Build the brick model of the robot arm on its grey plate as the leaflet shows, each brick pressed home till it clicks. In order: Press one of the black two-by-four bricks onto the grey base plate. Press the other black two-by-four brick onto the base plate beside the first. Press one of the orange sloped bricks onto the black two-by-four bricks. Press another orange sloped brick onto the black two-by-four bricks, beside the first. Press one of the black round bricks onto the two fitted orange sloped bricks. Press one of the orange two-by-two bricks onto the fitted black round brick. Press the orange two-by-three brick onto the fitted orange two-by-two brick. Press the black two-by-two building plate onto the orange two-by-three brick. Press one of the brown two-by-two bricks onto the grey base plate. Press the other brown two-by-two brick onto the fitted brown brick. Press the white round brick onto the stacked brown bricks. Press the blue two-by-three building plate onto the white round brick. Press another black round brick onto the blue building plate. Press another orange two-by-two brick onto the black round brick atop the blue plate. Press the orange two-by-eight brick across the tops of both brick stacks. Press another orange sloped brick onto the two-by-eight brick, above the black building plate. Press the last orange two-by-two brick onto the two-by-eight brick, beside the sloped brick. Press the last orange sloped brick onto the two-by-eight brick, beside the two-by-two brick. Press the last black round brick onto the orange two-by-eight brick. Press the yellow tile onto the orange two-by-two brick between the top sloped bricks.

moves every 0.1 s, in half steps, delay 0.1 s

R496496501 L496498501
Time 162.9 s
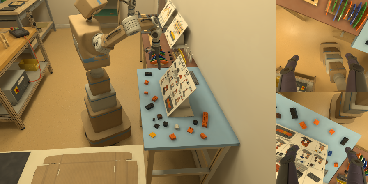C541 R535682542500600500457500590126t500426646i500574647e494597507 L489670682500600500544500410126t500575646i500426647e431593686

R496492501 L496494501
R496482501e499482509 L496484499e505488496
R496470501e498464511 L496470499e503474497
R496456501e498450511 L496456501e503460497
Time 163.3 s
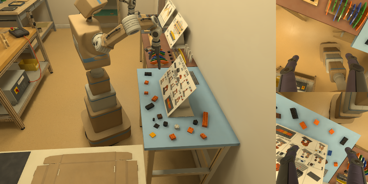C541 R535680542500600500457500590126t500426646i500574647e493596508 L489668682500600500544500410126t500575646i500426647e431593686

R496446501e496446512 L494448502e504456492
R498438501e494442513 L496440501e502452489
R498444501e497446510 L496446501e503454490
R496454499e501454508 L496456501e505460496
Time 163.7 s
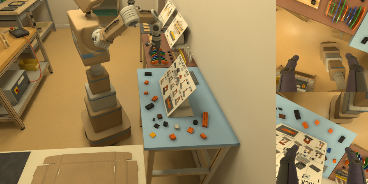C541 R535669542500600500457500590126t500426646i500574647e492584509 L489657682500600500544500410126t500575646i500426647e431583685

R496454501e503454508 L496456499e505460496
R496454501e501454508 L496454499e505460496
R496454501e501454508 L496456499e505460496
R496452499e501454508 L496454501e505458496
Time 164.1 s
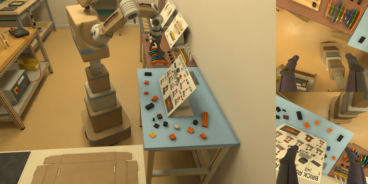C541 R535660542500600500457500590126t500426646i500574647e491575510 L489648682500600500544500410126t500575646i500426647e431574684

R496452501e503454508 L496454501e505458496
R496452501e503454508 L496452501e505456496
R496454501e503454508 L496454501e503458497
R496456501e503454508 L496458501e504458499
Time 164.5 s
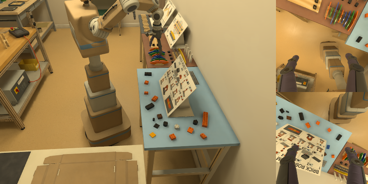C541 R535651542500600500457500590126t500426646i500574647e491565510 L489639682500600500544500410126t500575646i500426647e431565684

R496464501e506458506 L494466500e505462502
R496478501e506474506 L494480500e505478502
hold
L496498501
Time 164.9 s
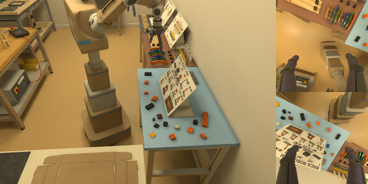C541 R535646542500600500457500590126t500426646i500574647e491557511 L489634682500600500544500410126t500575646i500426647e431557685

hold
hold
hold
B500500498
B502498491
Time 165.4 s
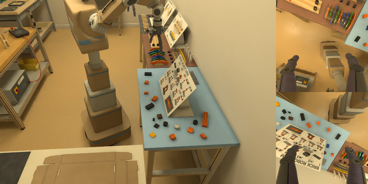C541 R535645542500600500457500590126t500426646i500574647e491557511 L489634682500600500544500410126t500575646i500426647e431557685

B504496480
B506494469
B507493459
B509491450
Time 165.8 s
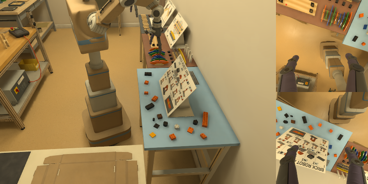C541 R534645534500600500463500593126t500426646i500574647e488557506 L496634676500600500538500407126t500575646i500426647e437557683

B511489440
B512487432
B513485426
B514485422
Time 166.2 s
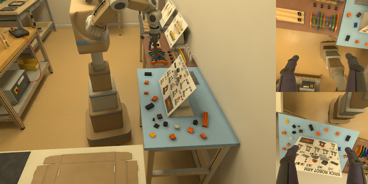C541 R527645510500600500480500598126t500426646i500574647e478557492 L515634657500600500521500402126t500575646i500426647e456557675

B514484418
B515483414
B515483415
B515484414
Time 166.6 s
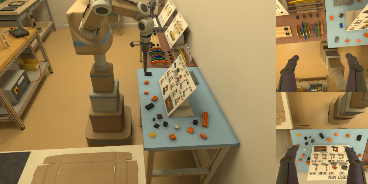C541 R512645481500600500503500600126t500426646i500574647e460557475 L534634626500600500498500400126t500575646i500426647e481557658

B514484418
B514485422
B513486427
B512487434
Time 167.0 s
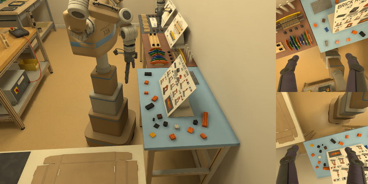C541 R491646456500600500526500597126t500426646i500574647e438557462 L546634593500600501475501403126t500575646i500426647e501557635

B511488440
B509490448
B507492458
B506495469
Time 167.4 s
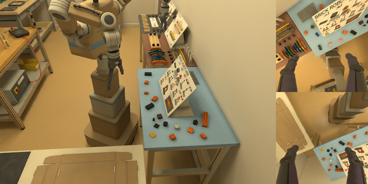C541 R472645442500600500541500591126t500426646i500574647e421557456 L549634568500600501459500409126t500575646i500426647e513557616

R498496505 B504497480
B502498490
hold
hold
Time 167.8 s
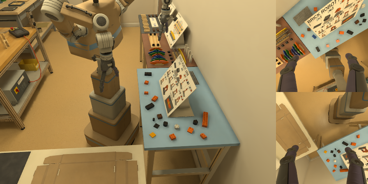C541 R466645439500600500546500589126t500426646i500574647e414556455 L549634561500600500455500411126t500575646i500426647e516557609

hold
hold
hold
L495500508500496500500t500489500i500511500
L488506515500494500500t500488500i500512500
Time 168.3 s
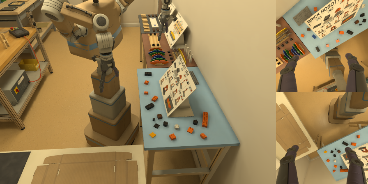C541 R466645439500600500546500589126t500426646i500574647e414557455 L549634561500600500455500411126t500574646i500426647e516557608

L483536523500492500500t500489500i500511500
L479572529500490500500t500493500i500510500
L475596532498488501500t500494500i500511500
L475602530498488501500t500495500i500511500
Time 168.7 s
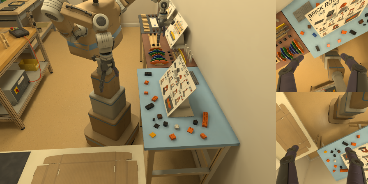C541 R466645439500600500546500589126t500426646i500574647e414557455 L546644565500600501461501408100t500559647i500442647e521559614

L475604530500488500500t500494500i500511500
L475602530500488500500t500493500i500511500
L473602531498488501500t500492500i500511500
L473604531498488501500t500492500i500511500
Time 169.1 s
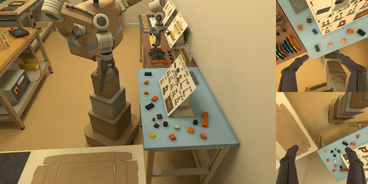C541 R467645439500600500546500589126t500426646i500574647e414557455 L541666570500600501469501405079t500551647i500456647e530569619

L475602530499488498500t500492500i500512500e534572507
L475604532499486498500t500492500i500506500
L475604532500488500500t500493500i500505500
L475604532498488501500t500489500i500504500
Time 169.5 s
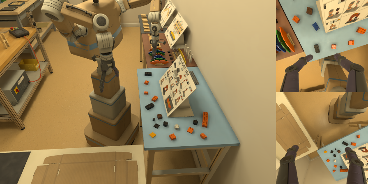C541 R467645439500600500546500589126t500426646i500574647e414557455 L537687576500600500478500402058t500541647i500467647e537583620

L474604533498488501500t500497499i500507498e519596512
L473604531499488498500t500487497i500522494e518612521
L475602530499488498500t500496499i500505499
L477598530499488498500t500486497i500513496
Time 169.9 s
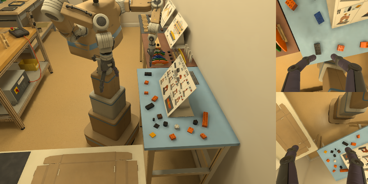C541 R467645439500600500546500589126t500426646i500574647e414557455 L532709582500600501486501401033t500530645i500481644e540602622

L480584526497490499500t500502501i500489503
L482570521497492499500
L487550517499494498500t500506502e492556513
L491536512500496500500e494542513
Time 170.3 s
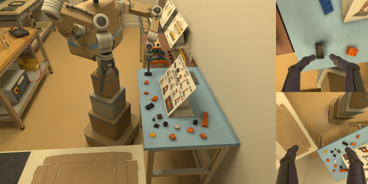C541 R467645439500600500546500589126t500426646i500574647e414557455 L528726586500600500493500400039t500529645i500474646e540617624

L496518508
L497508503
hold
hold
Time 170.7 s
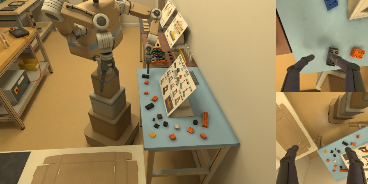C541 R467645439500600500546500589126t500426646i500574647e414557455 L527730587500600500494500400042t500530646i500471647e539623626

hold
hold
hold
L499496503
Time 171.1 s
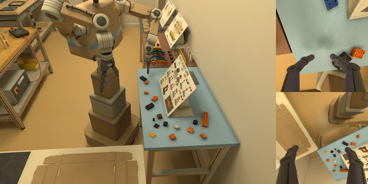C541 R467645439500600500546500589126t500426646i500574647e414557455 L527730587500600500494500400043t500530646i500471647e539623626

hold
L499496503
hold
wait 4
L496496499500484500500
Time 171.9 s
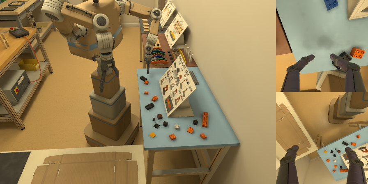C541 R467645439500600500546500589126t500426646i500574647e414557455 L527729587500600500494500400043t500530646i500471647e539623626

L494496494500468500500
L493494492500460500500
L492494490499462498500
L490494491500462500500
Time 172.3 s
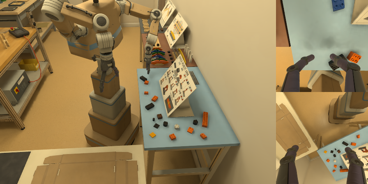C541 R467645439500600500546500589126t500426646i500574647e414557455 L526729586500600500515500401043t500530646i500471647e539624625

L490496491500462500500
L493496492500462500500
L495494491500462500500
L493494492500460500500
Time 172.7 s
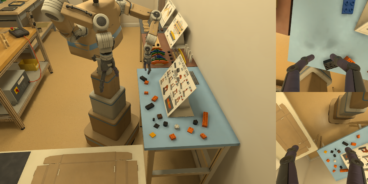C541 R467645439500600500546500589126t500426646i500574647e414557455 L525728583500600500541500409043t500530646i500471647e538626624

L491494493500462500500
L491494493500462500500
L493494492500462500500
L492496490500460500500
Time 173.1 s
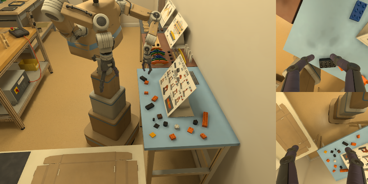C541 R467645439500600500546500589126t500426646i500574647e414557455 L523728581500600500564500423043t500530646i500471647e538627624

L492496490499462498500
L492496490499462498500
L493494492500462500500
L491496493500462500500
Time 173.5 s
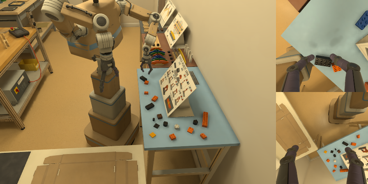C541 R467645439500600500546500589126t500426646i500574647e414557455 L522727579500600500583500444043t500530646i500471647e537629622

L491496493500462500500
L493496492500462500500e497504491
L493496492500462500500e496504489
L493496492500462500500e497504491
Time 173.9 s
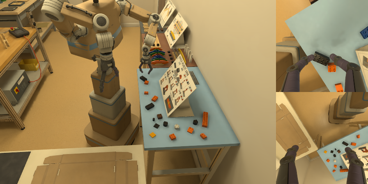C541 R467645439500600500546500589126t500426646i500574647e414557455 L521727577500600500595500468043t500530646i500471647e536630621

L493498492500462500500e497506491
L493498492500460500500
L493498492500462500500
L493498492500462500500
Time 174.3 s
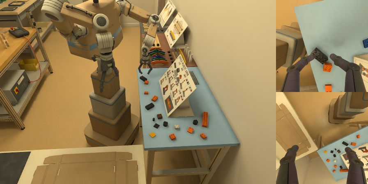C541 R467645439500600500546500589126t500426646i500574647e414557455 L520727575500600500600500496043t500530646i500471647e535632619

L493500492500462500500
L493500492498462501500
L491500493498460501500
L492502495500462500500
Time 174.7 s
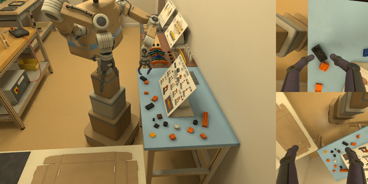C541 R467645439500600500546500589126t500426646i500574647e414557455 L518727572500600500597500522043t500530646i500471647e534634618

L494502494500462500500
L495504493499462498500
L494504494500462500500
L492504495500460500500
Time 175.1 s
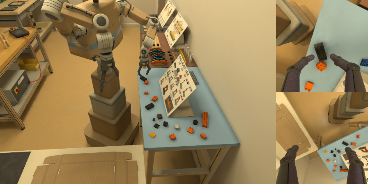C541 R467645439500600500546500589126t500426646i500574647e414557455 L517728571500600500588500548043t500530646i500471647e533636617

L494504494500464500500e495500487
L497504497500478500500e500492487
L498502501500492500500
hold
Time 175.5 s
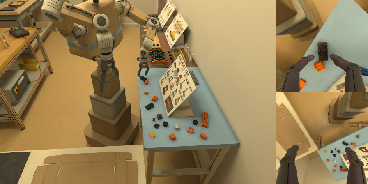C541 R467645439500600500546500589126t500426646i500574647e415557455 L516729569500600500576500565043t500530646i500471647e532637614

hold
hold
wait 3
L500514506
L502528510t500499500i500501500
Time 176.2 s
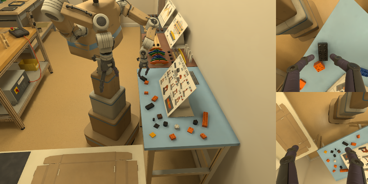C541 R467645439500600500546500589126t500426646i500574647e415557455 L516730569500600500576500565043t500530646i500471647e532637614

L502536510t500495499i500507498e494514500
L500532506497500499500t500495500i500505500e492512496
L501522502t500495500i500504500
L501508502t500496501i500503501
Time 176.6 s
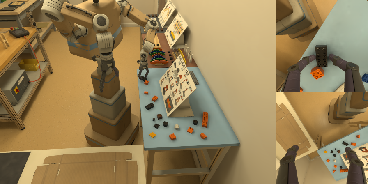C541 R467645439500600500546500589126t500426646i500574647e414557455 L517737570500600500576500565033t500526646i500476646e531640615

L499502503t500496500i500504500
Lt500495500i500505500
Lt500493498i500509497
Lt500482493i500526489
L499494503t500471485i500540477
L499478503t500469484i500543474
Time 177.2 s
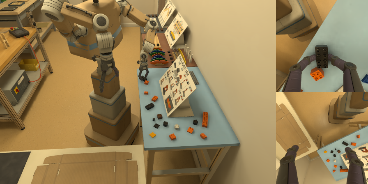C541 R467645439500600500546500589126t500426646i500574647e415557455 L517738570500600499576500565026t500521646i500479646e530640615

L501458508
L513448529500504500500i500543474
L528448554
L541458579500506500500
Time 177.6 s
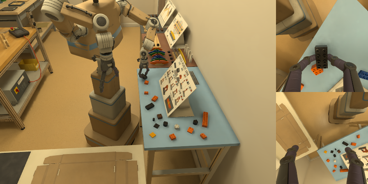C541 R466645439500600500546500589126t500426646i500574647e415557455 L518731572500600499577500564024t500520645i500479646e533637618

L545470590501506502500
L550476597501506502500
L551476599502506499500
L552476598502506499500
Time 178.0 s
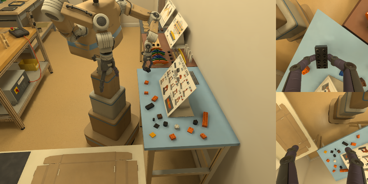C541 R467645439500600500546500589126t500426646i500574647e415557455 L527724589500600499579500561024t500520645i500479646e537630636

L550478597500504500500
L550478597500504500500e487462588
L551478599500506500500
L552484596500506500500
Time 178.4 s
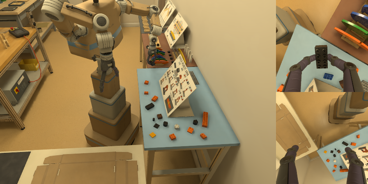C541 R467645439500600500546500589126t500426646i500574647e414557455 L538720609500600499581500558024t500520645i500479646e535623656

L552488598500506500500
L552488598502506499500
L552488598502506499500
L552490598
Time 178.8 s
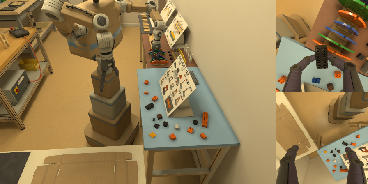C541 R467645439500600500546500589126t500426646i500574647e415557455 L548718629500600499584500555024t500520645i500479646e530618670

L549490595502504499500
L549490595501506497500
L548488593501506497500
L542490581499504498500
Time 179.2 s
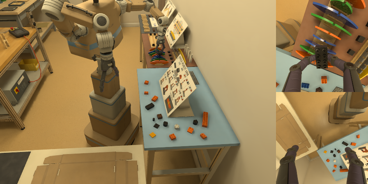C541 R467645439500600500546500589126t500426646i500574647e415557455 L559716648500600500585500552024t500520645i500479646e525615678

L534490564500504500500
L525492551502504499500
L517494534
L506496517
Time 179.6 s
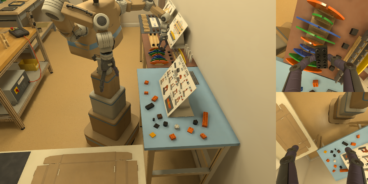C541 R467645439500600500546500589126t500426646i500574647e415557455 L566715663500600499587501549024t500520645i500479646e524615679

hold
hold
hold
hold
hold
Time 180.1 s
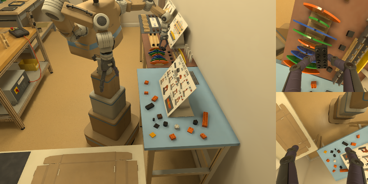C541 R467645439500600500546500589126t500426646i500574647e415557455 L568715665500600500587500549024t500520645i500479646e524615679

L497496497
hold
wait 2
B503499495
B510495483
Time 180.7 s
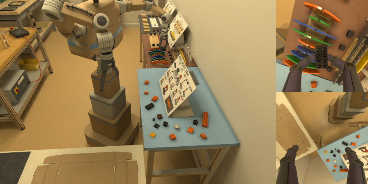C541 R467645439500600500546500589126t500426646i500574647e415557455 L568715665500600500587500549024t500520645i500479646e524615679

B520490468
B529486455
B533484449
B533484447
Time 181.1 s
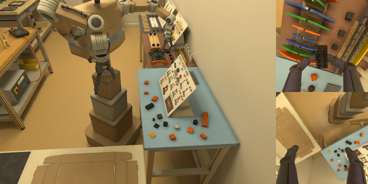C541 R461645431500600500553500585126t500426646i500574647e411557450 L579715648500600500591500542024t500520645i500479646e537615665

B527487455
B518491470
B510496486
B509500490
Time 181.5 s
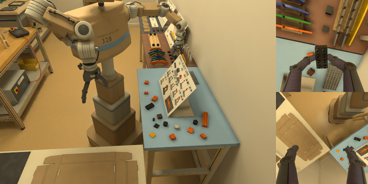C541 R451646417500600500563500578126t500426646i500574647e402557444 L595715618500600501595500531024t500520645i500479646e554615642

B515502483
B524502473
B532503466
B537503460
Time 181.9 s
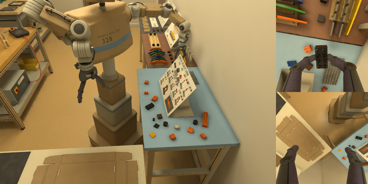C541 R448645415500600500566500575126t500426646i500574647e403557442 L602715608500600500597500526024t500520645i500479646e564615631

B538503458
B536503460
B532502466
B524502474
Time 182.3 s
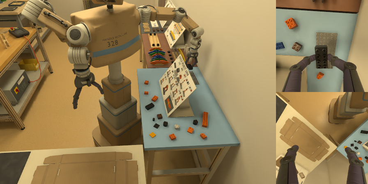C541 R445646405500600500574500567126t500426646i500574647e402557439 L620715580500600500599500515024t500520645i500479646e584615609

B515501484
hold
hold
hold
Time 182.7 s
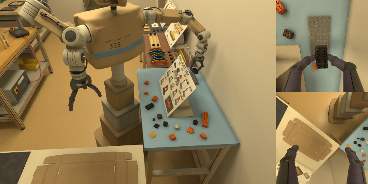C541 R443645402500600500578500563126t500426646i500574647e401557438 L626715567500600500600500510024t500520645i500479646e592615598

hold
hold
hold
hold
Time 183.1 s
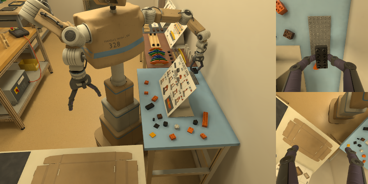C541 R442645402500600500578500563126t500426646i500574647e401557437 L626715567500600500600500510024t500520645i500479646e592615598

hold
L496488512
L497484522500502500500
L500506540
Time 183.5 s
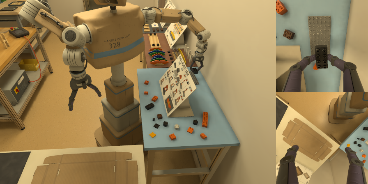C541 R443645402500600500578500563126t500426646i500574647e401557437 L626714568500600500600500510024t500520645i500479646e592615598

L498538554501502502500
L498558566501502502500
L500560564500504500500
L500556558
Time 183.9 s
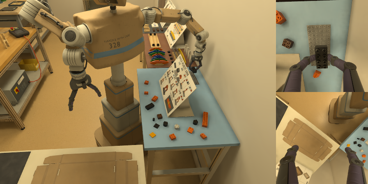C541 R443645402500600500578500563126t500426646i500574647e401557437 L626720578499600500600501508024t500520645i500479646e591617601

L499548545
L499536526499502498500
L497526514
L496514508
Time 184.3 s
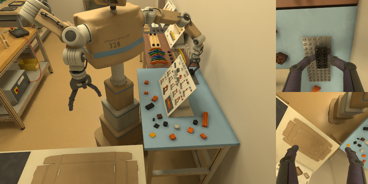C541 R443645402500600500578500563126t500426646i500574647e401557437 L627731587499600500600501507024t500520645i500479646e590622601

hold
hold
hold
hold
hold
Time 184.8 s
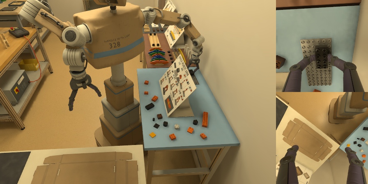C541 R443645402500600500578500563126t500426646i500574647e401557437 L626733588499600500600501506024t500520645i500479646e590623600

hold
L496502501500498500500
L497506503
L498508501
L498506501
L496506501t500471486i500544474
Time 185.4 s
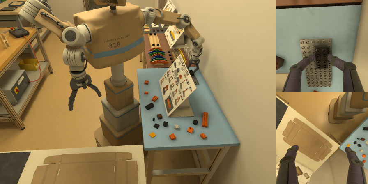C541 R443645402500600500578500563126t500426646i500574647e401557437 L627735588499600500600501507024t500520645i500479646e590624600

L496504501
L496508501
L496510501
hold
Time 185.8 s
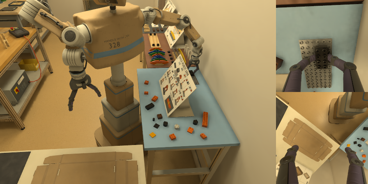C541 R442645402500600500578500563126t500426646i500574647e401557437 L627736588499600500600501507024t500520645i500479645e590625599

hold
L496504501
L496498501
L496498501
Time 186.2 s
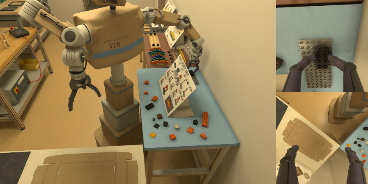C541 R442645402500600500578500563126t500426646i500574647e402557437 L627736588499600500600501507024t500520645i500479645e590625599

L496498501
hold
hold
L496494501
L497492503
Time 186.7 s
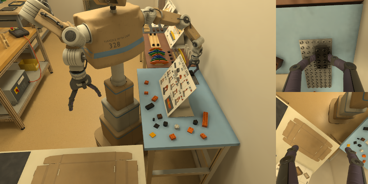C541 R443645402500600500578500563126t500426646i500574647e401557437 L627735588499600500600501507024t500520645i500479646e589625599

L497494503
L496498501
L496500499
hold
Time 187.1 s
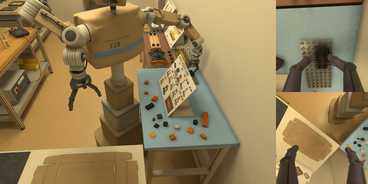C541 R443645402500600500578500563126t500426646i500574647e401557437 L626735588499600500600501507024t500520645i500479646e589625600

hold
L497498499
L500498500
hold
L499496503
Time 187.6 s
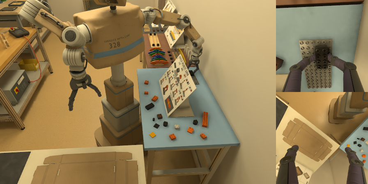C541 R443645402500600500578500563126t500426646i500574647e401557437 L627736588499600500600501507024t500520645i500479646e589625599

L495498504
L496500501
L496504499
L496506499
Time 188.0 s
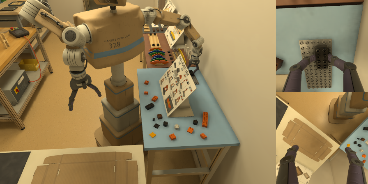C541 R443645402500600500578500563126t500426646i500574647e401557437 L627736588499600500600501507024t500520645i500479645e589625599

L496508499
hold
hold
L496502499t500478490i500535483
L496496499t500492497i500513496
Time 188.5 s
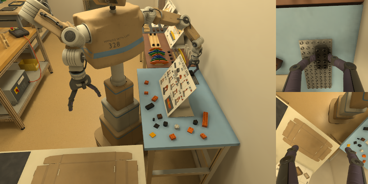C541 R442645402500600500578500563126t500426646i500574647e402557437 L627736588500600500600500507024t500520645i500479645e589625599

Lt500501500i500499500
L498496501t500502500i500497500
Lt500503500i500497500
Li500498500
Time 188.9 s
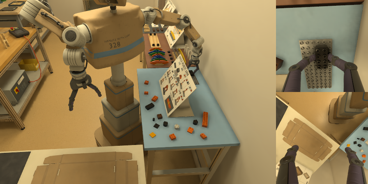C541 R443645402500600500578500563126t500426646i500574647e401557437 L627736588499600500600501507029t500523645i500477646e589625599

L496496499
L496490499t500502500i500499500
L498482501i500499500
L498472501t500502501i500498501
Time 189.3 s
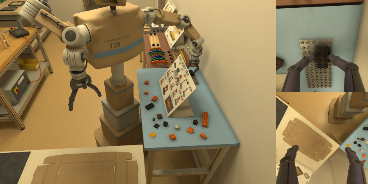C541 R443645402500600500578500563126t500426646i500574647e401557437 L626735588499600500600501507034t500526645i500475646e589625600

L496466501t500497501i500504501
L496470501
L496480501499500498500t500495500i500505500
hold
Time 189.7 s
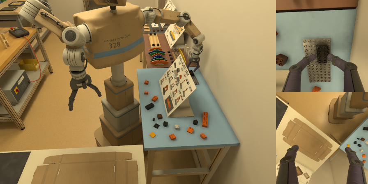C541 R443645402500600500578500563126t500426646i500574647e401557437 L626730589499600500600501507029t500523646i500477647e589621603

Lt500492497i500512496
Lt500497500i500503500
Lt500493498i500511497
Lt500499501i500501501
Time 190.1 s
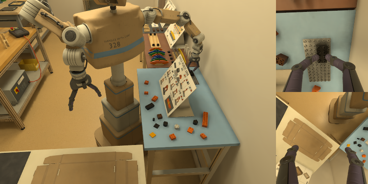C541 R443645402500600500578500563126t500426646i500574647e401557437 L626729589500600500600500507017t500517645i500484646e589620604

Lt500497501i500502501
Li500501502
Lt500496501i500503501
Lt500498499i500503499
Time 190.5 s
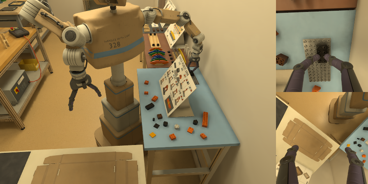C541 R443645402500600500578500563126t500426646i500574647e401557437 L626729589500600500600500507010t500514646i500487647e589620604

Lt500486494i500520491
Lt500499500i500501500
Lt500494498i500510496
Lt500499500i500502500
L496502501t500502501i500496502
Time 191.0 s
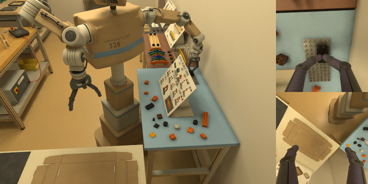C541 R443645402500600500578500563126t500426646i500574647e401557437 L626729589500600500600500507000t500509645i500494645e589620604

L496510501
L498518501t500501501
L497526499
L497530499
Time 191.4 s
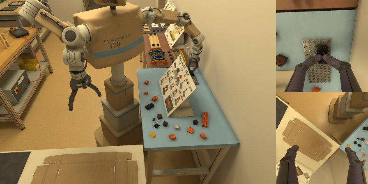C541 R442645402500600500578500563126t500426646i500574647e401557437 L626730589500600500600500507001t500510645i500492645e589621603

L496528499t500501501i500501500
L491518499t500499500i500506498
L491502499t500495499i500511495
L503502503500500500500t500492498i500515493
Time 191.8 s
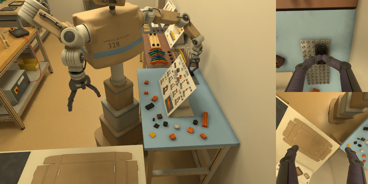C541 R442646402500600500578500563126t500426646i500574647e402557437 L627732589502600501600498508000t500507643i500494645e589622602

L506502504i500514493
hold
hold
Lt500493497
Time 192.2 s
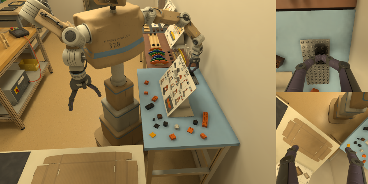C541 R442645402500600500578500563126t500426646i500574647e401557437 L628731589502600501600498508000t500505643i500494645e589622602

R499498503 L499498503t500505503i500497502
L499492503
L496486501498500501500t500511502i500491501
L492480501497500503500
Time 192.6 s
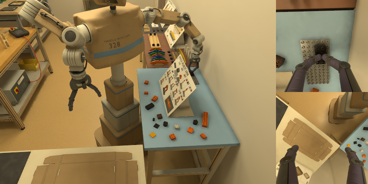C541 R443645402500600500578500563126t500426646i500574647e401557437 L628731589501600501600498508001t500509646i500491647e589622602

L489480500t500505500
L491486499
hold
hold
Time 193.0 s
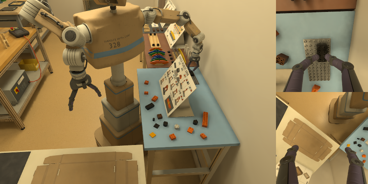C541 R443645402500600500578500563126t500426646i500574647e401557437 L627728589500600500600500508015t500516646i500484646e589620604

hold
L498476494t500511500i500489500
L496456484500498500500t500523500i500477500
L494442460501494502500t500528500i500472500
L492438437499492503500t500519500
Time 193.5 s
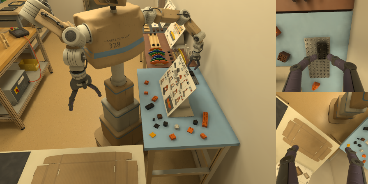C541 R443645402500600500578500563126t500426646i500574647e401557437 L627724587500600499600500508036t500527646i500475647e589618606

L488428419499490503500
L483422419499490503500
L480420420499490503500
L476418422499490503500
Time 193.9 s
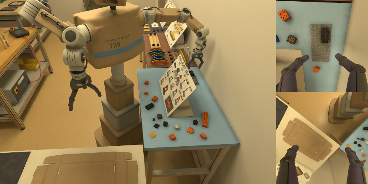C541 R443645402500600500578500563126t500426646i500574647e401557437 L625711573499600499599501514074t500546646i500455647e590613604

L474418422499490503500
L473418420499490503500e515466459
L475420420499490503500e516456450
L475418420499490503500e514452446
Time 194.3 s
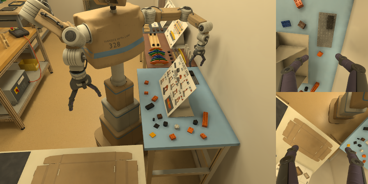C541 R443645402500600500578500563126t500426646i500574647e401557437 L621695557499600497598502521075t500546646i500455646e592609600

L474416422499490503500e509446443
L471416425497490503500e504440447
L465418432496490501500e498436454
L453420434496490501500e494436455
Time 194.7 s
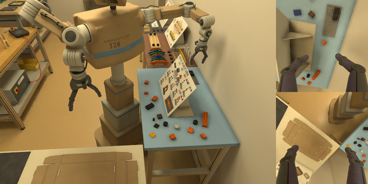C541 R443646402500600500578500563126t500426646i500574647e401557437 L616678541498600495596503528075t500546646i500455646e594598590

L435432438500492500500e490436455
L419448442499492498500e485436459
L406466447501492497500e484442455
L397480450503492497500e485456446
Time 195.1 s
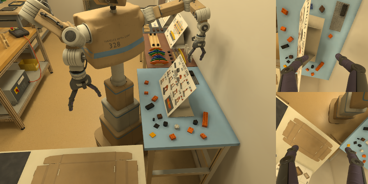C541 R442645402500600500578500563126t500426646i500574647e401557437 L604665527500600494594502535075t500546646i500455646e592584582

L393494451504492499500e487472435
L393508451504492499500e487484424
L400522453504494499500e487496416
L404538452503494501500e484510408
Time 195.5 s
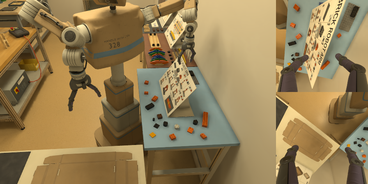C541 R442645402500600500578500563126t500426646i500574647e401557437 L584663517503600497592498540075t500546646i500455646e589577570

L415558454501492504500e485526410
L425570457501492504500
L433580461499494504500
L436584464499494503500
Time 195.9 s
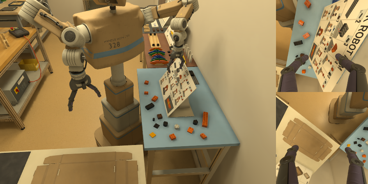C541 R442645402500600500578500563126t500426646i500574647e401557437 L567674507503600500589497545075t500546646i500455646e585581551

L437588465499494503500
L437588467497494503500
L440588469497492503500
L440588469499492503500
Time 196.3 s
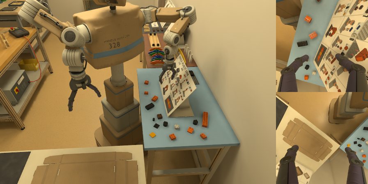C541 R442646402500600500578500563126t500426646i500574647e401557437 L554692499501600500587499549075t500546646i500455646e580594536

L440586469498492501500
L437588467498492501500
L438586469498490501500
L440582470498490501500
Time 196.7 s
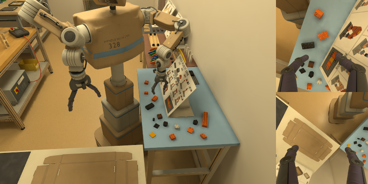C541 R442646402500600500578500563126t500426646i500574647e401557437 L541710492500600501584499554075t500546646i500455646e571609524

L448572474497492499500
L456560478497494499500
L467542486
L478530491498498501500
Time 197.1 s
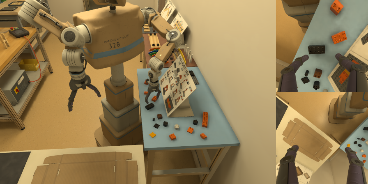C541 R442646402500600500578500563126t500426646i500574647e401557437 L530725486500600501581499559075t500546646i500455646e559622517

L490516497498498501500
hold
L501500502
hold
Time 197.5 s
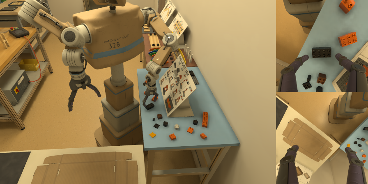C541 R442646402500600500578500563126t500426646i500574647e401557437 L527730485500600501580500560075t500546646i500455646e555626516

hold
hold
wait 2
L505498507
hold
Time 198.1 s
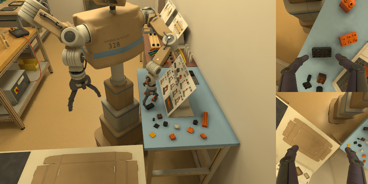C541 R442646402500600500578500563126t500426646i500574647e401557437 L527730485500600500580500560075t500546646i500455646e555626516

hold
hold
L499510504
L499524504t500499500i500501500
L499532504498502501500t500495500i500507500
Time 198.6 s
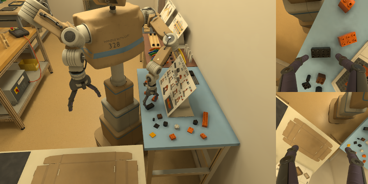C541 R442646402500600500578500563126t500426646i500574647e401557437 L527731485500600500580500560075t500546646i500455646e556627517

L499530504i500505500
L499520504t500495500i500505500e493522505
L501508504t500495500i500505500e498516505
Lt500495500i500505500
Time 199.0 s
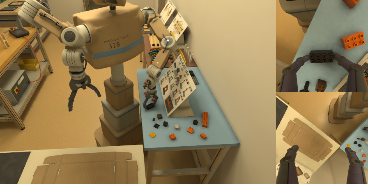C541 R442646402500600500578500563126t500426646i500574647e401557437 L527737485499600500581501559065t500541646i500459647e554632517

Lt500495500i500501500
L501498502499500498500t500489498i500518497
Lt500476494i500536490
Lt500467489i500549480
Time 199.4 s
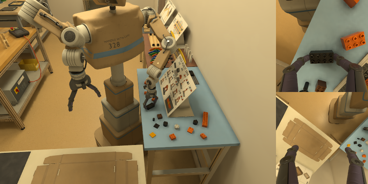C541 R442645402500600500578500563126t500426646i500574647e401557437 L527738485500600500581500559059t500537646i500461647e554633518

L499494504
L502476506500498500500t500466488i500549479
L510454511500496500500
L527434527500492500500
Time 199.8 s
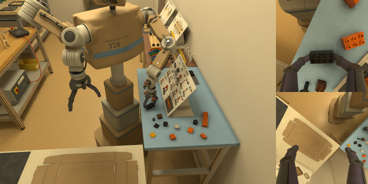C541 R442646402500600500578500563126t500426646i500574647e401557437 L527736485500600500581500559056t500536646i500463646e554632518

L545424541500486500500
L556420550501482502500
L560418555501480502500e574440546
L563416556502480499500
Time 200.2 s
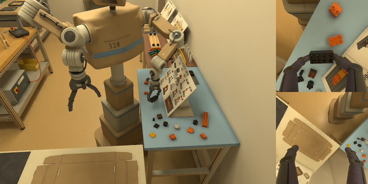C541 R442646402500600500578500563126t500426646i500574647e401557437 L535722492500600499575501566056t500536646i500463646e568623523

L560416555502480499500
L562412554503480501500
L564412553503480501500
L563412552503482501500e545432573
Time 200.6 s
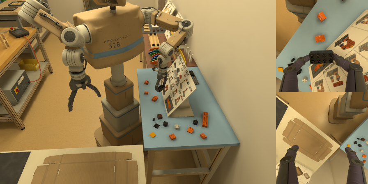C541 R442646402500600500578500563126t500426646i500574647e401557437 L548705502500600499565501576056t500536646i500463646e581610536

L564410549502482499500e535418573
L564410543500482500500e525424576
L566410540500480500500e515424577
L565410538502480499500e508426576
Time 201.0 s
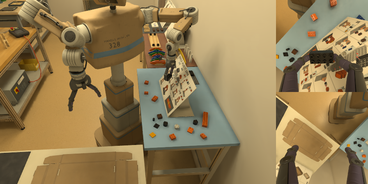C541 R442646402500600500578500563126t500426646i500574647e401557437 L561687512501600498555501584056t500536646i500463646e589595551

L567412538502480499500e498428571
L573418537500480500500e495440574
L581426537499480498500
L595444538499482498500
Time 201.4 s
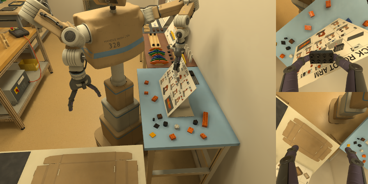C541 R442645402500600500578500563126t500426646i500574647e401557437 L575670519501600497543502590056t500536646i500463646e590581568

L602468540497484499500
L604498541497484499500
L601522544500486500500
L588548549503488501500
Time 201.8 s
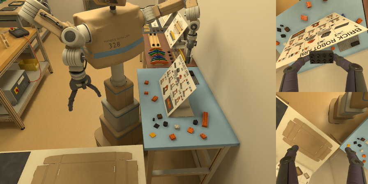C541 R442645402500600500578500563126t500426646i500574647e401557437 L595663527501600495531504595056t500536646i500463646e591581582

L575568556503488501500
L560578559503488501500
L549582565503488501500
L540584569503488503500
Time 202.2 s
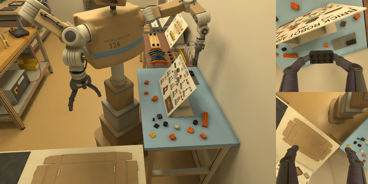C541 R443645402500600500578500563126t500426646i500574647e401557437 L611675537499600497523503597056t500536646i500463646e593589587

L534586571501488504500
L528586571501488502500e502558523
L522588573503488501500e503560526
L515588577502488499500e493558528
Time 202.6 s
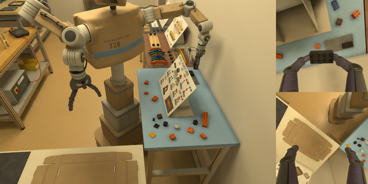C541 R443645402500600500578500563126t500426646i500574647e401557437 L618693551496600498515502599056t500536646i500463646e593599592

L507582578501488497500e493546532
L498580582501488497500
L492578584501486496500
L489574583499486496500
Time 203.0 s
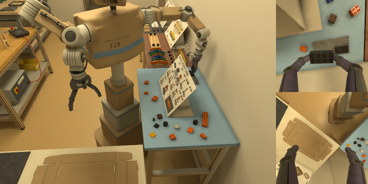C541 R443645402500600500578500563126t500426646i500574647e401557437 L620711567495600500506501600056t500536646i500463646e592610599

L489570581499486496500
L487562571499488496500
L488552562501488496500
L490540542499492496500
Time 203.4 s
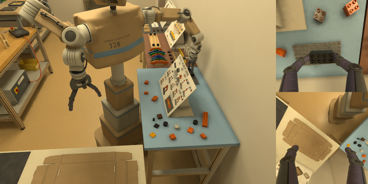C541 R443645402500600500578500563126t500426646i500574647e401557437 L618727583497600499497501600056t500536646i500463646e590615605

L494530524499496496500
L495514508
hold
hold
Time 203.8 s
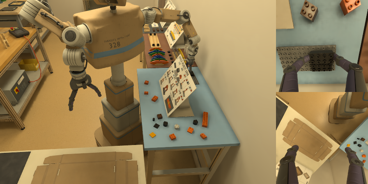C541 R443645402500600500578500563126t500426646i500574647e401557437 L618734589499600499493501600056t500536646i500463646e589618605

L498496501
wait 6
L495496498
hold
L496496499
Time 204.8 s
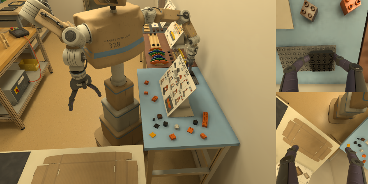C541 R443645402500600500578500563126t500426646i500574647e401557437 L617734589499600499493501600056t500536646i500463646e589618606

hold
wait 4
L502500499
L506502500
L506502500
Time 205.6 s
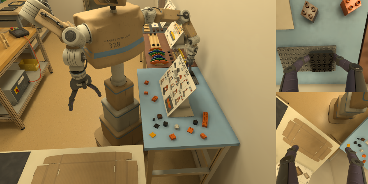C541 R443645402500600500578500563126t500426646i500574647e401557437 L617734588499600499493501600056t500536646i500463646e589618605

L503502501
L498502501
L496504501
L496504499
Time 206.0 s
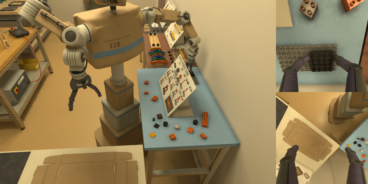C541 R443645402500600500578500563126t500426646i500574647e401557437 L619735588499600499493501600056t500536646i500463646e589619604

L498506501
L498508501
L497510499
hold
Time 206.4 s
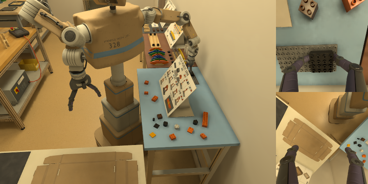C541 R442645402500600500578500563126t500426646i500574647e401557437 L618736588500600499493501600056t500535645i500463646e589620603

hold
hold
L498502501t500482496i500527494
L498498501t500499500i500500501
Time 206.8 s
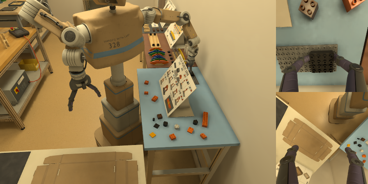C541 R442646402500600500578500563126t500426646i500574647e402557437 L618736588500600499493501600056t500536645i500463646e589620603

L498498501t500502500i500498500
Lt500503500i500496500
Lt500505500i500495500
Lt500506500
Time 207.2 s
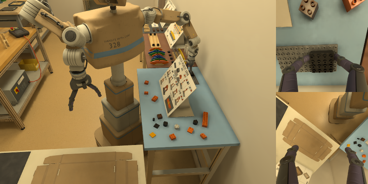C541 R443645402500600500578500563126t500426646i500574647e401557437 L619736588499600499493501600063t500540645i500460646e589620603

Lt500504501i500495501
L496496501t500501501i500498501
L496490501i500501500
L498482501
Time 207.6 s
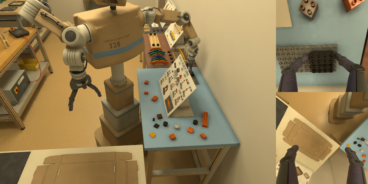C541 R443645402500600500578500563126t500426646i500574647e401557437 L618736588499600499493501600072t500544646i500455647e589620603

L498472501
L497466499t500494500i500506500
L497470499502500499500t500488500i500512500
L497482499t500488500i500512500
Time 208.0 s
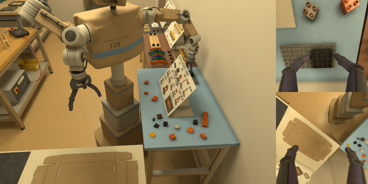C541 R443645402500600500578500563126t500426646i500574647e401557437 L619731588500600499493501600064t500540646i500460647e589617606

L496492499t500488500i500512500
L497494499t500487500i500512500
Lt500488500i500512500
Lt500495499i500506499
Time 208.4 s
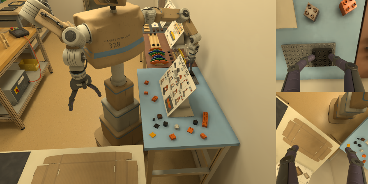C541 R443645402500600500578500563126t500426646i500574647e401557437 L618729588500600500493500600032t500524646i500475647e588616607

Lt500486495i500521493
Lt500497500i500505500
Lt500501501i500500501
Lt500493498i500510497
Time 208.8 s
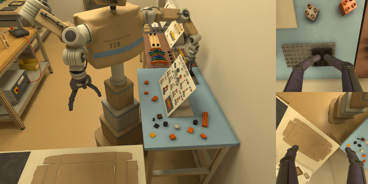C541 R443645402500600500578500563126t500426646i500574647e401557437 L618729588500600500493500600010t500514645i500488645e588616607

Lt500501500i500498501
L496498501t500502501
L496506501
L496516501
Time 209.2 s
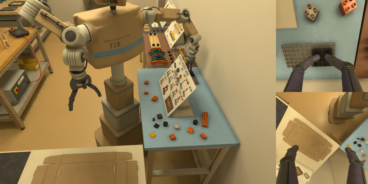C541 R443645402500600500578500563126t500426646i500574647e401557437 L618730588500600500493500600013t500515645i500486646e588616607

L497522499
L496524501
L497526499
L497520499t500500501i500501500
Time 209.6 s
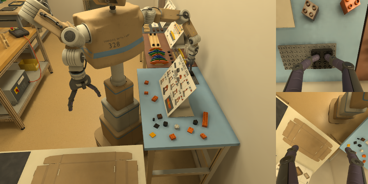C541 R442645402500600500578500563126t500426646i500574647e401557437 L618732588500600500493500600013t500515644i500486645e589618605

L497506499t500496499i500507498
L496490501t500494499i500508498
L498480501i500508498
L497474503i500507498
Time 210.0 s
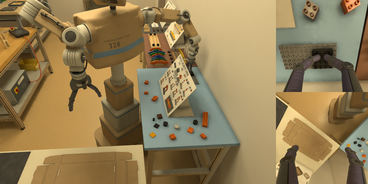C541 R443645402500600500578500563126t500426646i500574647e402557437 L618732588500600500493500600007t500513644i500489645e589618605

L496476499t500500499i500503499
L494482500t500505501i500495501
L497488499t500509501i500490501
L498492501t500509502i500489502
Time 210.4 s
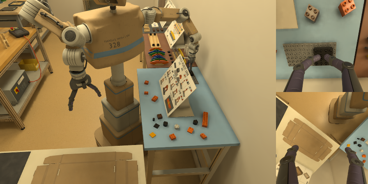C541 R442645402500600500578500563126t500426646i500574647e401557437 L618728588500600500493500600011t500515645i500487645e588616608

Li500493501
hold
L498496501
hold
Lt500495500i500505500
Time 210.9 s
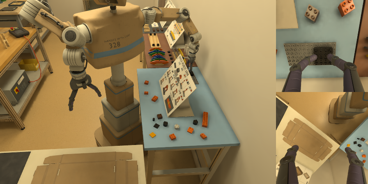C541 R443645402500600500578500563126t500426646i500574647e401557437 L618728588500600500493500600028t500523646i500478647e588615608

L496500501
L497504503t500495500i500505500
L497506503t500495500i500505500
L497504503t500495500i500505500
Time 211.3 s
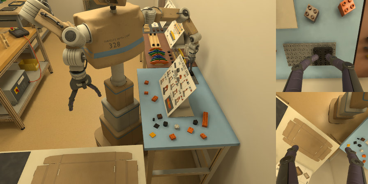C541 R443645402500600500578500563126t500426646i500574647e401557437 L618728588500600500493500600017t500517646i500483647e588616608

L497500503t500495500i500505500
L497498503t500499500i500501500
L497498503t500492497i500511496
L497498503t500499500i500501500
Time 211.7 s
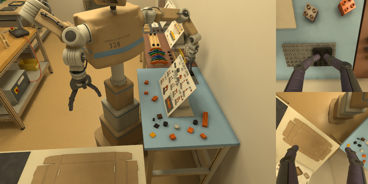C541 R443645402500600500578500563126t500426646i500574647e401557437 L618729589500600500493500600008t500512646i500488647e588616608

L497506503t500493497i500510496
L496516501t500502501i500498501
L496526501t500496499i500506498
L497528499t500496499i500506498
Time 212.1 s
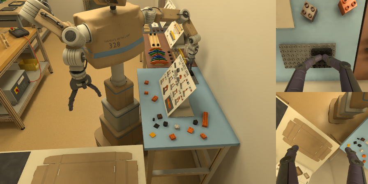C541 R442645402500600500578500563126t500426646i500574647e401557437 L618731589500600500493500600000t500507644i500493645e588617607

L497532497t500495499i500512495
L497528492t500494499i500515493
L497510492t500493498i500517491
L505502502500500500500t500492498i500519490
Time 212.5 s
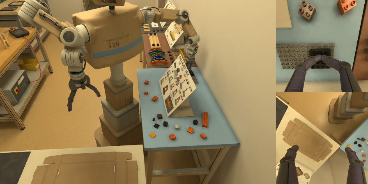C541 R442646402500600500578500563126t500426646i500574647e402557437 L618732590500600501492499600000t500504641i500493645e589618606

hold
Li500518491
hold
hold
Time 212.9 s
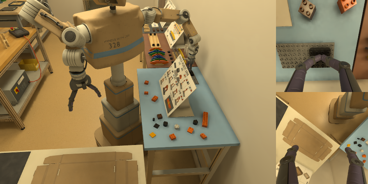C541 R442646402500600500578500563126t500426646i500574647e402557437 L619732590501600501492499600000t500504642i500493645e589618606

L495494498498502501500t500494498i500516492
L492484495496502501500t500497499i500512494
L494480494t500501500i500506497
L495482498t500508501i500496500
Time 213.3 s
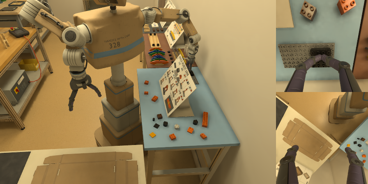C541 R443645402500600500578500563126t500426646i500574647e401557437 L618730590500600500493500600000t500505643i500493645e588617608

L498486501t500513502i500489501
Li500489502
hold
Lt500502501
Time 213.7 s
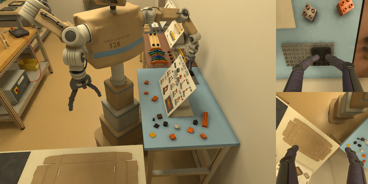C541 R443645402500600500578500563126t500426646i500574647e401557437 L618728589500600499493501600017t500518645i500484646e588616609

hold
hold
L497480492500504500500t500511500i500488500
L497468480500510500500
L498472454500518500500
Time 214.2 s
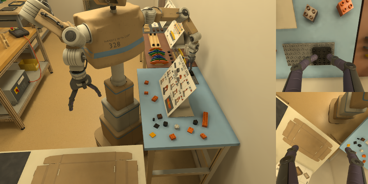C541 R443645402500600500578500563126t500426646i500574647e401557437 L618726588500600499495501600031t500525646i500477647e588615609

L500490430500522500500t500503500
L502502410500526500500
L501506404502528499500
L499508398502532499500
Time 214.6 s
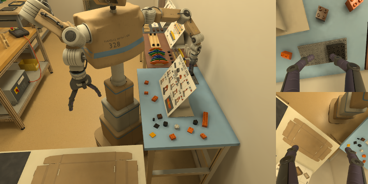C541 R443645402500600500578500563126t500426646i500574647e401557437 L619725574500600499511501599042t500530646i500471647e590616603

L502508399500530500500e517514407
L501508402500530500500
L502504410500526500500
L499504420500524500500
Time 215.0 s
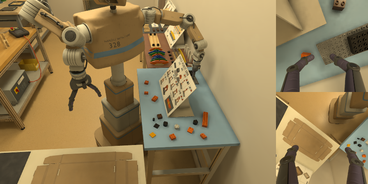C541 R443645402500600500578500563126t500426646i500574647e401556437 L620728553499600500532500595042t500530646i500471647e594619585

L500504436499520498500
L500502453499514498500
L499500468499510498500
L498500484
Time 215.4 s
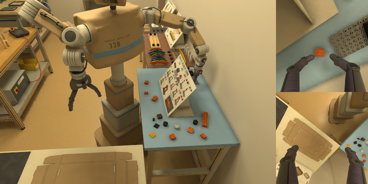C541 R442645402500600500578500563126t500426646i500574647e401557437 L620729541499600500544500590042t500530646i500471647e593621572

L499502496
L499500503500500500500
hold
hold
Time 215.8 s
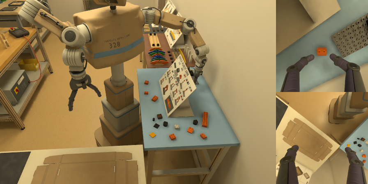C541 R442645402500600500578500563126t500426646i500574647e401557437 L621729539500600500545500589042t500530646i500471647e593622570

hold
hold
hold
L497498503
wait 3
L496510501
L496524501500502500500t500499500i500501500
L498532501t500496499i500507498
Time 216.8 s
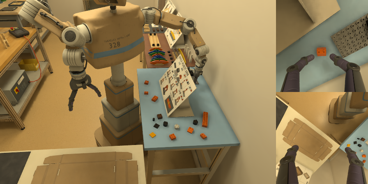C541 R442645402500600500578500563126t500426646i500574647e401557437 L620730540500600500545500589042t500530646i500471647e593623570

L497530499t500495500i500505500
L498518501t500496500i500505500
L496508501t500496501i500503501
Lt500496500i500504500
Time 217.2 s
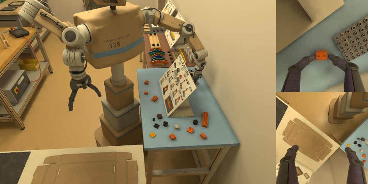C541 R442645402500600500578500563126t500426646i500574647e401557437 L620737539499600500546500589033t500525646i500476646e591628567

Lt500495500i500505500
Lt500494498i500509497
Lt500482493i500526489
L499494503t500472486i500540477
L499480509500508500500t500470484i500543474
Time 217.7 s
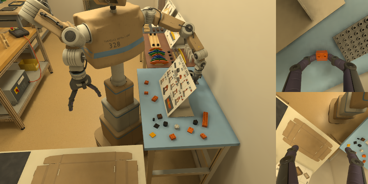C541 R442645402500600500578500563126t500426646i500574647e401557437 L620737539500600500546500589026t500521646i500479646e591628567

L499464520499516498500t500470485
L500464534499526498500
R497498503 L501472549500532500500i500543474
L500480558499536503500
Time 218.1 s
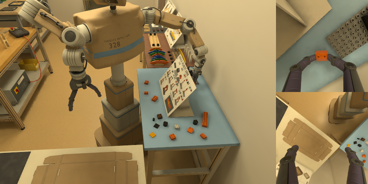C541 R442645402500600500578500563126t500426646i500574647e401557437 L621731544501600500557500582024t500520645i500479646e593623573

L501484561499536503500
L501484561500538500500
L500484564500538500500e499494551
L501484561500536500500
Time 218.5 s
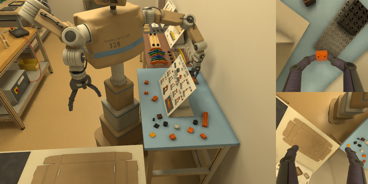C541 R442645402500600500578500563126t500426646i500574647e401557437 L621728556500600500577500564024t500520645i500479646e594618583

L502486563500536500500
L501486561500538500500
L500484559500538500500
L501484561500536500500
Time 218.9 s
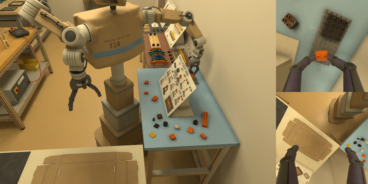C541 R442645402500600500578500563126t500426646i500574647e401557437 L622726569500600500591500542024t500520645i500479646e593616594

L501488561500536500500
L501494561500538500500e488500536
L501502555500536500500e487508530
L500512540500528500500
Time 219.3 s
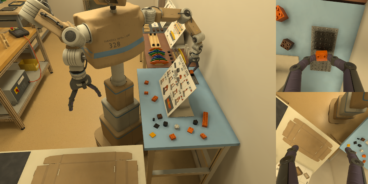C541 R442645402500600500578500563126t500426646i500574647e401557437 L622725581499600499599501517024t500520645i500479646e591614602

L498518524500520500500
L497512510499512498500
hold
hold
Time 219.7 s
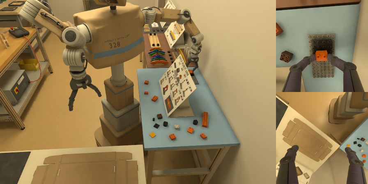C541 R443645402500600500578500563126t500426646i500574647e401557437 L623728586500600499600500504024t500520645i500479646e590616604

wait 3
L497496499
L497496497
hold
hold
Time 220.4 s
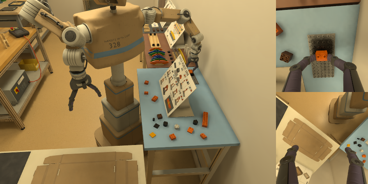C541 R443645402500600500578500563126t500426646i500574647e401557437 L622728585500600499600500504024t500520645i500479646e590616604

L498496501
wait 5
L498502501
L499508503500498500500
L498508501
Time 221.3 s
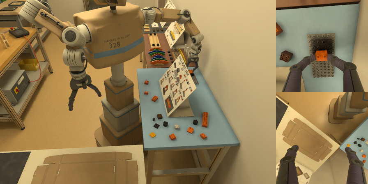C541 R443645402500600500578500563126t500426646i500574647e401557437 L623728585500600499600500504024t500520645i500479646e590617604

L498506501
L498508501
L496510501
L496514501
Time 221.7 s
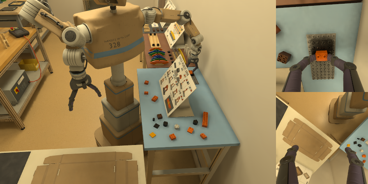C541 R442645402500600500578500563126t500426646i500574647e401557437 L623730585500600499600500505024t500520645i500479646e590618603

L496518501
L496516501
hold
hold
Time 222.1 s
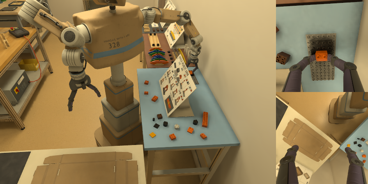C541 R442646402500600500578500563126t500426646i500574647e401557437 L623731585501600499600499505024t500520645i500479645e590619602

hold
L496506501t500484494i500524491
L496496501t500501500i500501500
Lt500502500i500498500
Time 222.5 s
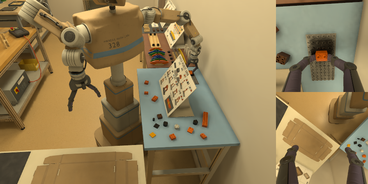C541 R442646402500600500578500563126t500426646i500574647e402557437 L623731585501600499600499505025t500520645i500479645e590619602

Lt500503500i500496500
L496496501t500503500i500497500
Lt500503500
L496494501t500503500i500497500
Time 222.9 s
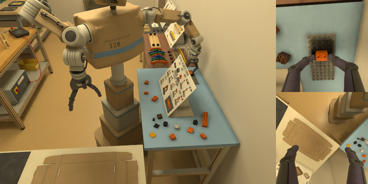C541 R443645402500600500578500563126t500426646i500574647e401557437 L623731585500600499600500505032t500524645i500476645e590618602

L498478501500504500500t500504501i500497501
L499462496500508500500i500497501
L493454479500516500500t500503501
L486456456500526500500i500498500
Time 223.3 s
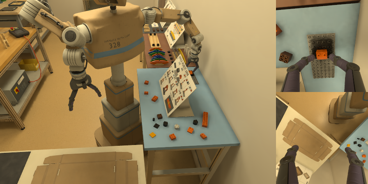C541 R443645402500600500578500563126t500426646i500574647e401557437 L623728585500600499600500503039t500528646i500472646e590616604

L482474432500532500500
L481490418500532500500i500499500
L482498421503528501500
L484500438503522501500
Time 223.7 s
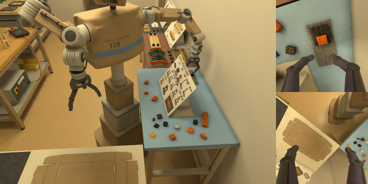C541 R442645402500600500578500563126t500426646i500574647e401557437 L620722573500600499598500482042t500530646i500471646e591614601

L487498452500516500500
L488498468498512501500
L494498483
L496498495500502500500
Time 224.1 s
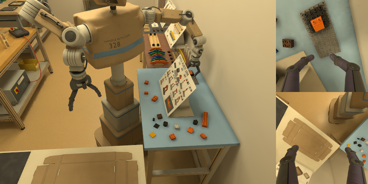C541 R443645402500600500578500563126t500426646i500574647e401557437 L618723562499600500595501470042t500530646i500471646e593615594

hold
L498496501
hold
hold
hold
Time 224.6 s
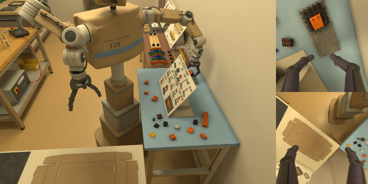C541 R442645402500600500578500563126t500426646i500574647e401557437 L618723561499600500595501469042t500530646i500471646e593615593

L499498503
hold
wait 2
B502498497
B509493489
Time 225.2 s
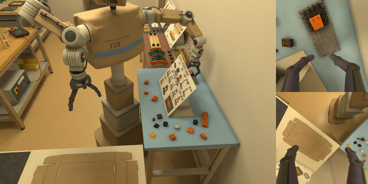C541 R442645402500600500578500563126t500426646i500574647e401557437 L618723562499600500595501469042t500530646i500471646e593615593

B519486478
B529478467
B534473460
B536471457
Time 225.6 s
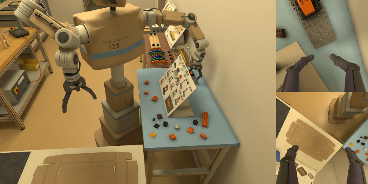C541 R435645396500600500581500558126t500426646i500574647e396557432 L619723545499600500593501464042t500530646i500471646e596615577

B535473459
L497496510 B531476464
B522483474
B512491486
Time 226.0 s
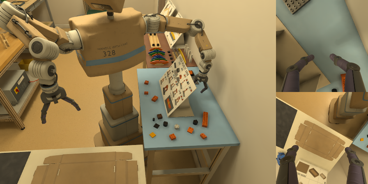C541 R419646381500600500587500549126t500426646i500574647e384557424 L619723508499600500589501454042t500530646i500471646e600615545

B507497492
B511498490
B519498482
B527497474
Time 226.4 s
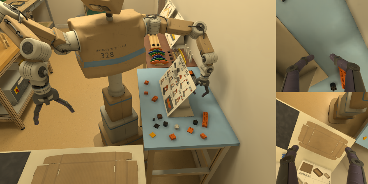C541 R414645379500600499589500546126t500426646i500574647e381557421 L618722499499600500587500450042t500530646i500471646e601615535

B534496468
B539495464
B539495463
B538495464
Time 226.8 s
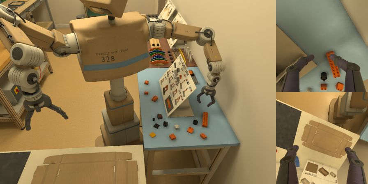C541 R408646369500600500593500538126t500426646i500574647e379557415 L622723472499600500582501443042t500530646i500471646e607616509

B533496469
B528497474
B519498482
hold
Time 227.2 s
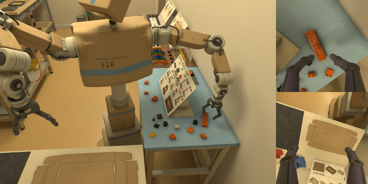C541 R400645362500600500596500529126t500426646i500574647e375557411 L623723445499600500577501436042t500530646i500471646e611615484

hold
hold
hold
hold
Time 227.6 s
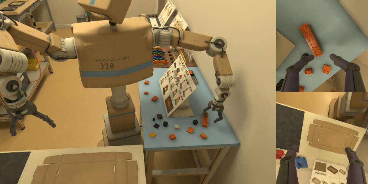C541 R399645362500600500596500528126t500426646i500574647e374557411 L622723441499600500576501435042t500530646i500471646e612615480

hold
hold
hold
hold
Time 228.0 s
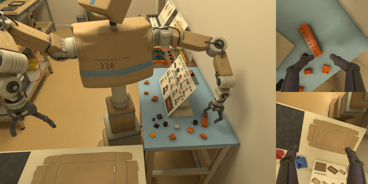C541 R399646361500600500596500528126t500426646i500574647e375557410 L623723441499600500576501435042t500530646i500471646e612615480

hold
hold
L494484494500506500500
L488474485500512500500
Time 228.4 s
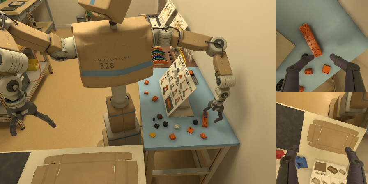C541 R399645362500600500596500528126t500426646i500574647e375557410 L623723441499600500576501435042t500530646i500471646e612615480

L476486468500520500500
L466510453500526500500
L457526441500530500500
L457528441499528498500
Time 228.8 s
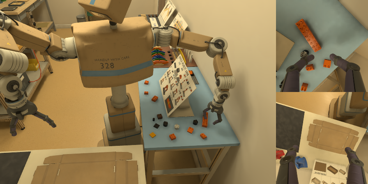C541 R399645362500600500596500528126t500426646i500574647e375557410 L619721435499600500567501426042t500530646i500471646e611615475

L462526448499526498500
L467522457499522498500
L476516470500516500500
L484508478498510501500
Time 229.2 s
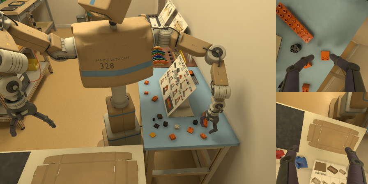C541 R399646361500600500596500528126t500426646i500574647e375557410 L611727424500600501552501415042t500530646i500471646e606620463

L492506490498506501500
hold
L499500503
hold
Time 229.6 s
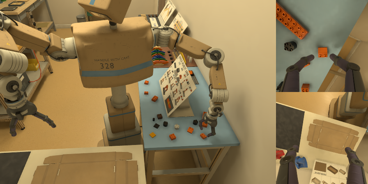C541 R399645362500600500596500528126t500426646i500574647e375557410 L609729420499600500547501412042t500530646i500471646e604621460

hold
L500510500499500498500
L499524498t500499500i500501500
L499532498t500495499i500507499
L498530501t500495500i500504500
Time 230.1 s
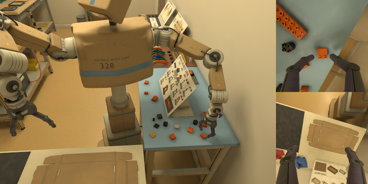C541 R399645362500600500596500528126t500426646i500574647e375557410 L609732420500600500547500412042t500530646i500471646e603623459

L499518503t500495500i500504500
L499508503t500496501i500504501
Lt500496500
L499498503t500495500i500505500
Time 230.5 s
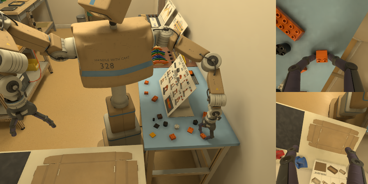C541 R399645361500600500596500528126t500426646i500574647e375557410 L609737420500600500547500412031t500523646i500476646e601627457

Lt500493498i500510497
Lt500482492i500527488
L499494503t500471486i500541477
L502478506500498500500t500470484i500544474
L505460513500496500500t500470484
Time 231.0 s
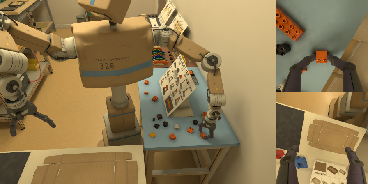C541 R399646361500600500596500528126t500426646i500574647e375557410 L609737420500600500547500412025t500520645i500478646e601627458

L516446533500490500500t500470485
L527440552500484500500t500471485
L538440563500480500500
L539442567501480502500
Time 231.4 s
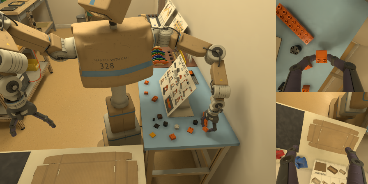C541 R399645362500600500596500528126t500426646i500574647e375557410 L614726427501600500555499416024t500519645i500478646e607620466

L534448560501482502500
L527456552501484502500
L520468537502490499500
L512476528502492499500
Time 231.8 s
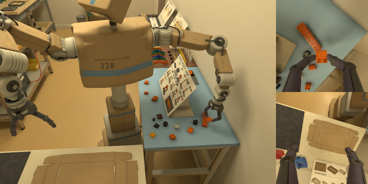C541 R399645362500600500596500528126t500426646i500574647e375557410 L620717438500600500565500424024t500519645i500478646e612613480

L505486515
hold
L499496503
hold
B500500501
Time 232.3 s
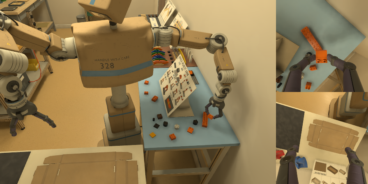C541 R399645362500600500596500528126t500426646i500574647e375557410 L622715441500600500566500425024t500519645i500478646e613612484

B496500510
B489499526
B482499543
B476498557
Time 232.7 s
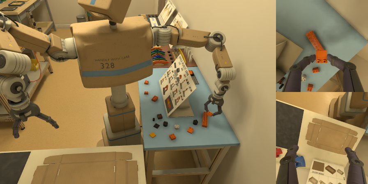C541 R404646360500600500595500533126t500426646i500574647e376557409 L623715450500600501570500428024t500519645i500478646e612612490

L498496505498500501500 B473498565
B472498566
L499498498 B475498561
B479499550
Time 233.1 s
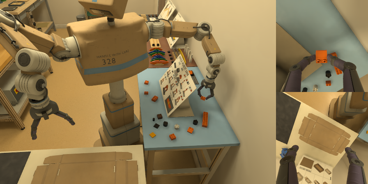C541 R422645361500600500587500549126t500426646i500574647e386557403 L621714489500600500582500442024t500519645i500478646e604612524

B486499533
B493500516
B496503514
B493508527
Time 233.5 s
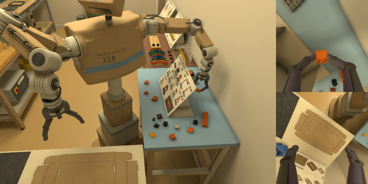C541 R430645362500600500583500556126t500426646i500574647e392557400 L618714505500600500586500449024t500519645i500478646e596612542

B488513545
B484516558
B482518566
B482518567
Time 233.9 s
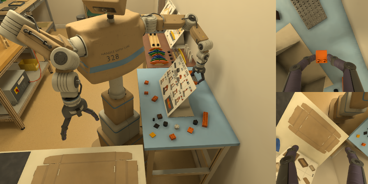C541 R449645366500600500575500567126t500426646i500574647e404557399 L616715533500600500592500461024t500519645i500478646e591612564

B484517562
B487514550
B491509533
hold
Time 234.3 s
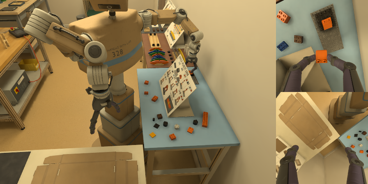C541 R472645374500600500563500578126t500426646i500574647e423557399 L611715566500600500597500476024t500519645i500478646e579612593

hold
hold
hold
Lt500471486i500544473
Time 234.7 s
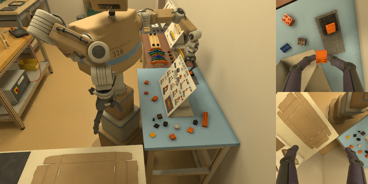C541 R473646374500600500562500578126t500426646i500574647e426557400 L609714568500600500597500477024t500519645i500478646e577612597

hold
hold
hold
hold
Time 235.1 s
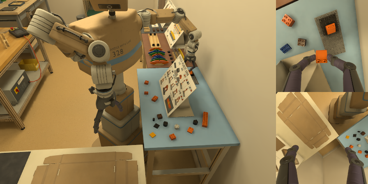C541 R473645375500600500562500578126t500426646i500574647e425557400 L609715568500600500597500477024t500519645i500478646e577612598

L502484512500496500500
L510474528500490500500
L524490555500484500500
L534516577500480500500
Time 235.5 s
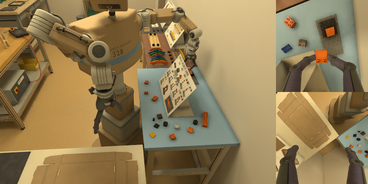C541 R473645374500600500562500578126t500426646i500574647e425557400 L611712571500600500598500482024t500519645i500478646e576611599

L539534590500478500500
L541538591499478498500
L533542575499480498500
L523544553499482498500
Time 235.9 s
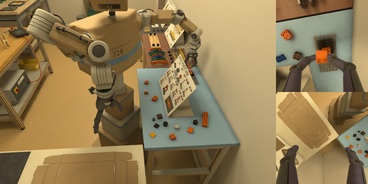C541 R473645374500600500562500578126t500426646i500574647e425557400 L620719589499600499600501497024t500519645i500478646e576615599

L513540529501488497500
L504532511501492497500
L498518501
hold
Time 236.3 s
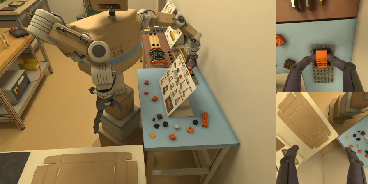C541 R473645374500600500562500578126t500426646i500574647e425557400 L622728595499600499600501505024t500519645i500478646e577622593

hold
hold
hold
hold
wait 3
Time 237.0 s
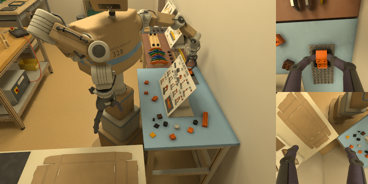C541 R473645374500600500562500578126t500426646i500574647e425557400 L622728595500600499600500505024t500519645i500478646e577623593

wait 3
L497498491
L498502484
L497502486
L498502494
L498502501
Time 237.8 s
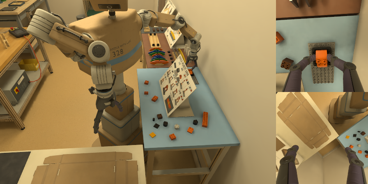C541 R473645374500600500562500578126t500426646i500574647e425557400 L622729593500600499600500505024t500519645i500478646e578624592

L496504501
L496508499
L496510499
L496514499
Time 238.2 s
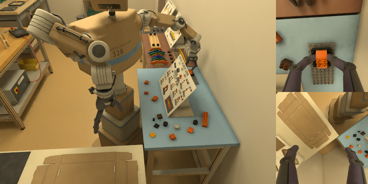C541 R473645374500600500562500578126t500426646i500574647e425557400 L622730593500600499600500505024t500519645i500479646e578625591

L496518499
Lt500470485i500543475
L496514499
hold
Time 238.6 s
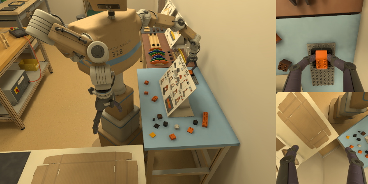C541 R473646374500600500562500578126t500426646i500574647e426557400 L623731593501600499600499505024t500519645i500478646e578626590

hold
L496504499t500485494i500525491
L494496500t500501500i500501500
L496494499t500502500i500498500
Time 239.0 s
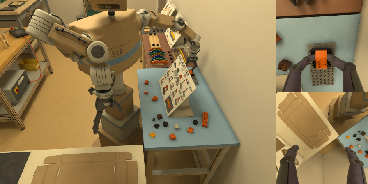C541 R473646374500600500562500578126t500426646i500574647e426557400 L622731593501600499600499505025t500520645i500478646e578626590

Lt500503500i500496500
hold
hold
Lt500501500
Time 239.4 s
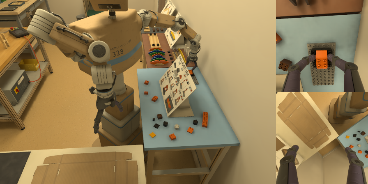C541 R474645374500600500562500578126t500426646i500574647e425557400 L622731592500600499600500505032t500523645i500475646e578625591

Lt500502500
L496496501t500503501
L497496503i500499501
hold
Lt500501500
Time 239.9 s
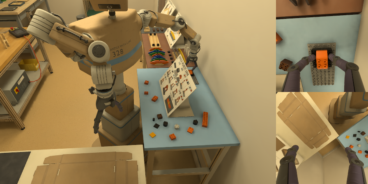C541 R473645374500600500562500578126t500426646i500574647e425557400 L622731593500600499600500505036t500526646i500474646e578625591

hold
Li500499500
L497494499
L497488499
L496478499
L496468499
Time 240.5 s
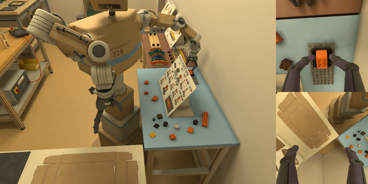C541 R473645374500600500562500578126t500426646i500574647e425557400 L622730593500600499600500505038t500527646i500473647e578625591

L495468498t500495500i500505500
L495476498
L495486498503500501500t500495500i500505500
L497492499t500495500i500505500
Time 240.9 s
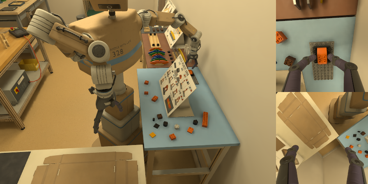C541 R473645374500600500562500578126t500426646i500574647e425557400 L622725593500600499600500505030t500523646i500477647e577620594

Lt500498499i500504499
Lt500488496i500518494
L496496499t500496500i500505500
hold
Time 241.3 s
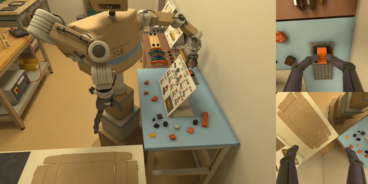C541 R473645374500600500562500578126t500426646i500574647e425557400 L622724592500600500600500505010t500515644i500488644e578620594

Lt500500502i500499503
Lt500497501i500502501
Lt500496500i500504500
Lt500499500i500503499
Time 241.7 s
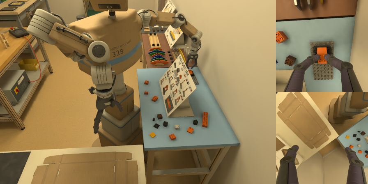C541 R473645374500600500562500578126t500426646i500574647e425557400 L622724592500600500600500505009t500513646i500488647e578620594

Lt500491496i500515494
Lt500498500i500501500
Lt500495498i500507497
Lt500503501i500496502
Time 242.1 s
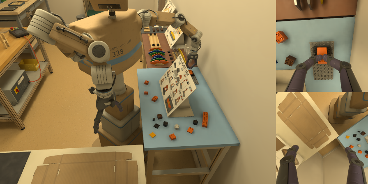C541 R473645374500600500562500578126t500426646i500574647e425557400 L622724592500600500600500505000t500509645i500494645e578620594

L496502501t500501501
L496510501
L497516499t500500501
L497518499
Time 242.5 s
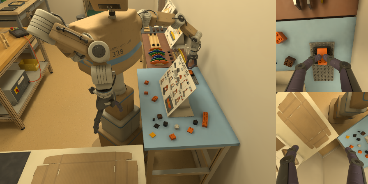C541 R473645374500600500562500578126t500426646i500574647e425557400 L622726593500600500600500505002t500510646i500491646e578621593

L497518497
L499518498t500498499i500497502
L499512498t500494497i500502500
L499498498t500489496i500508498
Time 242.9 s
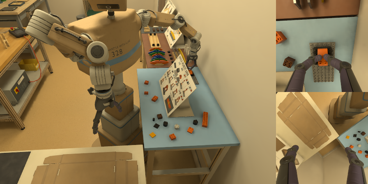C541 R473646374500600500562500578126t500426646i500574647e426557400 L622727593500600500600500506002t500512646i500493643e578623592

L499488498t500484493i500516494
L499478503t500485492i500520490
L496474501t500488493i500517491
L494478500t500496497i500506497
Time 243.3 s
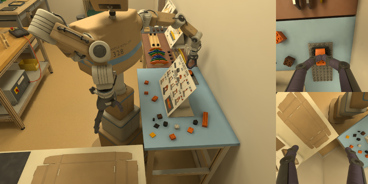C541 R474645374500600500562500578126t500426646i500574647e426557400 L622725592500600500600500505000t500506644i500495644e578621593

L496484499t500506501i500494502
L497490499t500509502i500489503
hold
hold
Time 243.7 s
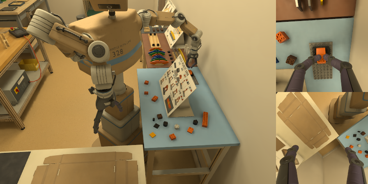C541 R473645374500600500562500578126t500426646i500574647e425557400 L622723592500600500600500505008t500513646i500489646e577619595

hold
Lt500501500
hold
L494486494t500512500i500489500
L491468486500504500500t500514500i500486500
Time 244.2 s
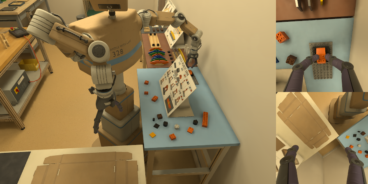C541 R473645374500600500562500578126t500426646i500574647e425557400 L622723592500600500600500505016t500517646i500484647e577619595

L479460465500510500500
L464466436498516501500
L456476420500520500500e499478504
L457482422500518500500e506484494
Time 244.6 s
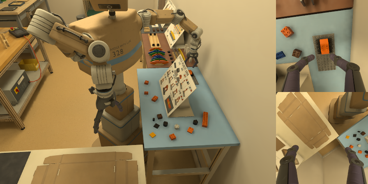C541 R473645375500600500562500578126t500426646i500574647e425557400 L618716583500600500600500497042t500530646i500471647e576614599

L464488434500516500500
L472492453498512501500
L483494470
hold
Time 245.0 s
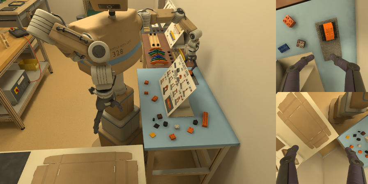C541 R473646374500600500562500578126t500426646i500574647e426557400 L612715571501600500599499487042t500530646i500471647e577612598

hold
hold
B502498498
B508492492
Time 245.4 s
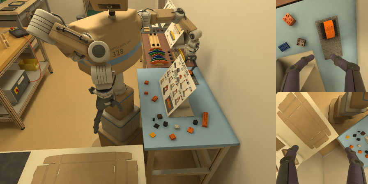C541 R473645374500600500562500578126t500426646i500574647e425557400 L611715570500600500599500487042t500530646i500471647e577612598

B517484484
L497494492 B526476475
B533469468
B537465464
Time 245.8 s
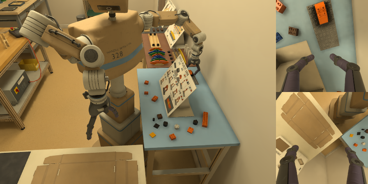C541 R467645364500600500566500575126t500426646i500574647e422557393 L616714552500600499598500481042t500530646i500471647e582612584

B539463462
B539462462
B535466465
B529473472
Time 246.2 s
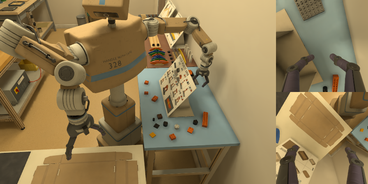C541 R455646342500600500574500568126t500426646i500574647e412557377 L621714514500600500596500471042t500530646i500471647e591612551

B523479478
B513488487
hold
hold
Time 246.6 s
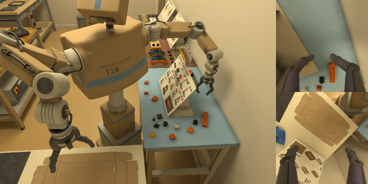C541 R447646332500600500577500563126t500426646i500574647e405557368 L623714495500600500594500466042t500530646i500471647e595612531

hold
hold
hold
hold
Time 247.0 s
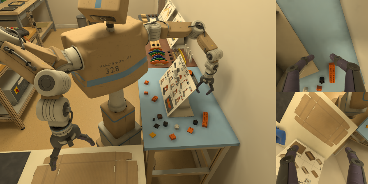C541 R447645333500600500577500564126t500426646i500574647e405557368 L623714496500600499594500466042t500530646i500471647e595612530

hold
hold
L497482492500508500500
L499472479500516500500
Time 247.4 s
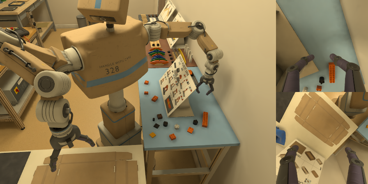C541 R447645333500600500577500564126t500426646i500574647e405557368 L623714496500600500594500466042t500530646i500471647e595612530

L500484458500526500500
L498504441500532500500
L494518430500538500500
L491522429500538500500
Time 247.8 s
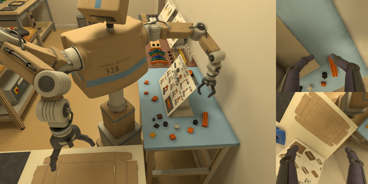C541 R447645333500600500577500564126t500426646i500574647e406557368 L623713486500600500586500448042t500530646i500471647e597612524

L486524431499536498500
L482524432499536498500
L476522434499536498500
L470524434500536500500
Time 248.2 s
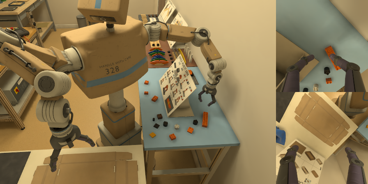C541 R447645333500600500577500564126t500426646i500574647e405557368 L621718472500600500569500428043t500530646i500471647e598615511

L465524438500536500500
L461524440499538498500
L456524444499536498500
L453522447499536498500
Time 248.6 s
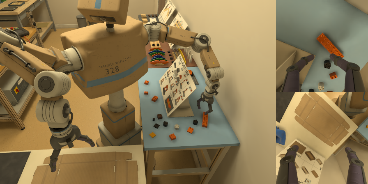C541 R447646333500600500577500564126t500426646i500574647e405557368 L614724459500600500548500412043t500530646i500471647e596618499

L453520453498534501500
L453520459498532501500
R499498503 L464514471500524500500
L474508480500516500500
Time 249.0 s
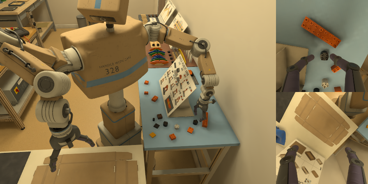C541 R447646333500600500577500564126t500426646i500574647e405557368 L605729449500600500527500404043t500530646i500471647e594622490

L486504490500508500500
L493504498
hold
hold
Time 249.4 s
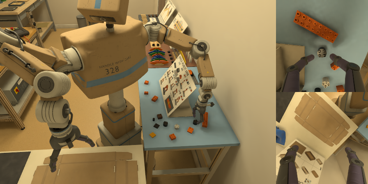C541 R447646333500600500577500564126t500426646i500574647e405557368 L602730447500600500522500402043t500530646i500471647e592623486

hold
hold
hold
L501498502
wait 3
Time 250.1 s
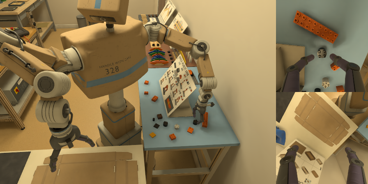C541 R447646333500600500577500564126t500426646i500574647e405557368 L603730447500600500522500402043t500530646i500471647e592623486

L499510503
L499524503t500499500i500501500
L499532503t500495499i500506499
L498530501t500495500i500505500
L499520503t500495500i500505500
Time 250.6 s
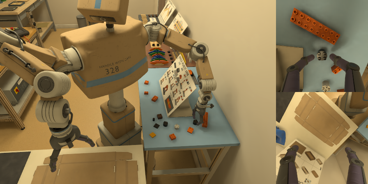C541 R447646333500600500577500564126t500426646i500574647e405557368 L603735447499600500522500402040t500528646i500472646e591626485

L499508503499500498500t500496500i500504500
L501500502t500495500i500505500
Lt500495500
Lt500493498i500511497
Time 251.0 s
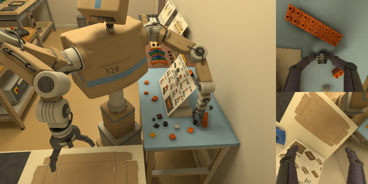C541 R447646333500600500577500564126t500426646i500574647e405557368 L603738447500600500522500402029t500522646i500477647e590629484

Lt500481492i500528488
L499494503t500471485i500542476
L501478504498494501500t500471484i500543474
L508462505498488501500t500470485i500544474
L524450508500478500500
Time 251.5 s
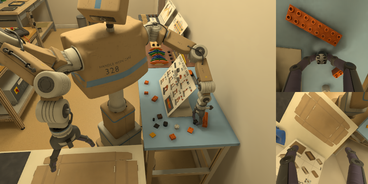C541 R447646333500600500577500564126t500426646i500574647e405557368 L603737447500600500523500403024t500520645i500478646e590628485

L541450513500470500500
L551456522500464500500
L552464532501462502500
L544470546501462502500e511480524
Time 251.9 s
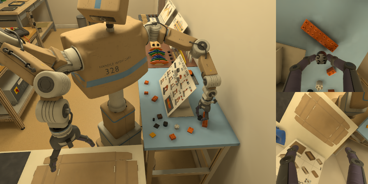C541 R447646333500600500577500564126t500426646i500574647e405557368 L610727449500600499541499409024t500519645i500478646e593622489

L530472555500464500500e514480540
L514474561500466500500
L503478561500468500500
L497482552500474500500
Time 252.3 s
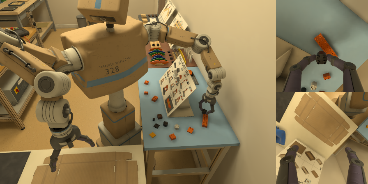C541 R447646333500600500577500564126t500426646i500574647e405557368 L617722459500600499563499423024t500519645i500478646e596618498

L494486536500482500500
L494492519
L496496508501496502500
hold
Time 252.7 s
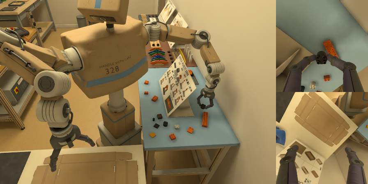C541 R447646333500600500577500564126t500426646i500574647e405557368 L617720467500600499573499432024t500519645i500478646e597617507

hold
hold
B496503502
B490510506
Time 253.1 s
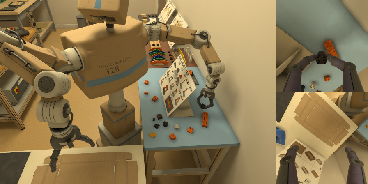C541 R447646333500600500577500564126t500426646i500574647e405557368 L617720467499600499574500433024t500519645i500478646e597617506

B482517510
B474523514
B468529518
B463534521
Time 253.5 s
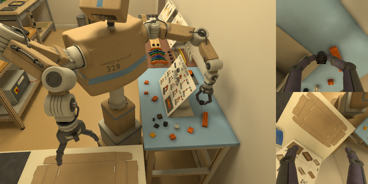C541 R451646341500600500576500566126t500426646i500574647e408556376 L617720479500600500576500434024t500519645i500478646e597617519

B458538523
B454540525
B454541526
L498496501 B454542526
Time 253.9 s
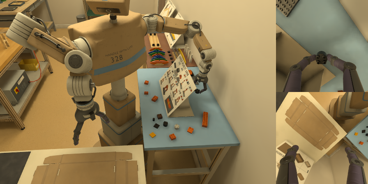C541 R460645363500600500571500570126t500426646i500574647e415557394 L617720511500600499579500439024t500519645i500478646e594617549

B456539524
Lt500472486i500545473 B460535522
B464533520
B471527517
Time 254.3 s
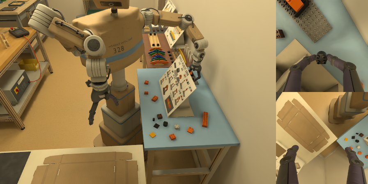C541 R468645387500600500566500575126t500426646i500574647e421557414 L615720546499600499584500445024t500519645i500478646e589617581

B478520513
B485514509
B493507504
hold
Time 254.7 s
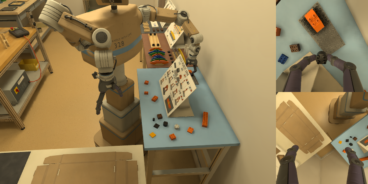C541 R472645400500600500563500577126t500426646i500574647e425557426 L612720565500600499586500448024t500519645i500478646e585617599

hold
hold
hold
hold
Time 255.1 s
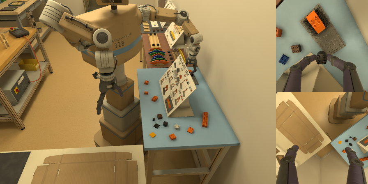C541 R472646400500600500563500578126t500426646i500574647e424557426 L612720565500600499586500448024t500519645i500478646e585617600

hold
hold
hold
L500482506500492500500
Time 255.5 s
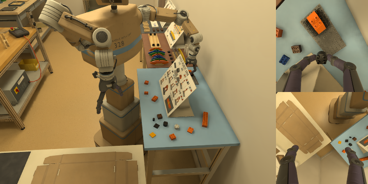C541 R472645401500600500563500578126t500426646i500574647e424557426 L612720565500600499586500448024t500519645i500478646e585617600

L504470516500484500500
L509476531500474500500
L513492542500468500500
L518506551500466500500
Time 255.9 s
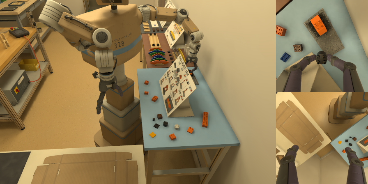C541 R472646400500600500563500578126t500426646i500574647e424557426 L613716568500600499590500457024t500519645i500478646e585615603

L520510550500466500500
L521512552500464500500
L519512553500464500500
L516514550500466500500
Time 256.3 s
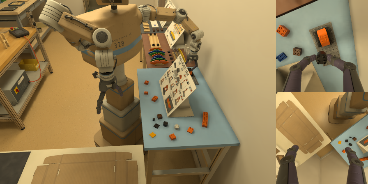C541 R472646400500600500563500578126t500426646i500574647e424557426 L618718578500600499598500481024t500519645i500478646e583617607

L516516545499468498500
L512520532499476498500
L506518521502484499500
L501510508
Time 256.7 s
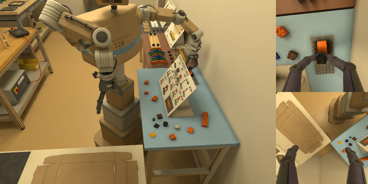C541 R472645400500600500563500578126t500426646i500574647e424557426 L621722587500600499600500503024t500519645i500478646e582620609

hold
L498498501499500498500
L496496501
L496496501
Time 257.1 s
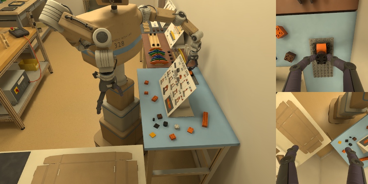C541 R472646400500600500563500578126t500426646i500574647e424557426 L622724588500600499600500506024t500519645i500478646e582621609

hold
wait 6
L496496499
hold
hold
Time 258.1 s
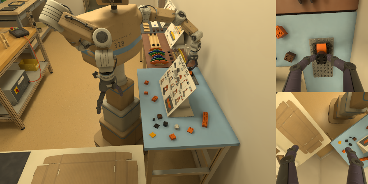C541 R472646400500600500563500578126t500426646i500574647e424557426 L622724588500600499600500506024t500519645i500478646e582621609

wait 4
L498502501500498500500
L498506501
L498506501
L497504499
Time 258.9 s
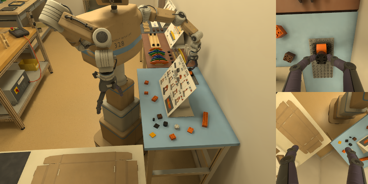C541 R472646400500600500563500578126t500426646i500574647e424557426 L622725588500600499600500507024t500519645i500478646e582621608

L496508499
L496512499
L496514501
L496518501
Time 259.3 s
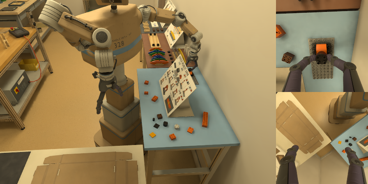C541 R472646400500600500563500578126t500426646i500574647e424557426 L622727588500600499600500507024t500519645i500479646e582622608

L496516501
Lt500470485i500543475
hold
hold
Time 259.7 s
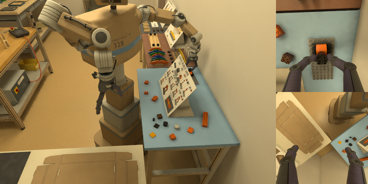C541 R471646400500600500563500578126t500426646i500574647e425557426 L622727588501600499600499507024t500520645i500479645e582623607

L496504501t500484494i500524491
L496496501t500501500i500501500
L496496501t500502500i500498500
Lt500504500i500497500
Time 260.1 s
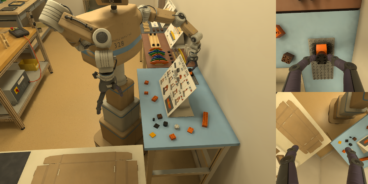C541 R472646400500600500563500578126t500426646i500574647e425557426 L622727588500600499600500507027t500522645i500477646e582623607

Lt500506500i500496500
Lt500506501i500495501
L496492501t500505501
L496474501500496500500
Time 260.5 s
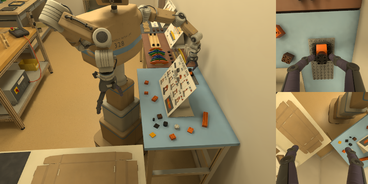C541 R472645400500600500563500578126t500426646i500574647e424557426 L622727588500600499600500507039t500528646i500473646e582623608

L492454503503492501500
L468448512507482502500i500499500
L439456524510472503500
L415484535511468502500
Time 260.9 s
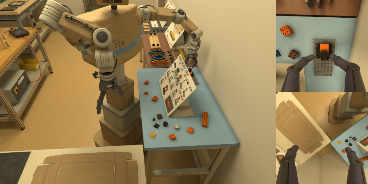C541 R472646400500600500563500578126t500426646i500574647e424557426 L618719590500600502599500516042t500530646i500471647e582618612

L402514540512466504500
L396534542513466506500
L401540538511468507500e487510522
L416538532508472505500e490510514
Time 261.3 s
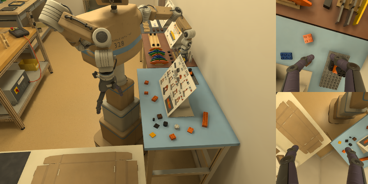C541 R472645401500600500563500578126t500426646i500574647e424557426 L599723598496599510592499538042t500530646i500471647e577618623

L430532530506476506500e493512509
L446522522506482504500e495512504
L461514516503488503500e498508501
L479508507
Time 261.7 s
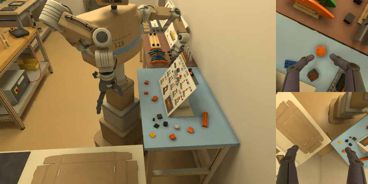C541 R472645400500600500563500578126t500426646i500574647e424557426 L585729603491599514585500552042t500530646i500471647e575620626

L492504503
hold
hold
hold
L499512503
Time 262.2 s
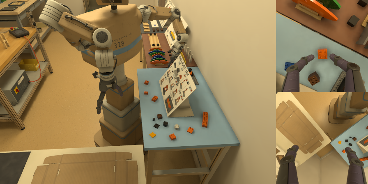C541 R472646400500600500563500578126t500426646i500574647e424557426 L584730604491599514585500553042t500530646i500471647e575620626

L498526505t500499500i500501500
L497534503t500495499i500507499
L498528501t500495500i500505500
L498518501t500495500i500505500
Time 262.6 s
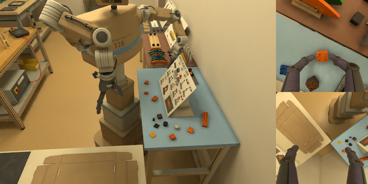C541 R472645400500600500563500578126t500426646i500574647e424557426 L584736604490599514585501553036t500527646i500474646e576623624

L499508503t500496500i500504500
Lt500495500i500505500
Lt500498500i500500501
Lt500489496i500517494
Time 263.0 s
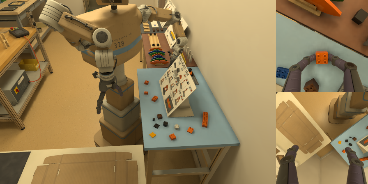C541 R472646400500600500563500578126t500426646i500574647e424557426 L584738604490599514585501553029t500523646i500477647e576624623

Lt500478490i500533484
L497494499502502499500t500470485i500544474
L503478497500504500500
L514460493500508500500t500471485
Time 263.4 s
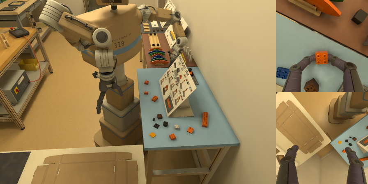C541 R472646400500600500563500578126t500426646i500574647e424557426 L584737604491598515585500553025t500520645i500479646e576624623

L538450482500518500500
L562446471500526500500
L580446463500532500500
L586446461500532500500
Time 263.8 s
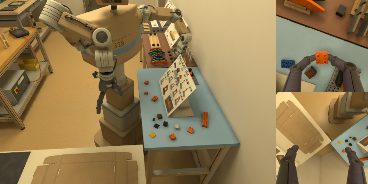C541 R472645400500600500563500578126t500426646i500574647e424557426 L594728600493599515591501541024t500520645i500479646e577621622

L589448457500534500500
L587452458500532500500
L578468463500530500500
L566486470502524499500
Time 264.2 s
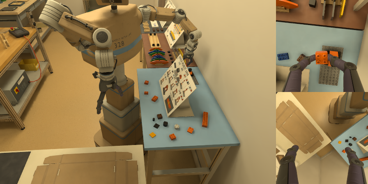C541 R472646400500600500563500578126t500426646i500574647e424557426 L612718592495599516598502519024t500520645i500479646e582618611

L548502479501518497500
L529510487501512497500
L511508496499506498500
hold
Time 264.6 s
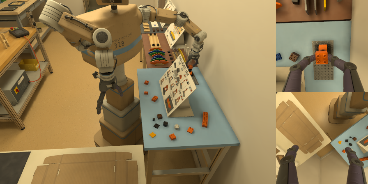C541 R472646400500600500563500578126t500426646i500574647e424557426 L621719588497599516600502507024t500520645i500479646e584619600

L498498501
hold
hold
hold
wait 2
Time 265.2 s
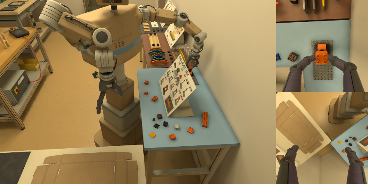C541 R472646400500600500563500578126t500426646i500574647e424557426 L622720588498599516600501507024t500520645i500479646e585620599

L496500501
L496504501
L496506501
L498506501
L496508501
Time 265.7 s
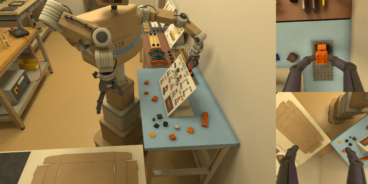C541 R472646400500600500563500578126t500426646i500574647e424557426 L622721588498599516600501507024t500520645i500479646e584621598

L496512501
L496516501
L495518504
L495514504
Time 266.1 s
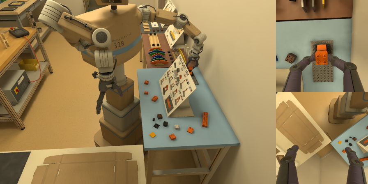C541 R472646400500600500563500578126t500426646i500574647e424557426 L622723588498599516600501507024t500520644i500479645e584622597

hold
L497514503
hold
hold
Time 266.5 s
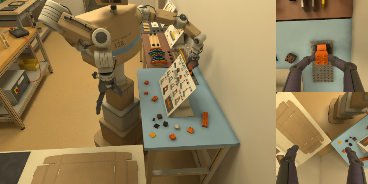C541 R472646400500600500563500578126t500426646i500574647e425557426 L622723588498599516600501507024t500520644i500479645e584623597

L496504501t500478491i500534484
L496496501t500492498i500513497
L496496501t500501500i500499500
Lt500503500i500497500
Lt500504500i500497500
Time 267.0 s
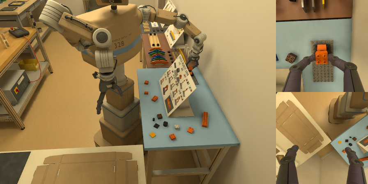C541 R472646400500600500563500578126t500426646i500574647e425557426 L622722588498599516600501507027t500521645i500478646e584622597

hold
L496492501t500502500i500497500
L495474498t500503500i500496500
L494454489500502500500t500504501e504468505
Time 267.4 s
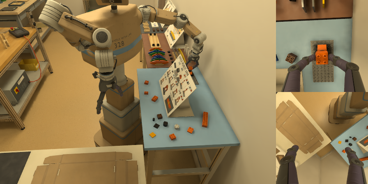C541 R472646400500600500563500578126t500426646i500574647e424557426 L622722588498599516600501507034t500525645i500475646e584622598

L486436467498506501500i500497500e507454502
L478424444497510503500t500502501e506458494
L477420425493512505500e508458480
L485424416489514506500t500501500e510452462
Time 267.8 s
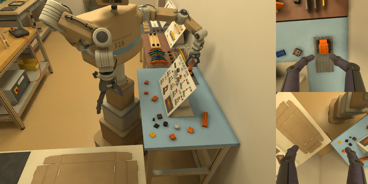C541 R472645400500600500563500578126t500426646i500574647e424557426 L620711581498599515600501503041t500529646i500471646e585614600

L490420412491514503500e506444453
L490416414494510500500e504446452
L482414421498508494500e499440456
L472412427500508489500e494432460
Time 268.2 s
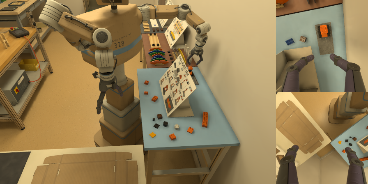C541 R472646400500600500563500578126t500426646i500574647e424557426 L618695564498600509600503494043t500530646i500471646e586603593

L460408436500508483500e489424470
L449410442500508481500e484424478
L437414450497508480500e480426486
L425422457495508481500e478432493
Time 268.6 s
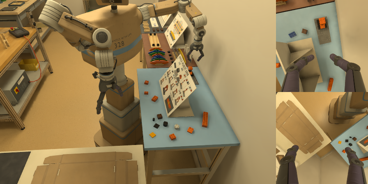C541 R472646400500600500563500578126t500426646i500574647e424557426 L611677550510599509599491488043t500530646i500471646e584588589

L407438466493512486500e477438496
L396462476492514495500e481454494
L389490482496516508500e490480484
L389516487503516520500e499500473
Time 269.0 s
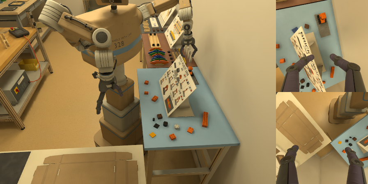C541 R472646400500600500563500578126t500426646i500574647e424557426 L594665542522598503596479481043t500530646i500471646e580575588

L397544486508518527500e506520457
L409564484507518525500e510536445
L420580480504518518500e514556438
L428590477502516510500e512568432
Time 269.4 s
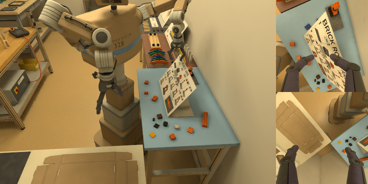C541 R472646400500600500563500578126t500426646i500574647e424557426 L573672538509599505595493469043t500530646i500471646e580577581

L435594472498516505500
L439594467496514501500
L446592462496514499500
L447594460496516499500
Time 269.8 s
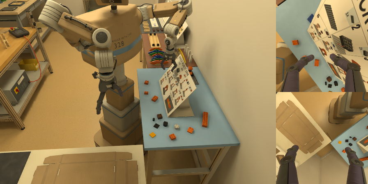C541 R472646400500600500563500578126t500426646i500574647e424557426 L560691532505600505591497459043t500530646i500471646e581591565

L449592453494516500500
L452590449494514500500
L452588445494512502500e459570438
L454584444495512504500
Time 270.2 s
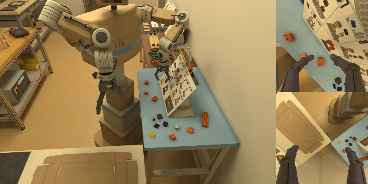C541 R472646400500600500563500578126t500426646i500574647e424557426 L549710522505600502586497449043t500530646i500471646e576608551

L462570448496508506500
L468558452498506505500
L477540466497504503500
L483528476497502503500
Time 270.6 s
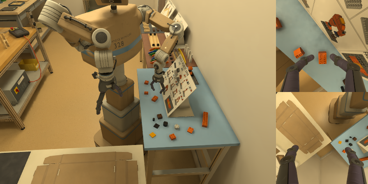C541 R472646400500600500563500578126t500426646i500574647e424557426 L541726511501600501583499444043t500530646i500471646e567620541

L492514490
L497506497e496514499
Le499510503
hold
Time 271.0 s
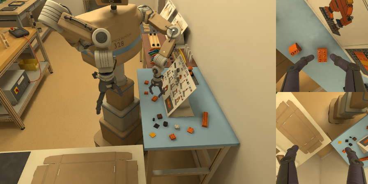C541 R472646400500600500563500578126t500426646i500574647e424557427 L539730508500600500582500443043t500530646i500471646e564624539

hold
hold
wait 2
L502498506
L504498505
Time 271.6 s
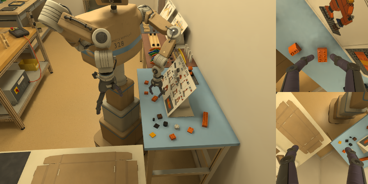C541 R472646400500600500563500578126t500426646i500574647e424556426 L539730507500600500582500443043t500530646i500471646e564624540

hold
hold
hold
L498512501
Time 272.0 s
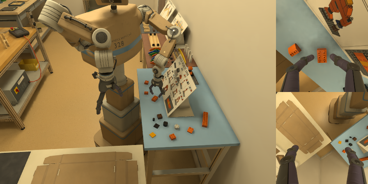C541 R472646400500600500563500578126t500426646i500574647e424556426 L539730508500600500583500444043t500530646i500471646e564624540

L499526498e489528500
L500532500t500495499i500507499e487534500
L501528502t500496500i500504500
L499520504t500496501i500504501
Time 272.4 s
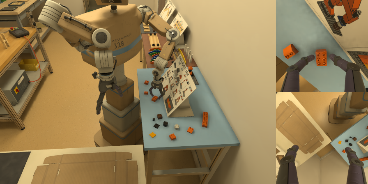C541 R472646400500600500563500578126t500426646i500574647e424557426 L539736507500600500583500444037t500528645i500473646e563629540

L499508504t500496501i500503501
Lt500495500i500504500
L499498503t500494500i500505500
Lt500499500i500501500
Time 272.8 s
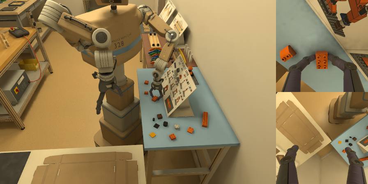C541 R472646400500600500563500578126t500426646i500574647e424557426 L539738507500600500583500443029t500522646i500477647e562631540

Lt500488495i500519493
L501494504t500476489i500535483
L502478506t500469484i500544474
L505456515i500543475
L514440538499496498500i500543475
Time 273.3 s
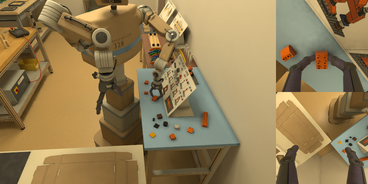C541 R472646400500600500563500578126t500426646i500574647e424557426 L539736507500600500583500444025t500520645i500479646e563630541

L520432561499490498500
L521432582502486499500
L519434595503484501500
L514446603503482501500
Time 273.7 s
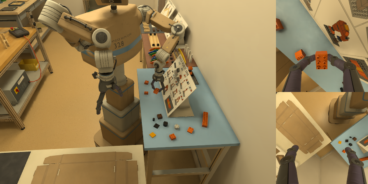C541 R472646400500600500563500578126t500426646i500574647e424557426 L543724518501600499586499448025t500520645i500479646e572621549

L512454610503480503500e546466579
L515464612503482503500e542470587
L519466612501482504500e537472602
L520474614501484502500e531484616
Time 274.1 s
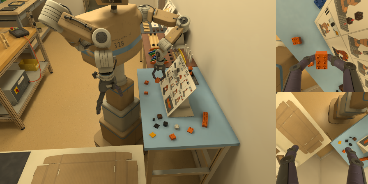C541 R472646400500600500563500578126t500426646i500574647e424557426 L546714539500600500591500460024t500520645i500479646e582614565

L517484613501484502500e521504635
L510500616498486501500e503528654
L505514613498486501500e484534661
L519524610501486502500
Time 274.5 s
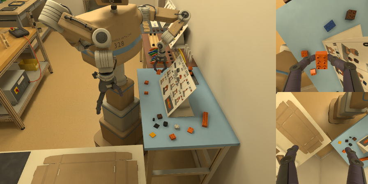C541 R472646400500600500563500578126t500426646i500574647e424557426 L549711561499600499595501470024t500520645i500479646e586615592

L542528600504484505500
L570518577505486502500
L590504555504488499500
L605494532502488495500
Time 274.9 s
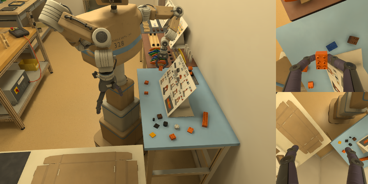C541 R472645401500600500563500578126t500426646i500574647e424557426 L557716582497600500598503480024t500520645i500479646e578615622

L610494522504486494500
L612494517502484495500
L614496516501484497500
L614492516499486496500
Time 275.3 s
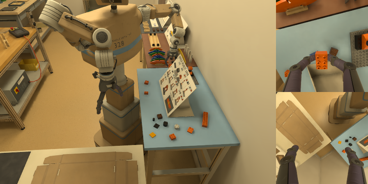C541 R472646400500600500563500578126t500426646i500574647e425557426 L579716587499600502599502490024t500520645i500479646e575612628

L614490514497486497500
L610486509497486497500e521494465
L608486504499486498500e526494448
L594486496501488497500e529496439
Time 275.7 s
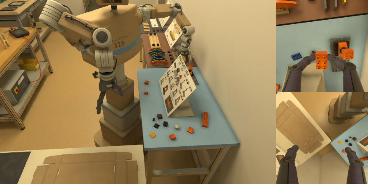C541 R472645401500600500563500578126t500426646i500574647e424557426 L603714590499600500600501500024t500520645i500479646e577611624

L578490491501490497500e523504441
L555500493501492497500
L530508495
L512508498
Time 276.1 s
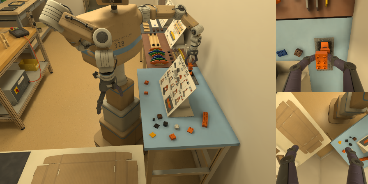C541 R472646400500600500563500578126t500426646i500574647e424557426 L620713589499600500600501508024t500520645i500479646e582612613

hold
hold
hold
hold
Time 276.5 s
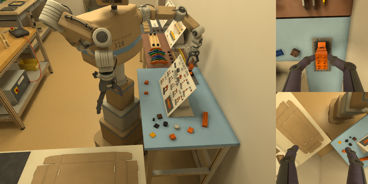C541 R472645400500600500563500578126t500426646i500574647e424557426 L622715589499600500600501508024t500520645i500479646e583613611

hold
L496496499
L495496498
hold
hold
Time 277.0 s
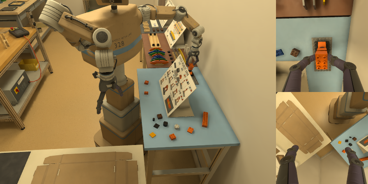C541 R472646400500600500563500578126t500426646i500574647e424557426 L622715588500600500600500508024t500520645i500479646e583613611

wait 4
L498502501498500501500
L498506501496500501500
L498508501
L498506501
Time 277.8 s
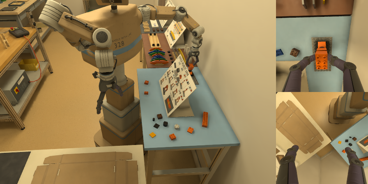C541 R472646400500600500563500578126t500426646i500574647e424557426 L622716588499600499600501508024t500520645i500479646e583614611

L498508501499500498500
L498510501
L496516501t500471486i500544474
L496520501
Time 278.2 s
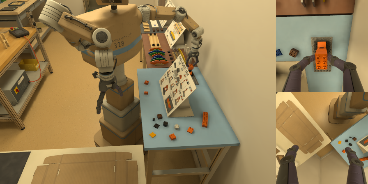C541 R472646400500600500563500578126t500426646i500574647e424557426 L622717588500600498600501508024t500519645i500478646e583615611

hold
Lt500470485i500543476
hold
hold
L496504501t500484494i500524491
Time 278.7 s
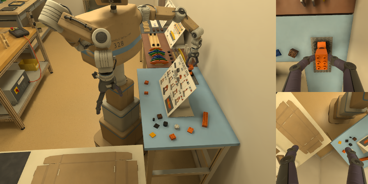C541 R472646400500600500563500578126t500426646i500574647e425557426 L622718588500600498600500508024t500519645i500479645e583615610

L496496501t500501500i500501500
L498496501t500502500i500498500
L498496501t500504500i500497500
L496494501t500506500i500496500
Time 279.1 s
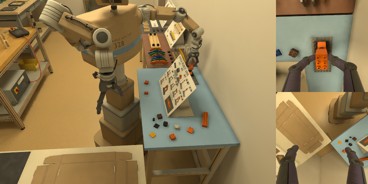C541 R472646400500600500563500578126t500426646i500574647e425557426 L622718588499600498600501508029t500522645i500476646e583615610

L494490502t500506501i500495501
L496482501i500497501
L496474501
L497464499
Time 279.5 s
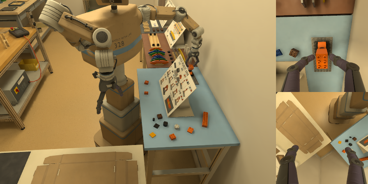C541 R472645400500600500563500578126t500426646i500574647e424557426 L622716588500600498600501508039t500528646i500472647e583614611

L498458501
L498462501
L496472501
hold
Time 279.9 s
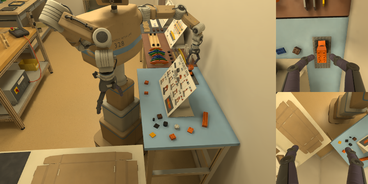C541 R472645400500600500563500578126t500426646i500574647e424557426 L622709588500600498600500508040t500528646i500472647e582610614

Lt500501500
hold
hold
Lt500502501i500498501
Lt500513504i500487503
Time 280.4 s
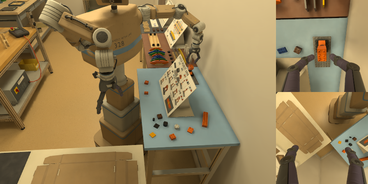C541 R472646400500600500563500578126t500426646i500574647e424557426 L622708588499600498600501508041t500529646i500471647e582610614

Lt500527504i500471503
L497496499t500539499i500462499
Lt500529497i500468497
Lt500518496i500481496
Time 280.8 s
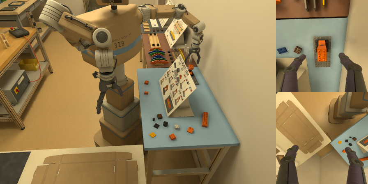C541 R472645400500600500563500578126t500426646i500574647e424557426 L622708588499600498600501508108t500564649i500439650e582610614

Lt500508498
hold
Lt500500499
L496486499t500487500i500512500
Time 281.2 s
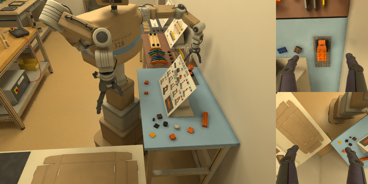C541 R472646400500600500563500578126t500426646i500574647e424557426 L622708588499600498600501508126t500576646i500426647e582610614

L495466498
L493444486500502500500t500489500i500511500
L486428467498506501500t500493499i500511499
L480420450497510503500t500494500i500511500
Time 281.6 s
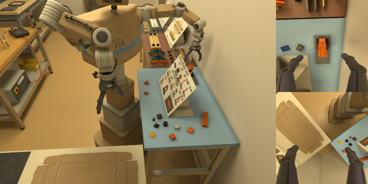C541 R472645401500600500563500578126t500426646i500574647e424557426 L621700586500600498600500507105t500561646i500440647e582607616

L476412439497512503500t500495500i500512500e506460481
L473410437497512503500t500494500i500512498e504448477
L472410436496512501500t500493500i500512494e503444473
L469412439496512501500t500492500i500513488e501444472
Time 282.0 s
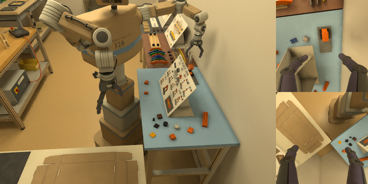C541 R472646400500600500563500578126t500426646i500574647e424557426 L617683574499600495600501499082t500554646i500455645e582599614

L462412437496514501500t500492499i500512486e498442471
L449422440497512503500t500492496i500505492e496446472
L433438443499512503500t500492492i500503495e493448475
L417456447500512500500t500491489i500502498e494460477
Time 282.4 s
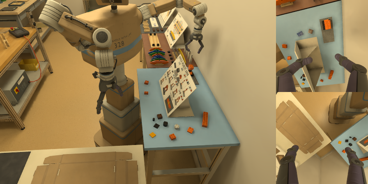C541 R472646400500600500563500578126t500426646i500574647e424557426 L609667562498600493600502491058t500543644i500468632e581588610

L403472448504510499500t500489490i500500499e494464479
L396486453504510499500t500490498i500509497e495466470
L394496453504510499500t500503502i500501500e498470460
L397504456504508499500t500502498
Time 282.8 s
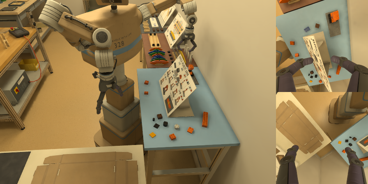C541 R472646400500600500563500578126t500426646i500574647e424557426 L590662551500600496599499483041t500531635i500473630e579580606

L397512456504508499500t500499494
L407518459503508501500t500496495
L422522466501508504500t500494499i500510497
L439522473502506506500t500499500i500499500
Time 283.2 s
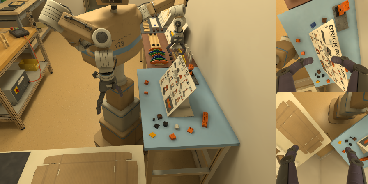C541 R472646400500600500563500578126t500426646i500574647e424557426 L571665542502600499597498477043t500531630i500471630e580576594

L459518481t500500499
L475512490i500495501
L489504498
hold
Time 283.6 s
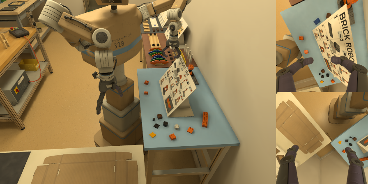C541 R472646400500600500563500578126t500426646i500574647e424557426 L564668539500600500597500475042t500530630i500471630e580577586

hold
hold
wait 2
L499498504
hold
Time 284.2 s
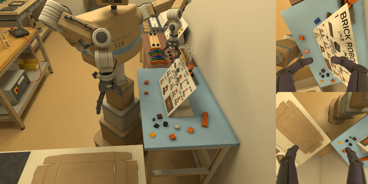C541 R472646400500600500563500578126t500426646i500574647e424557426 L564669539499600499597500475042t500530630i500471630e581577586

hold
hold
hold
B503494500
B509484500
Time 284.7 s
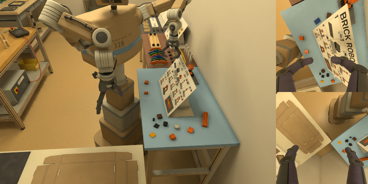C541 R472646400500600500563500578126t500426646i500574647e424557426 L564669539499600499597500475042t500530630i500471630e581577586

B516472500
B522461499
B527452499
B531446499
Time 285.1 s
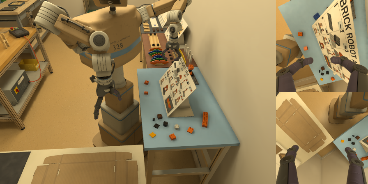C541 R470645389500600500563500578126t500426646i500574647e423557415 L562669528499600499597500475042t500530630i500471630e579577574

B533444499
B533443499
B532445499
B528451499
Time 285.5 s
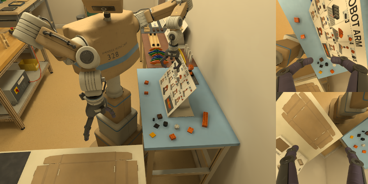C541 R465646363500600500563500577126t500426646i500574647e418557389 L558669501499600499597500475042t500530630i500471630e575577548

B524457499
B518468500
B512480500
hold
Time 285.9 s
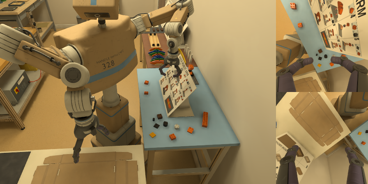C541 R461646342500600500564500577126t500426646i500574647e414556370 L554668480500600500597500475042t500530630i500471630e571577529

hold
hold
hold
hold
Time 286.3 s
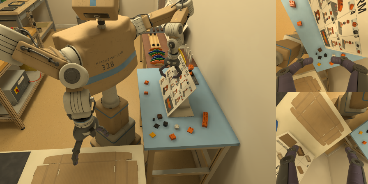C541 R462645341500600500563500577126t500426646i500574647e414556367 L554669480499600499597500475042t500530630i500471630e571577526

hold
hold
hold
L499498503
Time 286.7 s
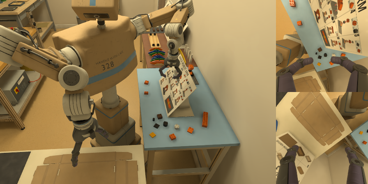C541 R461646340500600500564500577126t500426646i500574647e414557367 L554669478499600499597500475042t500530630i500471630e571577526

L494496494500504500500
L489502483500506500500
L483530470500510500500
L479564461500512500500
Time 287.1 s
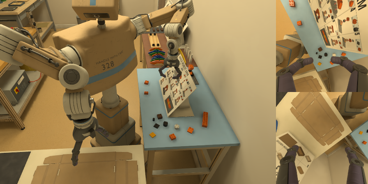C541 R461646341500600500564500577126t500426646i500574647e414557367 L553669477499600499596500473042t500530630i500471630e571577523

L476586456500512500500
L475592454499512498500
L475594454497512499500
L474596452497512499500e486568426
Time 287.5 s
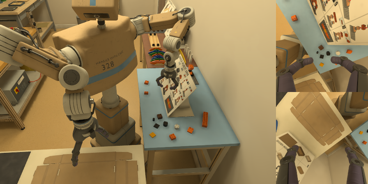C541 R461646340500600500564500577126t500426646i500574647e414557367 L549684468499600501594501465042t500530630i500471630e571588508

L474596452497514499500e479568429
L474594452497514499500e474572435
L474596452497514499500e467578438
L476596451497512499500e459576440
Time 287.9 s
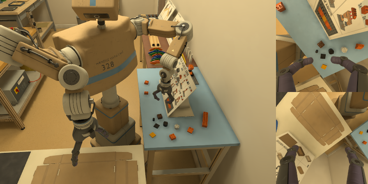C541 R461646340500600500564500577126t500426646i500574647e414557367 L544705457499600501590501456042t500530630i500471630e567602493

L476596451497512499500e456578448
L477588455497512499500e457582462
L480580463497512499500e454580468
L484566467497510499500e458568479
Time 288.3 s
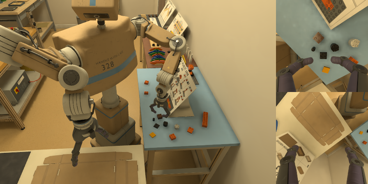C541 R461646340500600500564500577126t500426646i500574647e414557367 L539724447499600501586501448042t500530630i500471630e559618482

L489546476497506497500e466552487
L490534484497504499500
L495518493497502499500
L497508499
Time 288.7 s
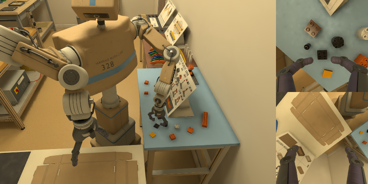C541 R461646340500600500564500577126t500426646i500574647e414556367 L536735441500600501583501444042t500530630i500471630e551629479

hold
hold
L501498504
hold
L499500504
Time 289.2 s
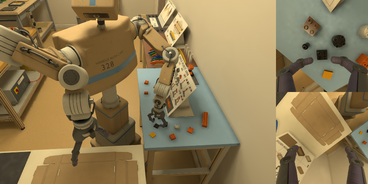C541 R461646340500600500564500577126t500426646i500574647e414556367 L536737441500600500583500444042t500530630i500471630e551630479

L499506504
L499514504t500498500
L499520503i500502500
L497520503
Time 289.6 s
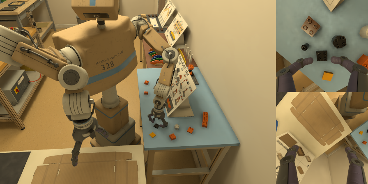C541 R461646340500600500564500577126t500426646i500574647e414556367 L536738441500600500583500444042t500529630i500471630e550631479

L499516503e491522503
L501512504e494522506
hold
hold
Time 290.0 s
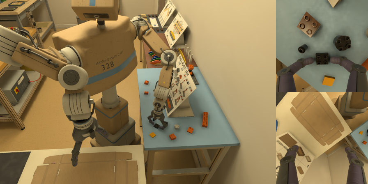C541 R461646340500600500564500577126t500426646i500574647e414557367 L536742441500600500583500444039t500528630i500472630e548636479

L499498503
Lt500496501i500504501
hold
Lt500496500i500505500
Lt500497500i500505500
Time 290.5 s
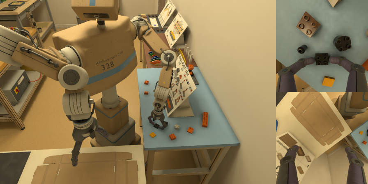C541 R461646340500600500564500577126t500426646i500574647e414557367 L536743441500600500583500444033t500525630i500475630e548636479

Li500505500
Lt500502500i500501500
Lt500500499i500504498
Lt500496497i500508496
Lt500494497i500510495
Li500508497
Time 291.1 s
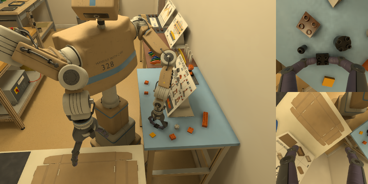C541 R461646340500600500564500577126t500426646i500574647e414557367 L536743441500600500583500444026t500523629i500480629e548636479

Lt500493498i500509497
Li500510497
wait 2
L499492504
L499484504
L499478503t500492497i500511495
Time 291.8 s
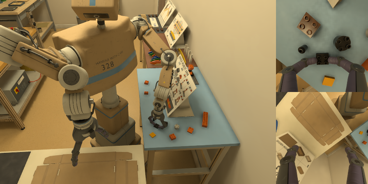C541 R461646340500600500564500577126t500426646i500574647e414557367 L536742441500600500583500444025t500523629i500480630e548636480

L499478503
L499482503
L499486504
hold
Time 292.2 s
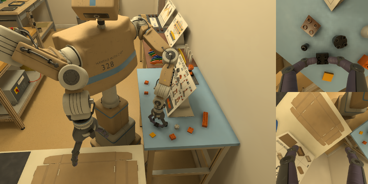C541 R461646340500600500564500577126t500426646i500574647e414557367 L536738441500600500583500444025t500522630i500480630e550633480

hold
hold
L501478504
L505456509500498500500
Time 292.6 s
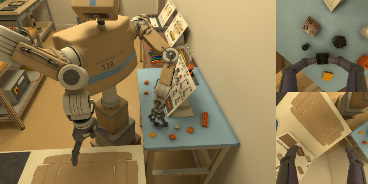C541 R461646340500600500564500577126t500426646i500574647e414557367 L536738441500600500583500444025t500522630i500480630e551633480

L516436520500494500500
L524426532500492500500
L534416541500492500500
L538412546503492501500
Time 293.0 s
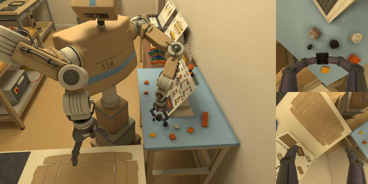C541 R461646340500600500564500577126t500426646i500574647e414557367 L540725445500600499585499447025t500522630i500480630e558626484

L540412545503490501500
L540410545503490501500
L540412545501490502500
L537418544501492502500e529438551
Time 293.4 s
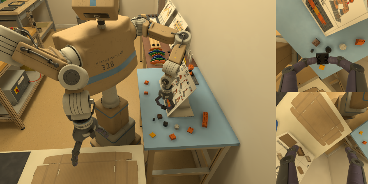C541 R461646340500600500563500577126t500426646i500574647e414557367 L548707453500600499588499452025t500522630i500480630e568613494

L533428539503492501500e519438540
L527438533503494501500e512440532
L518456526503496501500e506458523
L512466517500496500500e504472518
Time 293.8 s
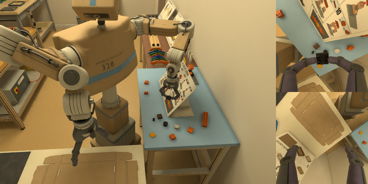C541 R461646341500600500564500577126t500426646i500574647e414557367 L554693460500600499590500457025t500522630i500480630e572601504

L507484512
L502492506
hold
hold
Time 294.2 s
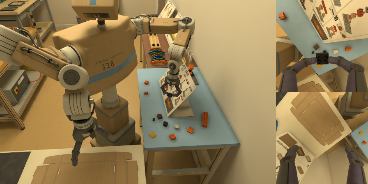C541 R461646341500600500564500577126t500426646i500574647e414556367 L555690462500600500591500458025t500522630i500480630e573598507

B499502500
B495508500
B489518500
B483528500
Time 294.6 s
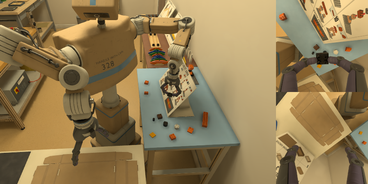C541 R461646342500600500564500577126t500426646i500574647e414556368 L555690463500600500591500458025t500522630i500480630e573598508

B477536499
B473542499
B470548499
B469551500
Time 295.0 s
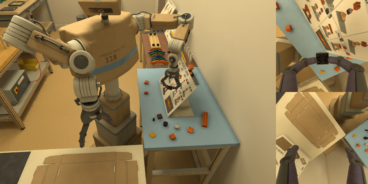C541 R464645361500600500564500577126t500426646i500574647e416556385 L558690482500600500591500458025t500522630i500480630e575598525

L500498500 B469551500
B470549500
B472545499
B475540499
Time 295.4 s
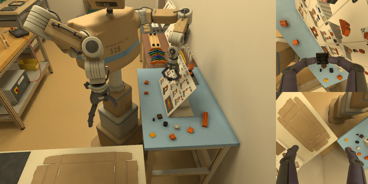C541 R467645385500600500564500577126t500426646i500574647e419556408 L561690506500600500591500458025t500522630i500480630e579598547

B479533500
B485524500
B491515500
hold
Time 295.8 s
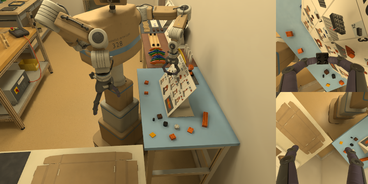C541 R469645400500600500564500577126t500426646i500574647e421556424 L563690520500600499591500458025t500522630i500480630e581598563

hold
hold
hold
hold
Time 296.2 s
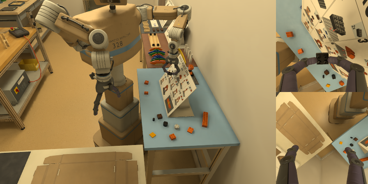C541 R469646399500600500564500577126t500426646i500574647e422556426 L563691520500600500591500458025t500522630i500480630e581598565

hold
hold
hold
hold
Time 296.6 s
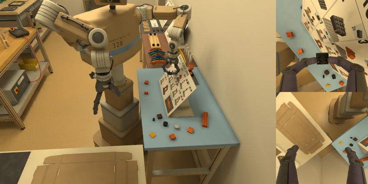C541 R469646400500600500564500577126t500426646i500574647e421556426 L563690520500600500591500458025t500522630i500480630e581598565

hold
L501476508e496478501
L505454515e496452512
L520438533497496499500
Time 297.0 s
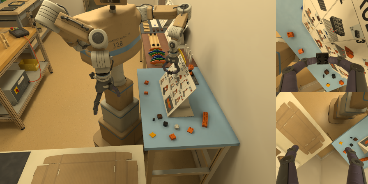C541 R469646399500600500564500577126t500426646i500574647e421556426 L563688521500600500591500458025t500522630i500480630e581596565

L534432552497492499500
L547428566497490499500e502448582
L559430568499488498500e495444587
L571442568498488501500
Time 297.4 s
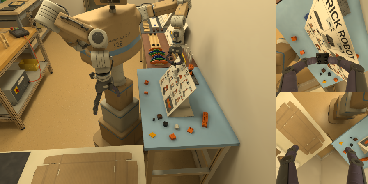C541 R469646399500600500564500577126t500426646i500574647e421556426 L571674531501600497593498463025t500522630i500480630e582585579

L583456566499486503500
L591474565499486504500
L595490562501486502500
L596506559501486502500
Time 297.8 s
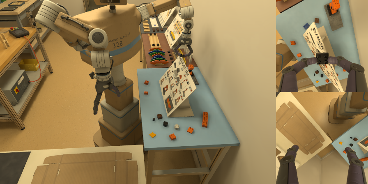C541 R469646400500600500564500577126t500426646i500574647e421557426 L588667544499600496596500472025t500522630i500480630e581582596

L595520562500484500500
L588540562500484500500
L576556564501484497500
L559572564503482497500
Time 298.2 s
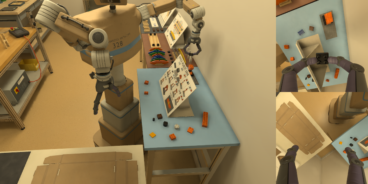C541 R469646400500600500564500577126t500426646i500574647e421557426 L607672556497600496598502483025t500522630i500480630e581586603

L546582562505482496500
L535590562505482496500
L529590562503484497500e505560509
L522590562503484497500
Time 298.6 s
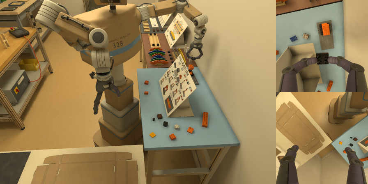C541 R469646400500600500564500577126t500426646i500574647e421556426 L616689569498600498600502495025t500522630i500480630e582595605

L521590563503486497500
L517578553501488497500e501556502
L511568543501490497500e499550498
L506552528e501534491
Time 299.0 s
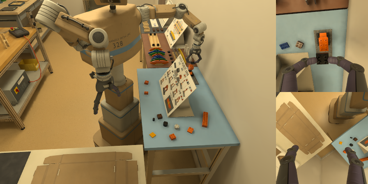C541 R469645400500600500564500577126t500426646i500574647e421557426 L621707580498600499600502504025t500522630i500480630e583607607

L503538514
L499516504499498498500
hold
hold
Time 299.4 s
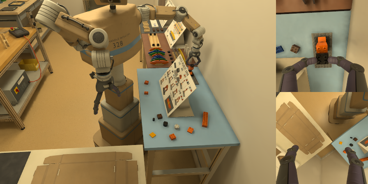C541 R469646400500600500564500577126t500426646i500574647e421556426 L622714583499600500600501507025t500522630i500480630e583612606

hold
hold
L496496499
hold
L496496499
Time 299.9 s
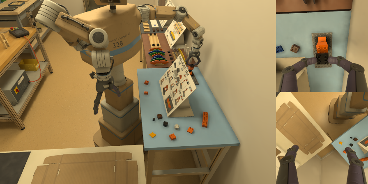C541 R469646400500600500564500577126t500426646i500574647e421556426 L622714583500600499600500507025t500522630i500480630e583612606

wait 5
L499500503t500490495i500514494
L499504504t500489495i500515493
L497506503i500516493
L496504501i500516492
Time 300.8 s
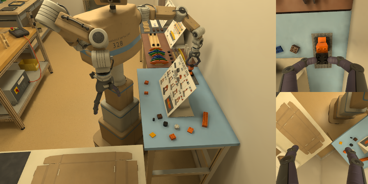C541 R469646400500600500564500577126t500426646i500574647e421556426 L622715584499600500600501507025t500522630i500480631e583612606

hold
L496500499
hold
L497500499
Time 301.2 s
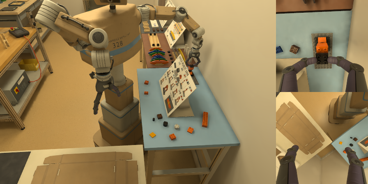C541 R469646400500600500564500577126t500426646i500574647e421556426 L621715584500600500600500507025t500522630i500480631e583613606

L500500500
hold
L499498503
L497498503
L496502501
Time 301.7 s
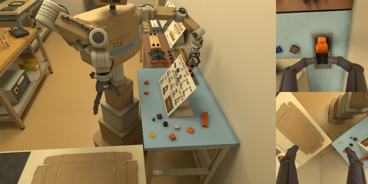C541 R469646400500600500564500577126t500426646i500574647e421556426 L622715584500600499600501507025t500522630i500480631e583613606

L496504501
L496508499
L496510501
hold
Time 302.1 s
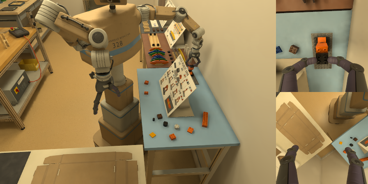C541 R469646400500600500564500577126t500426646i500574647e421556426 L622716584500600499600500507025t500522630i500480631e583613605

hold
L496504501
hold
Lt500492496i500513494
L496500501t500497499i500505499
L496496501t500501500i500499500
Lt500503500i500497500
Lt500506500i500494500
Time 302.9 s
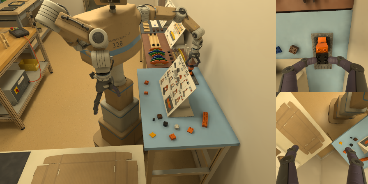C541 R469646400500600500564500577126t500426646i500574647e422556426 L622716584500600499600500507025t500522630i500480631e583613605

Lt500505500i500493500
hold
hold
L497494499i500499500
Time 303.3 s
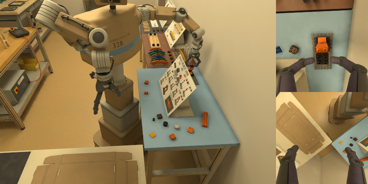C541 R469645400500600500564500577126t500426646i500574647e421556426 L622716584500600499600500507037t500528630i500474631e583613606

L498492501
L498488501t500499500
L496484501t500494500i500505500
L498484501
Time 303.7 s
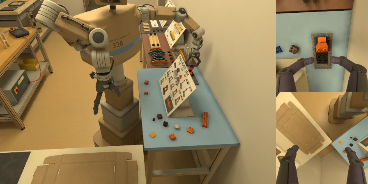C541 R469646400500600500564500577126t500426646i500574647e421556426 L622715584500600500600500507038t500528630i500473631e583613606

L498486501i500505500
L498492501502500499500t500498500i500505500
Li500505500
Lt500498500
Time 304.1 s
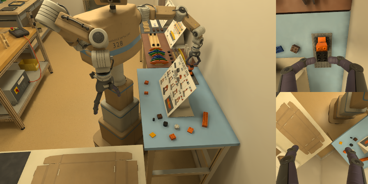C541 R469645400500600500564500577126t500426646i500574647e421556426 L622713584500600500600500507027t500522630i500479630e583612606

Lt500497500i500505500
Lt500496500i500505500
Lt500496500i500505500
Lt500496500i500505500
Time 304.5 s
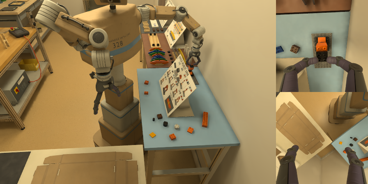C541 R469646400500600500564500577126t500426646i500574647e421556426 L622713584500600500600500507018t500519630i500484631e583612606

Lt500497500i500505500
Lt500496500
Lt500496500
Lt500496500
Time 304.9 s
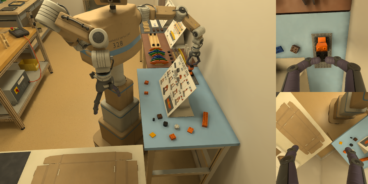C541 R469646400500600500564500577126t500426646i500574647e421556426 L622713584500600500600500507008t500515630i500490631e583612606

Lt500500499i500503499
Lt500498498i500506497
Lt500499499i500502499
L498500501t500498501i500498501
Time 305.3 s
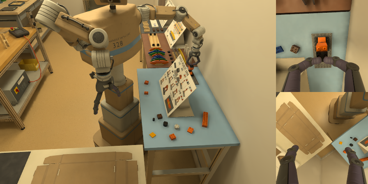C541 R469646400500600500564500577126t500426646i500574647e421556426 L622713584500600500600500507002t500512629i500493629e583612606

L498506501
L496510499
L496510499
L496510499t500501501i500499501
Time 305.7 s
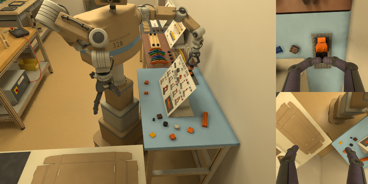C541 R469645400500600500564500577126t500426646i500574647e421556426 L622715584500600500600500507001t500509629i500492630e583613606

Li500498502
L498500501
L498490501t500502503i500497503
L498476501
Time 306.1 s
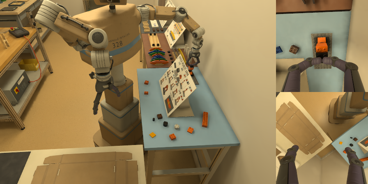C541 R469646400500600500564500577126t500426646i500574647e422556426 L622715584500600500600500507000t500509628i500492629e583613605

L496464501t500508501i500492501
L494460500t500506500i500494500
L496466499t500504499i500496499
L497478499
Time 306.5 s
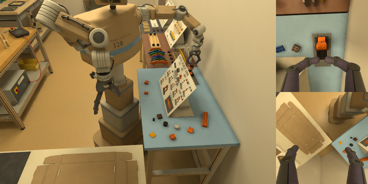C541 R469645400500600500564500577126t500426646i500574647e421556426 L622709584500600500600500507013t500516631i500486631e582610608

L498486501
hold
hold
hold
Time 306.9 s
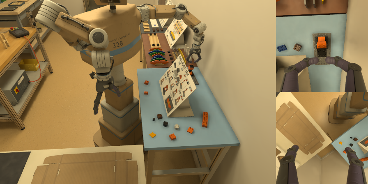C541 R469646400500600500564500577126t500426646i500574647e421556426 L622707584500600500600500507015t500516630i500485631e582608608

Lt500502502i500498502
Lt500513511i500486511
Lt500535518i500464518
Lt500546514i500452514
Lt500540504i500458504
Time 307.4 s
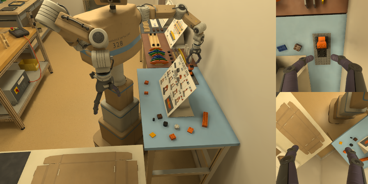C541 R469645400500600500564500577126t500426646i500574647e421556426 L622707584500600500600500507063t500541646i500461647e582608608

Lt500525498i500474498
hold
Li500496499
hold
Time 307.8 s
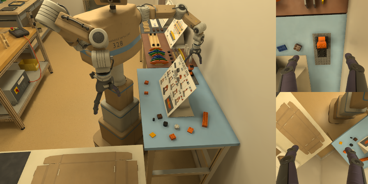C541 R469646400500600500564500577126t500426646i500574647e421556426 L622707584500600500600500507126t500574646i500426647e582608608

L494490500500496500500t500488500i500512500
L487476498502490499500
L476474498506482500500t500490499i500510499
L464484496509474501500t500493499i500510499
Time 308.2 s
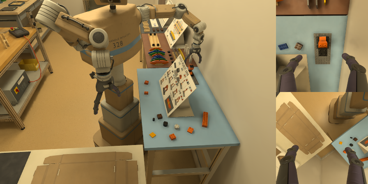C541 R469646400500600500564500577126t500426646i500574647e421556426 L621704583500600501599500511110t500563647i500437647e582608609

L457498494511470502500t500494500i500511500
L453506494512468504500t500494500i500512500
L450512492510468505500t500494500i500512500
L450516492510468505500t500493500i500512500
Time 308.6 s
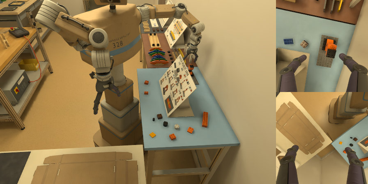C541 R469646400500600500564500577126t500426646i500574647e421556426 L613704582497600509595500532089t500556646i500450647e582607610

L453520494510468505500t500493500i500512500
L458524496508468505500t500492500i500512500
L463530496508468505500t500492500i500511500
L467534497509470507500t500492500i500505500
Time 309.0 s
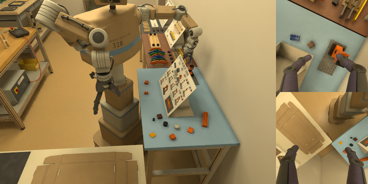C541 R469646400500600500564500577126t500426646i500574647e421556426 L604709581492599514585500553065t500546646i500464647e582610607

L469536496509470507500t500492500i500505500
L469538496507468508500t500489500i500503500e503522467
L469536496506468506500t500498499i500504499
L471536498506470506500t500494498i500512497
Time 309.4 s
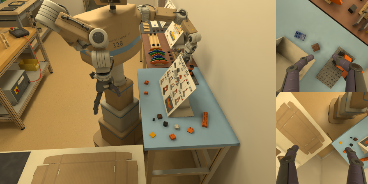C541 R469646400500600500564500577126t500426646i500574647e421556426 L597718580483597517571500570048t500535646i500470647e583615601

L471538498507470508500t500498500i500503500
L471538498505470509500t500491499i500509498
L473532497505472507500t500498501i500494501
L478526499504478505500t500499501i500494501
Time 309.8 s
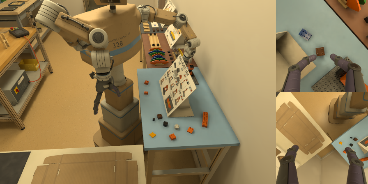C541 R469646400500600500564500577126t500426646i500574647e421556426 L592726579474595517554500584034t500529645i500478645e583622597

L485518501501486504500
L492508501501494502500
L496502501
L498498501500500500500
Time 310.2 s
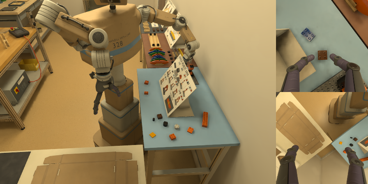C541 R469646400500600500564500577126t500426646i500574647e421556426 L589729579470594516547500588042t500530646i500471646e582625595

hold
hold
L497510503
L496524506t500499500i500501500
L495534504t500495499i500506499
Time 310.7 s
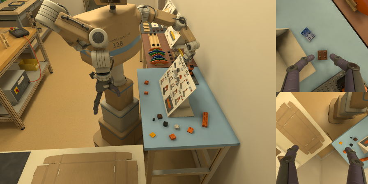C541 R469646400500600500564500577126t500426646i500574647e421556426 L589730579470594516547500588042t500530646i500471646e582626594

L496530501t500495500i500504500
L496520501t500495500i500504500
L498508501t500496500i500504500
Lt500495500i500504500
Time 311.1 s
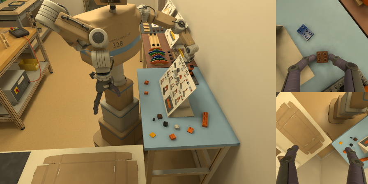C541 R469646400500600500564500577126t500426646i500574647e421556426 L589737580469594516547500588033t500525646i500475646e581631591

Lt500495500i500504500
Lt500493498i500510497
Lt500482493i500527489
L498494501500498500500t500472485i500541477
L502482499500486500500t500471484i500543475
L506470500500472500500t500470484i500544474
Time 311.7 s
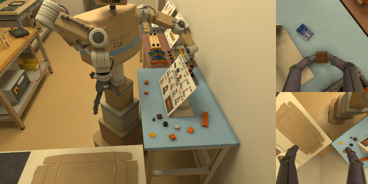C541 R469646400500600500564500577126t500426646i500574647e421556426 L589737580470594516547500589025t500520646i500478646e581631591

L512470498500464500500t500471485
L515480495500462500500
L519486493500460500500
L519490493500460500500
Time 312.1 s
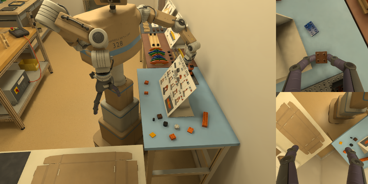C541 R469646400500600500564500577126t500426646i500574647e421556426 L592732579467594509525500597024t500519645i500478646e581629594

L520490491500458500500
L520492491500458500500
L522494490500460500500
L523494492499460498500
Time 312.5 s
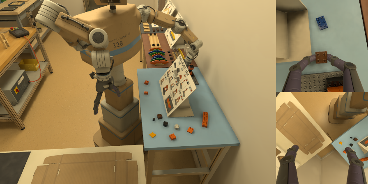C541 R469646400500600500564500577126t500426646i500574647e421556426 L596731576465594499496500600024t500519645i500478646e581630592

L522492490499460498500
L521492493499460498500
L520492491500460500500
L521494493500460500500
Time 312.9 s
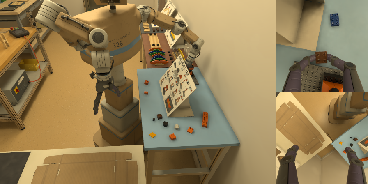C541 R469646400500600500564500577126t500426646i500574647e421556426 L602730574468594489468500595024t500519645i500478646e580632590

L520494491499460498500e498508490
L520492491499460498500e499502498
L518492491500460500500e499502498
L520492491498460501500
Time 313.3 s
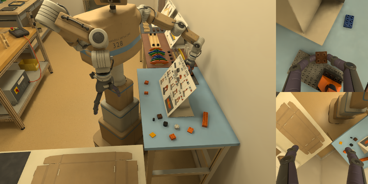C541 R469646400500600500564500577126t500426646i500574647e421556426 L607730572472594481443500582024t500519645i500478646e580633589

L520494491497460499500
L519492489499458498500
L518492491500458500500
L518494491500460500500
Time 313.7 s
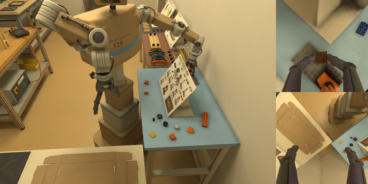C541 R469646400500600500564500577126t500426646i500574647e421556426 L612729569479594473422500562024t500519645i500478646e579634589

L520494491500460500500
L517496489500460500500e497504499
L517498489500458500500e498504518
L518502491499458498500e496508536
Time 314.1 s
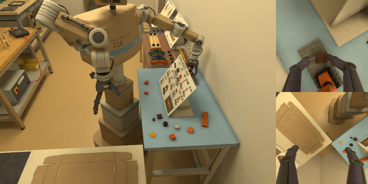C541 R469646400500600500564500577126t500426646i500574647e421556426 L617728567486594468407499538024t500519645i500478646e579635588

L518504491499460498500e492512537
L516508492499460498500
L512514493499462498500
L509516495499468498500
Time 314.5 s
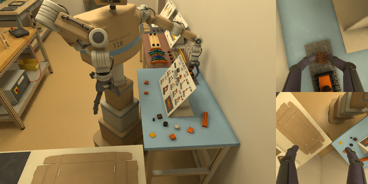C541 R469646400500600500564500577126t500426646i500574647e421556426 L621730565496594466400500510024t500519645i500478646e578637596

L503510497500480500500
L499502498
hold
hold
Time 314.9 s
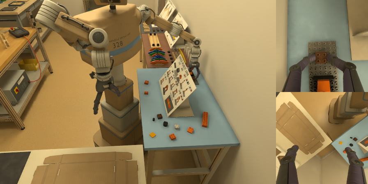C541 R469646400500600500564500577126t500426646i500574647e421556426 L623733564502594466400499494024t500519645i500478646e576639597

hold
hold
L494496500
hold
hold
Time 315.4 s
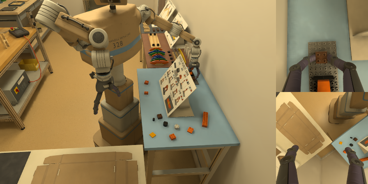C541 R469646400500600500564500577126t500426646i500574647e421556426 L623733564502594466400500494024t500519645i500478646e576640597

L494494500
hold
L494496502
hold
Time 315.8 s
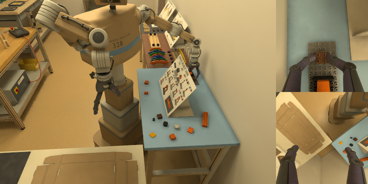C541 R469646400500600500564500577126t500426646i500574647e421556426 L623733564502594466400500494024t500519645i500478646e576640598

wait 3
L494500500
L494504500500498500500
L494506500t500472486i500544473
L496506499
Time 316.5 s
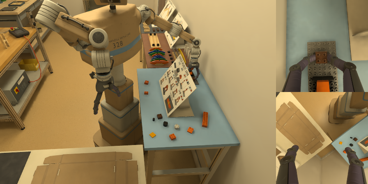C541 R469646400500600500564500577126t500426646i500574647e421556426 L623734564502594466400500494024t500519645i500478646e576640597

L495508498
L496510499
L493516498
L493516498
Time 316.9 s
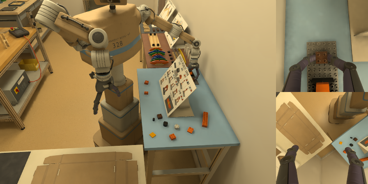C541 R469646400500600500564500577126t500426646i500574647e421556426 L623736564502594465400500493024t500519645i500479645e576640593

L496512499t500470485i500542476
hold
hold
hold
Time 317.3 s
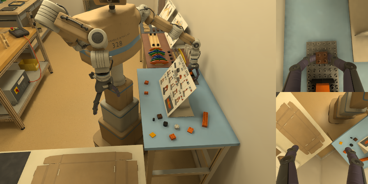C541 R468646399500600500564500577126t500426646i500574647e422557426 L623736564502594465400500493024t500520645i500479645e576640589

L491506499t500477490i500534485
L494496500t500492497i500513496
L494494502t500501500i500499500
Lt500503500i500498500
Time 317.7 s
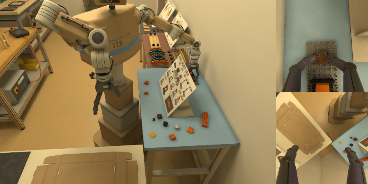C541 R469646399500600500564500577126t500426646i500574647e422557426 L623736564502594466400499493025t500520645i500478645e576640591

Lt500504500i500496500
hold
hold
Lt500502500
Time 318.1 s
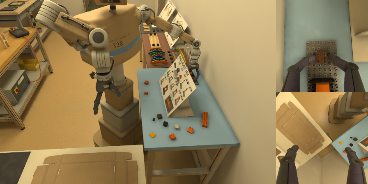C541 R469646400500600500564500577126t500426646i500574647e421556426 L623736564502594466400499493034t500525645i500475645e576641594

L494486500t500503501i500497501
L494468500t500503501
L496448501t500503501i500497501
L496434501t500502500
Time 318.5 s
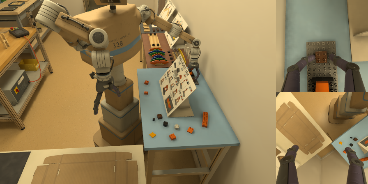C541 R469646400500600500564500577126t500426646i500574647e421556426 L623734564502594466400500493039t500528646i500473646e575640599

L496438501
L494452500
L496470499
L496484499
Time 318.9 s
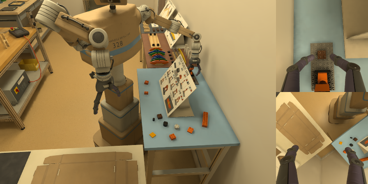C541 R469645400500600500564500577126t500426646i500574647e421556426 L623722564502594466400500493042t500530646i500471647e575637608

hold
hold
hold
B502498500
B507492500
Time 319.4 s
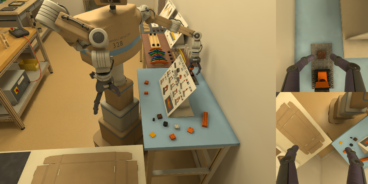C541 R469646400500600500564500577126t500426646i500574647e421556426 L623721564502594466400500493042t500530646i500471647e575636608

B515484500
B524476500
B530469500
B536462501
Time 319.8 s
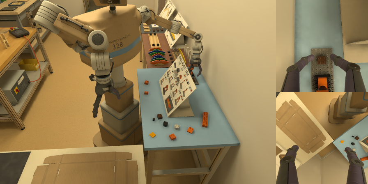C541 R469645392500600500564500577126t500426646i500574647e423557418 L623721556502594466400500493042t500530646i500471647e576636600

B540458501
L495496504 B543456500
B543455500
B541457500
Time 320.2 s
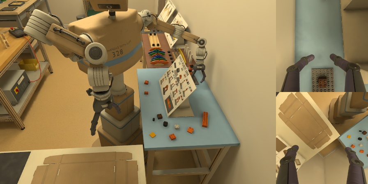C541 R471646369500600500564500577126t500426646i500574647e424557395 L625721534502594466400500493042t500530646i500471647e577636578

B537461501
B532467500
B525474500
B517483500
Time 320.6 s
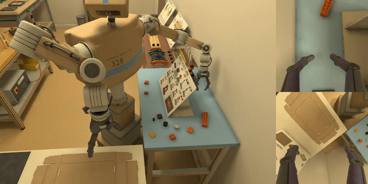C541 R473646346500600500564500577126t500426646i500574647e425556373 L626721512502594466400500493042t500530646i500471647e579636556

B509491500
hold
hold
hold
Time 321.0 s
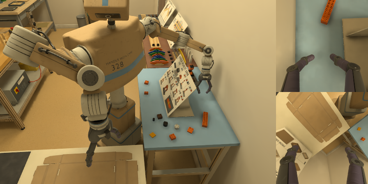C541 R474646340500600500564500577126t500426646i500574647e426556367 L627721505502594466400500493042t500530646i500471647e579636550

hold
hold
hold
hold
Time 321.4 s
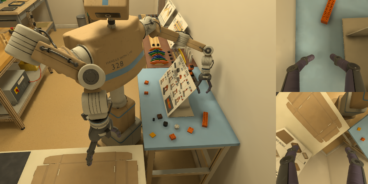C541 R474646341500600500564500577126t500426646i500574647e426556367 L627721505502594466400500493042t500530646i500471647e580636549

hold
L495478493500502500500
L493462479502506499500
L486462450504516501500
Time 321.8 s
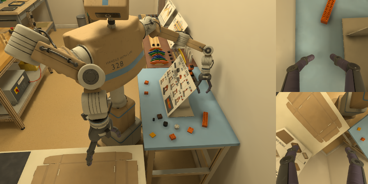C541 R474645341500600500564500577126t500426646i500574647e426556367 L627720505502594466400500494042t500530646i500471647e580636550

L480474420504526501500
L475484396506532500500
L473486389508534499500
L469488390508532497500
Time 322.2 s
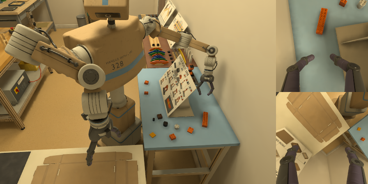C541 R474646341500600500564500577126t500426646i500574647e426556367 L624715491497595469400500510042t500530646i500471647e583634539

L464490394508532497500
L460494395506530498500
L458494394505532496500
L453498398504530494500
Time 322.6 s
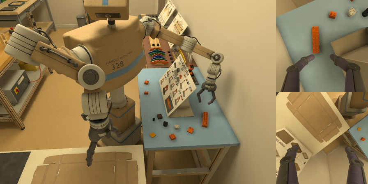C541 R474646341500600500564500577126t500426646i500574647e426556367 L618713468491596475405500532042t500530646i500471647e584631517

L444500399505532492500
L435502409505532492500
L427504420505532492500
L421506446506528494500
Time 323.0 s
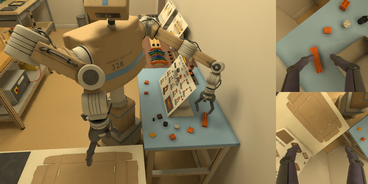C541 R474646340500600500564500577126t500426646i500574647e426556367 L607714447490598480415502553042t500530646i500471647e576627492

L419504470507524495500e498524511
L417506487507522495500
L401512497508526497500
L391516503507528495500e493532509
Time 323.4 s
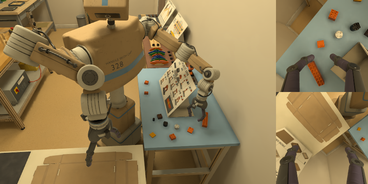C541 R473646340500600500564500577126t500426646i500574647e426556367 L592716438492599487426503568042t500530646i500471647e574631491

L385518516507530495500e497522510
L389520529507530495500e501510508
L394522542507532495500e503504508
L400526553507534495500e504498505
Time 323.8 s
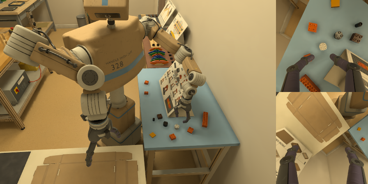C541 R473646340500600500564500577126t500426646i500574647e426556367 L570720440494600494442502581042t500530646i500471647e573636495

L408528563505536496500e505494502
L417528566505534496500e503496501
L433522560503530497500e499498496
L444518552503524497500e496502495
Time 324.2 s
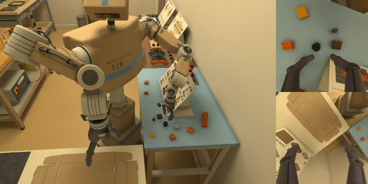C541 R473646340500600500564500577126t500426646i500574647e426557367 L551726451498600498463501593042t500530646i500471647e574636496

L459514538501518497500
L473510527502512499500
L488504513
L496502506
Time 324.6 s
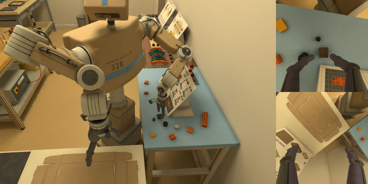C541 R473646340500600500564500577126t500426646i500574647e426557367 L542730459500600500476500597042t500530646i500471647e573637496

hold
hold
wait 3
L503498503
L506500504
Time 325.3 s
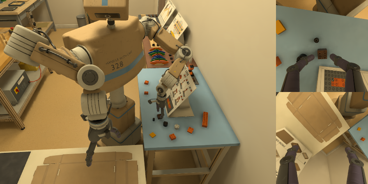C541 R473646340500600500564500577126t500426646i500574647e426557367 L542730459500600500476500597042t500530646i500471647e573638496

hold
hold
hold
L502512506
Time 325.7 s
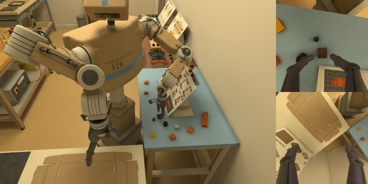C541 R473646340500600500564500577126t500426646i500574647e426557367 L543731460500600500476500597042t500530646i500471647e573638496

L506524506i500501500
L506532506t500496499i500507498
L503530503t500496500i500505500
L499520503t500496500i500504500
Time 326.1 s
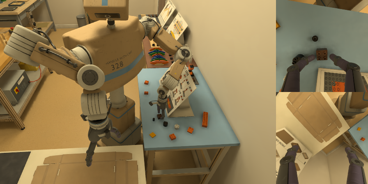C541 R473646340500600500564500577126t500426646i500574647e426557367 L544736460500600501476499597037t500528645i500475646e573640497

L499508503t500496501i500503501
Lt500496500i500504500
Lt500495500i500504500
Lt500498499
Lt500487495i500520492
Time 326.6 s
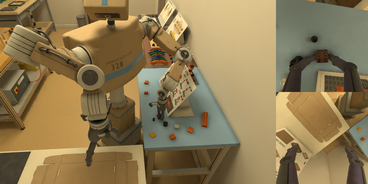C541 R473646340500600500564500577126t500426646i500574647e426557367 L544738460500600500477500597029t500523646i500478647e572641497

L501496504t500475489i500536482
L502476506t500469485i500543474
L506454511500498500500t500470485i500542475
L521432522500490500500t500470485
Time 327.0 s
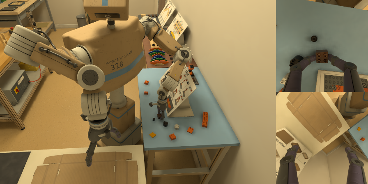C541 R473646340500600500564500577126t500426646i500574647e426557367 L544737460500600500476500597025t500521645i500480646e572641498

L534420535500484500500e544438529
L545410543500480500500i500543475e551410530
L547406549500478500500e547402536
L553402551502476499500e543402548
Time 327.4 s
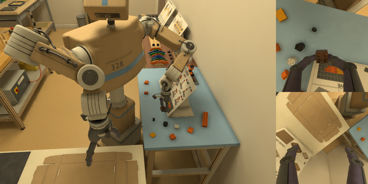C541 R473646340500600500564500577126t500426646i500574647e426556367 L550721466500600499468501595024t500521645i500480646e580629503

L552402549503476501500e535400555
L550402546501478502500e525398557
L550400546500478500500e515402565
L554400544500476500500e507406572
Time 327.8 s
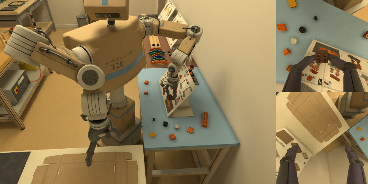C541 R473646340500600500564500577126t500426646i500574647e426557367 L560702475501600499453501588024t500521645i500480646e588609514

L555400542500476500500e496412572
L555400540501476502500e489414574
L554404538501476502500e483428570
L562406537500476500500e478436568
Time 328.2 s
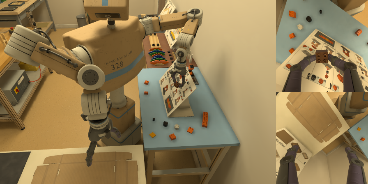C541 R474646341500600500564500577126t500426646i500574647e426557367 L571682484501600498439502579024t500521645i500480646e588591530

L570412536500476500500e476446562
L582434538500476500500e481468554
L595456540498476501500
L602488542500476500500
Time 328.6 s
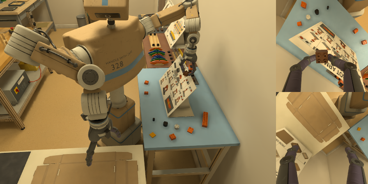C541 R473646341500600500564500577126t500426646i500574647e426557367 L586665491501600497426503567024t500521645i500480646e583580544

L602514546500476500500
L589540553502476499500
L576560562502476499500
L557570571502476499500
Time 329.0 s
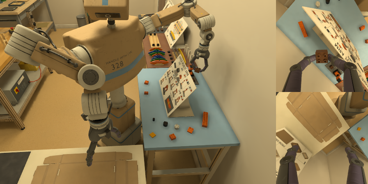C541 R474646341500600500564500577126t500426646i500574647e426557367 L606667500500600496416502554024t500521645i500480646e583584549

L543574578504476499500
L530576583504476499500
L523578587504476499500
L519578589502476499500
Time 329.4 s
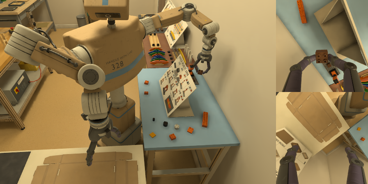C541 R474645341500600500564500577126t500426646i500574647e426556367 L615682515499600498408500539024t500521645i500480646e584593555

L517576588501478497500e490554538
L515574588501476497500e491554533
L513576589502476499500e493552522
L514574586502476499500e496538508
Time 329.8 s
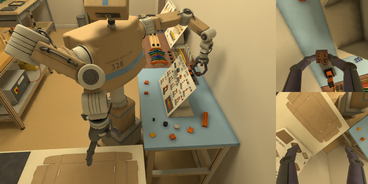C541 R474645341500600500564500577126t500426646i500574647e426556367 L619698533499600499403499523024t500521645i500480646e582603562

L512576587501476497500
L513572584501478497500
L510572581499478498500
L510564569499480498500
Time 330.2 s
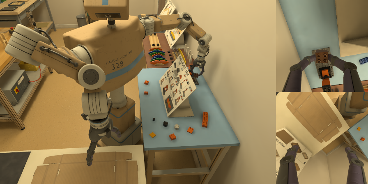C541 R474645341500600500564500577126t500426646i500574647e426557367 L622714551498600500400498507024t500521645i500480646e581611563

L508554557499484498500
L503542537501490497500
L500530519
L498516507499498498500
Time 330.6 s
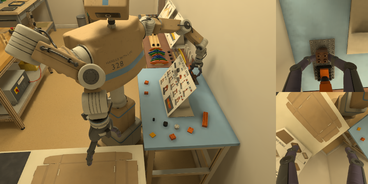C541 R474645341500600500564500577126t500426646i500574647e426557367 L624727563498600500400498495024t500521645i500480646e581620560

hold
hold
hold
hold
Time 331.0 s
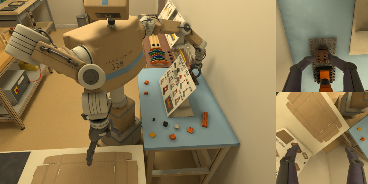C541 R474645341500600500564500577126t500426646i500574647e426557367 L625729564499600499400499494024t500521645i500480646e581623559

hold
L497496497
hold
L495494498
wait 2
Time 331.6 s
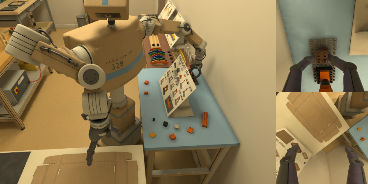C541 R474645341500600500564500577126t500426646i500574647e426557367 L625729563499600499400499494024t500521645i500480646e581622559

hold
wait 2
L492502503
L489504506500498500500
L489504506
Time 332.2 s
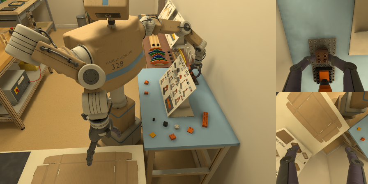C541 R474645341500600500564500577126t500426646i500574647e426557367 L624730564499600500400499494024t500521645i500480646e581622559

L494502502
L496502499
L497504497
L497506499
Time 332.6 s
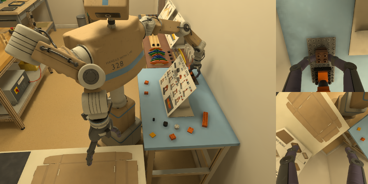C541 R474645341500600500564500577126t500426646i500574647e426557367 L623731564499600499400499493024t500521645i500480646e581623559

L497510499
L497516499
L497518499
L497514499
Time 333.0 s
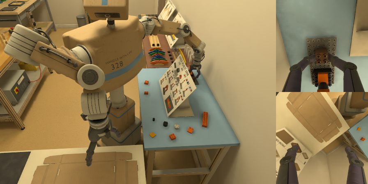C541 R473646341500600500564500577126t500426646i500574647e426557367 L623732564499600499400499493024t500521645i500480645e581625558

hold
hold
L497504499t500477490i500534484
L497496499t500492497i500513496
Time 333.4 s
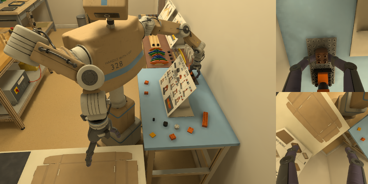C541 R473646340500600500564500577126t500426646i500574647e427557367 L623732564499600500400499493024t500521645i500480645e581626558

L498496501500500500500t500501500i500499500
Lt500503500i500497500
Lt500504500i500495500
hold
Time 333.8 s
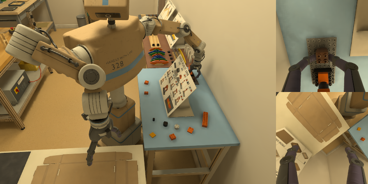C541 R474646341500600500564500577126t500426646i500574647e426557367 L623732564499600500400499493030t500524645i500477646e581624559

L496496499t500501500i500497500
Lt500501501i500497501
L497486497t500503501i500497501
L497466491500502500500i500497501
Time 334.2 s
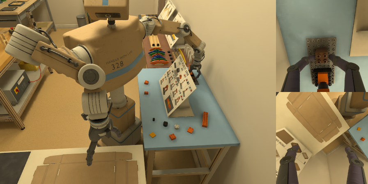C541 R474645341500600500564500577126t500426646i500574647e426557367 L623732564499600500400499493037t500527646i500473646e581624559

L497454469500506500500
L498460435500512500500t500501500
L500478404500516500500t500501500
L500498387501520502500
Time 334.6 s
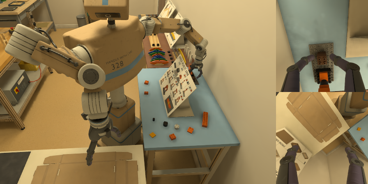C541 R474645341500600500564500577126t500426646i500574647e426557367 L623725555500600500400500499041t500529646i500471647e581619561

L500510383501522502500
L498512384500522500500
L498506382497520499500
L497500384497520499500
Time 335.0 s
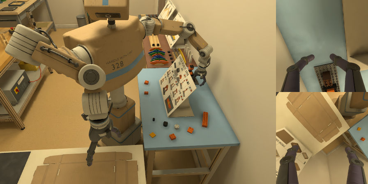C541 R474646341500600500564500577126t500426646i500574647e426557367 L624727532499600500401499514042t500530646i500471647e585620550

L497494386497518499500
L499488386499518496500
L497484386499516496500e507498413
L493480386499516498500
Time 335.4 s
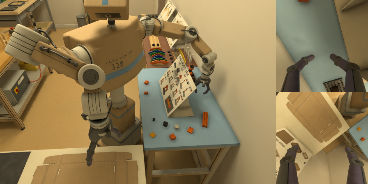C541 R474646341500600500564500577126t500426646i500574647e426556367 L624726508500600499404501527042t500530646i500471647e587622535

L488474385499516498500
L485472387497516497500
L483470389496514495500
L483470389494514496500
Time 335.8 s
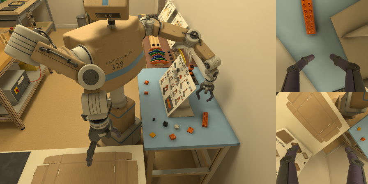C541 R474646340500600500564500577126t500426646i500574647e426556367 L623722484501600497407502537042t500530646i500471647e587621518

L477474394494514496500
L470478392494514494500
L459482393493514492500
L453488398494514494500
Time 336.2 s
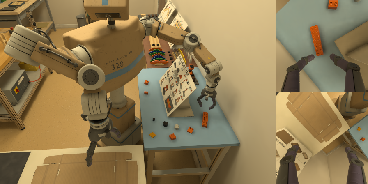C541 R474646340500600500564500577126t500426646i500574647e426556367 L618717461504600493411507546042t500530646i500471647e583620503

L435494409497514497500e464500436
L419504427500514500500e468500446
L403512450505514502500
L394524470508514504500
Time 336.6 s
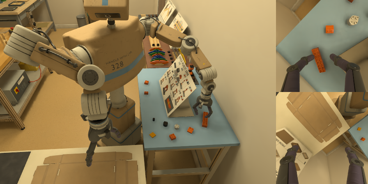C541 R473646340500600500564500577126t500426646i500574647e426556367 L605717443505600492417509555042t500530646i500471647e578620492

L390532484508514505500
L392538490508516505500
L400538494508516504500
L415532494505512502500
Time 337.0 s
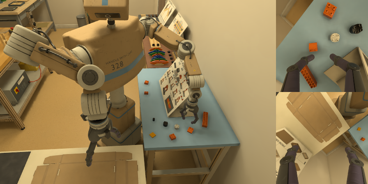C541 R473646340500600500564500577126t500426646i500574647e426556367 L583725439502600498423503564042t500530646i500471647e573623486

L433524497503510503500
L453516498503508503500
L468510501
L486504503
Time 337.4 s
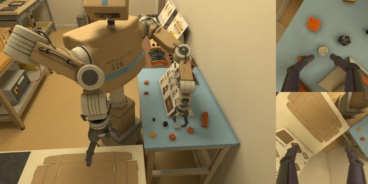C541 R473646340500600500564500577126t500426646i500574647e426556367 L570730437500600501427500569042t500530646i500471647e567628482

L497502503
hold
L499498504
hold
hold
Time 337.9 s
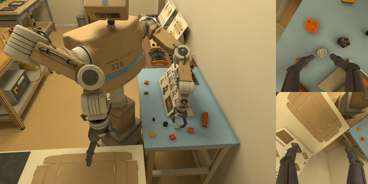C541 R473646340500600500564500577126t500426646i500574647e426556367 L569731437500600501427500569042t500530646i500471647e566629481

L498510501
L496524499t500499500i500501500
L496530499498502501500t500496499i500507498
L497528503t500495500i500505500
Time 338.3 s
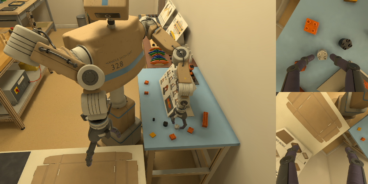C541 R473646340500600500564500577126t500426646i500574647e426556367 L569734437500600501427499569041t500529646i500472647e564631480

L499518504t500496500i500504500
L499508504499500498500t500496501i500503501
L501500504t500496500i500504500
Lt500495500i500505500
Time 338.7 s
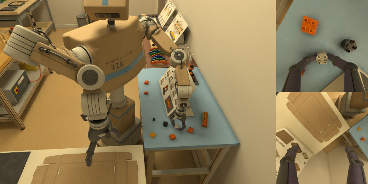C541 R473646340500600500564500577126t500426646i500574647e426556367 L569738437500600500428500569030t500524646i500477647e562634479

Lt500495498i500507498
Lt500483493i500525490
Lt500472487i500539479
Lt500470485i500543474
L498498507t500470485i500543474
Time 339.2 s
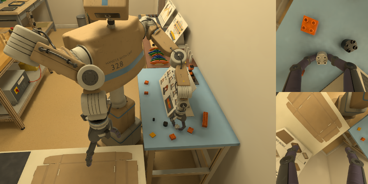C541 R473646340500600500564500577126t500426646i500574647e426556367 L569738437500600500428500569025t500521645i500479646e562634479

L499498509
hold
hold
hold
L504476505500498500500
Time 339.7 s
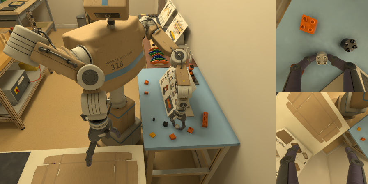C541 R473646340500600500564500577126t500426646i500574647e426556367 L569738437500600500428500569024t500520645i500479646e562634480

L513454506500496500500e524464508
L542440510498492501500e536454512
L569440513497486499500
L591440516496482499500
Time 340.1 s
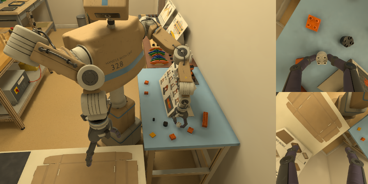C541 R473646340500600500564500577126t500426646i500574647e426556367 L573731438500600499426501567024t500520645i500479646e567629482

L596442519494482500500
L602446523493482498500
L601450527493482498500
L596460542494484500500
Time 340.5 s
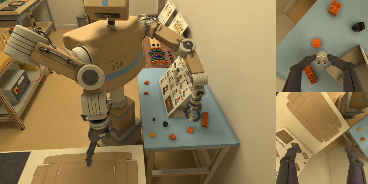C541 R474646340500600500564500577126t500426646i500574647e426556367 L593720441502600496418504557024t500520645i500479646e575621488

L590466561494484502500
L573476584499484503500
L554482602504484505500
L536488612506486504500e535482566
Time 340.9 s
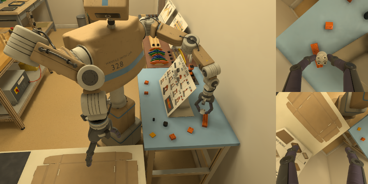C541 R473646340500600500564500577126t500426646i500574647e426556367 L611713452501600493412505547024t500520645i500479646e581618496

L525490616508486504500
L515494618508486504500
L507496619506486504500
L501498621503488503500
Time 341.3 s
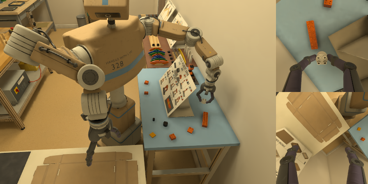C541 R474646341500600500564500577126t500426646i500574647e426556367 L617712474499600497408500538024t500520645i500479646e587614513

L499500620504486501500
L499500621504484501500
L499502615503484501500e495490580
L502506618502482499500
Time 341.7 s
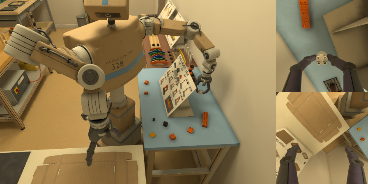C541 R474646341500600500564500577126t500426646i500574647e426556367 L618712498499600499404499529024t500520645i500479646e589613534

L505508615501482497500
L508510616501482497500
L509512618499482498500
L507514614500482500500
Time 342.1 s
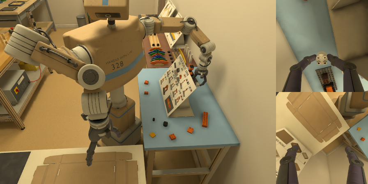C541 R474646341500600500564500577126t500426646i500574647e426556367 L619714522500600500401500516024t500520645i500479646e586612552

L506514617499482498500
L507516612501482497500
L509518607501484497500
L511518594501486497500
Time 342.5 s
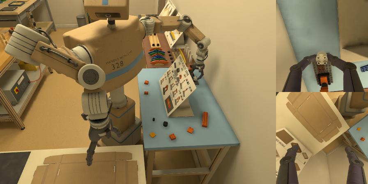C541 R474645341500600500564500577126t500426646i500574647e426556367 L621718546500600500400500503024t500520645i500479646e581614563

L509518578499488498500
L504520554499490498500
L502520529
L500512511
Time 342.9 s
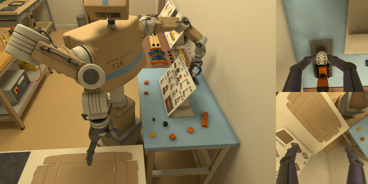C541 R474645341500600500564500577126t500426646i500574647e426556367 L623723562501600499400501494024t500520645i500479646e579617565

hold
L496498501
hold
hold
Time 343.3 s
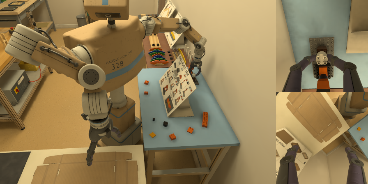C541 R474646341500600500564500577126t500426646i500574647e426556367 L623725564501600500400501494024t500520645i500479646e579618565

L497496499t500471486i500544473
hold
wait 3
L494496496
hold
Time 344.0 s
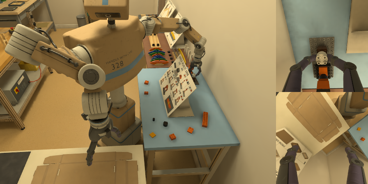C541 R474645341500600500564500577126t500426646i500574647e426556367 L623725564501600500400501494024t500520645i500479646e579618564

L497496497
L497496499
hold
hold
hold
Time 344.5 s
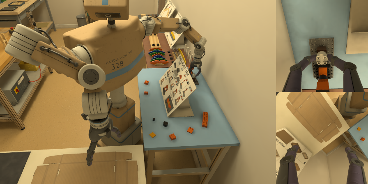C541 R474645341500600500564500577126t500426646i500574647e426556367 L623725563501600500400501494024t500520645i500479646e579618565

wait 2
L497498499500498500500
L497502499
L497504499
L497506499
L497508499
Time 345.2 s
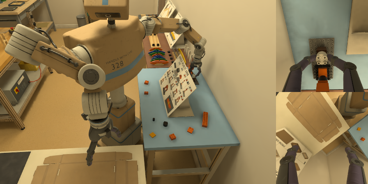C541 R474645341500600500564500577126t500426646i500574647e426556367 L623726563501600500400501493024t500520645i500479646e579619564

L497510499
L496514499
L496518501
L498514501500500500500
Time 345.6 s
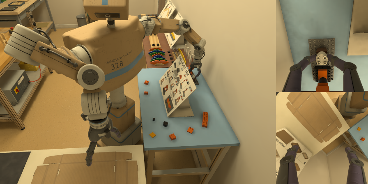C541 R473646341500600500564500577126t500426646i500574647e426556367 L623727563501600500400501493024t500520645i500479646e580621563

Lt500470485i500543475
hold
hold
L498504501t500484494i500524491
L496496501t500500501i500501500
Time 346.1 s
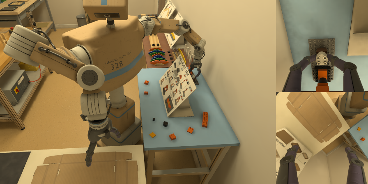C541 R473646340500600500564500577126t500426646i500574647e427557367 L623728563502600500400501492024t500520645i500479645e580621562

L498496501t500502500i500499500
L498496501t500504500i500497500
L496494499t500505499i500495500
L496490499t500506500i500494500
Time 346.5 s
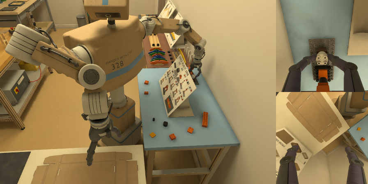C541 R474645341500600500564500577126t500426646i500574647e426556367 L624727563501600500400501493030t500524645i500477646e580620563

L496482499t500504501
L496474499
L496464501i500499501e500476511
L498456501e498472511
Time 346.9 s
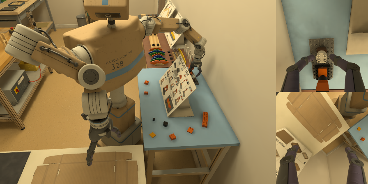C541 R474645341500600500564500577126t500426646i500574647e426556367 L623725563501600500400501493041t500529646i500471646e579618565

L497462499e499480509
L496472499e499486504
Le502496499
hold
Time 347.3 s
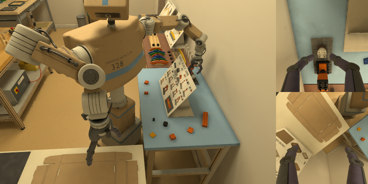C541 R474645341500600500564500577126t500426646i500574647e426557367 L623718563501600500400501493041t500529646i500471647e578614568

hold
hold
L497476499t500506500i500495500
L497454499t500510500i500491500
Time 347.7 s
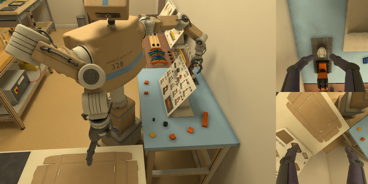C541 R474645341500600500564500577126t500426646i500574647e426557367 L623718563501600500400501493041t500529646i500471647e578613568

L497438499
L496436501
L496448499t500501500
L497460499
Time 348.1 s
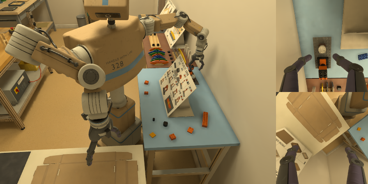C541 R474645341500600500564500577126t500426646i500574647e426557367 L623707563502600500400502493059t500538646i500463647e576609572

L497478499
hold
hold
B500500501
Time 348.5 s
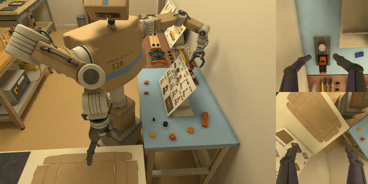C541 R474645341500600500564500577126t500426646i500574647e426557367 L623702563501600500400501493059t500539646i500462647e575608573

B500499508
B499499521
B498498537
L496496501 B498497550
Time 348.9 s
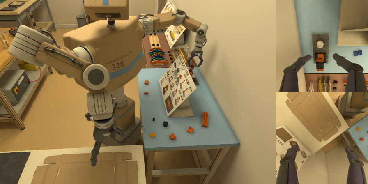C541 R479646341500600500561500580126t500426646i500574647e429557366 L620702569501600500401501489059t500538646i500462647e572608576

B497496562
B497496570
B496496576
L497496499 B496496576
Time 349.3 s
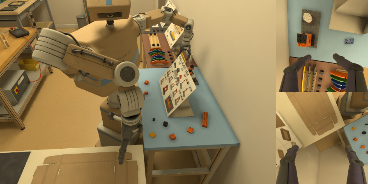C541 R501645345500600500545500589126t500426646i500574647e447557360 L599702594501600500404501471060t500538646i500462647e553608591

B496496574
B497496567
B498497557
B498498545
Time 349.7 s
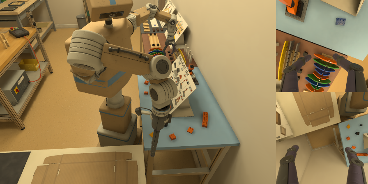C541 R525645354500600500527500596126t500426646i500574647e469557358 L571702618501600500412501453060t500538646i500462647e526608606

B498499529
B499499513
hold
hold
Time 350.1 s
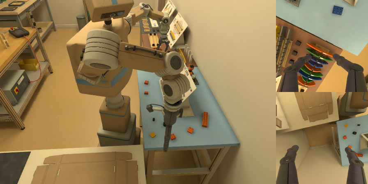C541 R533645358500600500520500598126t500426646i500574647e479557359 L560702625501600500415501447060t500538646i500462647e513608610

hold
hold
hold
L504486488495502498500
L514480474489506493500
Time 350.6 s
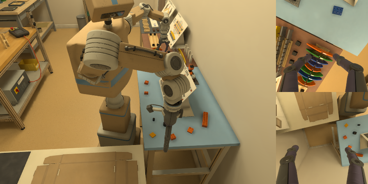C541 R533645358500600500520500598126t500426646i500574647e479557359 L560702624501600500415501447060t500538646i500462647e513608610

L525500453484510491500
L531532433481512490500
L532552418477512489500
L526558412474512488500
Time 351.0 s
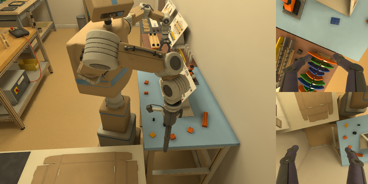C541 R533645358500600500520500598126t500426646i500574647e479557358 L566704616506599490412501452060t500538646i500462647e514609610

L514560410474514488500
L503564408474514486500
L490562408474514486500
L483558411474512488500
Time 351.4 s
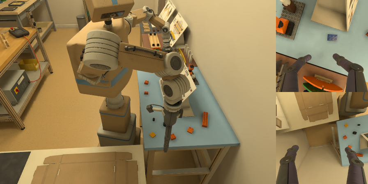C541 R533645358500600500520500598126t500426646i500574647e479557358 L570717597512596473408500460060t500538646i500462647e518614607

L478550421476510492500
L476542434480510492500
L480528452485508495500
L483520466490504495500
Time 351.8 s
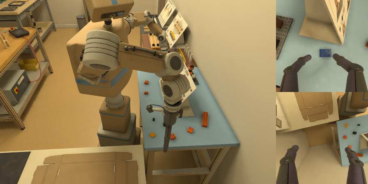C541 R533645358500600500520500598126t500426646i500574647e479557358 L567728581514589457405500468060t500538646i500462647e518621606

L489510483
L494504494497500499500
hold
hold
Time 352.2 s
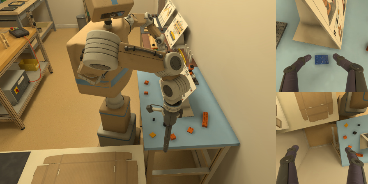C541 R533645358500600500520500598126t500426646i500574647e479557358 L565731576515587453405500469060t500538646i500462647e518624605

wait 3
L496498501
hold
L496498501
hold
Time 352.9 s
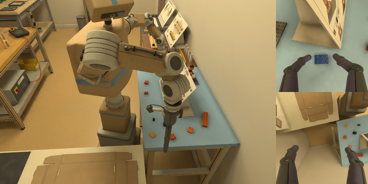C541 R533646358500600500520500598126t500426646i500574647e479557358 L565731577515587452405500470060t500538646i500462647e518624605

hold
L499496503
L498498507
L499510509
L499524509t500499500i500501500
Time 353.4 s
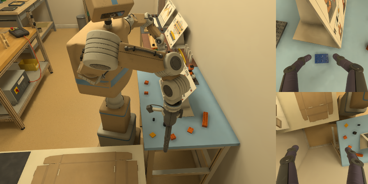C541 R533646358500600500520500598126t500426646i500574647e479557358 L565731578515587452405500469060t500538646i500462647e518624605

L498530505t500496500i500507499
L498528501t500495500i500505500
L497518499t500495500i500505500
L497508499t500495500i500505500
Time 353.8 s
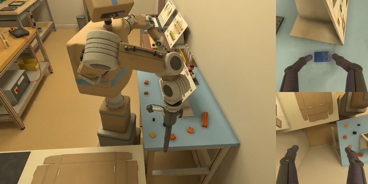C541 R533646358500600500520500598126t500426646i500574647e479557358 L565737579515587452405500470052t500535646i500467646e520629602

Lt500495500i500505500
Lt500495500i500505500
Lt500495500i500505500
Lt500499500i500502500
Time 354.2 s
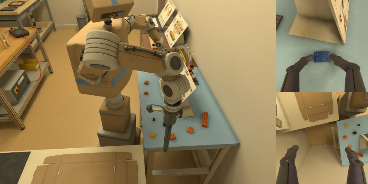C541 R533646358500600500520500598126t500426646i500574647e479557358 L565738579515587452405500469042t500530646i500471647e520630602

L496500501t500496498i500507498
L496500508t500495498i500509498
L496500518t500494499
L494498532t500494499
L495498540
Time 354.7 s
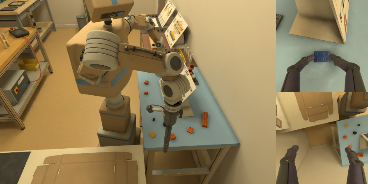C541 R533646358500600500520500598126t500426646i500574647e479557359 L565738580515586452405500470039t500529646i500473646e520630602

L496500542
L496500536
L494500525
L497500516t500496499i500506499
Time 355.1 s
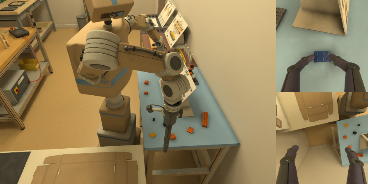C541 R533646358500600500520500598126t500426646i500574647e479557358 L565738588515586452405500469039t500528646i500473646e520632601

L498498507t500499500i500502500
Lt500501500i500499500
Lt500503500i500497500
Lt500505500i500495500
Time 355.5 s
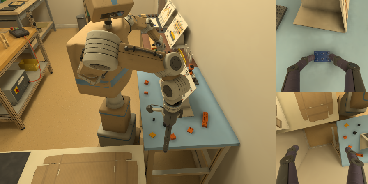C541 R533646358500600500520500598126t500426646i500574647e479557359 L565738590515587452405500469040t500529646i500472646e520632601

Lt500510500i500489500
Lt500510500i500488500
Li500489500
Lt500501500i500492500
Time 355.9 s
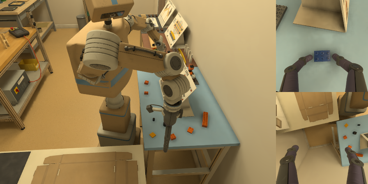C541 R533645358500600500520500598126t500426646i500574647e479557359 L564738590515587452405500469058t500539646i500464646e520632601

Lt500498500
hold
Lt500499500i500499500
Lt500495500i500508500
Lt500491499i500515499
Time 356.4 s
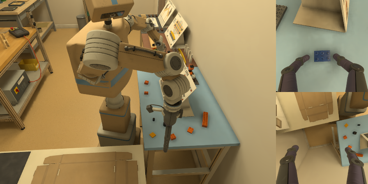C541 R533645358500600500520500598126t500426646i500574647e479557359 L564738590515587452405500469065t500539646i500457646e520632601

Lt500490498i500518498
L497496499t500494499i500512499
L497492499t500507501i500492501
L497486499t500510502i500487502
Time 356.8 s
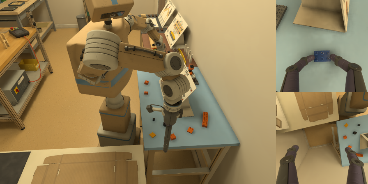C541 R533646358500600500520500598126t500426646i500574647e479557359 L565738590515587452405500469041t500530645i500473645e520632601

L497480499
L497476499t500503500i500496500
L496476499e503478508
L497480499t500499500i500501500
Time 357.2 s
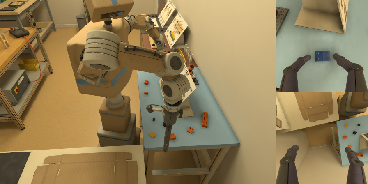C541 R533645358500600500520500598126t500426646i500574647e479557358 L564735590515587453405500469062t500539646i500461647e519629603

L497486499
hold
hold
hold
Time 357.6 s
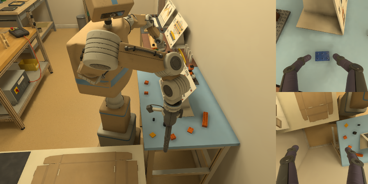C541 R533646358500600500520500598126t500426646i500574647e479557358 L564733590515587452405500469060t500539646i500462647e519627604

Lt500502500i500498500
Lt500510502i500490502
Lt500522503i500479503
Lt500527501i500470500
Lt500524498i500478499
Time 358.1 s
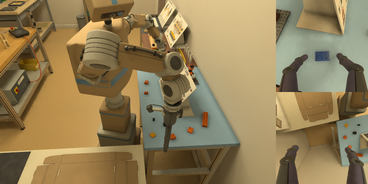C541 R533645358500600500520500598126t500426646i500574647e479557358 L564733590515587452405500469092t500555649i500447650e519627604

Li500485497
Lt500507498i500493498
hold
hold
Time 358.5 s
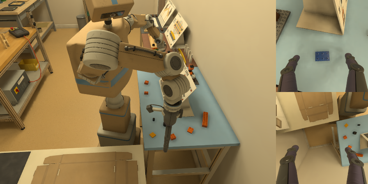C541 R533645358500600500520500598126t500426646i500574647e479556358 L564733590515587452405500469126t500574647i500427647e519627604

L499488498504516501500t500488500i500511500
L501482497509530501500t500488500
L503482497513536502500t500490499i500510499
L501486497513536502500t500493499i500510499
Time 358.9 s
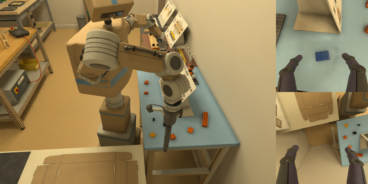C541 R533645358500600500520500598126t500426646i500574647e479556358 L565731590509588454402500482110t500564647i500437647e521625602

L501490497513538502500t500494500i500511500
L501494497513538502500t500494500i500512500
L501496497513538500500t500494500i500512499
L501498496512538498500t500493500i500512495e525504476
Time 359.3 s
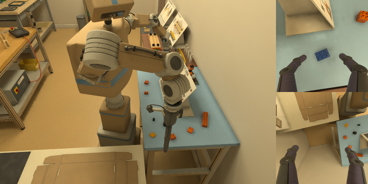C541 R533645358500600500520500598126t500426646i500574647e479556358 L565730590497592462400500508089t500556646i500450647e528623598

L499498496512536498500t500493500i500512489
L499500498514536497500t500492500i500513486
L501500497514536497500t500492496i500510489e519504476
L501502496513536495500t500492493i500503494
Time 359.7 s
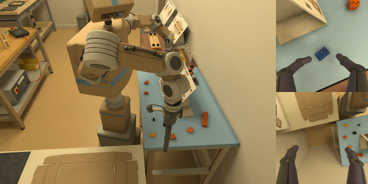C541 R533645358500600500520500598126t500426646i500574647e479557359 L565731590490595471406501534062t500546646i500467634e532623595

L498502494511538496500t500492490i500502498
L499502496511538494500t500488488e510504488
L499502496510536492500t500492498i500505499
L499504496510536492500t500502503i500501500
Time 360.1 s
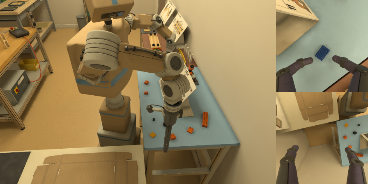C541 R533646358500600500520500598126t500426646i500574647e479557358 L566732590488598482418500557046t500533634i500470631e534623592

L499504496510536492500t500502499i500499500
L499504496510538492500t500499493e501506497
L499504496509536490500t500496493
L497504499507536489500t500500499i500502500
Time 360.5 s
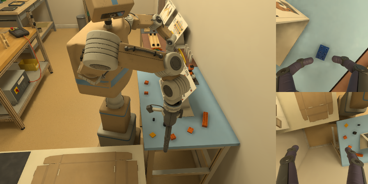C541 R533646358500600500520500598126t500426646i500574647e479557358 L566734589490599492436500577045t500533631i500471630e534623592

L497504499507536489500t500499501i500506498
L497506497507538489500t500501501i500501500
L499506496507536489500t500497498i500503499
L499504498505534490500t500498498i500496501
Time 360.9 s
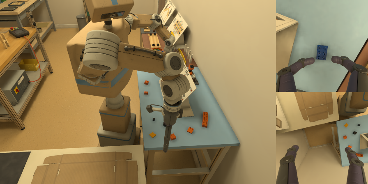C541 R533645358500600500520500598126t500426646i500574647e479557359 L566735589496600498458500591042t500532631i500474630e533623594

L499502498502522493500
L497502499
hold
L498498501
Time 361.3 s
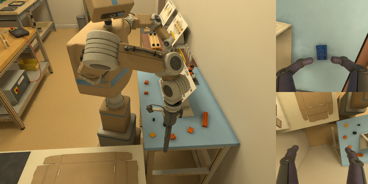C541 R533646358500600500520500598126t500426646i500574647e479557359 L566737589500600500470500595043t500530630i500471630e532622595

hold
hold
L499506498
L499514498t500499500
L497520499502500499500t500496500i500504499
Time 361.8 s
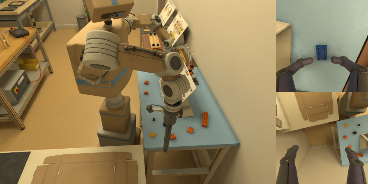C541 R533646358500600500520500598126t500426646i500574647e479557359 L567738589500600499470500595043t500530630i500470630e532623594

L498520501t500499500i500501500
L498516501t500497500i500504499
L500510500t500501501i500500501
L497504499
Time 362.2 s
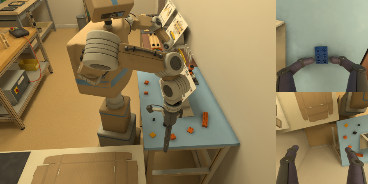C541 R533646358500600500520500598126t500426646i500574647e479557359 L567742589500600500470500595037t500527630i500473630e533626592

Lt500501500
hold
Lt500495500i500505500
L497498499
Lt500495500i500505500
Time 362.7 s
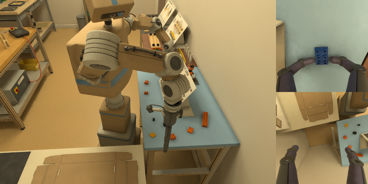C541 R533646358500600500520500598126t500426646i500574647e479557359 L567742589500600500470500595037t500527630i500473630e533627592

Li500505500
Lt500503500i500502500
Lt500501499i500503499
Lt500497498i500507497
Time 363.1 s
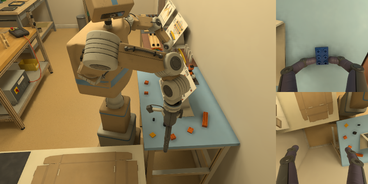C541 R533646358500600500520500598126t500426646i500574647e479557359 L567743589500600500470500595029t500524630i500478631e533627591

Lt500494497i500510495
hold
Lt500494498i500509497
hold
Lt500493498i500510497
Lt500492498i500511496
L498496501
L497490499
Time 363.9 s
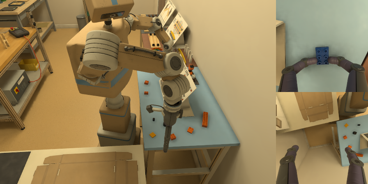C541 R533646358500600500520500598126t500426646i500574647e479557359 L567742589500600500470500595026t500523629i500481630e533627592

L497484499
L497480499
L498478501
L498480501
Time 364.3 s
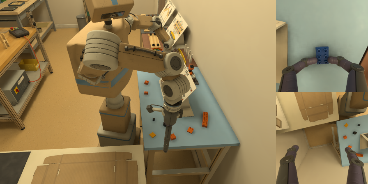C541 R533646358500600500520500598126t500426646i500574647e479557359 L567740589500600500470500595025t500522630i500481630e533625593

L497486499
L497490499
L497494499
hold
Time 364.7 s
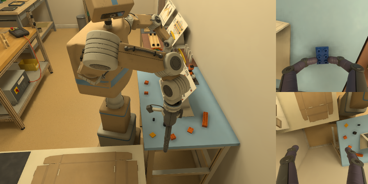C541 R533646358500600500520500598126t500426646i500574647e479557359 L567738589500600500470500595025t500522630i500481630e532623594

hold
L497478503500510500500
L495458510500520500500
L494452524500530500500
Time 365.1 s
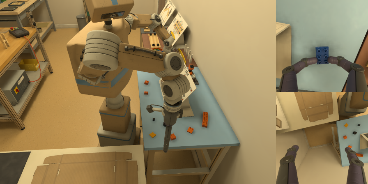C541 R533646358500600500520500598126t500426646i500574647e479557359 L567735590500600500474500597025t500522630i500481630e532622595

L492458531500536500500
L492462537500540500500e480484520
L492466537500540500500e479486518
L491466539502540499500e481484518
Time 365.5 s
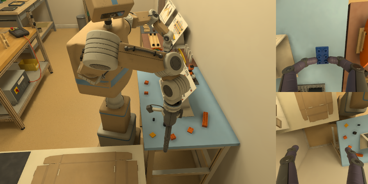C541 R533645358500600500520500598126t500426646i500574647e479557358 L566727596500600500499500600025t500522630i500481630e528617600

L491466539502540499500e483486517
L491466539503540501500e482492515
L490466538503538501500e483488512
L492466537500540500500
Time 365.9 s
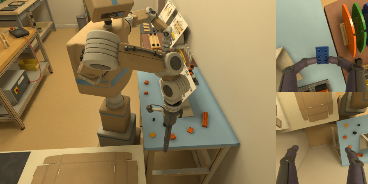C541 R533646358500600500520500598126t500426646i500574647e479557358 L564721604500600501528499596025t500522630i500481630e523614604

L493466539500540500500
L491466539502540499500
L491466539502540499500
L490466538502540499500
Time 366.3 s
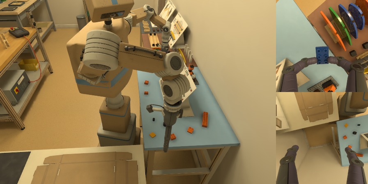C541 R533645358500600500520500598126t500426646i500574647e479557358 L563714613501600501553498585025t500522630i500481630e519611607

L492466537502540499500
L493466539502540499500
L492466537502538499500
L491470533502534499500
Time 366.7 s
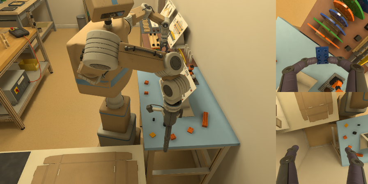C541 R533645358500600500520500598126t500426646i500574647e479557358 L562708621502600501575498566025t500522630i500481630e515609609

L492476526500528500500
L493484515500518500500
hold
L497496499t500492496
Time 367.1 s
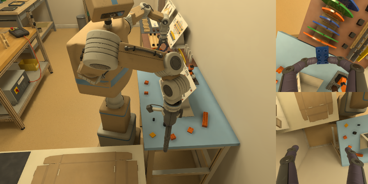C541 R533645358500600500520500598126t500426646i500574647e479557359 L561704625503600501585497553025t500522630i500481630e514608610

hold
hold
B500500493
B501501479
B502502463
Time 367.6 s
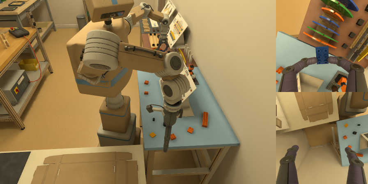C541 R532645358500600500520500598126t500426646i500574647e478557358 L562705625502600501585497552025t500522630i500481630e514608610

B502503450
B502503439
B503504429
B504504425
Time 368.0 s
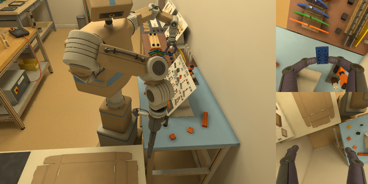C541 R517646350500600500533500594126t500426646i500574647e463557358 L582705611503600501591497541025t500522630i500481630e533608603

B504504424
B503503426
B503503431
B503503442
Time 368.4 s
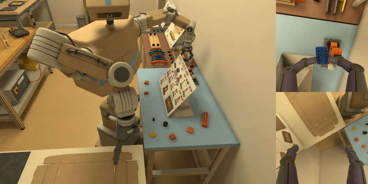C541 R491645343500600500552500585126t500426646i500574647e440557362 L609705584503600500598498520025t500522630i500481630e560608586

B502503453
B501502467
B500501484
hold
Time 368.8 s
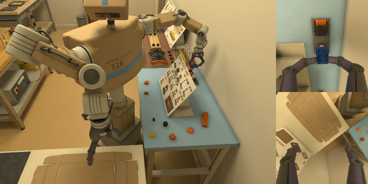C541 R473646341500600500564500577126t500426646i500574647e426557367 L624704564503600500600498507025t500522630i500481630e575608573

hold
hold
hold
L496496499t500492495i500510496 B500500500
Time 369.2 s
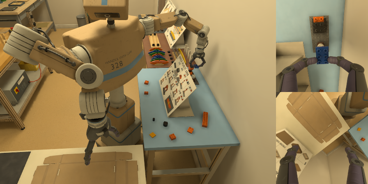C541 R472645341500600500564500577126t500426646i500574647e425557368 L624704563503600500600497506025t500522630i500481630e575608572

L494502500
L492530501500498500500
L491560499
L493572498
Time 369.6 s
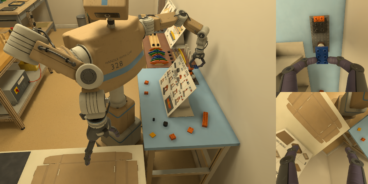C541 R472645341500600500564500577126t500426646i500574647e425557368 L624707563503600500600498506025t500522630i500480631e576608571

L495564498e511540477
L496548499e507534483
L494532502
L496514499i500512494
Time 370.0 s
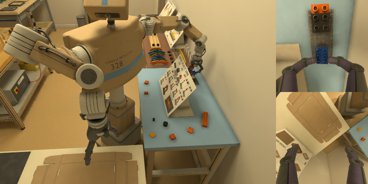C541 R472646341500600500564500577126t500426646i500574647e425557368 L623721563502600500600498507025t500521629i500480631e578615567

hold
L497496499
hold
hold
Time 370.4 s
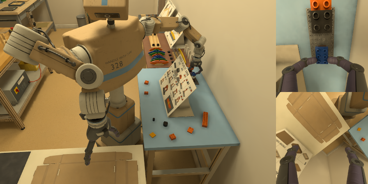C541 R472645341500600500564500577126t500426646i500574647e425557368 L623723563502600500600498507025t500522629i500480631e578616566

hold
L497496499
L499494496
Lt500494497
L497496499
hold
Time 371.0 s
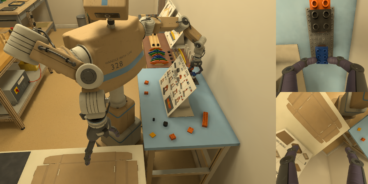C541 R472645341500600500564500577126t500426646i500574647e425557368 L623723563503600500600498507025t500522629i500480631e579616566

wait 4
L498500501500498500500t500492496i500515491
L499506503t500491496i500516491
L499508503t500490496i500518491
L497506503i500517491
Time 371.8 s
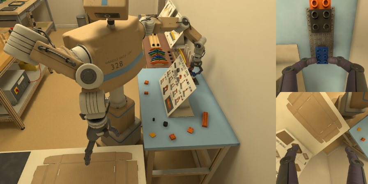C541 R472645341500600500564500577126t500426646i500574647e425557368 L623724563502600500600498508025t500522630i500480631e579617565

L498504501
L497504499
L497506499
L498508501
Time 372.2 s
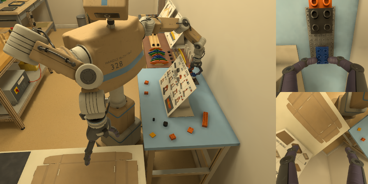C541 R472646341500600500564500577126t500426646i500574647e425557368 L623725563502600500600498508025t500522630i500481630e579618564

L498508501
hold
hold
L498500501t500494498i500509497
L498496501t500499500i500501500
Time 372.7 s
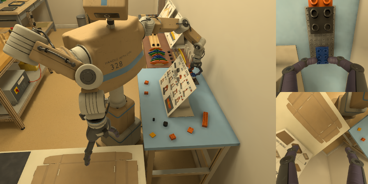C541 R472646341500600500564500577126t500426646i500574647e425557368 L623726563502600500600498508025t500522630i500481630e579619564

L498494501t500502500i500498500
Lt500505500i500496500
L496496499t500507500i500492500
Lt500504499i500494500
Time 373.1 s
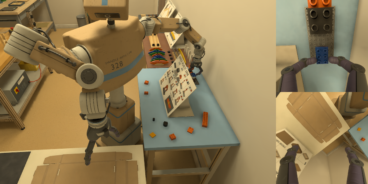C541 R472645341500600500564500577126t500426646i500574647e425557368 L624726563502600500600498508031t500526631i500478630e579618564

Lt500501499
hold
Lt500499500
hold
L497492499
L498486501
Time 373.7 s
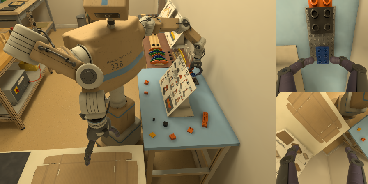C541 R472645341500600500564500577126t500426646i500574647e425557368 L623726563502600500600498508038t500528630i500473630e579618564

L498482501501500502500t500495500i500505500
L498484501
L499488498501500504500i500505500
Lt500498500i500505500
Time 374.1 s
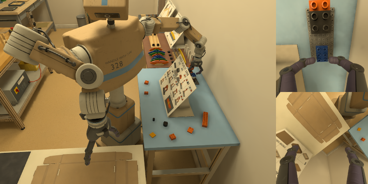C541 R472645341500600500564500577126t500426646i500574647e425557368 L624723563501600500600499508029t500523630i500477630e579617565

L497494499t500498500i500504500
Lt500498500
Lt500497500i500505500
Lt500496500i500505500
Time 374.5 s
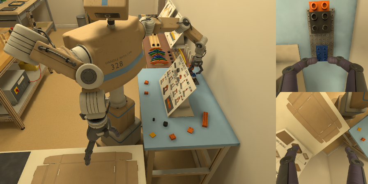C541 R472645341500600500564500577126t500426646i500574647e425557368 L624723563500600500600500508023t500521630i500481630e580617564

Lt500496500i500505500
Lt500496500i500505500
Lt500497500i500505500
Lt500497500
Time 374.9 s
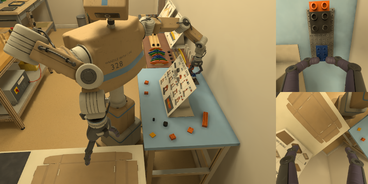C541 R472645341500600500564500577126t500426646i500574647e425557368 L624723563500600500600500508012t500516630i500488631e580617564

Lt500496500
Lt500496500
Lt500500499i500502499
Lt500498498i500506497
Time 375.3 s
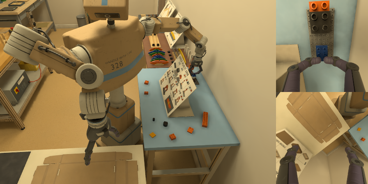C541 R472645341500600500564500577126t500426646i500574647e425557368 L624723563500600500600500508005t500512630i500490630e580617564

Lt500499499i500502499
L498502501t500496499i500504498
L498508501t500499501i500497502
L496512499
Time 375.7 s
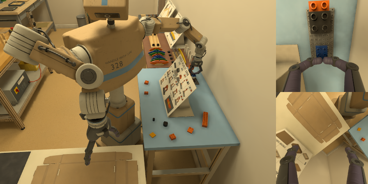C541 R472645341500600500564500577126t500426646i500574647e425557368 L624723563500600500600500508000t500510629i500494629e580617564

L496510499
L496508499
Lt500501502i500497502
L496500499t500501503i500496503
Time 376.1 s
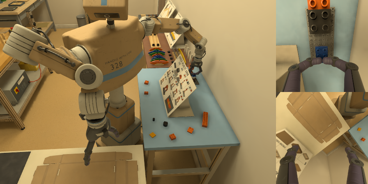C541 R472646341500600500564500577126t500426646i500574647e425557368 L624725563500600501600499508000t500509628i500493628e580619563

L496490499
L496476499i500496503
L496462499t500508502i500492501
L496460499t500506500i500494500
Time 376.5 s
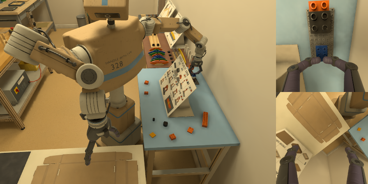C541 R472645341500600500564500577126t500426646i500574647e425557368 L624722563500600501600500508005t500511631i500489631e580617564

L496468499t500504499i500497499
L497478499
L497486499
L498492501
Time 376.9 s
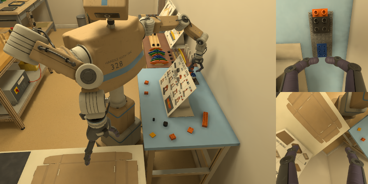C541 R472645341500600500564500577126t500426646i500574647e425557368 L624717563500600500600500507015t500516630i500485631e579614567

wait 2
L496496499
Li500499500
Lt500507506i500493506
Lt500524515i500475516
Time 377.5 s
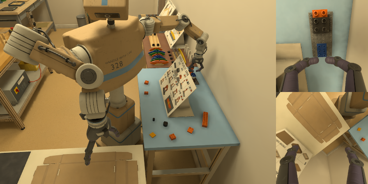C541 R472645341500600500564500577126t500426646i500574647e425557368 L624716563500600500600500508015t500516630i500485631e579614567

Lt500542517i500461517
Lt500544509i500455509
Lt500533501
Lt500518497i500479497
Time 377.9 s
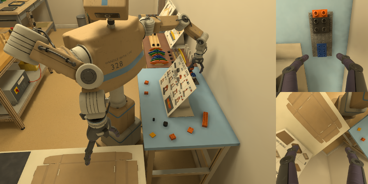C541 R472645341500600500564500577126t500426646i500574647e425557368 L624716563500600500600500508093t500557649i500447649e579614567

Li500490498
hold
hold
L497478491t500495500i500506500
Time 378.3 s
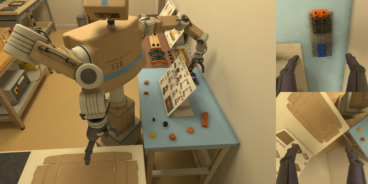C541 R472645341500600500564500577126t500426646i500574647e425557368 L624716563500600500600500508126t500574646i500426647e579614567

L496464476t500487500i500512500
L497472444500504500500t500487500i500512500
L494490413500506500500t500490500i500511500
L495500391500508500500t500494500i500511500
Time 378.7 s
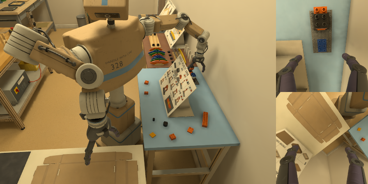C541 R472645341500600500564500577126t500426646i500574647e425557368 L624712558500600500600500507109t500563646i500437647e578612567

L493502388500508500500t500495500i500511500
L493502381498508501500t500495500i500511500
L492500384498506501500t500494500i500511500
L491498382498506501500t500493500i500511500e528502420
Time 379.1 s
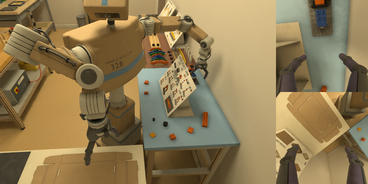C541 R472646341500600500564500577126t500426646i500574647e425557368 L623713535500600500600500501088t500555646i500450647e583613558

L492496384500506500500t500492500i500512500
L497494384499506498500t500492500i500512500
L495494385497506499500t500492500i500510500
L497494384497506499500t500492500i500505500
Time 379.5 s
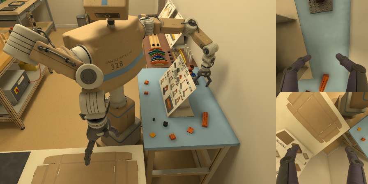C541 R472646341500600500564500577126t500426646i500574647e425557368 L623713511500600500600500497065t500546646i500464647e588613542

L498494382497506497500t500489500i500504500
L498496382497508497500t500499500
L495496387496510495500t500496499i500510498
L488500385494510496500t500495500i500501500
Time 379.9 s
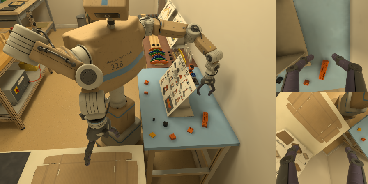C541 R472646341500600500564500577126t500426646i500574647e425557368 L623713487501600498600499493049t500536646i500470647e588615523

L480504390492510495500t500495500
L470508392492512495500t500499500i500498500
L461508393489514493500t500498500i500498500
L450510397489512493500
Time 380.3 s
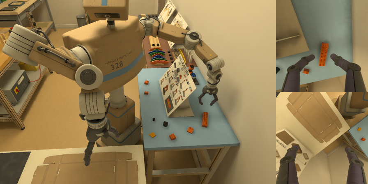C541 R472646341500600500564500577126t500426646i500574647e424557368 L620714464504600494599495485043t500532646i500472647e584618504

L441512402491510493500
L428514413494510496500
L418516421496510495500
L409518431499508496500
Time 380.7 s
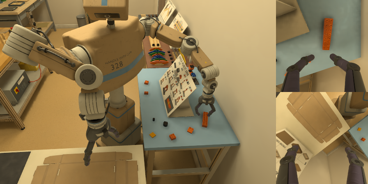C541 R472646341500600500564500577126t500426646i500574647e424557368 L609717443507599488597491478042t500530646i500471647e578622493

L404518439501506496500
L396520454504504499500
L390520472506504500500
L389518498509502501500
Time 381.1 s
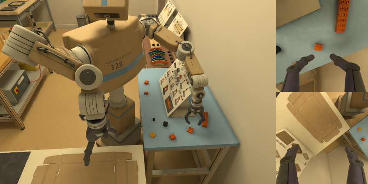C541 R472646341500600500564500577126t500426646i500574647e424557368 L590721429509599488596489473042t500530646i500471647e570625484

L390518520510500505500e482510485
L396520542511500507500
L407518555510500509500
L419518557508500510500
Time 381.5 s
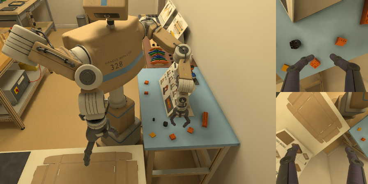C541 R472646341500600500564500577126t500426646i500574647e425556368 L567725431506600495596492471042t500530646i500471647e567628481

L433516550507500508500
L448512540505500507500
L465508527
L483504517
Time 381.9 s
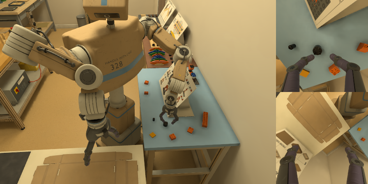C541 R472646341500600500564500577126t500426646i500574647e425556368 L553729441501600499596498471042t500530646i500471647e568632485

L495504508
hold
hold
hold
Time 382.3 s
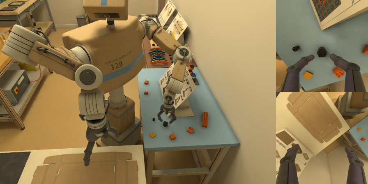C541 R472646341500600500564500577126t500426646i500574647e425557368 L551730443501600500596499471042t500530646i500471647e568633485

hold
hold
L500498506
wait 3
L500512506
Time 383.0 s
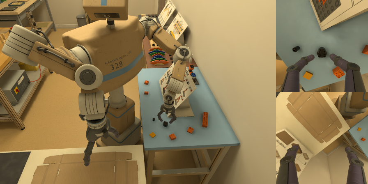C541 R472646341500600500564500577126t500426646i500574647e425556368 L551731443500600500596499471042t500530646i500471647e568633486

L500526506500502500500t500499500i500501500
L502532506t500495499i500507499
L499530504t500495500i500505500
L499518504t500495500i500505500
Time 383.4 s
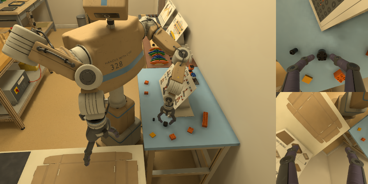C541 R472646341500600500564500577126t500426646i500574647e425557368 L551735443500600500596500470039t500528646i500473646e567636486

L499508503500500500500t500496500i500504500
Lt500496500i500504500
Lt500496500i500499500
Lt500490497i500516495
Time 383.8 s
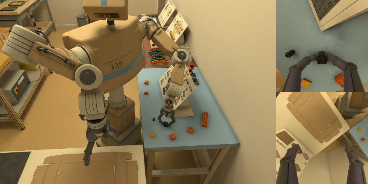C541 R472646341500600500564500577126t500426646i500574647e425556368 L551738443500600500596500470029t500523646i500477646e566637485

Lt500479491i500532485
L499494504t500471485i500544474
L504478501
L514460491t500471485i500543475
L539454473499500496500
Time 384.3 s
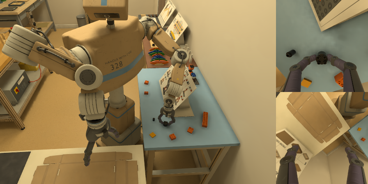C541 R472646341500600500564500577126t500426646i500574647e425557368 L552737443500600500596500470024t500520645i500479646e566636485

L565458455498500494500
L585464448495502493500
L594464449494502494500
L602464463491502493500
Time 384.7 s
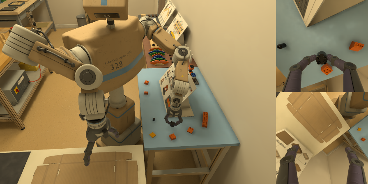C541 R472646341500600500564500577126t500426646i500574647e425557368 L563729435503600499595497470024t500520645i500479646e566630482

L608464482490500495500
L608468510490500497500
L607468532491498499500
L599470551494494502500
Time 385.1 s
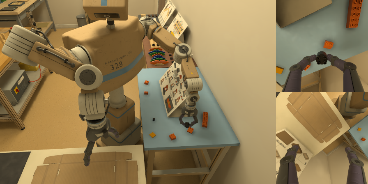C541 R472646341500600500564500577126t500426646i500574647e425556368 L585722430506600493595492470024t500520645i500479646e568626481

L593468564497492503500
L584468574499490503500
L573468584501488504500
L559474598504488505500
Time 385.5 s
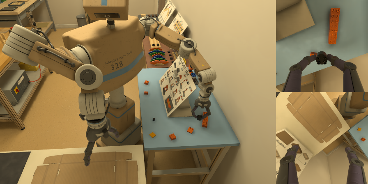C541 R472646341500600500564500577126t500426646i500574647e424557368 L605716442505599491597493475024t500520645i500479646e576622490

L548478608506490506500
L534484613507490508500
L527488616507490508500
L517490619506490506500e527482580
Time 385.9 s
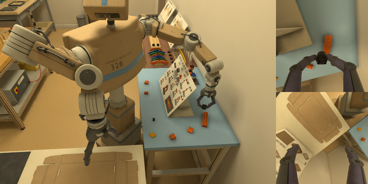C541 R472646341500600500564500577126t500426646i500574647e424557368 L615712462501600494598498482024t500520645i500479646e584618504

L511492619504490505500
L506496621503490503500
L500498619505490502500
L497500620505490502500
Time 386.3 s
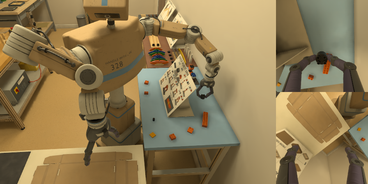C541 R472646341500600500564500577126t500426646i500574647e424557368 L619711486498600497599501489024t500520645i500479646e589615524

L495500617504492501500
L498502618502492499500
L499502615502494499500
L504502618501494502500
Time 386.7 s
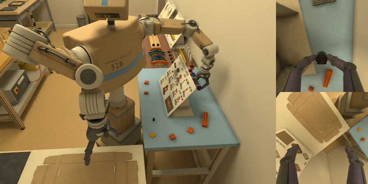C541 R472646341500600500564500577126t500426646i500574647e425557368 L619712510498600500600502495024t500520645i500479646e588613543

L507504614500494500500
L510504616502492499500
L510504616502492499500
L512504615501492497500
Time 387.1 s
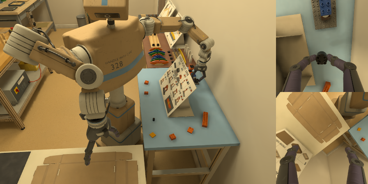C541 R472645341500600500564500577126t500426646i500574647e425557368 L620713534498600500600502500024t500520645i500479646e583613558

L512504610501492496500
L511504600501494496500
L509506584499494498500
L505510556499496498500
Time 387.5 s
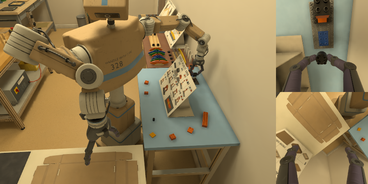C541 R472645341500600500564500577126t500426646i500574647e425557368 L623715556499600500600501505024t500520645i500479646e579613566

L501514533
L499510515
hold
hold
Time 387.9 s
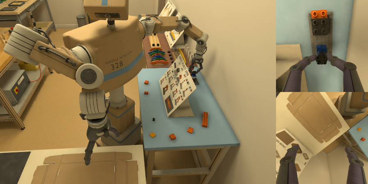C541 R472646341500600500564500577126t500426646i500574647e425557368 L624718564500600500600500507024t500520645i500479646e579615566

hold
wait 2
L494496496
hold
hold
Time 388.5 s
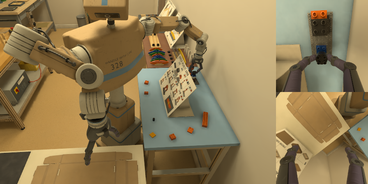C541 R472645341500600500564500577126t500426646i500574647e425557368 L624718564500600500600500507024t500520645i500479646e578615566

hold
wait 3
L497500499
L497506499
L497508499
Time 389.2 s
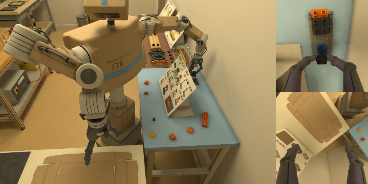C541 R472645341500600500564500577126t500426646i500574647e425557368 L624718564500600500600500507024t500520645i500479646e578615566

L498506501
L498506501
L496510499
L496514499
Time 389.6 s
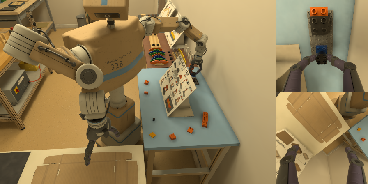C541 R472645341500600500564500577126t500426646i500574647e425557368 L624720564500600500600500507024t500519645i500479646e579617565

L496518501
L496514501
hold
hold
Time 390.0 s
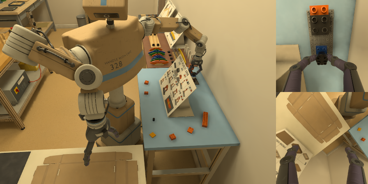C541 R471646341500600500564500577126t500426646i500574647e425557368 L624721564500600500600500508024t500520644i500479645e579618564

hold
L496504501t500485494i500524491
L496496501t500501500i500501500
L498496501t500502500i500498500
Lt500503500i500496500
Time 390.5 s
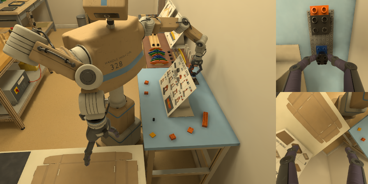C541 R472646341500600500564500577126t500426646i500574647e425557368 L624721564500600500600500507026t500521645i500479645e579617565

Lt500503500i500497500
L496496499
L496492499t500503500i500497500
L497476492t500503501i500497501
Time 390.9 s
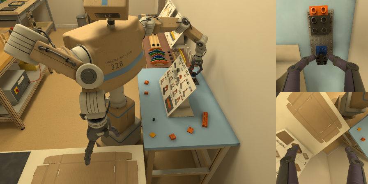C541 R472645341500600500564500577126t500426646i500574647e425557368 L624721564500600500600500507033t500525645i500475646e579617565

L497462480t500504501i500497501e501474504
L497464450500498500500
L494474419498496501500
L491484397498494501500i500499500
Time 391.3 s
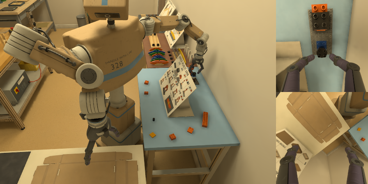C541 R472645341500600500564500577126t500426646i500574647e425557368 L624716559500600500600500508040t500529646i500472646e579613566

L487486388496494499500
L485488388496492499500
L483488389496492501500
L485492388496492501500t500501500
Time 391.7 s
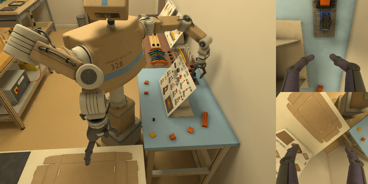C541 R472646341500600500564500577126t500426646i500574647e425557368 L622713538501600498599500512042t500529646i500471646e582613561

L488494390496494501500
L491496386496496501500
L493496388496498501500
L494498389496498499500
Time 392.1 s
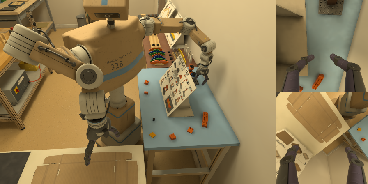C541 R472645341500600500564500577126t500426646i500574647e425557368 L621713514500600496599501517043t500530646i500471646e586614549

L493498388494496500500
L492498390494496500500
L492500390495498498500
L490500389495498498500
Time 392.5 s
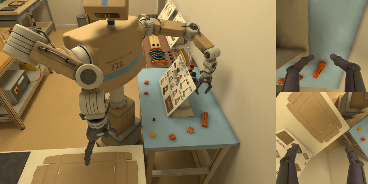C541 R472646341500600500564500577126t500426646i500574647e425557368 L620713491499600492598502519043t500530646i500471646e588617533

L485502388494496496500
L480504392492496496500
L476508392492498496500
L472510393492498496500
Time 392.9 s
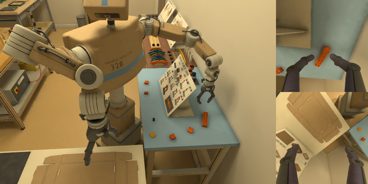C541 R472646341500600500564500577126t500426646i500574647e424557368 L618714468501599488598501521043t500530646i500471646e587620515

L468510394492498495500
L461510397491498493500
L454512402490498491500
L444514410488498491500
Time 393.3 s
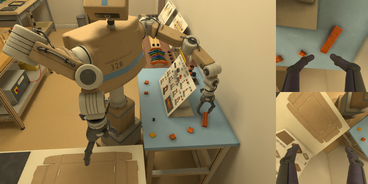C541 R472646341500600500564500577126t500426646i500574647e424557368 L612717446504599483597500522043t500530646i500471646e580624498

L431518414489496493500
L419518434492494496500e469516460
L406518447497492499500
L398516465501488502500
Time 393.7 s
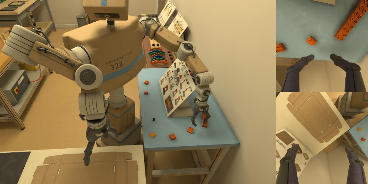C541 R472646341500600500564500577126t500426646i500574647e424557368 L599721428509597478597497525043t500530646i500471646e573627488

L391516475502486506500
L392518484502486506500
L396522489504488505500
L407522491506490504500
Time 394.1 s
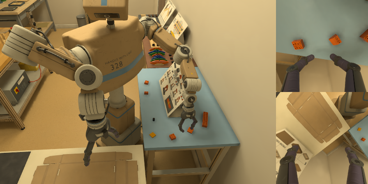C541 R472646341500600500564500577126t500426646i500574647e424556368 L578725421509597479594499534043t500530646i500471646e568631484

L426518490506492504500
L444514493503494503500
L461508497503496501500
L480504503
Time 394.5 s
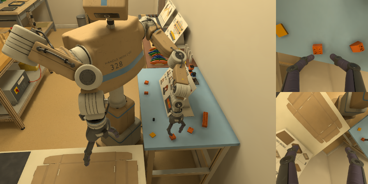C541 R472646341500600500564500577126t500426646i500574647e425556368 L562729418507598483592500539043t500530646i500471646e560635478

L493502505
hold
hold
hold
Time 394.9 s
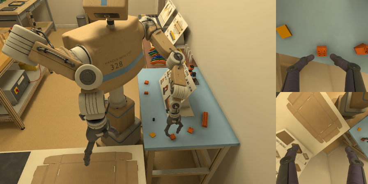C541 R472646341500600500564500577126t500426646i500574647e425556368 L559730418507598484592500540043t500530646i500471646e558636477

hold
hold
L501498508
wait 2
L499496504
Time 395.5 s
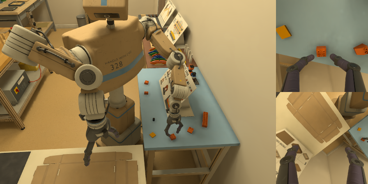C541 R472646341500600500564500577126t500426646i500574647e425556368 L560731418507598484592500540043t500530646i500471646e558636478

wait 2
L499508503
L498522501t500498500i500502500
L498530501t500497500i500506499
L499530503t500498500i500502500
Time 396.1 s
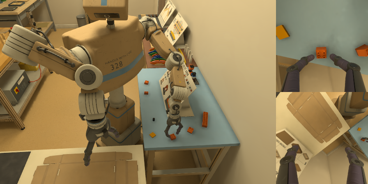C541 R472646341500600500564500577126t500426646i500574647e425556368 L559734418507599484592500540041t500529646i500472646e557637477

L499520504t500496500i500504500
L498510505t500496500i500504500
Lt500496500i500504500
Lt500496500i500504500
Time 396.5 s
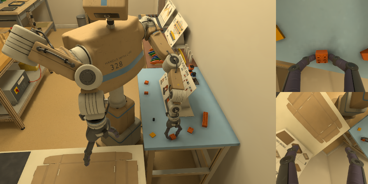C541 R472646341500600500564500577126t500426646i500574647e425556368 L559738418507599484592500540031t500525646i500477646e553640476

Lt500496500i500504500
Lt500492497i500512496
L499494504t500481492i500529487
L504480505t500471485i500542475
L511462507497502499500t500471486i500542475
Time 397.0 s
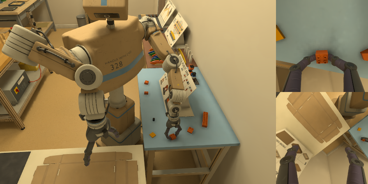C541 R472646341500600500564500577126t500426646i500574647e425556368 L559738418507599484592500540026t500522645i500479646e553640476

L538452512497506499500t500471486i500542475
L570454517497508497500
L593458517495508498500
L603460514495510498500
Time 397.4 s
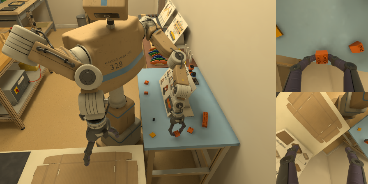C541 R472646341500600500564500577126t500426646i500574647e425556368 L567730419508598482593499537025t500521645i500479646e561635480

L607460519494510496500
L605462526494510496500
L604466541495510498500
L597472552497510499500
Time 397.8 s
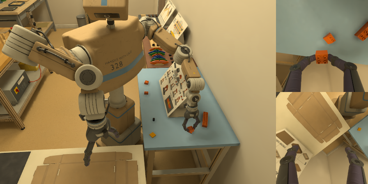C541 R472646341500600500564500577126t500426646i500574647e424556368 L589723422509597478595498531025t500521645i500479646e569630485

L587476571500510500500
L575476584503508503500
L561478597504506505500
L549480606505504507500e539474567
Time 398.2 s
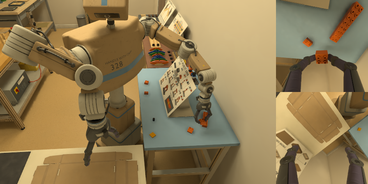C541 R472646341500600500564500577126t500426646i500574647e424557368 L607718435507597477597499524025t500521645i500479646e577626494

L534484611504504505500
L527484616506504504500
L521486616
L517486613503504503500
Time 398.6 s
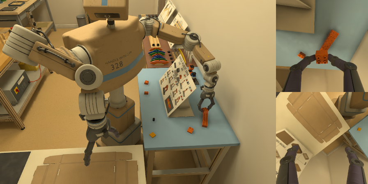C541 R472646341500600500564500577126t500426646i500574647e424557368 L615715457503598480598501521025t500521645i500479646e586621511

L514488614503504503500
L510490616
L507492614503502503500
L505492613503504503500
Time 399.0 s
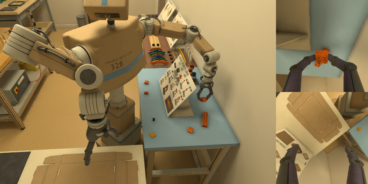C541 R472646341500600500564500577126t500426646i500574647e424557368 L619713480502598482598502519025t500521645i500479646e588617531

L503494614501504502500
L504496618500504500500
L503496616500504500500
L505496615501506502500
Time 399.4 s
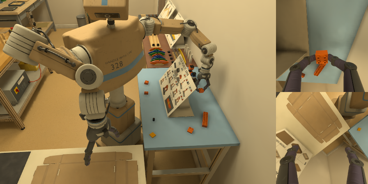C541 R472646341500600500564500577126t500426646i500574647e425557368 L620712503500598483599502516025t500521645i500479646e586615549

L505496615501506502500
L507494614502506499500
L509494614
L510494616500506500500
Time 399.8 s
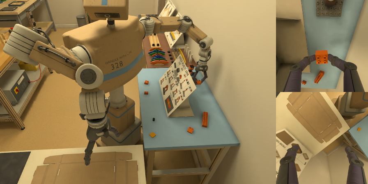C541 R472645341500600500564500577126t500426646i500574647e425557368 L622712527499599483599503513025t500521645i500479646e581613562

L509494614499506498500
L507494608501506497500
L501494597501504497500
L498494582501502496500
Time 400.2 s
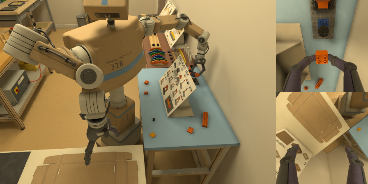C541 R472645341500600500564500577126t500426646i500574647e425557368 L624711550499599483600502509025t500521645i500479646e577613569

L494502560
L493510541
L496510518499500498500
L498502505
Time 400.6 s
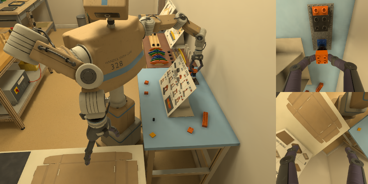C541 R472645341500600500564500577126t500426646i500574647e425557368 L623712563501599483600500508025t500521645i500479646e575613572

hold
hold
hold
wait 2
L495498498
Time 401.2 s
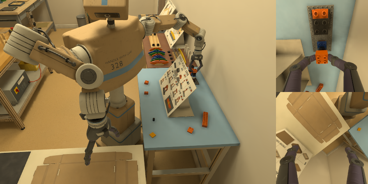C541 R472645341500600500564500577126t500426646i500574647e425557368 L624713564501598482600500508025t500521645i500479646e575614572

L494498496
hold
hold
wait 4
L500500500
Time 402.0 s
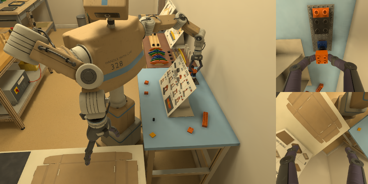C541 R472645341500600500564500577126t500426646i500574647e425557368 L623713563502598482600500508025t500521645i500479646e575613572

L502504499
L499506498
L497506499
L497508499
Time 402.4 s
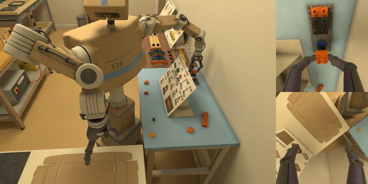C541 R472645341500600500564500577126t500426646i500574647e425557368 L624715563501598482600500508025t500521645i500479646e575614571

L496510499
L496514499
L497518499
L497514499
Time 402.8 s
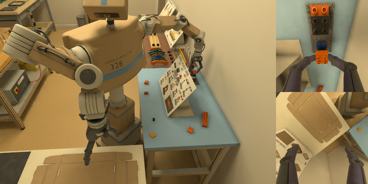C541 R472646341500600500564500577126t500426646i500574647e425557368 L624716563502598482600500508024t500521645i500480645e576615571

hold
hold
L496504499t500478490i500533484
L496496501t500492498i500512497
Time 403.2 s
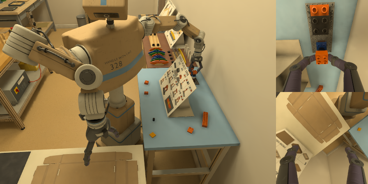C541 R472646341500600500564500577126t500426646i500574647e425557368 L624716563502598482600499508024t500521644i500480645e576616570

L496496501t500501500i500499500
Lt500503500i500497500
L496496499t500504500i500497500
hold
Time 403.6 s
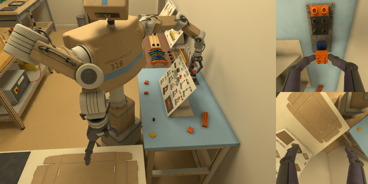C541 R472645341500600500564500577126t500426646i500574647e425557368 L624716563501598482600500508030t500524645i500477645e576615571

L497492499t500503500i500497500
L497474499t500503501i500496501
L497456492502500499500t500503501i500496501
L492456467504500501500t500503501
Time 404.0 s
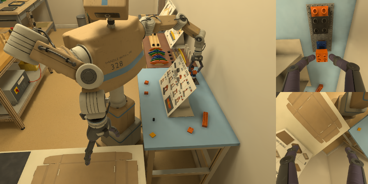C541 R472645341500600500564500577126t500426646i500574647e425557368 L624713563502598483600500508038t500528645i500473646e575614571

L486476437507500502500
L485512416507502502500i500499500e518498474
L484546414507502502500i500499500
L486558420506502500500
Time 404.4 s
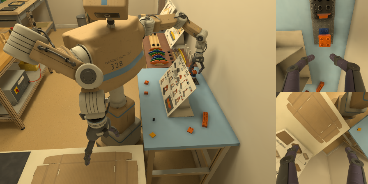C541 R472645341500600500564500577126t500426646i500574647e425557368 L622712551501599487600500507042t500530646i500471646e575612572

L485550435506500500500
L489534453
L490524467502500499500
L494510483
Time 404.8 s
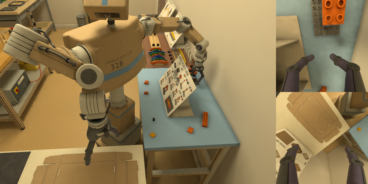C541 R472645341500600500564500577126t500426646i500574647e425557368 L620722538500600491600500507042t500530646i500471646e580616563

hold
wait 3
L496498501 B500500499
B501500491
B501500476
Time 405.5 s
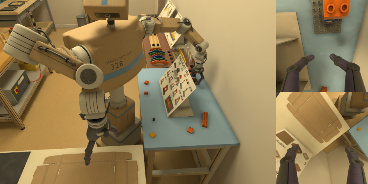C541 R472645341500600500564500577126t500426646i500574647e425557368 L620723537501600491600500507042t500530646i500471646e581617561

B502501459
B503501445
B504501434
B505501428
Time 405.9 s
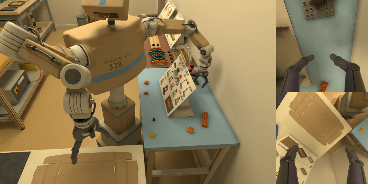C541 R459645341500600500572500570126t500426646i500574647e414557372 L626723521500600491600500497042t500530646i500471646e590617549

B505501430
B504501435
B503501445
B502501458
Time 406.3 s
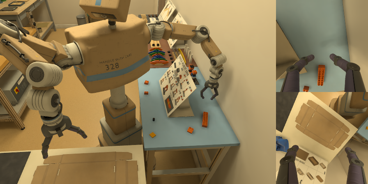C541 R434646344500600500584500554126t500426646i500574647e396557384 L633723488498600491597500477042t500530646i500471646e602617523

B501501477
hold
hold
hold
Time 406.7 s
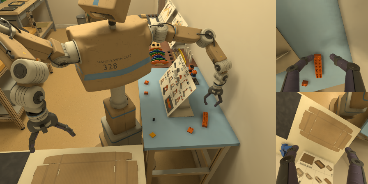C541 R424646347500600500588500547126t500426646i500574647e389557390 L633723475497600492595500469042t500530646i500471646e606617512

L498496501
hold
hold
L494484494502500499500
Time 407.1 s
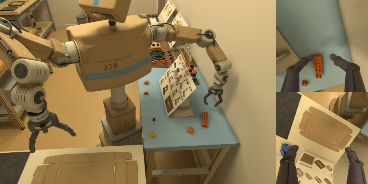C541 R424646347500600500588500548126t500426646i500574647e390557389 L634723475497600491595500469042t500530646i500471646e606617512

L488474483
L476486464504500499500
L463510445506502498500
L457526435508502497500
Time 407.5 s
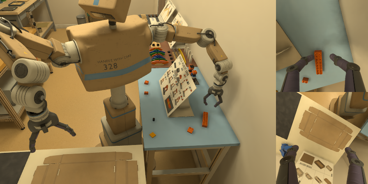C541 R424645348500600500588500548126t500426646i500574647e390557389 L631721470498600493595500469042t500530646i500471646e607616510

L458530432508500497500
L461528440508500497500
L468522452
L477514466504502499500
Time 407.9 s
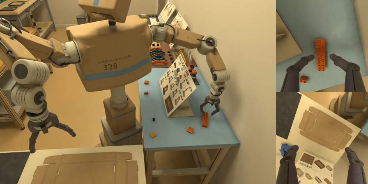C541 R424646347500600500588500548126t500426646i500574647e390557389 L623728457499600499595500469042t500530646i500471646e605621497

L484510478
L490506489
L494504496
hold
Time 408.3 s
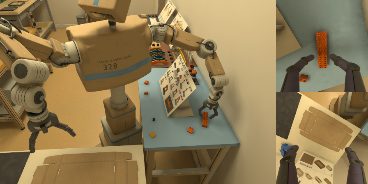C541 R424646347500600500588500548126t500426646i500574647e390556390 L620730452500600500595500468042t500530646i500471646e603624490

hold
hold
L499510503
L500524500t500499500i500501500
L498532501t500495499i500506499
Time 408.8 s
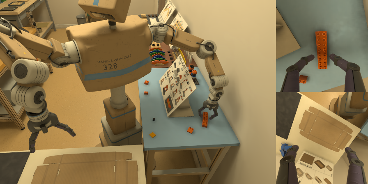C541 R424646347500600500588500548126t500426646i500574647e390557390 L620732452500600500595500468042t500530646i500471646e603625490

L498528501t500495500i500504500
L499518503t500495500i500504500
L499508503t500496501i500504501
L497500503t500496500
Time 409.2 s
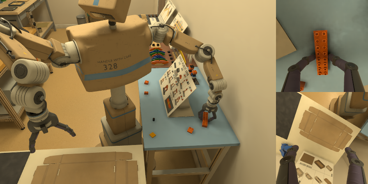C541 R424646347500600500588500548126t500426646i500574647e390557390 L621738452500600500595500468032t500524646i500475646e601629487

Lt500495500i500505500
Lt500493498i500511497
Lt500481492i500528488
L499494503t500471485i500541476
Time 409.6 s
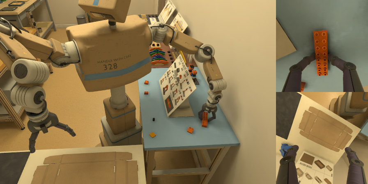C541 R424646347500600500588500548126t500426646i500574647e390557390 L620738452500600500595500468027t500521646i500478647e601629487

L501478502499498498500t500470484i500543474
L503458503t500470485i500544474
L508434505500496500500t500470485
L514418510501494502500
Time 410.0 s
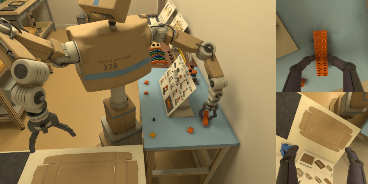C541 R424646347500600500588500548126t500426646i500574647e390557390 L621733452501600500595499469024t500520645i500478646e602627489

L521404512500492500500
L523402515500490500500
L525396516501490502500e511444524
L525396516501490502500
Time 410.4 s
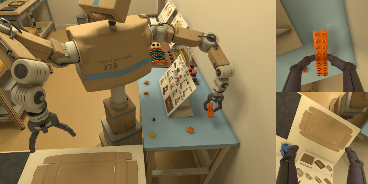C541 R424646347500600500588500548126t500426646i500574647e390557390 L626714455501600499597499475024t500520645i500478646e606616496

L526394514501492502500
L526396514501492502500
L524400515503492501500e501446502
L522404513502492499500e497436497
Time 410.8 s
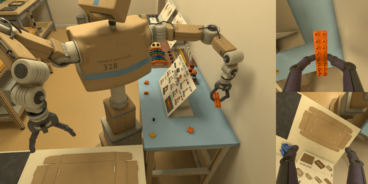C541 R424646347500600500588500548126t500426646i500574647e390556389 L631693457500600499598500481024t500520645i500478646e607606502

L521414512502492499500e495442491
L517428511502492499500e495460491
L511446507e495472487
L506464504500498500500e497482486
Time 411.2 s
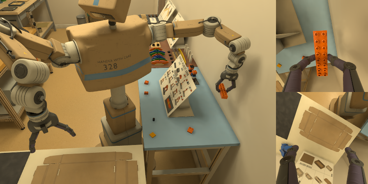C541 R424646347500600500588500548126t500426646i500574647e390557390 L636677460500600499599500486024t500520645i500478646e607596503

L503480503e498488488
L499490503
hold
hold
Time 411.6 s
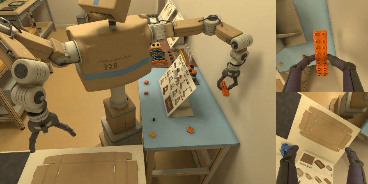C541 R424646347500600500588500548126t500426646i500574647e390556389 L637674460500600499599500487024t500520645i500478646e606593502

hold
B495501499
B487503499
L496496506500498500500 B477505500
B468507501
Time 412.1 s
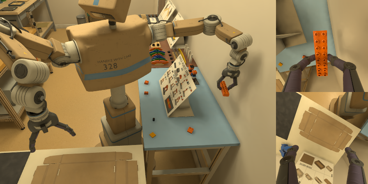C541 R423646349500600500588500547126t500426646i500574647e389556392 L636674461500600500599500486024t500520645i500478646e606593505

B460510501
B452512500
B443513500
B438514500
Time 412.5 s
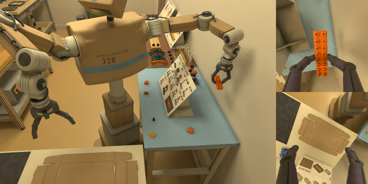C541 R419646365500600500588500548126t500426646i500574647e384556407 L632674478500600500599500487024t500520645i500478646e602593521

B433516501
B429517501
B429516500
B428517500
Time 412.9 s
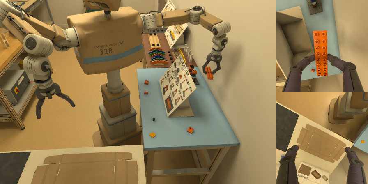C541 R412645391500600500588500548126t500426646i500574647e377556434 L624674505500600500599500488024t500520645i500478646e594593547

B429517501
B431516501
B434515500
B441514500
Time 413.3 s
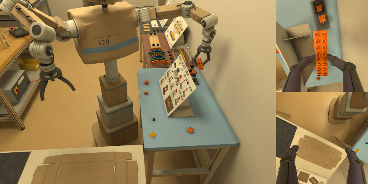C541 R404646420500600500588500548126t500426646i500574647e370556462 L617674533500600500599500488024t500520645i500478646e586593575

B445513501
B453511501
B462509500
B471507500
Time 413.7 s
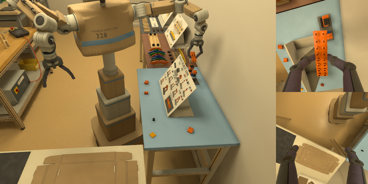C541 R398645443500600500588500548126t500426646i500574647e364557484 L610674556500600500599500488024t500520645i500478646e580593597

B480504500
B490502500
hold
hold
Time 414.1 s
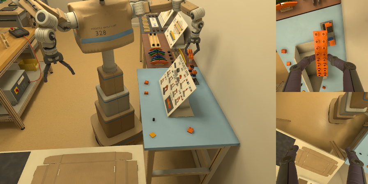C541 R396645451500600500588500548126t500426646i500574647e362557493 L608674565500600500599500488024t500520645i500478646e577593606

hold
hold
hold
hold
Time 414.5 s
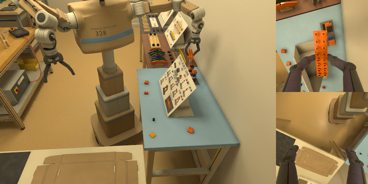C541 R396646451500600500588500548126t500426646i500574647e361556493 L608674564500600500599500488024t500520645i500478646e577593607

hold
hold
L498492511500498500500
L499490526500494500500
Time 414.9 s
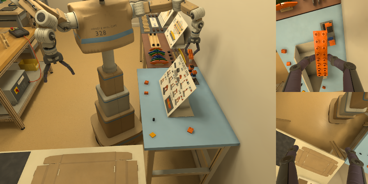C541 R396646451500600500588500548126t500426646i500574647e361556493 L608674564500600500599500488024t500520645i500478646e577593607

L504518541500490500500
L509554550500490500500
L521580546500488500500
L530586536500488500500i500544473
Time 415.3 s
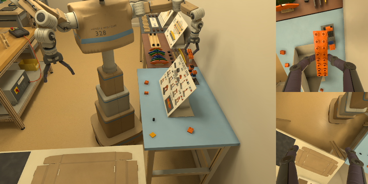C541 R396645451500600500588500548126t500426646i500574647e361556493 L609679571500600500600500493024t500520645i500478646e578596612

L541588519500488500500
L546582505499490498500
L542570493499490498500
L535558490499492498500
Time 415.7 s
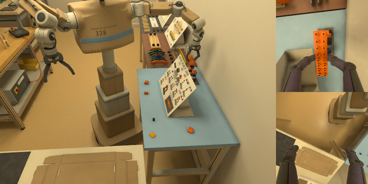C541 R396645451500600500588500548126t500426646i500574647e361556493 L617697576499600500600501502024t500520645i500478646e579604606

L524544489
L512530493499498496500
L503514497
L500502500499498498500
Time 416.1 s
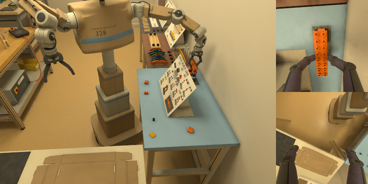C541 R396646451500600500588500548126t500426646i500574647e361556493 L623708574499600500600501506024t500520645i500478646e577614595

hold
hold
L496496499
hold
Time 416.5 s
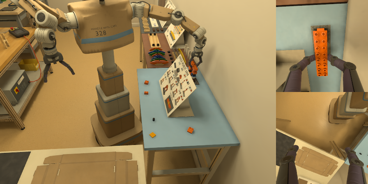C541 R396645451500600500588500548126t500426646i500574647e361556493 L624708574500600500600500507024t500520645i500478646e576615594

hold
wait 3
L495496504
hold
L495496504
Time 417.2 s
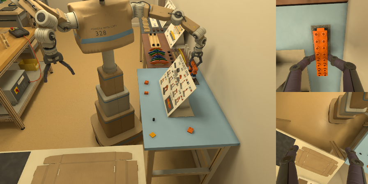C541 R396646451500600500588500548126t500426646i500574647e361556493 L623708574500600500600500506024t500520645i500478646e576615594

hold
hold
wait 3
L494500500
L494504500500498500500
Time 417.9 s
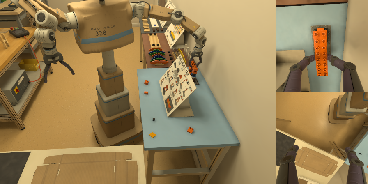C541 R396645451500600500588500548126t500426646i500574647e361556493 L623708574500600500600500506024t500520645i500478646e576614595

L494506500
L496504499
hold
L494498502
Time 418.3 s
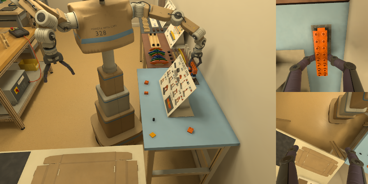C541 R396645451500600500588500548126t500426646i500574647e361556493 L623710574499600500600501507024t500519645i500478646e576616594

L494498502
L496498501
L498498501
L499498503t500471486
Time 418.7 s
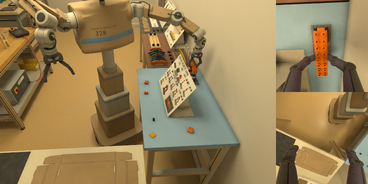C541 R396645451500600500588500548126t500426646i500574647e361556493 L623710574500600500600500507024t500519645i500478646e576616594

L497498503
L496498506
L495500504
L495504504
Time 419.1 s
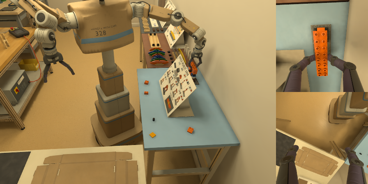C541 R396646451500600500588500548126t500426646i500574647e361556493 L623710574500600500600500507024t500520645i500479646e576616593

L494508502
L494510502
hold
hold
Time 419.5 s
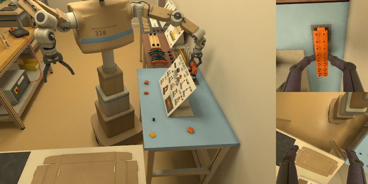C541 R395646451500600500588500548126t500426646i500574647e361556493 L623711574500600500600500507024t500520645i500479645e576617593

L496502501t500477490i500535482
L496496501t500492497i500513496
Lt500501500i500499500
Lt500503500i500497500
Lt500504500i500497500
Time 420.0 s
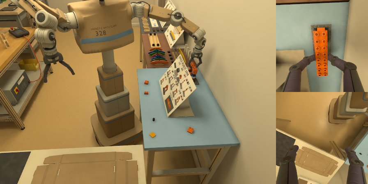C541 R396646451500600500588500548126t500426646i500574647e362557493 L623710574500600500600500507027t500521645i500478646e576616593

hold
L495494504
L495488504t500502500i500499500
L496482501
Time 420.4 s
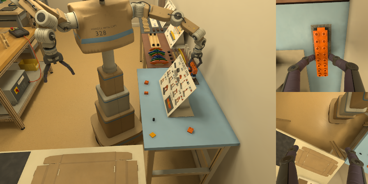C541 R396646451500600500588500548126t500426646i500574647e361556493 L623711574500600500600500507034t500525645i500475646e576616593

L496470501i500499501
L494462502t500496501i500504501
L493468505t500496501
L492480503t500496500i500505500
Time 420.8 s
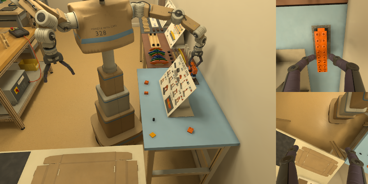C541 R396645451500600500588500548126t500426646i500574647e361556493 L623706574500600500600500507035t500526646i500474647e577612596

L494490502499500498500t500497500
Lt500492497i500512496
Lt500497500i500503500
Lt500493498i500511497
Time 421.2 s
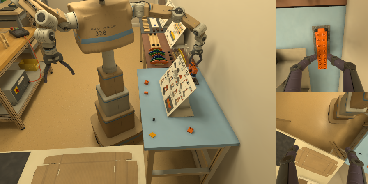C541 R396645451500600500588500548126t500426646i500574647e361556493 L623704574501600500600500507022t500520645i500481646e578610598

Lt500499501i500501501
Lt500498501i500502501
Lt500498502i500501502
Lt500497501i500503501
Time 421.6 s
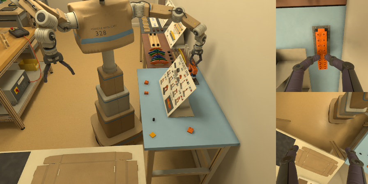C541 R396645451500600500588500548126t500426646i500574647e361556493 L623704574500600500600500507012t500516645i500487646e578610598

Lt500495500i500503500
Lt500489495i500516493
Lt500499499i500501499
L494498502t500501501i500498501
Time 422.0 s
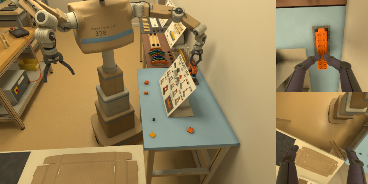C541 R396645451500600500588500548126t500426646i500574647e361556493 L623704574500600500600500507000t500509645i500493645e578610598

L494506502
L496516501
L496522501
L494530502t500501501i500499501
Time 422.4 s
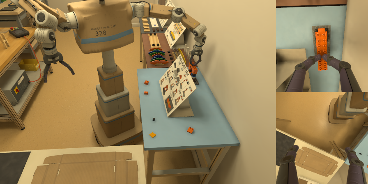C541 R396645451500600500588500548126t500426646i500574647e361556493 L623705574501600500600499508001t500509645i500491646e577611598

L494530502501500502500
Lt500498500i500503499
L496512501t500494498i500509496
L494496502t500490496i500514493
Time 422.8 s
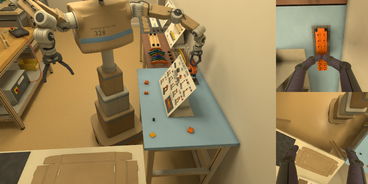C541 R395646451500600500588500548126t500426646i500574647e362557493 L623706574502600500600498508000t500508644i500492645e577613596

L494486502t500490496i500514493
L495480504t500492497i500513494
L493476505t500496498i500508496
L492480503t500504500i500498500
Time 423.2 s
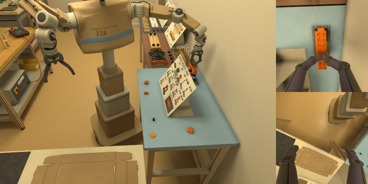C541 R396646451500600500588500548126t500426646i500574647e361557493 L623704574500600500600500508000t500506644i500494644e577611597

L494486502t500509502i500491502
Lt500509502i500491502
hold
L496496501
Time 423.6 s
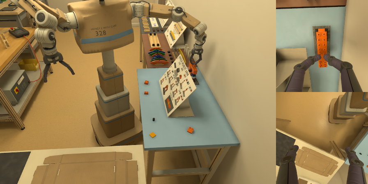C541 R396646451500600500588500548126t500426646i500574647e361556493 L623702574500600500600500507009t500514646i500488646e578610598

hold
hold
L487482505t500512500i500487501
L471474508t500514500i500485501
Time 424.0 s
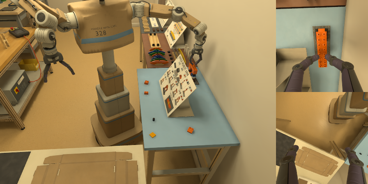C541 R396645451500600500588500548126t500426646i500574647e361556493 L622702574500600500600500507015t500517646i500485646e578609598

L442492515500502500500i500488500
L416522520497504499500
L403548526496504499500
L404558528496504499500
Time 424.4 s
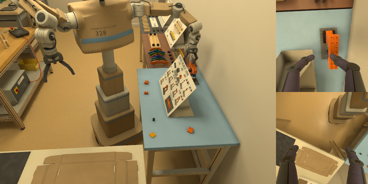C541 R396645451500600500588500548126t500426646i500574647e361556493 L610703577502600499600498506042t500530646i500471647e579607612

L406566528496504499500
L406568523496504499500
L398562518
L393548511500502500500
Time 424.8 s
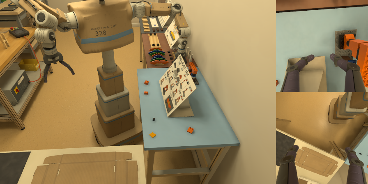C541 R396645451500600500588500548126t500426646i500574647e362556493 L592717581503600497600497503043t500530646i500471647e577611623

L384534503
L384524497503502501500
L381516490e504518452
L384510485
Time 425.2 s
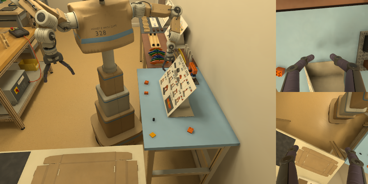C541 R396645451500600500588500548126t500426646i500574647e362556493 L569724582503600499600497502043t500530646i500471647e577615622

L385502476
L386500467500502500500
L398498447
L409500431501504502500e472528370
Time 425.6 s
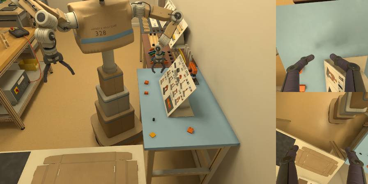C541 R396646451500600500588500548126t500426646i500574647e362556493 L546725576503600498600497501043t500530646i500471647e577620607

L424502413501506502500
L439504403501506502500
L449506395501506502500
L458506394501506502500
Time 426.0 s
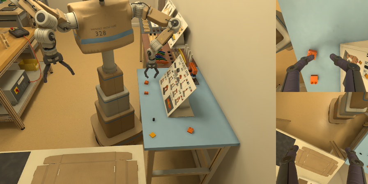C541 R396646451500600500588500548126t500426646i500574647e362557493 L531726557502600499600498497043t500530646i500471647e570626582

L463506392501506502500
L466508393501506502500
L472508406
L476506422498504501500
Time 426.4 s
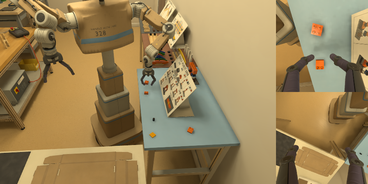C541 R395646451500600500588500548126t500426646i500574647e361557493 L524729535501600500600499493043t500530646i500471647e559628565

L484504444498504501500
L489502464
L495502481
L498502494
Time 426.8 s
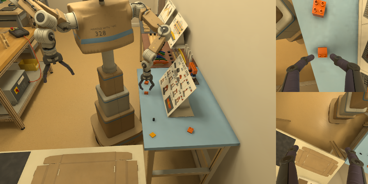C541 R395646451500600500588500548126t500426646i500574647e361557493 L521730523500600500600500491043t500530646i500471647e550629557

hold
hold
L501498504
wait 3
L503498503
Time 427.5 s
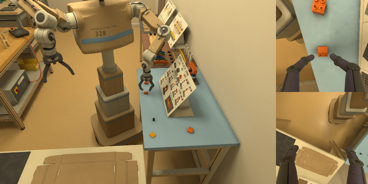C541 R395646451500600500588500548126t500426646i500574647e361557493 L521730523500600500600499491043t500530646i500471647e549629556

L506500504
hold
hold
hold
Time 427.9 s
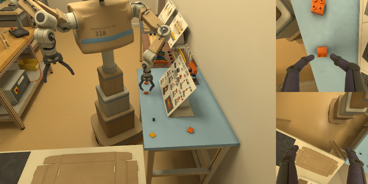C541 R395646451500600500588500548126t500426646i500574647e361557493 L521731523500600500600500491043t500530646i500471647e550629557

L502510506e495502498
L505524509t500499500i500501500e494510500
L505532509500502500500t500495499i500507499e489516500
L503530508t500495500i500505500
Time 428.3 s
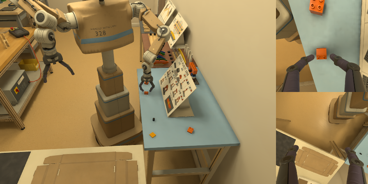C541 R395646451500600500588500548126t500426646i500574647e361556493 L522734524500600500600499491042t500530646i500471647e549630557

L499518504t500495500i500505500
L499508503t500496500i500504500
Lt500495500i500504500
Lt500498500i500504500
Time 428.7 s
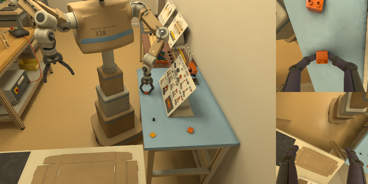C541 R395646451500600500588500548126t500426646i500574647e361556493 L522738524500600500600500491030t500524646i500477646e548633557

L501498504t500490497i500516495
Lt500478491i500532485
L501496504t500469484i500543474
L503478509i500541475
L508462523500498500500t500469485i500543475
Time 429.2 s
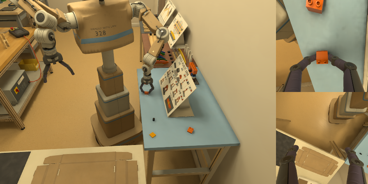C541 R395646451500600500588500548126t500426646i500574647e361556493 L522738524500600500600500491025t500521645i500480646e548633557

L522462554t500470485
L532472584500496500500
L540480605500494500500
L540484611500494500500
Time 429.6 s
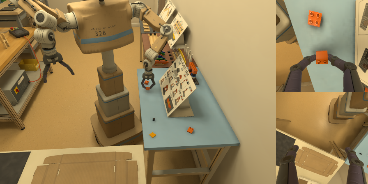C541 R395646451500600500588500548126t500426646i500574647e361556493 L525732533501600499600499492024t500521645i500479646e557629563

L538486612500494500500
L536486612500494500500
L539486614502494499500e548480591
L546488609502494499500
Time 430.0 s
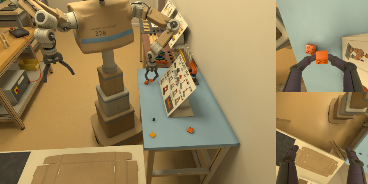C541 R396646451500600500588500548126t500426646i500574647e361556493 L533729556501600498600499497024t500521645i500479646e569627581

L562492595500494500500
L580498582
L598500560500498500500
L607498544
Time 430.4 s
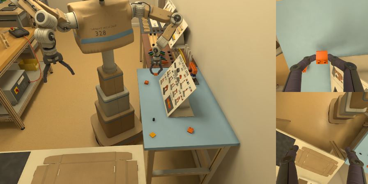C541 R396646451500600500588500548126t500426646i500574647e361556493 L546727575501600499600499500024t500521645i500479646e577622604

L612492528497498499500
L613488519
L614480514497498499500
L610470509497498499500
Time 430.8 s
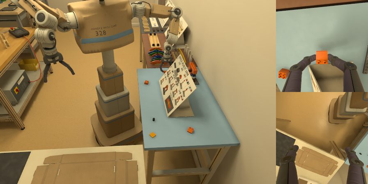C541 R396646451500600500588500548126t500426646i500574647e362557493 L569727582501600498600499501024t500521645i500479646e577616620

L608456506497496499500
L604444501500496500500e503476497
L596434501503496501500
L589426500504496501500
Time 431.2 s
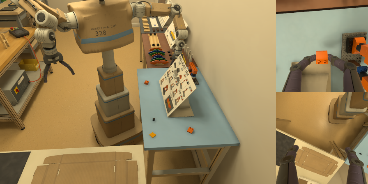C541 R396645451500600500588500548126t500426646i500574647e362556493 L591719584501600497600499504024t500521645i500479646e577612625

L587426507506496498500
L588430513504496499500
L581452518501496497500
L572472517501496497500
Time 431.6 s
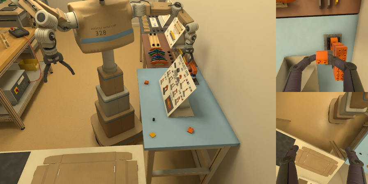C541 R396646451500600500588500548126t500426646i500574647e361556493 L610705585500600499600500506024t500521645i500479646e578608621

L553496513
L532508507
L514508503
hold
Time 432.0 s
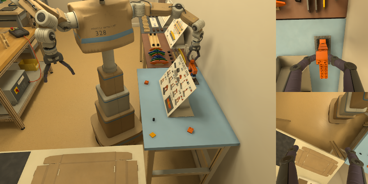C541 R396645451500600500588500548126t500426646i500574647e361556493 L621703587500600499600500508024t500521645i500479646e579609613

hold
L497496503
hold
hold
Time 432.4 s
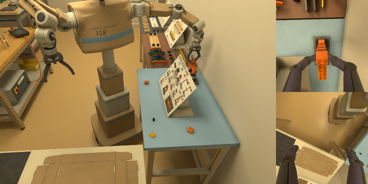C541 R396645451500600500588500548126t500426646i500574647e361556493 L622703588501600499600499508024t500521645i500479646e579609612

hold
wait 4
L493496498
hold
L494496500
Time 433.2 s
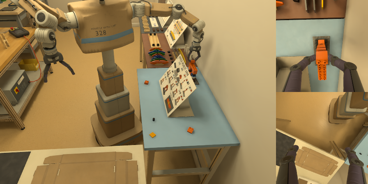C541 R396645451500600500588500548126t500426646i500574647e361556493 L622703588501600499600499508024t500521645i500479646e579609612

hold
hold
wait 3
L496500501
L496504501
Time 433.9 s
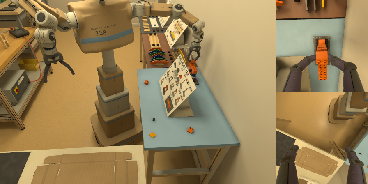C541 R396645451500600500588500548126t500426646i500574647e361556493 L622703587501600499600499508024t500521645i500479646e579609613

L496506501
L496506501
L498508501
L498510501
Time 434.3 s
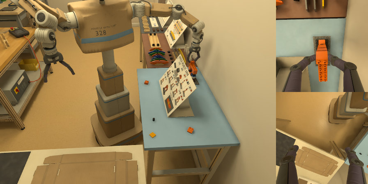C541 R396645451500600500588500548126t500426646i500574647e361556493 L622705587501600499600499508024t500521645i500479646e578610612

L496514501
L496518501
L496514501
hold
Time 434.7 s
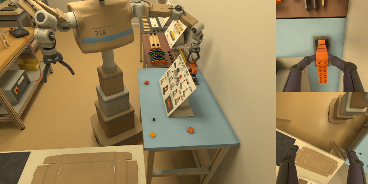C541 R395646451500600500588500548126t500426646i500574647e362556493 L622707587501600499600499508024t500520645i500480645e578611611

hold
L498504501t500477490i500534484
L498496501t500492497i500513496
L496496501t500501500i500499500
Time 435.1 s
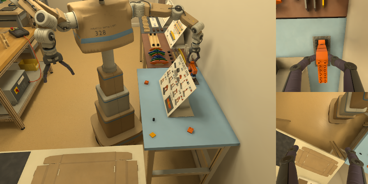C541 R396646451500600500588500548126t500426646i500574647e362556492 L622706587501600499600499508025t500521645i500480646e578611611

L496496501t500503500i500498500
Lt500504500i500496500
Lt500506500i500494500
Lt500505501i500494501
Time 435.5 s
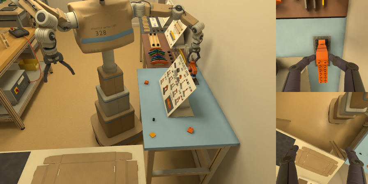C541 R396645451500600500588500548126t500426646i500574647e361556493 L622706587501600499600499508033t500525645i500476646e578611612

L496492501
L494476500500498500500
L484460497500496500500
L458454490500488500500
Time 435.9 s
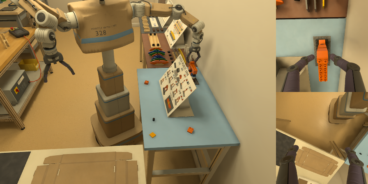C541 R396645451500600500588500548126t500426646i500574647e361556493 L621704587501600499600499509042t500530646i500471647e578610612

L431464485502480499500
L414496484501474502500
L408530486501470504500
L415562494500466506500e500516506
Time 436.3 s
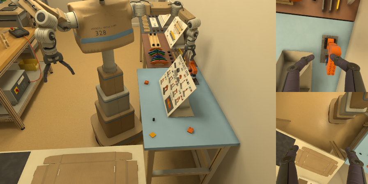C541 R396645451500600500588500548126t500426646i500574647e361556493 L608700584501600500597499523042t500530646i500471647e578607622

L427578503499468504500e499518498
L424580508499470503500
L417574513497470499500
L410562511497470499500
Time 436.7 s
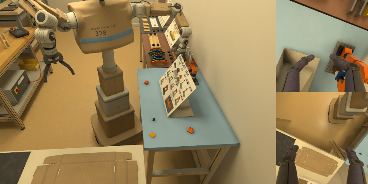C541 R396645451500600500588500548126t500426646i500574647e362556493 L593716584500600501590500544042t500530646i500471647e577611623

L402554510497470499500
L398540505497472499500
L394532500498472501500
L393520487499470503500
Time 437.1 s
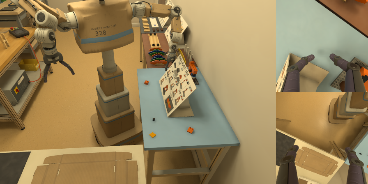C541 R396645451500600500588500548126t500426646i500574647e361556493 L573726585502600500579499562042t500530646i500471647e577615623

L393512475499468504500e502524446
L402504457499470504500
L409500442499470504500
L415496431501470504500
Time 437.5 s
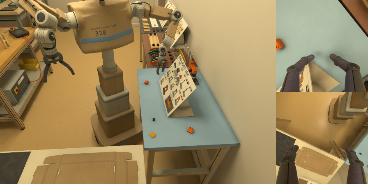C541 R396645451500600500588500548126t500426646i500574647e362556493 L553729579499600499564501577042t500530646i500471647e577620614

L422496424501470504500
L422496426501470502500e472528393
L421498435500472500500e466522395
L427498452501476497500e464522411
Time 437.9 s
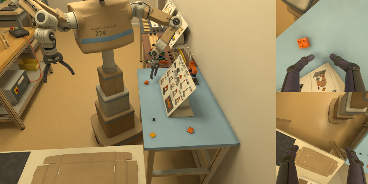C541 R396646451500600500588500548126t500426646i500574647e362556493 L537729563498600500546501589042t500530646i500471647e574627594

L435500466501480497500e462524429
L448502480501486497500e468520448
L464502488499490498500
L481502494
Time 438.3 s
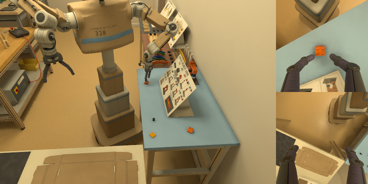C541 R395646451500600500588500548126t500426646i500574647e361556493 L524730557500600500535500594042t500530646i500471647e566631579

hold
hold
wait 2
L501500502
L503500503
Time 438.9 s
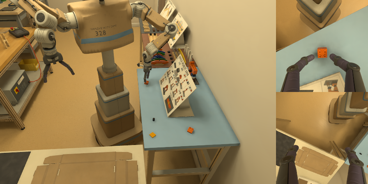C541 R396646451500600500588500548126t500426646i500574647e361556493 L523730556500600500534500594042t500530646i500471647e565632576

hold
hold
hold
L501512504
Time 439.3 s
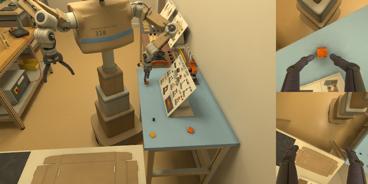C541 R395646451500600500588500548126t500426646i500574647e361556493 L523730556500600500534500594042t500530646i500471647e565633577

L501526504i500501500
L499534504t500496499i500507498
L501530502t500495500i500505500
L501520502i500504500
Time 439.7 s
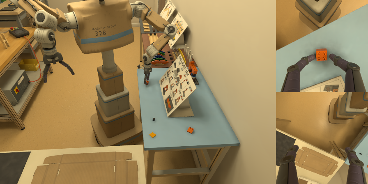C541 R395646451500600500588500548126t500426646i500574647e361556493 L523736556500600500534500594036t500527646i500474646e564635578

L500508500t500496501i500503501
Lt500496500i500504500
Lt500495500i500505500
Lt500494498i500508498
Lt500483493i500525490
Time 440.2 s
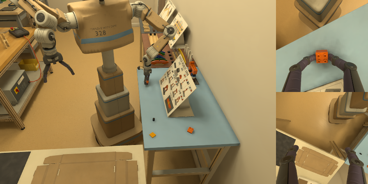C541 R395646451500600500588500548126t500426646i500574647e361556493 L524738556500600500534500594029t500523646i500477647e563637578

L501496504t500472486i500539478
L506480506500502500500t500470484i500544473
L516464509500504500500t500470485
L542462521499512504500
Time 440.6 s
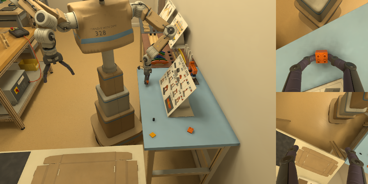C541 R395646451500600500588500548126t500426646i500574647e361556493 L524737556500600500534500594025t500520645i500479646e564636578

L569472537499522504500
L581480558499528504500e548456585
L578484574499530503500e541458596
L576486581498528501500e530462602
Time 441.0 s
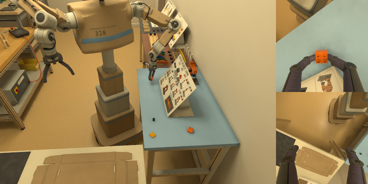C541 R395646451500600500588500548126t500426646i500574647e361556493 L536731563498600500546501589024t500520645i500479646e572628591

L578490580499528498500e522464603
L585494571499528496500e512466593
L591500557498526494500
L597500544496526495500
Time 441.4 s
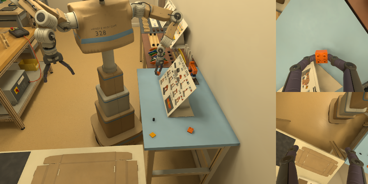C541 R396645451500600500588500548126t500426646i500574647e361556493 L552729579498600499563502578024t500520645i500479646e577621612

L606498534497528497500
L607492521497528497500
L605482509497528497500
L601468498499530498500
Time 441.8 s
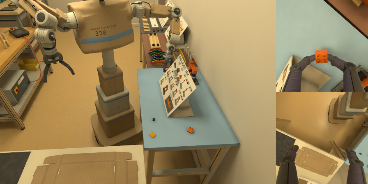C541 R396645451500600500588500548126t500426646i500574647e362557493 L573729586500600497577502564024t500520645i500479646e577616623

L594452489499532498500
L584434485500534500500
L574420482500536500500
L563414475498536501500
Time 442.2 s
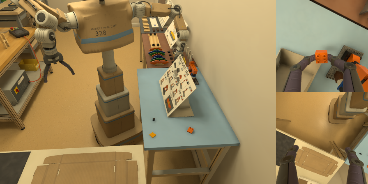C541 R396646451500600500588500548126t500426646i500574647e362557493 L593720584499600496589502546024t500520645i500479646e577613624

L559418470497536499500
L568432465501534497500e508478440
L580452467505530496500e508482410
L579472482507522495500
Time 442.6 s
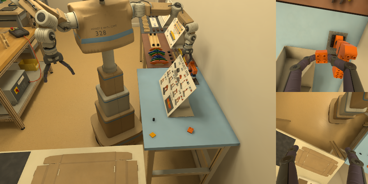C541 R396645451500600500588500548126t500426646i500574647e361556493 L607705579498600495597503522024t500520645i500479646e578608619

L568486501506518494500
L546502511505512496500
L528512513503508497500
L511510507
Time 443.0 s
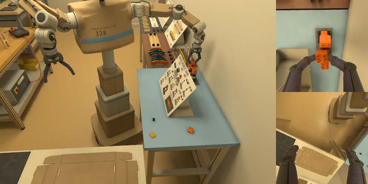C541 R396646451500600500588500548126t500426646i500574647e361556493 L621702577499600499600501509024t500520645i500479646e578608604

hold
hold
hold
hold
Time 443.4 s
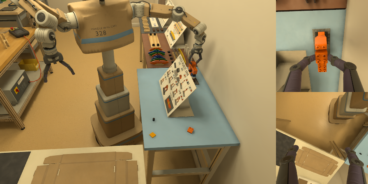C541 R396645451500600500588500548126t500426646i500574647e361556493 L623704578500600499600500508024t500520645i500479646e578610601

hold
L492496503
hold
hold
hold
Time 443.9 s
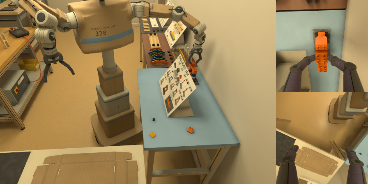C541 R396645451500600500588500548126t500426646i500574647e361556493 L622703578500600499600500508024t500520645i500479646e578610602

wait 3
L496498506t500472486i500544473
L496502508500502500500
L498504507
L497502503
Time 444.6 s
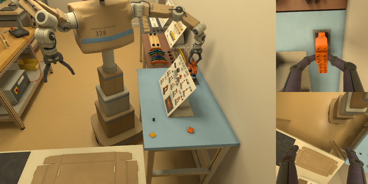C541 R396645451500600500588500548126t500426646i500574647e361556493 L622704579500600500600500507024t500520645i500479646e578610602

L496502501
L496502501
L496506501
L496510501
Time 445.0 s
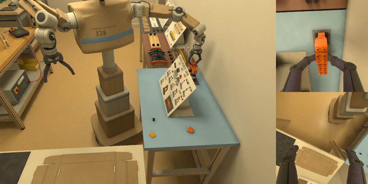C541 R396645451500600500588500548126t500426646i500574647e361556493 L623705579500600500600500507024t500520645i500479646e578611602

L496514501
L496518501
L496514501
Lt500470485i500542476
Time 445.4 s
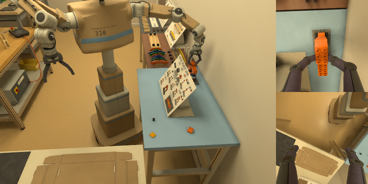C541 R395646451500600500588500548126t500426646i500574647e361556493 L622707579500600500600500507024t500520645i500480645e578612601

hold
hold
L496504501t500484494i500524491
L496496501t500501500i500501500
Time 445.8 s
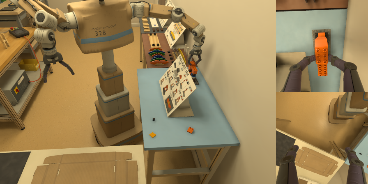C541 R395646451500600500588500548126t500426646i500574647e362557493 L622707579500600500600500507024t500520645i500479645e578612601

L497496503t500502500i500498500
Lt500503500i500497500
L497496503t500503500i500497500
hold
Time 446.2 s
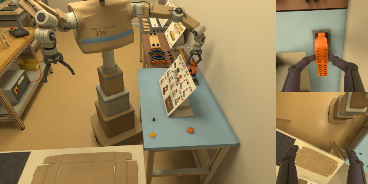C541 R396646451500600500588500548126t500426646i500574647e362557493 L622707579500600500600500507031t500524645i500476646e578611602

L496492501t500503500i500497500
L496478501t500503501i500496501
L496460499500502500500t500503501
L487440494500506500500
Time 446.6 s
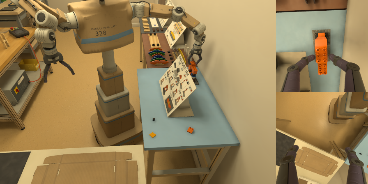C541 R396645451500600500588500548126t500426646i500574647e361556493 L623704579500600500600500507038t500528646i500473646e578611602

L478426487500510500500t500502500
L465418474500510500500i500499500
L456418467500510500500
L453420464501512502500
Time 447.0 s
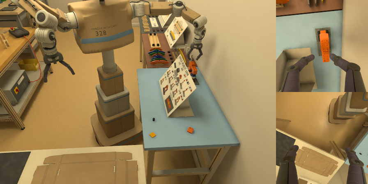C541 R396645451500600500588500548126t500426646i500574647e361556493 L618690575501600499600499501042t500530646i500471647e579603607

L454424466501512502500
L459434468501510502500
L465446474501508502500e495466485
L474460482501506502500e494468483
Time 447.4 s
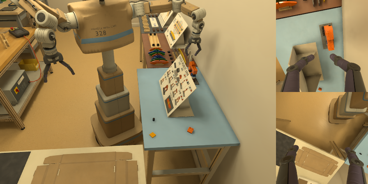C541 R396646451500600500588500548126t500426646i500574647e361556493 L610676568500600499600500493043t500530646i500471647e578596609

L481470488501504502500e495474485
L488484496
L494492500
L496496501500500500500
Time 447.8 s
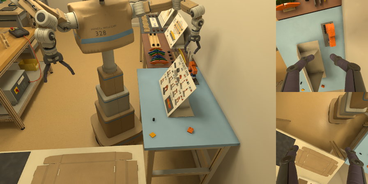C541 R396646451500600500588500548126t500426646i500574647e361556493 L607671565500600500600500491043t500530646i500471647e577591608

hold
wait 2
B502500500
B506499500
L498498501 B511497500
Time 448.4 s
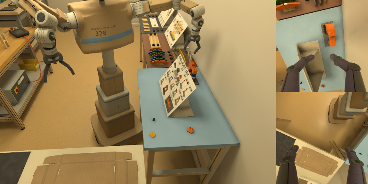C541 R396645451500600500588500548126t500426646i500574647e362556493 L607671565500600499600500491043t500530646i500471647e577591608

B516496500
B520496500
B524495500
B529494500
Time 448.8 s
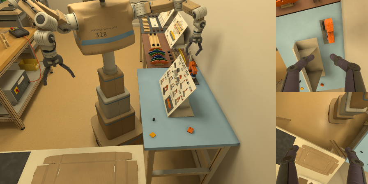C541 R398646444500600500588500548126t500426646i500574647e364557487 L609671558500600500600500491043t500530646i500471647e579591601

B532493500
B535493500
B539492501
B542491501
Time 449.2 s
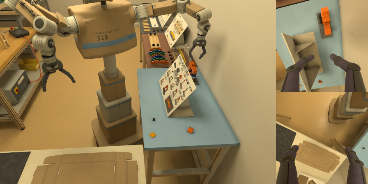C541 R402646431500600500588500548126t500426646i500574647e367557474 L613671545500600499600500491043t500530646i500471647e583591589

B545490500
B545490500
B546490500
B548490500
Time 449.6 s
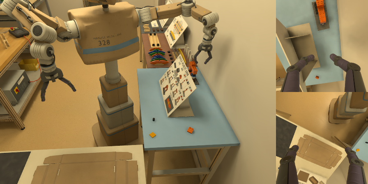C541 R408646413500600500588500548126t500426646i500574647e372557457 L619671527500600500600500491043t500530646i500471647e588591572

B549490500
B548490501
L498498501 B547490501
B546490500
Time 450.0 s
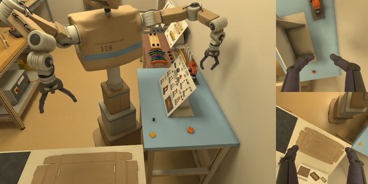C541 R414646393500600500588500548126t500426646i500574647e378557438 L625671508500600500600500491043t500530646i500471647e594591553

B544491500
B542491500
B540492500
B537492500
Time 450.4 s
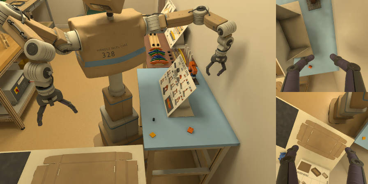C541 R419645376500600500588500548126t500426646i500574647e383556420 L630671491500600499600500491043t500530646i500471647e599591536

B533493500
B529494500
B526494500
B521495500
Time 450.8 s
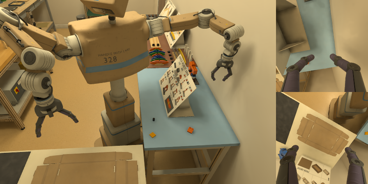C541 R423646363500600500588500548126t500426646i500574647e387556407 L634671478500600500600500491043t500530646i500471647e603591522

B517496500
B513498500
B508499500
hold
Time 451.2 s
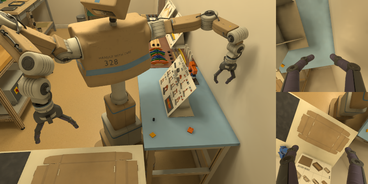C541 R425646357500600500588500548126t500426646i500574647e390556399 L636671472500600500600500491043t500530646i500471647e605591515

hold
hold
hold
hold
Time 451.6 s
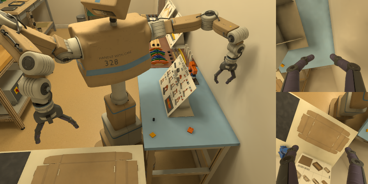C541 R425645357500600500588500548126t500426646i500574647e390556399 L636671472500600499600500491043t500530646i500471647e606591514

hold
hold
hold
L491490493500504500500
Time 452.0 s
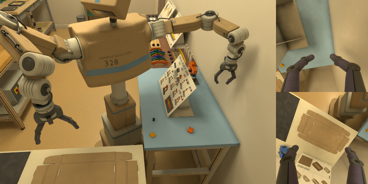C541 R425646356500600500588500548126t500426646i500574647e390556398 L636671472500600500600500491043t500530646i500471647e606591514

L486488478500508500500
L477510459500512500500
L470542447500514500500
L462564441500516500500
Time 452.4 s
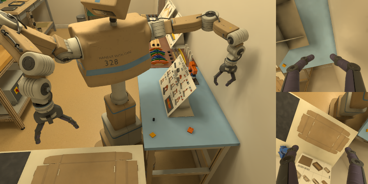C541 R425646357500600500588500548126t500426646i500574647e390556398 L633672466500600500599500485043t500530646i500471647e605590511

L457572439500516500500
L453572440498518501500
L450574444497518499500
L445576448497518499500
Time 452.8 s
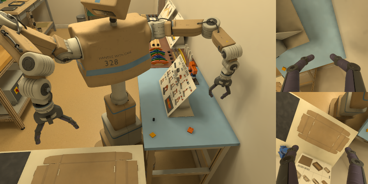C541 R425646356500600500588500548126t500426646i500574647e390556398 L625687453499600500596501473043t500530646i500471647e605596500

L441576449497516499500
L441574453500516500500
L440572458500516500500
L434576460498518501500
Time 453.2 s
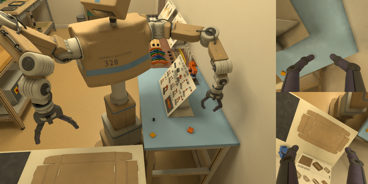C541 R425646356500600500588500548126t500426646i500574647e390556399 L614703443500600501592501462043t500530646i500471647e602605489

L434574464497518499500
L434570471497516499500e470544451
L433570473498516501500e464540453
L439558479498514501500e467538461
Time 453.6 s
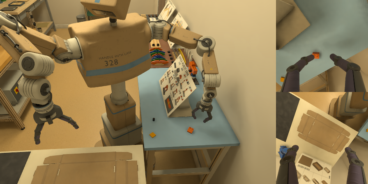C541 R425646356500600500588500548126t500426646i500574647e390556399 L601719435500600500587500451043t500530646i500471647e597614479

L448548485500512500500
L462534490499508498500
L473524495497506499500
L487512498
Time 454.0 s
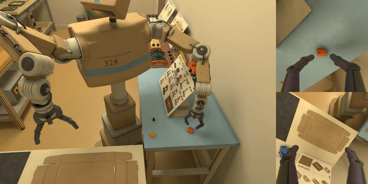C541 R424646356500600500588500548126t500426646i500574647e390556398 L591729431500600500583500445043t500530646i500471647e591621472

L494506502
L501500502500500500500
hold
hold
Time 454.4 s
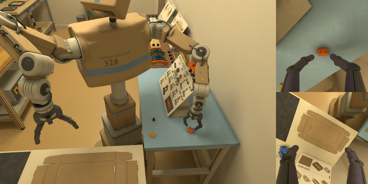C541 R425646356500600500588500548126t500426646i500574647e390556398 L590730431500600500583500444043t500530646i500471647e590623472

hold
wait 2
L503498503
hold
hold
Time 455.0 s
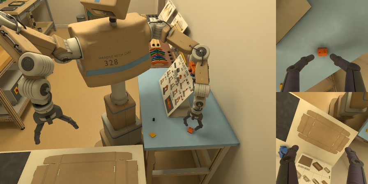C541 R424646356500600500588500548126t500426646i500574647e390556398 L590730431500600500583500444043t500530646i500471647e590623472

hold
L503510501
L504524501
L503532501500502500500t500496499i500507498
L501530502t500496500i500505500
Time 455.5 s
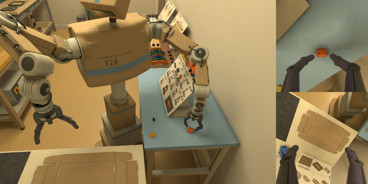C541 R424646356500600500588500548126t500426646i500574647e390556398 L591733431500600500583500444043t500530646i500471647e588625471

L499520503t500496500
L499508503t500497501i500503501
Lt500496500i500504500
Lt500496500i500505500
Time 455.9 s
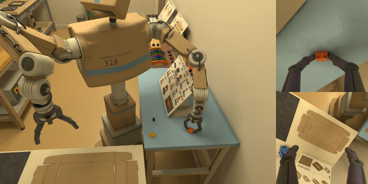C541 R425646356500600500588500548126t500426646i500574647e390556398 L591738430500600500582500443033t500525646i500476646e586628470

Lt500495500i500505500
Lt500489497i500516495
L499494504t500478490i500532484
L505478507500498500500t500470484i500544473
L516460514i500543474
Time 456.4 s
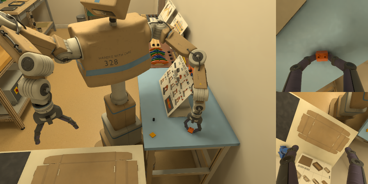C541 R424646356500600500588500548126t500426646i500574647e390556398 L591737431500600500582500443025t500521645i500479646e586628470

L539450526500496500500t500470485i500544473
L562448543500494500500
L575450556500492500500
L581448564500490500500
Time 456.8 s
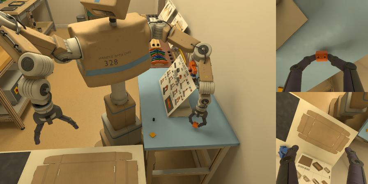C541 R424646356500600500588500548126t500426646i500574647e390556398 L600728436500600500584500446024t500520645i500479646e593622476

L576450568501490502500
L573448573501492502500
L566448578500492500500
L561448580500492500500
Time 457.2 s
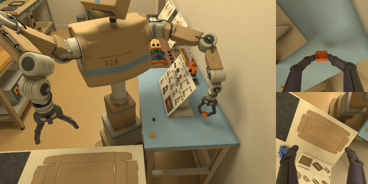C541 R425646357500600500588500548126t500426646i500574647e390556398 L616718450500600499587500451024t500520645i500479646e602614490

L558448585502492499500
L553450587502492499500
L545450590500490500500
L538452588501492502500e508494576
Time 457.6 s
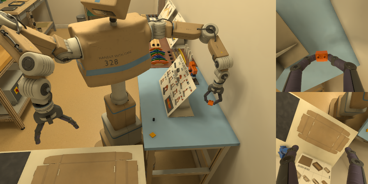C541 R425646357500600500588500548126t500426646i500574647e390556398 L628708468500600500590500457024t500520645i500479646e606607506

L531458580503494501500e503498563
L524466568502494499500
L515474548
L508480535500496500500
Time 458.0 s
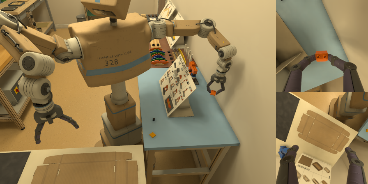C541 R425645357500600500588500548126t500426646i500574647e390556398 L634700483500600499592500461024t500520645i500479646e607605522

L502488518
L498494507
L496496501502500499500
hold
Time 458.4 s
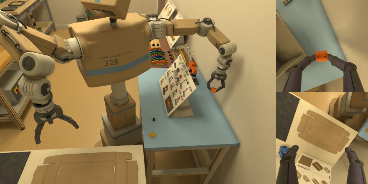C541 R425645357500600500588500548126t500426646i500574647e390557398 L635699486500600499593500462024t500520645i500479646e607605526

hold
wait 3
L496496499
hold
hold
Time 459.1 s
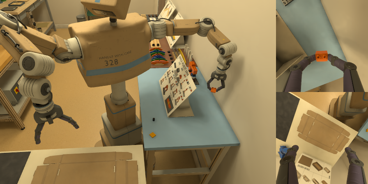C541 R425645357500600500588500548126t500426646i500574647e390556398 L635699486500600500593500463024t500520645i500479646e607605525

hold
B500500504
B500499516
B499498532
B499498547
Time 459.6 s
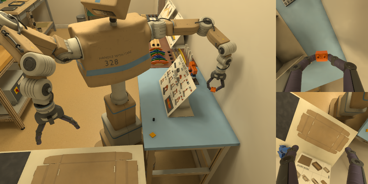C541 R427646356500600500587500550126t500426646i500574647e392557397 L635698489500600500593500464024t500520645i500479646e606605528

B498498560
B498497568
B498496574
B498497572
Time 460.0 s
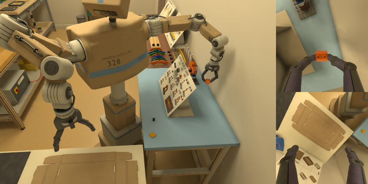C541 R447646351500600500578500563126t500426646i500574647e406556386 L631699515500600500598500479024t500520645i500479646e596605549

B498497566
B499497555
B499498540
B499499522
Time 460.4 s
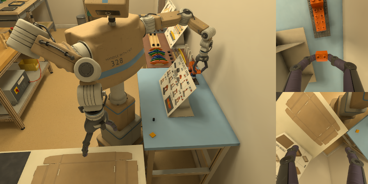C541 R471645349500600500565500576126t500426646i500574647e424556375 L622699544500600500600500498024t500520645i500479646e581605570

hold
hold
hold
hold
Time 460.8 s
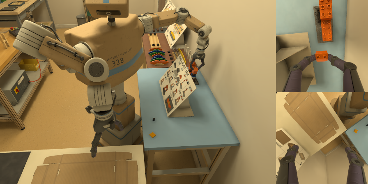C541 R476645349500600500562500578126t500426646i500574647e428556374 L619699550500600500600500501024t500520645i500479646e578605575

L497494503 B500500500
L500480511
L503468525500498500500
L511478554500496500500
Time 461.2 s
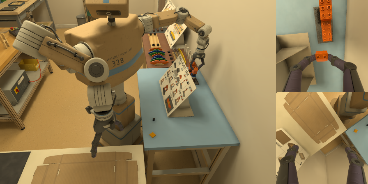C541 R476646349500600500562500578126t500426646i500574647e428556374 L619697550500600500600500501024t500520645i500479646e577605575

L515498577498496501500
L515520577498496501500
L512532562499496498500
L505534537t500471486
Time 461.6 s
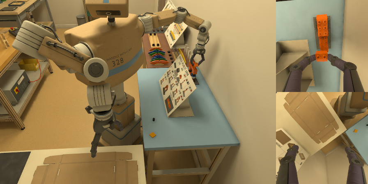C541 R476645349500600500562500578126t500426646i500574647e428557374 L622697563499600498600501504024t500520645i500479646e575605578

L499530515502498499500
L496516501
hold
L497496499499500498500
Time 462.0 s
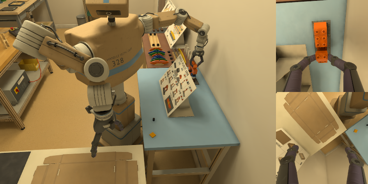C541 R476646349500600500562500578126t500426646i500574647e428557374 L623703568499600499600501506024t500520645i500479646e576608577

hold
hold
hold
hold
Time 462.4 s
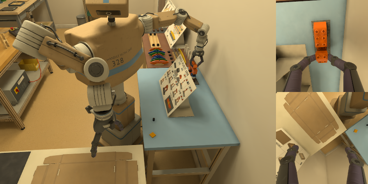C541 R476645349500600500562500578126t500426646i500574647e428556374 L623703568500600499600500506024t500520645i500479646e576608578

hold
L497484503
L496472506
L495480510500498500500
L496498512
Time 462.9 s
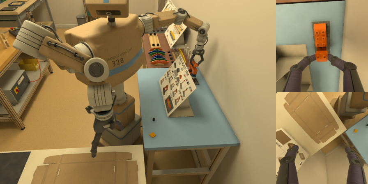C541 R476645349500600500562500578126t500426646i500574647e428556374 L623700569500600499600500506024t500520645i500479646e575607579

L497512510
L497514503
L496510499
hold
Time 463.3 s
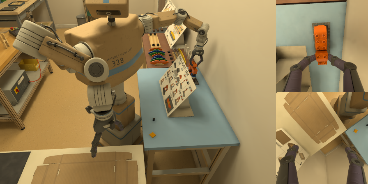C541 R476645349500600500562500578126t500426646i500574647e428557374 L623703570499600499600501507024t500520645i500479646e576608578

hold
hold
L496496501
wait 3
L497498503
L496502508i500545472
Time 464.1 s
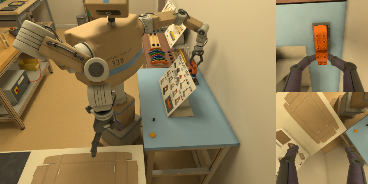C541 R476645349500600500562500578126t500426646i500574647e428557374 L623703570499600499600501507024t500520645i500479646e576608578

L496504508
L497502503
L497502499
L497502499
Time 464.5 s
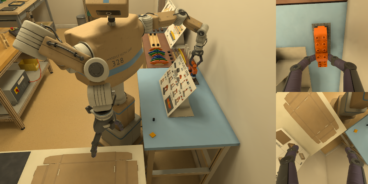C541 R476645349500600500562500578126t500426646i500574647e428557374 L623705572499600499600501507024t500520645i500479646e576608578

L497506499
L496510499
L496514499
L496518499
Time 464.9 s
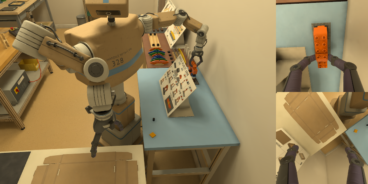C541 R476645349500600500562500578126t500426646i500574647e428556374 L623706571500600499600500507024t500520645i500480646e576609578

L496514501
Lt500470485i500543475
hold
hold
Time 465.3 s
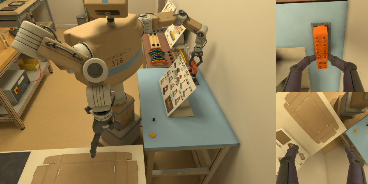C541 R475646348500600500562500578126t500426646i500574647e428557374 L623707571500600499600500507024t500521645i500480645e576609577

L496504501t500484494i500524490
L496496501t500501500i500501500
L496496501t500502500i500499500
Lt500504500i500497500
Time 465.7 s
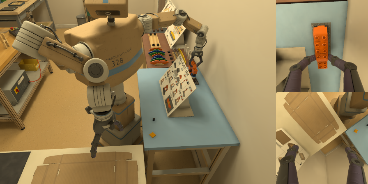C541 R476646349500600500562500578126t500426646i500574647e428557374 L623706571500600499600500507026t500522645i500479646e576609577

L496496499t500506500i500495500
Lt500506501i500494501
Lt500503501
Li500498500
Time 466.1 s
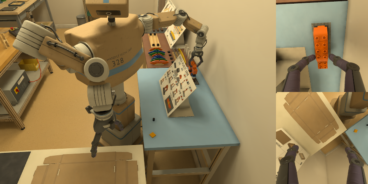C541 R476645349500600500562500578126t500426646i500574647e428557374 L623706571499600499600501507038t500528645i500474646e576609578

L497486497t500496500i500505500
L497466492t500495500
L498454471t500495500i500505500
L495450440501500502500i500505499
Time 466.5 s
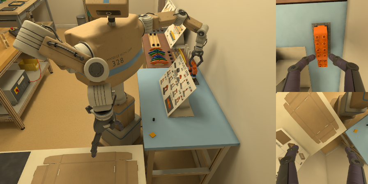C541 R476645349500600500562500578126t500426646i500574647e428557374 L623704571500600499600500507034t500526646i500475647e575608578

L490454414501502502500t500489497i500516495
L486452401t500496499i500506498
L482450396498504501500t500501501i500497502
L479448399t500505502i500492503
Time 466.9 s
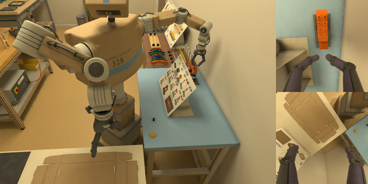C541 R476646349500600500562500578126t500426646i500574647e428557374 L622695556499600499600501506014t500517644i500486644e577605576

L477450402498502501500e519470459
L475448401498502501500e520462455
L472444404496504501500e516456456
L466440406e513458455
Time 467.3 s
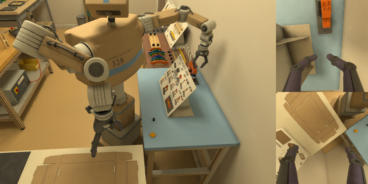C541 R476645349500600500562500578126t500426646i500574647e428557374 L618685535500600498600500504026t500522646i500479647e580599570

L461440414496502501500e510456456
L453436417e505448456
L447436423497502499500e500446460
L435440426498504501500e498450460
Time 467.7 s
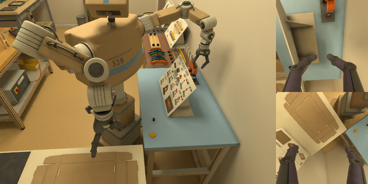C541 R476645349500600500562500578126t500426646i500574647e428556374 L611673517500600496600500502027t500522646i500478647e582590562

L424454432e497456461
L415470435500502500500e500466458
L405486437502502499500e503478450
L404502439e505488438
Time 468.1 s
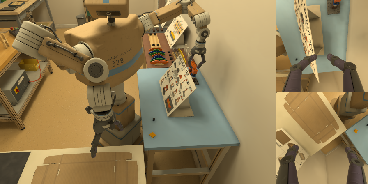C541 R476646349500600500562500578126t500426646i500574647e428556374 L597663502501600496600499500027t500522646i500478647e581580554

L408522440501504502500e506496430
L418540438501504502500
L427556439
L434568441501502502500
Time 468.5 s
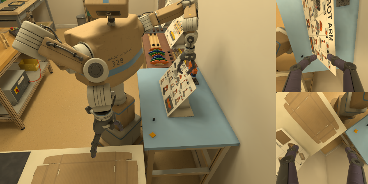C541 R476646349500600500562500578126t500426646i500574647e428557374 L579667489502600498600498498027t500522646i500478647e582579541

L435576445501502502500
L439578448499502503500
L438582452499502503500
L439580456
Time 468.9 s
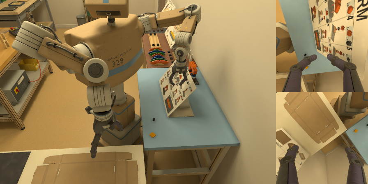C541 R476646348500600500562500578126t500426646i500574647e428557374 L566682477501600500600499497027t500522646i500478647e583587522

L438582458498502501500
L436584459498504501500
L439582460
L439580460499502498500
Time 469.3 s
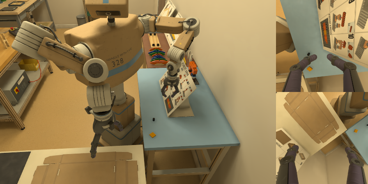C541 R475646348500600500562500578126t500426646i500574647e428557374 L554700468500600500600500495027t500522646i500478647e579601505

L440580462499502498500
L440578464
L444572469498502501500
L450562473
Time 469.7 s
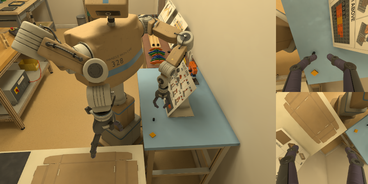C541 R475646348500600500562500578126t500426646i500574647e428556374 L542717459501600501600499494027t500522646i500478647e570615491

L463548479497502499500
L474534486497502499500
L480522492
L491510499
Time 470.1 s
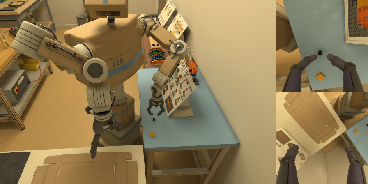C541 R475646348500600500562500578126t500426646i500574647e428556374 L533728454500600500600500493027t500522646i500478647e562625485

L499502503
hold
L501498504
hold
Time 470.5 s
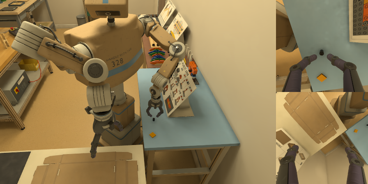C541 R476646348500600500562500578126t500426646i500574647e428556374 L532729454500600500600500493027t500522646i500478647e561626485

hold
hold
hold
L502498506
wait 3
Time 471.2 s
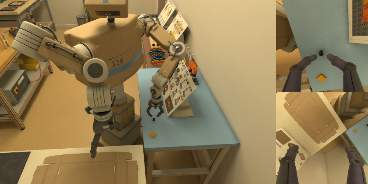C541 R476646348500600500562500578126t500426646i500574647e428556374 L533729454500600500600500493027t500522646i500478647e561626485

L499512503
L498526501t500499500i500501500
L498532501t500495499i500507498
L500528500t500495500i500505500e489530506
L499520503t500495500i500504500
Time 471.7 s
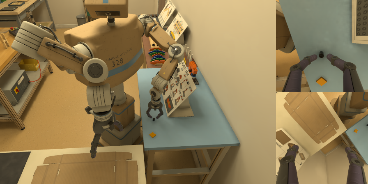C541 R475646348500600500562500578126t500426646i500574647e428556374 L532734454500600500600500493024t500520646i500480646e559629485

L499510504t500496500i500503501
Lt500495500i500504500
Lt500495500i500505500
Lt500497499i500506498
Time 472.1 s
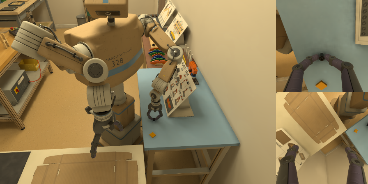C541 R476646348500600500562500578126t500426646i500574647e428556374 L532737454500600500600500493013t500514646i500485647e558632486

Lt500488494i500520491
L501494502t500479488i500532482
L502476506t500476487i500535479
L507456514i500535479
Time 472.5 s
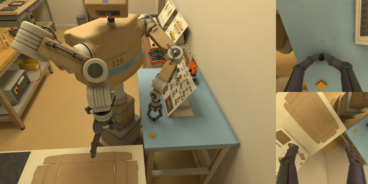C541 R475646348500600500562500578126t500426646i500574647e428556374 L533736454500600500600500493009t500512645i500487646e559632486

L525440534
L541434553500498500500
L550430567
L553428570501496502500
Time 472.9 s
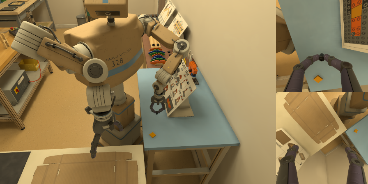C541 R476646348500600500562500578126t500426646i500574647e428556374 L538724461501600499600499493008t500512645i500487646e567625491

L556422571
L555422570e552432573
L556420567502498499500e544428575
Re508502499 L556418567502496499500e536430583
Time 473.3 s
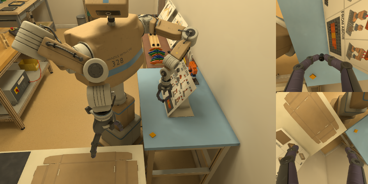C541 R476646348500600500562500578126t500426646i500574647e428556374 L550709474500600499600500495008t500512645i500487646e580613506

L557416563e531432591
L558416560500496500500e518434591
L558414556
L557412552
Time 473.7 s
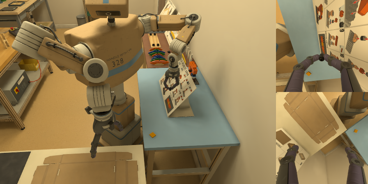C541 R476646348500600500562500578126t500426646i500574647e428557374 L561692486501600498600499498008t500512645i500487646e586599524

L557408547502498499500
L561408546502496499500e484434580
L566412542500496500500e478440576
L574420539500496500500e476450564
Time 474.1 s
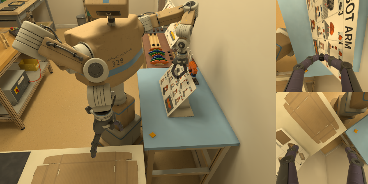C541 R476645348500600500562500578126t500426646i500574647e428557374 L574674496502600498600498499008t500512645i500487646e585586543

L585434542500496500500e477464553
L592452543
L599482545500498500500
L599514549500498500500
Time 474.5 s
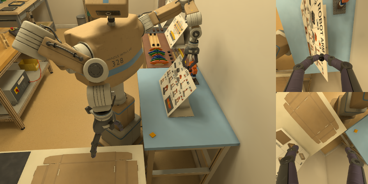C541 R476646349500600500562500578126t500426646i500574647e428557374 L591663504501600497600499501008t500512645i500487646e580579556

L587542554502496499500
L577556559
L564562571501496497500
L553564581
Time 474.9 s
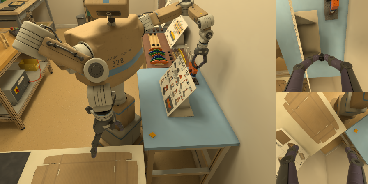C541 R476646349500600500562500578126t500426646i500574647e428557374 L609671515500600497600501503008t500512645i500487646e581585560

L540564588501498497500
L532562595503498497500
L523558598503496497500e490546542
L516554598e486548543
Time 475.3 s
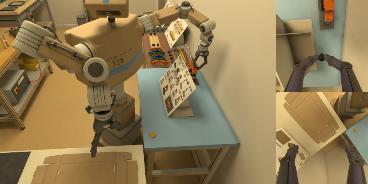C541 R476645349500600500562500578126t500426646i500574647e428557374 L617685533500600498600500505008t500512645i500487646e580593567

L514552599502498499500e486546539
L514548597502498499500e489540527
L512542585e490534520
L511536572501498497500
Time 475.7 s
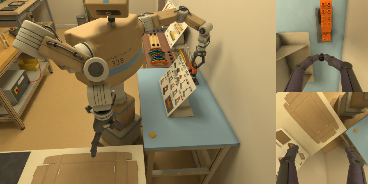C541 R476645349500600500562500578126t500426646i500574647e428556374 L620696553499600499600501507008t500512645i500487646e577602575

L507530549
L503524526
L499514509
hold
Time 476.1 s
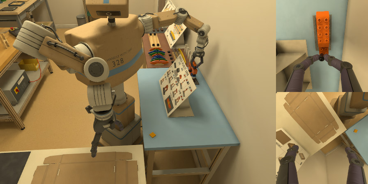C541 R476645349500600500562500578126t500426646i500574647e428557374 L622702562500600499600500508008t500512645i500487646e576606577

hold
L496496501
hold
hold
hold
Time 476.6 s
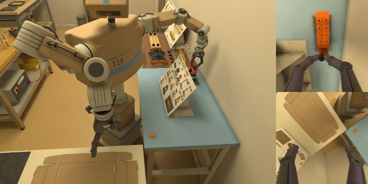C541 R476645349500600500562500578126t500426646i500574647e428557374 L622703562500600499600500508008t500512645i500487646e576607577

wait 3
L494496496
hold
hold
L496496499
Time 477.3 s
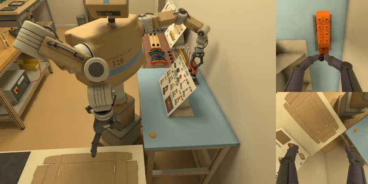C541 R476645349500600500562500578126t500426646i500574647e428557374 L622703562500600499600500508008t500512645i500487646e576607577

hold
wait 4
L496500501
L496506501
L496506501
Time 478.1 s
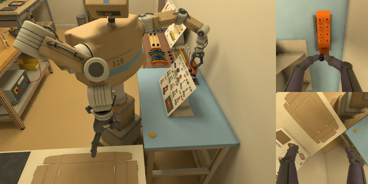C541 R476645349500600500562500578126t500426646i500574647e428557374 L622703562500600499600500508008t500512645i500487646e576607577

L498506501
L497506499
L497508499
L496508499
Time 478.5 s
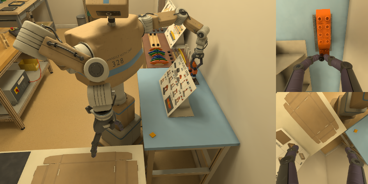C541 R476645349500600500562500578126t500426646i500574647e428557374 L622705562500600499600500508008t500512645i500487646e577607577

L496508501
L496508501
hold
hold
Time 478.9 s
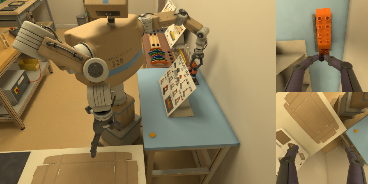C541 R475646349500600500562500578126t500426646i500574647e428557374 L622706562501600499600499508008t500512645i500487646e577608576

L496500501t500483492i500528486
L496496501t500494498i500510497
L496494501t500501500i500499500
Lt500503500i500497500
L496494501t500504499i500496499
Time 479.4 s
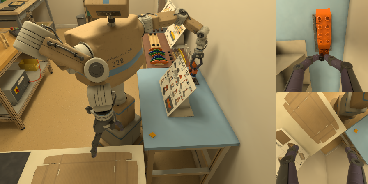C541 R476646349500600500562500578126t500426646i500574647e428557374 L622705562500600499600500508011t500513645i500486647e577608577

L496490499t500506500i500495500
L497482499
L497474499
L497464499t500502501
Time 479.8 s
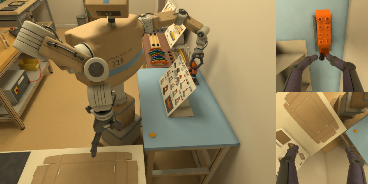C541 R476645349500600500562500578126t500426646i500574647e428557374 L622704562500600499600500508022t500519645i500481646e576607577

L497458499
L496462501
L496472501
L496484499
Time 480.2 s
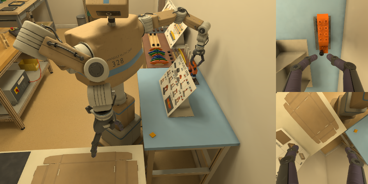C541 R476645349500600500562500578126t500426646i500574647e428557374 L622697562501600499600499508025t500521646i500480646e575605579

hold
hold
hold
Lt500503501i500497501
Lt500515504i500484504
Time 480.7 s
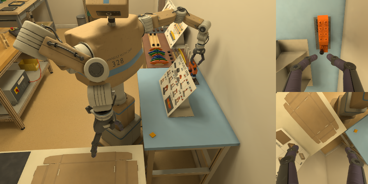C541 R476645349500600500562500578126t500426646i500574647e428557374 L622695562500600499600500508025t500521646i500480646e575605579

Lt500532504i500466504
Lt500546499i500456500
Lt500534497i500462496
Lt500520496
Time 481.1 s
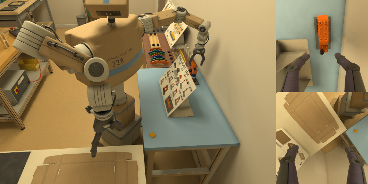C541 R476645349500600500562500578126t500426646i500574647e428557374 L622695562500600499600500508088t500554651i500449651e575605579

Lt500509497
hold
Lt500502499
L497486497500498500500t500487500i500511500
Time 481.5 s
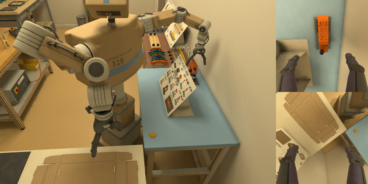C541 R476645349500600500562500578126t500426646i500574647e428557374 L622695562500600499600500508126t500575646i500427647e575605579

L498468490i500512500
L499458467498496501500t500488500i500511500
L500462434498492501500t500493499i500510499
L498466407498490501500t500495500i500511500
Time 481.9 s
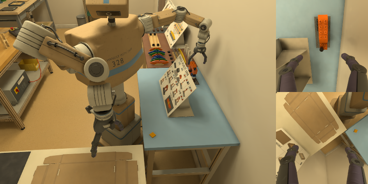C541 R476645349500600500562500578126t500426646i500574647e428557374 L622691559500600498600500509107t500562646i500439647e575603579

L496466395497488503500t500495500i500511500
L488458391497488503500t500494500i500512499e526474448
L482452396496486501500t500493500i500511495e520466450
L475444403496486501500t500492500i500512490e513456455
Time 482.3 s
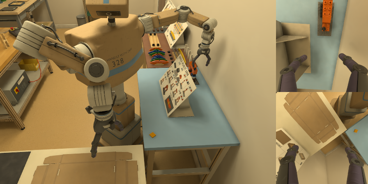C541 R476646349500600500562500578126t500426646i500574647e428557374 L622684539499600497599501517086t500555646i500452647e580600570

L469440407494486502500t500492499i500513485e510460458
L462436414494486502500t500492496i500510489e507456459
L454436414494486502500t500492493i500503494e503452461
L442444421497488503500t500492490i500502498e501454461
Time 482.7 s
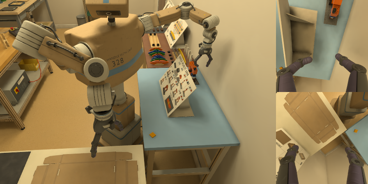C541 R476645349500600500562500578126t500426646i500574647e428556374 L617672519500600494596502527058t500544645i500469632e582591562

L427454422501488502500t500489489e500456458
L417470428503488501500t500490498i500508497e499462456
L410484433504490501500t500503504i500501500e501470451
L415492441504492501500t500502500i500499501e504480446
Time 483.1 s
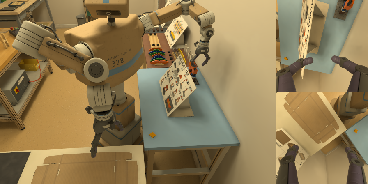C541 R476646349500600500562500578126t500426646i500574647e428556374 L603664503500600494593502535043t500531634i500472630e582582555

L424496449505492502500t500500493e500476441
L441496460505494502500t500496493e496474446
L456496471504496501500t500498498i500504498
L473498484503498501500t500494499i500512495
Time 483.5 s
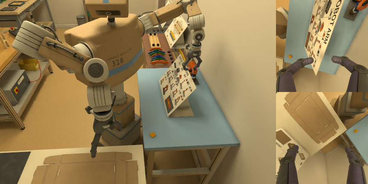C541 R476646348500600500562500578126t500426646i500574647e428556374 L589663492501600499591500541044t500532631i500471631e581576545

Lt500501500i500501499
L496498501t500500499i500495502
hold
hold
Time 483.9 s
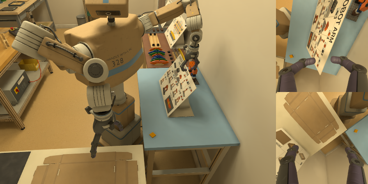C541 R476646348500600500562500578126t500426646i500574647e428556374 L585663490500600500591500542039t500530631i500475629e581576541

hold
hold
L499498504
hold
L499498504
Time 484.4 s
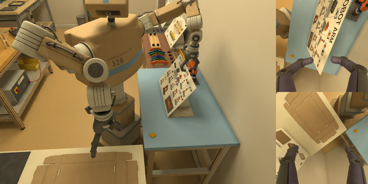C541 R476646348500600500562500578126t500426646i500574647e428556374 L585663490500600500591500541042t500530630i500471631e581576542

hold
hold
B500496500
B500486499
B499471497
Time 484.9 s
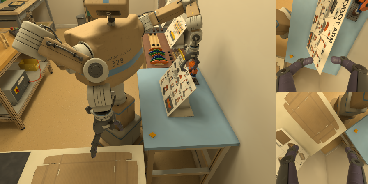C541 R476645348500600500562500578126t500426646i500574647e427556373 L585663490500600500591500541042t500530630i500471631e581576541

B498457496
B498448496
B499445495
B499447495
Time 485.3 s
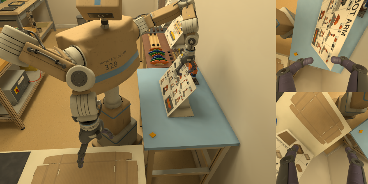C541 R464646336500600500563500578126t500426646i500574647e416557362 L575663477500600500591500541042t500530630i500471631e571575528

B499455496
B499468497
B499483498
hold
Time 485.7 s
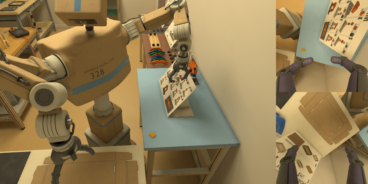C541 R450646321500600500564500577126t500426646i500574647e404556349 L563662461500600500592500540042t500530630i500471631e560576514

hold
hold
hold
hold
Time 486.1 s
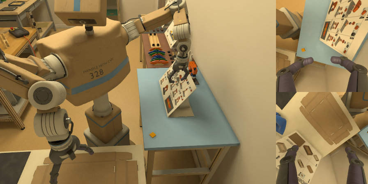C541 R450645322500600500564500577126t500426646i500574647e402556348 L563663461500600499592500539042t500530630i500471631e559576512

hold
hold
hold
hold
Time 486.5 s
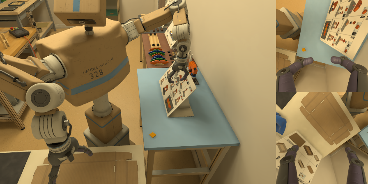C541 R449646321500600500564500577126t500426646i500574647e402556348 L562663460500600500592500539042t500530630i500471631e559576512

hold
L492496495500498500500
L482498485500496500500
L472526474500494500500
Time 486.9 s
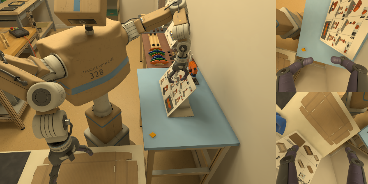C541 R450646321500600500564500577126t500426646i500574647e402556348 L562663460500600500592500540042t500530630i500471631e559576512

L464558466500492500500
L462580460500490500500
L461588457500490500500
L459590457497490499500
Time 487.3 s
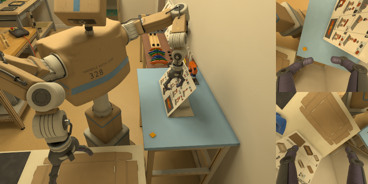C541 R449646321500600500564500577126t500426646i500574647e402556348 L556673453500600500589500545042t500530630i500471631e561581502

L457590458497490499500e498556429
L457590458497490499500
L457590458497492499500
L457590458498492501500
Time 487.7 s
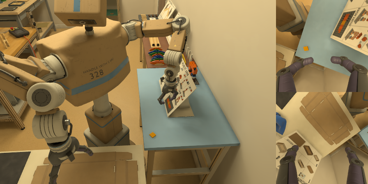C541 R449646321500600500564500577126t500426646i500574647e402557348 L548692444500600501586500551042t500530630i500471631e561593487

L459590457498490501500
L459592457497490499500
L459592457497490499500
L462588459497490499500e454570442
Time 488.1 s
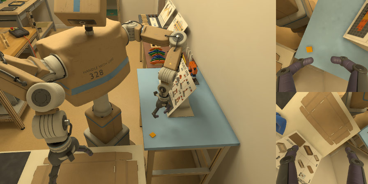C541 R449646321500600500564500577126t500426646i500574647e402557348 L539711435500600501583500556042t500530630i500471631e556608474

L462586459497492499500
L468572465497494499500
L473562472497494499500
L480544480497494499500e469552486
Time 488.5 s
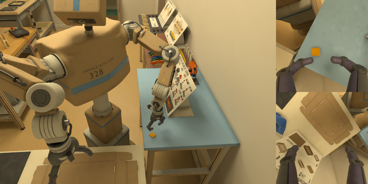C541 R449646321500600500564500577126t500426646i500574647e402556347 L532729426499600501579500561042t500530630i500471631e546622464

L485530488e478540491
L494516496e486522497
L497506499
hold
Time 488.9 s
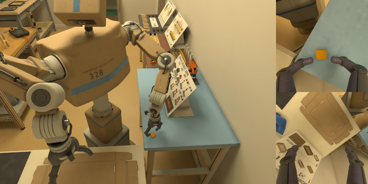C541 R449646321500600500564500577126t500426646i500574647e402556348 L529736422500600500577500563042t500530630i500471631e542630461

hold
hold
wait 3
L501496504
hold
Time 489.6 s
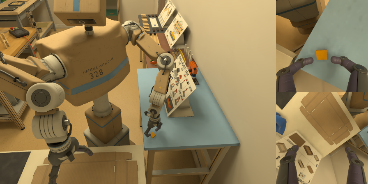C541 R449646321500600500564500577126t500426646i500574647e402556348 L528737422500600500577500563042t500530630i500471631e541630461

hold
hold
L499508503
L499516503500502500500t500498500i500501500
L497522503i500502500
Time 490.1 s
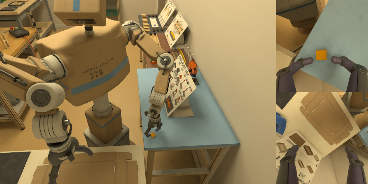C541 R449646321500600500564500577126t500426646i500574647e402556348 L529738422500600500577500563042t500530630i500471631e541630461

L499520503
L499516503i500501500
L499510503
L499506504
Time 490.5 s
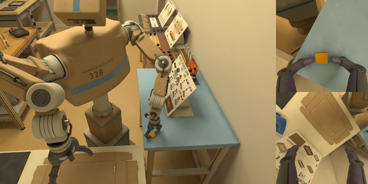C541 R449646321500600500564500577126t500426646i500574647e402556348 L528742422500600500578500563039t500528630i500473631e539634461

hold
hold
Lt500495500i500505500
hold
Li500505500
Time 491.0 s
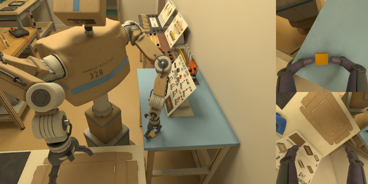C541 R449646321500600500564500577126t500426646i500574647e402556348 L528743422500600500578500563037t500527630i500473630e538634461

Lt500498500i500505500
Lt500498500i500502500
Lt500501499i500502499
Lt500499498i500506497
Lt500496497i500510495
Lt500495498i500509496
Lt500494499i500508498
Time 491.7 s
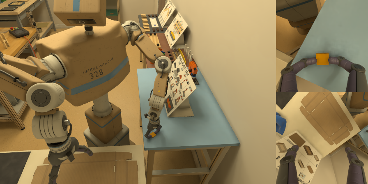C541 R449646321500600500564500577126t500426646i500574647e402556348 L528743422500600500578500563026t500523629i500480629e538635461

hold
Lt500493498i500509497
Li500510497
L499498503t500493497i500511496
L499490503
L499484503
L501478504
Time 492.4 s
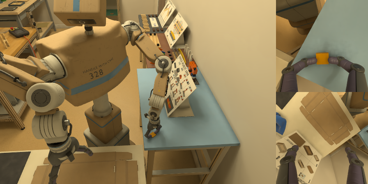C541 R449646321500600500564500577126t500426646i500574647e402556348 L528742422500600500578500563025t500523629i500481630e539634461

L499478504
L499482503
L499486503
hold
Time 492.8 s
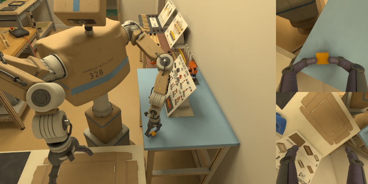C541 R449646321500600500564500577126t500426646i500574647e402556348 L528738422500600500578500563025t500523630i500481630e541632461

hold
hold
L503478508500502500500
L507458514500504500500
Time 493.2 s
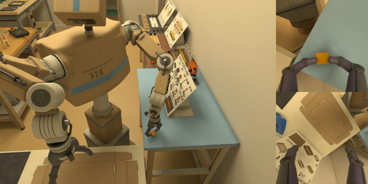C541 R449646321500600500564500577126t500426646i500574647e402556348 L528737422500600500578500563025t500523630i500481630e541631461

L521440529500506500500
L535432545500508500500
L546428556500510500500
L550426563501510502500
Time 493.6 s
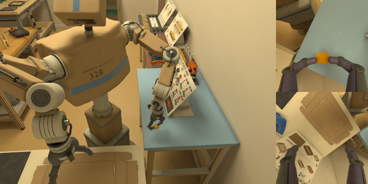C541 R449646321500600500564500577126t500426646i500574647e402556348 L534725429501600499581500559025t500523630i500481630e549623467

L553426566503510501500
L553424566503510501500
L552424566503512501500
L552426566500512500500
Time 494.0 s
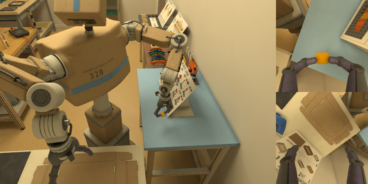C541 R449646321500600500564500577126t500426646i500574647e402556348 L544710441500600500585500553025t500523630i500481630e559611481

L553426566500512500500
L553426564501510502500
L553426564503510501500
L553424564502510499500e501448574
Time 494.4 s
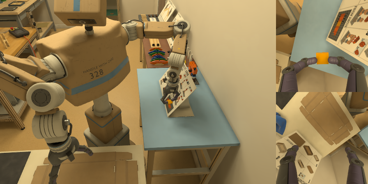C541 R449646321500600500564500577126t500426646i500574647e402556348 L555695454500600499589501546025t500523630i500481630e565600498

L551424565502512499500e495452570
L551426565503512501500e492456571
L552426562501510502500
L549432559502510499500
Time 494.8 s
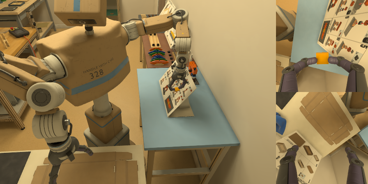C541 R450646321500600500564500577126t500426646i500574647e402556348 L566680467500600499592500538025t500523630i500481630e564590515

L542440553502510499500
L535450543502508499500e485468529
L527460533e487470517
L517470524502502499500
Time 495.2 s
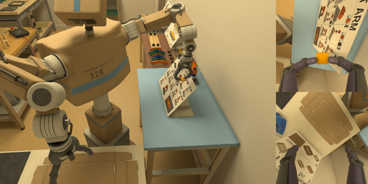C541 R450646321500600500564500577126t500426646i500574647e402557348 L575669477500600499595500532025t500523630i500481630e561585526

L507484512502502499500
hold
hold
hold
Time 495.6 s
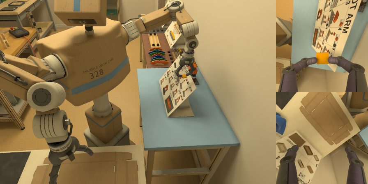C541 R450646321500600500564500577126t500426646i500574647e402556348 L576667479500600500595500531025t500523630i500481630e560582528

hold
hold
L496498501
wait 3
B499502500
B497509500
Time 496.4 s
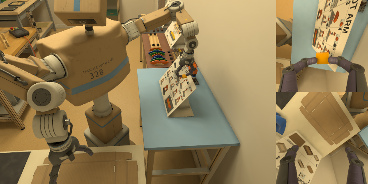C541 R450646321500600500564500577126t500426646i500574647e402556348 L576667479500600500595500531025t500523630i500481630e560582528

B494520501
B490531501
L502500510 B487541502
B485548502
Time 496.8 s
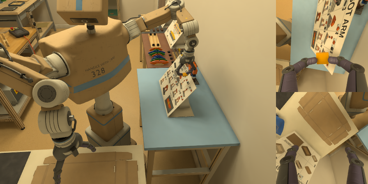C541 R452646327500600500564500577126t500426646i500574647e405556355 L578666485500600501595500532025t500523630i500481630e562582535

B484553502
B483554502
B482555503
B483553503
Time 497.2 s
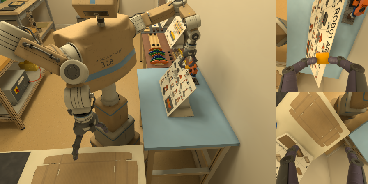C541 R462645349500600500563500578126t500426646i500574647e414556374 L587667507500600500595500532025t500523630i500481630e570582555

B485548502
B487540501
B490532501
B493522501
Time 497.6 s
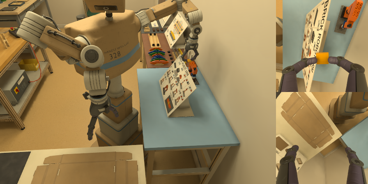C541 R470645368500600500563500578126t500426646i500574647e422556393 L594667528500600500594500533025t500523630i500481630e577582575

hold
hold
hold
hold
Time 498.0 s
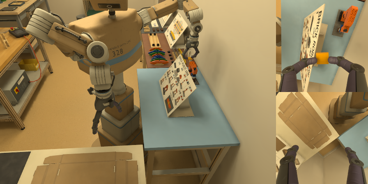C541 R472646373500600500563500578126t500426646i500574647e424557398 L596667533500600500594500533025t500523630i500481630e579582580

hold
hold
hold
hold
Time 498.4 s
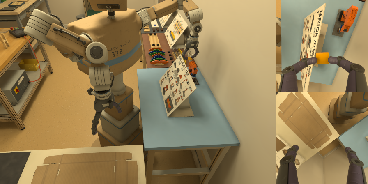C541 R472646373500600500563500578126t500426646i500574647e424556399 L596667533500600500594500533025t500523630i500481630e579582581

hold
L507486508500502500500
L521482518500504500500
L539502533500508500500
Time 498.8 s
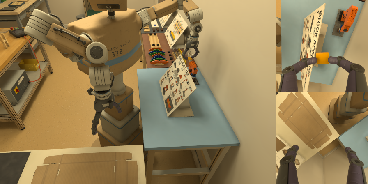C541 R472646373500600500563500578126t500426646i500574647e424556399 L597666533500600500595500532025t500523630i500481630e579582581

L555532546499510498500
L562552559499510498500
L561560569499510498500
L554560574499510498500
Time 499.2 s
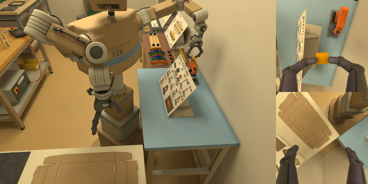C541 R472646373500600500563500578126t500426646i500574647e424556398 L607671541500600500596500527025t500523630i500481630e579586584

L547560577499510498500
L540562581499512498500e500546523
L532560584499512498500e497546527
L523560587501510497500e495548527
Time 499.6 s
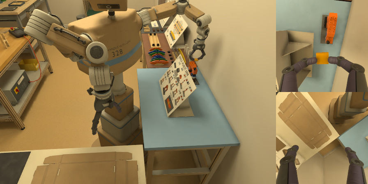C541 R472646373500600500563500578126t500426646i500574647e424556398 L617684556499600499598501519025t500523630i500481630e579594589

L516556586501510497500e493544528
L508550576499510498500e492542524
L503544563499508498500
L500534540
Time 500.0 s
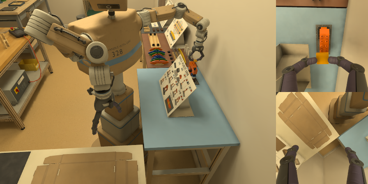C541 R472645373500600500563500578126t500426646i500574647e424557399 L621696573499600499599501512025t500523630i500481630e578603595

L497526522501502497500
L496514508
hold
hold
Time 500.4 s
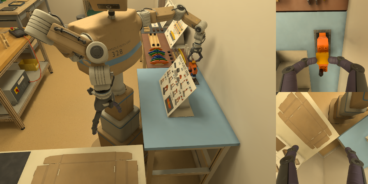C541 R472645373500600500563500578126t500426646i500574647e424557399 L622702579500600499600500509025t500523630i500481630e577606596

hold
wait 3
L497494499
hold
hold
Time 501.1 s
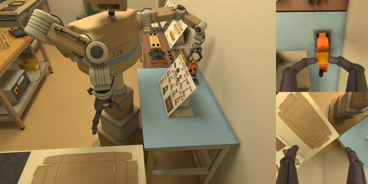C541 R472645373500600500563500578126t500426646i500574647e424557399 L622702579500600499600500510025t500523630i500481630e577606596

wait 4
L498502501502502499500t500491496i500514493
L498508501503502501500t500490496
L498508501503502501500t500489496i500516492
L497506499
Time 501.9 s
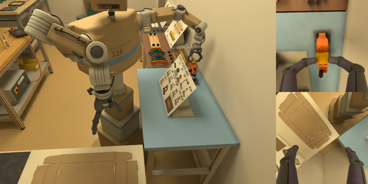C541 R472645373500600500563500578126t500426646i500574647e424557399 L622703579500600500600500509025t500523630i500481630e577606595

L498504501
L496506501
L496508501
L496510501
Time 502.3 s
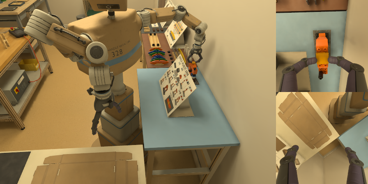C541 R472646373500600500563500578126t500426646i500574647e424557399 L622704579500600501600500508025t500522630i500481630e578607594

hold
hold
L496500501t500492496i500512495
L496496501t500497499i500504499
Lt500501500i500499500
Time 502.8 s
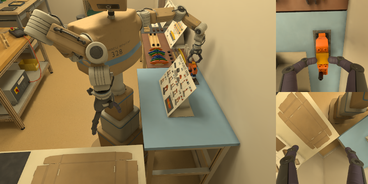C541 R472646373500600500563500578126t500426646i500574647e424557399 L622705579500600501600500508025t500523630i500481630e578607594

Lt500503500i500497500
Lt500506501i500495500
Lt500506500i500493500
Lt500502499
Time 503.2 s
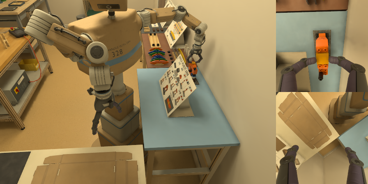C541 R472645373500600500563500578126t500426646i500574647e424557399 L622705579499600501600500508031t500525631i500478630e578607594

Lt500500499i500497500
L497494499
hold
L497492499
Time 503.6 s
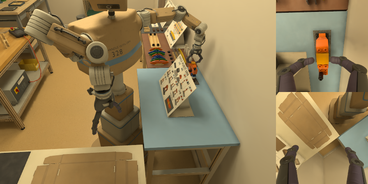C541 R472645373500600500563500578126t500426646i500574647e424557399 L622705579499600501600501508038t500528630i500473630e578607594

L498492501
L498490501t500494500i500505500
L498490501499500498500
L498490501t500495500
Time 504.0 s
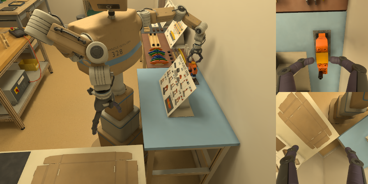C541 R472645373500600500563500578126t500426646i500574647e424557399 L622704579499600501600501508036t500526630i500474630e578607595

Li500505500
Lt500499500
Lt500498500i500504500
Lt500497500i500504500
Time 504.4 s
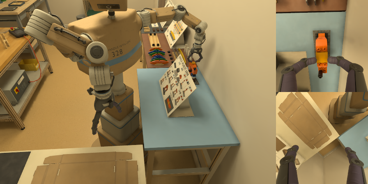C541 R472645373500600500563500578126t500426646i500574647e424557399 L622703579500600500600500508024t500521630i500480630e577606595

Lt500496500i500504500
Lt500496500i500504500
Lt500497500i500504500
Lt500497500i500504500
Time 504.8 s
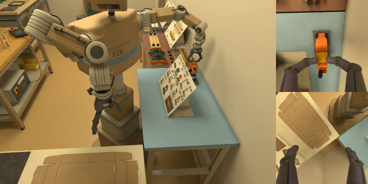C541 R472645373500600500563500578126t500426646i500574647e424557399 L622703579500600500600500508016t500517630i500485630e577606595

Lt500497500i500504500
Lt500496500i500504500
Lt500496500
Lt500500499
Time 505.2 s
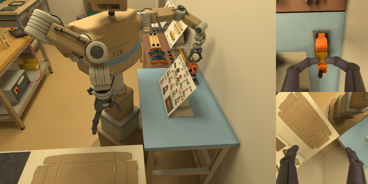C541 R472645373500600500563500578126t500426646i500574647e424557399 L622703579500600500600500508007t500513630i500489630e577606595

Lt500497498i500506497
Lt500499499i500502499
Lt500496498i500505497
L496500499t500500501i500497502
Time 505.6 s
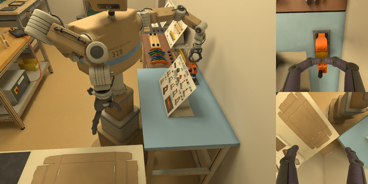C541 R472645373500600500563500578126t500426646i500574647e424557399 L622703579500600500600500508000t500510629i500494629e577606595

L496506499
L498510501
L498512501t500500501
L496510501
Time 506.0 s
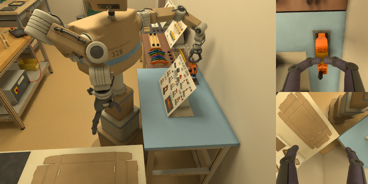C541 R472645373500600500563500578126t500426646i500574647e424557399 L622704579500600500600500508001t500510629i500492629e578607595

hold
L496500501t500501501i500500501
L496492501t500499500i500503499
L496484501t500497499i500505498
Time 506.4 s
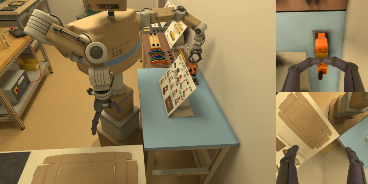C541 R472646373500600500563500578126t500426646i500574647e424557398 L622705579500600500600500508001t500509628i500492629e578607595

L496478501
L496480501t500501500i500500499
L496482501t500505501i500494501
Lt500508502i500491503
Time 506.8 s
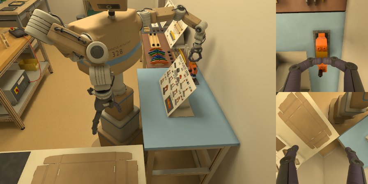C541 R472645373500600500563500578126t500426646i500574647e424557399 L622702579500600500600500508000t500508628i500494628e577606596

L497492499i500492503
hold
hold
Li500499500
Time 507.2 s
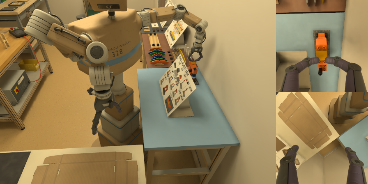C541 R472645373500600500563500578126t500426646i500574647e424557399 L623701579500600500600500508014t500516630i500485631e577606596

hold
L496492501t500505500i500495500
L490478502t500516500i500483500
L480464503t500519505i500480505
L457460505i500485504
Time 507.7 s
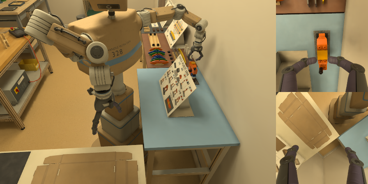C541 R472646373500600500563500578126t500426646i500574647e424557399 L622698579500600500600500508034t500527631i500476631e576605597

L433464509t500506503
L414468514
L409472514499500503500
L426478512
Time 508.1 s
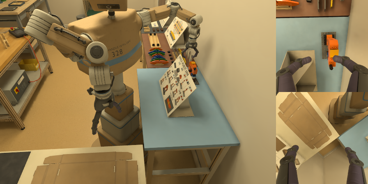C541 R472645373500600500563500578126t500426646i500574647e424557399 L608691582501600500600499508054t500536635i500465635e568605609

L453488506
L467492503
L469492503e486500514
L470490505e486498514
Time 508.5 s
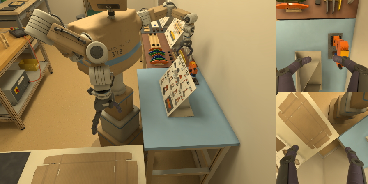C541 R472646373500600500563500578126t500426646i500574647e425557399 L599689583500600500600500508055t500536635i500465635e562607616

Re504498499 L470488505e487486511
L470488505e485486512
Re505502502 L450486508e475482520
L428478511e457476528
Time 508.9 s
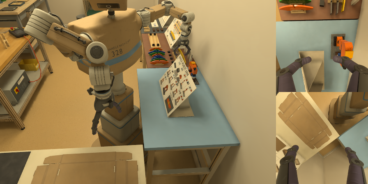C541 R472646373500600500563500578126t500426646i500574647e425556398 L593688584500600500600500508055t500536635i500465635e558606619

L422478513e454476531
L429478511e458476526
L443484508e468478518
L460488506e477482513
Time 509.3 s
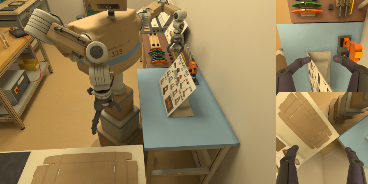C541 R472645373500600500563500578126t500426646i500574647e425556399 L579684586501600500600499508055t500536635i500465635e549601625

L478492504
hold
hold
hold
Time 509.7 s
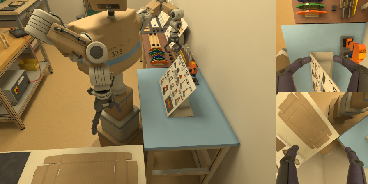C541 R472646373500600500563500578126t500426646i500574647e425556399 L575683587500600500600500508055t500536635i500465635e545599627

hold
hold
L498498501
hold
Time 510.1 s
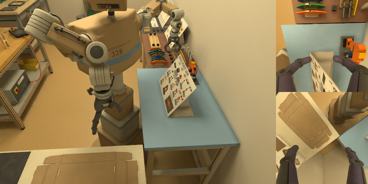C541 R472646373500600500563500578126t500426646i500574647e425556399 L575683587500600500600500508055t500536635i500465635e545599627

hold
hold
hold
hold
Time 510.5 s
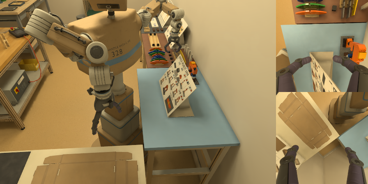C541 R472646373500600500563500578126t500426646i500574647e425556399 L575683587500600500600500508055t500536635i500465635e546599627

done
